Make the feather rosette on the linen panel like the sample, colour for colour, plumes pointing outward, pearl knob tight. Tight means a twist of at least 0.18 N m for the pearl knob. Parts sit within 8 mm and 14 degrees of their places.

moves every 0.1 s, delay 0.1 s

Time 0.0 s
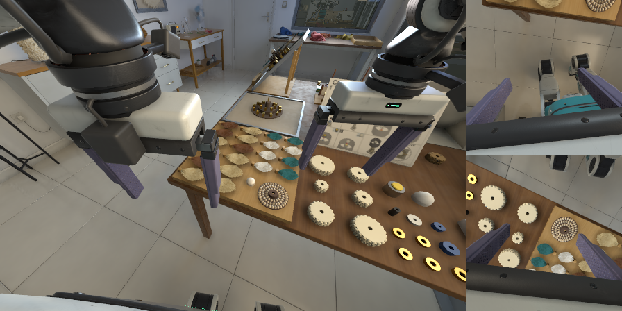C545 R556572308499600500401499510128e618525271 L476567286500600500600500491128e403516295 E507545

hold
R500497500 L500497500
R500490500e500491500 L500490500e500491500
R500483500e500483500 L500483500e500483500
R500482500e500480500 L500482500e500480500
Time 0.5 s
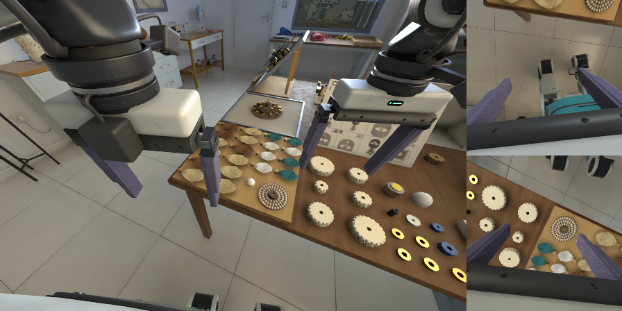C545 R556571308499600500401499510128e618524271 L476566286500600500600500491128e403516295 E507545

R500486500e500484500 L500487500e500484500
L500493500
hold
hold
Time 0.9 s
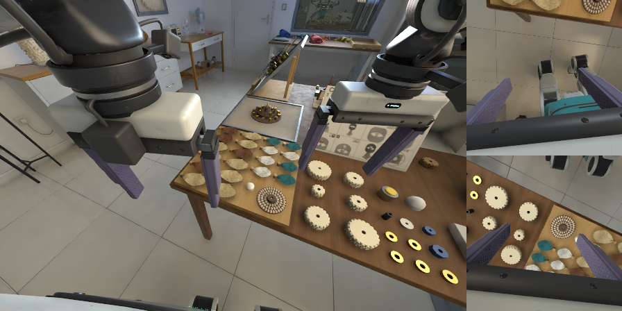C545 R556572308499600500401499510128e618525271 L476567286500600500600500491128e403516295 E507545

hold
R500499500 L500500500
R500500500500500500475
R504503496
R509507491500501500460
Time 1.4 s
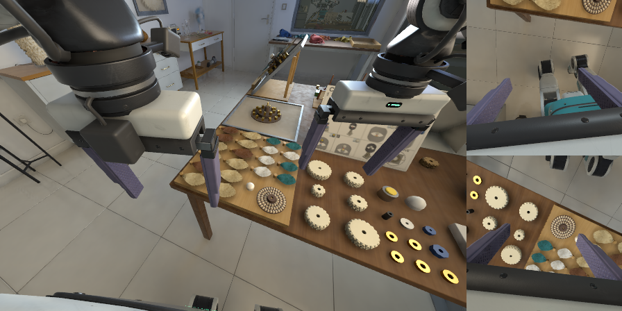C545 R557572308499600500401499510128e619525270 L476566286500600500600500491128e403516295 E507545

R517514482500503500460
R526521474500505500460
R531526469500505500460
R534528465500505500460
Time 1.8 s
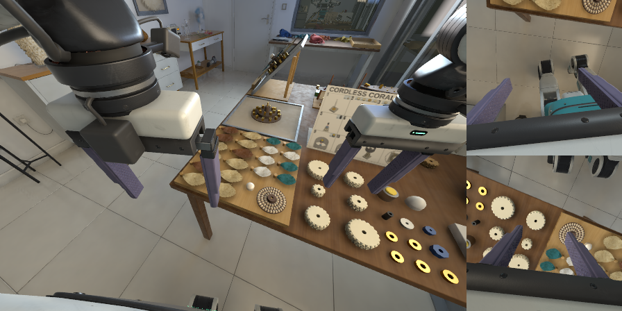C545 R568581298499600501401499516062e629531257 L476566286501600500600499491128e403516295 E507545

R535528464499505500467
R535528464499506500500
R531526468499505500500
R525522474500504500500
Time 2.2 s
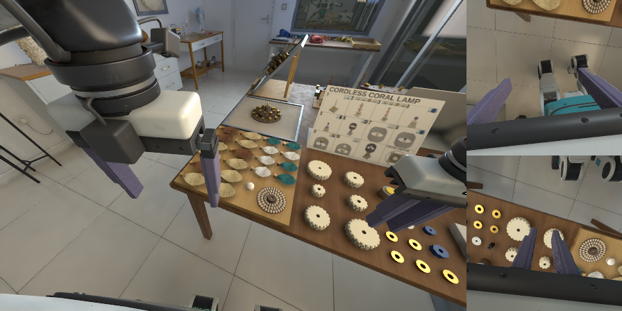C545 R581592284499600500403499524029e637538239 L476566286501600500600499491128e403516295 E507545

R518515483
R511508490499502499500
R505504495
hold
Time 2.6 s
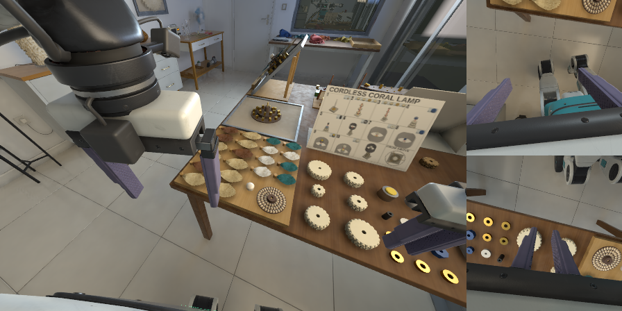C545 R589598277499600500404499527029e639541223 L476566286500600500600500491128e403516295 E507545

R500500500500500500500
hold
E499500
E485504
E461509
E439514
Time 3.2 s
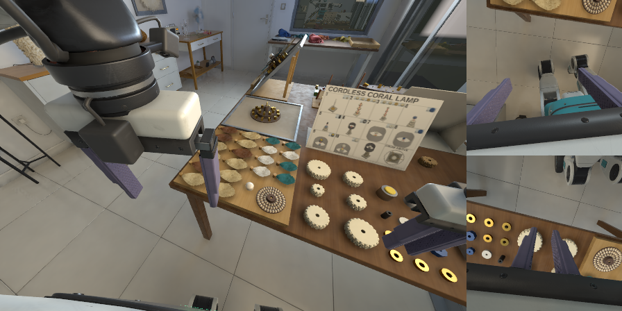C546 R588598278499600500403499526029e639541225 L476566286500600500600500493128e402516293 E506545

E436515
E454511
hold
hold
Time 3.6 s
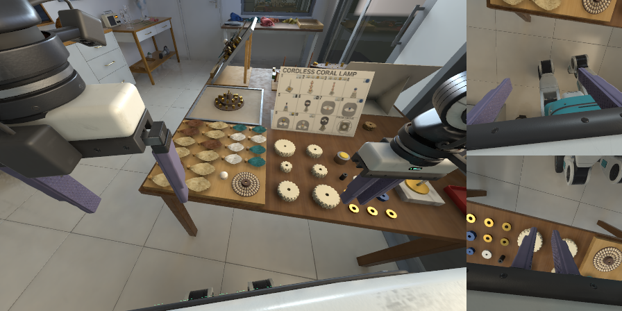C549 R573597299499600500400499500029e636540261 L463565278500600500598500519128e390515266 E491549

hold
hold
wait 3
B500500503
B500500508
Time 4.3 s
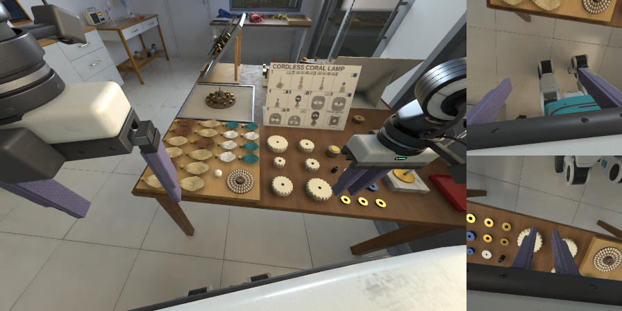C549 R572597301499600500400499498029e636540263 L462565277500600500598500520128e389515264 E490549

B500500515
B500500522
B500500528
B500500533
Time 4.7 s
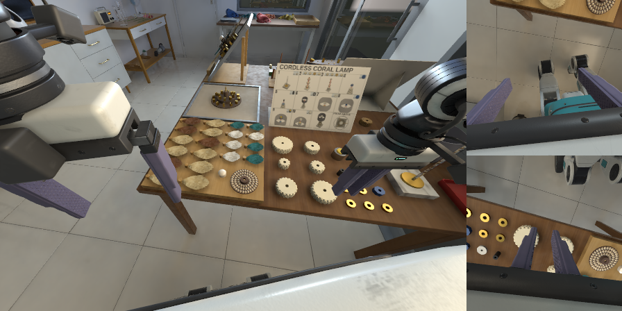C549 R572597301499600500400499498029e636540263 L462565277500600500598500520128e389515264 E490549

R499500500 B500500539
B500500545
B500500551
L499500499 B500500556
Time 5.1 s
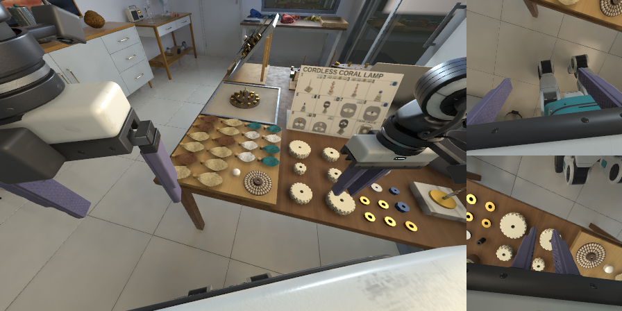C549 R571597301499600500400499498029e635540267 L462565277500600501598500520128e388515261 E490549

B500500560
B500500564
B500500568
R500500501 B500500571
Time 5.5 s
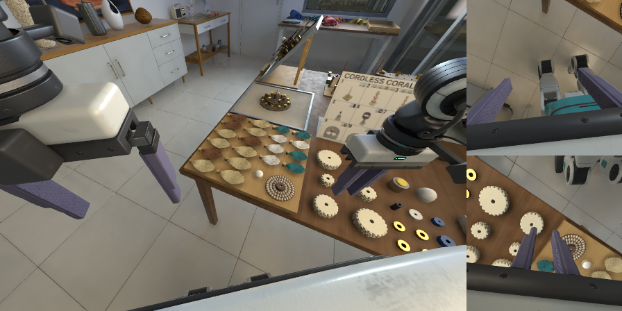C549 R571597301499600500400499498029e634540267 L461565277500600501598500520128e388515260 E490549

B500500574
B500500577
B500500580
B500500581
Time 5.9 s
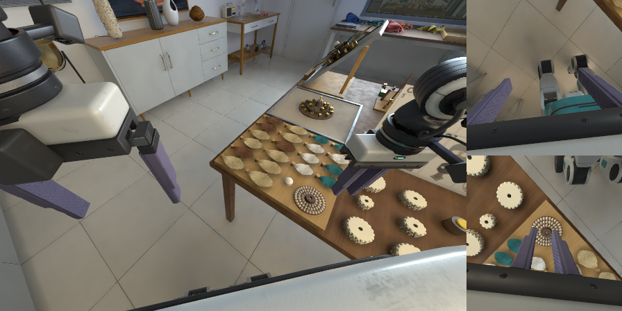C549 R571597301499600500400499498029e634540268 L461565277500600501598500520128e388515260 E490549

B500500582
B500500582
B500500583
B500500582
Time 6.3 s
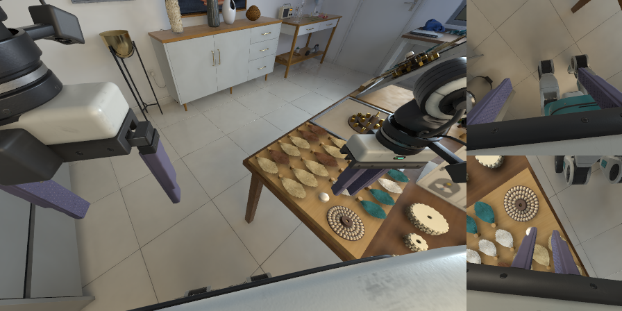C549 R571597301499600500400499498029e636540264 L461565277500600501598499520128e389515263 E490549

B500500581
B500500580
B500500578
B500500576
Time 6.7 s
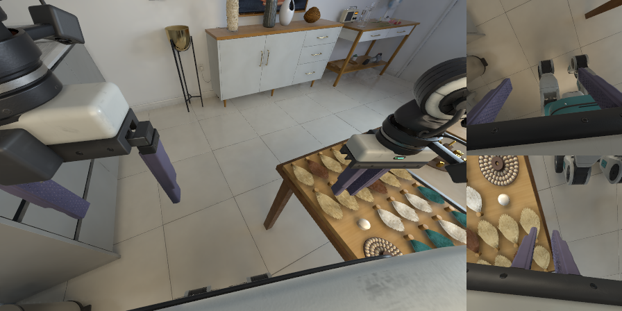C549 R571597301499600500400499498029e634540268 L462565277500600501598499520128e388515260 E490549

B500500573
B500500569
B500500565
B500500561
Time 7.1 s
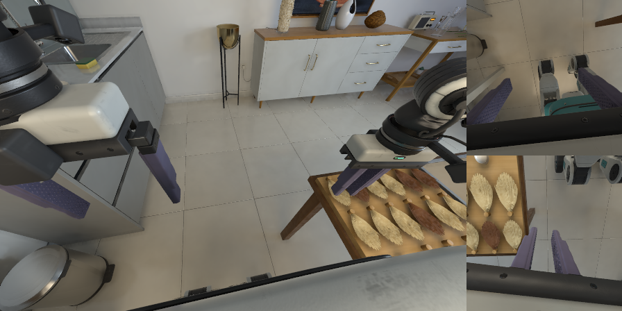C549 R571597301499600500400499498029e636540264 L462565277500600501598499520128e389515263 E490549

B500500557
B500500552
B500500547
R500500499 B500500542
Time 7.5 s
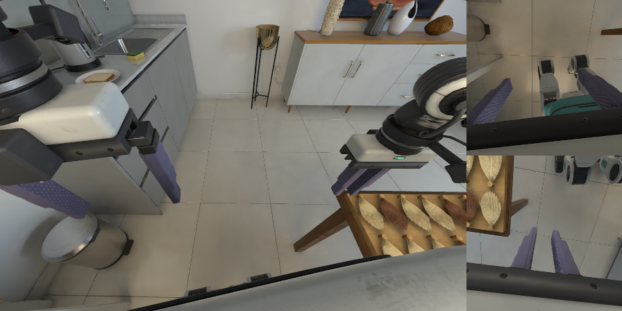C549 R571597301499600500400499498029e635540266 L462565277500600501598499520128e388515261 E490549

B500500536
B500500529
L501500501 B500500523
R501500500 B500500517
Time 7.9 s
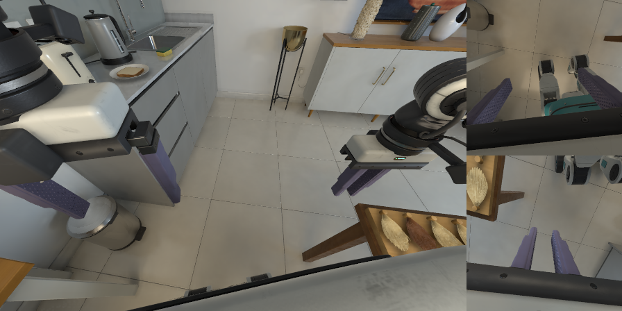C549 R571597301499600500400499498029e635540265 L462565277500600501598499520128e389515263 E490549

B500500511
hold
hold
hold
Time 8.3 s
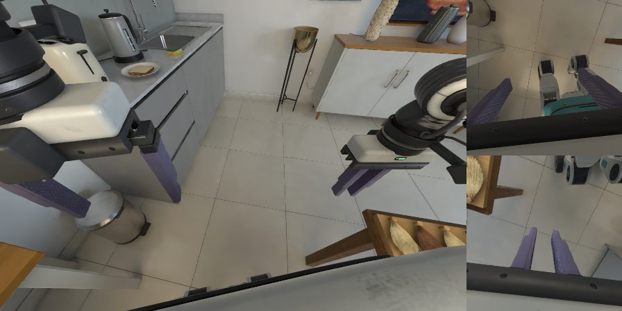C549 R572597301499600500400499498029e636540264 L462565277500600501598500520128e389515264 E490549

hold
B503500498
B507500495
B510500492
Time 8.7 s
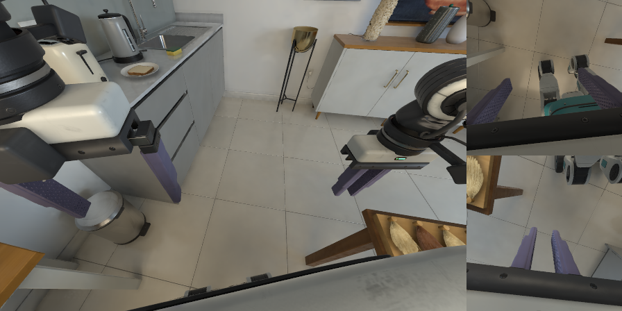C549 R572597301499600500400499498029e636540264 L462565277500600501598500520128e389515265 E490549

B513500490
B517500487
B520500484
B523499481
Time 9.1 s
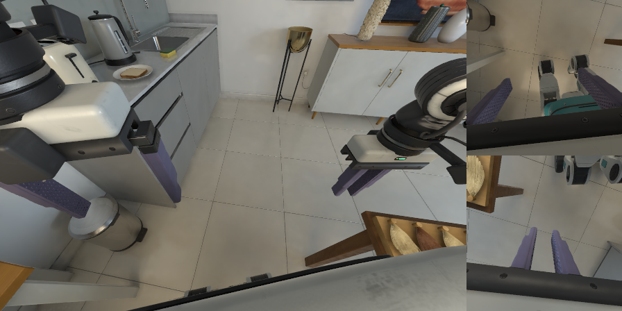C549 R572597301499600500400499498029e636540264 L462565277500600501598500520128e389515266 E490549

B526499478
B530499475
B533499473
B536499471
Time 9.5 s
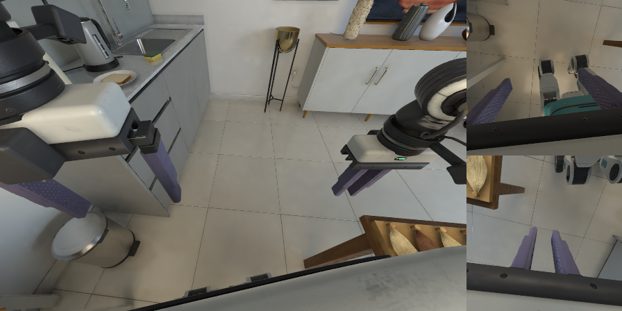C549 R572597301499600500400499498029e636540264 L462565277500600501598500520128e389515264 E490549

R501500500 B539499468
B542499466
B544499464
B547498461
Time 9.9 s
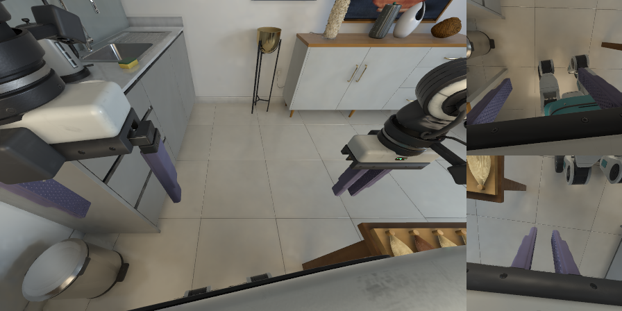C549 R572597301499600500400499498029e636540264 L462565277500600501598500520128e390515268 E490549

B550498459
L501500501 B553498457
B555498455
B557498453
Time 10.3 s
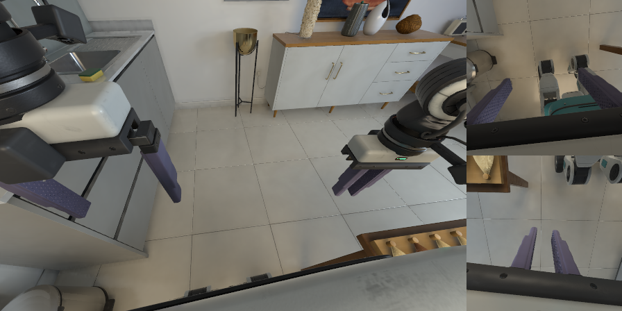C549 R572597301499600500400499498029e636540264 L462565277500600501598500520128e390515269 E490549

B559497452
B561497450
B563497448
B565497447
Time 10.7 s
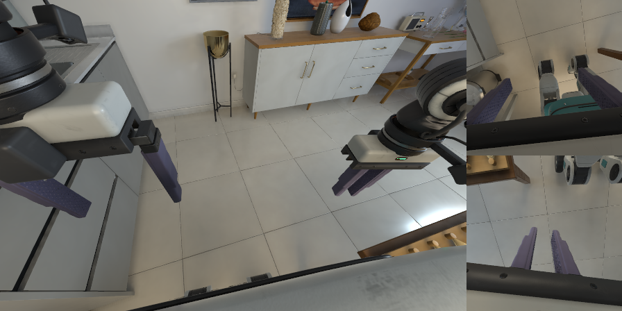C549 R572597301499600500400499498029e636540263 L462565277500600500598500520128e390515264 E490549

B566497446
B568496444
B569496443
B570496442
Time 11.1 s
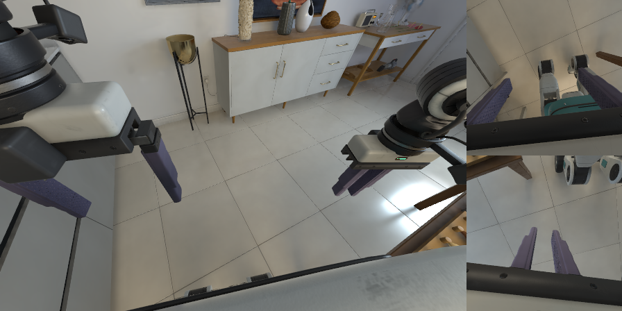C549 R572597301499600500400499498029e636540263 L462565277500600500598500520128e390515264 E490549

B572496442
R500500499 B573496441
B573496440
B573496439
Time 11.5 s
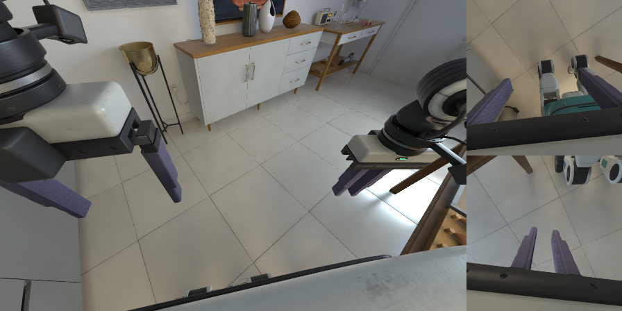C549 R572597300499600500400499498029e637540264 L462565277500600500598500520128e390515271 E490549

B574496439
B574496439
B574496439
B574496440
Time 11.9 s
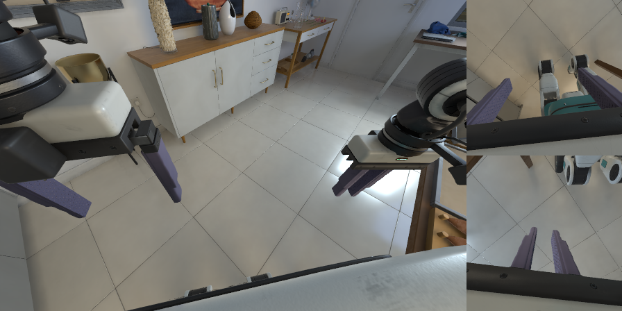C549 R572597300499600500400499498029e637540264 L462565277500600500598500520128e390515271 E490549

B574496440
B574496440
B573496440
B572496440
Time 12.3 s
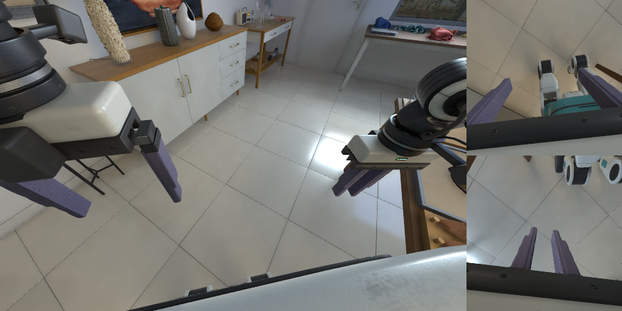C549 R572597300499600500400499498029e636540264 L462565277500600500598500520128e390515271 E490549

B571496441
B571496442
B570497443
B568497445
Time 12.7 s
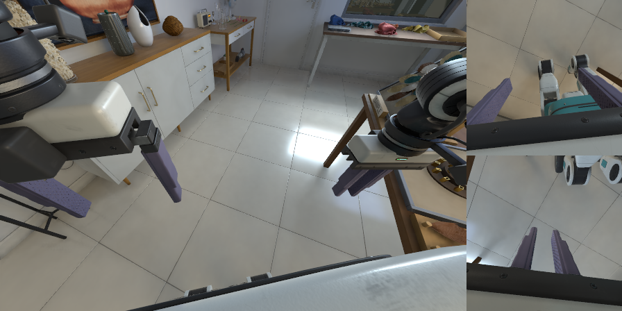C549 R572597300499600500400499498029e636540264 L462565277500600500598500520128e390515270 E490549

B566497446
B565497447
B563497448
B561497450
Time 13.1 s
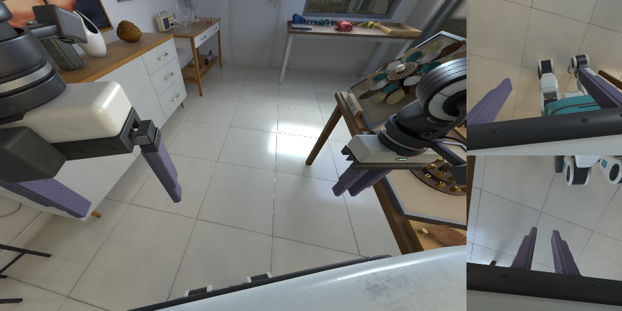C549 R572597300499600500400499498029e636540263 L462565277500600500598500520128e389515264 E490549

B559497451
B557497453
B555498455
B553498457
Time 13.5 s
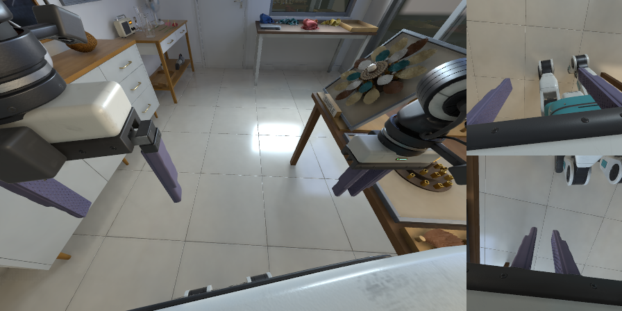C549 R572597300499600500400499498029e636540264 L462565277500600500598500520128e390515269 E490549

R500500500 B550498459
B547498461
B544499464
B542499466
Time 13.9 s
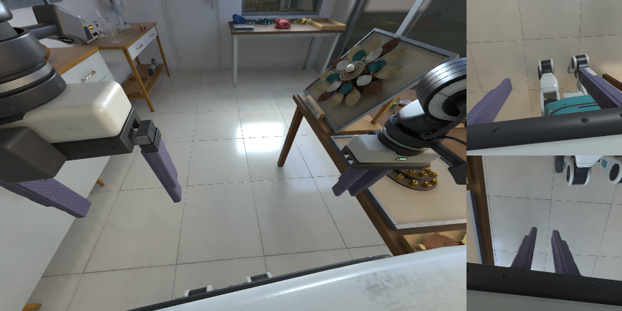C549 R572597300499600500400499498029e636540264 L462565277500600500598500520128e390515268 E490549

B539499468
B536499470
B533499473
B530499476
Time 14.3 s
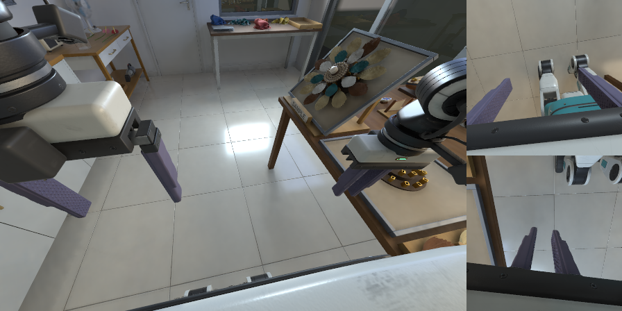C549 R572597300499600500400499498029e636540263 L462565277500600500598500520128e389515264 E490549

B527500478
R500500500 B523500481
B520500484
R500500500 L500500499 B517500486
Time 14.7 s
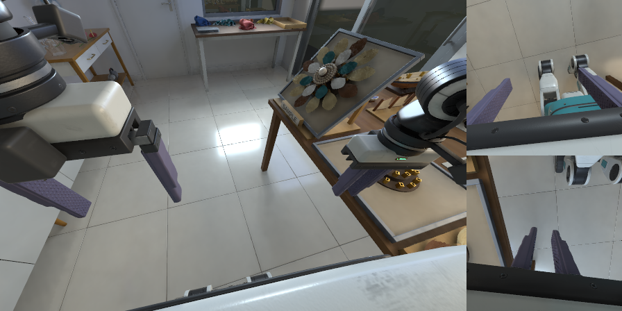C549 R572597300499600500400499498029e636540263 L462565277500600500598500520128e390515265 E490549

B513500489
B510500492
B506500495
B503500497
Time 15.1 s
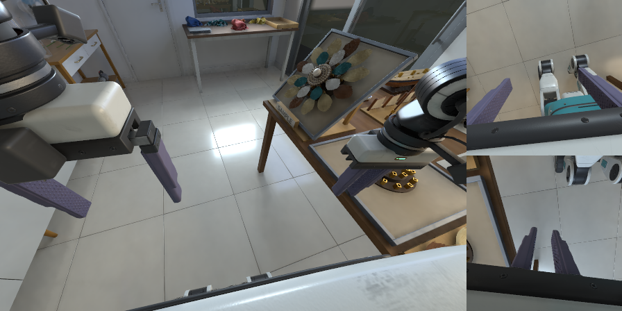C549 R572597301499600500400499498029e636540263 L462565277500600500598500520128e389515264 E490549

hold
hold
hold
hold
B501500497
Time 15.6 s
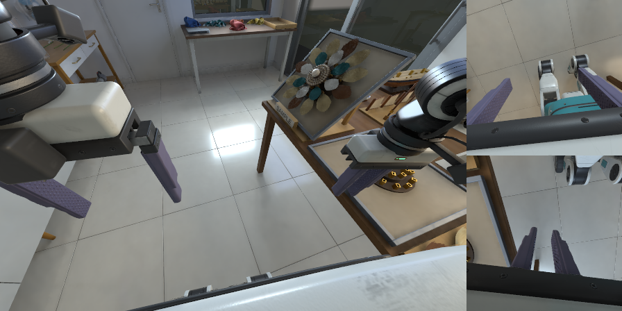C549 R572597301499600500400499498029e636540263 L462565277500600500598500520128e389515264 E490549

B503500491
B506500482
B509500473
B512500465
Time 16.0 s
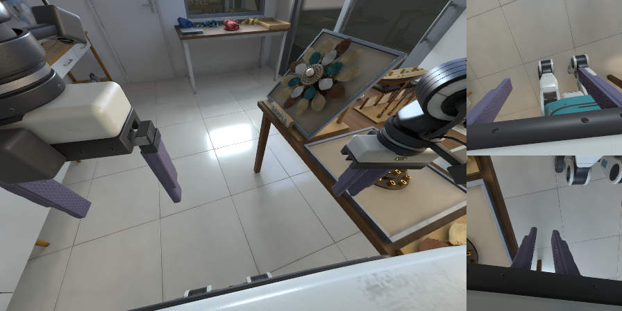C549 R572597301499600500400499498029e636540264 L462565277500600501598500520128e389515262 E490549

R501500500 B514499458
B516499450
L501500501 B519499444
B521499438
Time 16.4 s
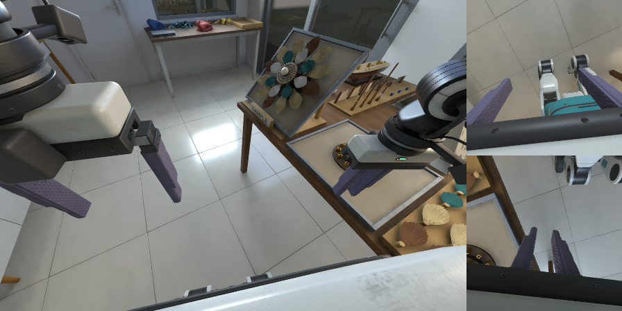C549 R572597301499600500400499498029e636540263 L462565277500600501598500520128e389515264 E490549

R500500500 B522499433
B523498429
B524498426
L501500500 B526498423
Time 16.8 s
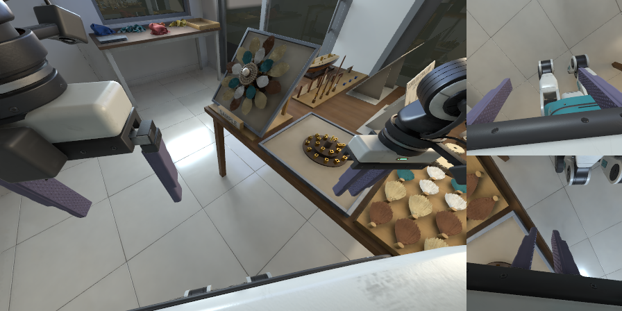C549 R572597300499600500400499498029e635540265 L462565277500600500598500520128e388515259 E490549

B526498421
B526498420
B526498420
B526498421
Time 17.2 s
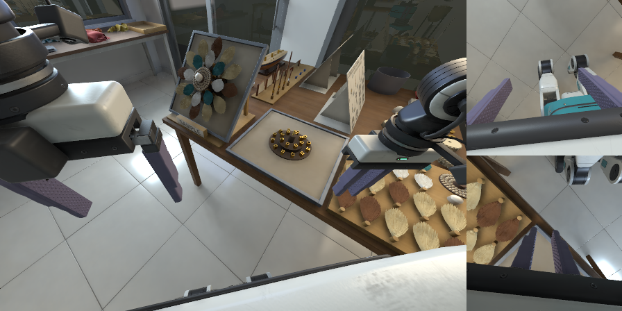C549 R572597300499600500400499498029e636540263 L462565277500600500598500520128e390515264 E490549

B525498424
B524499427
B523499430
B522499435
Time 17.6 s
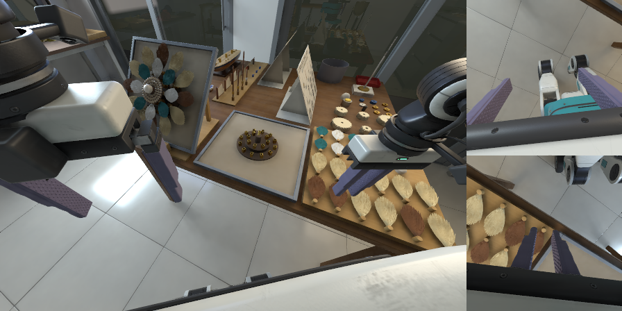C549 R572597300499600500400499498029e636540263 L462565277500600500598500520128e390515264 E490549

B520499440
B517499446
B515499453
B513499461
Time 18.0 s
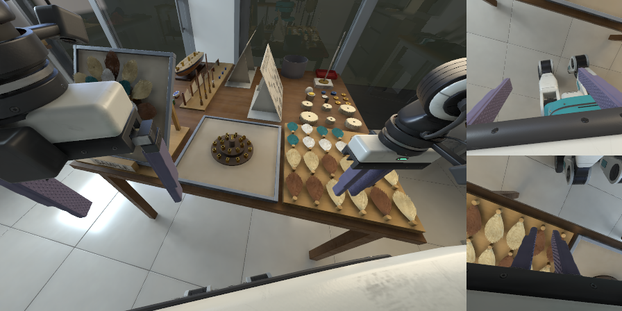C549 R572597300499600500400499498029e636540263 L462565277500600500598500520128e390515264 E490549

L499500500 B511500469
R499500500 B508500476
R499500500 B505500484
L500500499
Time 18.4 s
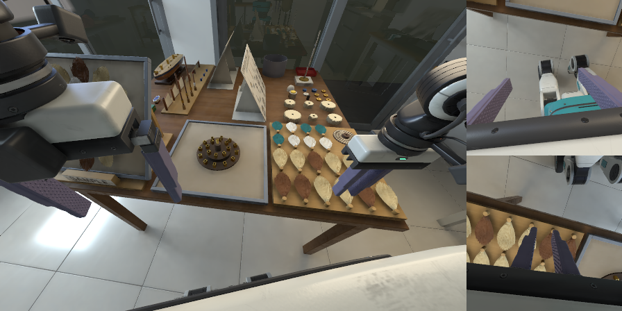C549 R572597300499600500400499498029e636540263 L462565277500600500598500520128e390515264 E490549

hold
hold
hold
hold
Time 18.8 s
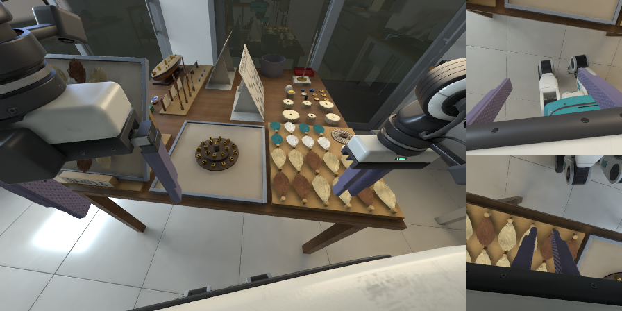C549 R572597301499600500400499498029e636540263 L462565277500600500598500520128e389515264 E490549

R495506502 L492502501
R489511505500501500500 L481504502
R481515509499502500500 L466508503
R475518512499503500500 L452511504
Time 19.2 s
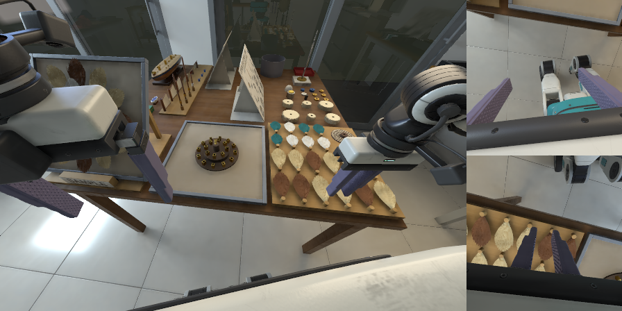C549 R567601303499600499400499500029e633540269 L453567278500600500598499520128e383520258 E490549

R471521512499503500500 L444514501e465526454
R470522512499503500500 L443516496e469523447
R471523511499503501500 L446518489
R472524510500503501500 L448518484
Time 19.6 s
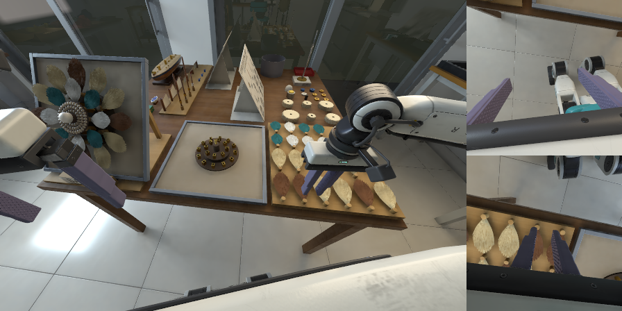C549 R556610307500600497400500504029e627542282 L432573276501600501598499520128e372528241 E490549

R475524510500503500500 L450517478
R478523510500503500500 L452517474
R485521507500502501500 L455517467
R491519504500501501500 L458517462
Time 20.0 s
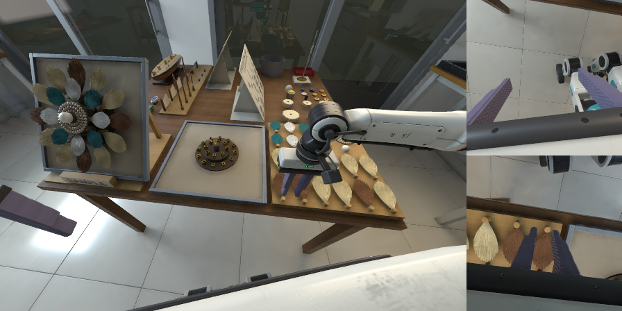C549 R545622311500600496400500509029e617547294 L408582263501600501598499520128e367540204 E490549

R496516502 L461518457e519516427
R499512500e499501501 L464518456e526514430
R500506500 L470514458e531502437
L477511462e533488445
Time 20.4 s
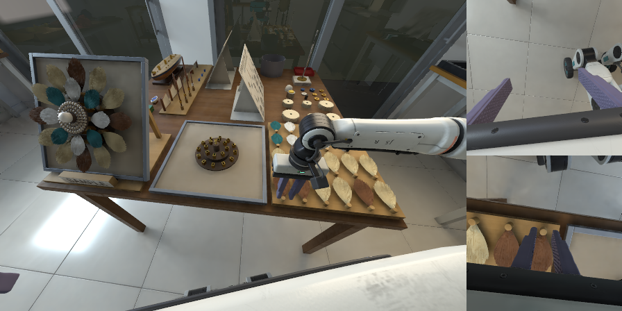C549 R543627312499600496400499509029e615549295 L394589246501600501598499520128e375545180 E490549

R501501500 L485507472e528486462
L491503483e517492480
L495502492
hold
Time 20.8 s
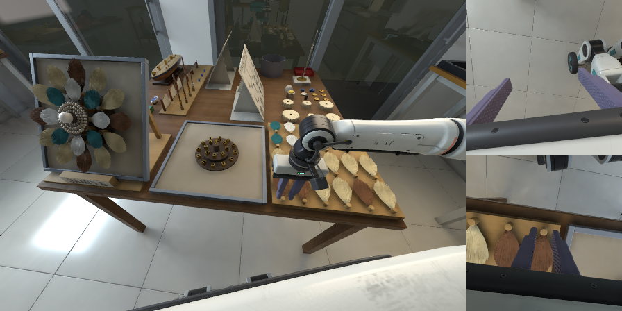C549 R544627312499600496400499509029e615549295 L388592235501600501598499520128e388541162 E490549

hold
hold
R500508499
R500517497
R500516497
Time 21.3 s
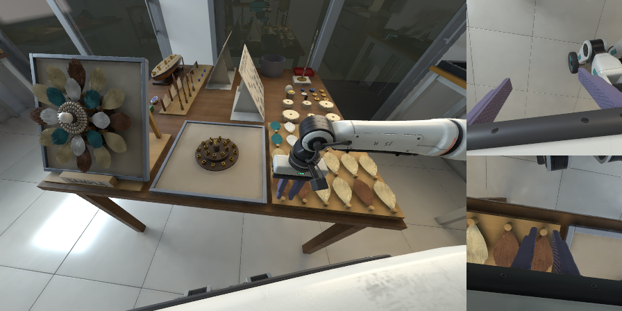C549 R544629312499600496400499509029e615549295 L388592235500600501598500520128e388541162 E490549

R500511499
hold
hold
R500500500
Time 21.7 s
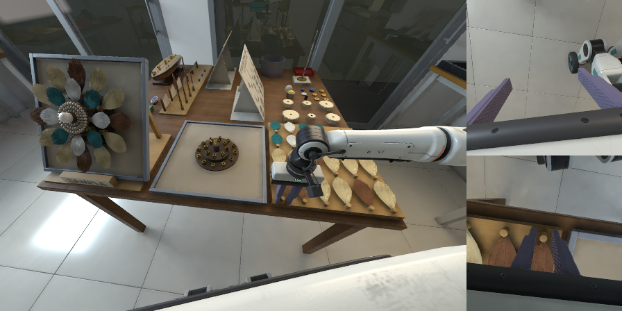C549 R544634311499600496400499509029e615551295 L388592235500600500598500520128e388541162 E490549

R500500500500500500471
hold
hold
hold
hold
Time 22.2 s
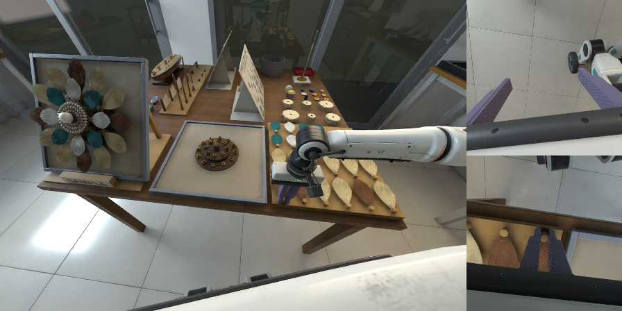C549 R544634311499600496400499509014e615551295 L388592235500600500598500520128e388541162 E490549

hold
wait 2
R499492500
R499483500
R499475501 L500500500
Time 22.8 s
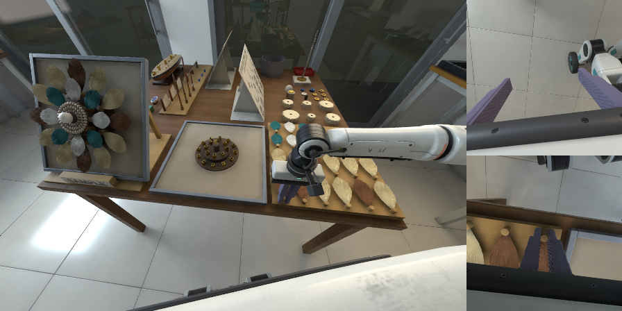C549 R543630311500600496400500509014e615550295 L388592235500600500598500520128e388541162 E490549

R498470502500501501500
R494470508500507500500
R487474517500514499500
R478481529500524499500
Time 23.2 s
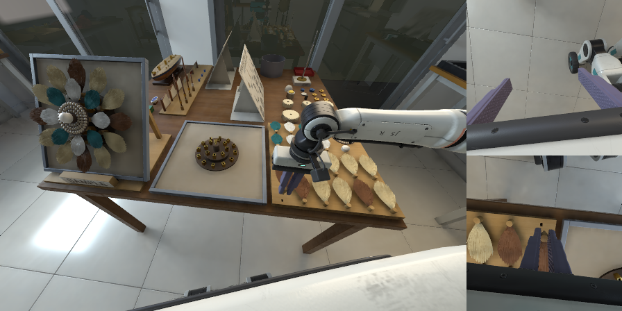C549 R540617315499600497402500520014e613546298 L388592235500600501598500520128e388541162 E490549

R471487539500532499500e467493526
R467491545501535499500
R466495547502536499500
R466499546502537499500
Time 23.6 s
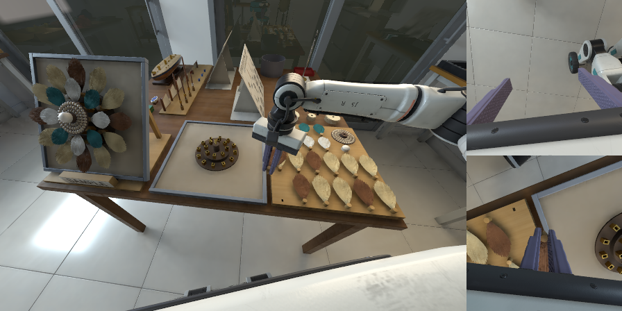C549 R528613331500600497421502561014e601544306 L388592235500600500598500520128e388541162 E490549

R465502546502537499500
R465504547503537500500
R466506547503536500500
R469508543502534500500
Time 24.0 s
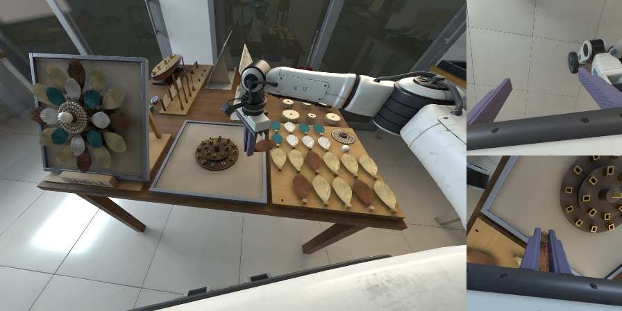C549 R512614351500600498467502594014e580544314 L388592235500600500598500520128e388541162 E490549

R472510538502530500500
R480512528503522500500
R489514517503513499500
R496518509502506500500
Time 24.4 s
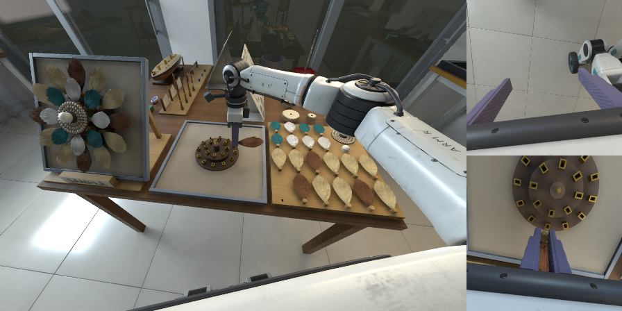C549 R501618365500600499506501600014e558546316 L388592235500600500598500520128e388541162 E490549

R498519504
R500512501
hold
hold
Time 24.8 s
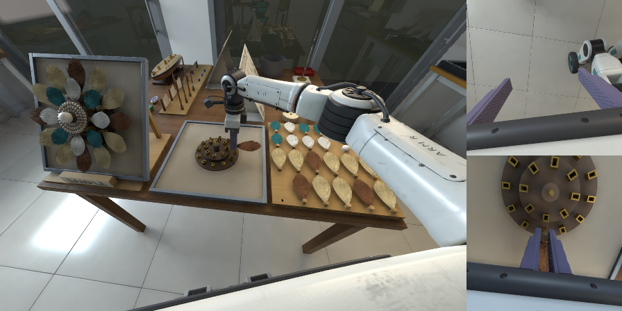C549 R500624367500600501509499600014e555550316 L388592235500600500598500520128e388541162 E490549

R501501500
R502502499
R501503499
R500504499
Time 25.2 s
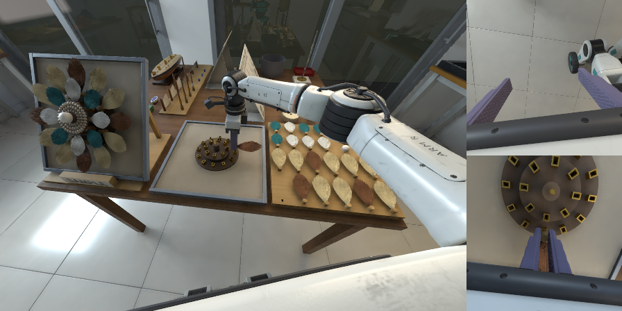C549 R500625366500600501509499600014e556550316 L388592235500600500598500520128e388541162 E490549

R500506500
R500509500
R499511500
R499511500
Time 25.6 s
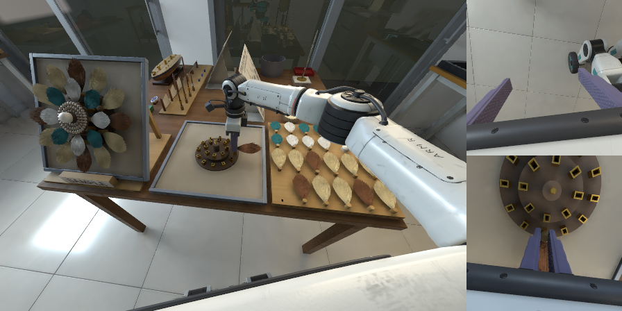C549 R500628366500600501509499600014e555551315 L388592235500600501598500520128e388541162 E490549

R499506500
hold
hold
R498501500500500500514
R498501500500500500508
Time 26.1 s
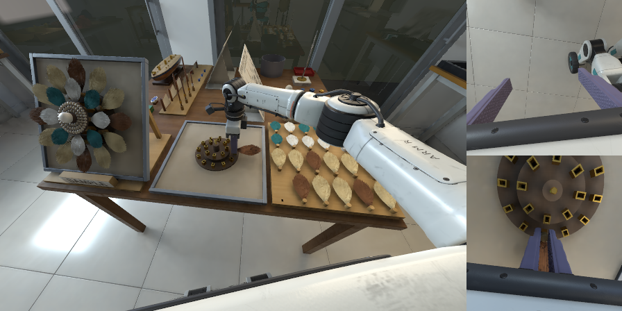C549 R500630367500600501509499600014e555553315 L388592235500600501598500520128e388541162 E490549

hold
hold
hold
hold
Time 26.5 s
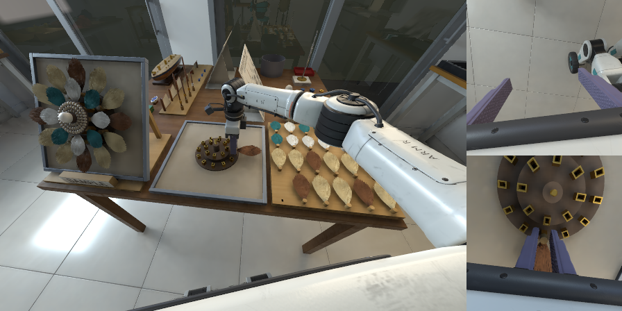C549 R500630366500600501509499600022e554553315 L388592235500600500598500520128e388541162 E490549

R501492500
R501478500
R505472495500503500500
R513478487499510500500
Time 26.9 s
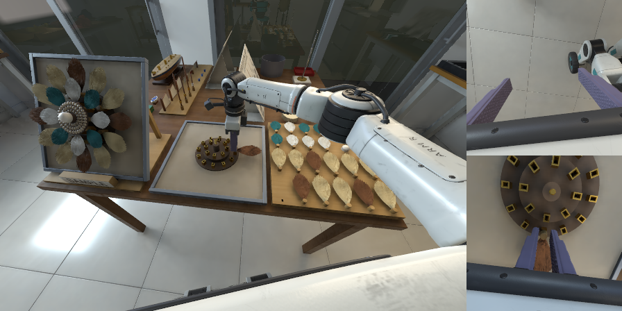C549 R501622365500600501511499599022e558549316 L388592235500600500598500520128e388541162 E490549

R525486477499518500503
R536491466499527500500
R544494459499533500507
R548497455498535500500
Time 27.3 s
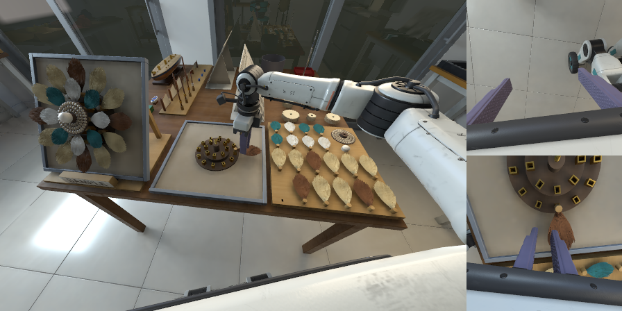C549 R513618354500600501541499591029e574547315 L388592235500600500598499520128e388541162 E490549

R549501453497536500500e558498478
R549503453497537499500e555497473
R549505454498538499500
R550507453498538499500
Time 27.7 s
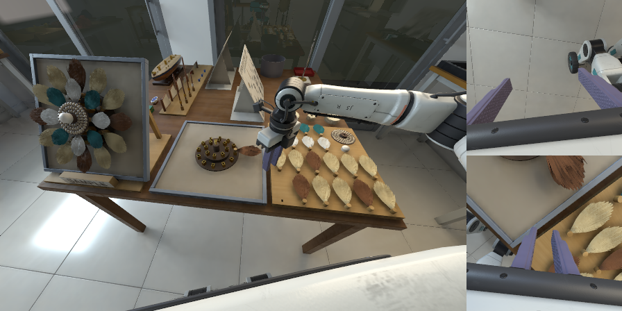C549 R538619332500600499587500549029e607546302 L388592235500600501598499520128e388541162 E490549

R549508454497536499500
R545508458497533499500
R538508465498528499500
R526510475498520498500
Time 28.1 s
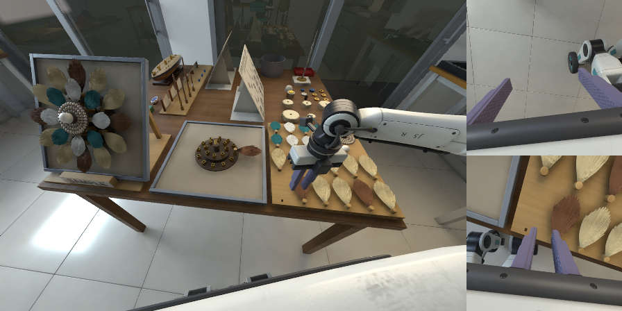C549 R556622316499600498600501506029e622547288 L388592235500600501598499520128e388541162 E490549

R514511486498511499500
R506512494
R502511499500501499500
R500506500
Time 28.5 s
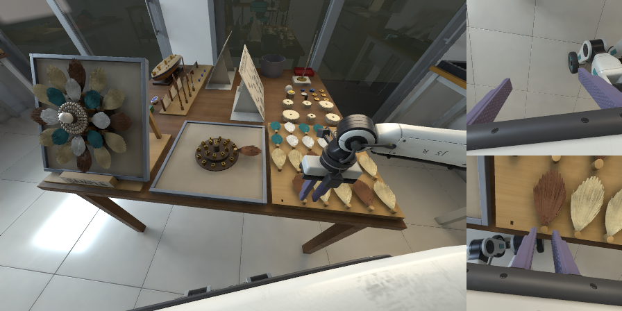C549 R562626311500600496600500491029e628547279 L388592235500600501598500520128e388541162 E490549

hold
hold
R499509500
R499518500
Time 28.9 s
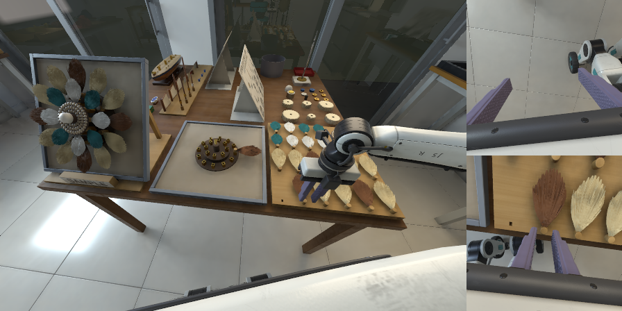C549 R562628311501600497600499491029e628548280 L388592235500600501598500520128e388541162 E490549

R499517499499500501500
R499511499
R500505499500500500500
hold
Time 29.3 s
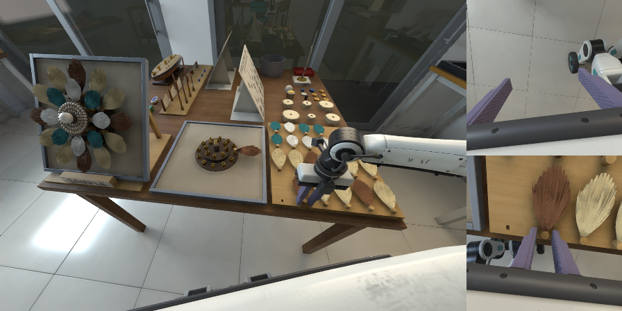C549 R561634310500600496600500491029e627550280 L388592235500600500598500520128e388541162 E490549

R500500500
R500500500500500500471
hold
hold
hold
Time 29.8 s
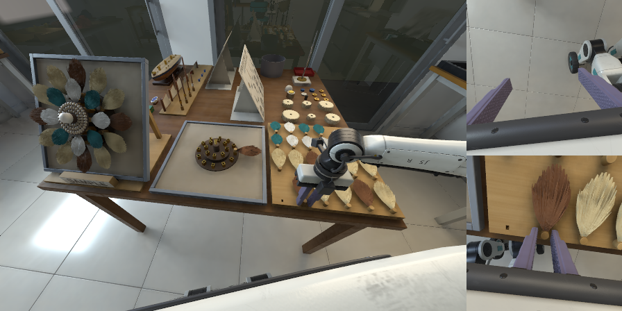C549 R561634310500600496600499491014e627550280 L388592235500600500598500520128e388541162 E490549

hold
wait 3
R499492500
R499482499
R499475499
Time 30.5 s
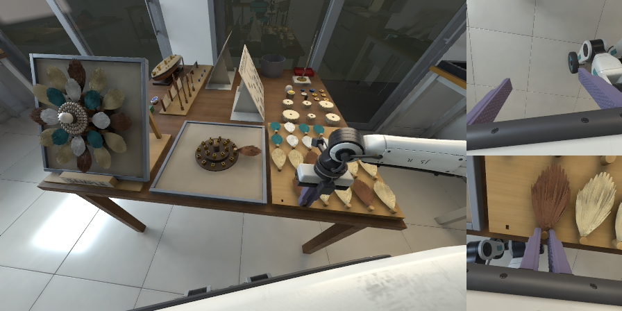C549 R561633310501600496600499491014e627549280 L388592235500600500598500520128e388541162 E490549

R498471501500498501500
R491472505500490500500e496489509
R481475509500480500500e487492521
R468479517500465501500e475496534
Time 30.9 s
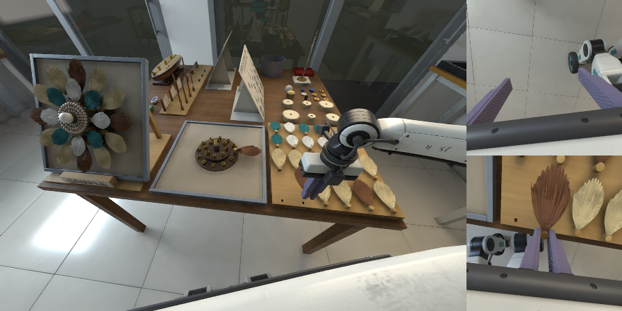C549 R558619312500600497600500502014e625545284 L388592235500600500598500520128e388541162 E490549

R457484523500453502500e467497541
R452489525501448502500
R451493524502446502500
R451495524502446502500
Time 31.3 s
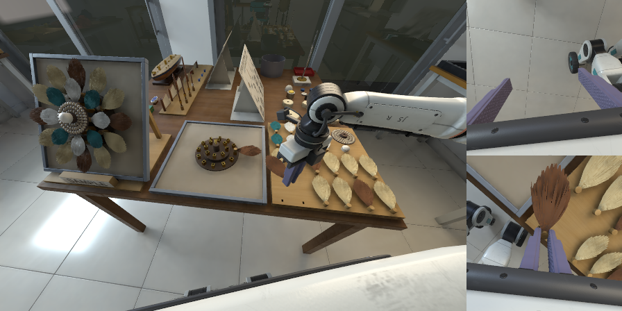C549 R542613320501600496581502559014e613544297 L388592235500600500598500520128e388540162 E490549

R452497524502446502500
R451500524501446502500
R451503524501446502500e454497520
R452504524502446502500e453498516
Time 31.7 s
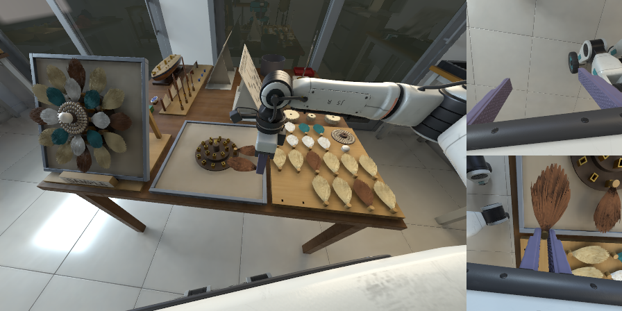C549 R519612329501600498510502599014e592545311 L388592235500600500598500520128e388541162 E490549

R453504524502446502500
R452506524501446502500
R453507525502446501500
R456508524502450501500
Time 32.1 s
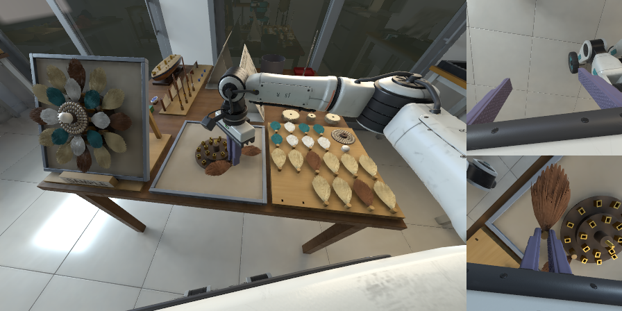C549 R495614340500600498425501567014e563545316 L388592235500600500598500520128e388541162 E490549

R461509521502456501500
R472511516502468501500
R484514511502480501500
R493518506501491501500
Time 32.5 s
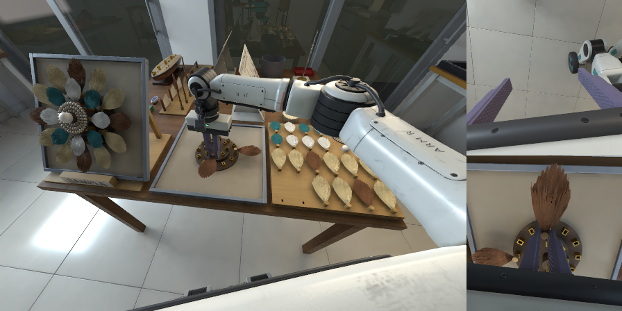C549 R481617347500600499402500518014e548546315 L388592235500600500598500520128e388541162 E490549

R498519502
R501512501
R501504500500500500500
hold
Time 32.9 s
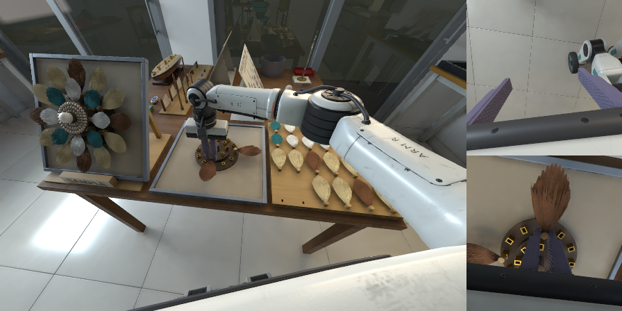C549 R479624348499600500400499510014e545550314 L388592235500600500598500520128e388541162 E490549

R500500500
hold
R501502500
R501504500
R500508500
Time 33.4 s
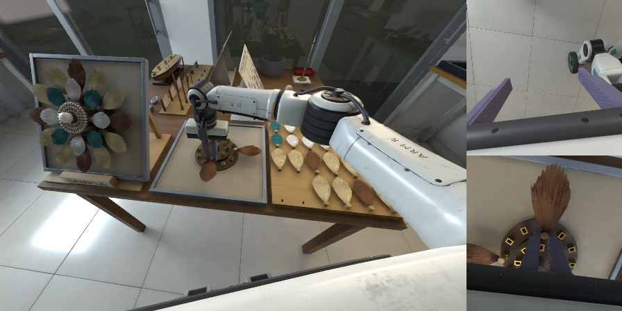C549 R479625348499600500400499509014e545550314 L388592235500600501598500520128e388541162 E490549

R500511499
R499511499
R498510499
R499506499
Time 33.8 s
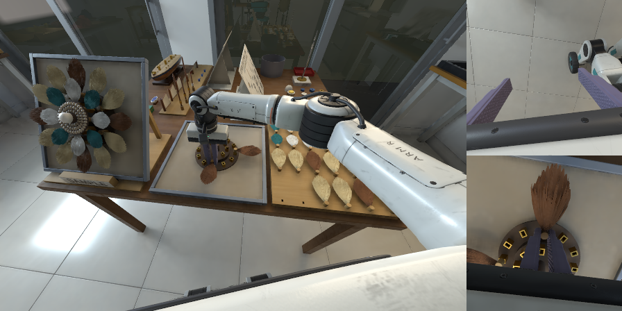C549 R479629348499600499400499510014e545552314 L388592235500600500598500520128e388541162 E490549

hold
hold
R499501499500500500515
R499501499500500500508
hold
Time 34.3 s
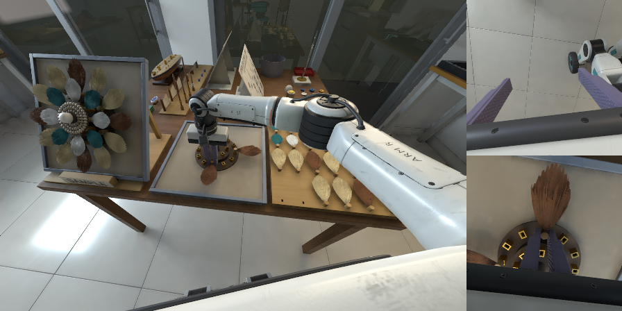C549 R479630348500600500400500510014e545553314 L388592235500600501598500520128e388541162 E490549

hold
hold
hold
R500492501
R501478501
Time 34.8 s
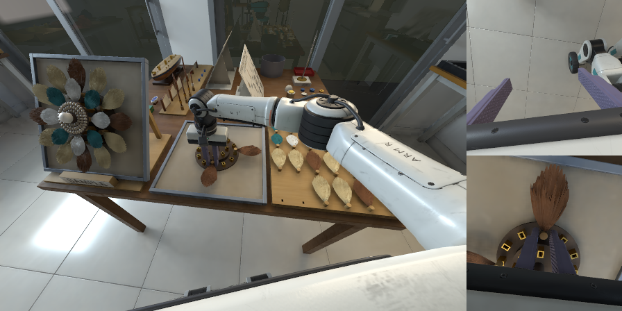C549 R479630348499600500400499509022e545553314 L388592235500600500598500520128e388541162 E490549

R507471498
R516476493
R531484487499500500503
R547490481
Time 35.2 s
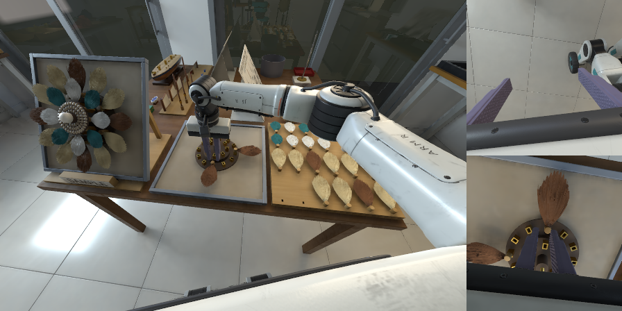C549 R484619346499600500400499509022e556547316 L388592235500600500598500520128e388541162 E490549

R557494477499500500507
R559497476
R559498475498500500500
R560499474
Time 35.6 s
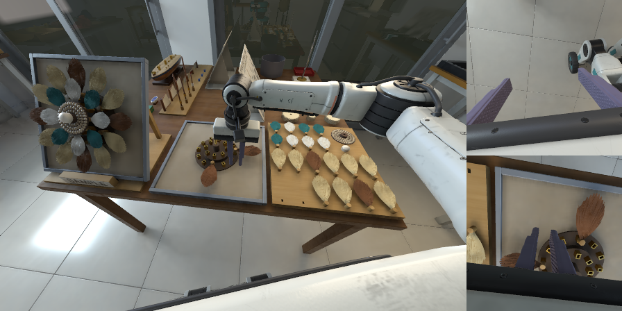C549 R506617338499600500400499509022e577546315 L388592235500600501598499520128e388541162 E490549

R560501474498500499500
R559502475
R558504475498500499500
R558505474
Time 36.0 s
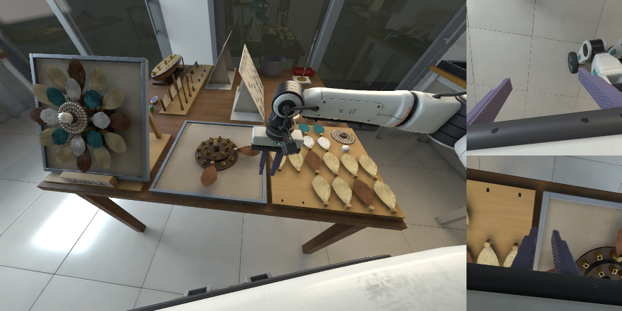C549 R535617326499600499400499509029e610546300 L388592235500600501598499520128e388541162 E490549

R559505474498500499500
R559506474
R557508475498500500500
R553509478498500500500
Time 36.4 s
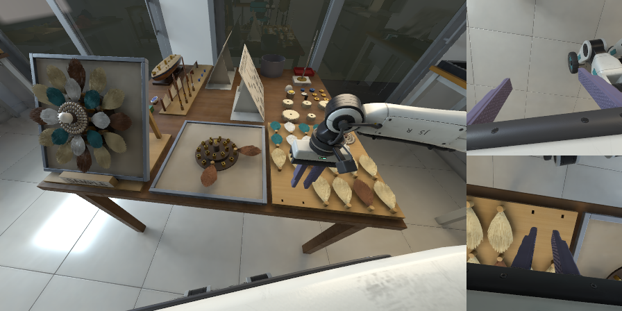C549 R558619316499600498400499510029e625545284 L388592235500600501598499520128e388541162 E490549

R543509482
R530510488
R517511494499500499500
R507513498
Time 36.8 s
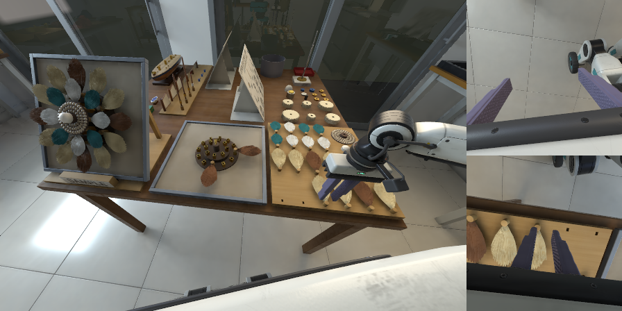C549 R578624308498600496400499510029e636544264 L388592235500600501598500520128e388541162 E490549

R502510500
hold
R500501500
hold
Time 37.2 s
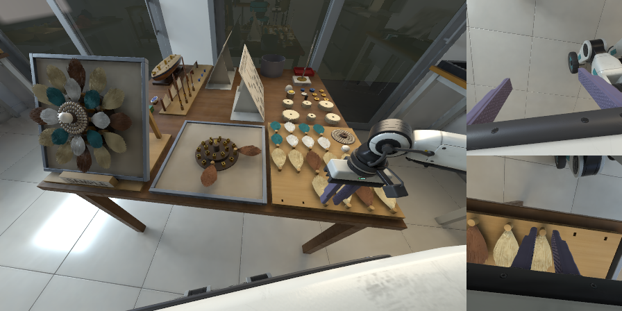C549 R579627308499600496400499509029e636544264 L388592235500600500598500520128e388541162 E490549

hold
R501510500
R502519500
R501517499
R500510499
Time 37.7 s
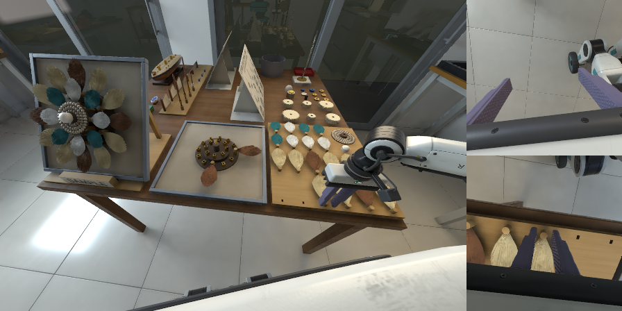C549 R579633308499600496400499509029e635545265 L388592235500600500598500520128e388541162 E490549

R500505499
R500502500
hold
R500500500500500500471
hold
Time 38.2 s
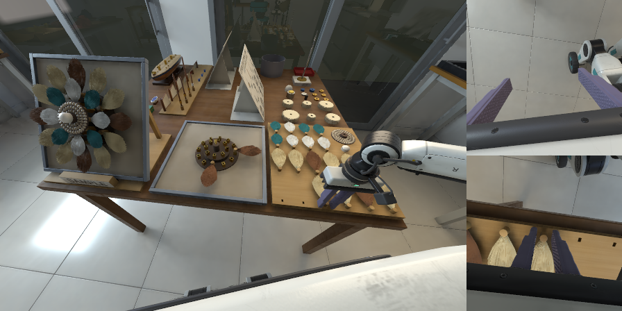C549 R579634308499600496400499509029e635545265 L388592235500600500598500520128e388541162 E490549

hold
hold
hold
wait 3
R500491500
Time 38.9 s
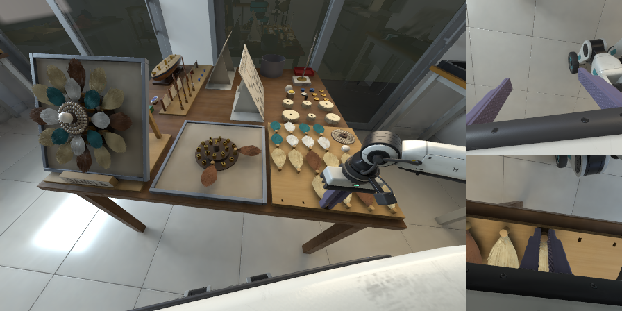C549 R579634308499600496400499510014e635545265 L388592235500600500598500520128e388541162 E490549

R500482500
R500475500
R498472500500501500500
R490472505500507499500
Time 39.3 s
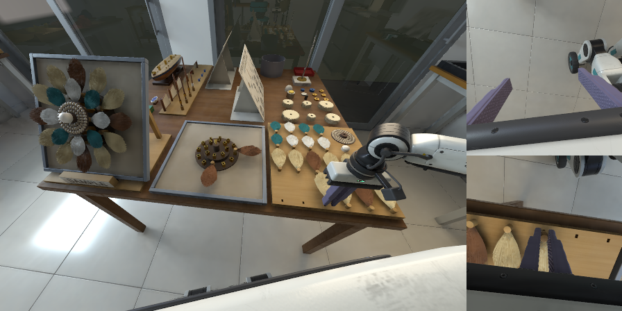C549 R579625308499600496400499510014e636544263 L388592235500600500598500520128e388541162 E490549

R478474512500515499500
R462479522500527499500e482498545
R449484530500537499500e470497559
R444489534501540499500e462498560
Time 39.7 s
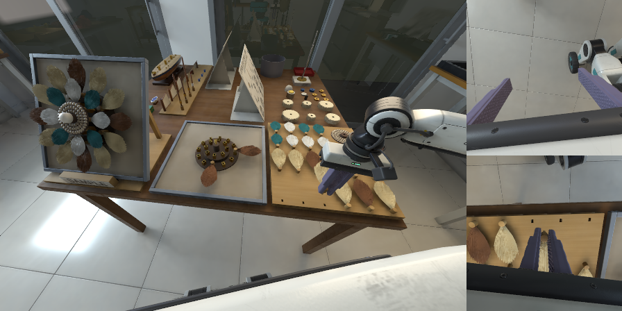C549 R569616313499600497406500533014e631544274 L388592235500600501598500520128e388541162 E490549

R444495534501541499500e458499554
R444499535502542500500
R443501536502542500500
R444502536502542500500
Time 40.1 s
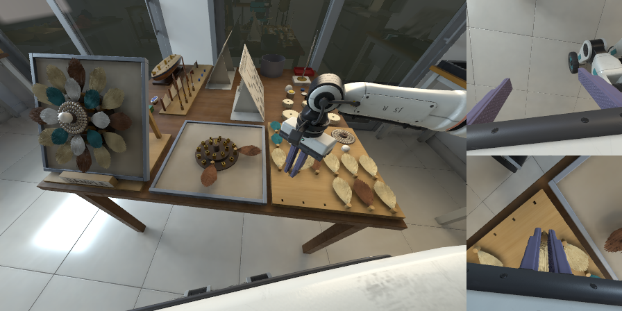C549 R544612328500600498443502582014e612543298 L388592235500600500598500520128e388541162 E490549

R445504535502542500500
R446506535502542500500
R447507534502542500500
R450509533503539501500
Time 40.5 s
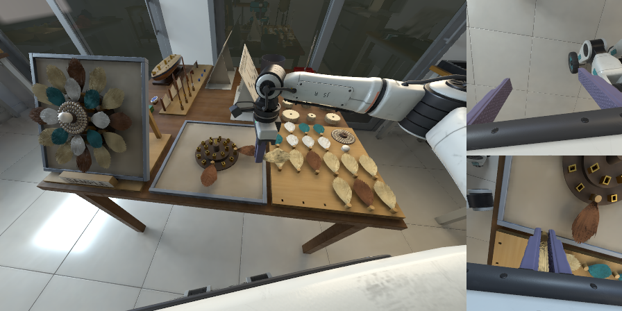C549 R516614345501600498512502599014e580545314 L388592235500600500598500520128e388541162 E490549

R455511530503534501500
R467513523502525500500
R480515514502515500500
R492517507501507501500
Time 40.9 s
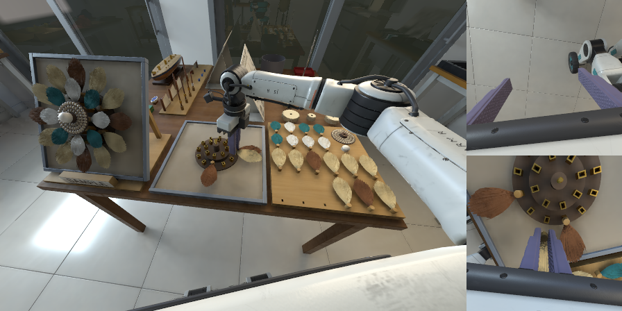C549 R499618355501600499552500585014e563547316 L388592235500600500598500520128e388541162 E490549

R500517504501502501500
R502512502
hold
R500500500
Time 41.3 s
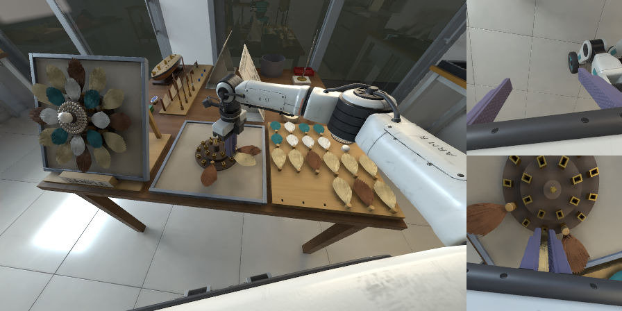C549 R497624357500600501558499582014e560550316 L388592235500600500598500520128e388541162 E490549

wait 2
R500501500
R499503501
R499508501
R500511500
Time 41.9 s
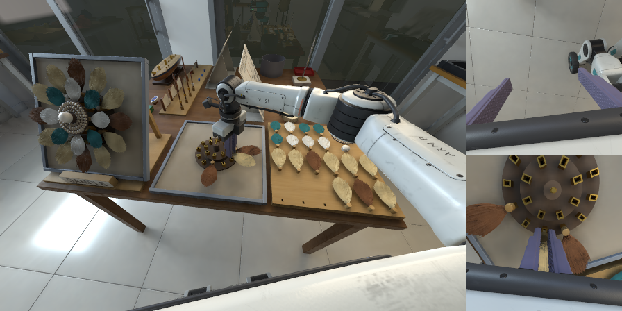C549 R497625357500600501557499582014e560551316 L388592235500600501598500520128e388541162 E490549

R500512500
R500512500
R500507500
hold
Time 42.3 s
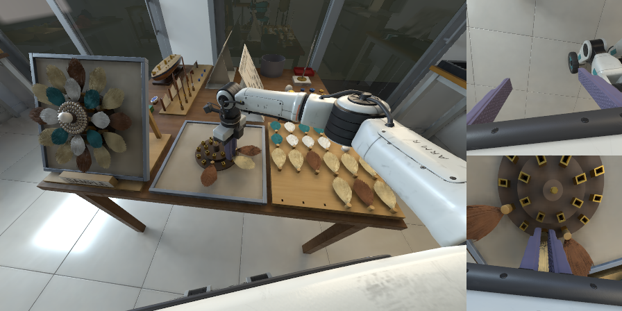C549 R497630357500600501557499582014e559553316 L388592235500600501598500520128e388541162 E490549

hold
R500501500500500500514
R500501500500500500508
hold
hold
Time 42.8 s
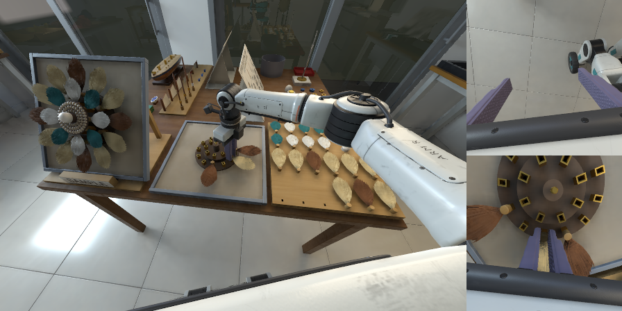C549 R497630357500600501557499582028e559553315 L388592235500600500598500520128e388541162 E490549

hold
hold
hold
hold
R500492500
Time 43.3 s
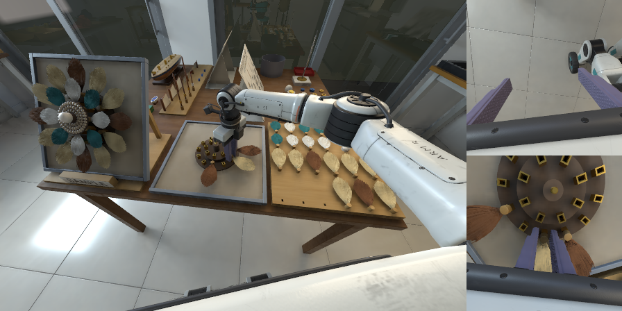C549 R497630357500600501557499582022e559553315 L388592235500600500598500520128e388541162 E490549

R500478501
R505472498500497500500
R515477492499491500500
R530484485499482500503
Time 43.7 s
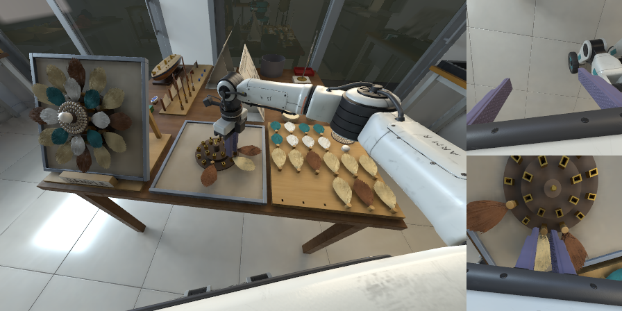C549 R499621356500600501554499584022e561549316 L388592235500600501598500520128e388541162 E490549

R546489477499472500500
R557492472499466500507
R561496469499464500500
R561499468498464500500e561494474
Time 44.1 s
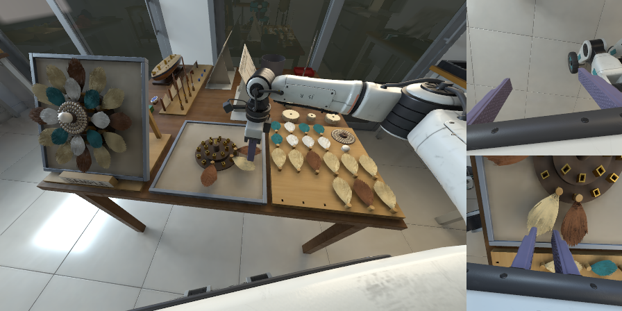C549 R520617346500600501513499599029e584546313 L388592235500600501598499520128e388541162 E490549

R561501468498464500500
R560502469498463500500
R559504468498463500500
R559505468498464500500
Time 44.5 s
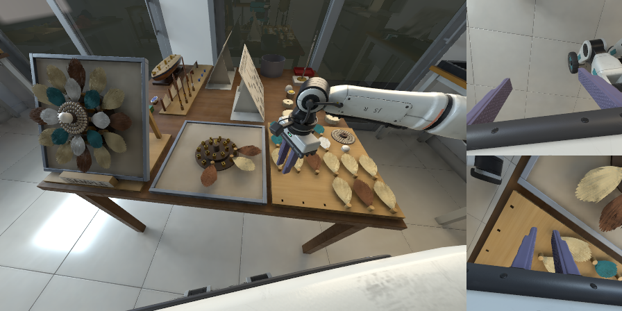C549 R550617331499600500452500588029e616545295 L388592235500600501598499520128e388541162 E490549

R561505468498464500500
R561505468498464500500
R559505469499464500500
R556506470499465500500
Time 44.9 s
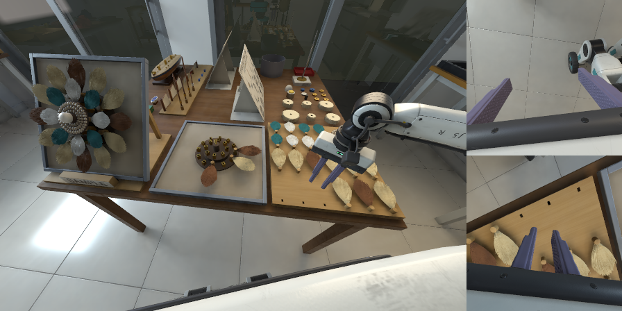C549 R577619317498600498413500550029e634544270 L388592235500600501598499520128e388541162 E490549

R553508472498468500500
R543509477499474500500
R529510483499482500500
R516510490499490500500
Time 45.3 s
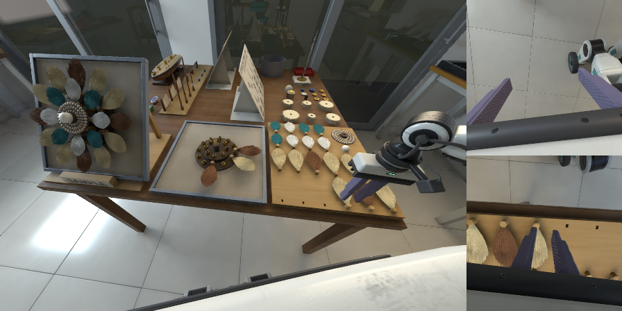C549 R595622308498600497401499515029e639542253 L388592235500600501598500520128e388541162 E490549

R507512496
R502510499
R500505500
hold
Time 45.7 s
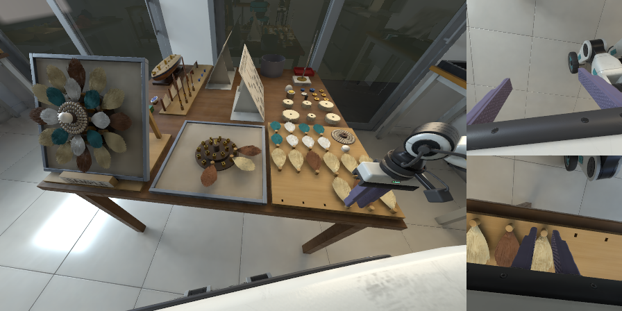C549 R598627306499600496400499509029e639541249 L388592235500600500598500520128e388541162 E490549

hold
hold
R500509500
R500518500
R500517500
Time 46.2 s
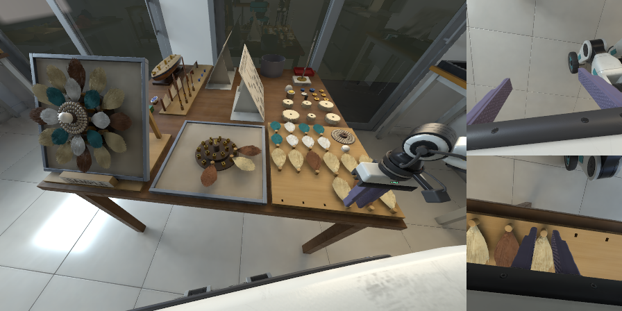C549 R598630306499600496400499509029e639542251 L388592235500600501598500520128e388541162 E490549

R500511500
R500505500501500499500
R500501500
hold
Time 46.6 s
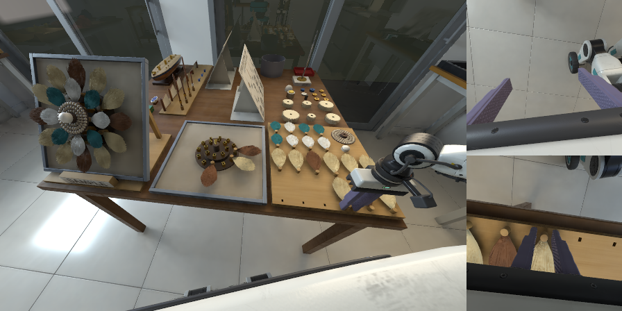C549 R597634306500600496400500509029e639542252 L388592235500600500598500520128e388541162 E490549

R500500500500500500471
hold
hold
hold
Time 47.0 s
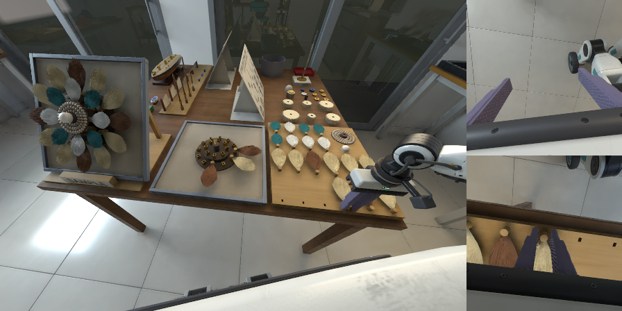C549 R597634306500600496400500509014e639542252 L388592235500600500598500520128e388541162 E490549

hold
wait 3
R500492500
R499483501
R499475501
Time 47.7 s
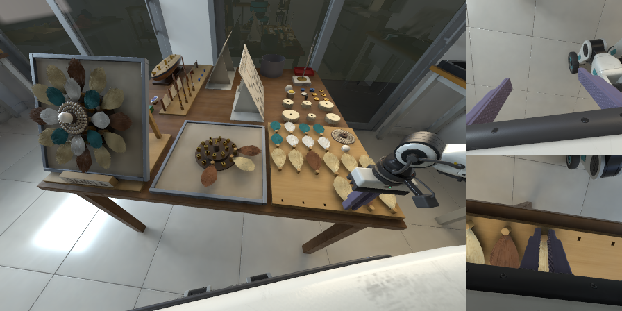C549 R597631306500600496400500509014e639542251 L388592235500600500598500520128e388541162 E490549

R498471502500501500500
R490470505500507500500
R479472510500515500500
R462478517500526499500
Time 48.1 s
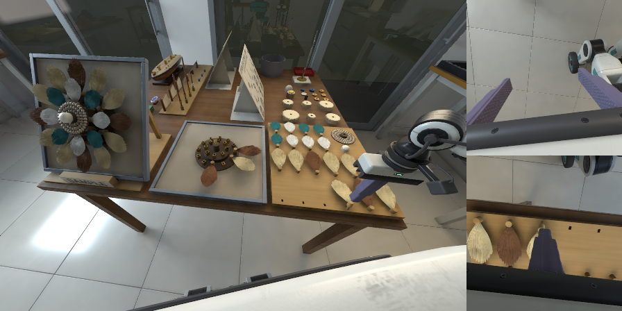C549 R594619308499600497401500517000e639541250 L388592235500600501598500520128e388541162 E490549

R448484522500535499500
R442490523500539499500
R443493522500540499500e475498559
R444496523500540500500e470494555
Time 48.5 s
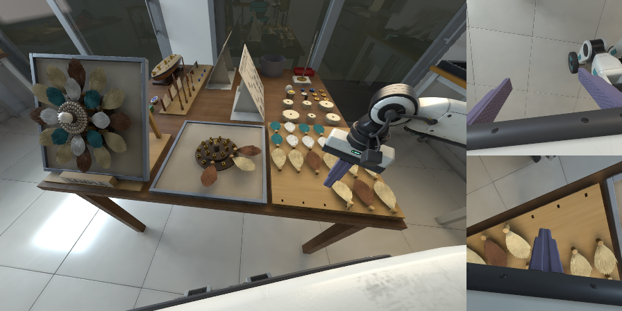C549 R571612317500600497424502564000e633544271 L388592235500600500598500520128e388541162 E490549

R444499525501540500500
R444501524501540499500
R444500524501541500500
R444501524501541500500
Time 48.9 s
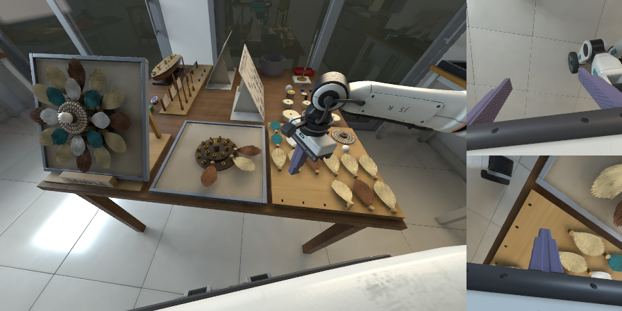C549 R542611328500600498483502598000e611543299 L388592235500600500598500520128e388541162 E490549

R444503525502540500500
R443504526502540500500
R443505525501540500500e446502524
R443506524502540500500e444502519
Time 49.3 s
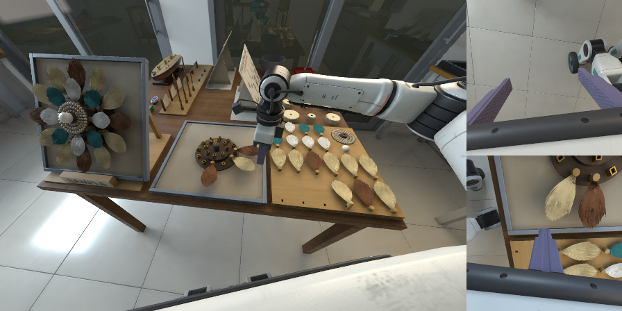C549 R517613339501600498543501590000e586544312 L388592235500600500598500520128e388541162 E490549

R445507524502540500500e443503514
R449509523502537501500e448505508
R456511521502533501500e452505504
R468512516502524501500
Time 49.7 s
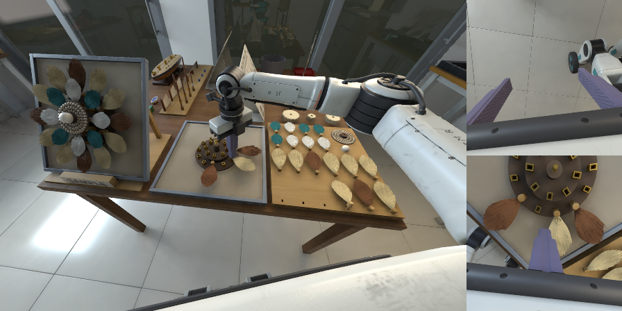C549 R496616347501600499581500559000e567545316 L388592235500600500598500520128e388540162 E490549

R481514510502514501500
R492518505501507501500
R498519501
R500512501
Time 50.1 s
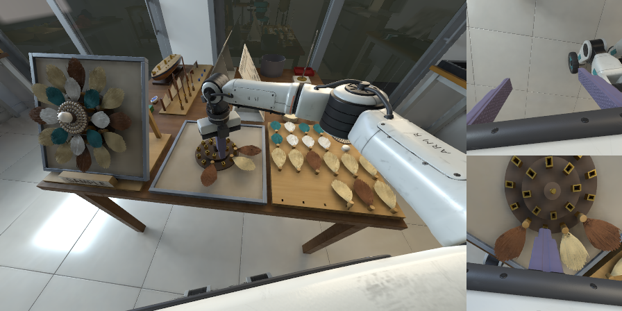C549 R489622351501600500591499541000e555548316 L388591235500600501598500520128e388541162 E490549

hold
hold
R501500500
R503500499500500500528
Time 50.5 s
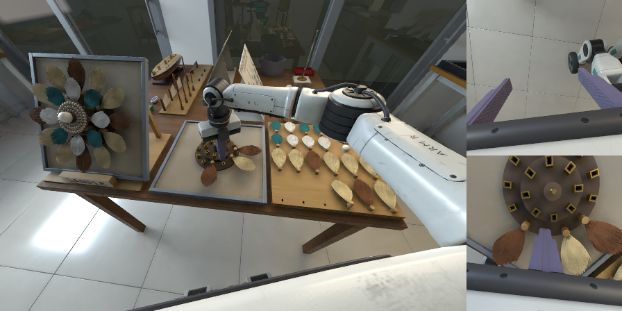C549 R489624351500600500591500542000e555549316 L388591235500600501598500520128e388541162 E490549

R512497496499501500500
R524494491498503500500
R542492483496505500500
R557493476495507500500
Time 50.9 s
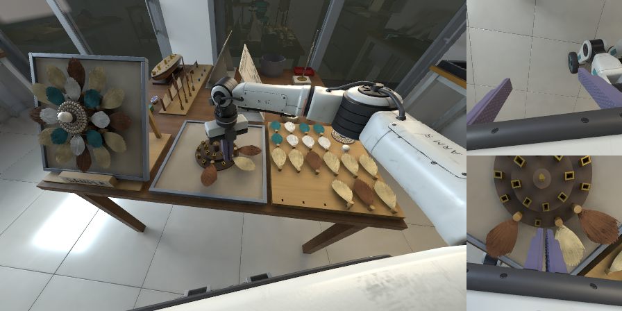C549 R497622348500600498592500539017e562549316 L388591235500600500598500520128e388541162 E490549

R564494474494508500500
R565496474493508499500
R565497474493508499500
R564496474493508499500
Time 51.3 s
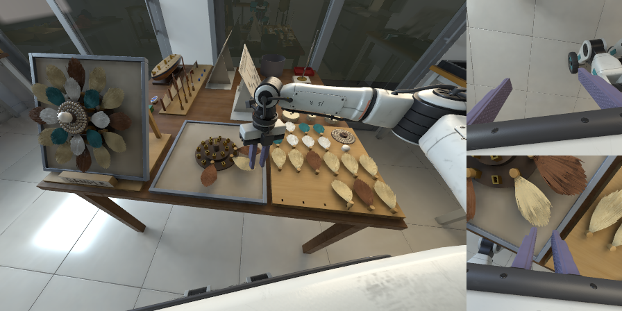C549 R525620337500600490596503527028e589548311 L388591235500600501598499520128e388541162 E490549

R564496473493507498500
R563497472493507498500
R564498472493508498500
R565498473493508498500
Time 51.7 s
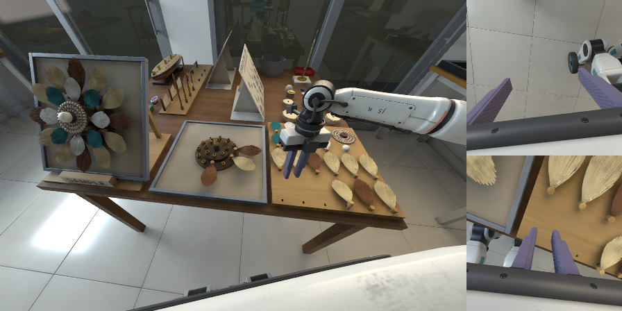C549 R553618326500598482599503516028e613547297 L388591235500600501598499520128e388541162 E490549

R564497473493507498500
R562498473493507498500
R558500475494507498500
R551501478495506498500
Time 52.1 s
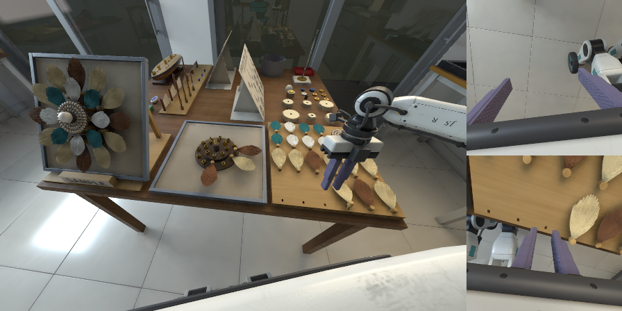C549 R581618315499596473600502504028e629545278 L388591235500600501598499520128e388541162 E490549

R537502484496504498500
R522504490497503498500
R510507495
R503509498
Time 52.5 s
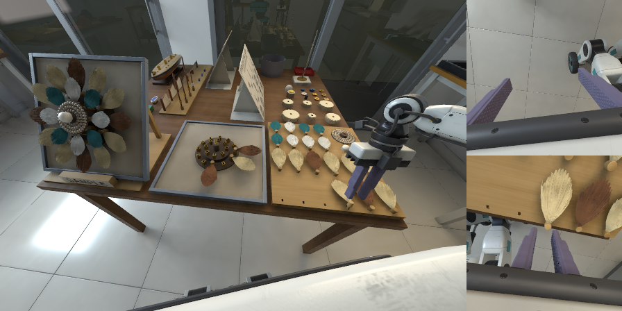C549 R596619309500595468600500497028e635544267 L388591235500600501598500520128e388541162 E490549

R500506500
hold
hold
R502504501500504500500
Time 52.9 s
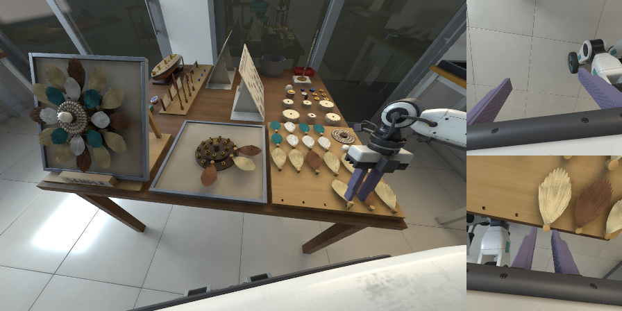C549 R596621309500595468600499498028e635544267 L388591235500600500598500520128e388541162 E490549

R503508501500507500500
R502511498500505500500
R500513496500502500500
R499512496
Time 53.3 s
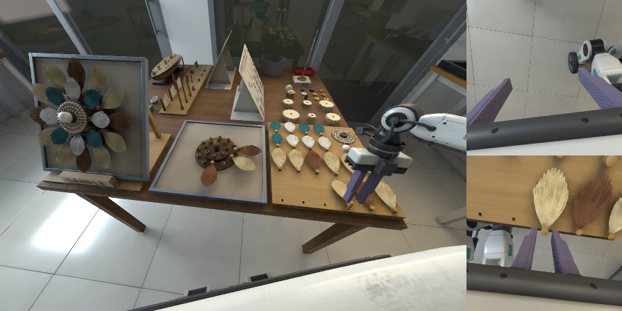C549 R597626308498595468600499490028e635545266 L388591235500600501598500520128e388541162 E490549

R499510496
R499506497
hold
R500500500
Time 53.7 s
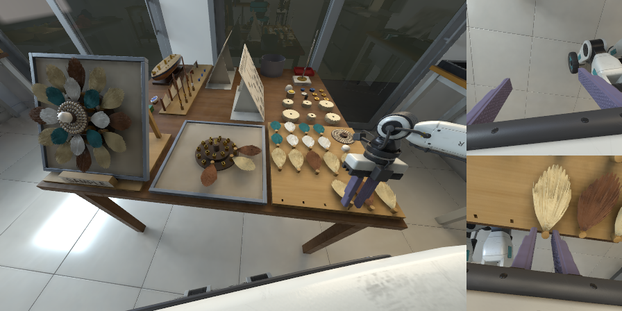C549 R596629307498595468600499490028e635545266 L388591235500600500598500520128e388541162 E490549

R500500500500500500472
hold
hold
hold
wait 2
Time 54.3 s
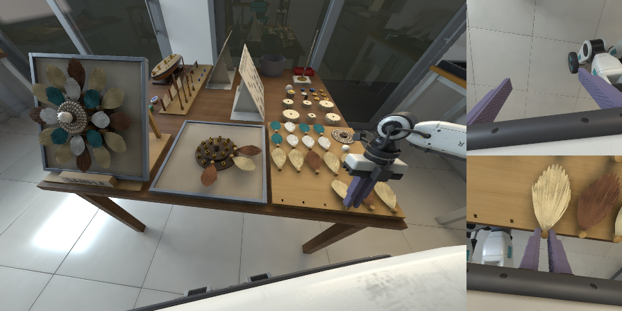C549 R596629307498595468600499490014e635545266 L388591235500600500598500520128e388541162 E490549

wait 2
R500486501
R499472502500499500500
R489472505501494502500
R477480509502487504500e496497514
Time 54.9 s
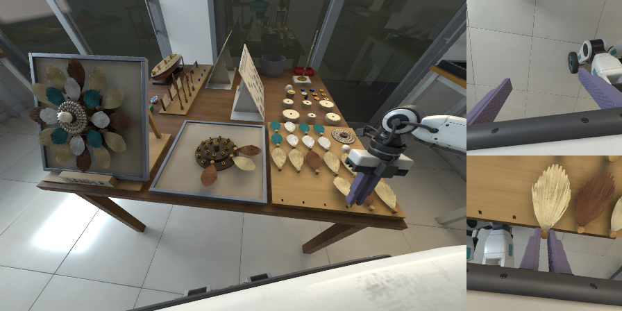C549 R596621308498595469600500492014e635544265 L388591235500600501598500520128e388541162 E490549

R461486516503478507500e489497529
R448490522504471509500
R441492524505467509500
R439493523506466509500
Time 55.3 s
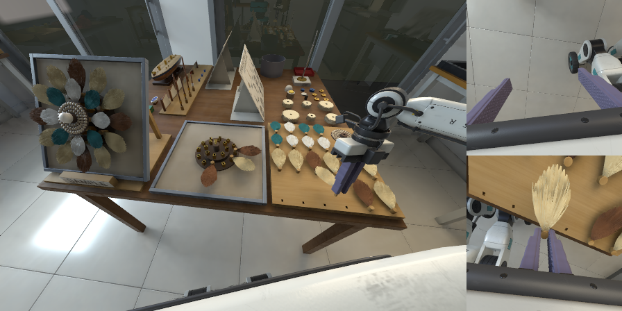C549 R576615315499596472595510529014e627544281 L388592235500600500598500520128e388541162 E490549

R440495522506466509500
R442497521505466509500
R441499521505466508500
R440499522506466507500
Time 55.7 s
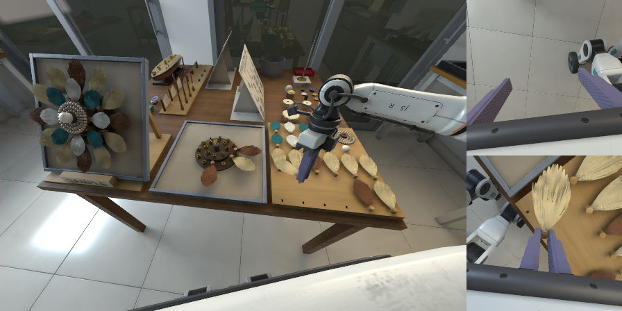C549 R553613323499598478570516570014e616545295 L388592235500600500598500520128e388541162 E490549

R440499522506465507500e454499532
R440500523506465506500
R440501522506465505500
R440502521506465505500
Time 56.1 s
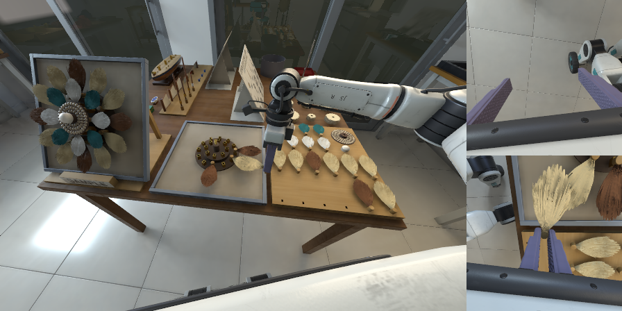C549 R522613333499599486515514598014e588547312 L388592235500600500598500520128e388541162 E490549

R442503523506465504500
R442504525506465503500
R442504525505465503500
R443503525505466503500
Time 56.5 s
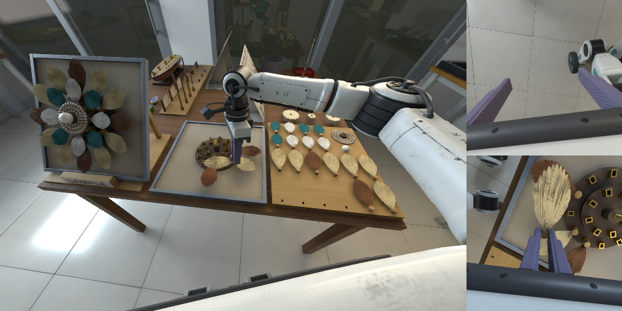C549 R495615342500600492461507592014e560547316 L388592235500600500598500520128e388541162 E490549

R446505522506468502500
R452507519506471501500
R466509515504479501500
R480511510503488501500
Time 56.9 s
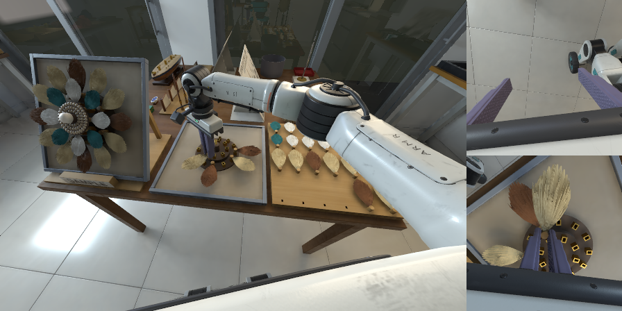C549 R475617349500600498426502567014e539547313 L388592235500600500598500520128e388541162 E490549

R492516507502494500500
R499518504
R501512502
hold
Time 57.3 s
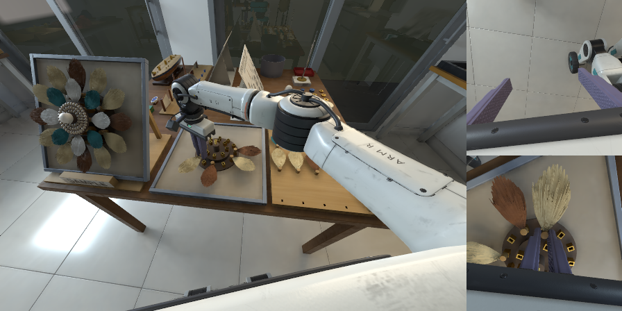C549 R469624351500600500418500557014e530550309 L388592235500600500598500520128e388541162 E490549

hold
R500500500
hold
R500502500
R501504500
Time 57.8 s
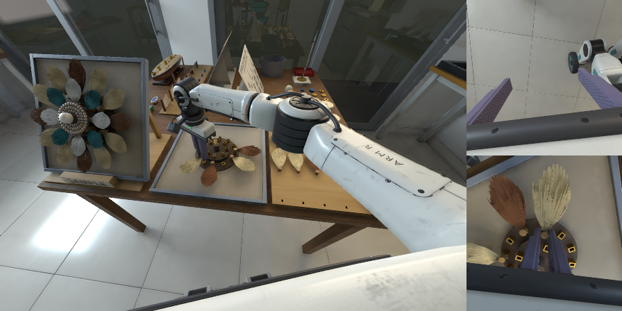C549 R469624352500600500418500558014e530550309 L388592235500600501598500520128e388541162 E490549

R501508500
R501511500
R500512500
R500510500
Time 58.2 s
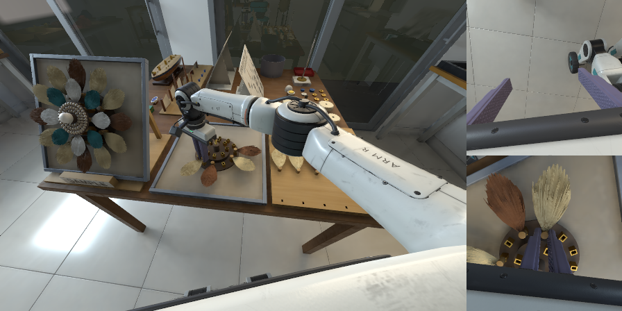C549 R470629352500600500418500558014e530553308 L388592235500600501598500520128e388541162 E490549

R500506500
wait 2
R500502500500500500514
R500502500500500500508
hold
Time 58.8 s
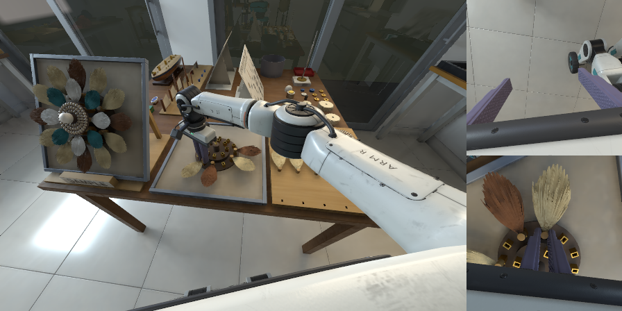C549 R470630352500600500418500558014e530553308 L388592235500600501598500520128e388541162 E490549

hold
hold
hold
R500497500
R500486500
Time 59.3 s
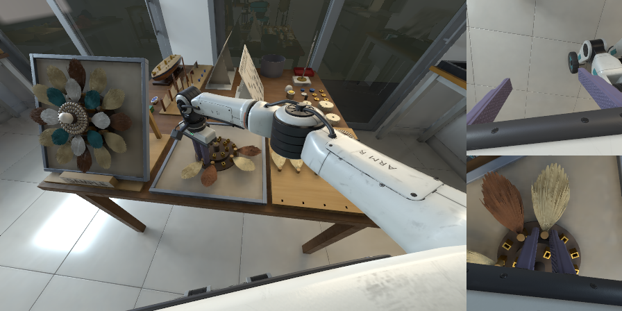C549 R470630352500600500418500558022e530553308 L388592235500600500598500520128e388541162 E490549

R502474500500501500500
R511473497500505500500
R524480491500511500503
R539486486499518500500
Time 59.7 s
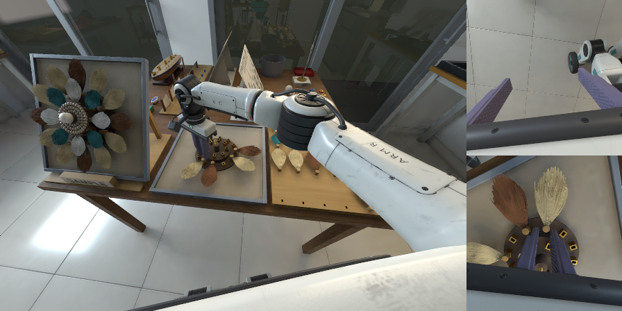C549 R472622351500600501420500560022e535549311 L388592235500600501598500520128e388541162 E490549

R551490483499524500507
R558493481499527500500
R561494479498529500500
R563497479498530500500
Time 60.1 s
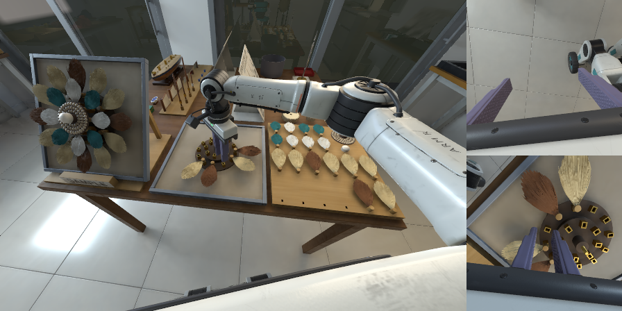C549 R496616344499600501450499586029e570547316 L388592235500600501598499520128e388541162 E490549

R564500479498530500500
R565502479498530499500
R566501479498530499500
R566502479498529499500
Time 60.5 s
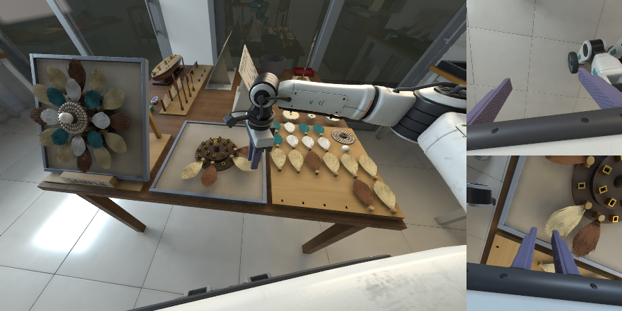C549 R524616335499600500493500600029e599547307 L388592235500600501598499520128e388541162 E490549

R566504479498529499500
R565504480498530499500
R564504480498530499500
R563504479499530499500
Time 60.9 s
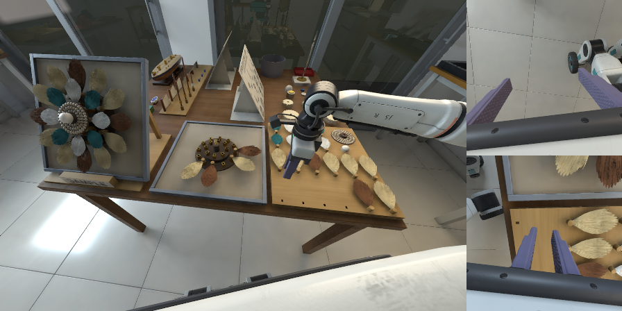C549 R553617327499600499538501593029e622546288 L388592235500600501598499520128e388541162 E490549

R562503479499529499500
R562502480499529499500
R562503480498529498500
R562503481498529498500
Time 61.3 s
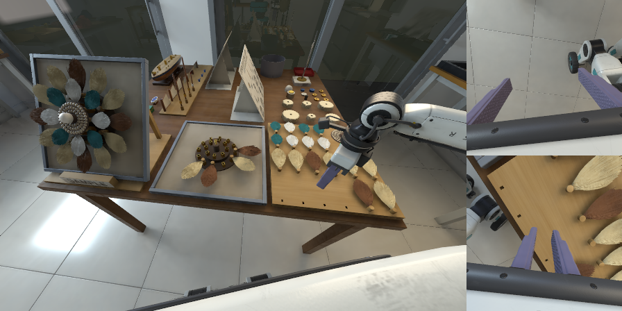C549 R581618319500600499575501566029e636543264 L388592235500600501598499520128e388541162 E490549

R563502481499529499500
R564503480499529499500e508495450 Le499500500
R563505479499529498500e505498455
R559505481499527498500
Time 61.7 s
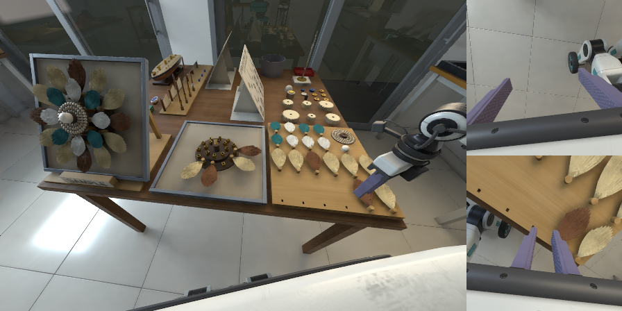C549 R610619311500600497596501527029e640540242 L388591235500600500598500520128e388540162 E490549

R554506483500525498500
R541508488500519499500
R526509492499511499500
R513511497499505499500
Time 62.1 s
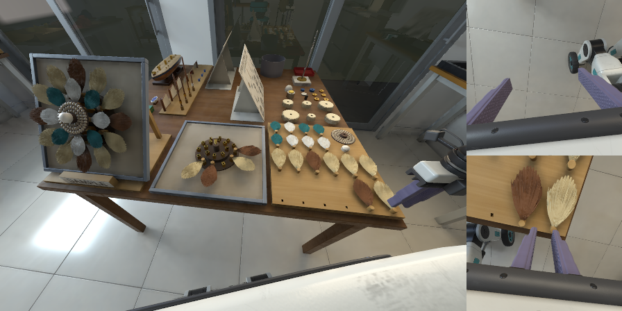C549 R631623305500600497600500494029e640539234 L388592235500600501598500520128e388540162 E490549

R505512499500502499500
R500508500
R499503500
hold
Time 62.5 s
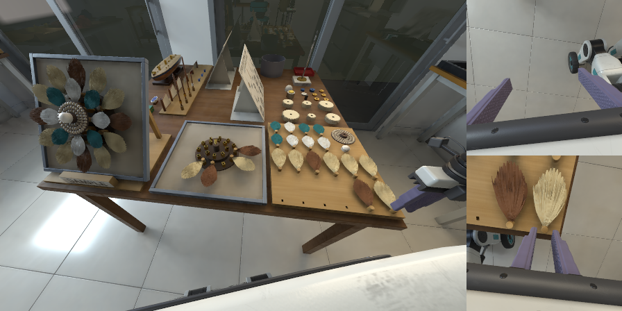C549 R633626304500600496600499490029e640539234 L388592235500600500598500520128e388540162 E490549

hold
R500510500
R501520499
R501518499
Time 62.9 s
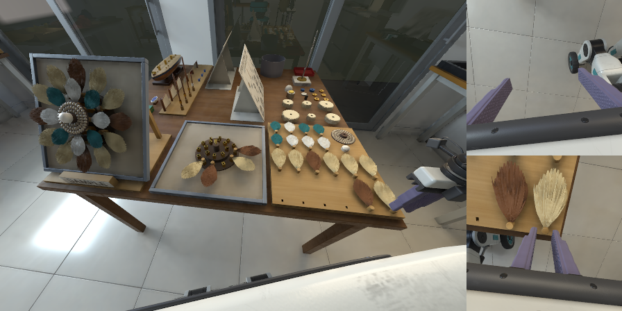C549 R633630304500600496600499491029e640539236 L388592235500600501598500520128e388540162 E490549

R501511499
hold
R500501500
hold
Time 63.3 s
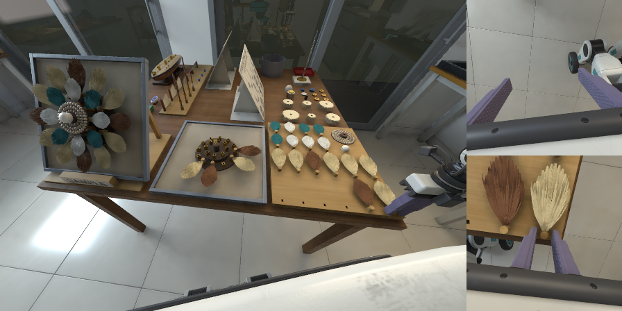C549 R633634304500600496600499491029e640539237 L388592235500600501598500520128e388540162 E490549

R500500500500500500471
hold
hold
hold
hold
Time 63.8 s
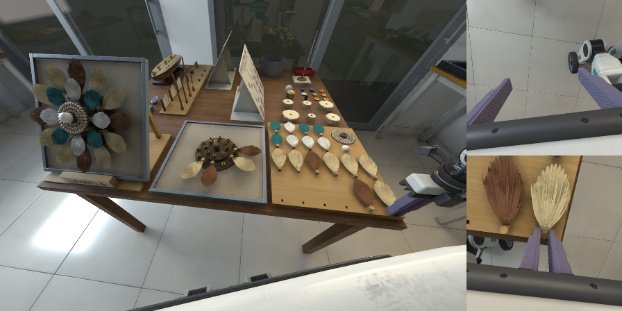C549 R633634304500600496600499491014e640539237 L388592235500600500598500520128e388540162 E490549

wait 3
R500492500e500502496
R500483500e500503491
R500476500
R498473500500499500500
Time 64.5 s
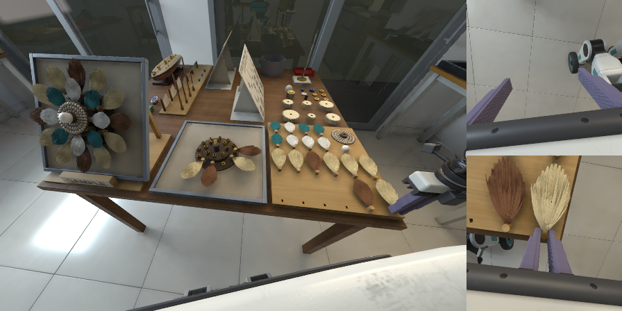C549 R633629304501600496600499491014e640540234 L388592235500600501598500520128e388540162 E490549

R488472503500492500500
R476472508500483501500
R460477515500470501500
R446482519500460501500
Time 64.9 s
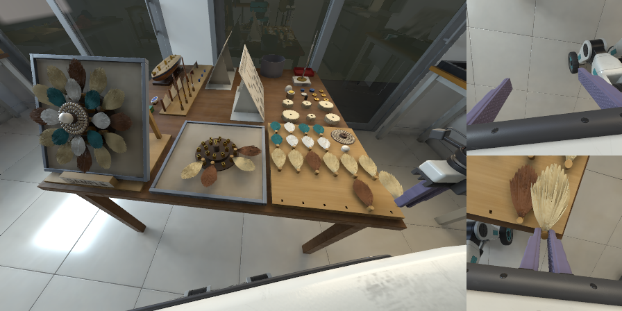C549 R625617306501600497600500510014e640539236 L388592235500600500598500520128e388540162 E490549

R440488522500456502500
R440493523500456502500
R441496522500456502500
R441498522500455502500
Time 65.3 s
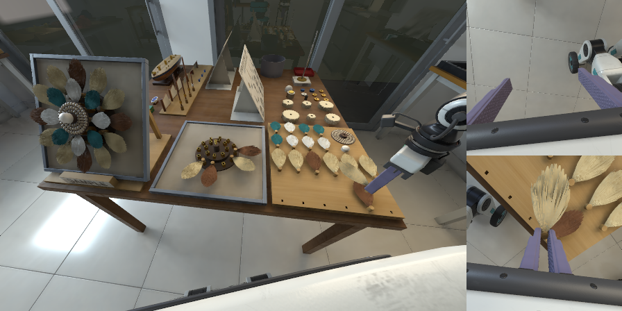C549 R599612315501600498571501570014e638542256 L388592235500600500598500520128e388540162 E490549

R439499521500455502500
R438498520501456502500
R438499520501456502500e473503554
R439500521501455501500e466500554
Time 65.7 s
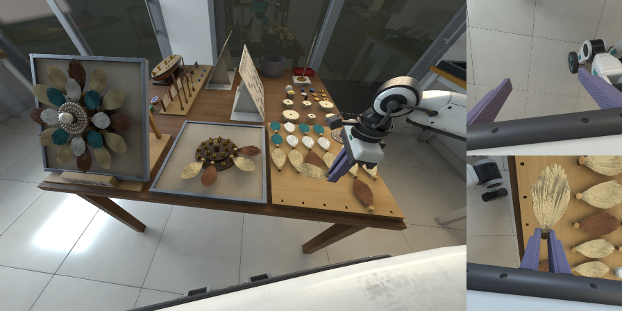C549 R575611322500600498518502598014e631544274 L388592235500600500598500520128e388540162 E490549

R439501522501455501500
R439503521501456502500
R439504521501456502500
R439504521501455501500
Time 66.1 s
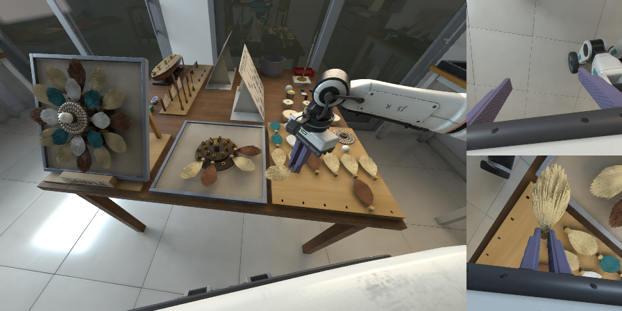C549 R547612331500600498451502587014e614545297 L388592235500600500598500520128e388540162 E490549

R439504522501455501500
R439505522501455501500
R438505522501455501500
R438506521502456501500
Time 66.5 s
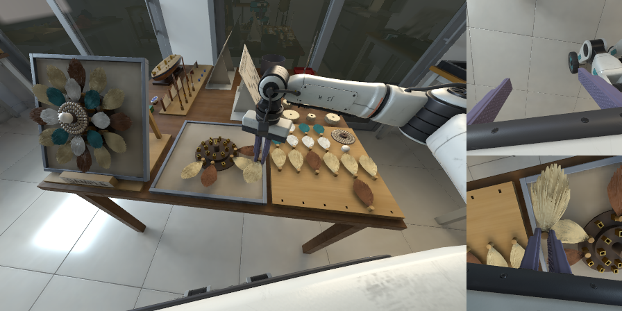C549 R520614340500600498406501535014e588547312 L388592235500600500598500520128e388540162 E490549

R443507520502459501500
R451509517501464501500
R466511513501474501500
R480513509501484501500
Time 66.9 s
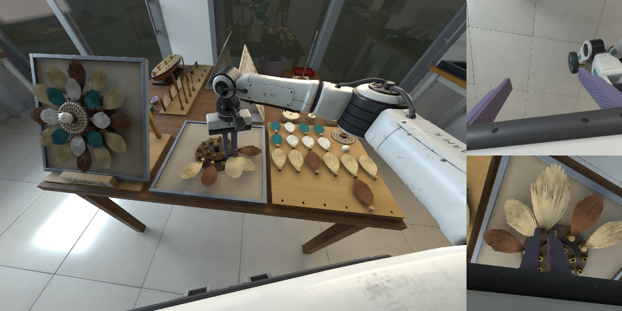C549 R493617348501600498405500468014e558548316 L388592235500600500598500520128e388540162 E490549

R492517506501492501500
R498518503
R501511501
R501504500
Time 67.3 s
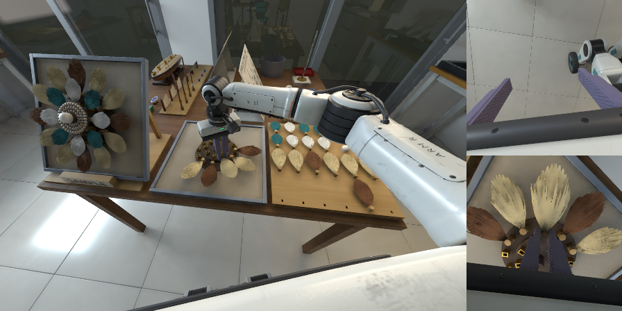C549 R489624350500600499409500458014e555551315 L388592235500600500598500520128e388540162 E490549

hold
hold
R501501500
R502503500
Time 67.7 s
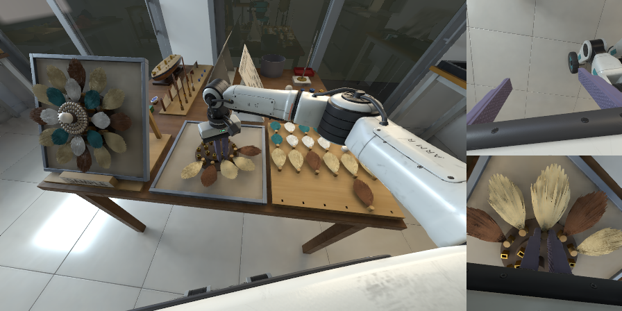C549 R489625350500600500409500458014e555552315 L388592235500600500598500520128e388540162 E490549

R501507500
R500510500
R500511500
R500511500
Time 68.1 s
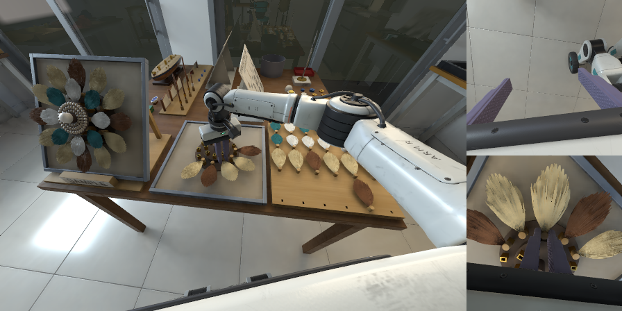C549 R490628350500600500409500458014e555553315 L388592235500600501598500520128e388540162 E490549

R500507500
hold
hold
R500500500500500500514
R500500500500500500508
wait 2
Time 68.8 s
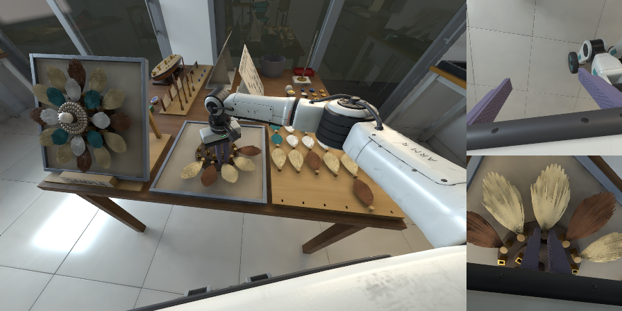C549 R490630350500600500409500458014e555554315 L388592235500600500598500520128e388540162 E490549

hold
hold
R500492500
R500479501
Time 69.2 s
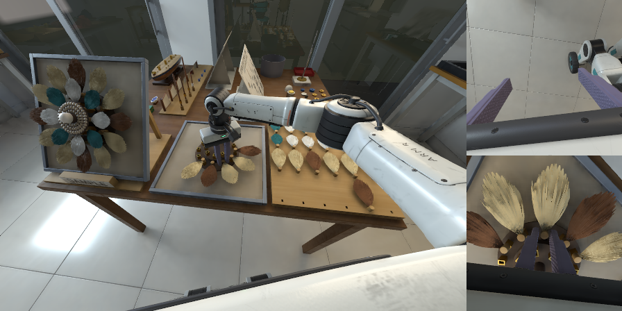C549 R490630350500600500409500458022e555554315 L388592235500600500598500520128e388540162 E490549

R506472499500505500500
R517476495500512500500
R532484490499522500503
R547489485499534500500
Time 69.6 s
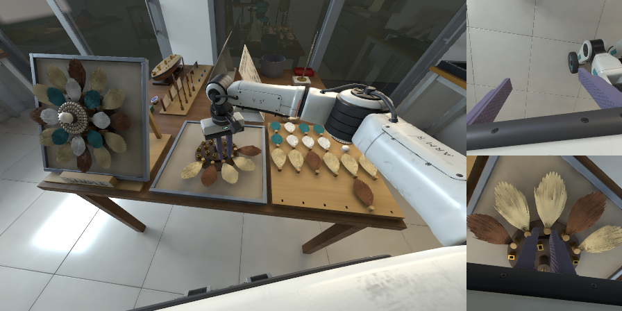C549 R493620349500600500406500466022e560550316 L388592235500600501598500520128e388540162 E490549

R557493480499541500507
R560495477499544500500e562495485
R559497475499545499500
R558498473498544499500
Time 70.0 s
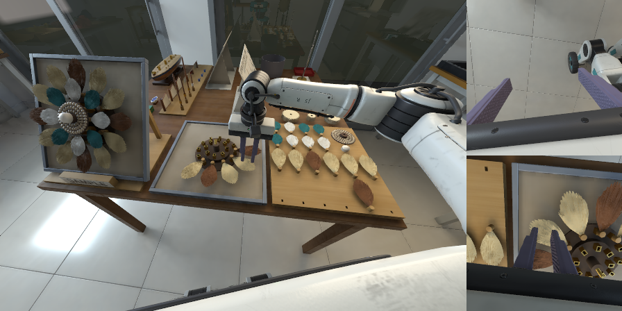C549 R516616341499600500403499524029e586548312 L388592235500600501598499520128e388540162 E490549

R557500471498544500500
R557502470498544499500
R556503469498544499500
R555503467499545499500
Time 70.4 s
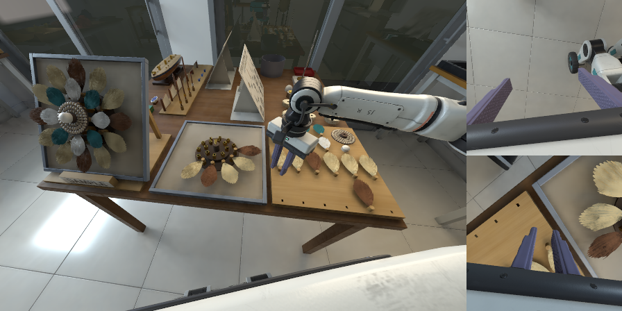C549 R545616328499600500447500585029e616547294 L388592235500600501598499520128e388540162 E490549

R555503465499545499500
R555503464498544499500
R554504463498544499500
R553504462498544498500
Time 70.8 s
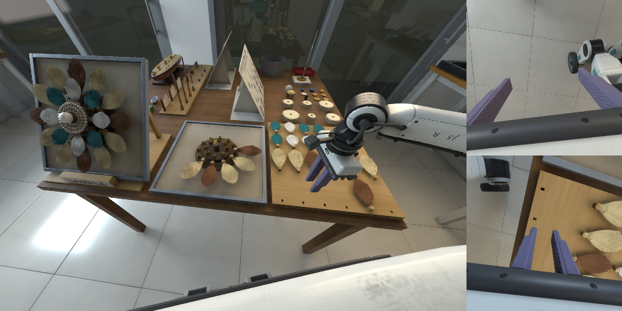C549 R566617315499600499504501600029e630545276 L388592235500600501598499520128e388540162 E490549

R551503461498544498500
R549502460499544499500e512487427
R549502459499544498500e504488425
R548503459499543498500e495487430
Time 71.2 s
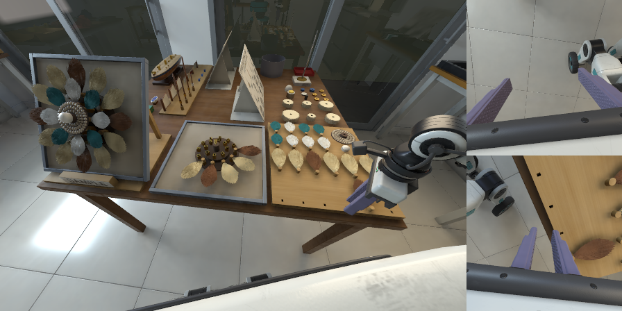C549 R590618298500600498566502575029e640540244 L388592235500600500598500520128e388540162 E490549

R545503459499541498500e488489435
R541503462499539498500
R532504469499531499500
R521503479499520499500
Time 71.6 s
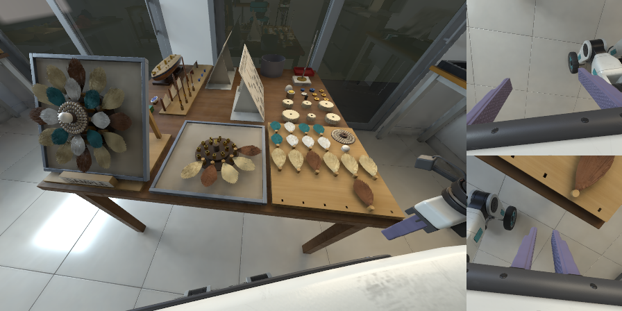C549 R610619281500600497598500520029e636535215 L388592235500600501598500520128e388540162 E490549

R511502489499511499500
R504501496
hold
R500500500
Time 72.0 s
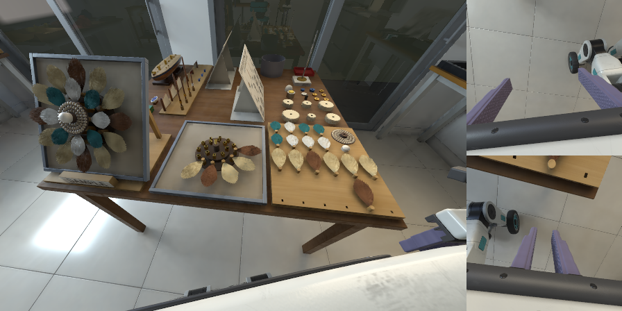C549 R616620275500600496600500499029e633533207 L388592235500600500598500520128e388540162 E490549

hold
B504500499
B515500496
B530500491
B543499487
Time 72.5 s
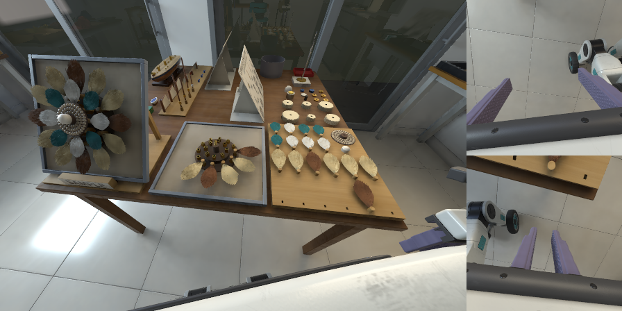C549 R616620276500600496600500499029e632533208 L388592235500600501598500520128e388540163 E490549

B552499485
B555499484
B553500485
B546500487
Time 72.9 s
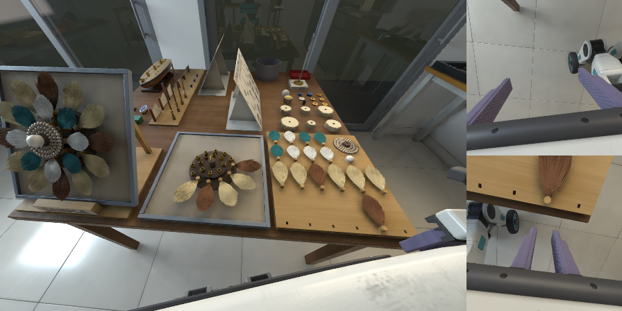C549 R616620275501600496600499500029e632532209 L388592235500600500598500520128e387540165 E490549

B534500490
B518499494
hold
hold
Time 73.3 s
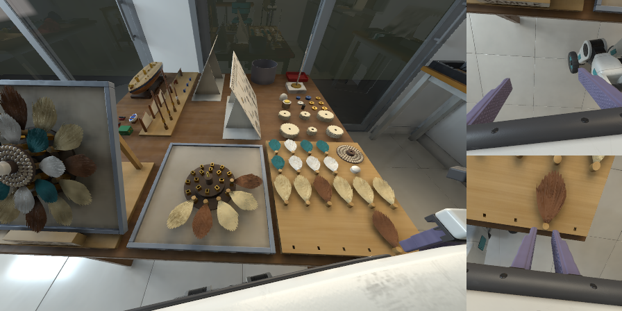C550 R616620275501600496600499500029e633532207 L388592235500600500598500520128e388540161 E490549

hold
hold
hold
hold
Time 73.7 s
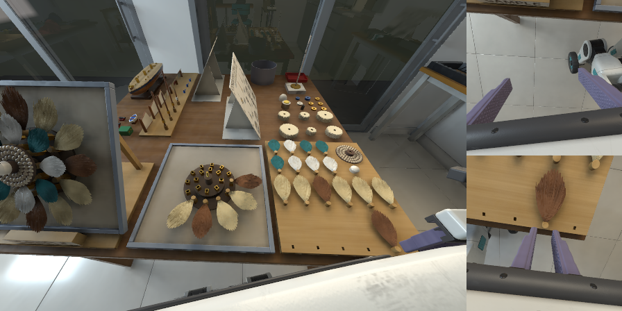C549 R616620275501600496600499500029e633532207 L388592235500600500598500520128e388540162 E490549

R500502501
R501505501
R501507501
R501509501500501500500
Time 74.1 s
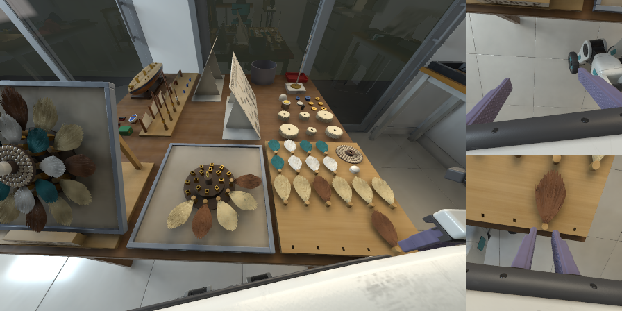C549 R616622276500600496600500500029e633533208 L388592235500600500598500520128e388540162 E490549

R501511500
R500512499
R500507500
R500502500
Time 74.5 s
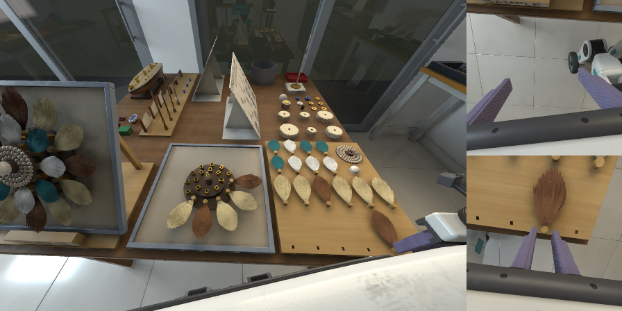C549 R617627276500600496600500499029e634533210 L388592235500600501598500520128e388540162 E490549

hold
hold
R499510499
R499519499
R500517500
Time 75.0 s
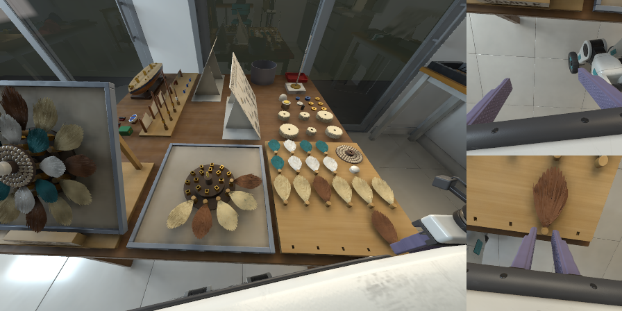C549 R616631275500600496600500499029e635533212 L388592235500600501598500520128e388540162 E490549

R500511500e502503503
R500505499e500505500
R500501500e500502499
hold
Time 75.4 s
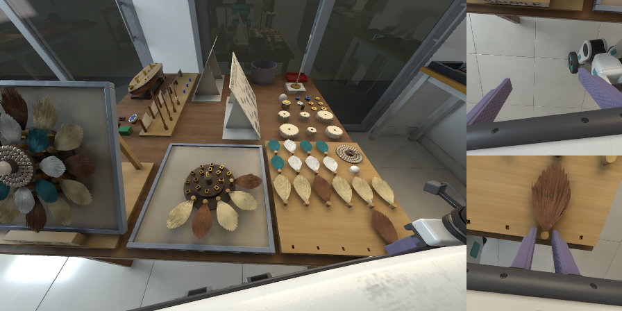C549 R617634275500600496600499499029e635534213 L388592235500600500598500520128e388540162 E490549

R500500500500500500471
hold
hold
hold
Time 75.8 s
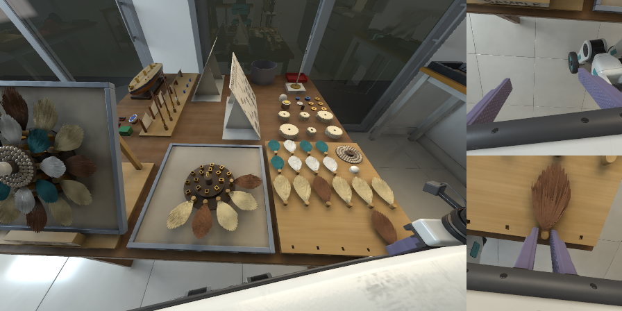C549 R617634275501600496600499499015e635534212 L388592235500600500598500520128e388540162 E490549

hold
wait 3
R500492500
R500482500
R500475500
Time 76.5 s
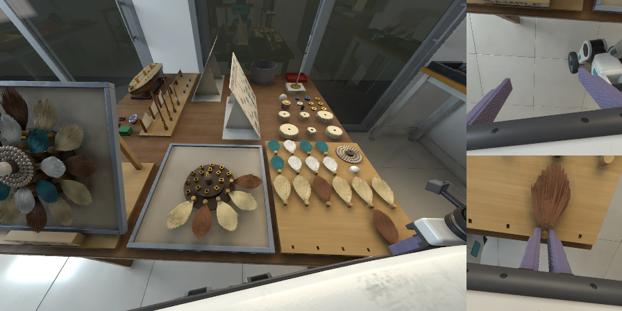C549 R617630275501600496600499499014e634533211 L388592235500600500598500520128e388540162 E490549

R499470501500499500500
R492469508500497500500e500501497
R483470517500494500500e506506513
R468475531500488501500e515507538
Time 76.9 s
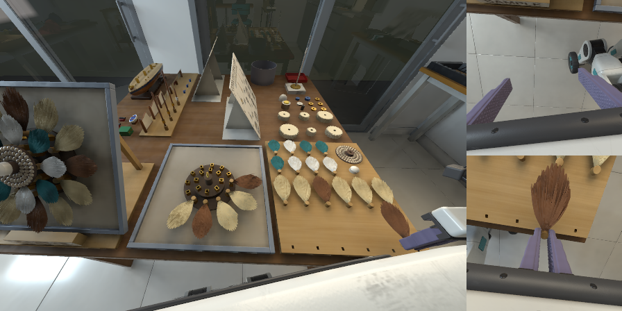C549 R613617279501600497600499504014e634533211 L388592235500600501598500520128e388540162 E490549

R454481542500484501500e519512564
R448484544500483500500e516513576
R447486541500483501500e507514578
R445489539501482502500
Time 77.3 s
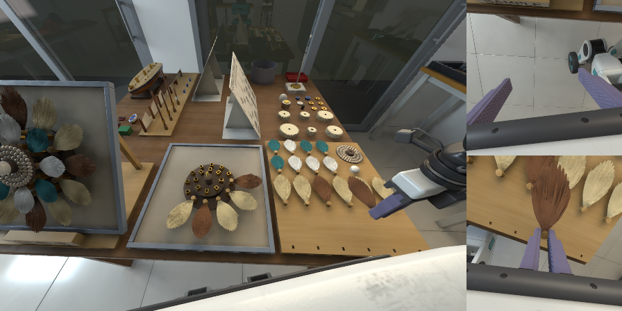C549 R594609294501600497597500526014e640537233 L388591235500600500598500520128e388540162 E490549

R443492538501482501500
R441495537501483501500
R440496535501483501500e470509574
R439496531501482501500
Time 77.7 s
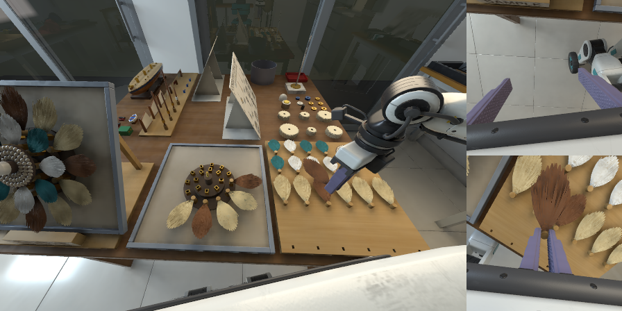C549 R564606312501600497585501553014e630544277 L388592235500600500598500520128e388540162 E490549

R439495529501482501500
R438496526501482501500
R437496523501482501500
R435497520502483502500
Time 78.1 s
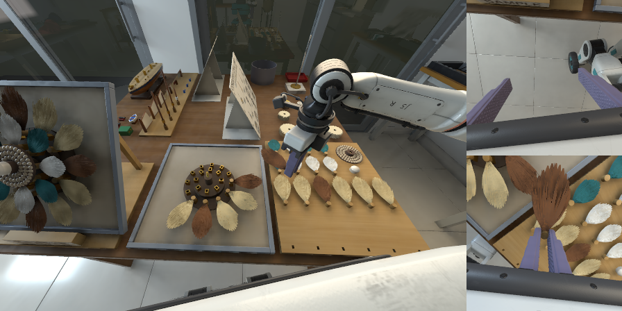C549 R536604323501600497566501575014e607546302 L388592235500600500598500520128e388540162 E490549

R434498517502483502500e444497533
R434499514501482501500
R433500512501482501500
R432503509502482501500
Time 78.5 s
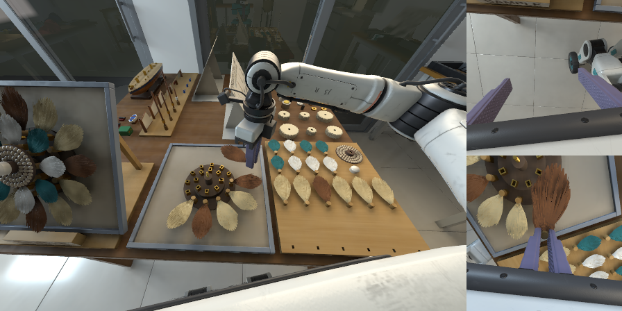C549 R507603329501600498544501590014e579545314 L388592235500600500598500520128e388540162 E490549

R432505507502482501500
R433509504501483501500
R435513501501483502500
R439519498502483502500
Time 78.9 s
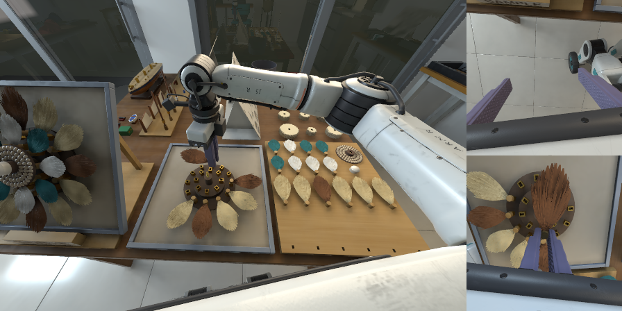C549 R477607329501600499519501598014e550546315 L388592235500600500598500520128e388540162 E490549

R445524496502485501500
R459528497501490501500
R475528499501494501500
R490526502
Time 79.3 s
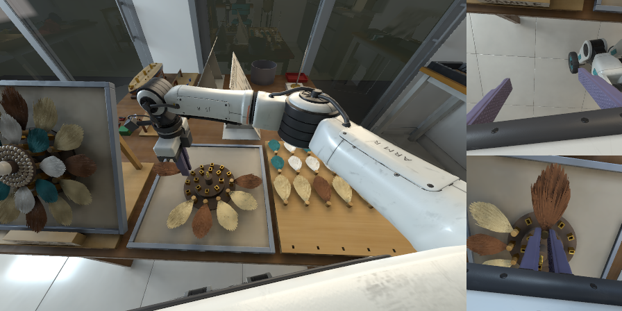C549 R458618327501600500502500600014e531550309 L388592235500600500598500520128e388540162 E490549

R498522503501499501500
R501513502
R501504501
hold
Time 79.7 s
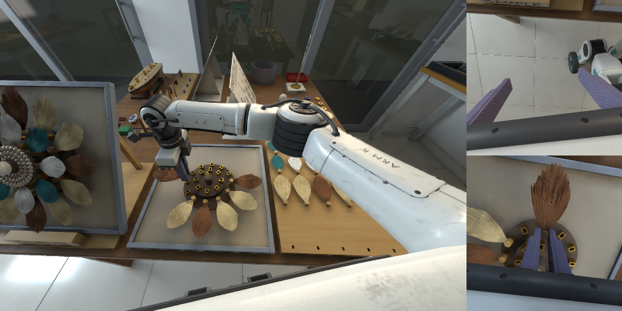C549 R458624328500600501501499600014e531553309 L388592235500600500598500520128e388540162 E490549

hold
R500503500
R500506500
R500509500
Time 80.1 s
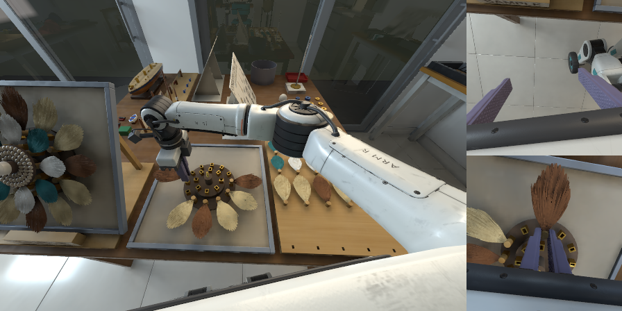C549 R458625327500600501501499600014e531553309 L388592235500600501598500520128e388540162 E490549

R500511500
R500512500
R500511500
R500507500
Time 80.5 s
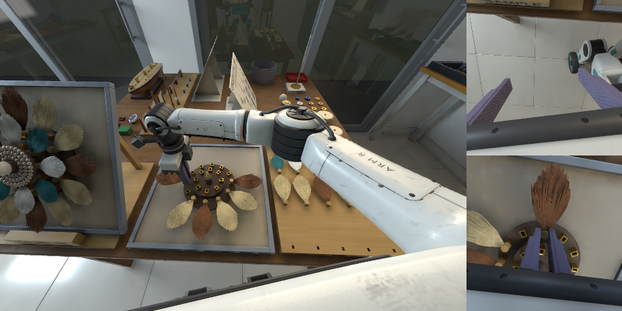C549 R458630327500600501501499600014e530556308 L388592235500600500598500520128e388540162 E490549

hold
hold
R500502500500500500514
R500502500500500500508
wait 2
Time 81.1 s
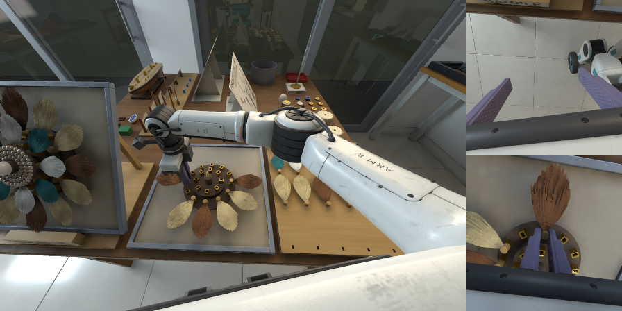C549 R458630327500600501501499600019e530556308 L388592235500600501598500520128e388540162 E490549

R500502500
hold
R500497500
R500485500
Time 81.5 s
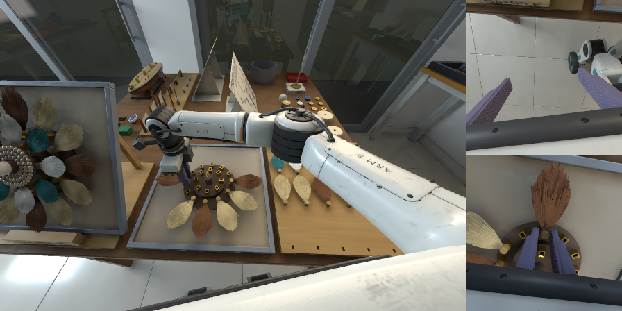C549 R458630327500600501501499600022e530556308 L388592235500600500598500520128e388540162 E490549

R502471500500501500500
R512461497499505500500
R523457494499512500503
R539466491499521500500
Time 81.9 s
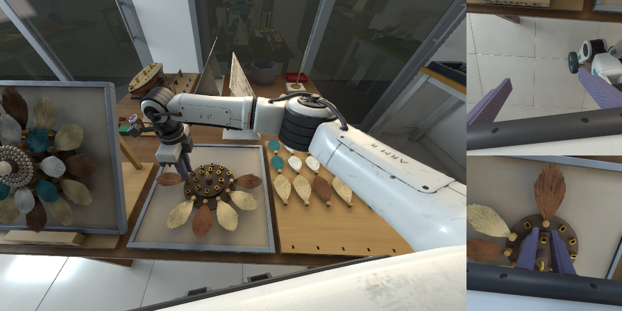C549 R463614326500600501511499599022e537549312 L388592235500600500598500520128e388540162 E490549

R552479488499527500507
R559490487499530499500
R561496486498532499500
R562502485498532499500
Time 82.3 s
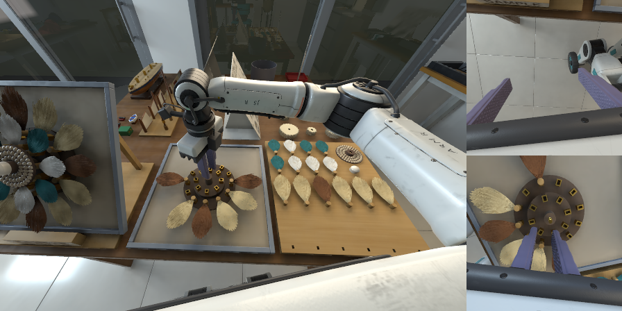C549 R488608321499600500552500585029e563548316 L388592235500600501598499520128e388540162 E490549

R562507485498532499500
R560511485497532499500
R559514485497531498500
R559516485498531498500
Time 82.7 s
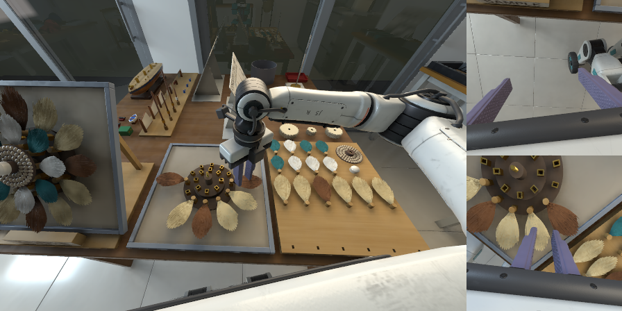C549 R511611317499600499583502556029e584550313 L388592235500600501598499520128e388540162 E490549

R559517485498531498500
R555517486498529498500
R549516488498526498500
R535516491499519498500
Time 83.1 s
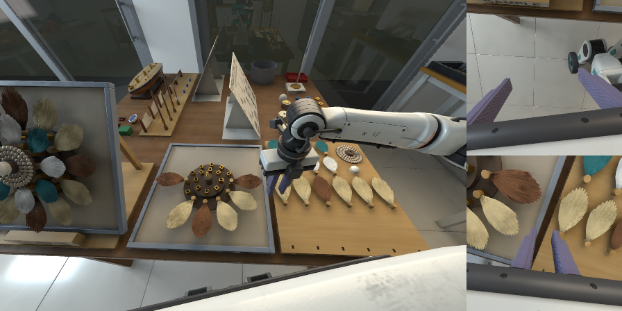C549 R536619311500600497599501514029e608553300 L388592235500600501598499520128e388540162 E490549

R521516494500511499500
R511516497
R504514499499501499500
R501508500
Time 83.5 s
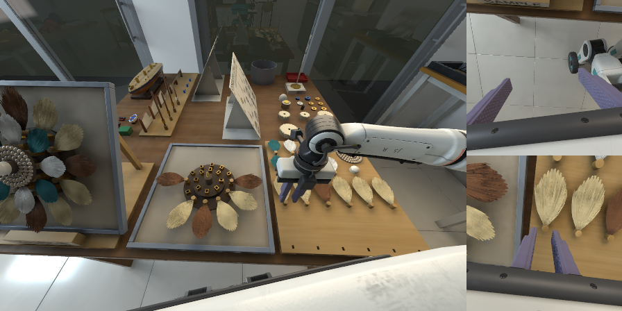C549 R545626309500600496600499499029e617555292 L388592235500600501598500520128e388540162 E490549

R500503500500500500500
R500500500
hold
R500501500
R500509500
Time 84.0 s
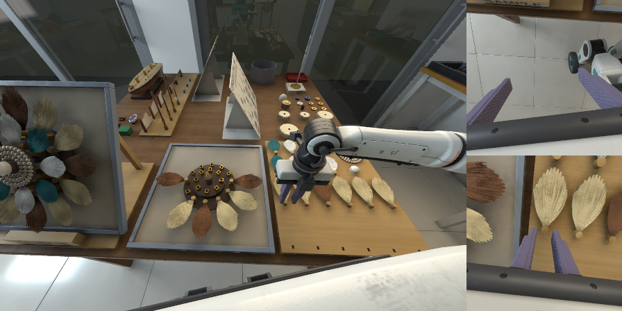C549 R545627309500600496600499499029e618555292 L388592235500600500598500520128e388540162 E490549

R499517499
R499517498
R500511499
R500505500
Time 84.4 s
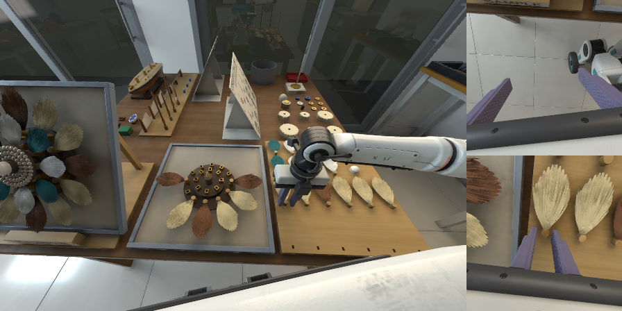C549 R545633308501600496600499499029e617557291 L388592235500600500598500520128e388540162 E490549

hold
hold
R500500500500500500471
hold
hold
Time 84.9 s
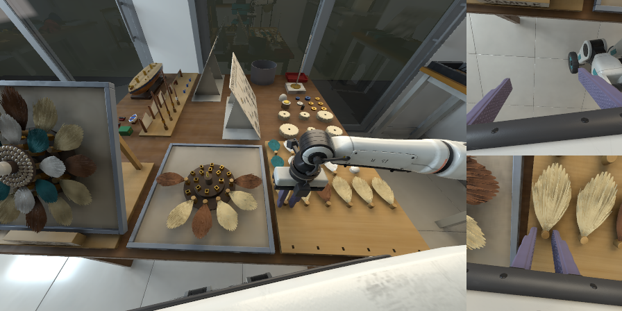C549 R545634309500600496600499499029e617558291 L388592235500600500598500520128e388540162 E490549

hold
hold
hold
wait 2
R499491500
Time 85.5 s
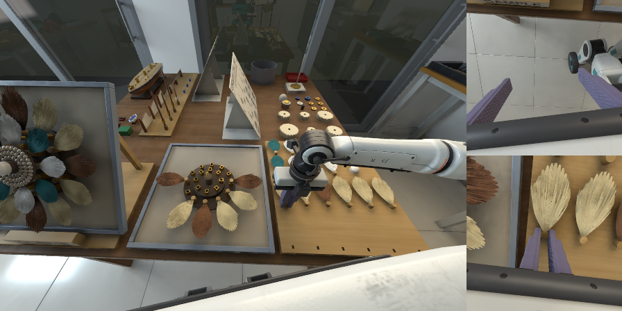C549 R545634309501600496600499499014e617558291 L388592235500600500598500520128e388540162 E490549

R499482500
R499474501
R498470501500499500500
R490471501500492500500
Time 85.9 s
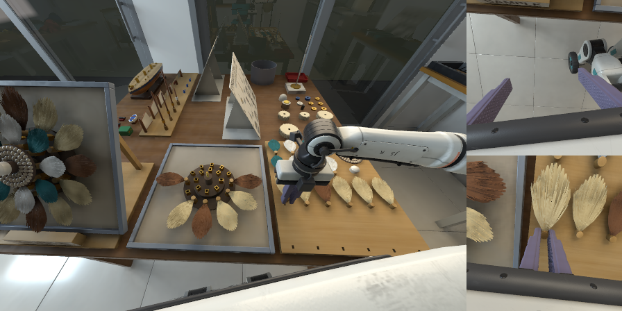C549 R544623309500600496600500499014e618554292 L388592235500600500598500520128e388540162 E490549

R479474503500484500500e482490520
R463479506500473500500
R450484508501464501500
R443489508501460502500
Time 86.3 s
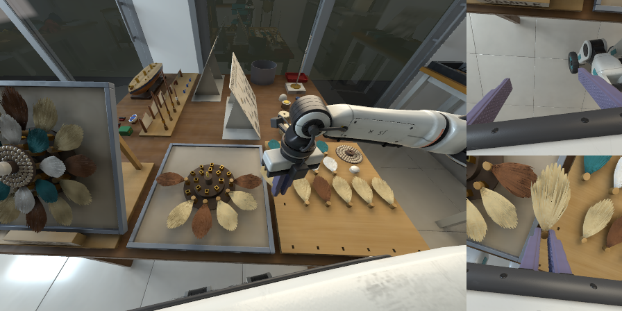C549 R529614311501600497592500538014e603551304 L388592235500600500598500520128e388540162 E490549

R442492507501459502500
R443496507501459502500
R443499508501459502500
R443502508501459502500
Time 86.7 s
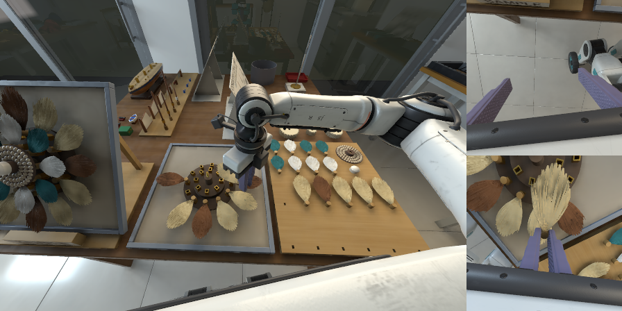C549 R506611313501600498558501581014e584551313 L388592235500600500598500520128e388540162 E490549

R443504508502458502500
R443507509502458502500
R443509508501459502500
R446511507501462501500
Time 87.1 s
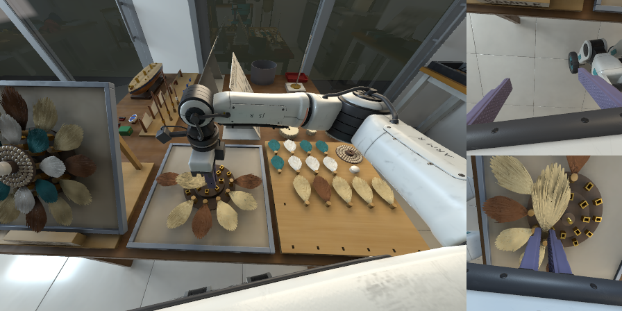C549 R478614315501600499489501599014e553551315 L388592235500600500598500520128e388540162 E490549

R451511507502467501500
R465513507502476502500
R479515505501485502500
R490518504500493501500
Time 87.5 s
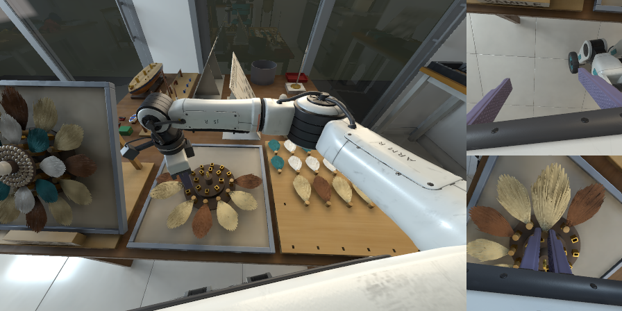C549 R462619317500600500454500589014e538551312 L388592235500600500598500520128e388540162 E490549

R496518502
R499511501
R500504501
hold
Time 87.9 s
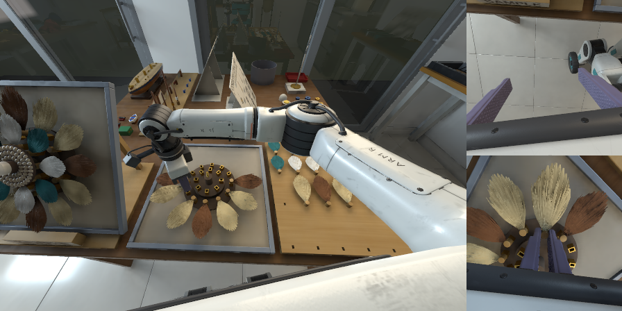C549 R460624318500600500451500587014e535554310 L388592235500600500598500520128e388540162 E490549

hold
R501501499
R501503499
R501507500
R501510500
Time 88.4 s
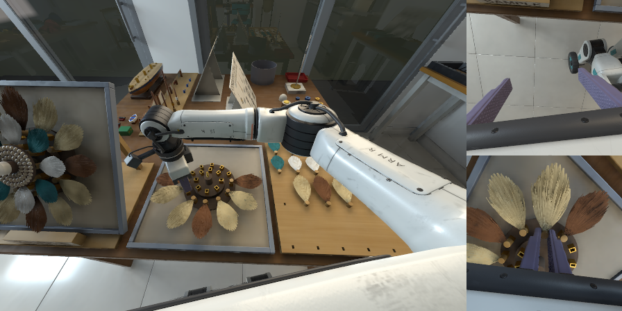C549 R461625317499600500451500587014e536554311 L388592235500600501598500520128e388540162 E490549

R500511500
R500511500
hold
hold
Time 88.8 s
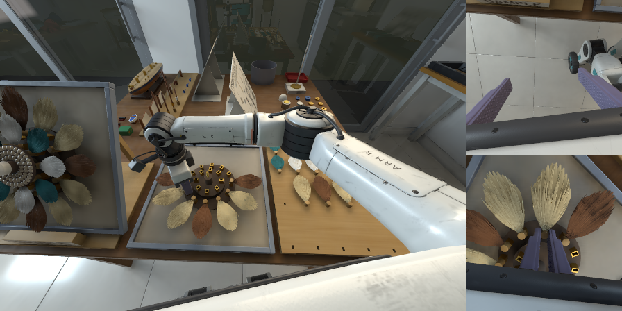C549 R461630317499600500451500587014e536557310 L388592235500600501598500520128e388540162 E490549

R500501501501500500515
R500501501500500500508
R501501501500500500500
hold
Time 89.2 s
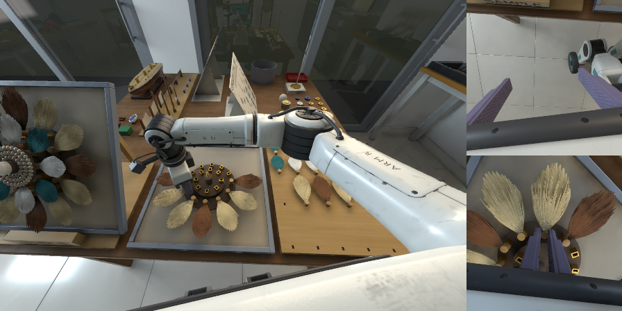C549 R461630317499600500451500587015e536557310 L388592235500600501598500520128e388540162 E490549

hold
hold
R499497499
R499486500
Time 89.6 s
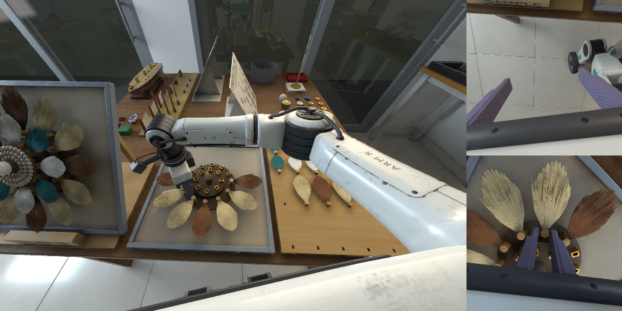C549 R461630318499600500451499587022e536557310 L388592235500600500598500520128e388540162 E490549

R502474500500501500500
R512470499500507500500
R524472497499514500503
R539477496499523500500
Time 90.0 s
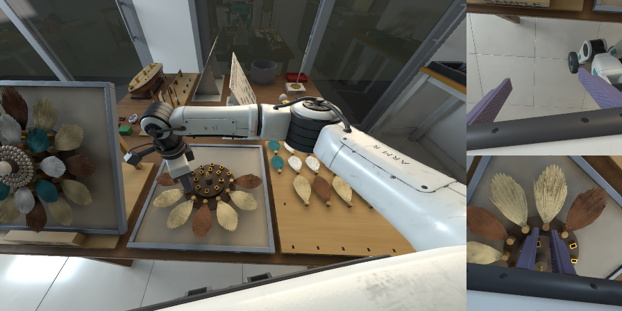C549 R464619317499600501458499591022e542551313 L388592235500600501598500520128e388540162 E490549

R552482494499531499507
R560488492499535499500
R563494492498536499500
R562500492498537499500
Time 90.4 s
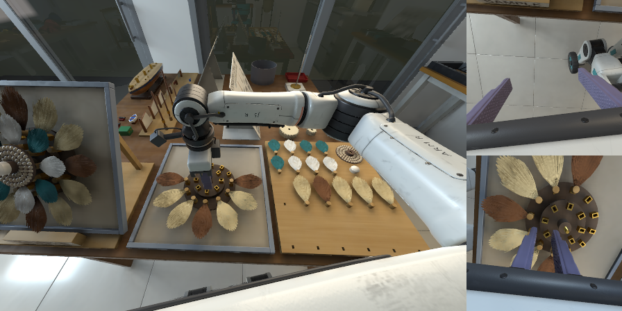C549 R488612315499600501504500600029e567550316 L388592235500600501598499520128e388540162 E490549

R561504492498537499500
R561506492498536498500
R561507492498536498500
R562508492498536498500
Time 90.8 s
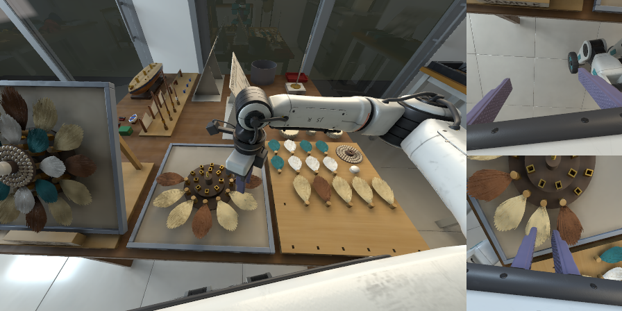C549 R511613313499600499551501586029e587551312 L388592235500600501598499520128e388540162 E490549

R563508493498536498500
R562510494499536498500
R560511494499536498500
R556511494499534499500
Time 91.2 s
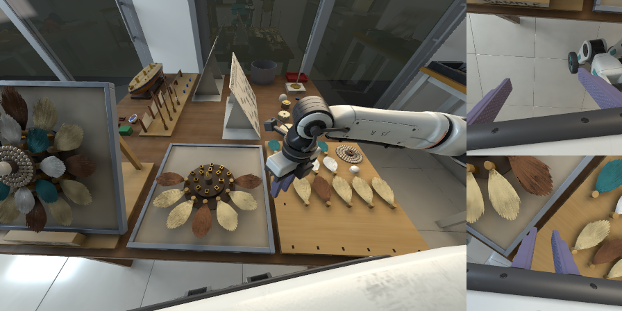C549 R542617310500600498592501540029e619551291 L388592235500600501598499520128e388540162 E490549

R549512495499529499500
R536513497499521498500
R522513498499513498500
R510514499
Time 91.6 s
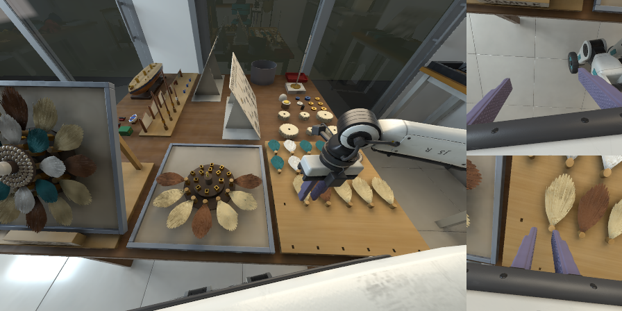C549 R560622309500600497600500504029e628550279 L388592235500600501598500520128e388540162 E490549

R503513500500501500500
R500508500
hold
hold
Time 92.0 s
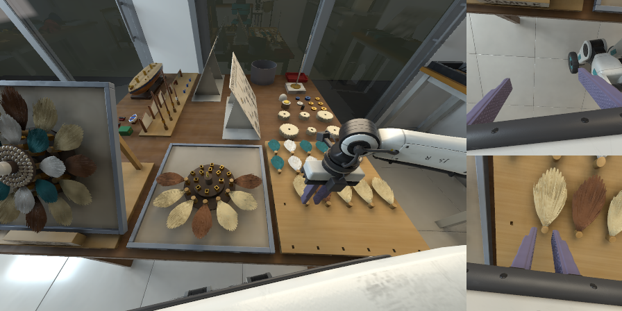C549 R563627309500600496600500499029e630550277 L388592235500600500598500520128e388540162 E490549

R500509499
R500517498
R500516498
R500510499
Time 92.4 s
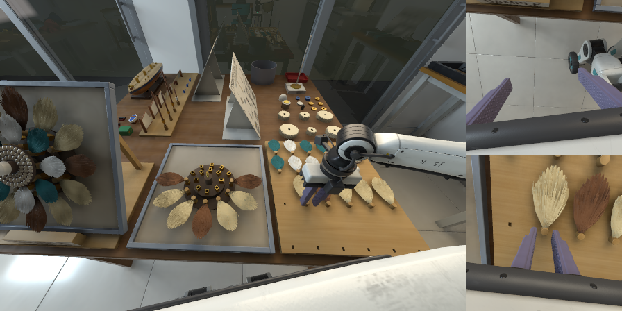C549 R563631308500600496600500499029e629551277 L388592235500600500598500520128e388540162 E490549

R499505500
R499501500500500499500
R500500500
R500500500500500500471
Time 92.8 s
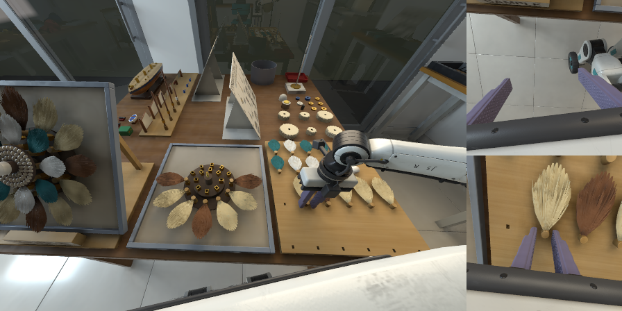C549 R563634308501600496600499499029e629552277 L388592235500600500598500520128e388540162 E490549

hold
hold
hold
hold
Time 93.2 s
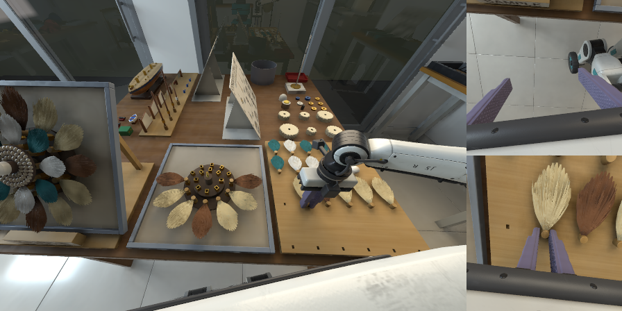C549 R563634308501600496600499499014e629552277 L388592235500600500598500520128e388540162 E490549

hold
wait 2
R500492500
R501483501
R501476501e503488498
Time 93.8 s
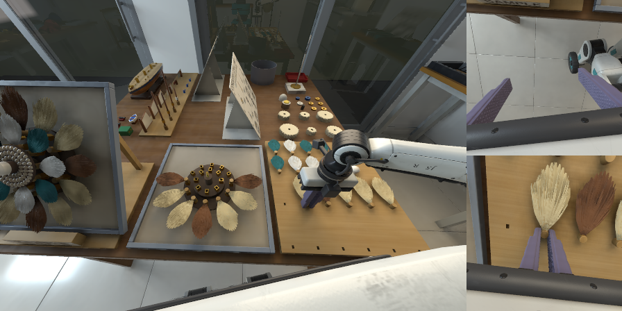C549 R563632308501600496600499499014e629552277 L388592235500600500598500520128e388540162 E490549

R498473502e502488501
R489472504500498500500e495495510
R477473507500496500500
R462479514500494500500
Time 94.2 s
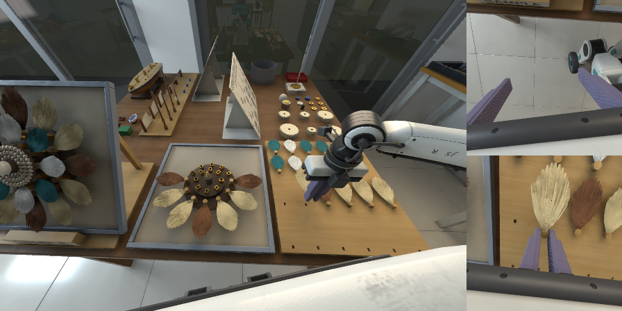C549 R561621309500600497600500500014e629548278 L388592235500600500598500520128e388540162 E490549

R451485520500492500500
R446491523501492500500
R445495522501491501500
R445496523501491501500
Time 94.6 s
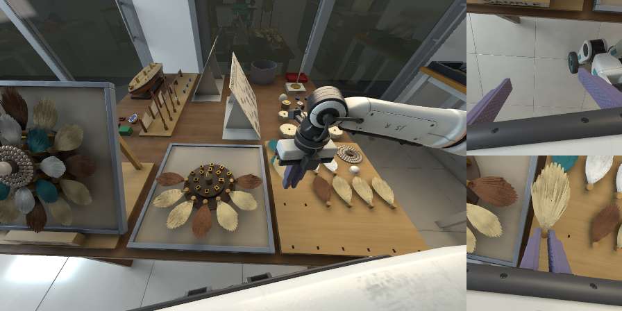C549 R538613318501600497599499513014e607551301 L388592235500600500598500520128e388540162 E490549

R445497524501491501500e449498531
R444500523502491501500
R444502524502491501500
R444503524502491501500
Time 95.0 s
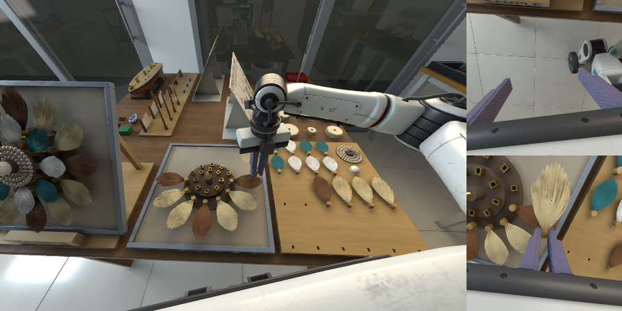C549 R516612326501600497597499525014e589551311 L388592235500600500598500520128e388540162 E490549

R444504525502491501500
R443506525502491501500
R444508525502491501500
R448509524502492501500
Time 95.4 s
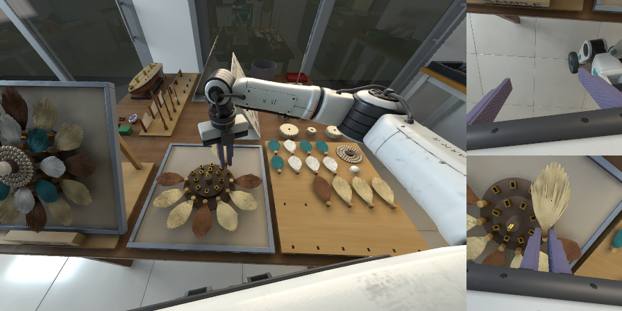C549 R490614336502600498592499538014e562550316 L388592235500600500598500520128e388540162 E490549

R455509521502493501500
R468511516502495501500
R481513510502497501500
R492517506
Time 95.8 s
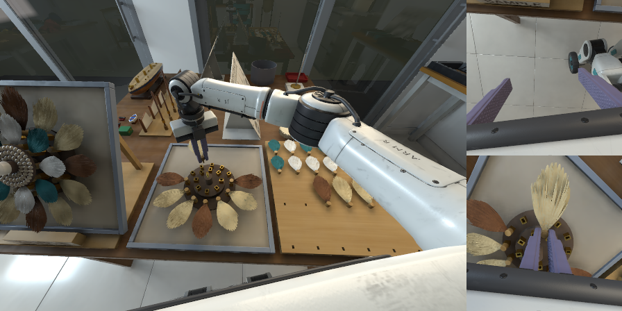C549 R471618344502600499588499548014e538550312 L388592235500600500598500520128e388540162 E490549

R498518504501499501500
R501511502
R501504501
hold
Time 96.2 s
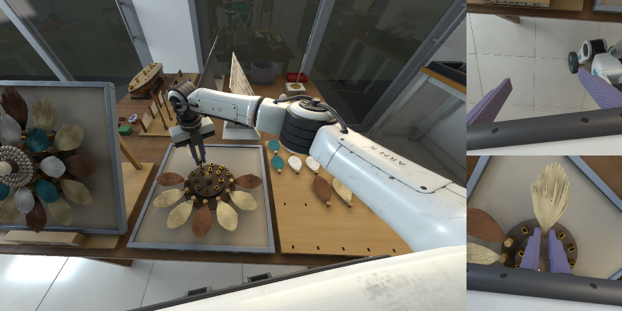C549 R468624345501600500587499549014e535553310 L388592235500600500598500520128e388540162 E490549

hold
R500500499
R500501498
R500502499
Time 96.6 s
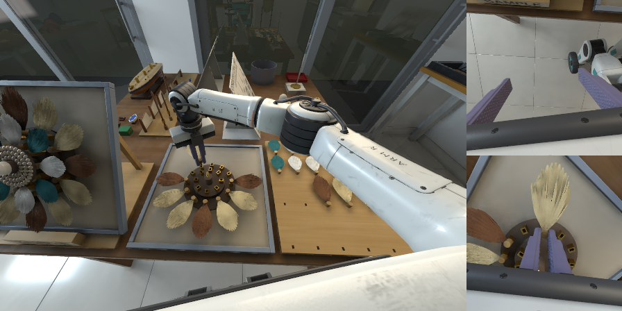C549 R468624345500600500587499549014e535553311 L388592235500600500598500520128e388540162 E490549

R500504499
R499507499
R500509500
R500510501
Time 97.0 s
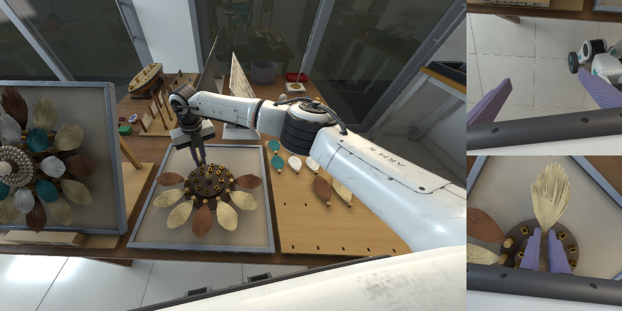C549 R468626344501600500587499549014e535554310 L388592235500600501598500520128e388540162 E490549

R500510501
R499506500
hold
hold
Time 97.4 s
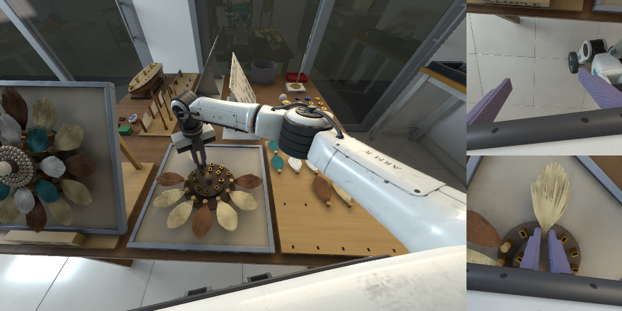C549 R468630345501600500587499549014e534556310 L388592235500600501598500520128e388540162 E490549

R500501500500500500515
R500501500500500500508
hold
hold
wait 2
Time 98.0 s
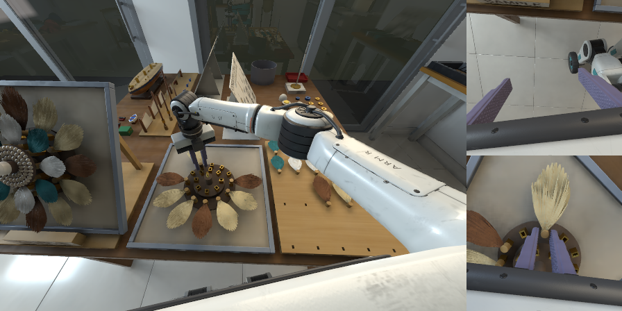C549 R468630345501600500587499549022e534556310 L388592235500600500598500520128e388540162 E490549

R500497500
R500485500
R501473499
R510473496500502500500
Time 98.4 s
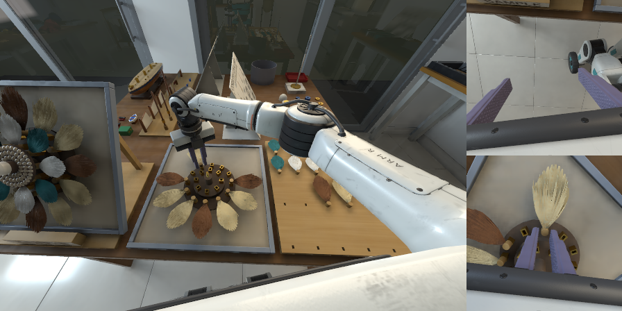C549 R468626344501600500587499549022e535555310 L388592235500600500598500520128e388540162 E490549

R523480493500503500503
R540486488499505500500
R554491483499507500507
R560495480499508500500
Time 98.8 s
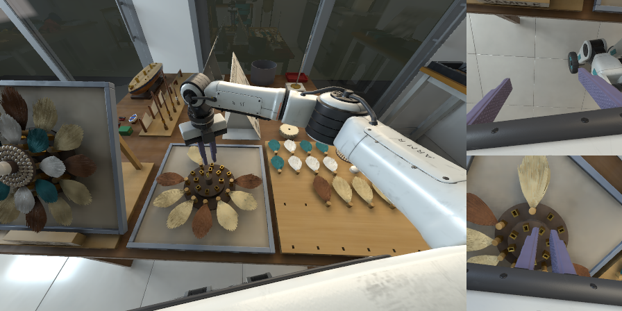C549 R481617341500600501590499544022e549551315 L388592235500600501598499520128e388540162 E490549

R560498479498508500500
R560501479498508499500
R560502479498508499500
R559502478498508499500
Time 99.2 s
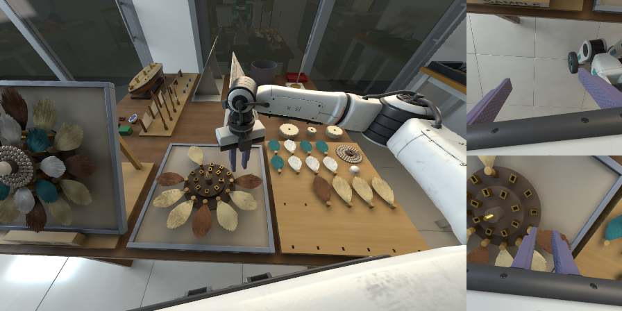C549 R508616332500600500595500532029e578552314 L388592235501600501598499520128e388540162 E490549

R559502478498508499500
R560503479498508499500
R560504479498508499500
R559506479498508499500
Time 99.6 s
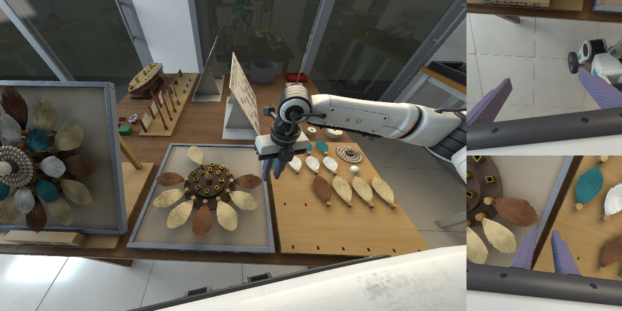C549 R535617323500600499598500520029e604552303 L388592235500600501598499520128e388540162 E490549

R559507480498508499500
R559507480498508499500
R559506480499508500500
R555506481499507500500
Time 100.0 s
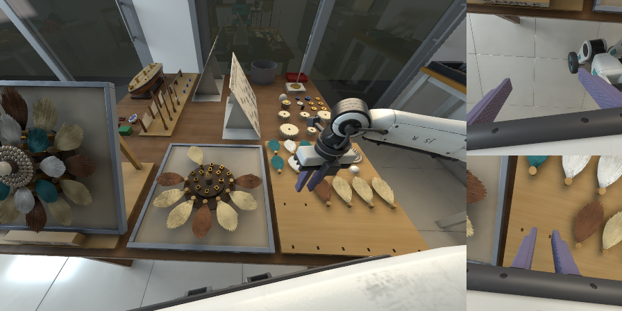C549 R564620314500600497600500506029e629548277 L388592235500600501598499520128e388540162 E490549

R549506483499506499500
R535508488499505499500
R521510492499503499500
R510512497
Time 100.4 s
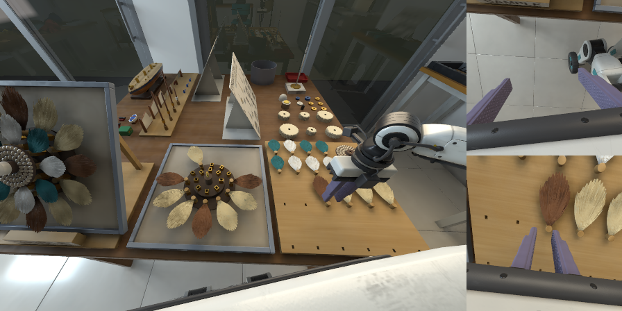C549 R580624309500600496600500499029e636544262 L388592235500600501598500520128e388540162 E490549

R503512499
R500507500
R500502500
hold
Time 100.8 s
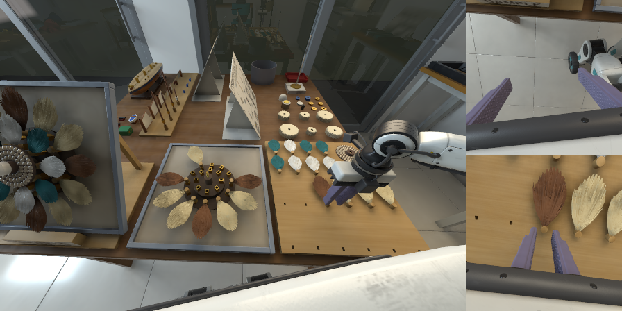C549 R581627308501600496600499499029e636544262 L388592235500600500598500520128e388540162 E490549

hold
R500510500
R500518499
R500516499
R499511500
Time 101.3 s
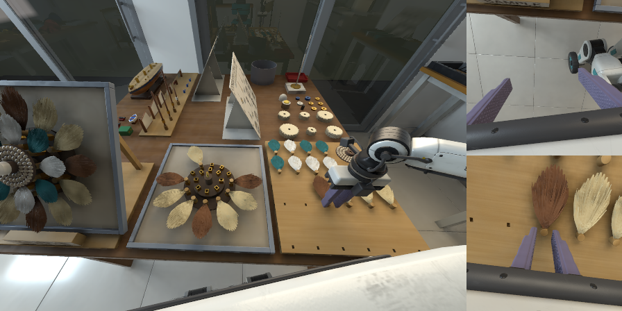C549 R581632308501600496600499499029e636546263 L388592235500600500598500520128e388540162 E490549

hold
hold
R500500500
R500500500500500500471
hold
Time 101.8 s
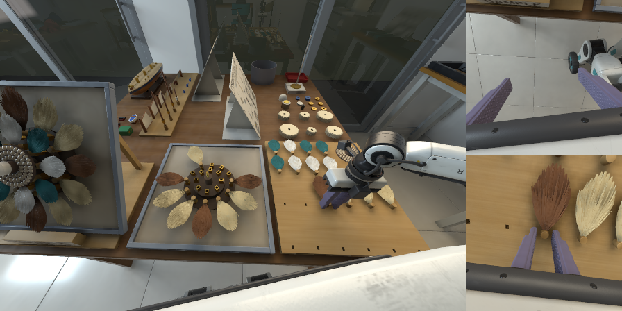C549 R581634308501600496600499499029e636546263 L388592235500600500598500520128e388540162 E490549

hold
hold
hold
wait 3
R500492500
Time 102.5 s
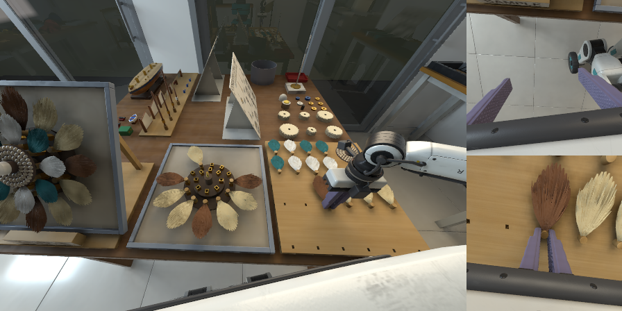C549 R581634308501600496600499499014e636546263 L388592235500600500598500520128e388540162 E490549

R500482500
R499475500
R497471501
R490471504
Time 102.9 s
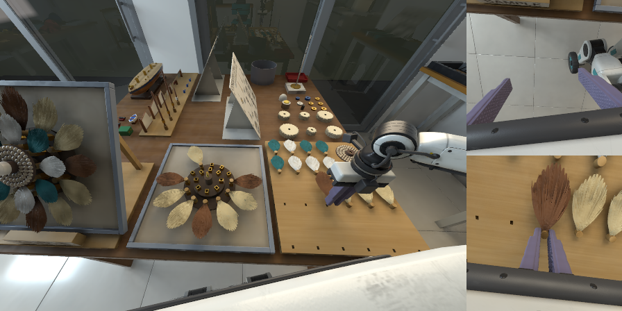C549 R581625308501600496600499499014e636545262 L388592235500600500598500520128e388540162 E490549

R478473509
R461479517500500500500e484506542
R447485523e474507556
R440489524501500500500
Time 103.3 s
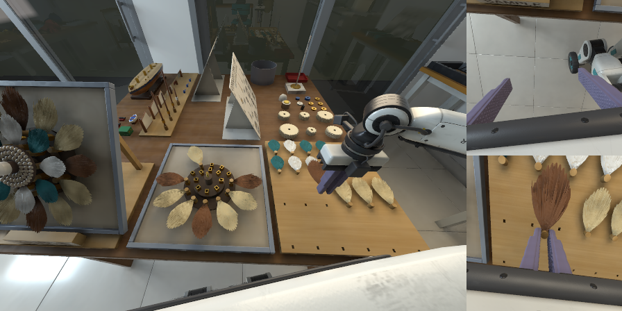C549 R567615314500600496600499499014e633546271 L388592235500600501598500520128e388540162 E490549

R438493524
R438496525
R439500525
R438501526502500501500
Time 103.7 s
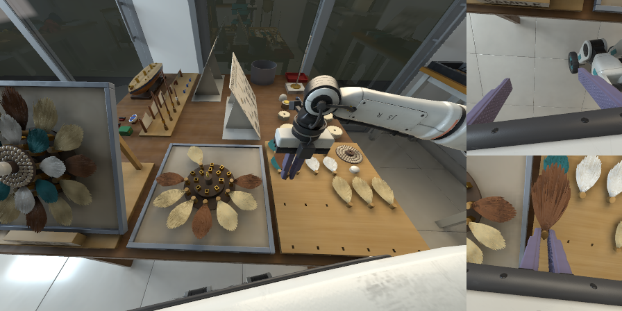C549 R537612325501600496600499499014e607550302 L388592235500600500598500520128e388540162 E490549

R437501527
R437502526
R437504525502500500500
R437506525
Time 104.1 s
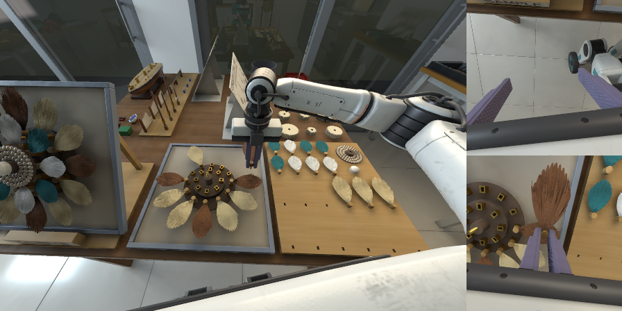C549 R508613336502600497600498499014e579552314 L388592235500600500598500520128e388540162 E490549

R438508525502500501500
R443510525
R450510522503500501500
R465511517
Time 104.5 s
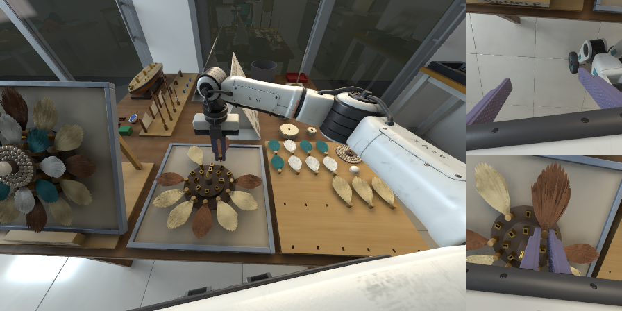C549 R483617345502600498600498498014e551552315 L388592235500600500598500520128e388540162 E490549

R481513511
R493517506
R499519502
R500513500
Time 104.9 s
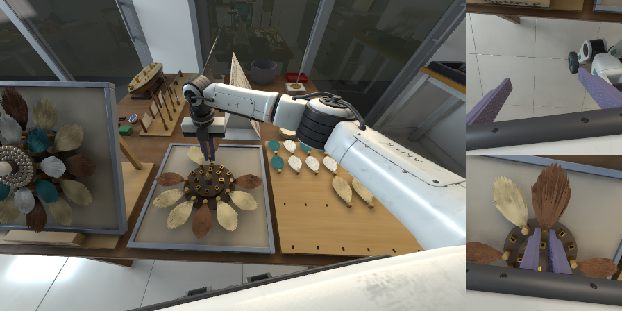C549 R477623348501600500600499498014e544554313 L388592235500600500598500520128e388540162 E490549

hold
hold
R501501499
R502502499
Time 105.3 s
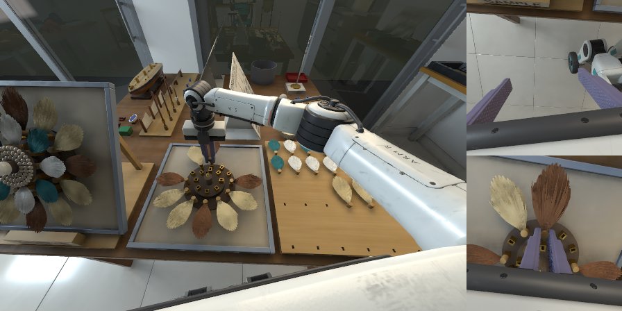C549 R478625348501600500600499498014e545555313 L388592235500600501598500520128e388540162 E490549

R502503499
R500504500
R500507500
R501510500
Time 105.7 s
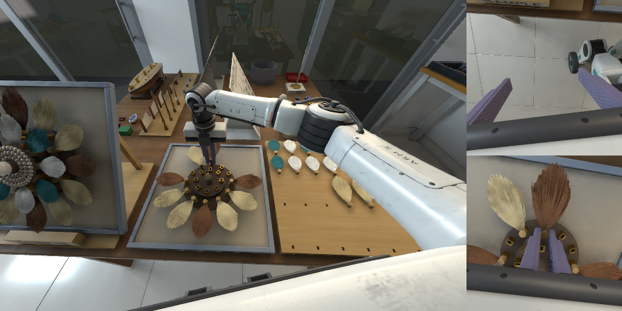C549 R478627347501600500600499499014e545556313 L388592235500600501598500520128e388540162 E490549

R501511500
R501510500
R501506501
hold
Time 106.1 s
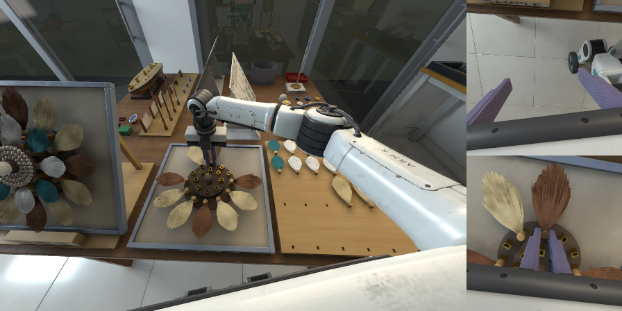C549 R478630347501600500600499499014e545558313 L388592235500600501598500520128e388540162 E490549

hold
R500502500500500500514
R501502500500500500508
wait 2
R499498500
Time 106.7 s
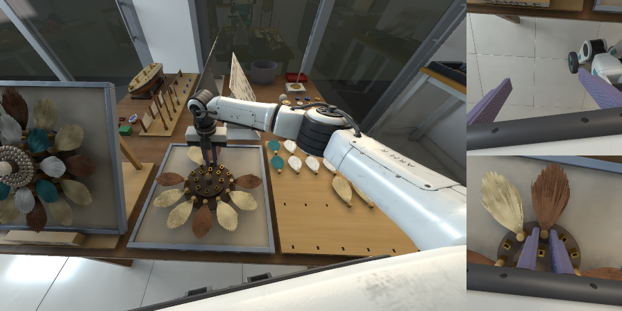C549 R478631347501600500600499499028e545558313 L388592235500600501598500520128e388540162 E490549

R499485500
R501473499
R511473496
R525480492500500500503
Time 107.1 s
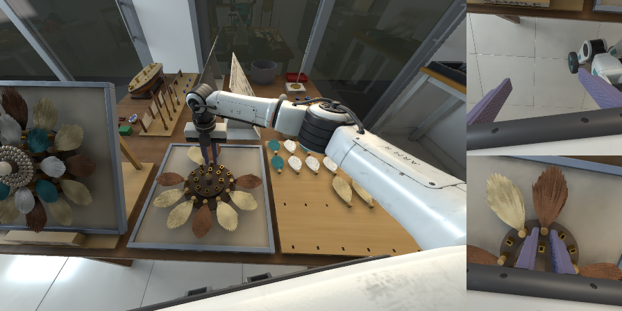C549 R479623347500600500600500499022e549554314 L388592235500600500598500520128e388540162 E490549

R543486486499500500500
R556490480499500500507
R563493478
R564495478498500499500
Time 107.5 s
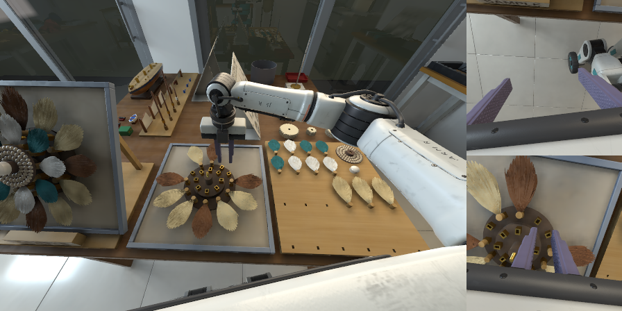C549 R499617340500600501600500499029e575553314 L388592235500600501598499520128e388540162 E490549

R564498478
R564501478
R564502478498500500500e559495470
R563503478
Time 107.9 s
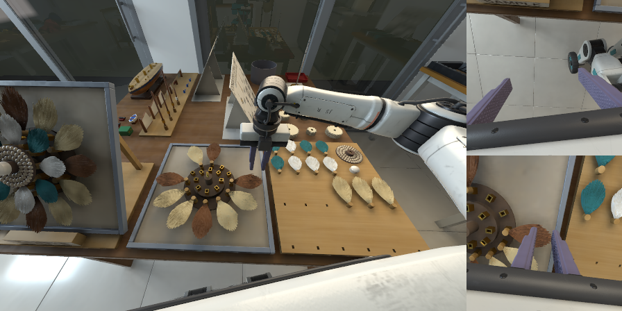C549 R524616333500600500600500498029e596553308 L388592235501600501598499520128e388540162 E490549

R564504478498500499500
R566504478498500499500
R565504478
R565505477
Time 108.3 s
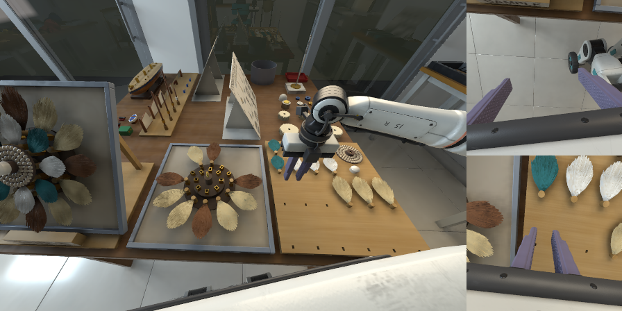C549 R553617324500600499600500498029e620550290 L388592235500600501598499520128e388540162 E490549

R564506477498500499500
R563506478
R558507480
R550507482499500500500
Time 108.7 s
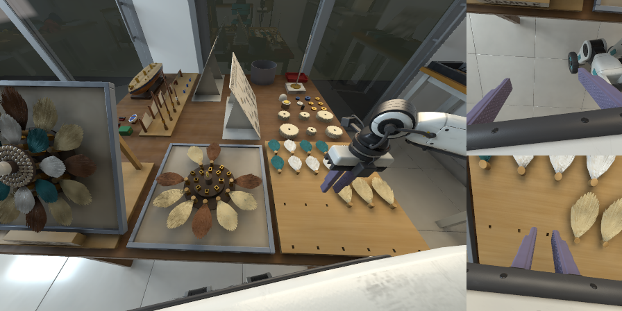C549 R582620314500600497600500498029e636544264 L388592235500600501598499520128e388540162 E490549

R536508487
R522510492
R510512497
R503512499
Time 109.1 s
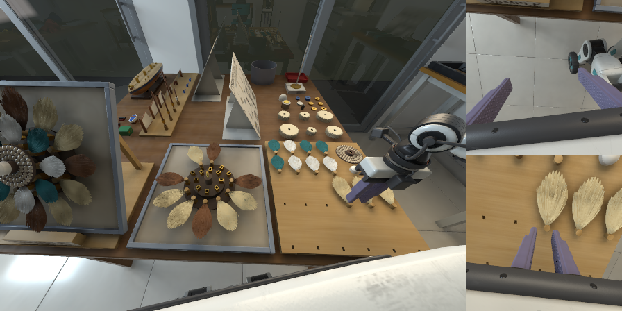C549 R599624308500600496600500499029e639539249 L388592235500600501598500520128e388540162 E490549

R500507500
R500502500
hold
hold
R499510500
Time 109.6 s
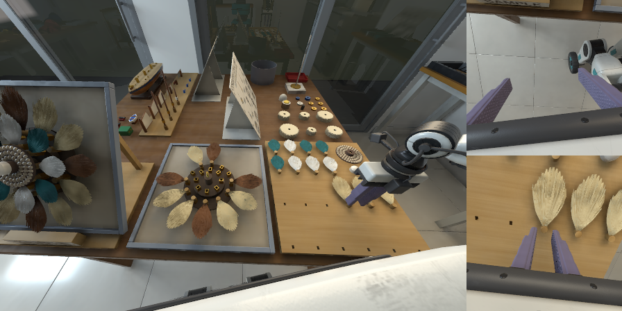C549 R599627308500600496600500499029e639539250 L388592235500600500598500520128e388540162 E490549

R498519500
R499518499500499500500
R500511499
R499505500
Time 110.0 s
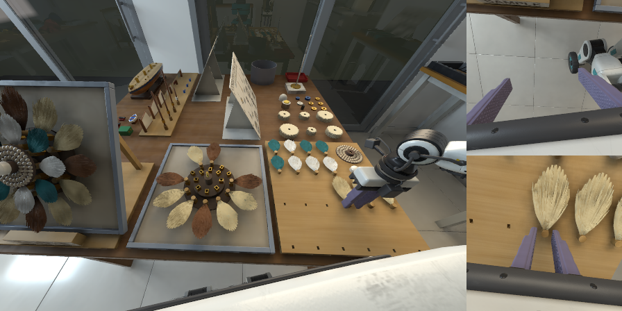C549 R599633308500600496600500499029e639540252 L388592235500600500598500520128e388540162 E490549

hold
hold
R501500499500500500471
hold
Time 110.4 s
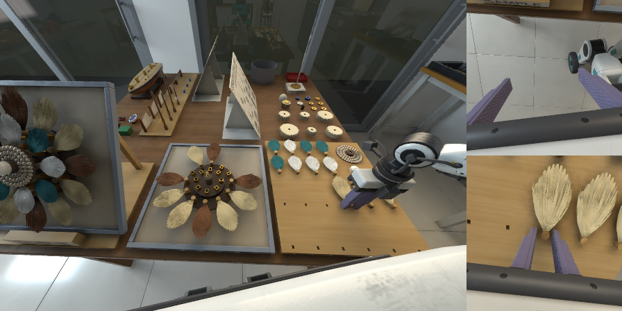C549 R599634308500600496600500499029e639541252 L388592235500600500598500520128e388540162 E490549

R500500500
hold
hold
hold
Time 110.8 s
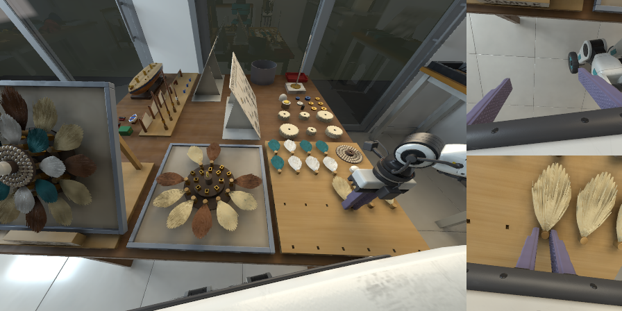C549 R599634308500600496600500499014e639541252 L388592235500600500598500520128e388540162 E490549

hold
hold
R500492500
R500483501
R499475501
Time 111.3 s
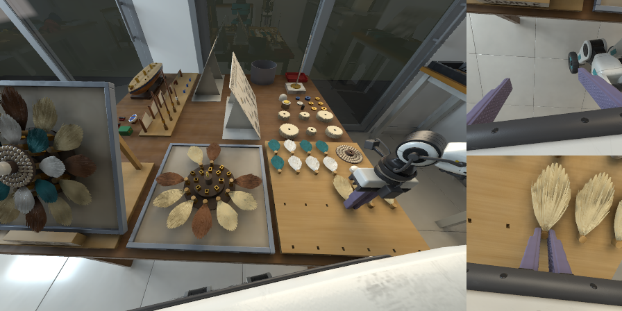C549 R599630308501600496600499499014e639540251 L388592235500600500598500520128e388540162 E490549

R498471501500501500500
R489471503500504500500
R476473507500507500500
R459479513500511499500
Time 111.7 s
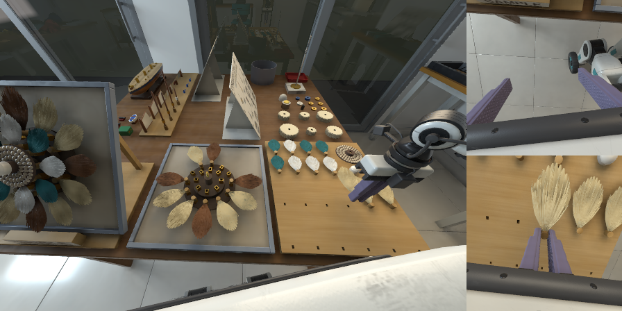C549 R595619309500600497600500495014e639539250 L388592235500600501598500520128e388540162 E490549

R445486516500516499500
R440491518500518499500e481514559
R439495520500518500500e474509560
R439496521501518500500e469508557
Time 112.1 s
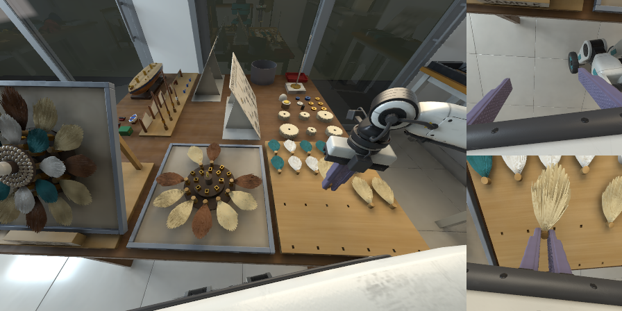C549 R571613316501600497596498472014e633545270 L388592235500600500598500520128e388540162 E490549

R439497519501518500500
R439500519501518500500
R439503519502518500500
R437504520502518501500
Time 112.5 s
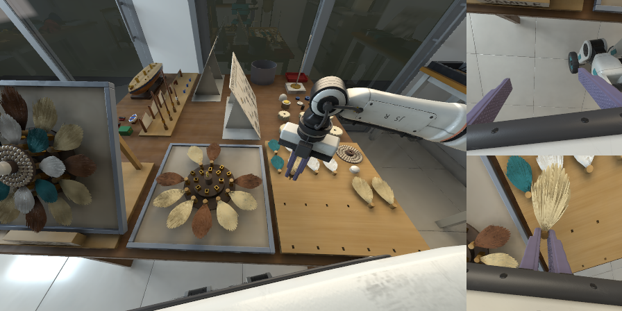C549 R541613325502600497582497443014e610550299 L388591235500600500598500520128e388540162 E490549

R437504520501518501500
R438505520501518500500
R439506519502518500500
R443507518502517501500
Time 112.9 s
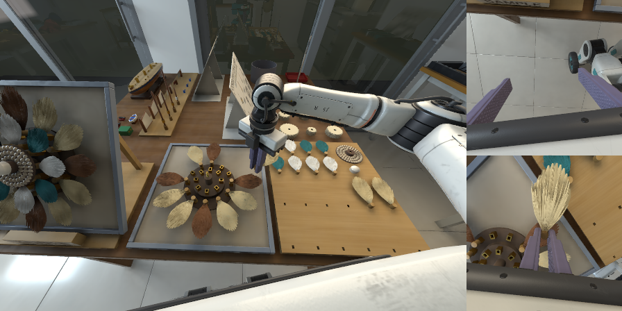C549 R513615333502600498564497423014e584553312 L388592235500600500598500520128e388540162 E490549

R449508516502515501500
R463511512502511501500
R477513508501506501500
R490516504501503501500
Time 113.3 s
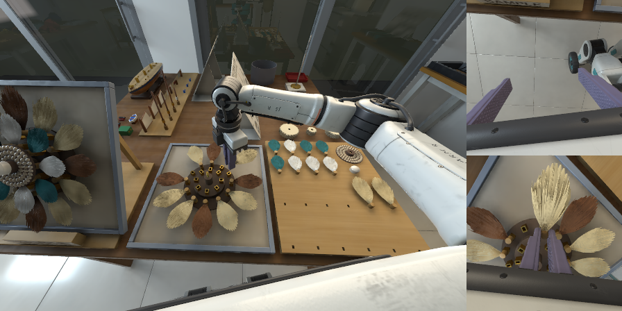C549 R497618337501600499550499414014e569554315 L388592235500600500598500520128e388540162 E490549

R498518501
R501512499
hold
R500500500
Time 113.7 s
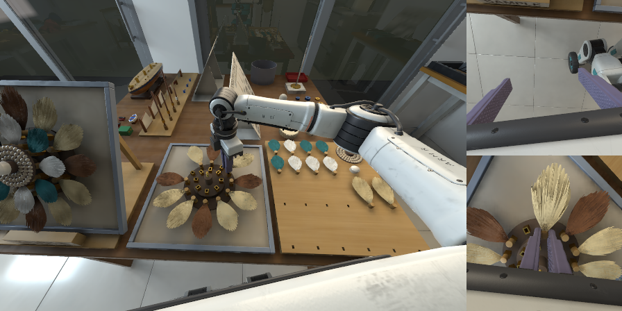C549 R495624338500600500549500413014e566557315 L388592235500600500598500520128e388540162 E490549

hold
R500500500
R501501499
R501502498
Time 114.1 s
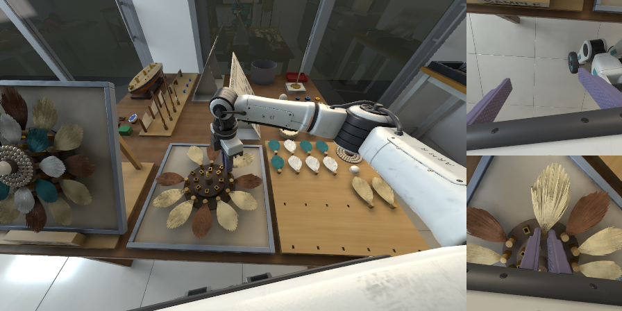C549 R495624338500600500549500413014e566558315 L388592235500600500598500520128e388540162 E490549

R501503498
R501504499
R501507500
R500510500
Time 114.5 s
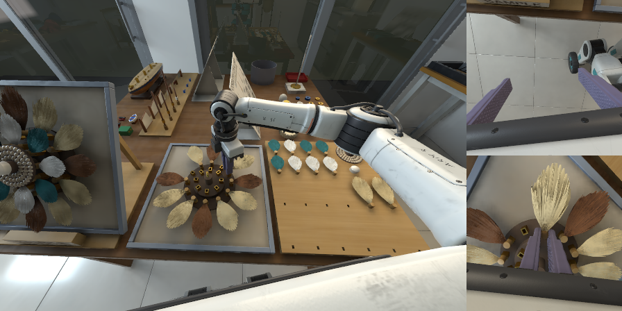C549 R496626337501600500549499413014e567558314 L388592235500600501598500520128e388540162 E490549

R500511500
R500510500
R500506500
hold
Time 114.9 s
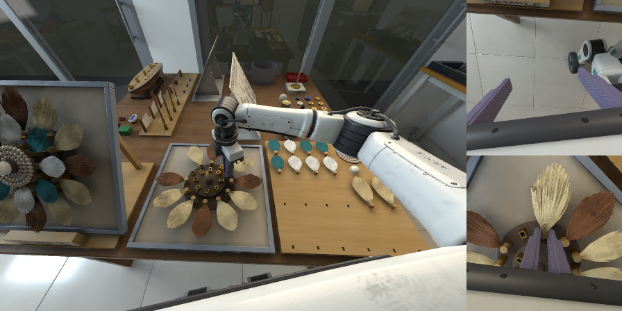C549 R496630337500600500549500413014e567560314 L388592235500600501598500520128e388540162 E490549

hold
R500502500500500500515
R500502500500500500508
hold
hold
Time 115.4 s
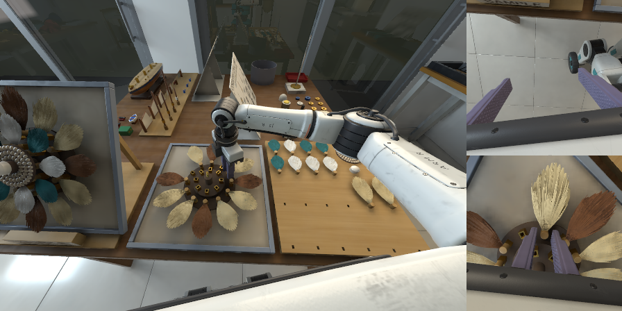C549 R496631337501600500549499413029e567560314 L388592235500600500598500520128e388540162 E490549

hold
hold
R500492500
R500478500
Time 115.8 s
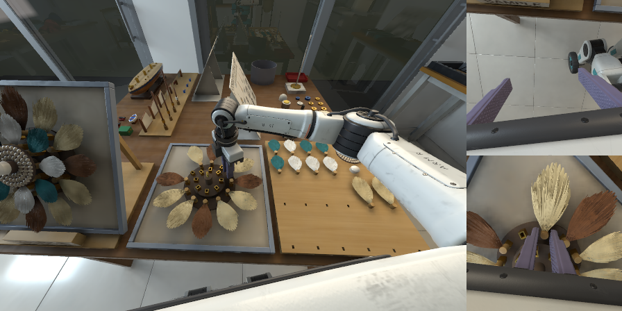C549 R496629337500600500549499413022e567560314 L388591235500600500598500520128e388540162 E490549

R507472499500498500500
R518476495499496500500
R533483490499492500503
R549488486499488500500e549490491
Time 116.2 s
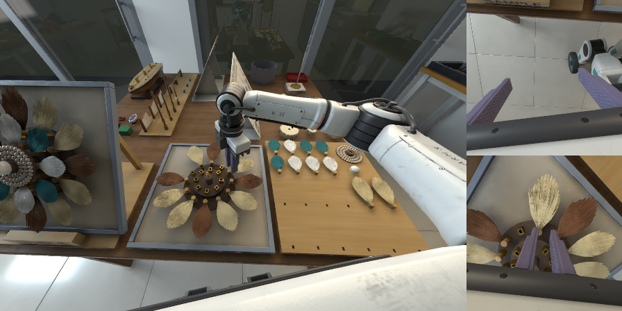C549 R501620336500600499553499415022e571556314 L388592235500600500598500520128e388540162 E490549

R559492484499485500507
R563495484499484500500
R565498484499484500500
R566499484498484499500
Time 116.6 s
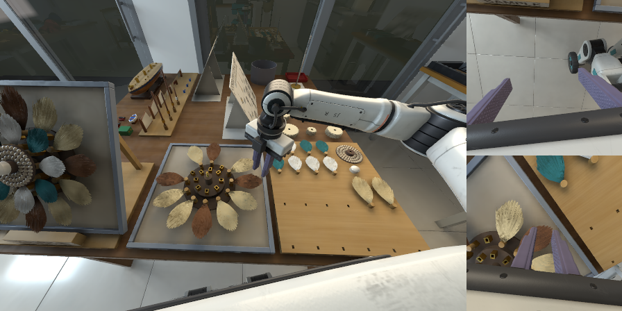C549 R527616330500600500571500429029e596553308 L388591235500600501598499520128e388540162 E490549

R565501484498484499500
R565503484499484500500
R565504482499484500500
R564503482499484500500
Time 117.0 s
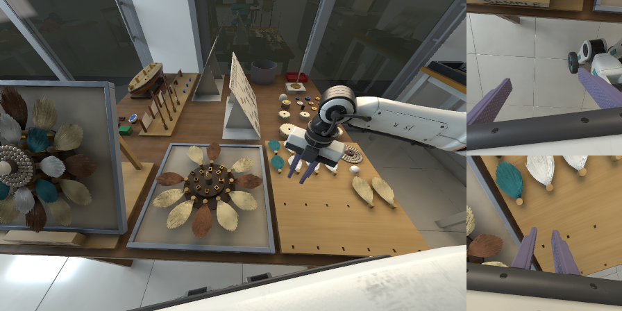C549 R560617322500600498588499452029e625549284 L388591235500600501598499520128e388540162 E490549

R564503482499484499500
R564504483499484499500
R564505484498484500500
R563506485499484500500
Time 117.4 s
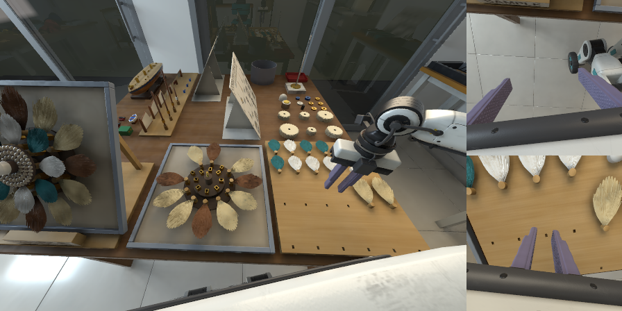C549 R588619315500600497597499474029e637543260 L388591235500600501598499520128e388540162 E490549

R560507484499485500500
R557507485499486500500
R546507488500488500500e502494473
R531508492500492500500
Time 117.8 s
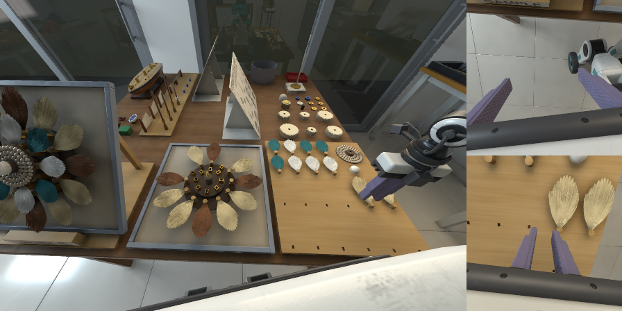C549 R613622309500600496600500495029e640538243 L388592235500600501598500520128e388540162 E490549

R517510496500496499500
R506513498
R501511500
R500505501500500500500
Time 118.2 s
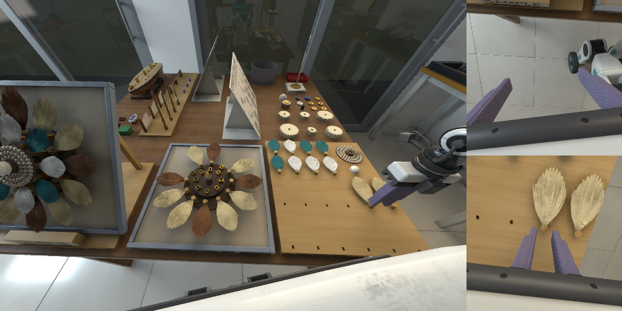C549 R617627308501600496600499499029e640537242 L388592235500600500598500520128e388540162 E490549

hold
hold
R499509499
R499517499
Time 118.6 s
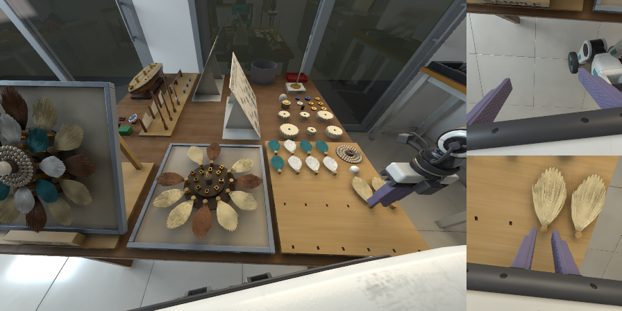C549 R617627308501600496600499499029e640537242 L388592235500600500598500520128e388540162 E490549

R499516499
R500510500
hold
R500501500
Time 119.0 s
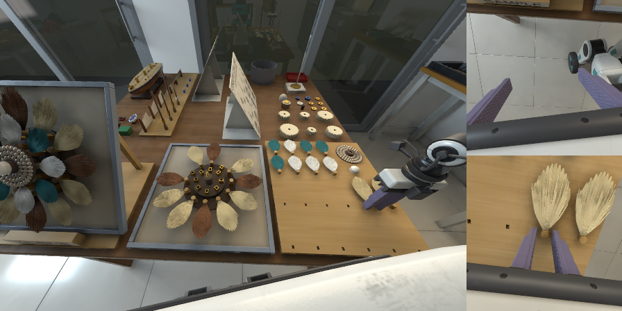C549 R617634308501600496600499499029e640538244 L388592235500600500598500520128e388540162 E490549

R500500500500500500471
hold
hold
hold
hold
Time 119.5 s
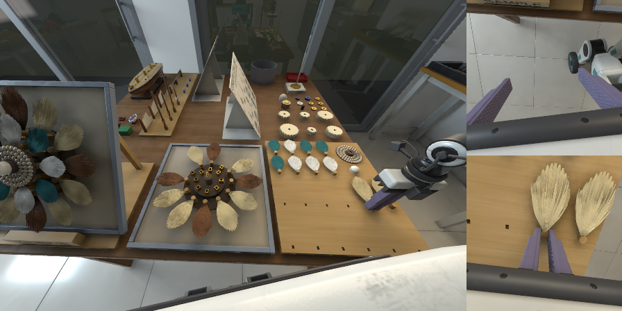C549 R617634308501600496600499499014e640538244 L388592235500600500598500520128e388540162 E490549

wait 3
R500492500
R500483500
R500476500
R498472500
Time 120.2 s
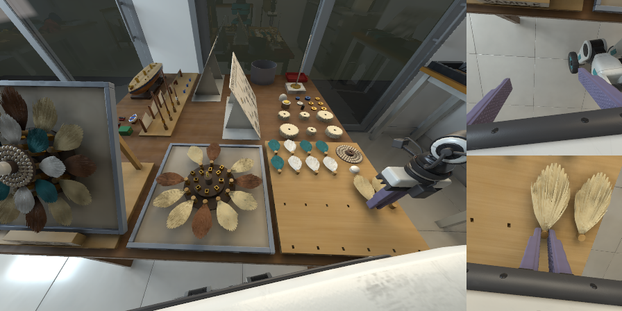C549 R617630308501600496600499499014e640537243 L388592235500600500598500520128e388540162 E490549

R489472503500501500500
R478473507500503500500
R460478513500504500500
R446483518500506500500
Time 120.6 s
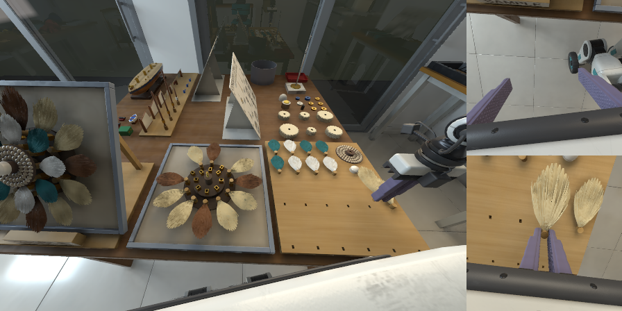C549 R610616310501600497600499495014e640538246 L388592235500600500598500520128e388540162 E490549

R441489520500507500500
R440493519500507500500
R440495519501507500500
R440497520501507500500e478510555
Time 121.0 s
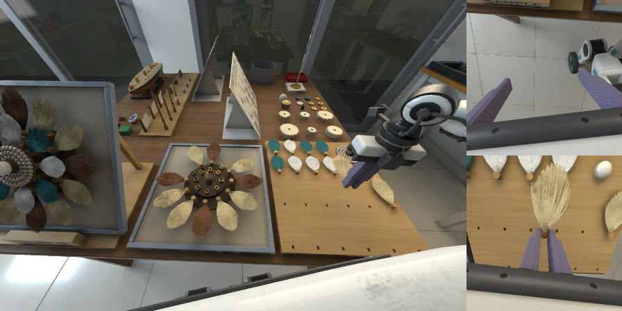C549 R587612317501600497599499487014e636543262 L388592235500600500598500520128e388540162 E490549

R439499519501507500500
R439499518501508501500
R439500517501508501500
R439500518501507501500
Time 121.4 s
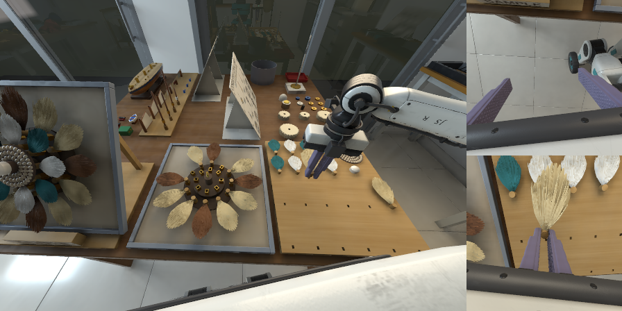C549 R556611325501600497597498474014e618549292 L388592235500600500598500520128e388540162 E490549

R439501518501507500500
R439502518501507500500
R439504519501507501500e448503531
R440505519501507501500e446500526
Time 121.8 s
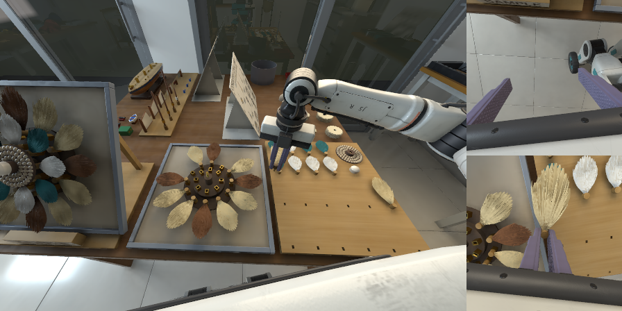C549 R529612333501600498593498464014e595551308 L388592235500600500598500520128e388540162 E490549

R439506518502507501500
R439507518502507501500
R444508518502506500500
R451509517501505500500
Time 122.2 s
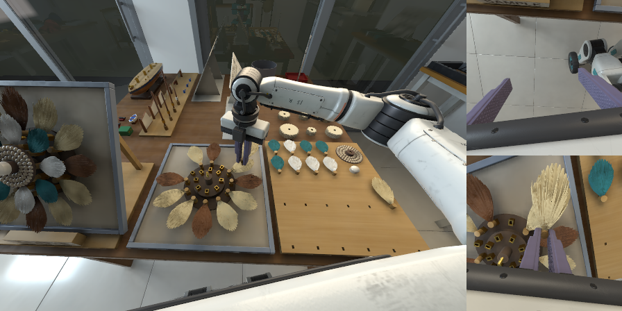C549 R505614339501600498589498455014e575552315 L388592235500600500598500520128e388540162 E490549

R464511513501504501500
R479513508502503501500
R491517504
R498519502
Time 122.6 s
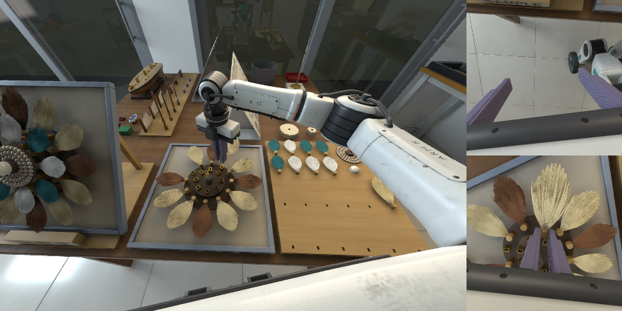C549 R488619344501600500586499449014e556554315 L388592235500600500598500520128e388540162 E490549

R500512501
hold
hold
R502502499
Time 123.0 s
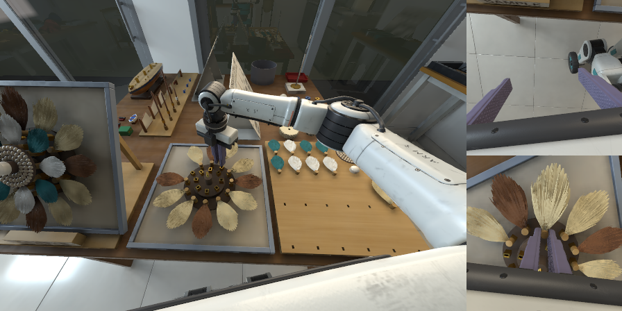C549 R487624345501600500586499449014e556556315 L388592235500600500598500520128e388540162 E490549

R503503499
R502504500
R500504500
R499507500
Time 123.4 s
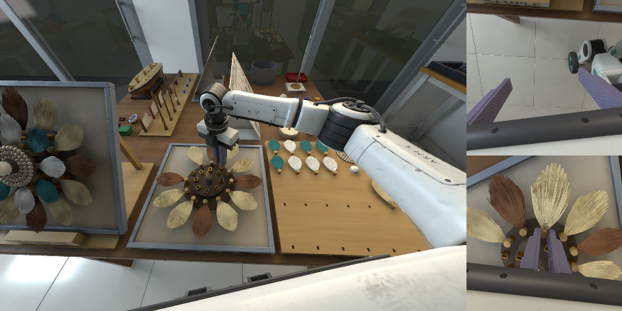C549 R488625344501600500586499449014e557556315 L388592235500600501598500520128e388540162 E490549

R499509500
R500511500
R500511500
R500507500
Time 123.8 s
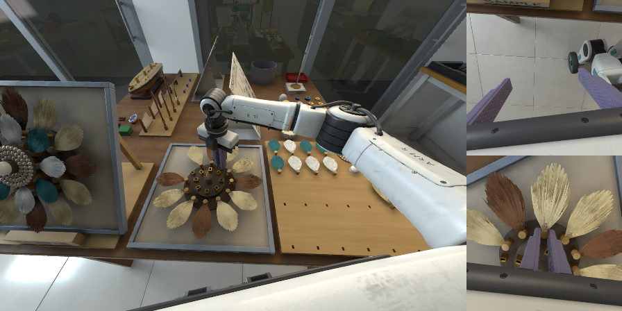C549 R488629344501600500586499449014e557559314 L388592235500600501598500520128e388540162 E490549

hold
hold
R500502500499500500514
R500502500499500500508
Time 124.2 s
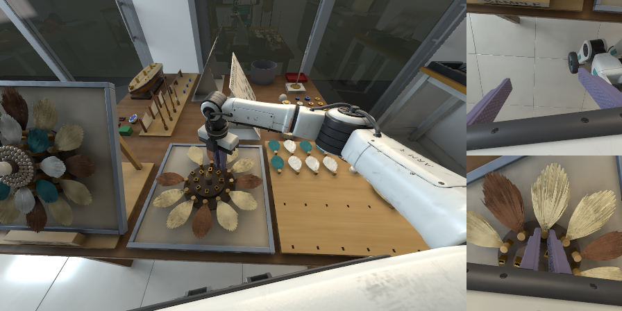C549 R488630345501600500586499449014e556559314 L388592235500600501598500520128e388540162 E490549

hold
hold
R500492500
R500477500
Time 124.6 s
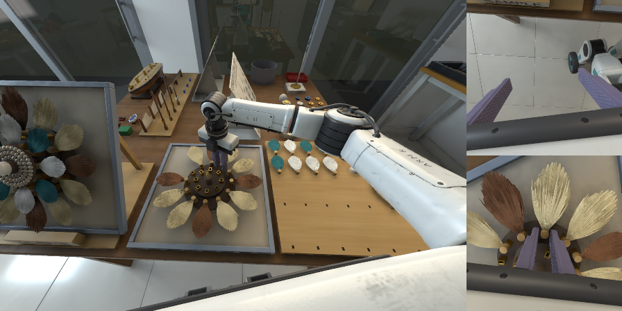C549 R488630344501600499586499449022e556559314 L388592235500600500598500520128e388540162 E490549

R506471499500499500500
R517476496500498500500
R533483491500497500503
R551488486500495500500
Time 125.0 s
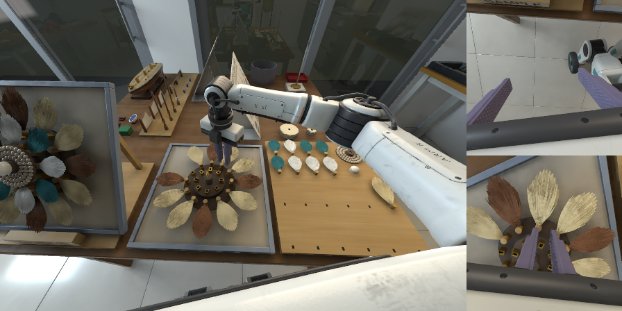C549 R496619343501600500587499451022e566554315 L388592235500600500598499520128e388540162 E490549

R560492485499494500507
R563494486498494500500
R563496486498493500500
R563499484499493500500
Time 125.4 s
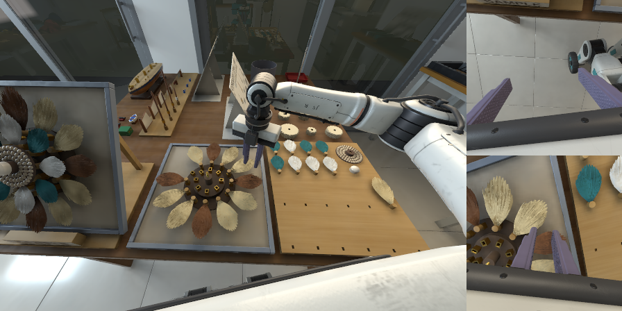C549 R520615338500600500591500459029e587553312 L388592235500600501598499520128e388540162 E490549

R563501481499494499500
R564501479498494499500
R563501480498493500500
R563502481499493500500
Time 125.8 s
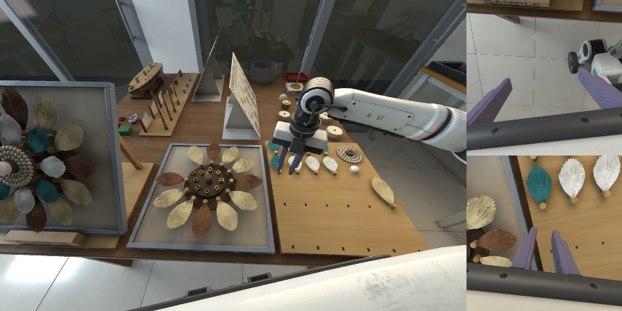C549 R551616329500600499595500469029e617551293 L388592235500600501598499520128e388540162 E490549

R563503482499494499500
R562503484498494499500
R562503485499493500500
R562504484499493500500
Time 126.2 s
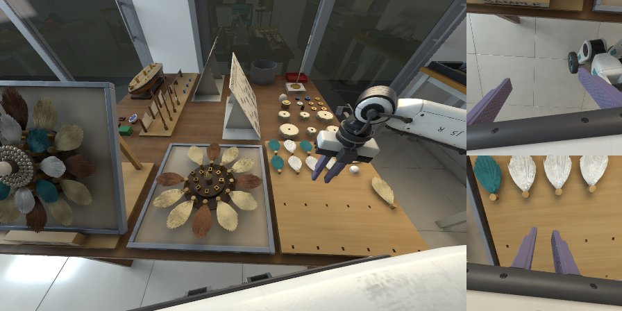C549 R576617323500600498597499478029e630547276 L388592235500600501598499520128e388540162 E490549

R562505483499494499500
R562506483499494499500
R562505482499493500500
R562504482499493500500e505490462
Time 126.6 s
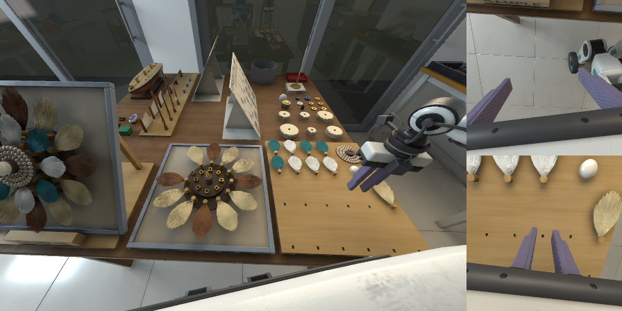C549 R607619315500600497599500489029e639539250 L388592235500600501598500520128e388540162 E490549

R559505484500494500500
R553507486500495500500
R544509488499495499500
R530509493
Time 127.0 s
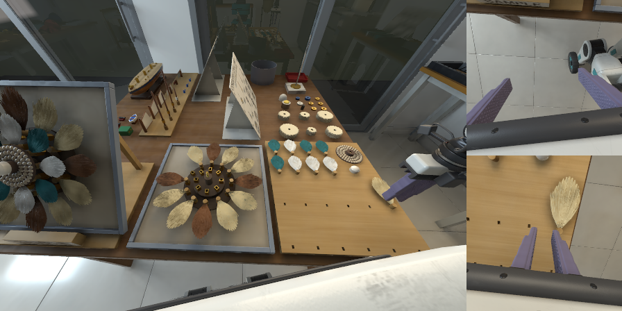C549 R631622309500600496600500497029e640536239 L388592235500600501598500520128e388540162 E490549

R516510496500498499500
R506511498
R501509499
R500505500
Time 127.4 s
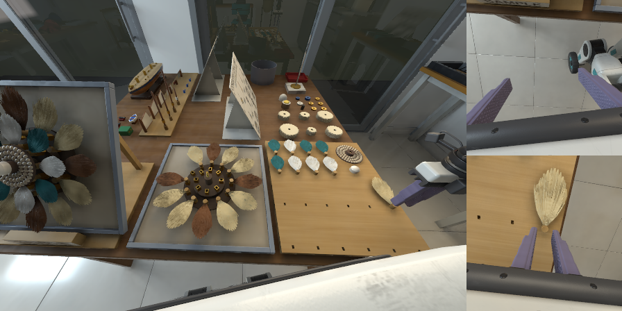C549 R635626308500600496600500499029e640536239 L388592235500600501598500520128e388540162 E490549

hold
hold
R500510499
R500519499
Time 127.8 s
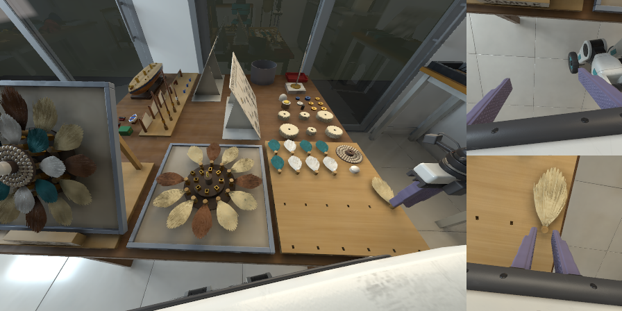C549 R635628308501600496600499499029e640536239 L388592235500600501598500520128e388540162 E490549

R501518500
R501511500
R500505500
hold
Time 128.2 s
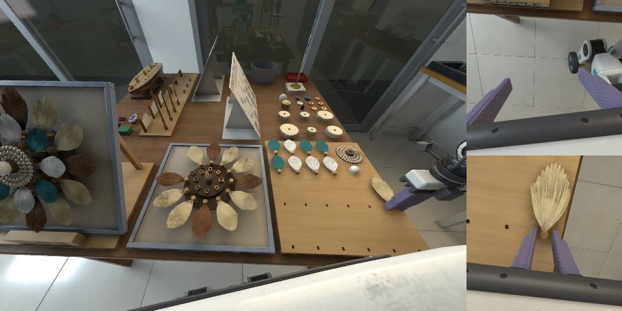C549 R635634308501600496600499499029e640536241 L388592235500600500598500520128e388540162 E490549

hold
R500500499500501500471
hold
R500500500
hold
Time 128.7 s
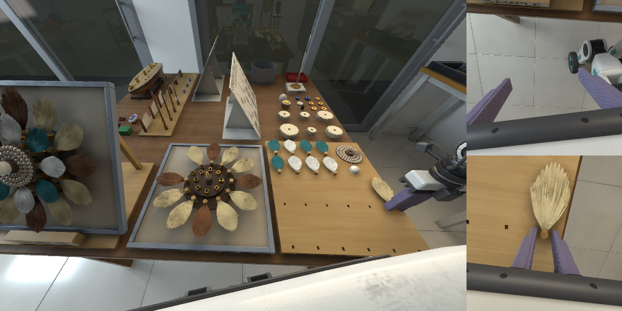C549 R635634307501600496600499498018e640536241 L388592235500600500598500520128e388540162 E490549

hold
hold
R499492500
R499483500
R500475501e500500490
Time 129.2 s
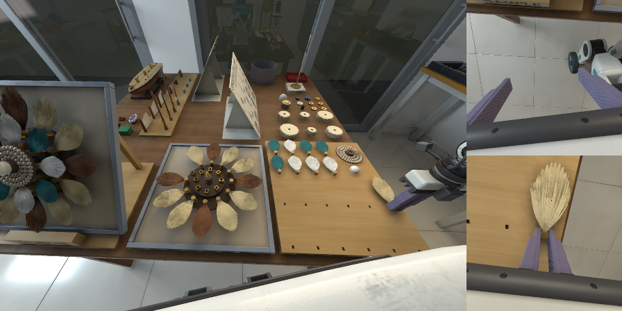C549 R635632307501600496600499498014e640536240 L388592235500600500598500520128e388540162 E490549

R499471501e500501491
R489470503500498500500e500501494
R476472505500495500500
R459477508500493501500
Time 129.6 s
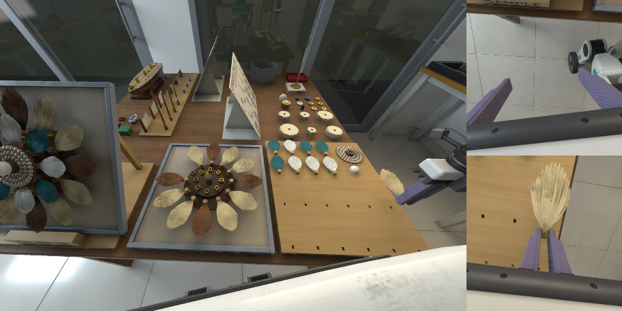C549 R631619308501600497600499501014e640536237 L388592235500600501598500520128e388540162 E490549

R444483510500491501500
R438487511500489501500
R437489511500489501500
R437491512500489501500
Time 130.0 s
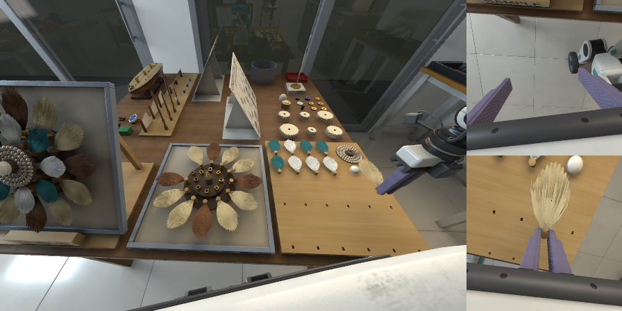C549 R607611312501600497599499515014e639539248 L388592235500600500598500520128e388540162 E490549

R437493512500489501500
R437495512500489501500
R437497512500490501500
R438498512500490501500e476510554
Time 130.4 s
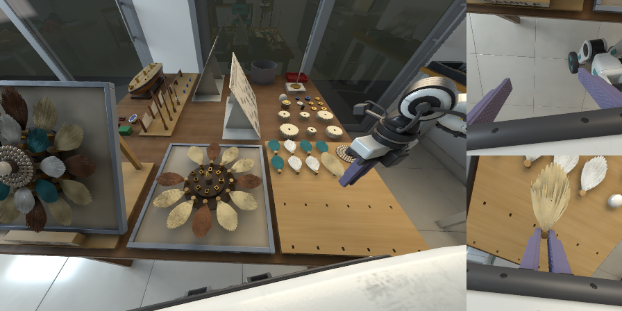C549 R582609316501600498595500530014e635544265 L388592235500600500598500520128e388540162 E490549

R439498512501489501500
R440499512501489501500
R440501512501489501500
R439501512501489501500
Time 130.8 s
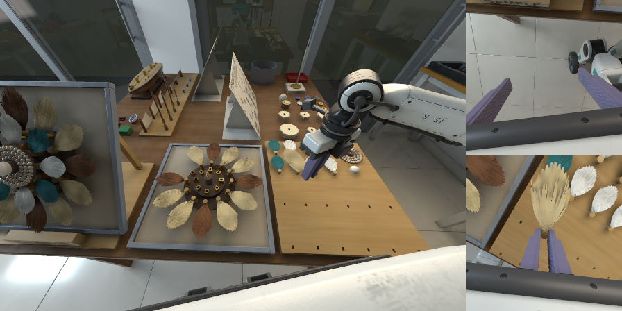C549 R555608321501600498589500545014e621548289 L388592235500600500598500520128e388540162 E490549

R437501511501489501500
R437501512501489501500e446503536
R438502513501490501500e446499530
R439503513501490501500
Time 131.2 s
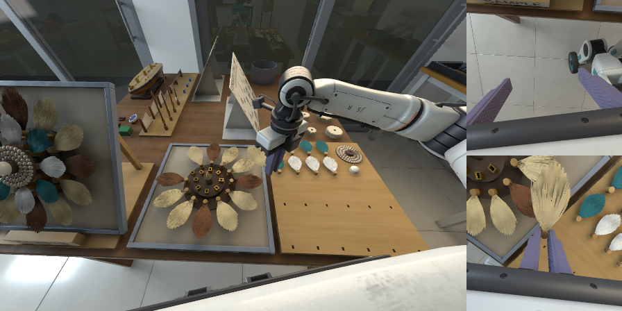C549 R523608326501600499579500561014e592551310 L388592235500600500598500520128e388540162 E490549

R439504514501489501500
R438505513501489501500
R437504512501489501500
R437505512501489501500
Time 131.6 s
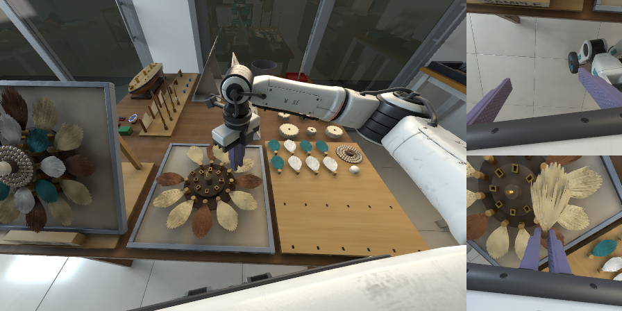C549 R496610331501600499568500573014e565551316 L388592235500600500598500520128e388540162 E490549

R439509513502489501500
R443512513502490502500
R449514511501491502500
R463517509501494501500
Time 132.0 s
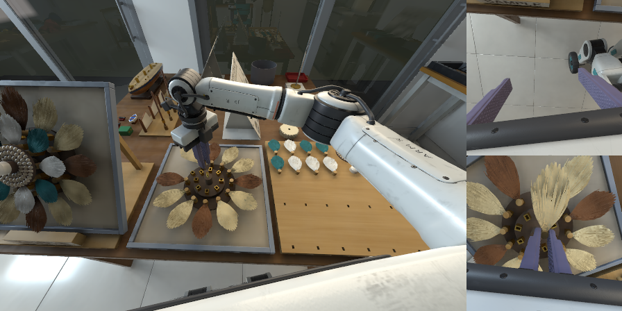C549 R472614335501600499557500582014e544550314 L388592235500600500598500520128e388540162 E490549

R478519507502496501500
R490520504
R498519502
R501512501
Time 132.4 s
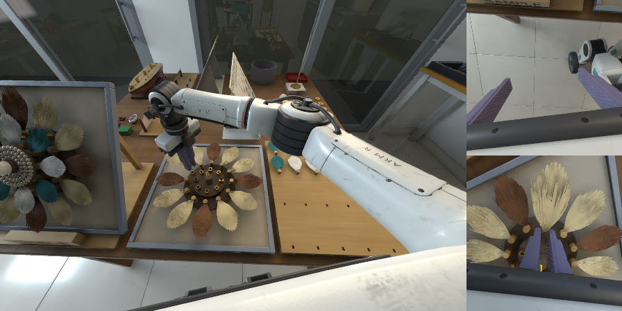C549 R460622337501600501551499586014e530554308 L388592235500600500598500520128e388540162 E490549

R501504501
hold
hold
R500502501
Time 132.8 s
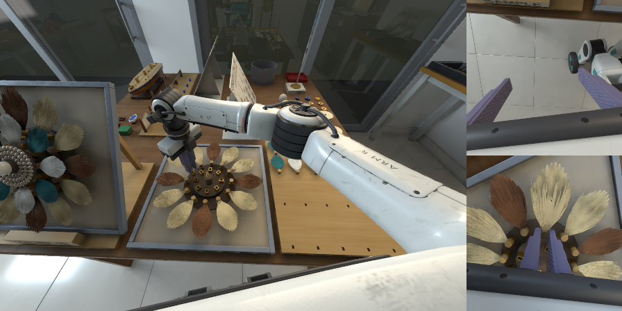C549 R461624337500600501551499586014e531554308 L388592235500600501598500520128e388540162 E490549

R501504501
R501507501
R501510501
R500512500
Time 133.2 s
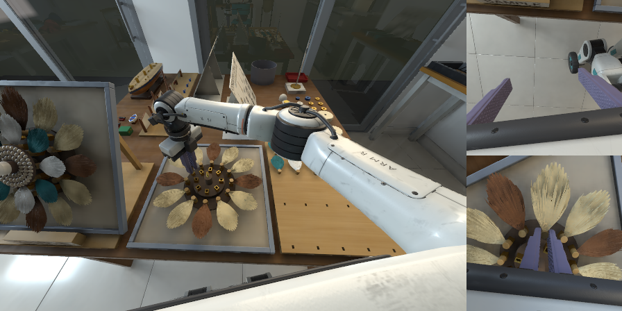C549 R461627337500600501551499586014e531555308 L388592235500600501598500520128e388540162 E490549

R500511500
R500506500
hold
hold
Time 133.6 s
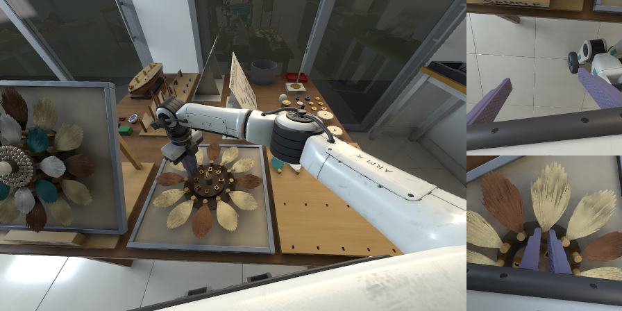C549 R461630337500600501551499586014e530557308 L388592235500600501598500520128e388540162 E490549

R501501500500500500515
R501501500500500500508
hold
hold
hold
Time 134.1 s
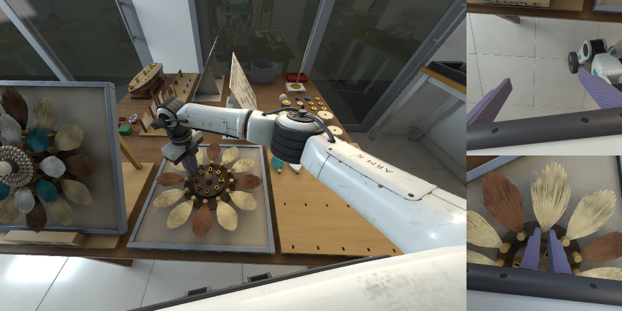C549 R461630337500600501551499586014e531557308 L388592235500600501598500520128e388540162 E490549

hold
R499491501
R499477501
R505469501500502500500
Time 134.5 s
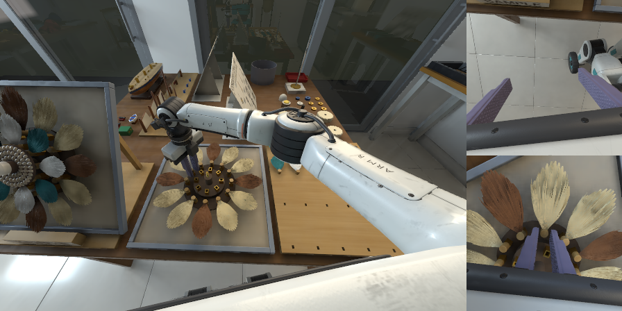C549 R461629338500600501551499586022e531556308 L388592235500600500598500520128e388540162 E490549

R516470500499505500500
R531474500499510500503
R547479501499516500500
R557486501498520500507
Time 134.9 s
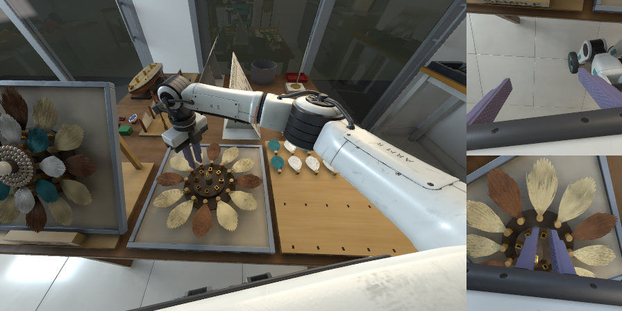C549 R468616338500600501558499581022e540551312 L388592235500600501598499520128e388540162 E490549

R559493500498521499500
R559499499498521499500
R558502500498521499500
R558505501498521499500
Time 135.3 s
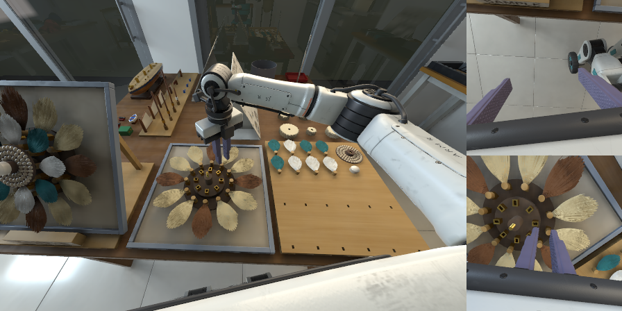C549 R497612339500600499583501556028e572551315 L388592235500600501598499520128e388540162 E490549

R559509500498521499500
R559512500499521499500
R557513501499521499500
R554513501498520499500
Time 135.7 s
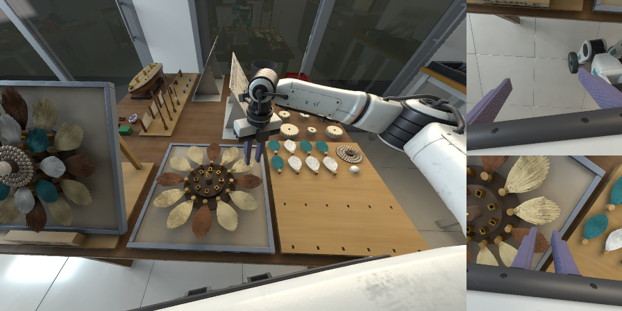C549 R520615340500600498595501530029e589553311 L388592235500600501598499520128e388540162 E490549

R550513501498518499500
R540513501499514499500
R527513501500509499500
R515514500500505499500
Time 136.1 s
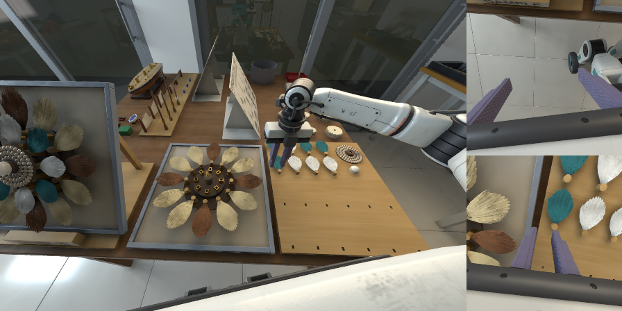C549 R543622341500600496600500502029e607555301 L388592235500600501598500520128e388540162 E490549

R506514501
R501510501
R500504500
R500501500
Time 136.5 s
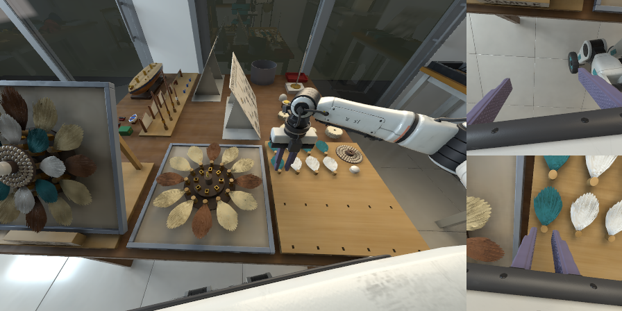C549 R546627341500600496600500499029e607556300 L388592235500600500598500520128e388540162 E490549

hold
hold
R499509500
R498517500
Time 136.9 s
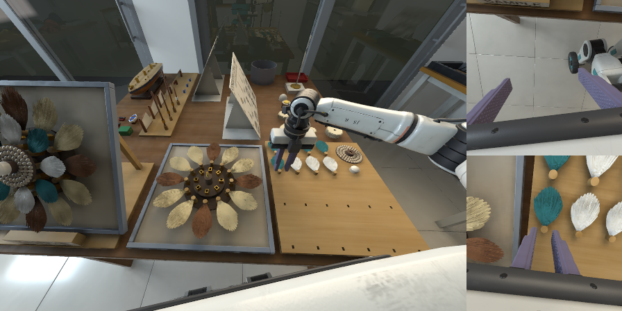C549 R545629341500600497600500499029e607557300 L388592235500600501598500520128e388540162 E490549

R499517500
R500511500
R500505500
R500502500
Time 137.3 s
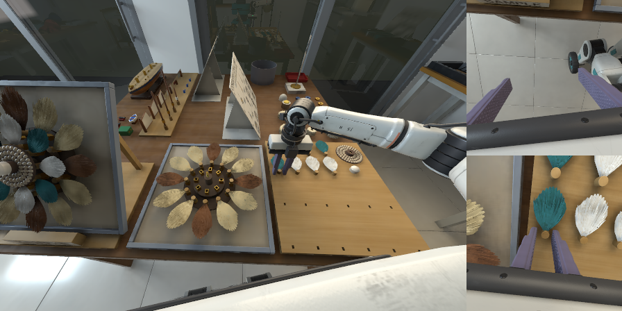C549 R545634341500600496600500499029e607559300 L388592235500600500598500520128e388540162 E490549

hold
R500500500500500500471
hold
hold
hold
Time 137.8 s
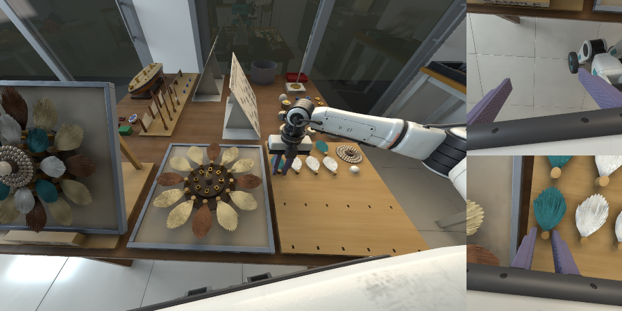C549 R545634341500600496600500499023e607559300 L388592235500600500598500520128e388540162 E490549

hold
hold
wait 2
R499492500
R499483500
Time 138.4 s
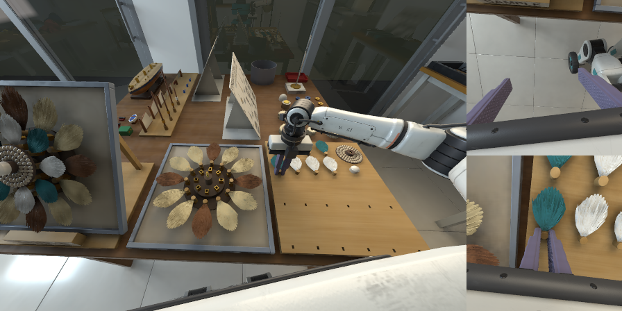C549 R545634341501600496600499499014e606559300 L388592235500600500598500520128e388540162 E490549

R499475500
R498470500499501500500
R490470499499505500500
R477472498500509500500
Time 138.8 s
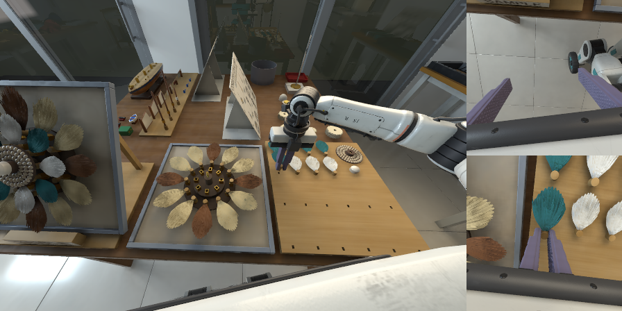C549 R545624341501600496600499498014e607556301 L388592235500600500598500520128e388540162 E490549

R461478498501514499500
R448484498501519499500
R442490496501522499500
R441494494501523500500
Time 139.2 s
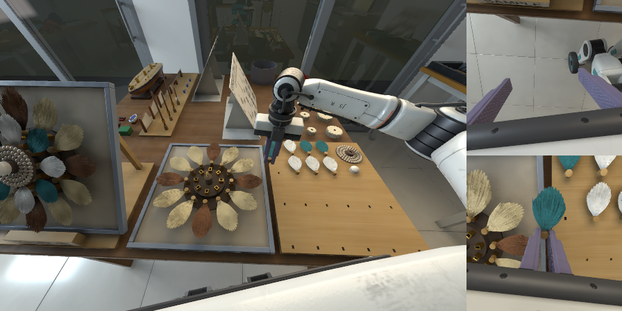C549 R525613340501600497596499473014e590554310 L388592235500600500598500520128e388540162 E490549

R441497492501523500500
R440499492502522500500
R445501494502520500500
R453503497501518500500
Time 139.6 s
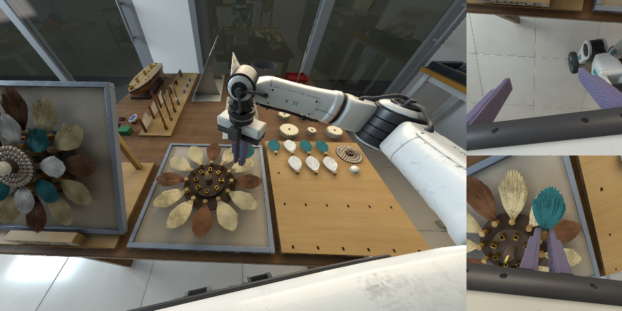C549 R502612336501600498584498445014e573554315 L388592235500600500598500520128e388540162 E490549

R466507499501514501500
R479511499501508501500
R491516499501504501500
R498518500
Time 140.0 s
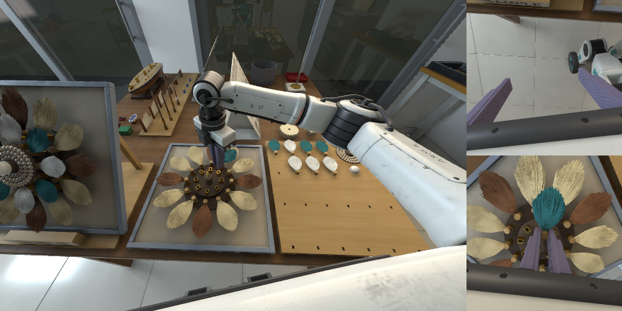C549 R487615335501600499570499429014e558555315 L388592235500600500598500520128e388540162 E490549

R500512501
hold
hold
hold
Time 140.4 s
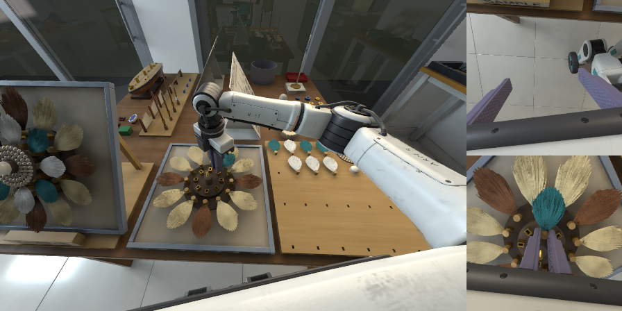C549 R486620335500600500570500428014e558558315 L388592235500600501598500520128e388540162 E490549

R500501500
R499503501
R499507502
R499511501
R500512500
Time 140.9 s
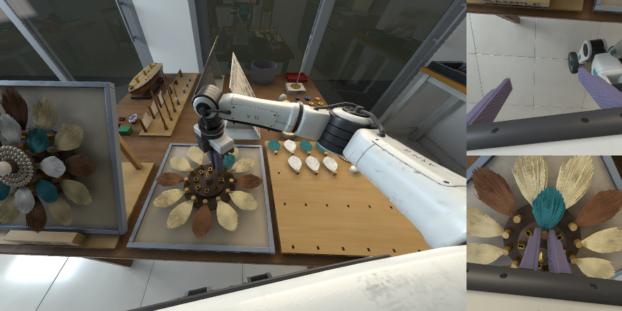C549 R486622335501600500570499428014e558559314 L388592235500600501598500520128e388540162 E490549

R499511501
R499506501
hold
hold
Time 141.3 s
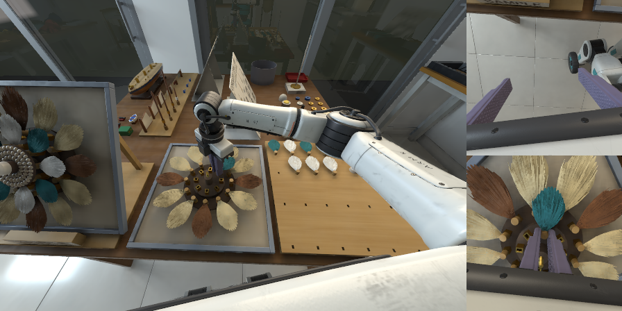C549 R486626335501600500570499428014e557560314 L388592235500600501598500520128e388540162 E490549

R499501501500500500515
R499501501500500500508
hold
hold
hold
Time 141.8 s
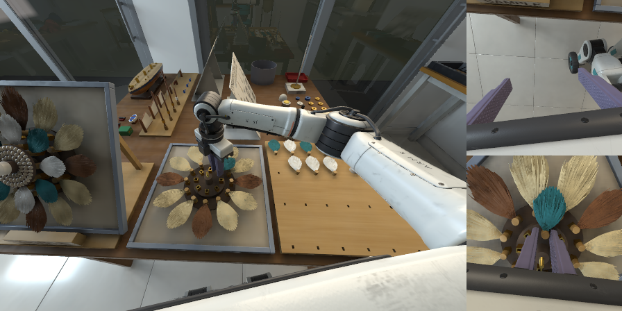C549 R486626335501600499570499428022e557560314 L388592235500600500598500520128e388540162 E490549

hold
R500492500
R501478500
R507473501500498500500
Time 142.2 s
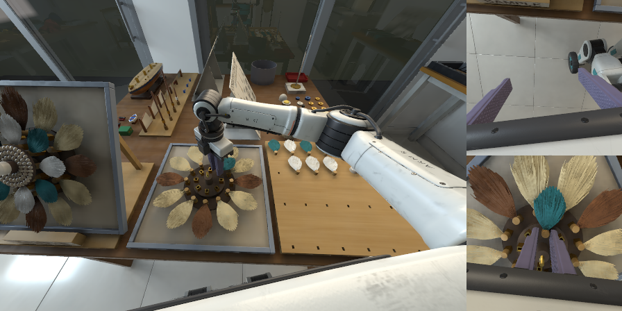C549 R486621335501600500570499428022e558558314 L388592235500600500598500520128e388540162 E490549

R517478501500495500500
R533486501499491500503
R550493502499486500500
R561498502499482500507
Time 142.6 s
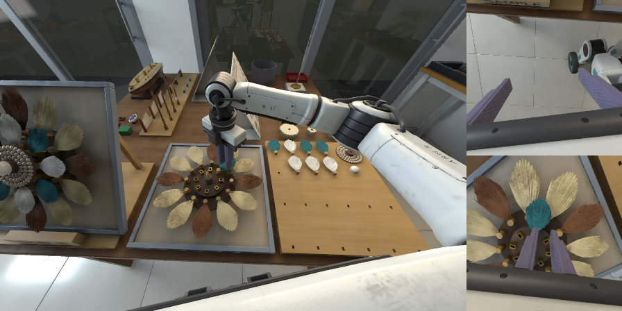C549 R497615336500600500577499436022e565556315 L388592235500600501598499520128e388540162 E490549

R563501501498481500500
R562503502498482500500
R562507503498482500500
R563509504499481500500
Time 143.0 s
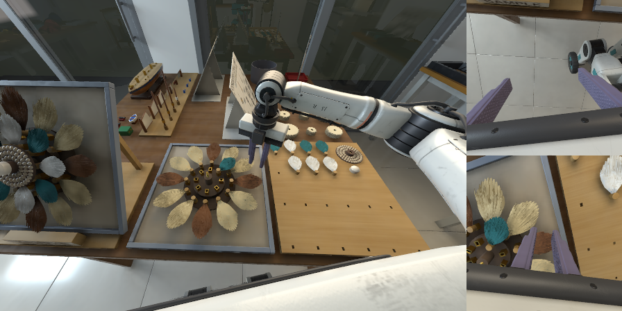C549 R528616338500600498593499464029e596555307 L388592235500600501598499520128e388540162 E490549

R564509505499481500500
R561509504499483500500
R555510504499484500500
R544511503499487500500
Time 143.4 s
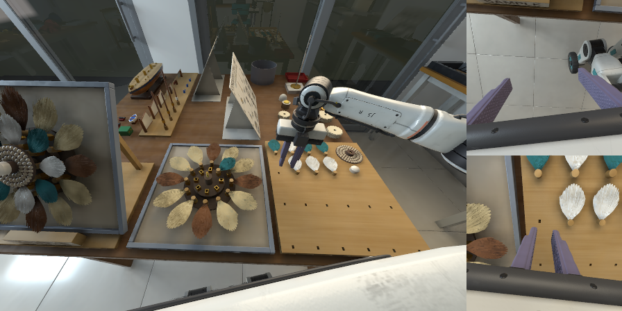C549 R554620341500600497599500490029e614554296 L388592235500600501598499520128e388540162 E490549

R529512501499491500500
R516513500500495499500
R507514500
R502510500
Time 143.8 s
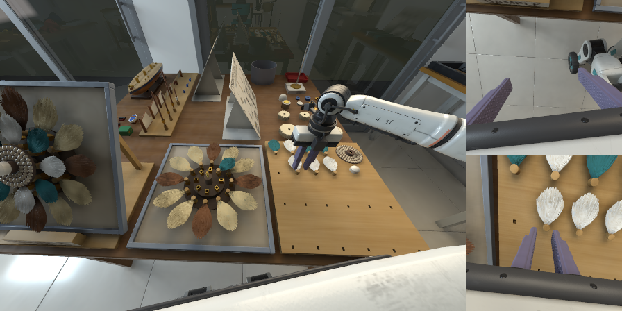C549 R563626341500600496600499499029e618555292 L388592235500600501598500520128e388540162 E490549

R500505501
hold
hold
hold
R501509499
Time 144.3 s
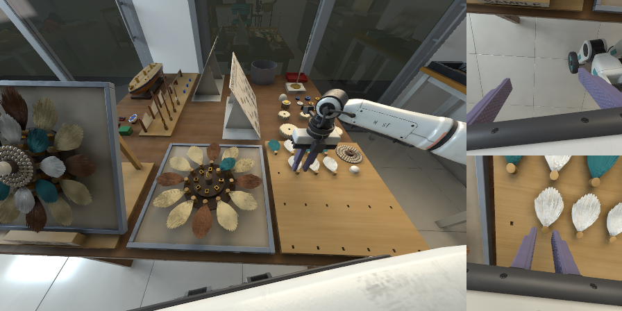C549 R563627341501600496600499499029e617555292 L388592235500600500598500520128e388540162 E490549

R501517498e501503498
R501517499e500500500
R501511500e500501500
hold
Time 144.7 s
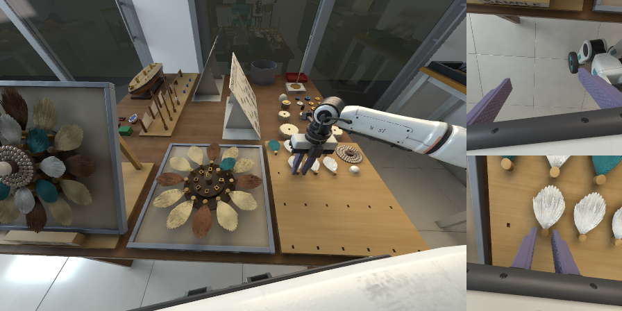C549 R563633341501600496600499499029e617556291 L388592235500600500598500520128e388540162 E490549

hold
R500500500
R500500500500500500471
hold
hold
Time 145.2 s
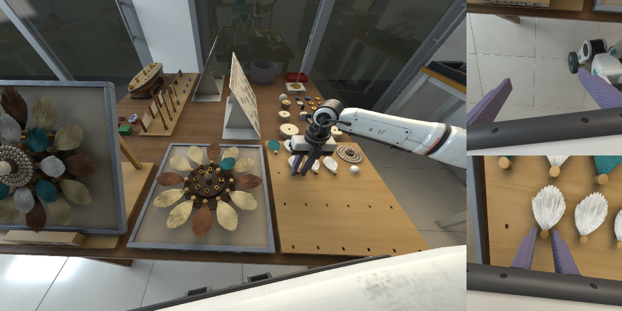C549 R564634340501600496600499499029e618556291 L388591235500600500598500520128e388540162 E490549

hold
hold
hold
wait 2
R500492501
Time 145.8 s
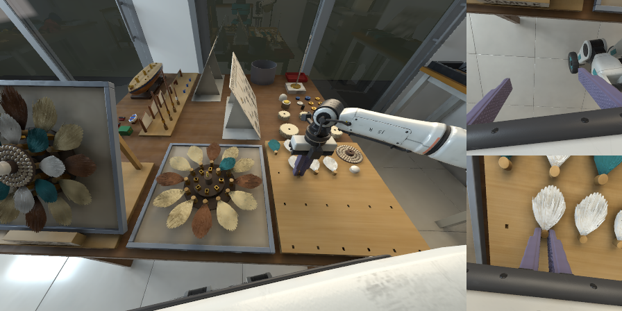C549 R564634340501600496600499499014e618556291 L388591235500600500598500520128e388540162 E490549

R500483501
R500474501
R498470500500499500500
R488468498500494500500
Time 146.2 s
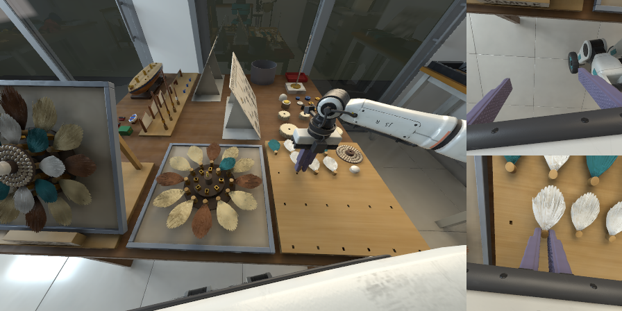C549 R563625341501600497600499499014e618554291 L388591235500600500598500520128e388540162 E490549

R473469496500488501500
R455473495500480501500
R441478494500473501500
R434481494501470501500
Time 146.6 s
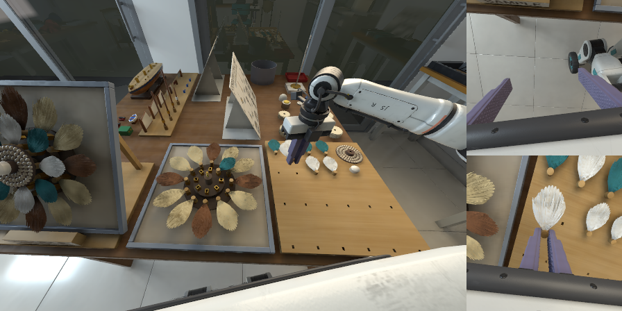C549 R545611338500600497596500529014e609551300 L388591235500600500598500520128e388540162 E490549

R433483494501469501500
R434486493501469501500
R435489492501469501500
R434492492501469501500e444493519
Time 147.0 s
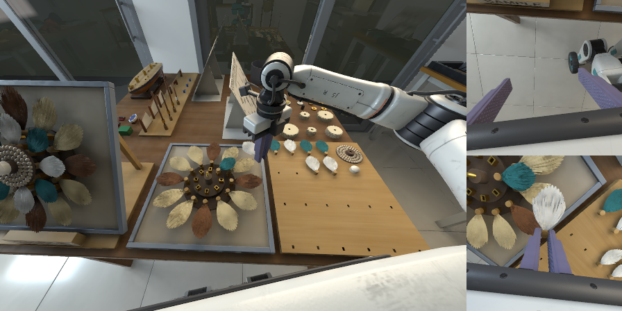C549 R515605334501600498571500570014e586549312 L388591235500600500598500520128e388540162 E490549

R434494492501469501500e444491514
R434498491501469501500
R435502492501470502500
R439509493501472501500
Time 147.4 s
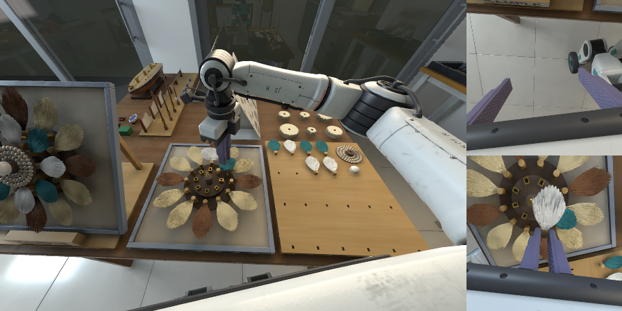C549 R489604330501600499536500593014e565547316 L388592235500600500598500520128e388540162 E490549

R445515495501475501500
R459524497501482501500
R476531499501489501500
R490530502
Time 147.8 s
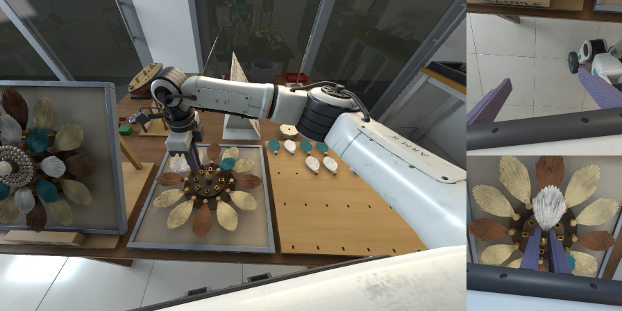C549 R467614327501600500502500600014e541550313 L388592235500600500598500520128e388540162 E490549

R497523502
R500512501500500501500
hold
hold
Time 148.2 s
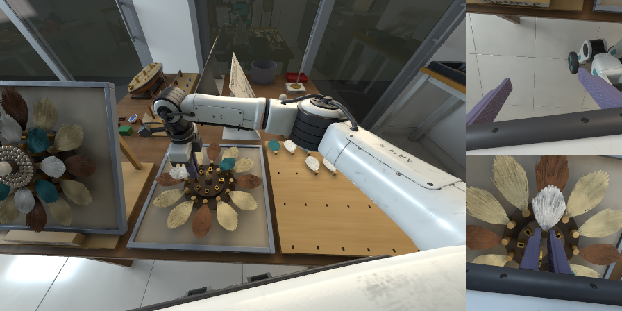C549 R467620328500600500501500600014e540553312 L388592235500600500598500520128e388540162 E490549

hold
R501502500
R502504499
R502505499
R501505500
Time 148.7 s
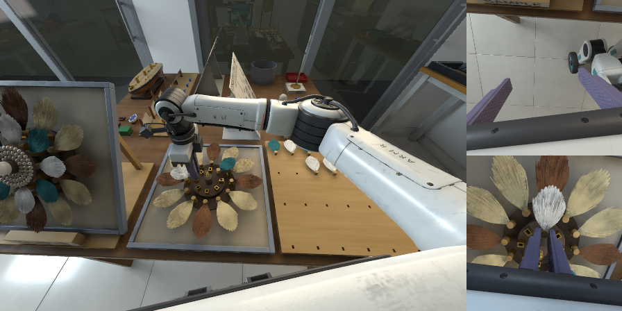C549 R467621327500600500501500600014e541554312 L388592235500600501598500520128e388540162 E490549

R501507500
R501509500
R501510500
R501509500
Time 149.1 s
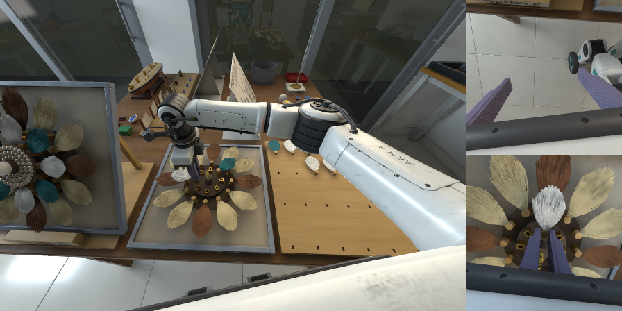C549 R467623327500600500501500600014e541555312 L388592235500600501598500520128e388540162 E490549

R501506500
hold
hold
R501502500500500500515
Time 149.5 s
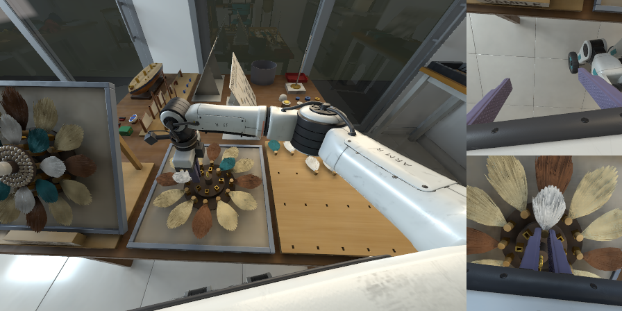C549 R467626327500600500501500600014e541556312 L388592235500600501598500520128e388540162 E490549

R501502500500500500508
hold
hold
hold
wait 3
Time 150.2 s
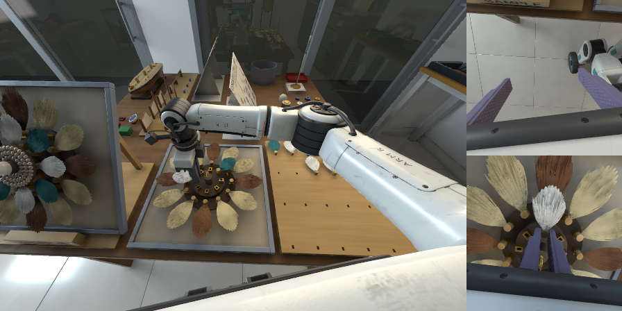C549 R467626327499600501501499600015e542556312 L388592235500600501598500520128e388540162 E490549

hold
hold
R499492500
R500478500
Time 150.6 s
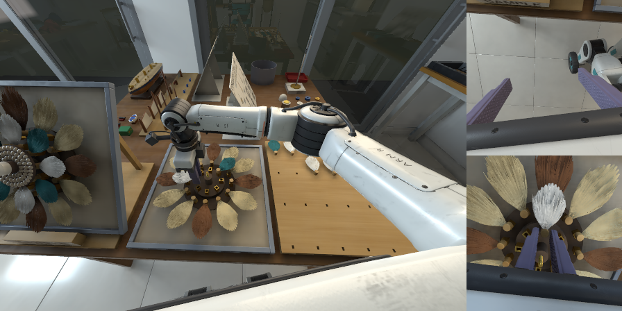C549 R468626327500600500501500600022e542556312 L388592235500600500598500520128e388540162 E490549

R506470500500498500500
R517471502500494499500
R531478502499488500503
R547485503499481500500
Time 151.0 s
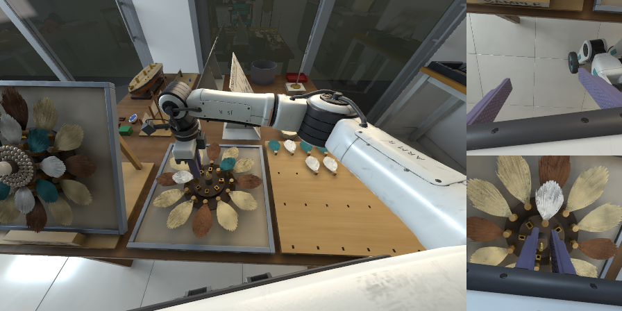C549 R473614328500600501494499600022e550550315 L388592235500600501598500520128e388540162 E490549

R557491504499477500507
R560494506499476500500
R560497506499476499500
R561501505499476499500
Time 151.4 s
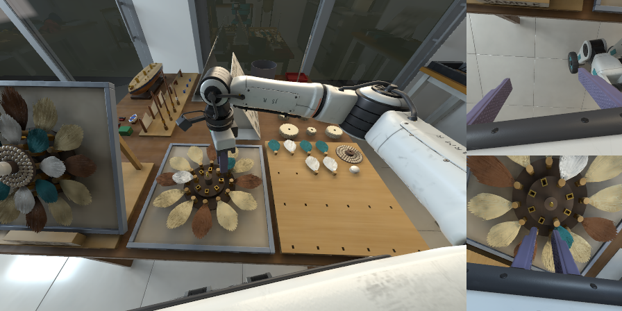C549 R498610330499600500461500592029e575548315 L388592235500600501598499520128e388540162 E490549

R561504505499476500500
R560507505499476500500
R559509505499476499500
R558510505498477499500
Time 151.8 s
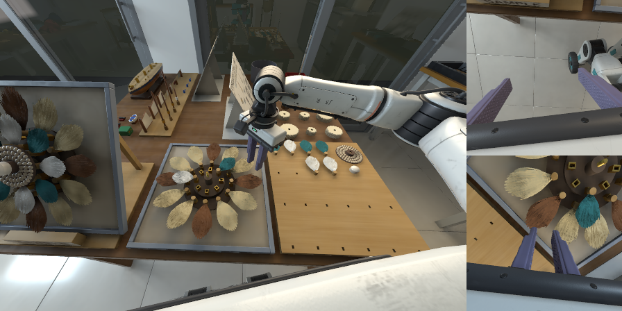C549 R521611333498600499433499575029e593549310 L388592235500600501598499520128e388540162 E490549

R558510506498477500500
R559510506499476500500
R560511506500476500500
R560511506500476500500
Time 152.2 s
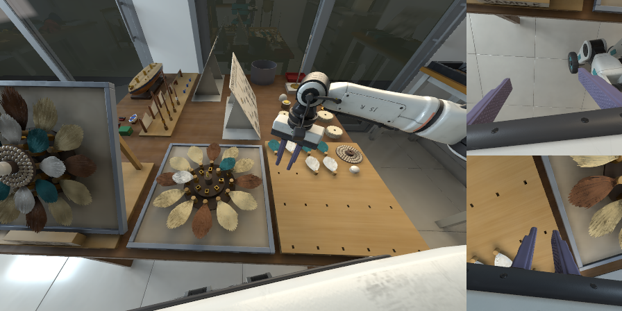C549 R547616336499600497411500546029e612549298 L388592235500600501598499520128e388540162 E490549

R557511505499477500500
R553512505499478500500
R542512506500483500500
R529512504500489500500
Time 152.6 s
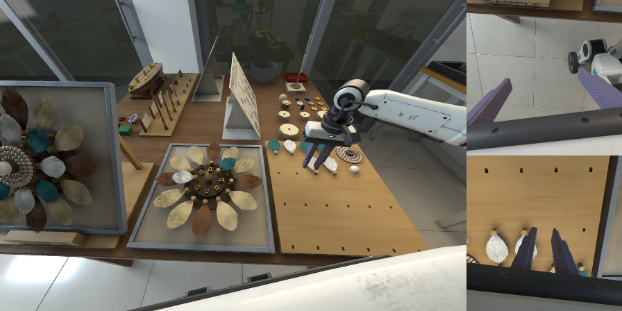C549 R575622339499600496400499510029e625549284 L388592235500600501598500520128e388540162 E490549

R516511502500494499500
R506512500500497499500
R501510500
hold
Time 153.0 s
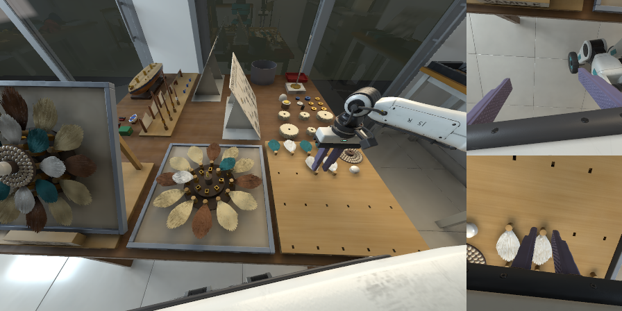C549 R581627340499600495400499501029e625550283 L388592235500600501598500520128e388540162 E490549

R500501500
hold
hold
R500509500
R501517500
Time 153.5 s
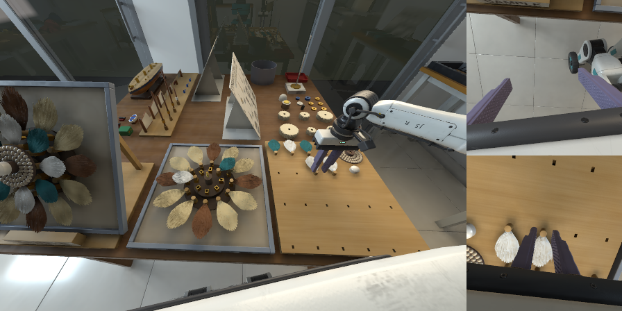C549 R581628340499600496400499501029e625551283 L388592235500600500598500520128e388540162 E490549

R501516501
R500510501501500500500
hold
R500501500
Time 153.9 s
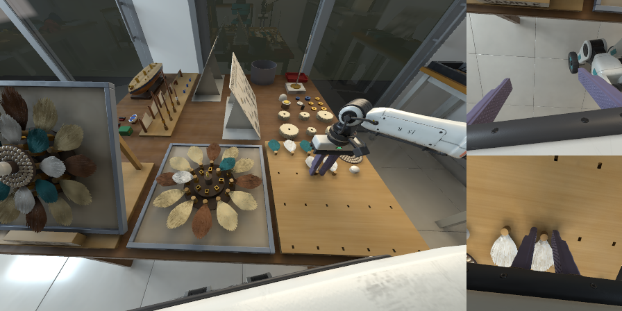C549 R582634340499600496400499501029e625552283 L388592235500600500598500520128e388540162 E490549

hold
R500500500500500500471
hold
hold
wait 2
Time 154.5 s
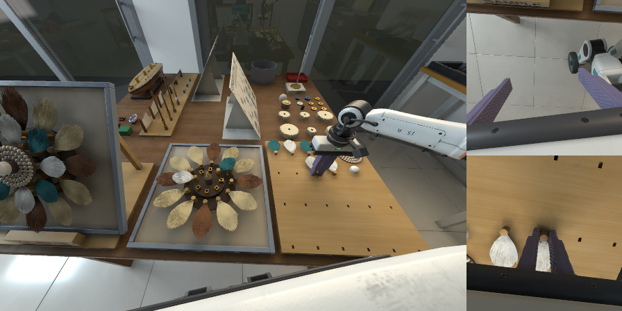C549 R582634340499600496400500501014e625552283 L388592235500600500598500520128e388540162 E490549

hold
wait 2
R501492500
R501483500
R500475499
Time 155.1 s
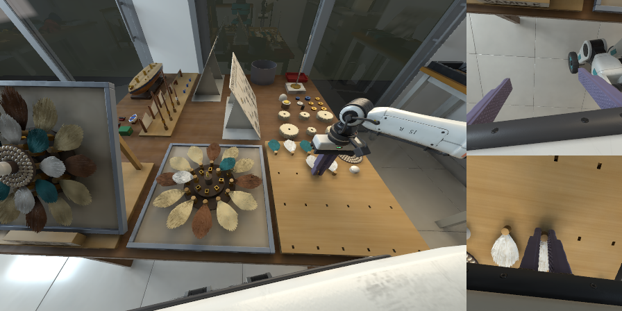C549 R582630340499600496400499501014e626551283 L388592235500600500598500520128e388540162 E490549

R498471499500501500500
R489469499500506500500
R475470497499512499500e494493510
R458477495499520499500e486495520
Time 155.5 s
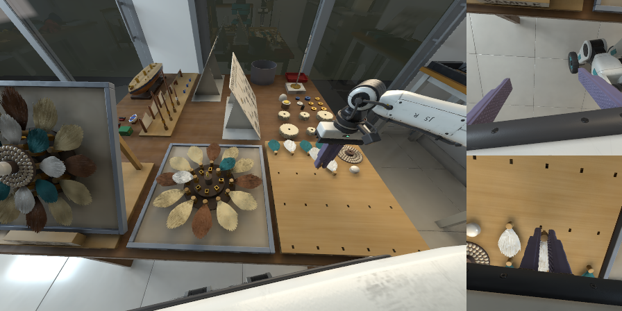C549 R576617339499600497401500511014e625548284 L388592235500600501598500520128e388540162 E490549

R444484493500527499500e480498526
R438489492501530499500e474501530
R437492493501531500500e468502532
R436495493500532500500e464501532
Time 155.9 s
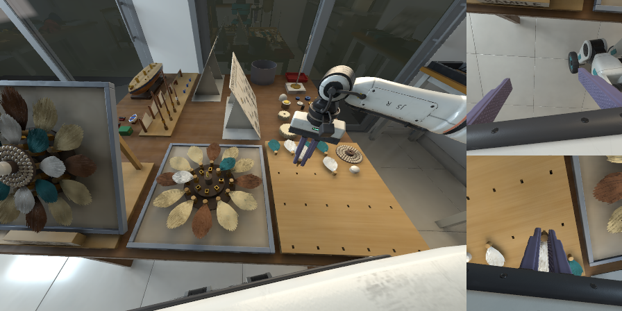C549 R550611335500600498415501552014e613547297 L388591235500600500598500520128e388540162 E490549

R435497493501532500500e459503531
R435499493501532500500e454504529
R435501493501532501500
R436502492501531501500
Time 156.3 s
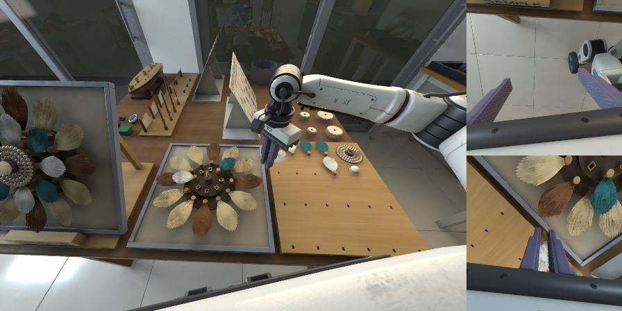C549 R521611332500600499449501586014e592549310 L388592235500600500598500520128e388540162 E490549

R438502491501531500500
R441503492501529500500
R447505493501526501500
R462508494501519501500
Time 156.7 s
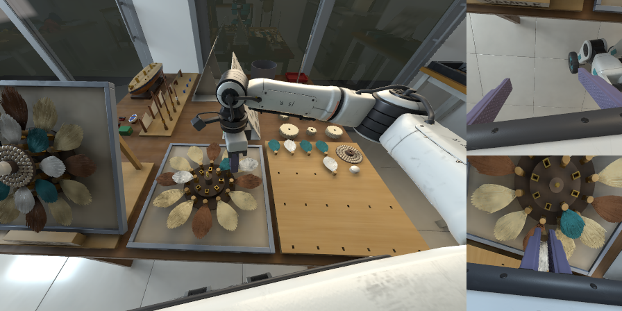C549 R495612328501600499491501600014e569550316 L388592235500600500598500520128e388540162 E490549

R477511497501511501500
R490516500501505501500
R497518500
R501511500
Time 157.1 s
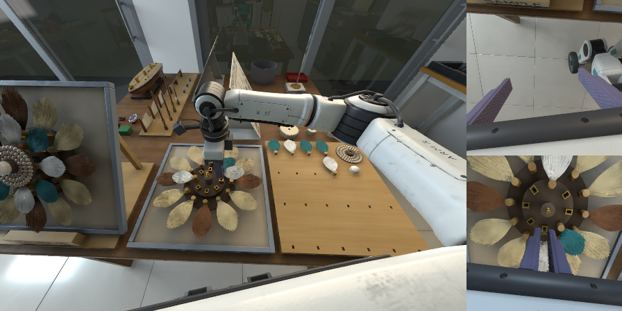C549 R488618327500600500501500600014e563553316 L388592235500600500598500520128e388540162 E490549

R501503500
hold
hold
R500503501
R500505501
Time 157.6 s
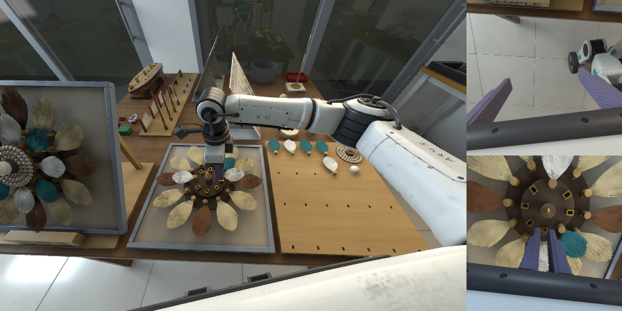C549 R488619327500600501501499600014e563554315 L388592235500600501598500520128e388540162 E490549

R500508501
R500511501
R499513501
R499512501
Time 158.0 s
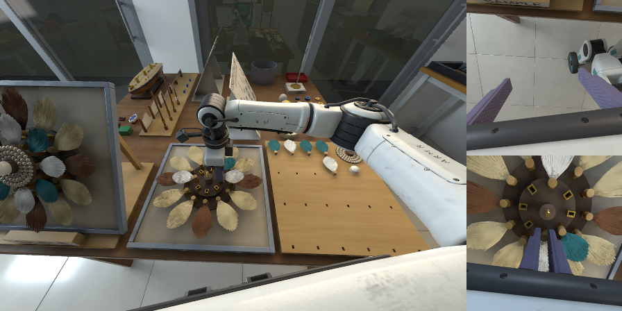C549 R488624327500600500501500600014e563556315 L388592235500600501598500520128e388540162 E490549

hold
R499502501
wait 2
R499502501500500500514
R499502501500500500508
hold
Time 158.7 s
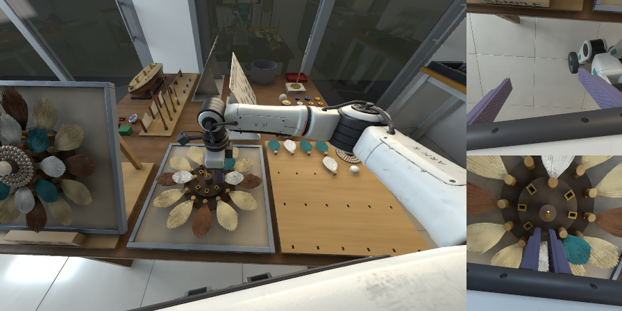C549 R488625327500600500501500600014e562557315 L388592235500600501598500520128e388540162 E490549

hold
hold
hold
R500492500
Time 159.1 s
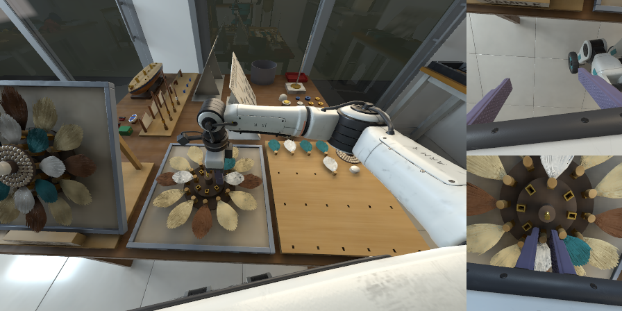C549 R488626327500600500501500600022e562557315 L388592235500600500598500520128e388540162 E490549

R501478500
R507472501500503500500
R517477501500507500500
R534485503500514500503
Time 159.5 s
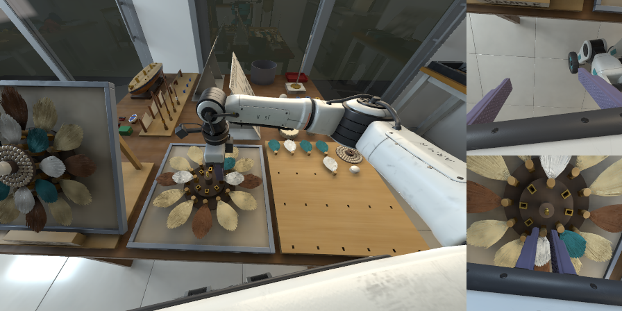C549 R491617328500600501505499600022e566553316 L388592235500600501598500520128e388540162 E490549

R553492504499521500500
R563496506499525500507
R565500507499527500500
R564501507498527499500
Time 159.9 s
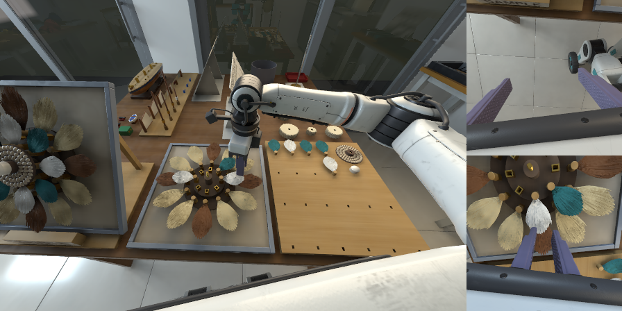C549 R514614331500600500537500593029e590552310 L388592235500600501598499520128e388540162 E490549

R564502506498527499500
R565503505499527499500
R566505505499527499500
R566507506499526499500
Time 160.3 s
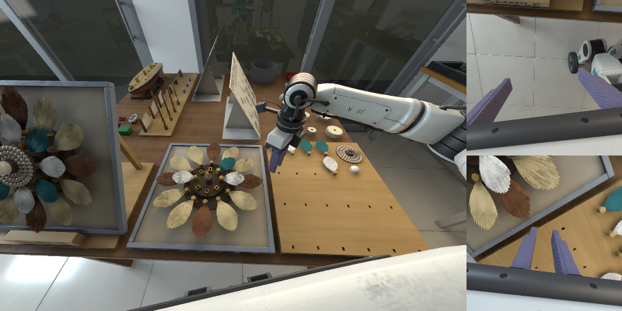C549 R543615334500600499572501570029e612551297 L388592235500600501598499520128e388540162 E490549

R566508506499526499500
R567508506499527498500
R568508504499527498500
R565509505500526499500
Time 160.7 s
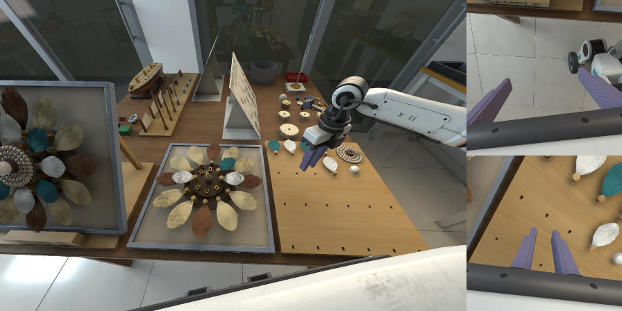C549 R569618337500600497592501539029e623550286 L388592235500600501598499520128e388540162 E490549

R560510505500523499500
R548510504499518498500
R531510503499513498500
R516511503500507499500
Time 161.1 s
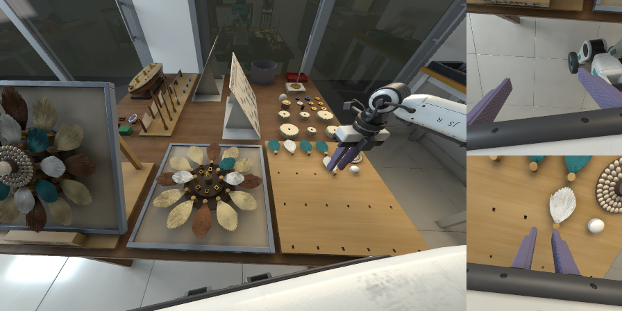C549 R595622339500600496600500505029e630548275 L388592235500600501598500520128e388540162 E490549

R507513502e500497501
R502510501e500498500
hold
R499501500
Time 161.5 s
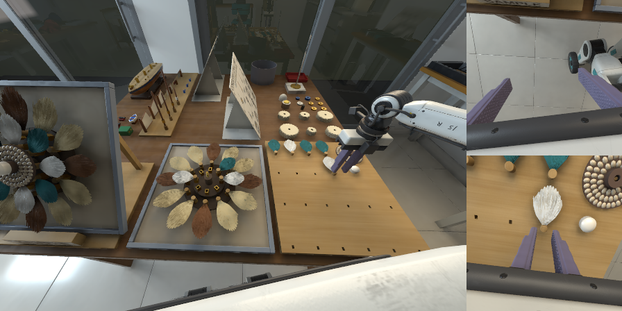C549 R600627340500600496600499499029e631548275 L388592235500600501598500520128e388540162 E490549

hold
hold
R499509500
R498518501
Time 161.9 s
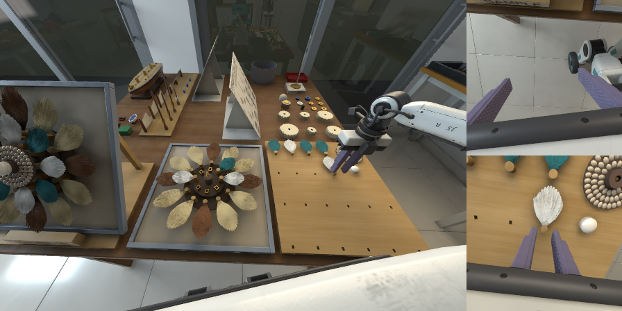C549 R600628340501600496600499499029e630549275 L388592235500600500598500520128e388540162 E490549

R498517501
R499510501
R500504500
hold
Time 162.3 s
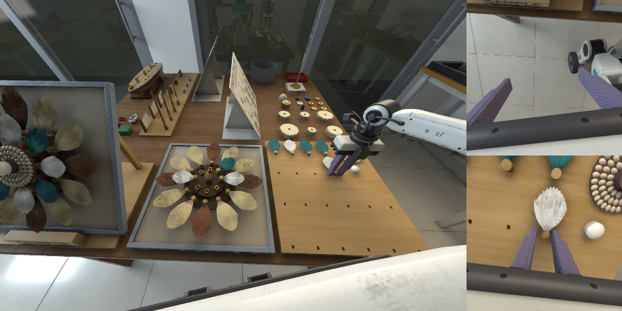C549 R599634341501600496600499499029e630550276 L388592235500600500598500520128e388540162 E490549

hold
R500500500501500500471
hold
hold
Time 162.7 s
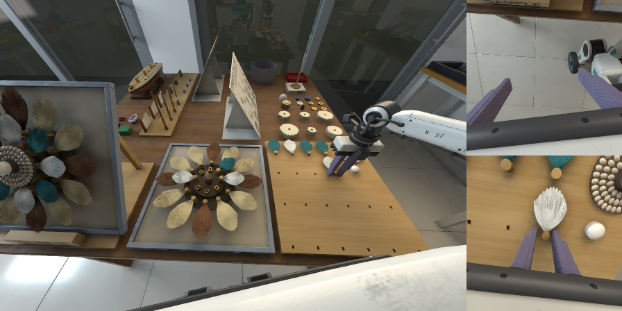C549 R599634341501600497600499499021e630550276 L388592235500600501598500520128e388540162 E490549

hold
hold
hold
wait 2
R499492500
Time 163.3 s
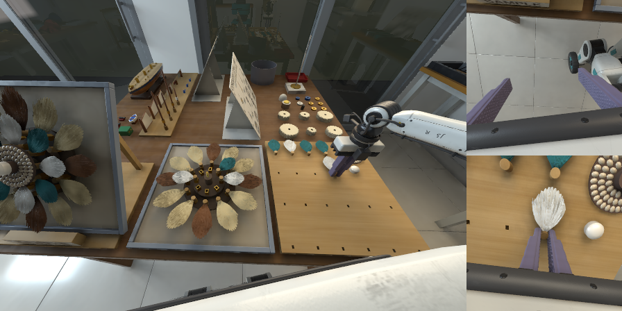C549 R599634341501600497600499499014e630550276 L388592235500600500598500520128e388540162 E490549

R499482500
R499474501
R498471500499499501500
R490470497499492501500
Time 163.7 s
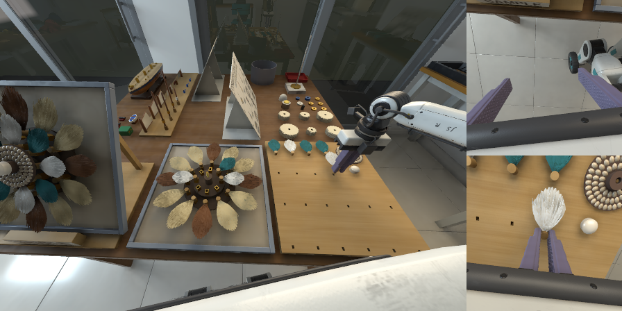C549 R599625341501600497600499499014e631549275 L388592235500600500598500520128e388540162 E490549

R476471495500482500500
R458476494500469500500
R443483492500458501500
R437487490500454502500
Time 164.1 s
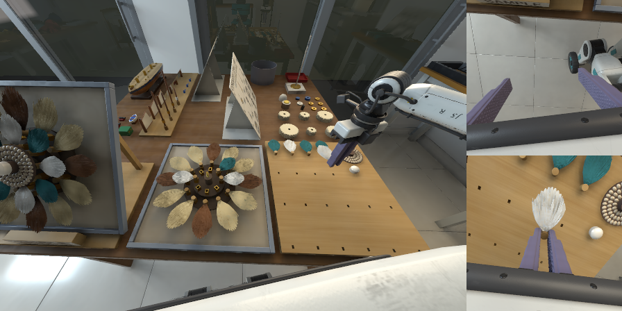C549 R581613337501600498590500544014e628548280 L388592235500600500598500520128e388540162 E490549

R436490489500453502500e480501529
R435493488500453502500e475501532
R434495488500453502500e470502534
R435497489500453502500
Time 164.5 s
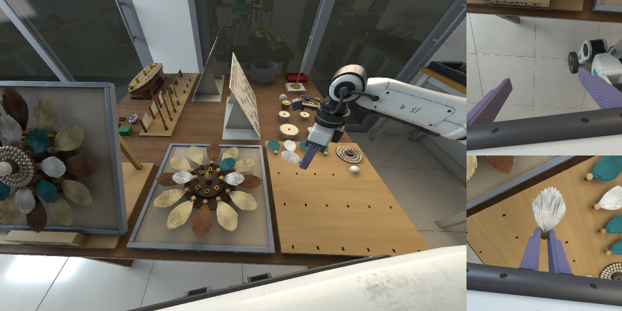C549 R552610331501600499537501593014e616549294 L388592235500600500598500520128e388540162 E490549

R436499489500453502500
R437499489500453502500
R437499489501453501500
R435500489501452501500
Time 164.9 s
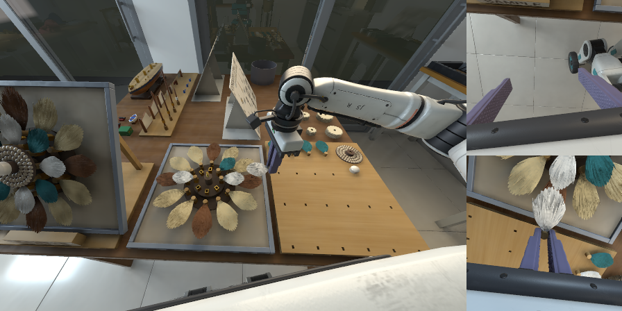C549 R524609325500600499466501594014e596550308 L388592235500600500598500520128e388540162 E490549

R434501489500452501500
R435503489500453502500
R436505488501453502500
R441507489501456501500
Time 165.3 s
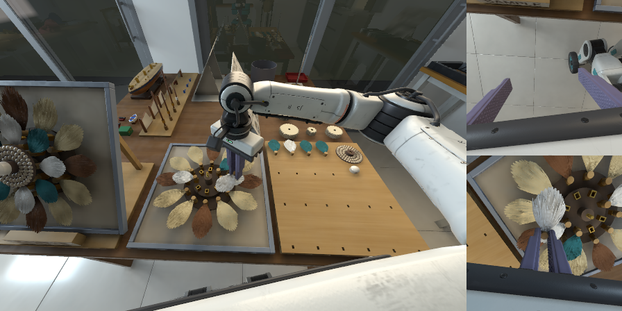C549 R499610320500600499416501554014e576551315 L388592235500600500598500520128e388540162 E490549

R448509491501462501500
R463511495501472501500
R478512498501483501500
R490516499500492501500
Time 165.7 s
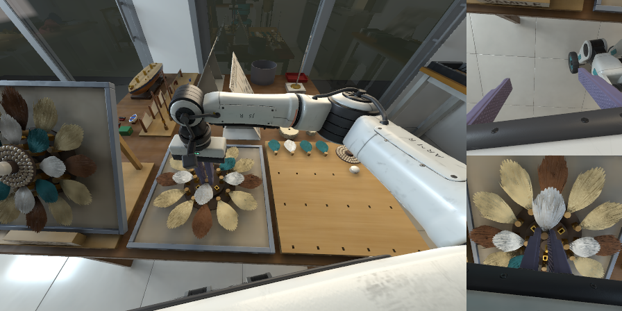C549 R478615316500600500400500503014e553552315 L388592235500600500598500520128e388540162 E490549

R497517500
R500511500
hold
hold
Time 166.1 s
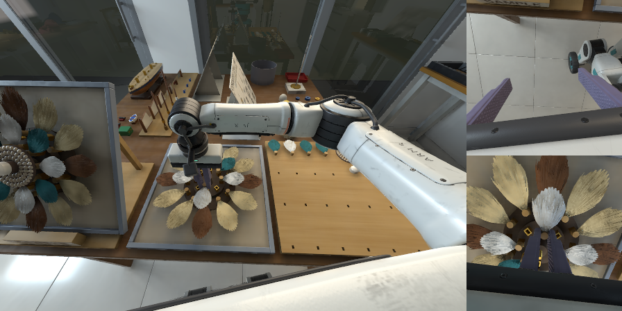C549 R478620316500600500400500501014e552554315 L388592235500600500598500520128e388540162 E490549

hold
R501502500
R502504500
R502508500
R501511501
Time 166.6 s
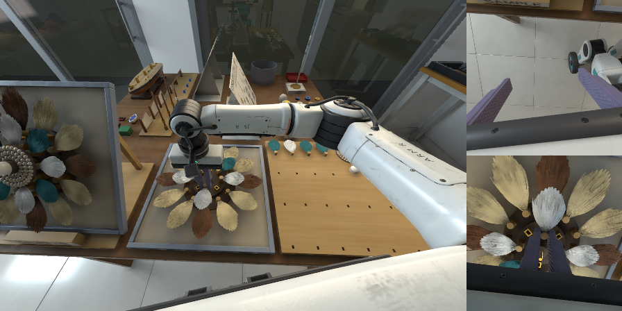C549 R478621316500600500400500501014e553555315 L388592235500600501598500520128e388540162 E490549

R501512501
R501511501
R501507501
hold
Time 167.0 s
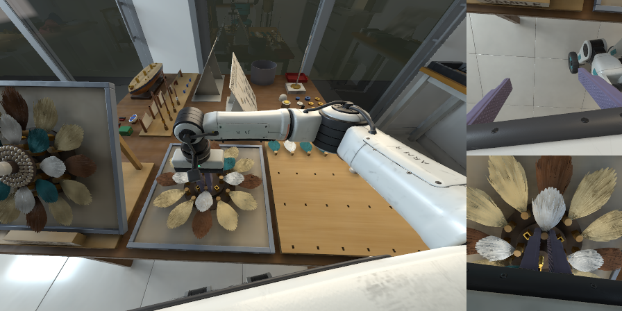C549 R478625316499600500400499501014e553557314 L388592235500600501598500520128e388540162 E490549

hold
R501502501500500500514
R501502501500500500508
hold
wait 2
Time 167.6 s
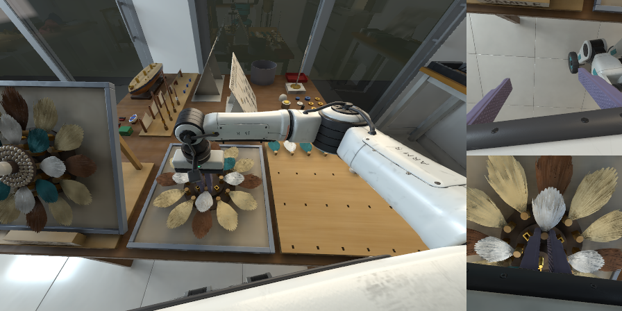C549 R478626316499600500400499501021e553557314 L388592235500600501598500520128e388540162 E490549

hold
R500491500
R500478499
R505471502
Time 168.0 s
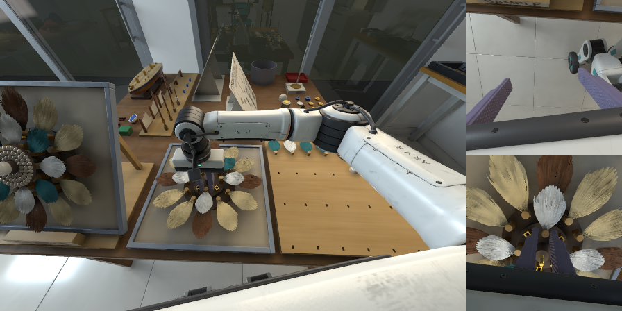C549 R478622316499600500400499501022e553555315 L388592235500600500598500520128e388540162 E490549

R513472509
R525478518500500500503
R536485527499500500500
R543492532499500500507
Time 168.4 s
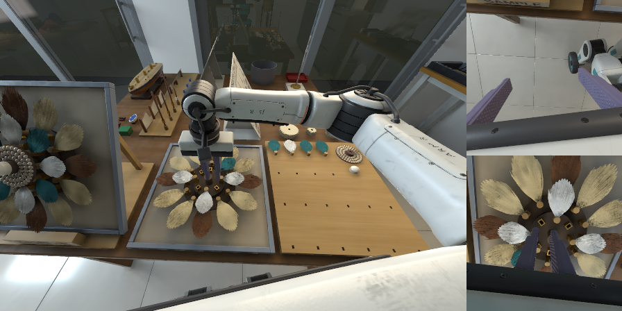C549 R489612324499600499400499501022e563550316 L388592235500600501598500520128e388540162 E490549

R545497533499500500500
R546501532
R546504532499500499500
R547507532
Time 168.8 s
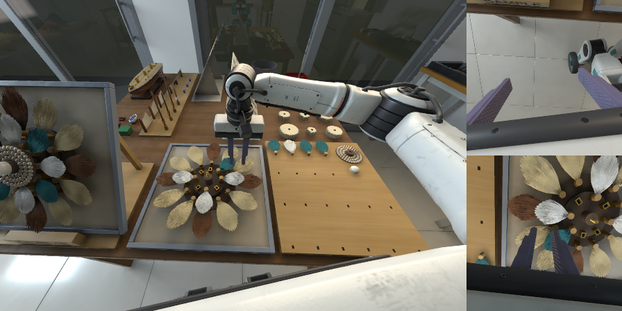C549 R509612339499600498400499501029e579549314 L388592235500600501598500520128e388540162 E490549

R548509532
R548512533500500500500
R548514533499500500500
R546514532
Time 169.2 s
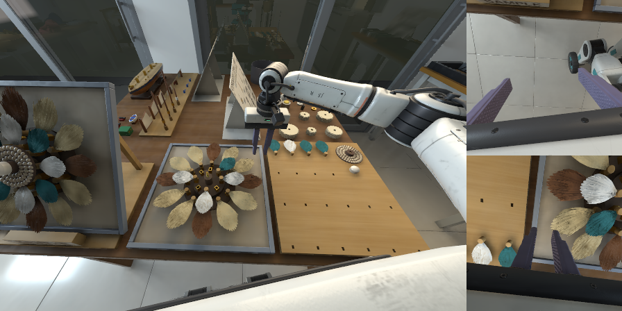C549 R527616352499600497400499501029e588550312 L388592235500600501598500520128e388540162 E490549

R543513529
R535513523
R523514516
R511514508500500499500
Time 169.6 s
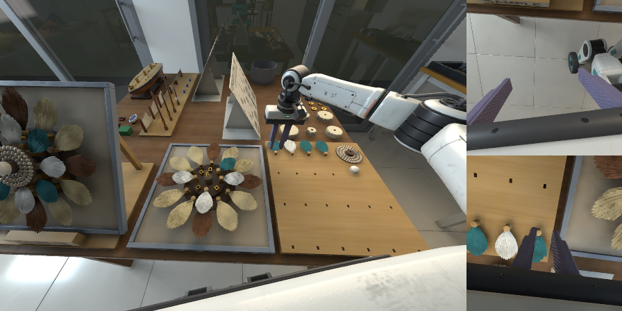C549 R545623364499600496400499501029e593552309 L388592235500600501598500520128e388540162 E490549

R503514503
R500510501
R500505500
hold
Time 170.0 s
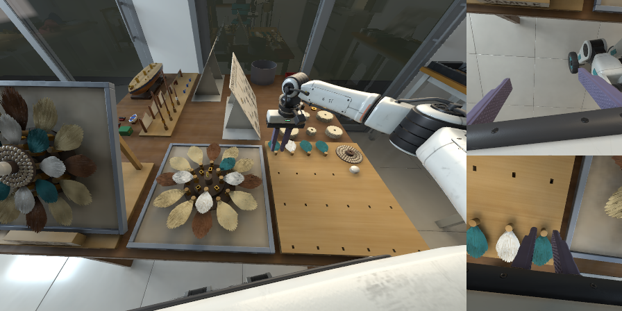C549 R546627365499600496400500501029e592554309 L388592235500600500598500520128e388540162 E490549

hold
hold
R501508500
R501517499
R500516499
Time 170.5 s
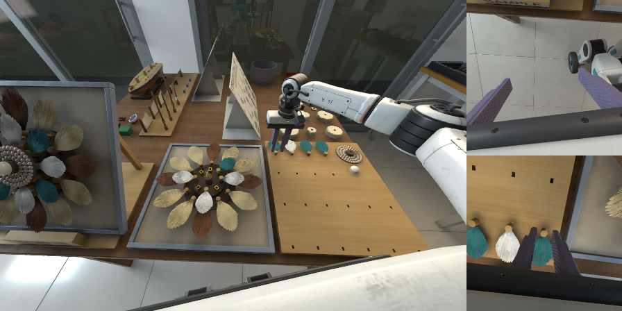C549 R546630365500600496400500501029e592555309 L388592235500600501598500520128e388540162 E490549

R500510500
R499505500
hold
R500500500
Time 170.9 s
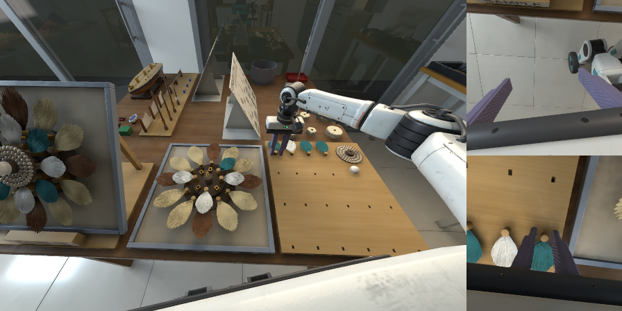C549 R546634365500600496400500501029e591557309 L388592235500600500598500520128e388540162 E490549

R500500500500500500471
hold
hold
hold
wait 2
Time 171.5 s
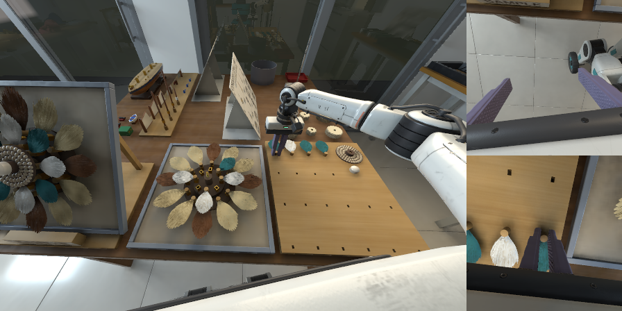C549 R546634365500600496400500501014e591557309 L388592235500600500598500520128e388540162 E490549

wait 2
R500492500
R501483501
R501475501
R499472500
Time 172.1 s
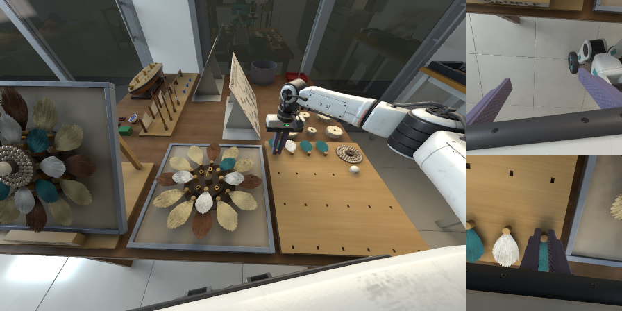C549 R546630365500600496400500501014e592555309 L388592235500600500598500520128e388540162 E490549

R488470497500497501500
R475471492500493501500
R458476486500488500500
R445482480501484500500
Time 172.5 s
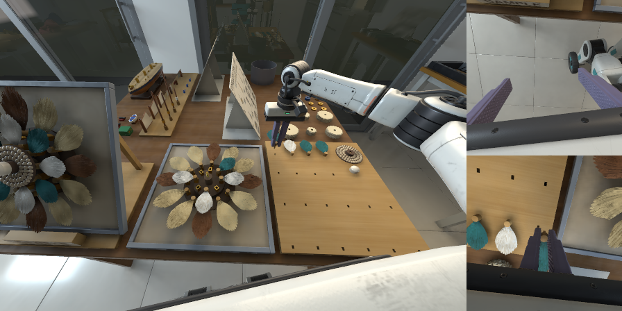C549 R539616363499600497400499494014e589549311 L388592235500600500598500520128e388540162 E490549

R440488475501482500500
R440492473500481500500
R439495474500482501500
R439497475501482501500
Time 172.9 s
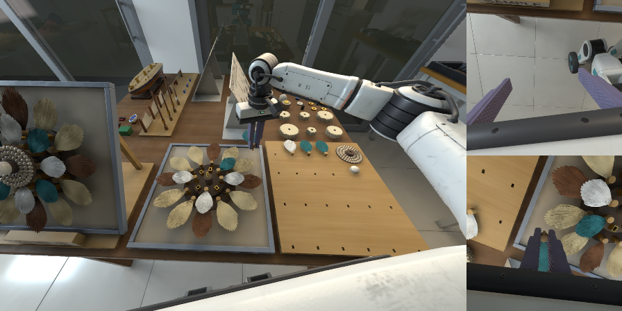C549 R512611351500600497406499466014e574548315 L388592235500600500598500520128e388540162 E490549

R439500476501481501500
R439503478501482501500
R442505480501484501500
R449506482501485501500
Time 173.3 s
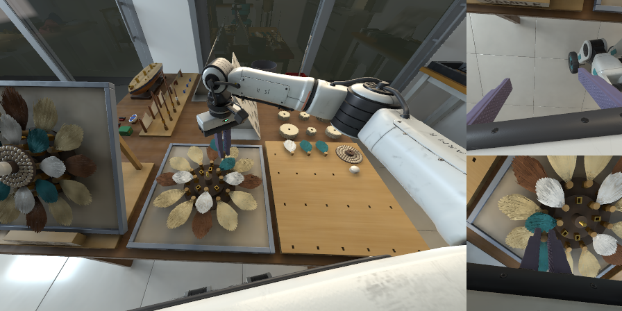C549 R489611342500600498417499444014e558548316 L388592235500600500598500520128e388540162 E490549

R463508486501489501500
R478511491501494500500
R490515497500497500500
R498517500
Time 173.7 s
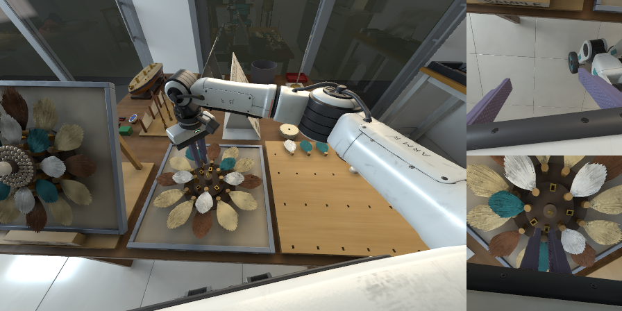C549 R472615335500600500428500431014e543549314 L388592235500600500598500520128e388540162 E490549

R501512500500500501500
hold
R500500500
hold
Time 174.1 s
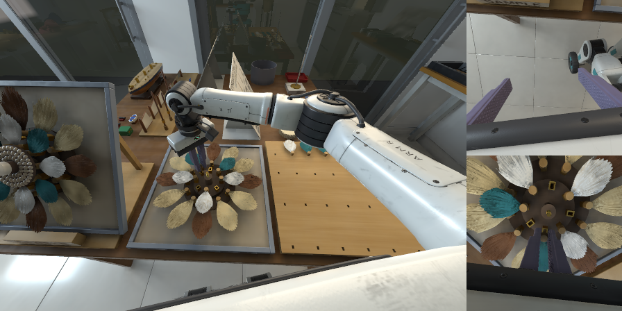C549 R471620335499600499428499430014e543551313 L388592235500600500598500520128e388540162 E490549

hold
R500501500
R499504499
R499508499
R500511501
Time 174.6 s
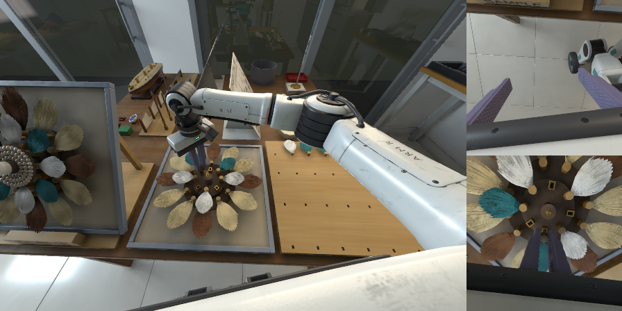C549 R471621335500600499428499430014e543552313 L388592235500600501598500520128e388540162 E490549

R500511501
R500510500
R500506500
R500502500
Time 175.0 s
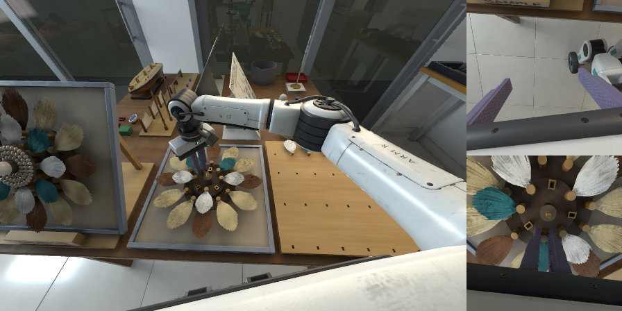C549 R471625335499600499428499430014e542554313 L388592235500600501598500520128e388540162 E490549

hold
hold
R500500500500500500515
R500500500500500500508
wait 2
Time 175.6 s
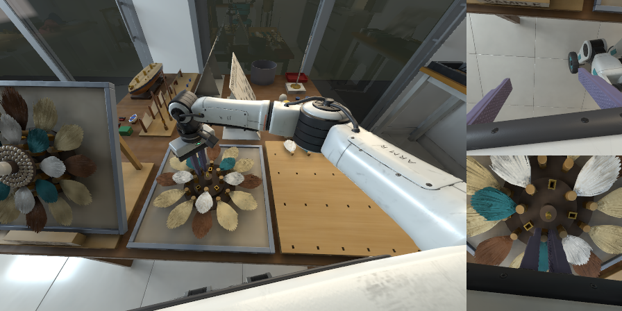C549 R471625335499600499428499430029e542554313 L388592235500600500598500520128e388540162 E490549

hold
hold
R500493500
R500480500
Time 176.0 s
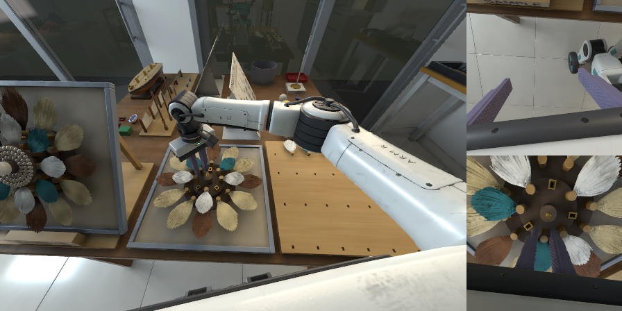C549 R471624335499600499428499430022e542554313 L388592235500600500598500520128e388540162 E490549

R506472502500502500500
R517473506500504500500
R534479510499508500503
R552485516499512500500
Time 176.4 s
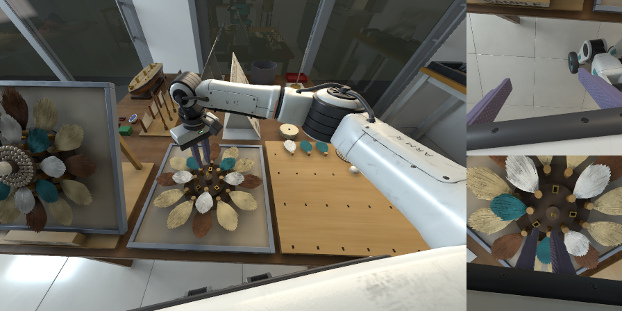C549 R479613337499600500424499435022e551548315 L388592235500600501598499520128e388540162 E490549

R562492520499515500507
R564499520499515499500
R564504520498515499500
R564507520498516499500
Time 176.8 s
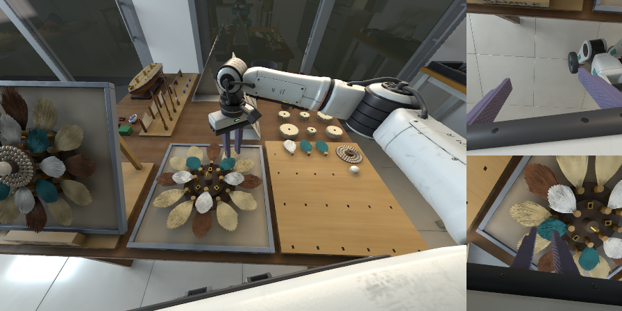C549 R507611347499600498411498454029e574548315 L388592235500600501598499520128e388540162 E490549

R564509520499516499500
R564511519499515499500
R565512520499515499500
R566512520499515499500
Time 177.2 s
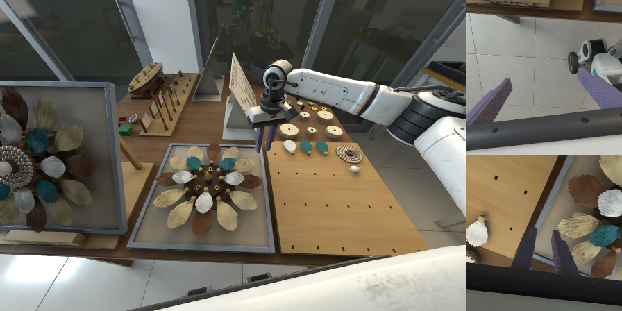C549 R535616356499600497403498477029e593549310 L388592235500600501598499520128e388540162 E490549

R563512519500515499500
R558512517500514499500
R546513513500511499500
R531513509500507499500
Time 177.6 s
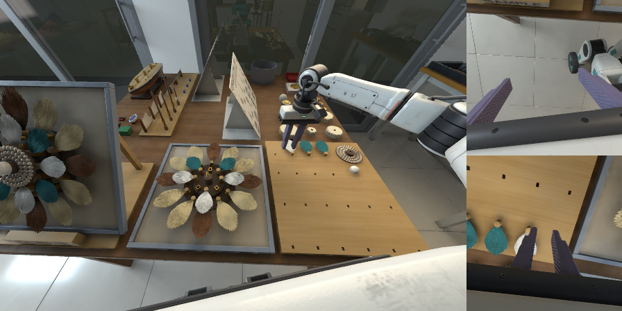C549 R558621363499600496400499496029e601550305 L388592235500600501598500520128e388540162 E490549

R516513505500504499500
R505513502
R500509501500500500500
R499504501
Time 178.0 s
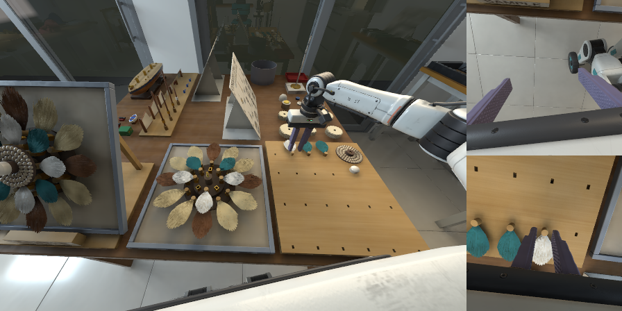C549 R564627365499600496400499501029e602553304 L388592235500600501598500520128e388540162 E490549

hold
hold
hold
R499509499
R499518498
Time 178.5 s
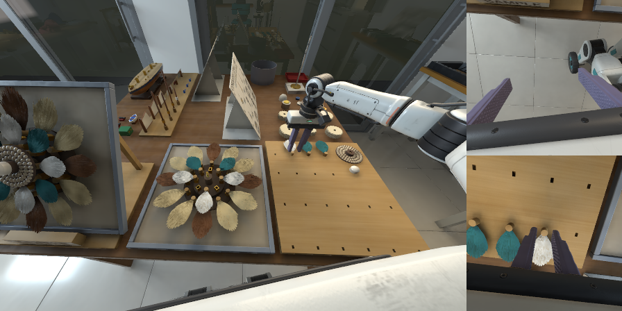C549 R564627365499600496400499501029e602553304 L388592235500600500598500520128e388540162 E490549

R500518498
R500511500
R500505500
hold
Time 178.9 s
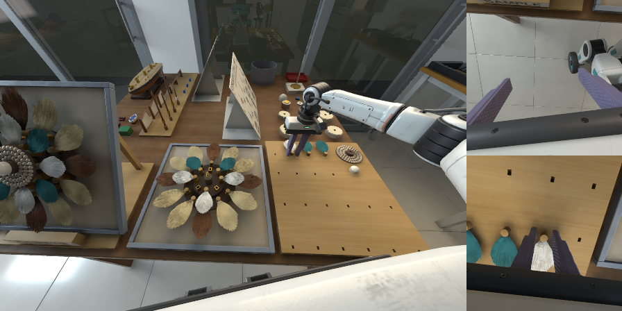C549 R564634365499600496400499501029e602556304 L388592235500600500598500520128e388540162 E490549

hold
R500500500500500500471
hold
hold
hold
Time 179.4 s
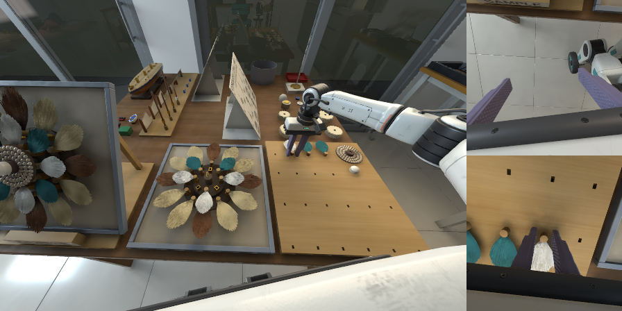C549 R564634365499600496400499501021e602556304 L388592235500600500598500520128e388540162 E490549

hold
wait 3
R500492500
R499483500
R500475500
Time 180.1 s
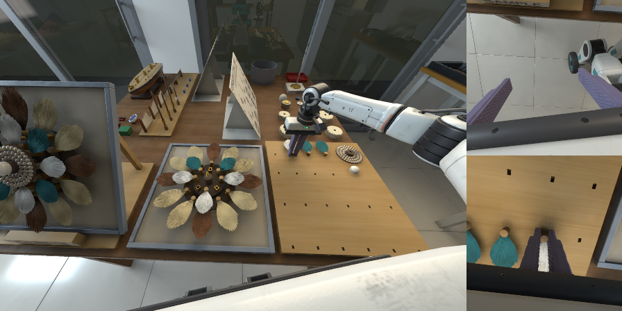C549 R564633365499600496400499501014e602555304 L388592235500600500598500520128e388540162 E490549

R498470500
R490469497
R478471494
R460477490500500499500
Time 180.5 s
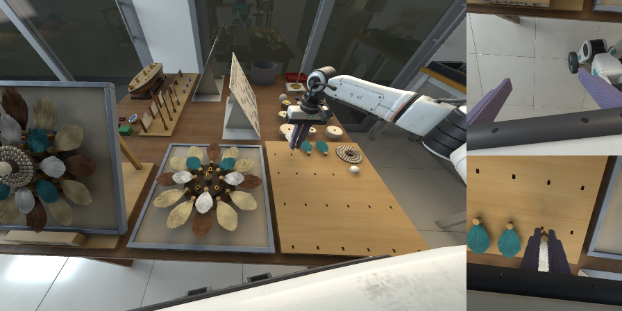C549 R561619364499600496400499501014e602550305 L388592235500600500598500520128e388540162 E490549

R445482487501500500500
R440488484501500500500
R441493481
R442496480
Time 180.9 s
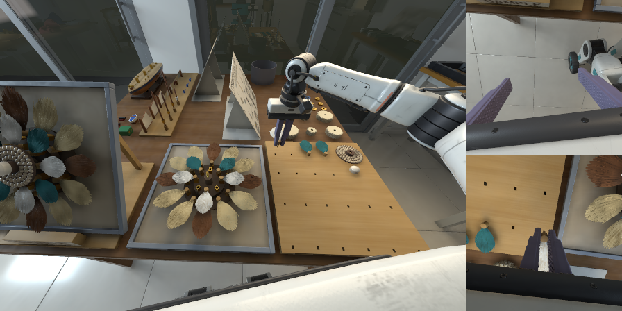C549 R537612357500600497400500501014e591548310 L388592235500600500598500520128e388540162 E490549

R442498480501500501500
R441499481e464499511
R440500482e459498510
R441502482
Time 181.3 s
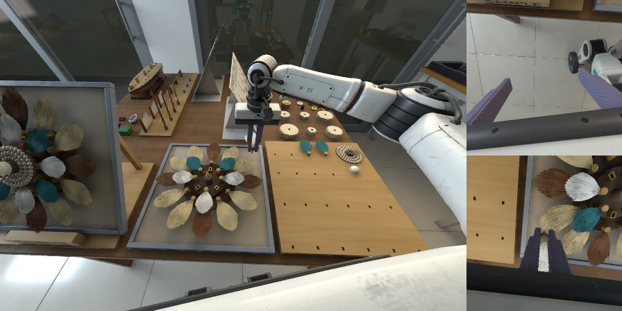C549 R511611348500600498400500501014e574548315 L388592235500600500598500520128e388540162 E490549

R442505482501500500500
R445505483
R451506484501500501500
R466508489
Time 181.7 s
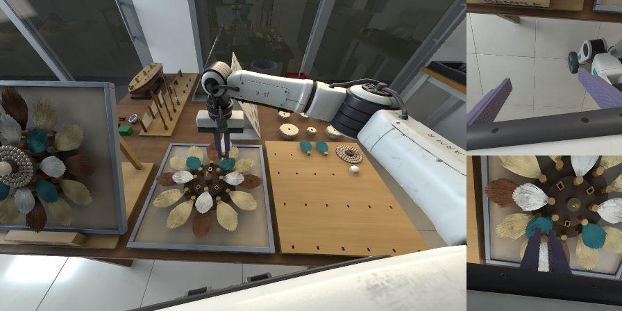C549 R486613340500600499400500502014e554549316 L388592235500600500598500520128e388540162 E490549

R480511495
R490515499
R497516500
R500511500
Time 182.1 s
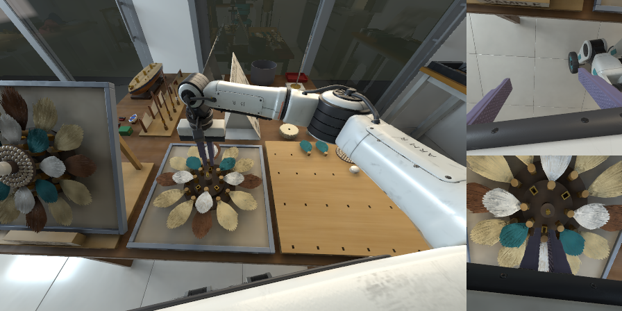C549 R478618337500600499400500502014e549552315 L388592235500600500598500520128e388540162 E490549

hold
hold
hold
R501501500
R501503500
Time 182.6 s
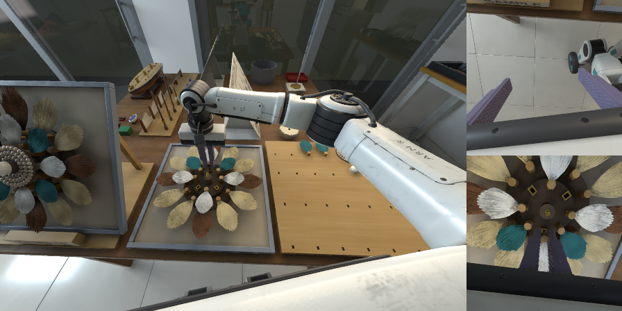C549 R478620337499600499400499502014e550552315 L388592235500600501598500520128e388540162 E490549

R501507500
R500511501
R500512501
R500511500
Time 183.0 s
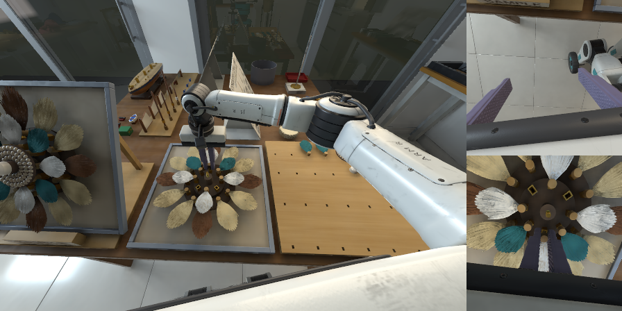C549 R478624338499600499400499502014e550554314 L388592235500600501598500520128e388540162 E490549

R500506500
hold
hold
R500501500500500500514
R500501500500500500508
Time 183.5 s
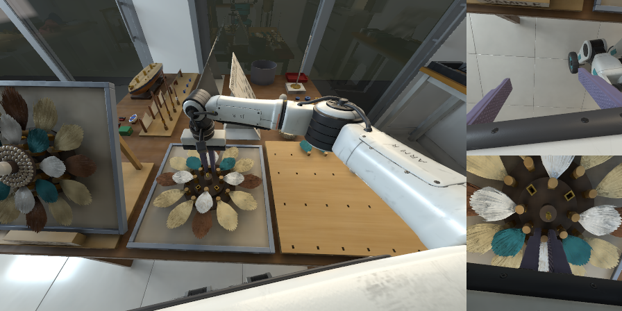C549 R478626338499600500400499502014e549555314 L388592235500600501598500520128e388540162 E490549

hold
hold
hold
hold
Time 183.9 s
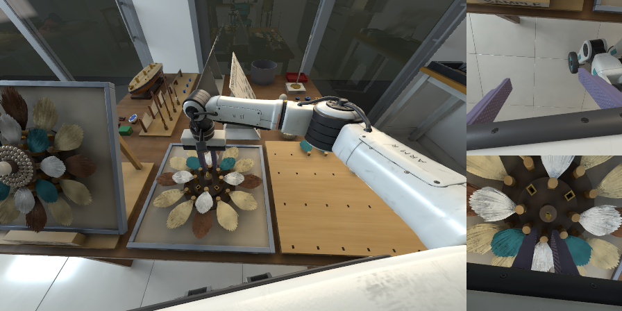C549 R478626337499600500400499502027e549555314 L388592235500600500598500520128e388540162 E490549

hold
R500500500500500500504
hold
hold
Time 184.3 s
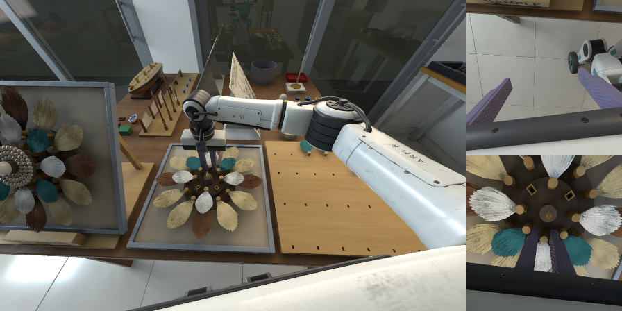C549 R478626337499600500400499502021e549555314 L388592235500600500598500520128e388540162 E490549

R500492500
R501478500
R507472501
R517478504
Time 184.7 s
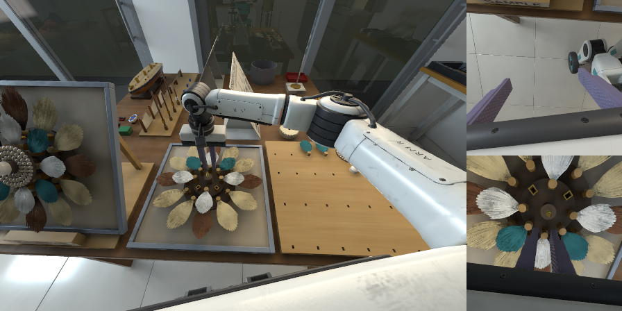C549 R480618338499600500400499502022e551551315 L388592235500600501598500520128e388540162 E490549

R532486508500500500503
R548491512
R559494515499500500507
R564498515
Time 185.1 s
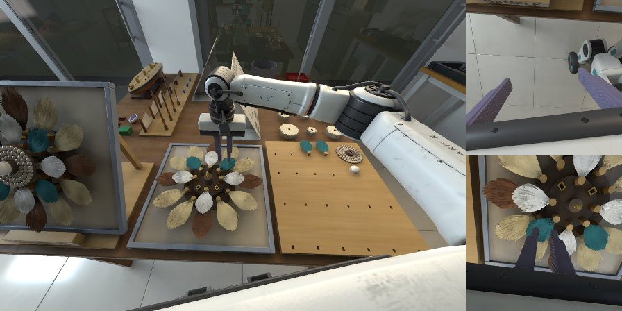C549 R499614343499600500400499502028e569549316 L388592235500600501598499520128e388540162 E490549

R564502515498500499500
R562504516
R560505516
R561506515
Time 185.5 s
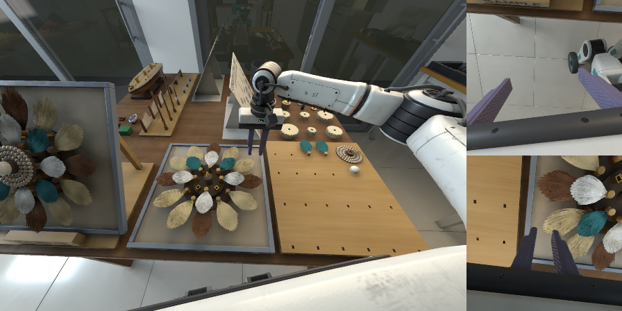C549 R527615351499600498400499502029e590549311 L388592235500600501598499520128e388540162 E490549

R562506515499500500500
R562506515
R562506515
R562505514500500499500
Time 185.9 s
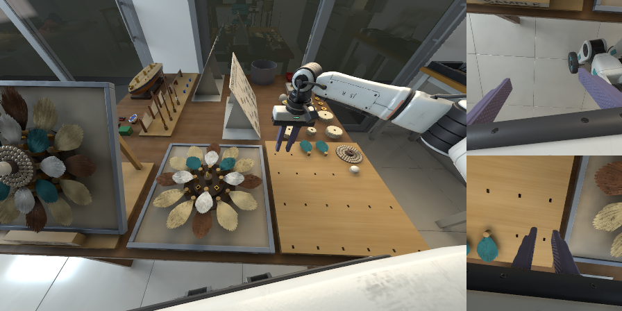C549 R551617357498600497400498501029e601549305 L388592235500600501598500520128e388540162 E490549

R559506514499500499500
R555508513
R545510511
R530511507
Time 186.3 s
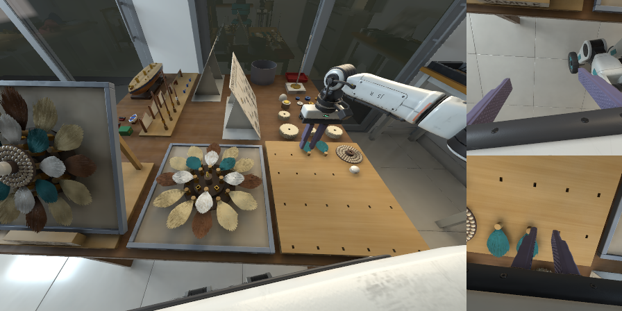C549 R576620363499600496400499501029e610550300 L388592235500600501598500520128e388540162 E490549

R515512504
R505513502
R500511500
hold
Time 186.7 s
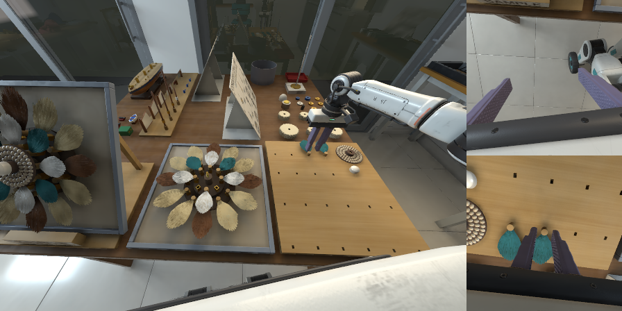C549 R582626365499600496400499501029e611552299 L388592235500600500598500520128e388540162 E490549

hold
hold
R500510500
R500519500
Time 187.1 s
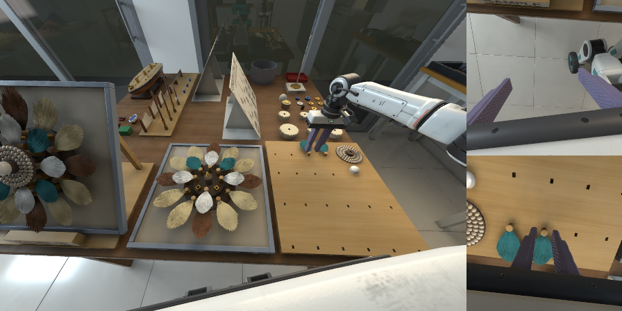C549 R582627365499600497400499501029e611552299 L388592235500600500598500520128e388540162 E490549

R499518500
R499511501
hold
R500501500
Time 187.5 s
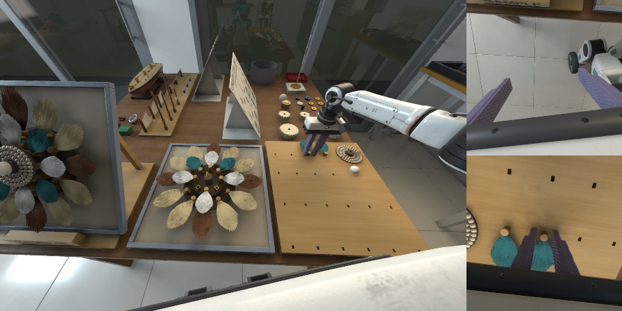C549 R582634365499600496400499501029e609554299 L388592235500600500598500520128e388540162 E490549

R500500500500500500472
hold
hold
hold
hold
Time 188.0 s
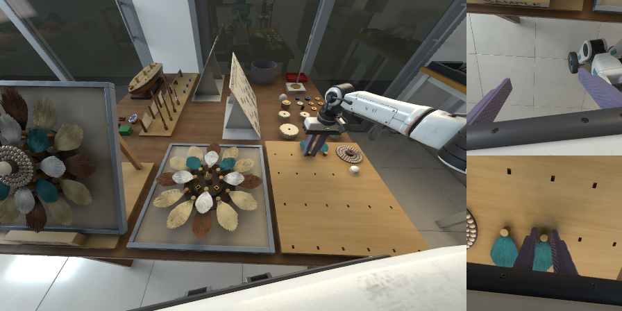C549 R582634365499600496400499501015e609555299 L388592235500600500598500520128e388540162 E490549

hold
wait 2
R500492500
R500483499
R500475499
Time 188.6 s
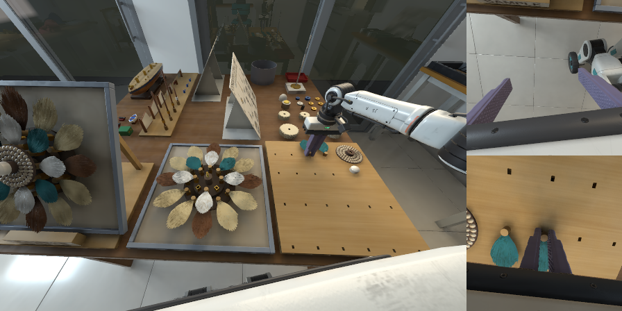C549 R582632365499600496400500501014e610554299 L388592235500600500598500520128e388540162 E490549

R498472499499501500500
R490471496499507500500
R478472490500515499500
R462476482500526499500
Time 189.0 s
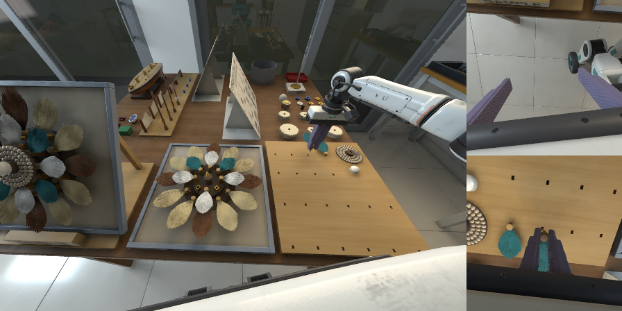C549 R580621364499600496400499506014e611550299 L388592235500600500598500520128e388540162 E490549

R449480476500536499500
R444487473500540499500e491495508
R442492473500540499500
R440495473500541500500
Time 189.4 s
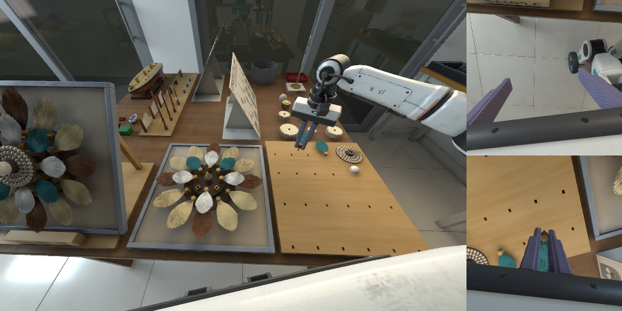C549 R557611353500600498420501559014e608547301 L388592235500600500598500520128e388540162 E490549

R440496473500541500500
R441497473500541500500
R442499474500541500500
R442500474500541500500
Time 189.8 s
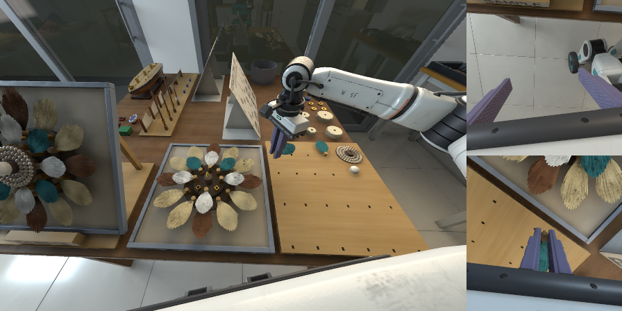C549 R533610342500600499462501593014e599548307 L388592235500600500598500520128e388540162 E490549

R442501474501541500500
R442503474501541500500e458501514
R443505474501541500500
R446505476501538501500
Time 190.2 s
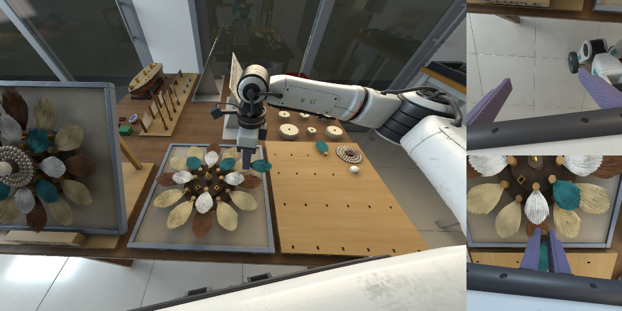C549 R504610328501600500531500595014e575549315 L388592235500600500598500520128e388540162 E490549

R452507479501534501500
R466510485500525501500
R480512492500515501500
R491516498500507501500
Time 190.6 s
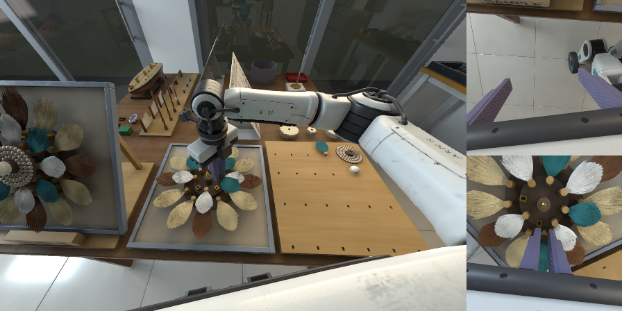C549 R487613320501600500567499574014e562552316 L388592235500600500598500520128e388540162 E490549

R497518500
R500512501
hold
hold
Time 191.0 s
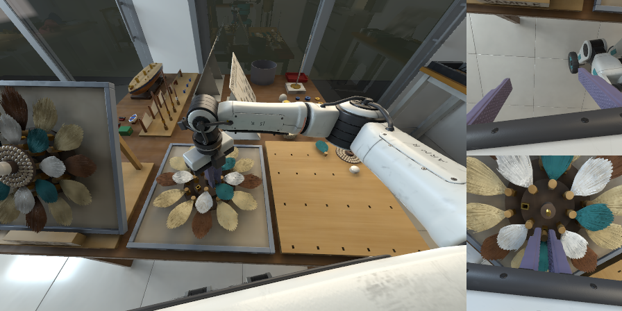C549 R485620320500600500572500570014e560555315 L388592235500600500598500520128e388540162 E490549

hold
R501501500
R501503500
R501507500
R501510500
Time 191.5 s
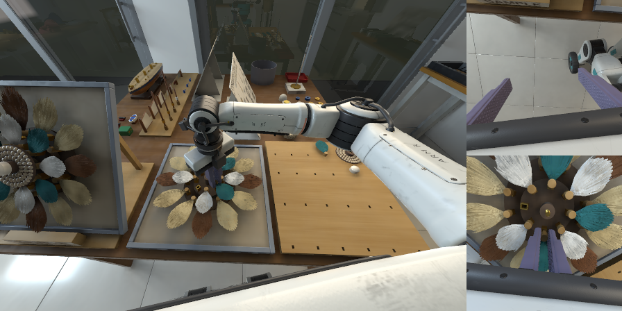C549 R485620320500600500572500570014e561555315 L388592235500600501598500520128e388540162 E490549

R500511500
R500511500
hold
R500502500
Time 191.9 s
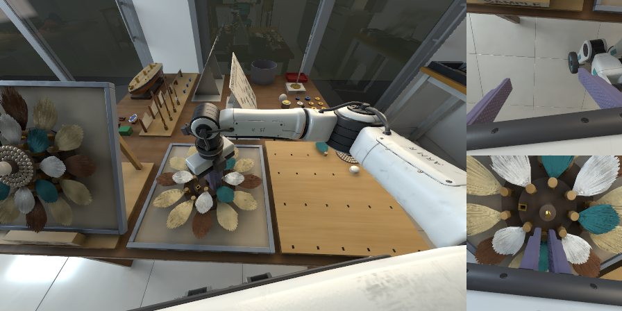C549 R485625320500600500572500570014e561558315 L388592235500600501598500520128e388540162 E490549

hold
hold
R500501500500500500515
R500501500500500500508
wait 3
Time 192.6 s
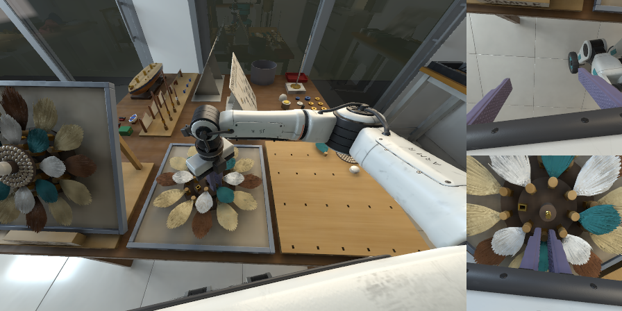C549 R485626320500600500572500570022e561558315 L388592235500600500598500520128e388540162 E490549

hold
R500491500
R500478500
R506473502500501500500
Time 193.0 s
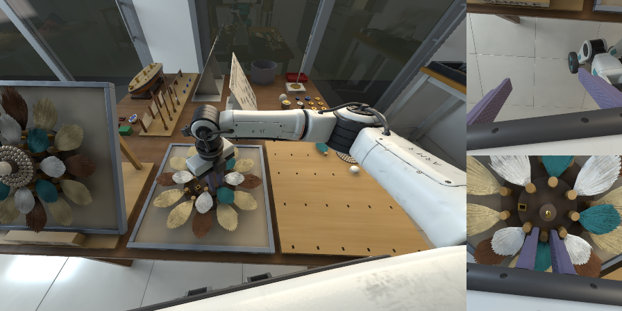C549 R485623320500600500572500570022e561556315 L388592235500600500598500520128e388540162 E490549

R516477505500503499500
R532484511500506500503
R550490518499510500500
R560494521499511500507
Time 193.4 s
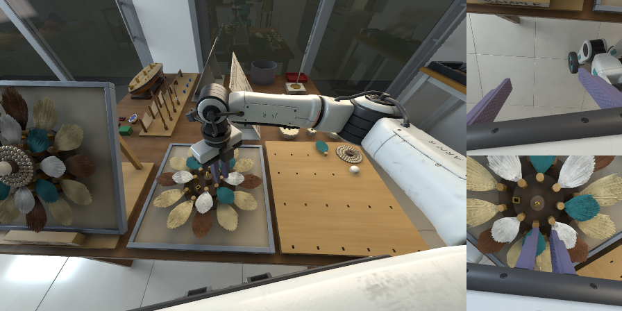C549 R496614324500600501576500565022e574552315 L388592235500600501598499520128e388540162 E490549

R561497522499511500500
R560500523499512499500
R561503524499512499500
R561505524499512499500
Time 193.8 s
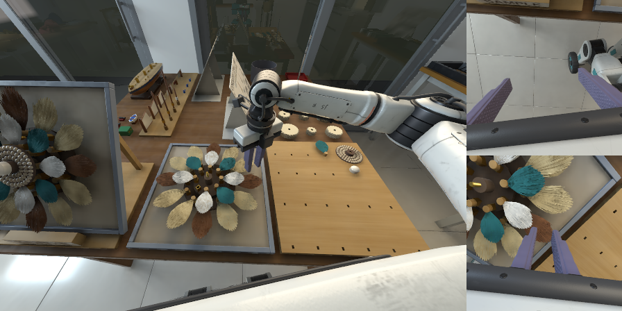C549 R523613334500600499587500550029e596551308 L388592235500600501598499520128e388540162 E490549

R560505523499512499500
R559505523500512499500
R559506523500512499500
R560506523499512499500
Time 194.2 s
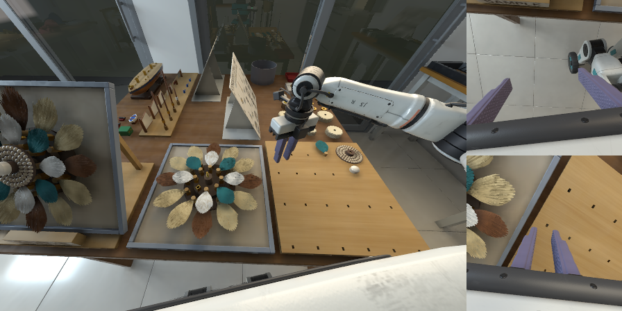C549 R546615344500600498594501535029e608551301 L388592235500600501598499520128e388540162 E490549

R560506524500512499500
R560507524500511499500
R559509523500511499500
R556510522500511499500
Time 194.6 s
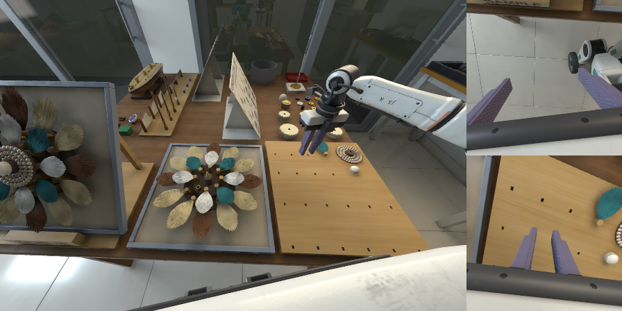C549 R576618357500600497599500515029e616551294 L388592235500600501598500520128e388540162 E490549

R553509520500511499500
R543508516500509499500
R528509510501505499500
R514511506501502499500
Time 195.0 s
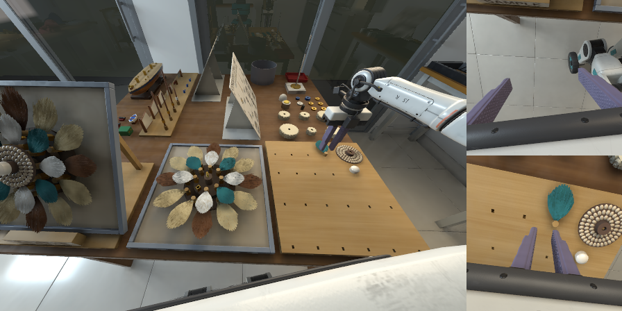C549 R597622365500600496600500500029e616552294 L388592235500600501598500520128e388540162 E490549

R505512502
R500510501
R499505500
hold
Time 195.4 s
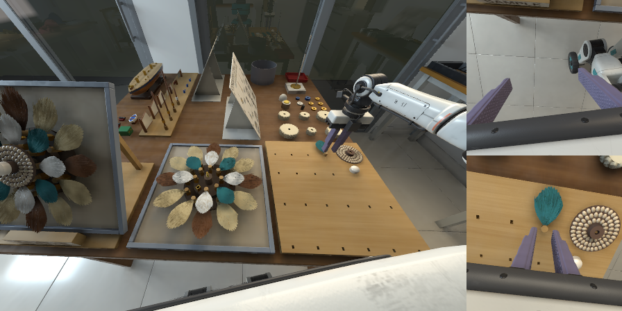C549 R600626366500600496600500499029e615553294 L388592235500600501598500520128e388540162 E490549

hold
hold
R500510500500501500500
R500518500
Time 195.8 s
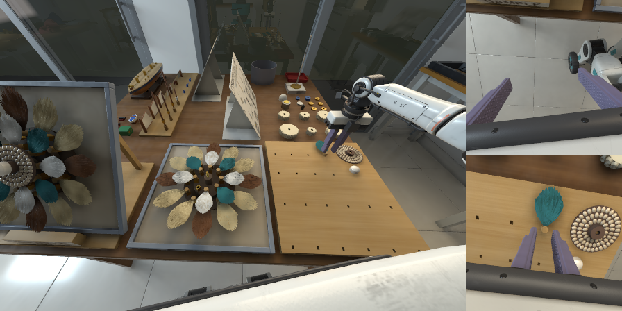C549 R600627366500600497600500499029e615553294 L388592235500600500598500520128e388540162 E490549

R500517499e499502500
R500511499
R500505500
hold
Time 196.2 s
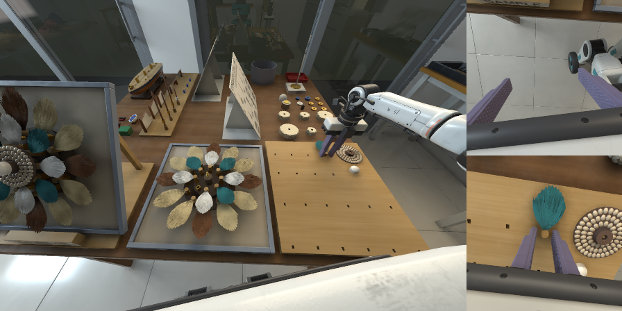C549 R600634365500600496600499498029e615555295 L388592235500600501598500520128e388540162 E490549

R500500500
R500500500500500500471
hold
hold
hold
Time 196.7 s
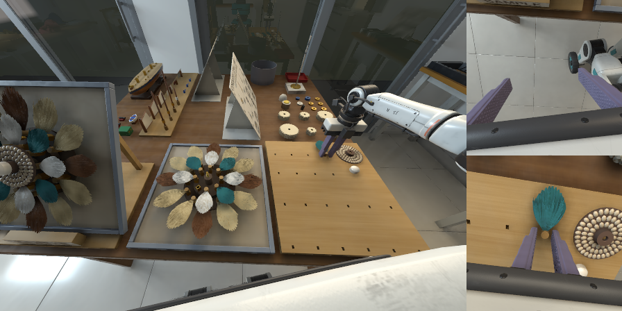C549 R600634365501600496600499498014e614555295 L388592235500600500598500520128e388540162 E490549

hold
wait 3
R500491500
R501483500
R500475500
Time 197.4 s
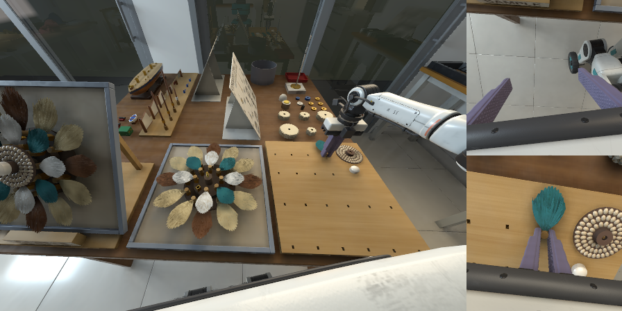C549 R600631365501600496600499498014e615553294 L388592235500600500598500520128e388540162 E490549

R498470499500499500500
R489468496500494500500
R476470492499488500500
R459475486499479501500
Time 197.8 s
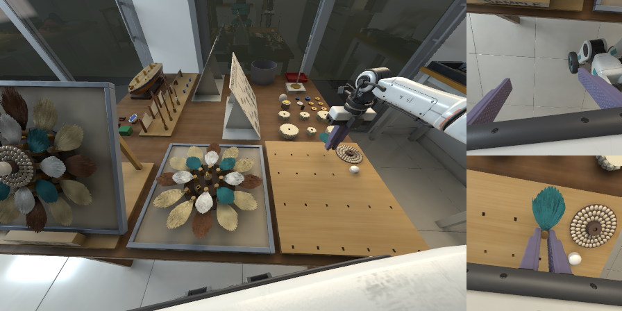C549 R596618364501600497600499505014e617549293 L388592235500600500598500520128e388540162 E490549

R445479481500472501500
R440482479500469501500
R438484479500468502500
R438488480499468502500
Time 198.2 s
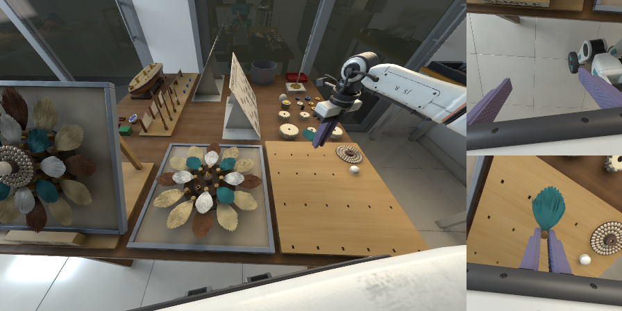C549 R576610357501600498591500541014e616548295 L388592235500600500598500520128e388540162 E490549

R438492481499468501500
R438493480500468501500e477496519
R438493480500468502500
R438493480500468502500
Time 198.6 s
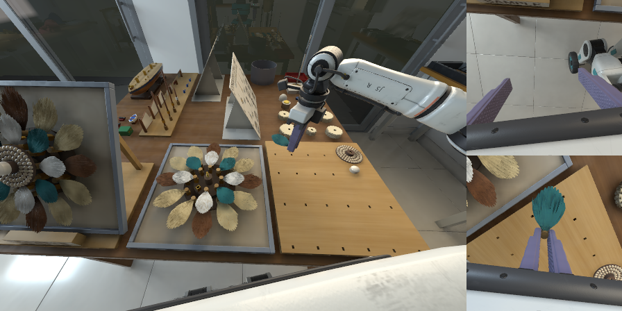C549 R548605347501600498561500579014e607546302 L388592235500600500598500520128e388540162 E490549

R437494480500469501500
R438496481500469501500
R439498481500468501500
R439498480501468501500
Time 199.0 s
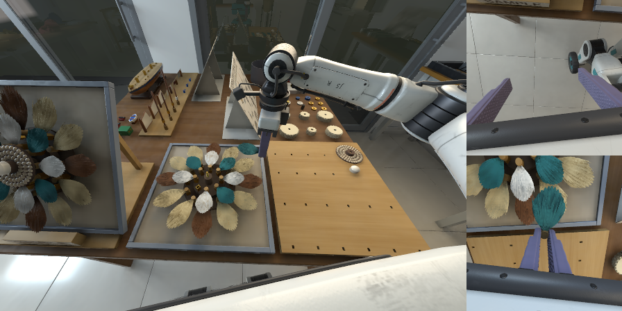C549 R521603337501600499516501599014e590546311 L388591235500600500598500520128e388540162 E490549

R438499480501469501500
R438502480501469501500
R439505481500469501500
R444510482500471501500
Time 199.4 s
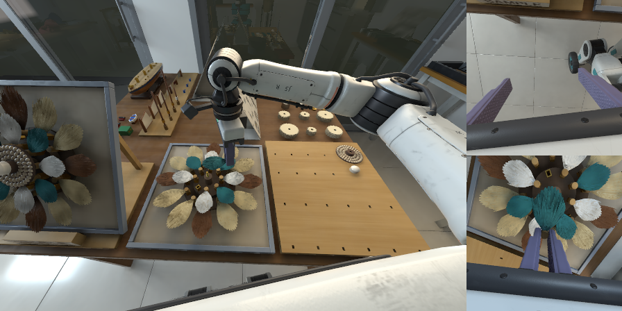C549 R490603326501600500461500592014e560545316 L388591235500600500598500520128e388540162 E490549

R450515484501474501500
R464525489501481501500
R479532494501489501500
R491529498500495502500
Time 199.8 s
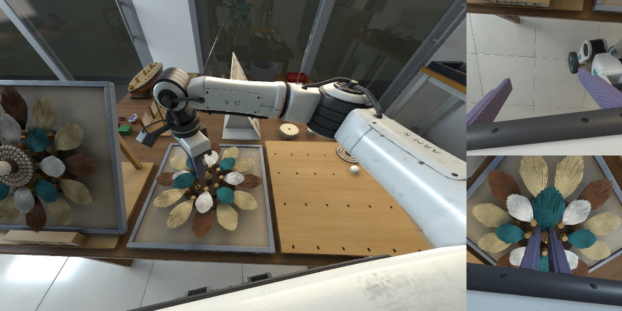C549 R472610320501600500434500575014e546548315 L388591235500600500598500520128e388540162 E490549

R497522500
R500512500
hold
hold
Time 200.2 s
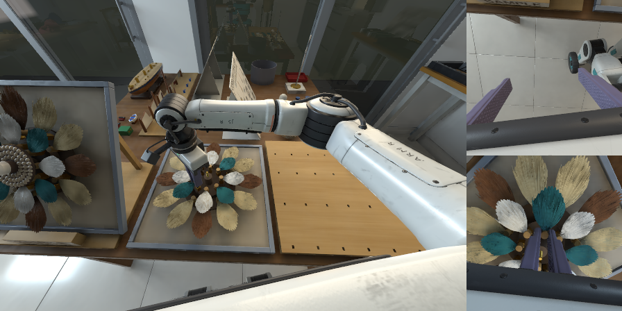C549 R470619319499600500430499572014e545553314 L388591235500600500598500520128e388540162 E490549

R501501500
R502502501
R502504501
R501505501
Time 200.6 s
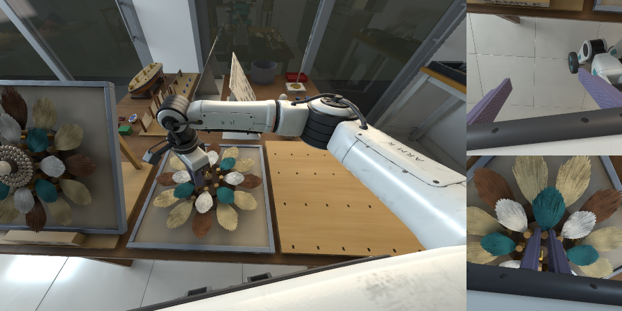C549 R470620320499600500430499572014e546553314 L388591235500600501598500520128e388540162 E490549

R500507501
R500509500
R501511501
R501512501
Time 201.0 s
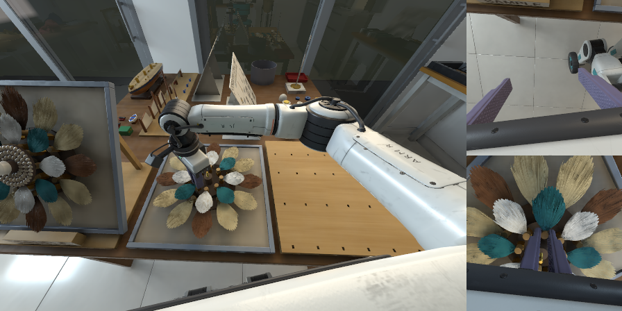C549 R470624320499600500430499572014e546555313 L388591235500600501598500520128e388540162 E490549

R501506501
R501502501
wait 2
R501502501501500499514
R501502501501500499508
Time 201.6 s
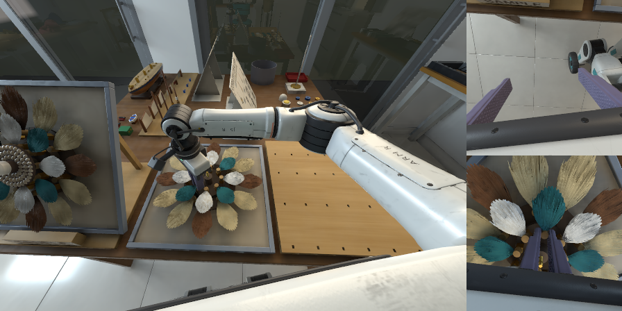C549 R470625320499600500430499572014e546556313 L388591235500600501598500520128e388540162 E490549

hold
hold
hold
hold
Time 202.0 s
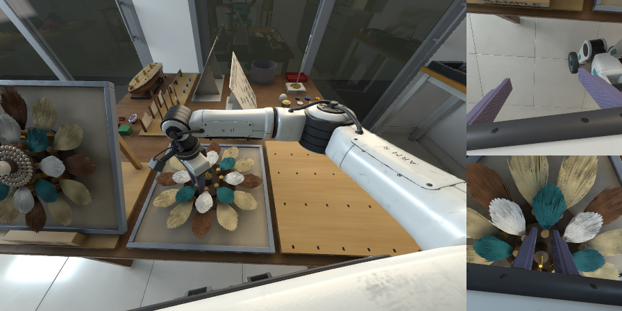C549 R471626320500600501430499572022e545556313 L388591235500600500598500520128e388540162 E490549

R500491500
R500477500
R507470502500501500500
R518472504499503500500
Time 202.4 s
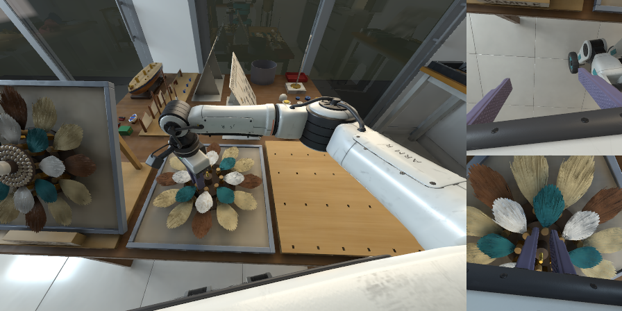C549 R471619320499600501430499572022e547552314 L388591235500600500598500520128e388540162 E490549

R533477509499505500513
R549483514500507500500
R558488517500508500527
R560492517499508499500
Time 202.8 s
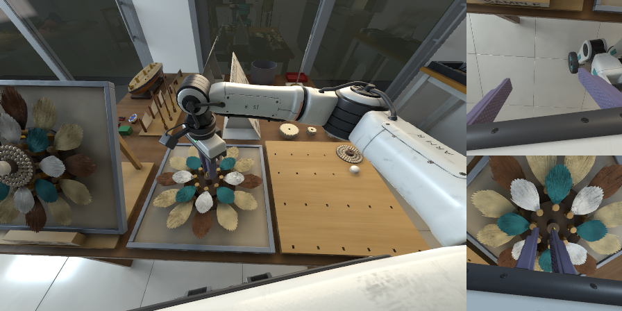C549 R485611324499600501436498577022e560548316 L388591235500600501598499520128e388540162 E490549

R560496516499509499500
R561500516500509499500
R562503516500508499500
R562504517499508500500
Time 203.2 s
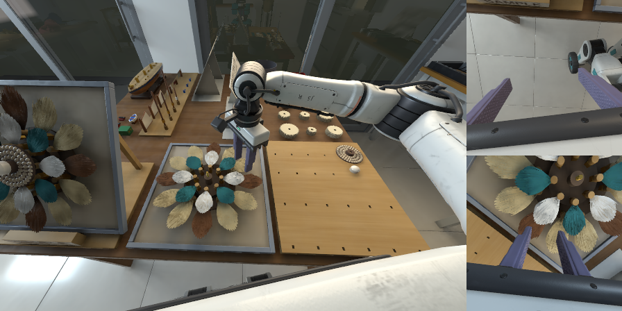C549 R515609333499600501448499585049e590548311 L388591235500600501598499520128e388540162 E490549

R562505517499509500500
R561505517500509499500
R561506517500509499500
R561507517500509499500
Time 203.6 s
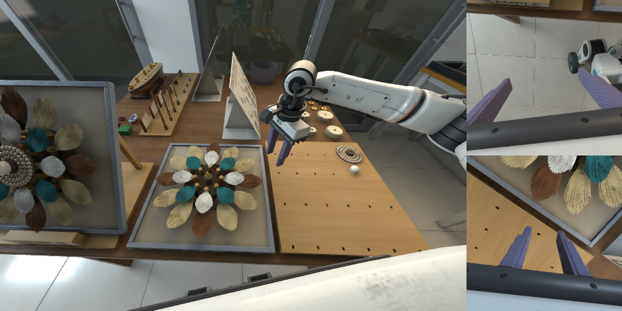C549 R542611341499600501460499592049e609548301 L388591235500600501598499520128e388540162 E490549

R561507518500509499500
R561506520500509499500
R561507519500509500500
R561508518500509500500
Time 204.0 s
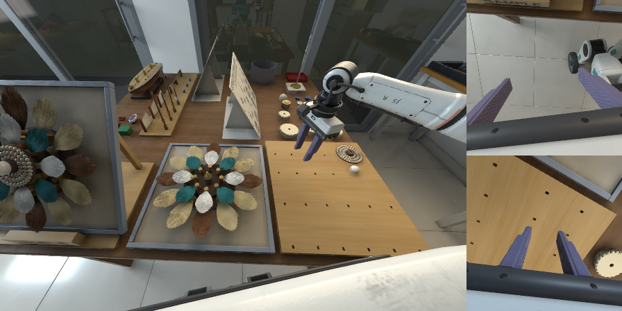C549 R569614350499600500473500596049e619548292 L388591235500600501598500520128e388540162 E490549

R561508518501508499500e510496489
R560508518501508499500
R561508517501509499500
R561509516500509499500
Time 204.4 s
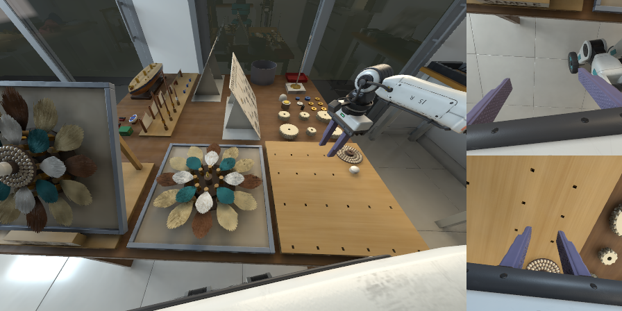C549 R593617358499600500484500599049e622548288 L388592235500600501598500520128e388540162 E490549

R558508516500508499500
R553507517501508499500
R543508514501507499500
R527509509501504499500
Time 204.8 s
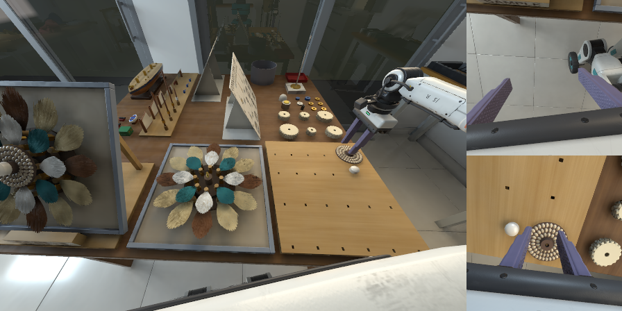C549 R619621365499600500497500600049e620549290 L388592235500600501598500520128e388540162 E490549

R514510505
R505512503
R500510502
R499505501
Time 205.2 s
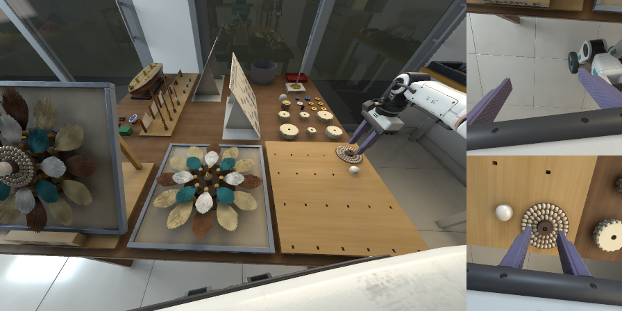C549 R627626368500600501501499600049e616551294 L388592235500600501598500520128e388540162 E490549

R500501501500501500500
hold
hold
R499499500
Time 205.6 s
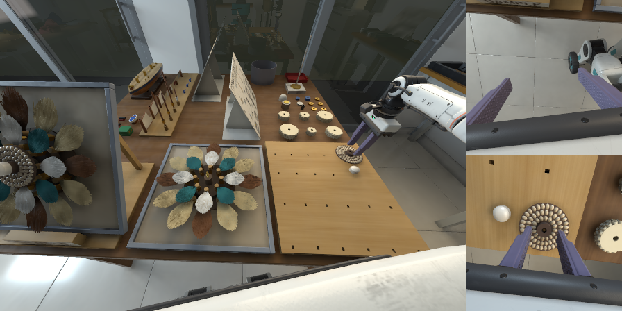C549 R627627368500600501502499600049e616551294 L388592235500600500598500520128e388540162 E490549

hold
hold
R500505499
R499511499
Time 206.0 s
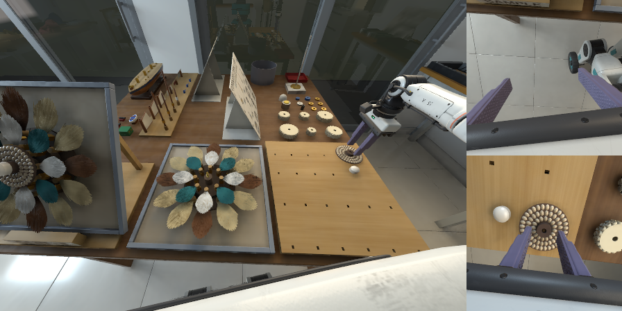C549 R627627368500600501502499600049e616551294 L388592235500600500598500520128e388540162 E490549

R499513499
R499512500
R499508500
hold
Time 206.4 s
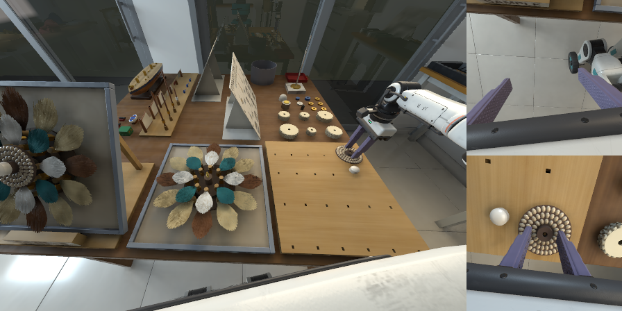C549 R627632368500600501502499600049e615554294 L388592235500600500598500520128e388540162 E490549

hold
R501500500500500500460
R500500500500500500460
R499500500500500500460
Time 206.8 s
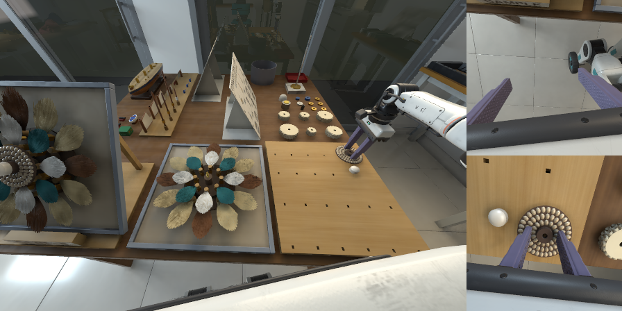C549 R627633367500600501502499600049e615554294 L388592235500600501598500520128e388540162 E490549

R500500500
R501500500500500500462
hold
hold
R500500500
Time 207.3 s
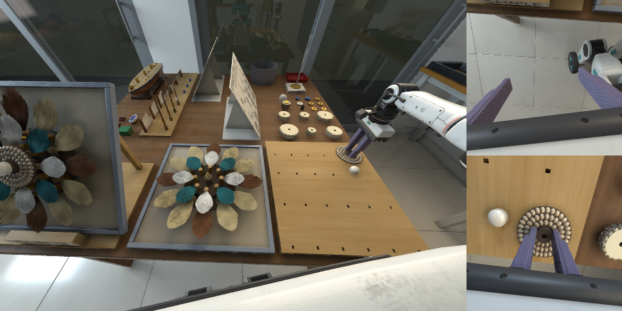C549 R627633368500600501502499600029e615554294 L388592235500600500598500520128e388540162 E490549

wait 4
R500492500
R501484500
R501478500
R498475500
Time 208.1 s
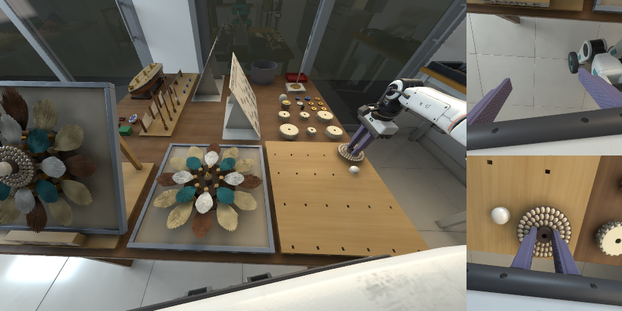C549 R627627368500600501502499600029e616551294 L388592235500600500598500520128e388540162 E490549

R488473497
R475473493
R457477489
R442482485
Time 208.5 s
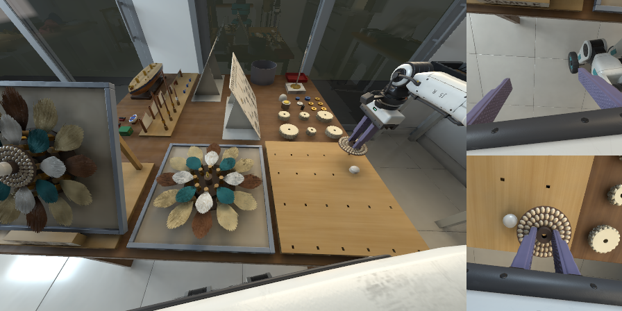C549 R616615365500600501502499600029e621547289 L388592235500600500598500520128e388540162 E490549

R436484484
R436485484e499494502
R436489485
R435493486
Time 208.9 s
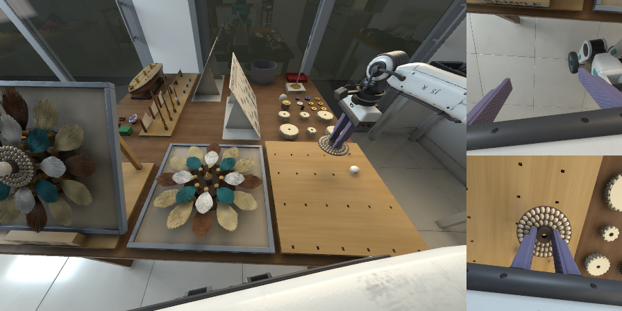C549 R591609358501600501502498600029e622546288 L388592235500600500598500520128e388540162 E490549

R434495486
R435496485
R435496484
R435496483
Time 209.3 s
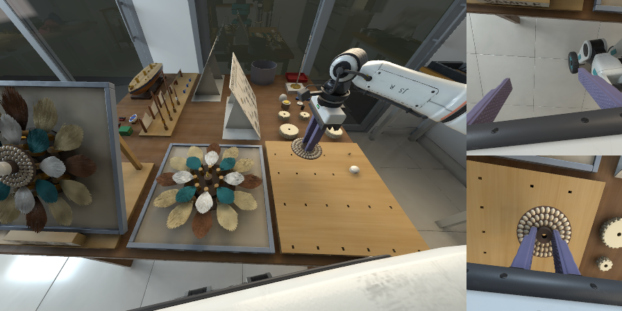C549 R563607351500600501502499600029e616546295 L388592235500600500598500520128e388540162 E490549

R435495483e470497524
R435495484
R435495485
R436496484
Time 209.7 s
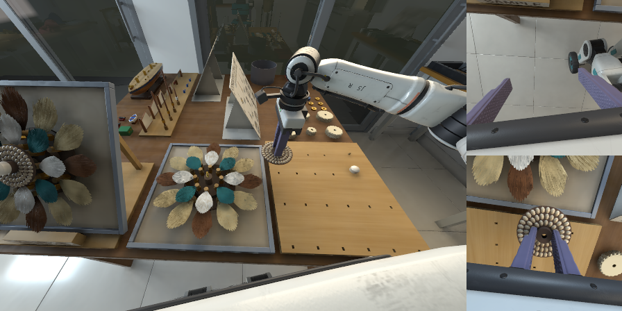C549 R530605342500600501502499600029e597545308 L388592235500600500598500520128e388540162 E490549

R437498484
R437500483
R437501483
R437501484
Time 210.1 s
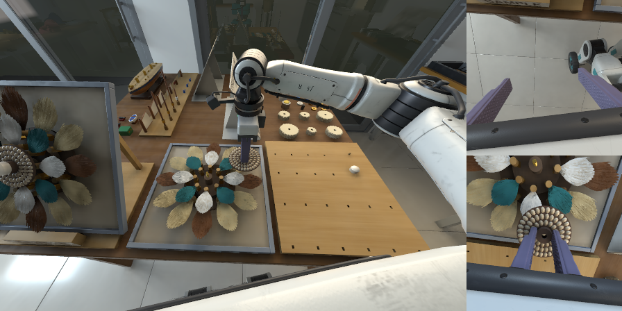C549 R505604335501600500502500600029e580546314 L388592235500600500598500520128e388540162 E490549

R441502486
R448504488
R463506492
R478509495
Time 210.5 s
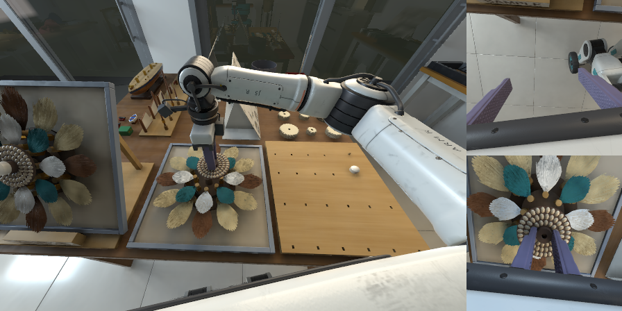C549 R481606328501600500502500600029e557546316 L388592235500600500598500520128e388540162 E490549

R490513498
R497515500
R500510500
hold
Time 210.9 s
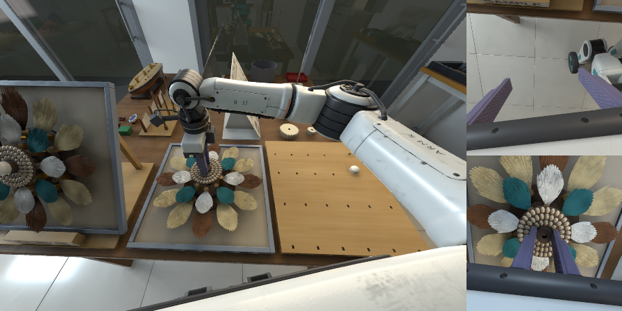C549 R477611327500600501502499600029e551549315 L388592235500600500598500520128e388540162 E490549

R501500500
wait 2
R501501500
R501503500
R500507499
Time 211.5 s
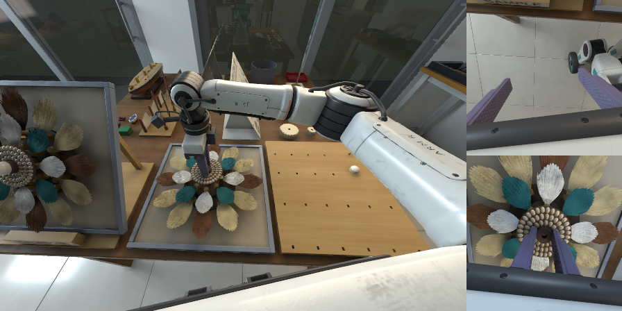C549 R477612327500600501502499600029e552549315 L388592235500600501598500520128e388540162 E490549

R500509499
R500506500
hold
hold
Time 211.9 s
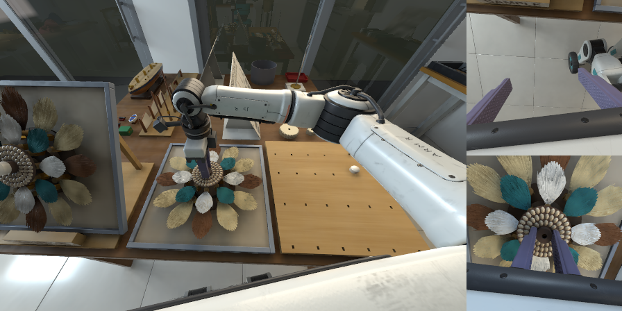C549 R477615327500600501502499600029e552550315 L388592235500600500598500520128e388540162 E490549

R500506500
R501511500
R501511500
R500508500
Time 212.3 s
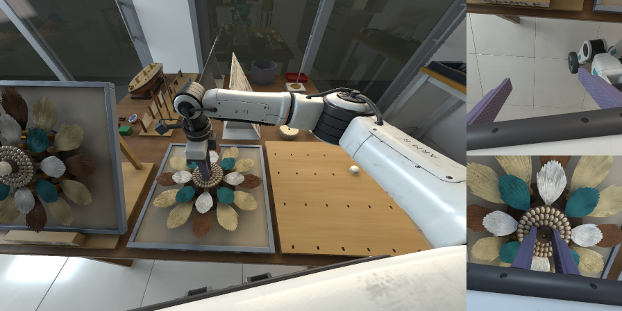C549 R477618327500600500502500600029e552552315 L388592235500600500598500520128e388540162 E490549

hold
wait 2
R500500500500500500515
hold
hold
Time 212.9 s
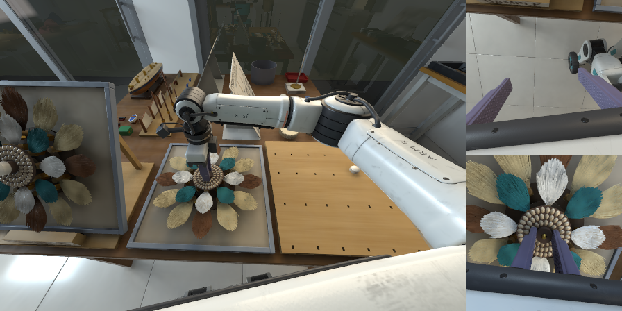C549 R477619327500600501502499600029e552553315 L388592235500600500598500520128e388540162 E490549

hold
hold
hold
R500494500
R500483501
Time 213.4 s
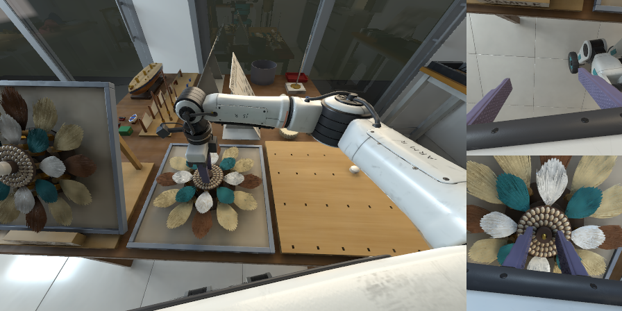C549 R477619327500600501502499600044e552553315 L388592235500600500598500520128e388540162 E490549

R506478501500498500500
R517482501500495500500
R533488503500492500503
R549492505500488500500
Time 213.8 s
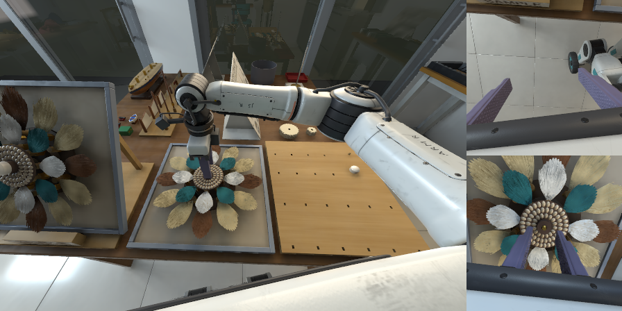C549 R481612328500600501498499600044e556549316 L388592235500600501598500520128e388540162 E490549

R558496506500485500506
R561498506499485500500
R561500506499485499500
R561501507499484499500
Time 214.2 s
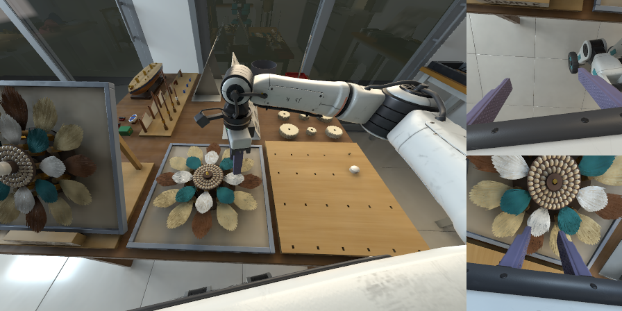C549 R505609331499600501478498597050e579548314 L388592235500600501598499520128e388540162 E490549

R561503508499484499500
R561505507500485499500
R561506507500485499500
R562506507499485499500
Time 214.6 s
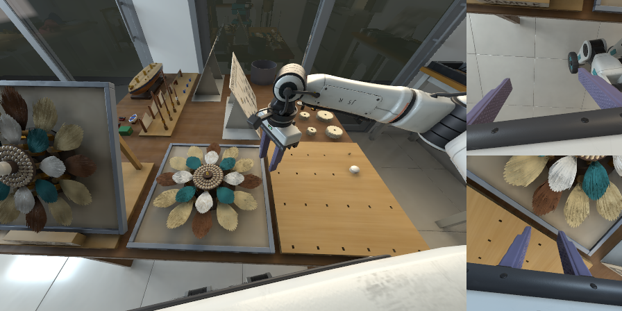C549 R536611335499600501452498588050e607548302 L388592235500600501598499520128e388540162 E490549

R562506507499484499500
R562507507500484499500
R562507506500485499500
R561506506500485500500
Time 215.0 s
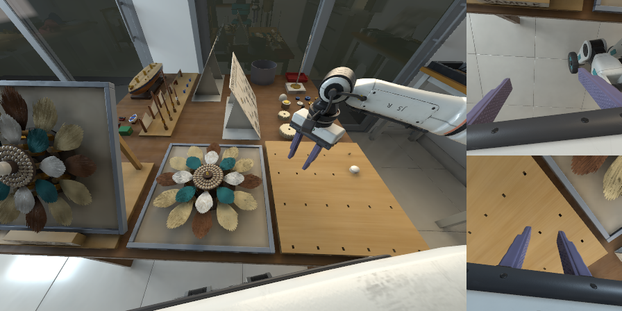C549 R563614338499600500433499574050e622547288 L388592235500600501598499520128e388540162 E490549

R561505506500484500500
R562506506500484499500
R562507507500484499500
R562507507500484499500
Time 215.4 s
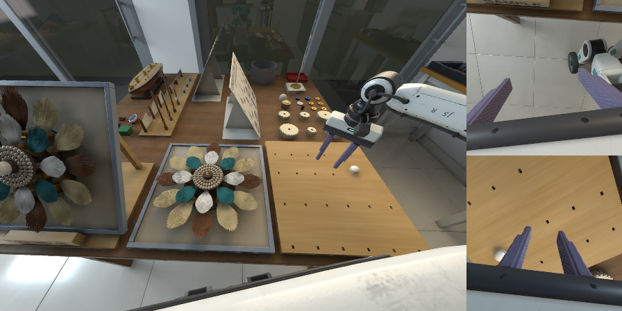C549 R591616341499600500417499556050e630546276 L388592235500600501598500520128e388540162 E490549

R559508506501485499500
R553508505501486499500
R542509504500489499500
R528510504500493499500
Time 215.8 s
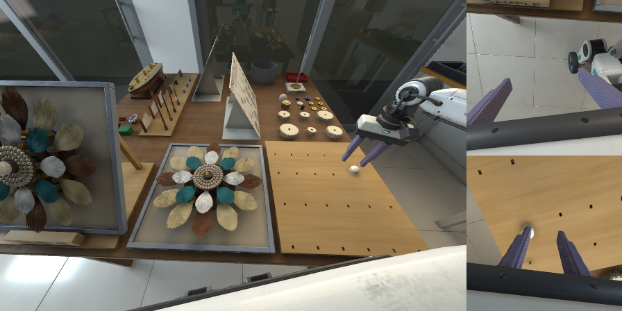C549 R616620344499600500407499536050e632546272 L388592235500600501598500520128e388540162 E490549

R515511503500496499500
R506512501e500497501
R501510501e499498502
R500504501501500500500
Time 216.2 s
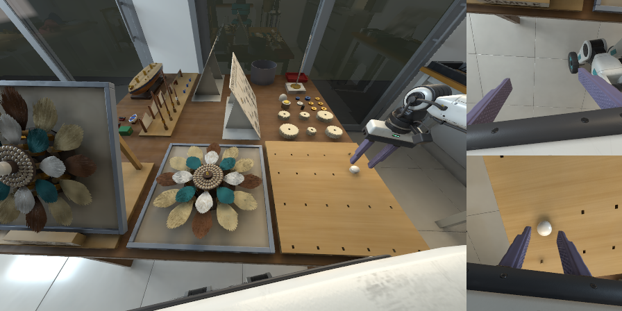C549 R622624345499600499405499532050e632546272 L388592235500600501598500520128e388540162 E490549

hold
hold
hold
R499510500
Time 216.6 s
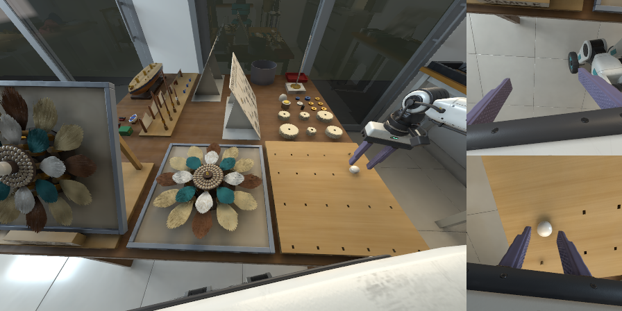C549 R622626345499600500405499531050e632546272 L388592235500600501598500520128e388540162 E490549

R499520500
R500520500
R501514500
R501508499
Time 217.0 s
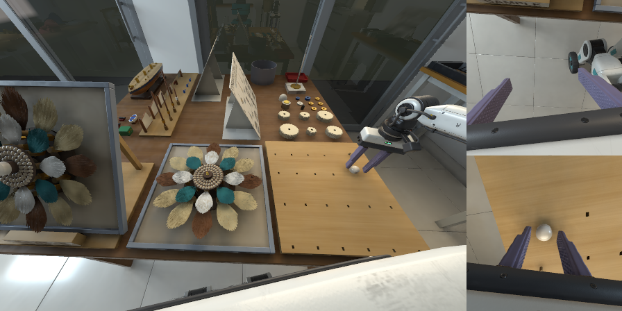C549 R622632345499600500405499532050e632548273 L388592235500600500598500520128e388540162 E490549

hold
hold
R500500500500500499460
R500500500500500500460
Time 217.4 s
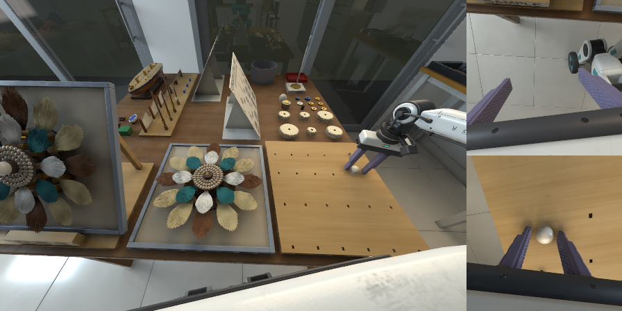C549 R622634345499600500405499532050e631548273 L388592235500600500598500520128e388540162 E490549

R499500500500500500460
R500500500500500500460
R500500500
hold
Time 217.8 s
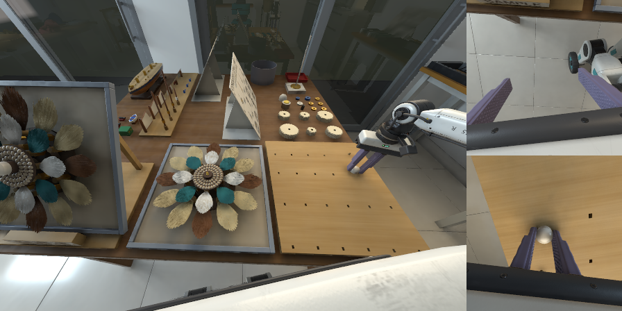C549 R622634345499600500405499531030e632548273 L388592235500600500598500520128e388540162 E490549

hold
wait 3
R499490500
R497480500
R489479500500497500500
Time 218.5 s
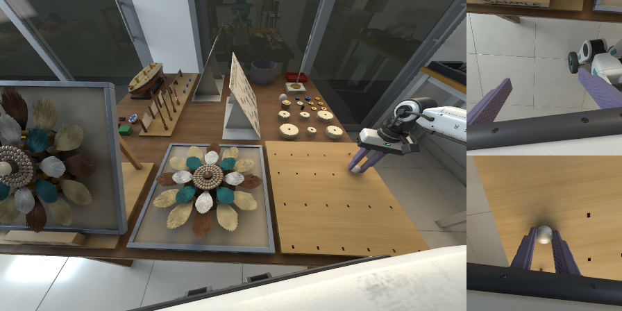C549 R621630345499600500405499531030e632547273 L388592235500600500598500520128e388540162 E490549

R477483498500493500500
R460485495499488500500
R445486494499484500500
R438487494500483500500
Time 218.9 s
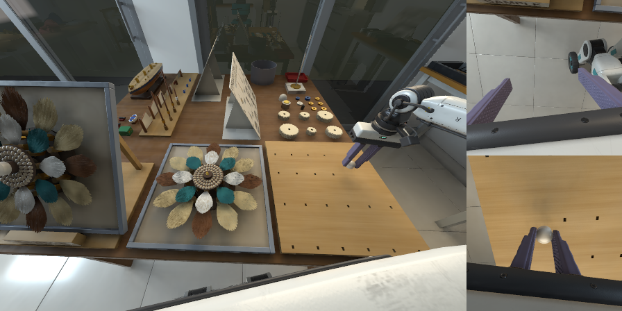C549 R608623344500600500402500518030e632546273 L388592235500600500598500520128e388540162 E490549

R437488494500483501500
R438488494499482501500e487500523
R438488494499482501500e484499526
R439489493500482500500e481499528
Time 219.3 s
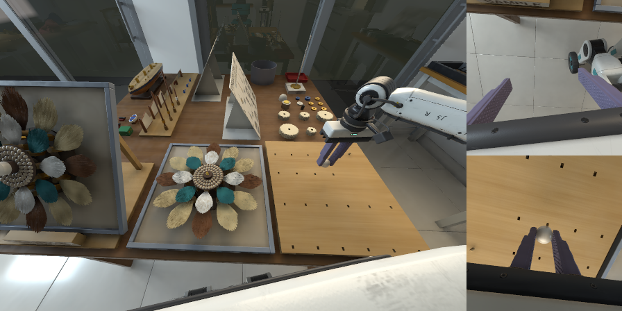C549 R580618340500600500400500490030e628547280 L388592235500600500598500520128e388540162 E490549

R439491493500482500500
R440491493499482501500
R440490492499482501500
R439490491500482501500
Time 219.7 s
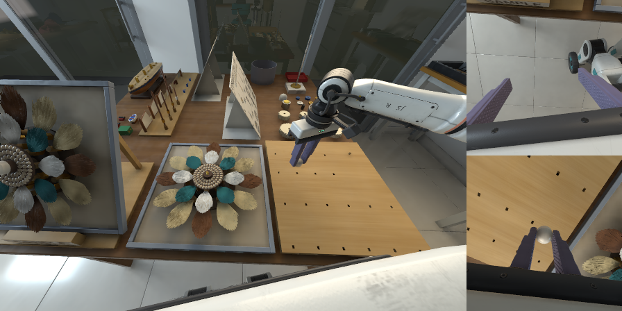C549 R550612336500600499408500460030e613546297 L388591235500600500598500520128e388540162 E490549

R438492492500483501500
R439492493500483501500
R440492492500482500500
R441492493500482500500
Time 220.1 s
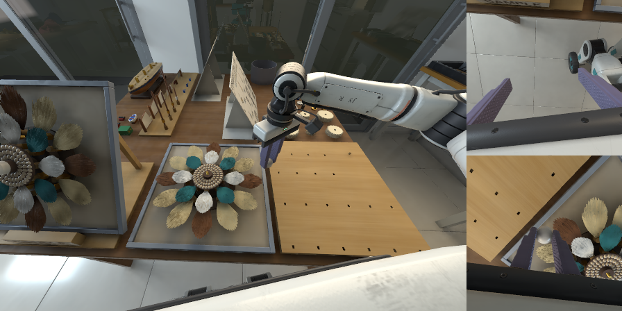C549 R526609333500600499420499439030e599546307 L388591235500600500598500520128e388540162 E490549

R441493494500483501500
R439495494501483501500
R439498495501482501500
R443500496500483501500
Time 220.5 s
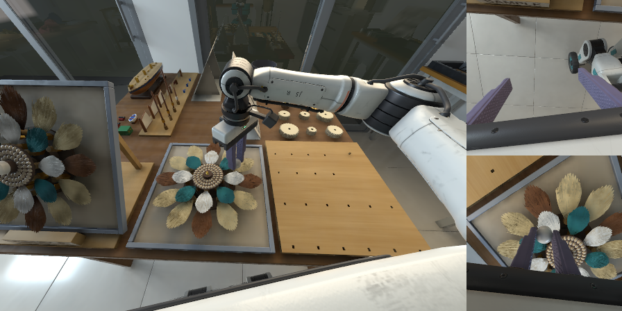C549 R499606329500600499440500420030e575545315 L388591235500600500598500520128e388540162 E490549

R450502497500486501500
R464504498501490501500
R478506499501494501500
R490511500501497501500
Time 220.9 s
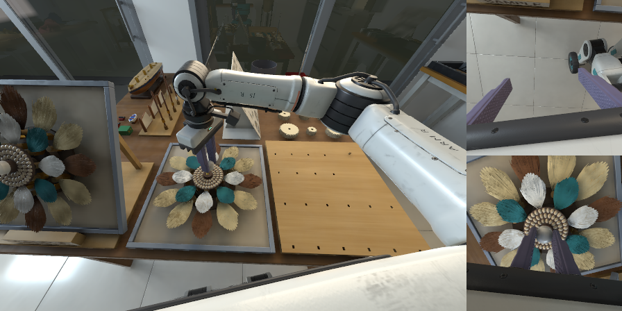C549 R479608327500600499457499410030e553545316 L388591235500600500598500520128e388540162 E490549

R498515501
R500511500
hold
hold
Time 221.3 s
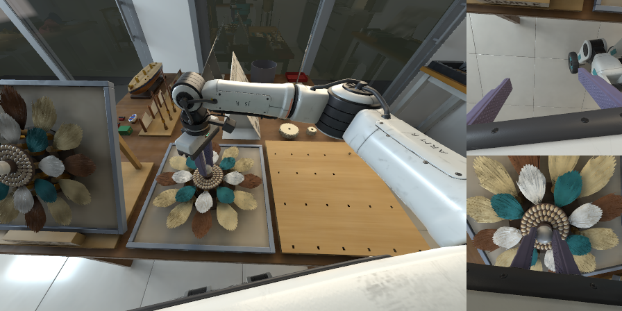C549 R479612327500600500458500409030e553548315 L388591235500600500598500520128e388540162 E490549

hold
R500503500
R500506500
R500509500
R500510499
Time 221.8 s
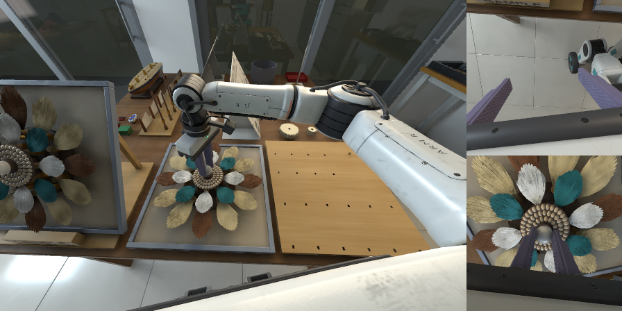C549 R479613327500600500458500409030e553548315 L388591235500600501598500520128e388540162 E490549

R501507500
hold
hold
R501502501500525500500
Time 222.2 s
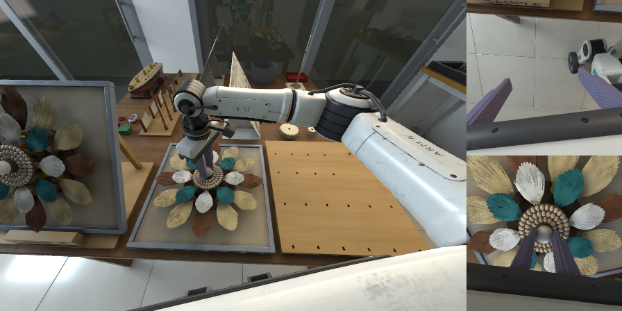C549 R478615327499600500458499409030e553549315 L388591235500600501598500520128e388540162 E490549

R501502501500549500500
R501502501500557500500
R501502501500558500500
R501502501500558500500
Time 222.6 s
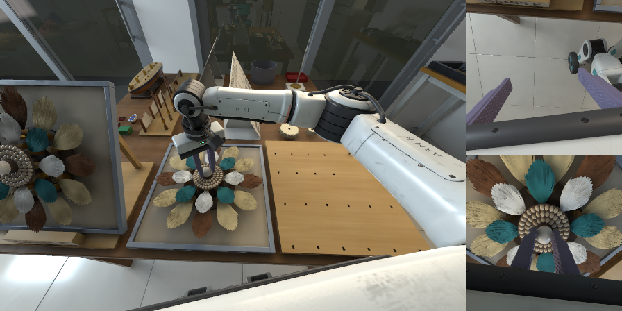C549 R478615327499600500405499467030e552550315 L388591235500600501598500520128e388540162 E490549

R501502501500558500500
R501502500500558500500
R501502500500558500500
R500502500500558500500
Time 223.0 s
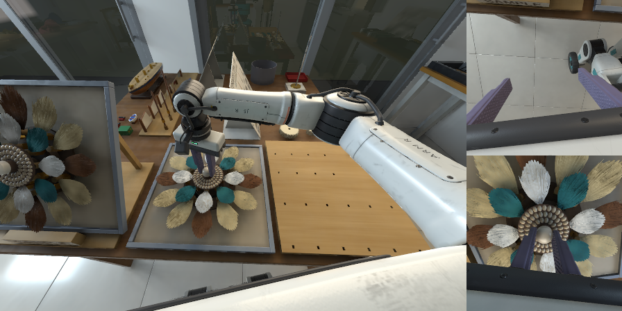C549 R478615327500600501409499543030e552551315 L388591235500600501598500520128e388540162 E490549

R500502501500558500500
R500502501500558500500
R500502500500558500500
R500502500500558500500
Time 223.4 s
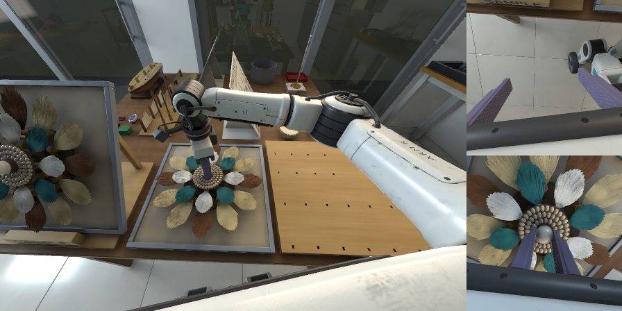C549 R478616327500600501486499599030e552553315 L388591235500600501598500520128e388540162 E490549

R500502500500558500500
R500502500500558500500
R500502501500558500500
R500502501500558500500e499509498
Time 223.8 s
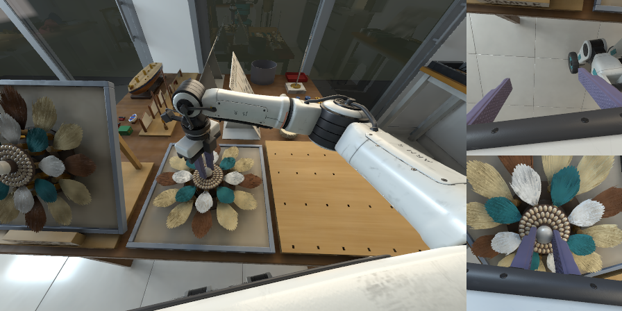C549 R478616327501600500559499581030e551555315 L388591235500600501598500520128e388540162 E490549

R500502501501558500500
R500502501501558500500
R500502501500558500500
R500502501500558500500
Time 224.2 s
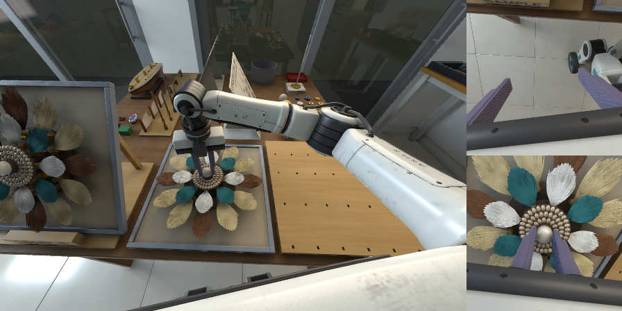C549 R478616328501600500600499506030e551558314 L388591235500600501598500520128e388540162 E490549

R500502501500559500500
R500502500500559500500
R500502500500558500500e498512496
R500502500500558500500
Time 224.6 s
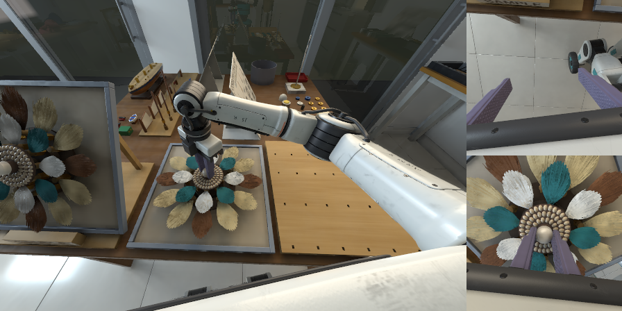C549 R478616328500600499559499419030e551563312 L388592235500600501598500520128e388540162 E490549

R501501500500554500500
R501501500500533500500
R501501500500512500500
hold
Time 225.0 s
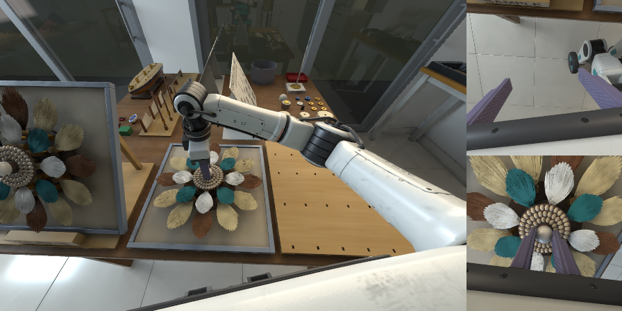C549 R478616327500600499512500401030e550566312 L388592235500600500598500520128e388540162 E490549

hold
R501501500500500500515
R501501500500500500510
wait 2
R500500500500496500500
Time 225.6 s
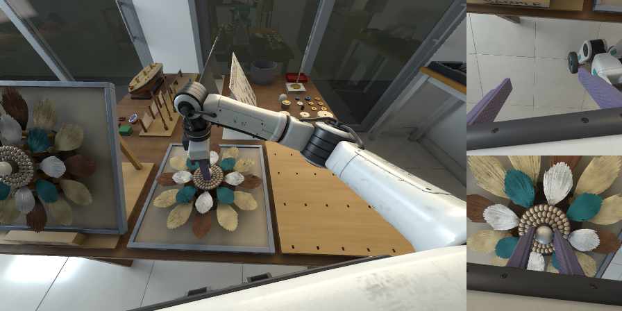C549 R479617327500600499511499401040e550566312 L388592235500600500598500520128e388540162 E490549

R499500500500477500500
R499499501500457500500
R500498501500448500500
R500498500500446500500
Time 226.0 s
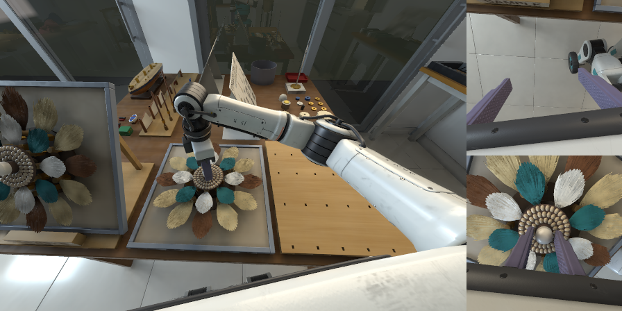C549 R478616328500600499553499415040e551563313 L388592235500600500598500520128e388540162 E490549

R500498499500446500500
R500498499500446500500
R500499500500446500500
R500500500500446500500
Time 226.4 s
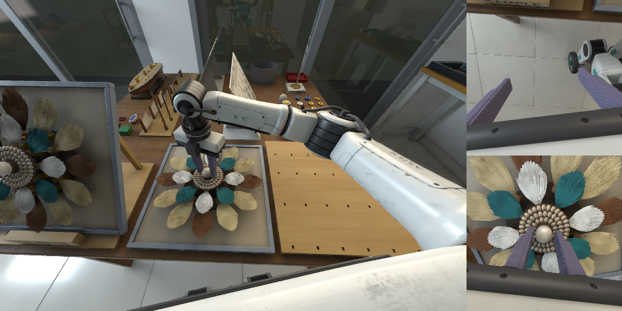C549 R478616328501600500596499473040e551560313 L388592235500600500598500520128e388540162 E490549

R500500501500447500500
R500499501500447500500
R500500501500446500500
R500500500499446500500e501499500
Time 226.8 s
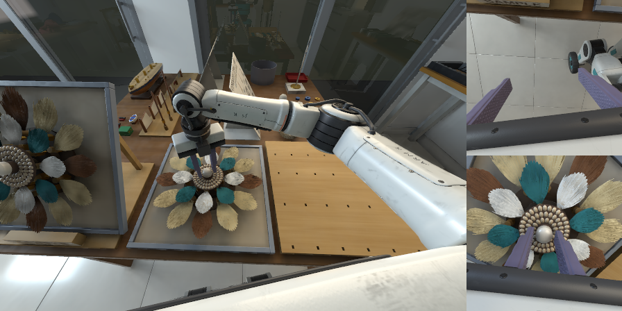C549 R478616328501600501579499561040e551556314 L388592235500600500598500520128e388540162 E490549

R500500500499446500500
R500500500500446500500
R500500500500446500500
R500501500500446500500
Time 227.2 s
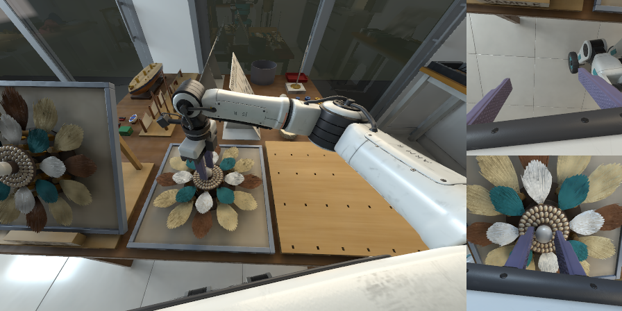C549 R478616327501600501519499598040e552555314 L388592235500600500598500520128e388540162 E490549

R499500500500447500500
R500499500500447500500
R500500500499446500500
R500500500499446500500
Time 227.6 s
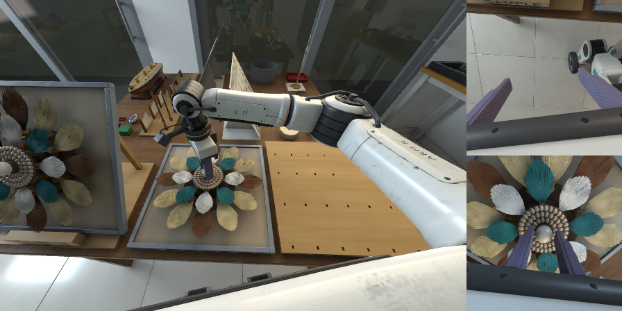C549 R478616327500600501432499574040e552552315 L388592235500600500598500520128e388540162 E490549

R500500500500446500500
R500500500500446500500
R500500499500446500500
R500500499500446500500
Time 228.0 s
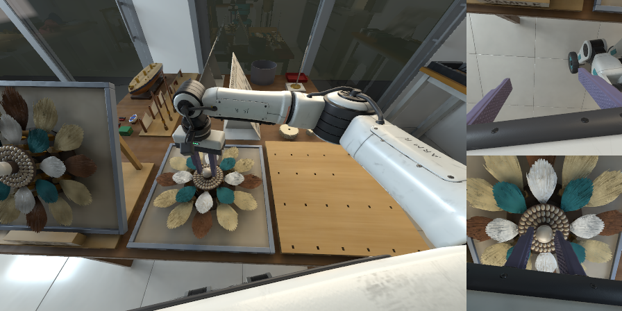C549 R478616327499600500400499510040e552551315 L388592235500600500598500520128e388540162 E490549

R500500500500447500500
R500500501500447500500
R500500501500446500500
R500500500500450500460
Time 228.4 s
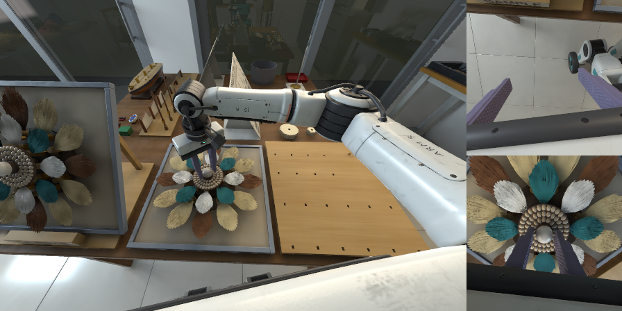C549 R478616327499600500425499434040e552549315 L388592235500600500598500520128e388540162 E490549

R500500500500469500500
hold
R500500500
hold
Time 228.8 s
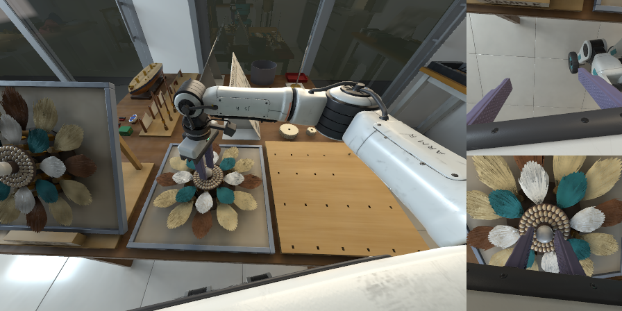C549 R478616327499600499465499406031e553548315 L388592235500600500598500520128e388540162 E490549

hold
R500500500500504500500
R500500500500523500500
R500500501500544500500
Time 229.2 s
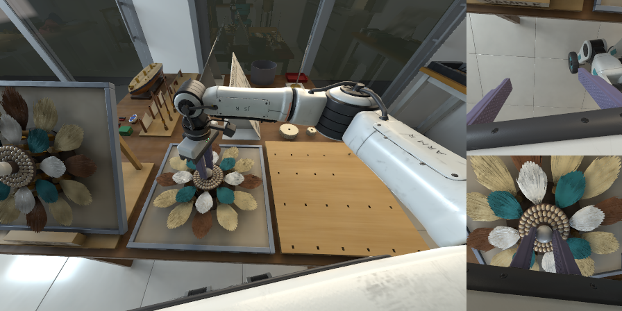C549 R478616327499600499458499409031e552548315 L388592235500600500598500520128e388540162 E490549

R500500501500553500500e500507499
R501500500500554500500
R501500500500554500500
R501500500500554499500
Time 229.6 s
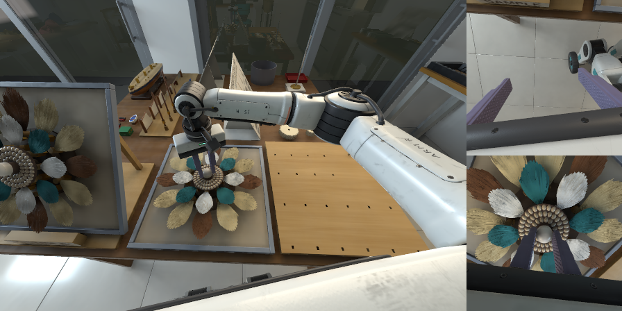C549 R478616327499600500406499467031e553551315 L388592235500600500598500520128e388540162 E490549

R501500500500554500500
R500500500500555500500
R500500500500555500500
R500500500500554500500
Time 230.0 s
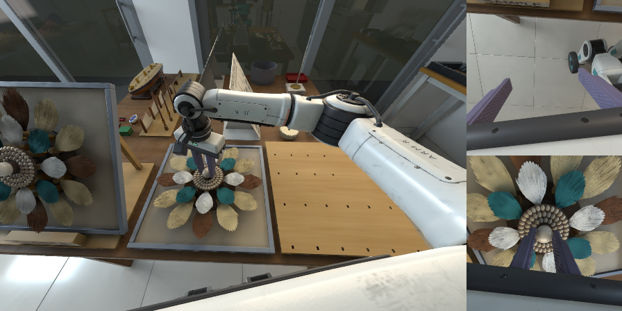C549 R478616327499600501418499557031e552553315 L388592235500600500598500520128e388540162 E490549

R500500500500554500500
R500500500500554500500
R500500500500554500500
R500500500500555500500
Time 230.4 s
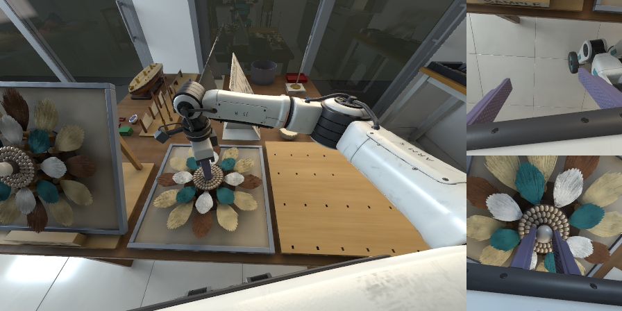C549 R478616327500600501487499599031e552554315 L388592235500600500598500520128e388540162 E490549

R500500500500555500500
R500500500500554500500
R500500500500554500500
R500500500500555500500
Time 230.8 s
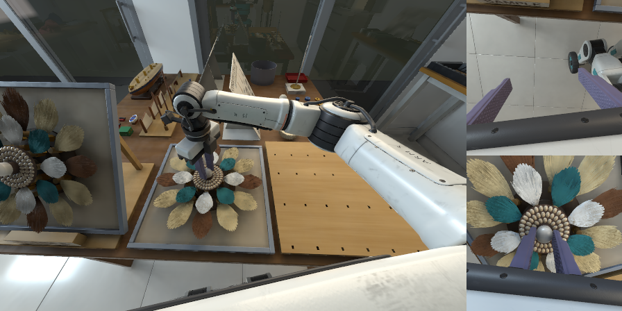C549 R478616327501600500557499582031e552556314 L388592235500600500598500520128e388540162 E490549

R500500500500555500500
R500500500500554500500
R500500500500554500500
R500500500500554500500e499510498
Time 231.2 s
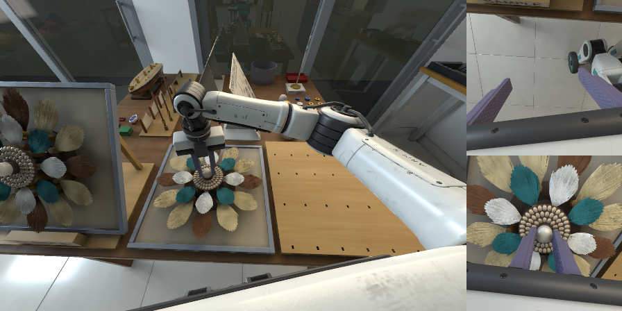C549 R478616328501600500600499502031e551559314 L388592235500600500598500520128e388540162 E490549

R500500500500554500500
R500500500500555500500
R500500500500555500500
R500500500500554500500
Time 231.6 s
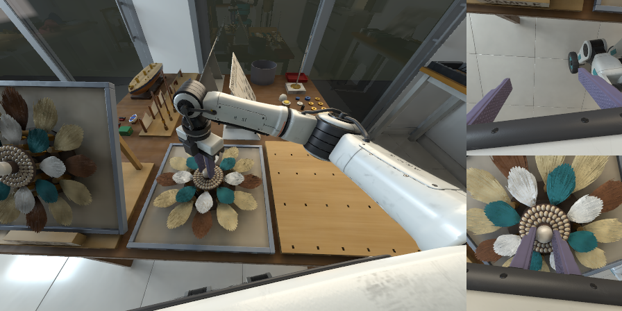C549 R478616328500600499568499427031e551562313 L388592235500600501598500520128e388540162 E490549

R500500500500554500500
R500500500500551500500
R501500500500531500500
R501500500500510500500
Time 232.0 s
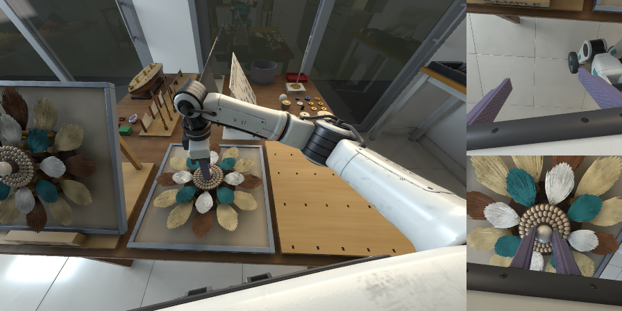C549 R478616327500600499509499400031e550565312 L388592235500600500598500520128e388540162 E490549

hold
hold
R500500500500500499514
R500500500500500499509
hold
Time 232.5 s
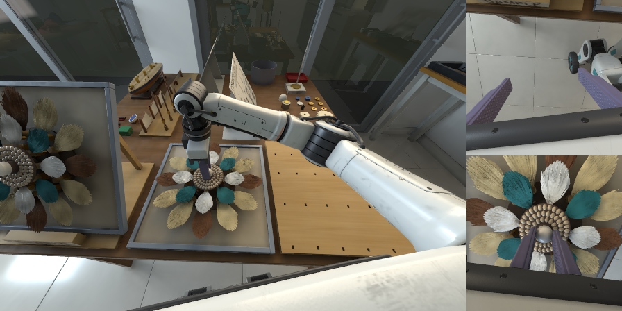C549 R478616327500600499506499400031e550565312 L388592235500600500598500520128e388540162 E490549

hold
R500500500500487500500
R500500500500465500500
R500500500500451501500
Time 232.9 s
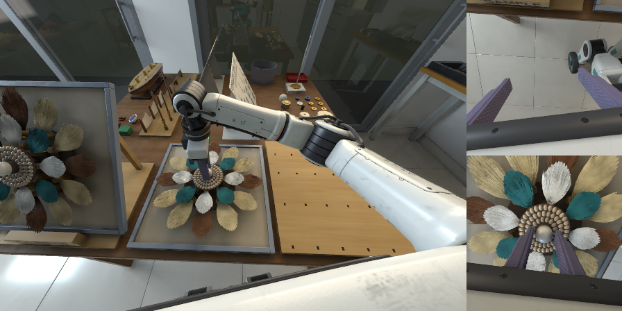C549 R478616327501600499521499402040e550563312 L388592235500600500598500520128e388540162 E490549

R501500500500446500500
R500500500500445500500
R500500500500446500500
R500500500500446500500
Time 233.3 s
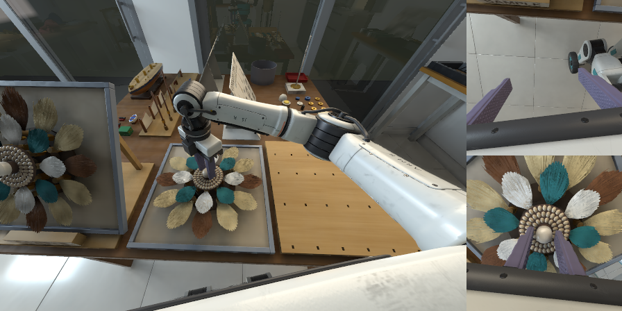C549 R478616328501600499581499441040e551561313 L388592235500600500598500520128e388540162 E490549

R500500500500446500500
R500500501500446500500
R500500500500445500500e501497501
R500500500500445500500
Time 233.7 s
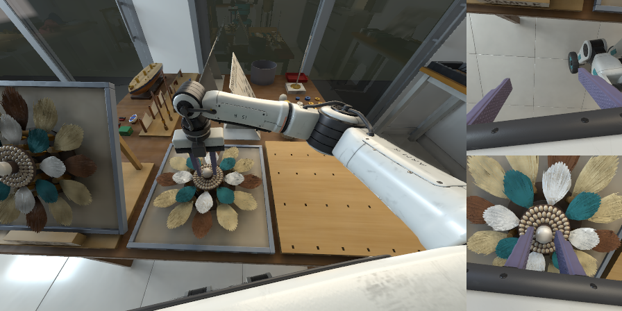C549 R478616328501600500595499530040e551557314 L388592235500600500598500520128e388540162 E490549

R500500500499446500500
R500500500499446500500
R500500500500446500500
R500500500500446500500
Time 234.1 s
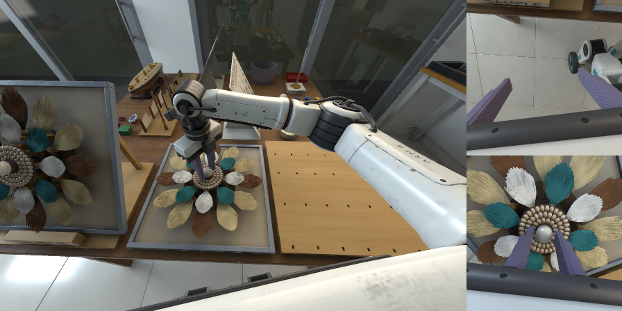C549 R478616327501600500551499586040e551555314 L388591235500600500598500520128e388540162 E490549

R500500500500446500500
R500500500500446500500
R500499500500445500500
R499499500499445500500
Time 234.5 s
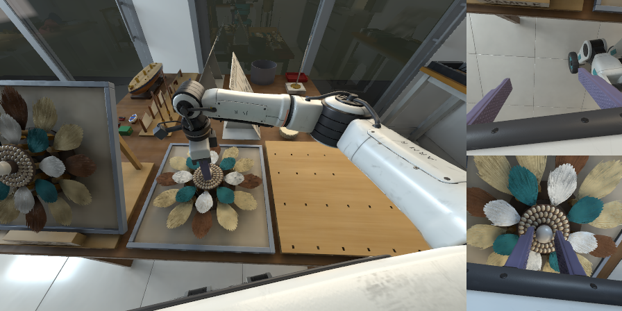C549 R478616327500600501470499595040e552553315 L388591235500600500598500520128e388540162 E490549

R500500500499446500500
R500500500500446500500
R500500500500446500500
R500500500500446500500
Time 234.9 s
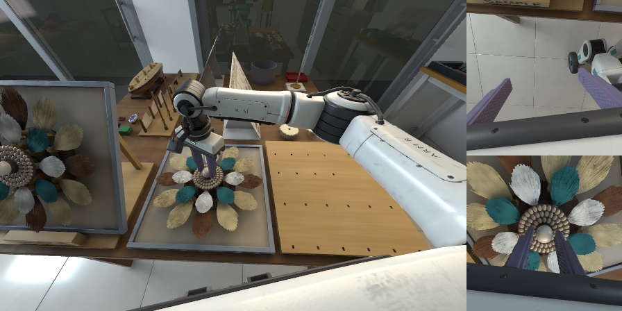C549 R478616327500600501409499541040e552551315 L388591235500600500598500520128e388540162 E490549

R500500500500446500500
R500500500500445500500
R500500500500445500500
R500500500500446500500
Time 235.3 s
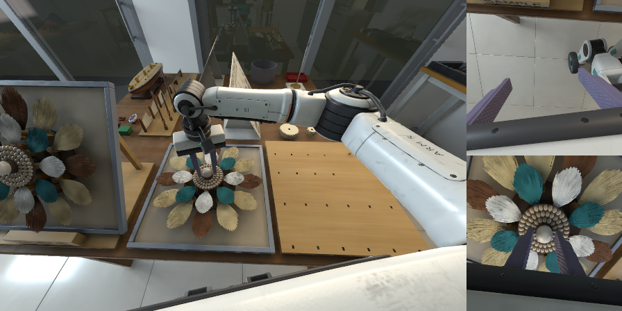C549 R478616327499600500408499460040e552549315 L388591235500600500598500520128e388540162 E490549

R500500500500446500500
R501500500500458500460
R501500500500480500500
hold
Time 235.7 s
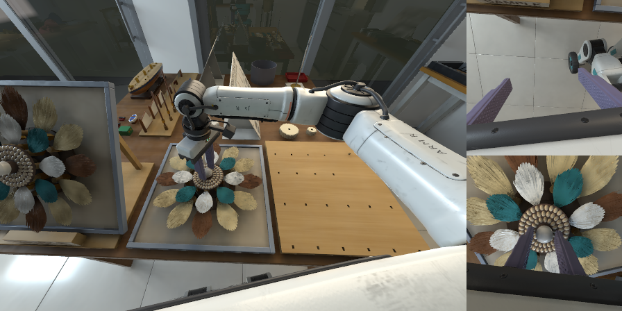C549 R479616327499600499461499408040e553548315 L388591235500600500598500520128e388540162 E490549

hold
hold
hold
R500500501500513499500
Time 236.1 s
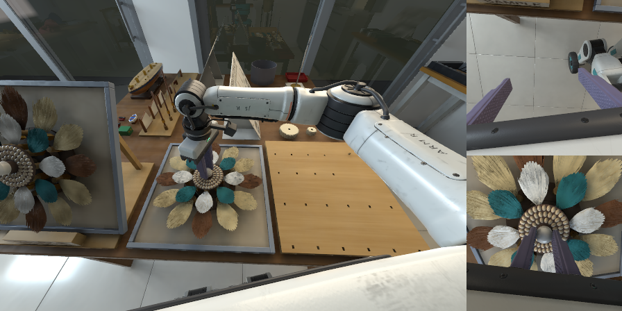C549 R479616327499600499465499406030e553548316 L388591235500600500598500520128e388540162 E490549

R500500501500535499500
R500500501501550500500e501507499
R500500501501554500500
R500500501500555500500
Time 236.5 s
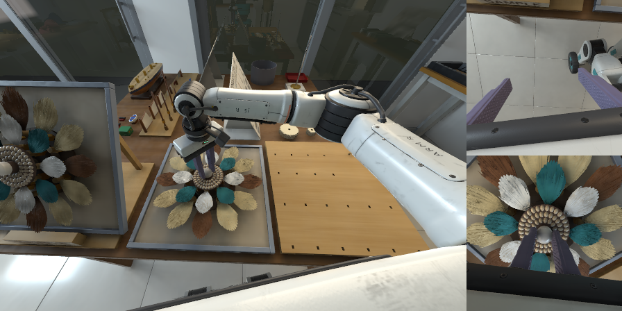C549 R478616327499600500415499448030e552551315 L388592235500600501598500520128e388540162 E490549

R500500501500555500500
R500500502500554500500
R500500502500554500500
R500500502500555500500
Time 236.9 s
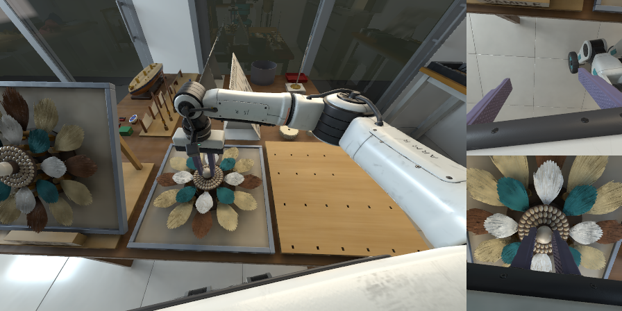C549 R478616327499600500402499518030e552552315 L388592235500600501598500520128e388540162 E490549

R501500502501555499500
R501500501501555499500
R501500501500555500500
R501500501500555500500
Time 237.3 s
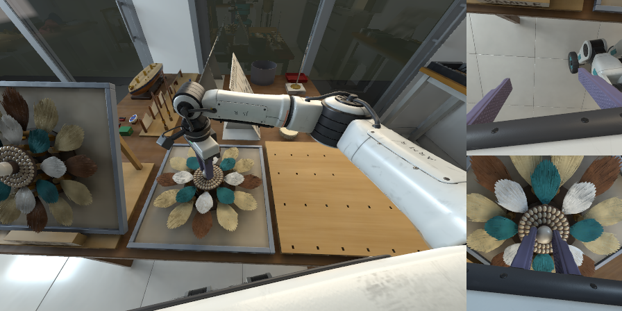C549 R478616327500600501448499585030e552553315 L388592235500600500598500520128e388540162 E490549

R501500501500554500500
R501500500500554500500
R501500500500555500500
R501500500500555500500
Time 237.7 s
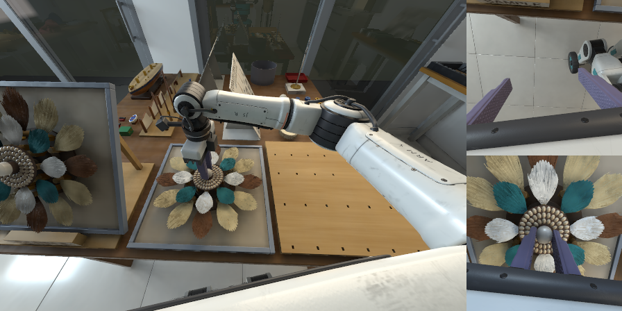C549 R477617327500600501538499592030e552555314 L388592235500600500598500520128e388540162 E490549

R501500500500554500500
R501500500500554500500
R501500500500555500500
R501500500500555500500
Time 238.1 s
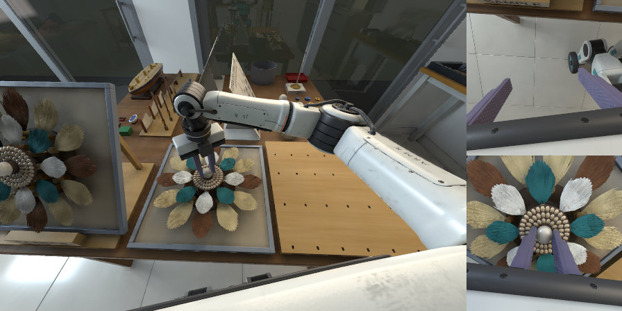C549 R478617328500600501594499533030e552557314 L388592235500600500598500520128e388540162 E490549

R501500500500554500500
R501500500499554500500
R501500500500554500500e498510498
R500500500500555500500
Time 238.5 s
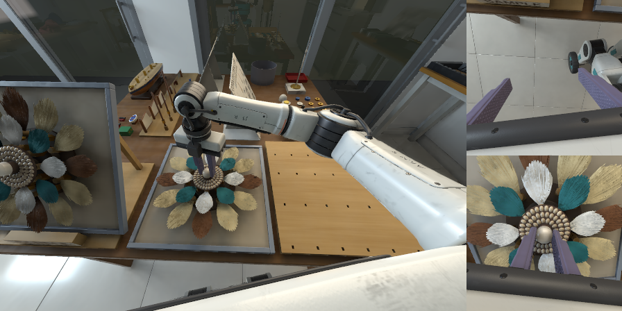C549 R478616328500600500588499453030e551560313 L388592235500600500598500520128e388540162 E490549

R500500500500555500500
R500500500500554500500
R500500500500554500500
R500500500500542500500
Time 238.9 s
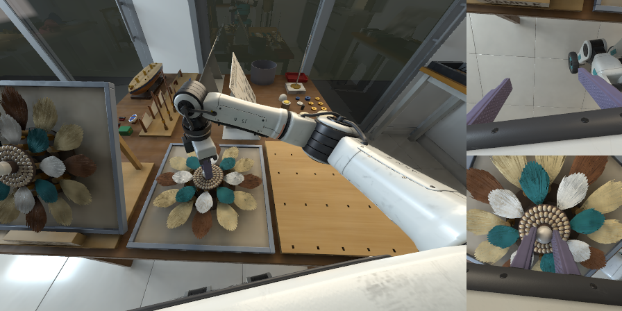C549 R479616327500600499523499403030e550564312 L388592235500600501598500520128e388540162 E490549

R500500500500520500500
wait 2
R500500500500500500515
R500500500500500500510
hold
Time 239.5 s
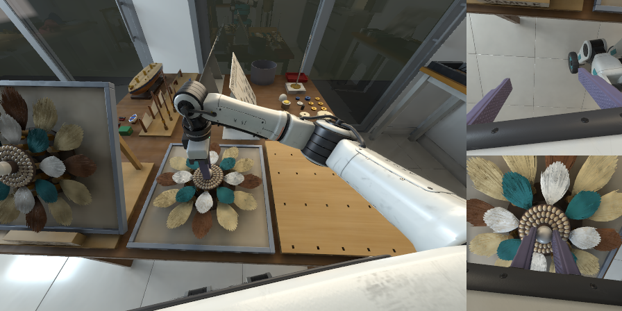C549 R479616327500600499506499400030e550565312 L388592235500600501598500520128e388540162 E490549

hold
hold
hold
R500500500500495500500
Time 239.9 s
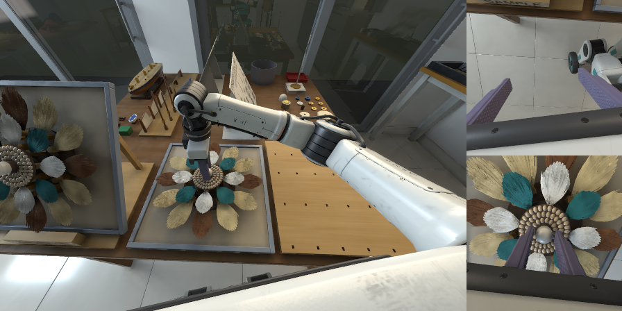C549 R479616327500600499506499400040e550565312 L388592235500600500598500520128e388540162 E490549

R499500500500475500500
R499500500500454500500
R500500500500444500500
R500500500500442500500
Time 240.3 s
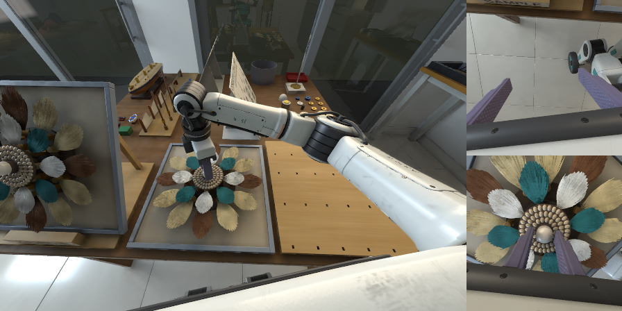C549 R478616327500600499552499414040e550563312 L388592235500600500598500520128e388540162 E490549

R500500500500442500500
R500500500500443500500
R500500500500443500500
R501500500500442500500
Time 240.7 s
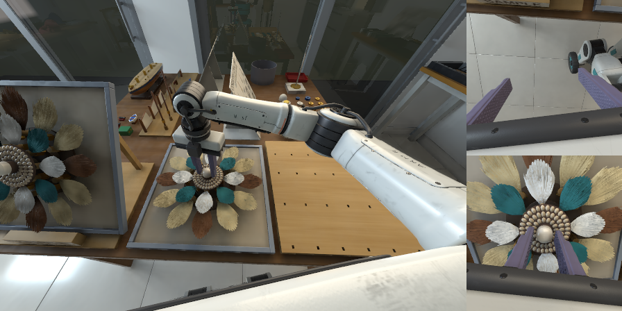C549 R478616328501600500600499497040e551558314 L388592235500600500598500520128e388540162 E490549

R500499500500442500500
R500500500500442500500
R500500500500442500500
R500500500499447500460e501499500
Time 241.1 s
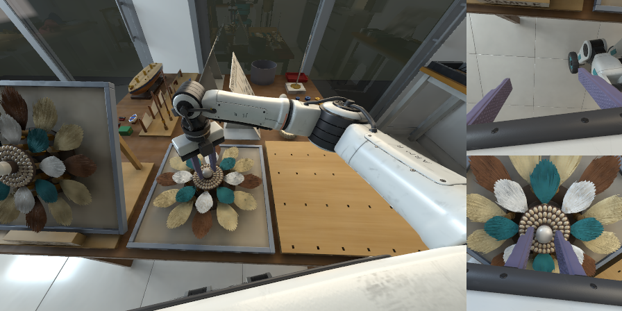C549 R478616327501600501573499569040e552555314 L388592235500600500598500520128e388540162 E490549

R500500500499467500500
hold
hold
hold
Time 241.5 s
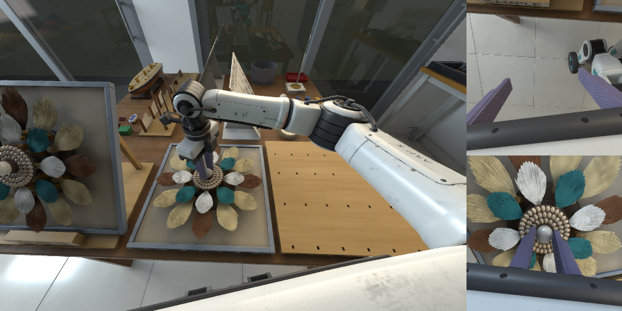C549 R478616327501600500540500592031e552555314 L388592235500600500598500520128e388540162 E490549

hold
R500500500500504500500
R500500500500524500500
R500500500500546500500
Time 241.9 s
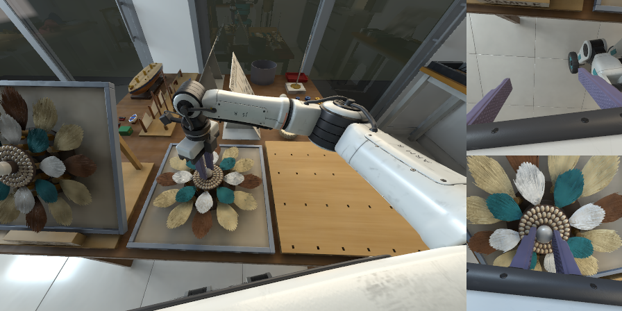C549 R478616327501600500547500588031e552555314 L388592235500600500598500520128e388540162 E490549

R500500500500556500500
R500500500500558500500
R500500500500558500500
R500500500500557500500
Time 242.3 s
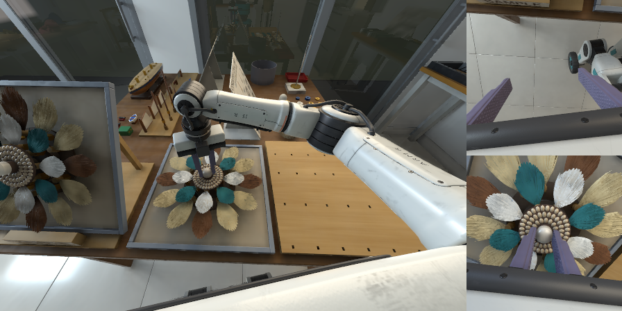C549 R478616328501600500597500523031e551557314 L388592235500600500598500520128e388540162 E490549

R500500500500557500500
R500500500500554500500
R500500500500533500500
R500500500500512500500
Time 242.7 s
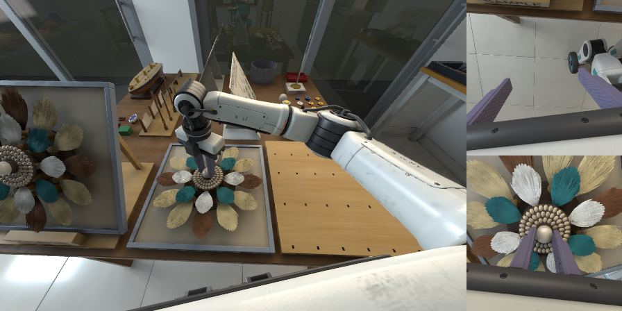C549 R478616328500600499584500446031e551560313 L388592235500600500598500520128e388540162 E490549

hold
hold
R500500500500510499500
R501500500500518499500
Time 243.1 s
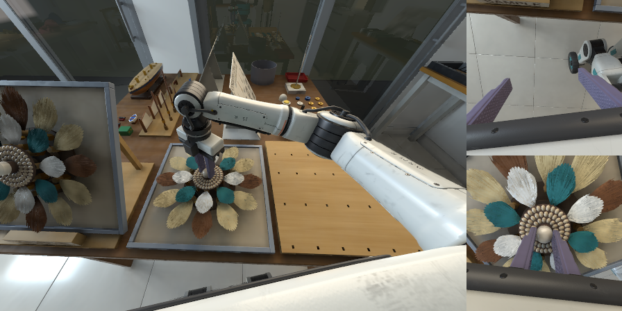C549 R478616328500600499581500441030e551560313 L388592235500600500598500520128e388540162 E490549

R501500500500514500500
hold
hold
R501500500500508500500
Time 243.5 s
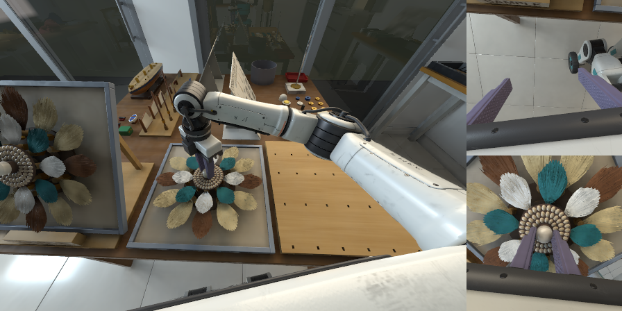C549 R478616328500600499571499430030e551561313 L388592235500600500598500520128e388540162 E490549

R501500500500513500500e499504499
R501500500500510500500
hold
hold
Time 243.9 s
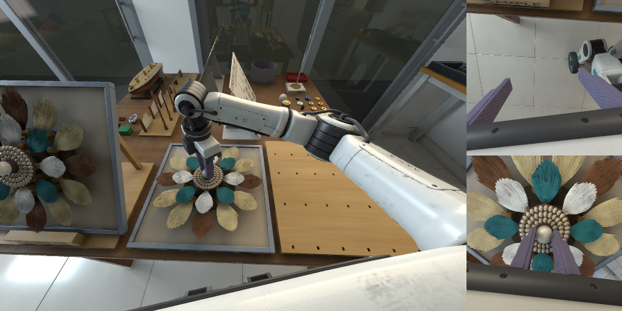C549 R478616328500600500562500422031e551562313 L388592235500600500598500520128e388540162 E490549

R501500500500501499516
hold
hold
hold
hold
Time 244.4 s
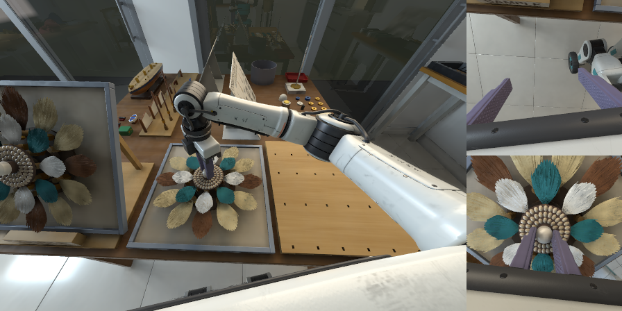C549 R479616328501600500562500421036e551562313 L388592235500600500598500520128e388540162 E490549

hold
R499497500
R499485499
R501472499e503478505
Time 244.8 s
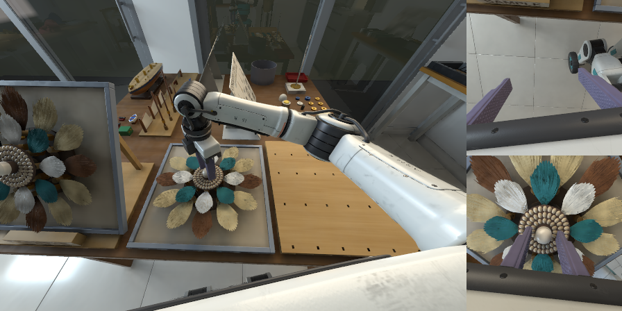C549 R479616328501600500561499421047e551561313 L388592235500600500598500520128e388540162 E490549

R508468499500494500500e510465508
R518470497500487500515e521465507
R531472493500479500500e535471504
R542474490499472500530e543474502
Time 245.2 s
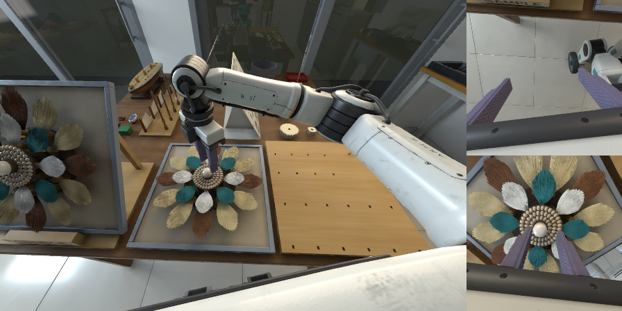C549 R483603327501600500569500427047e556549316 L388591235500600500598500520128e388540162 E490549

R548477489499469500500e549475497
R548479489499468499500e549478493
R545480489499470499500
R540483489499473499500
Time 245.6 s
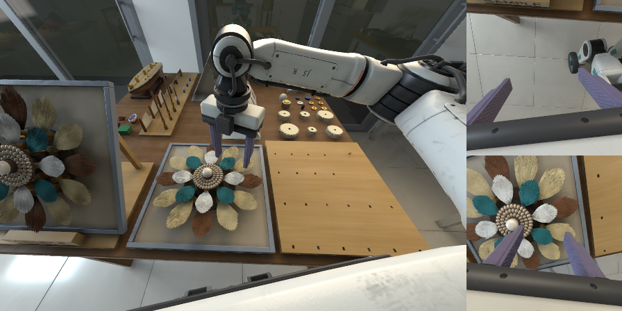C549 R502592323500600501594500465077e576538315 L388591235500600501598500520128e388540162 E490549

R529486493499481500500e526492491
R517490496499488499500e517486493
R508495498e508489496
hold
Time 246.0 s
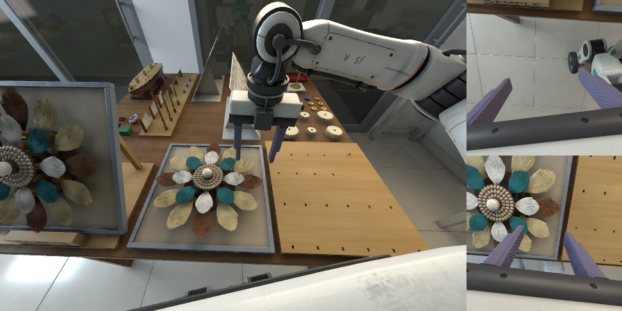C549 R516586320501600500600499496077e589533311 L388592235500600501598500520128e388540162 E490549

R500500500500500500500
hold
R500500500
hold
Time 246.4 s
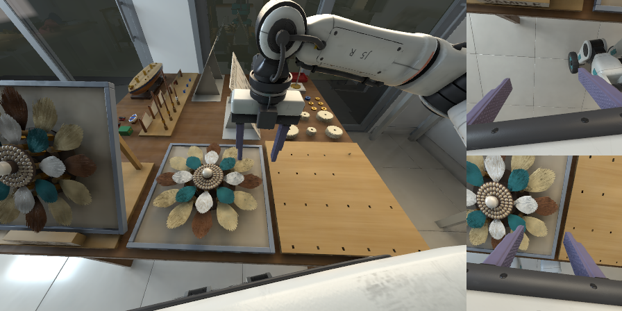C549 R516585319501600500600499496077e589532311 L388592235500600500598500520128e388540162 E490549

hold
hold
hold
hold
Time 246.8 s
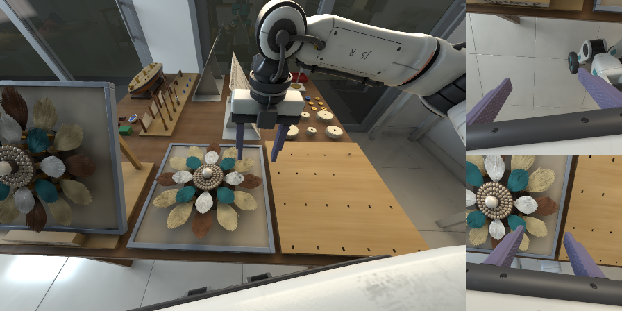C549 R516585319501600500600499496077e589532311 L388592235500600500598500520128e388540162 E490549

hold
hold
hold
hold
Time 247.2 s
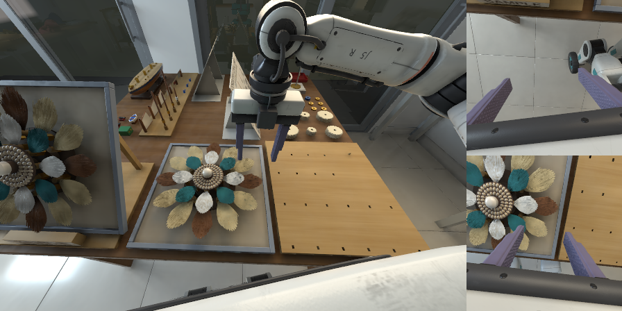C549 R516585319501600500600499496077e589532311 L388592235500600500598500520128e388540162 E490549

done
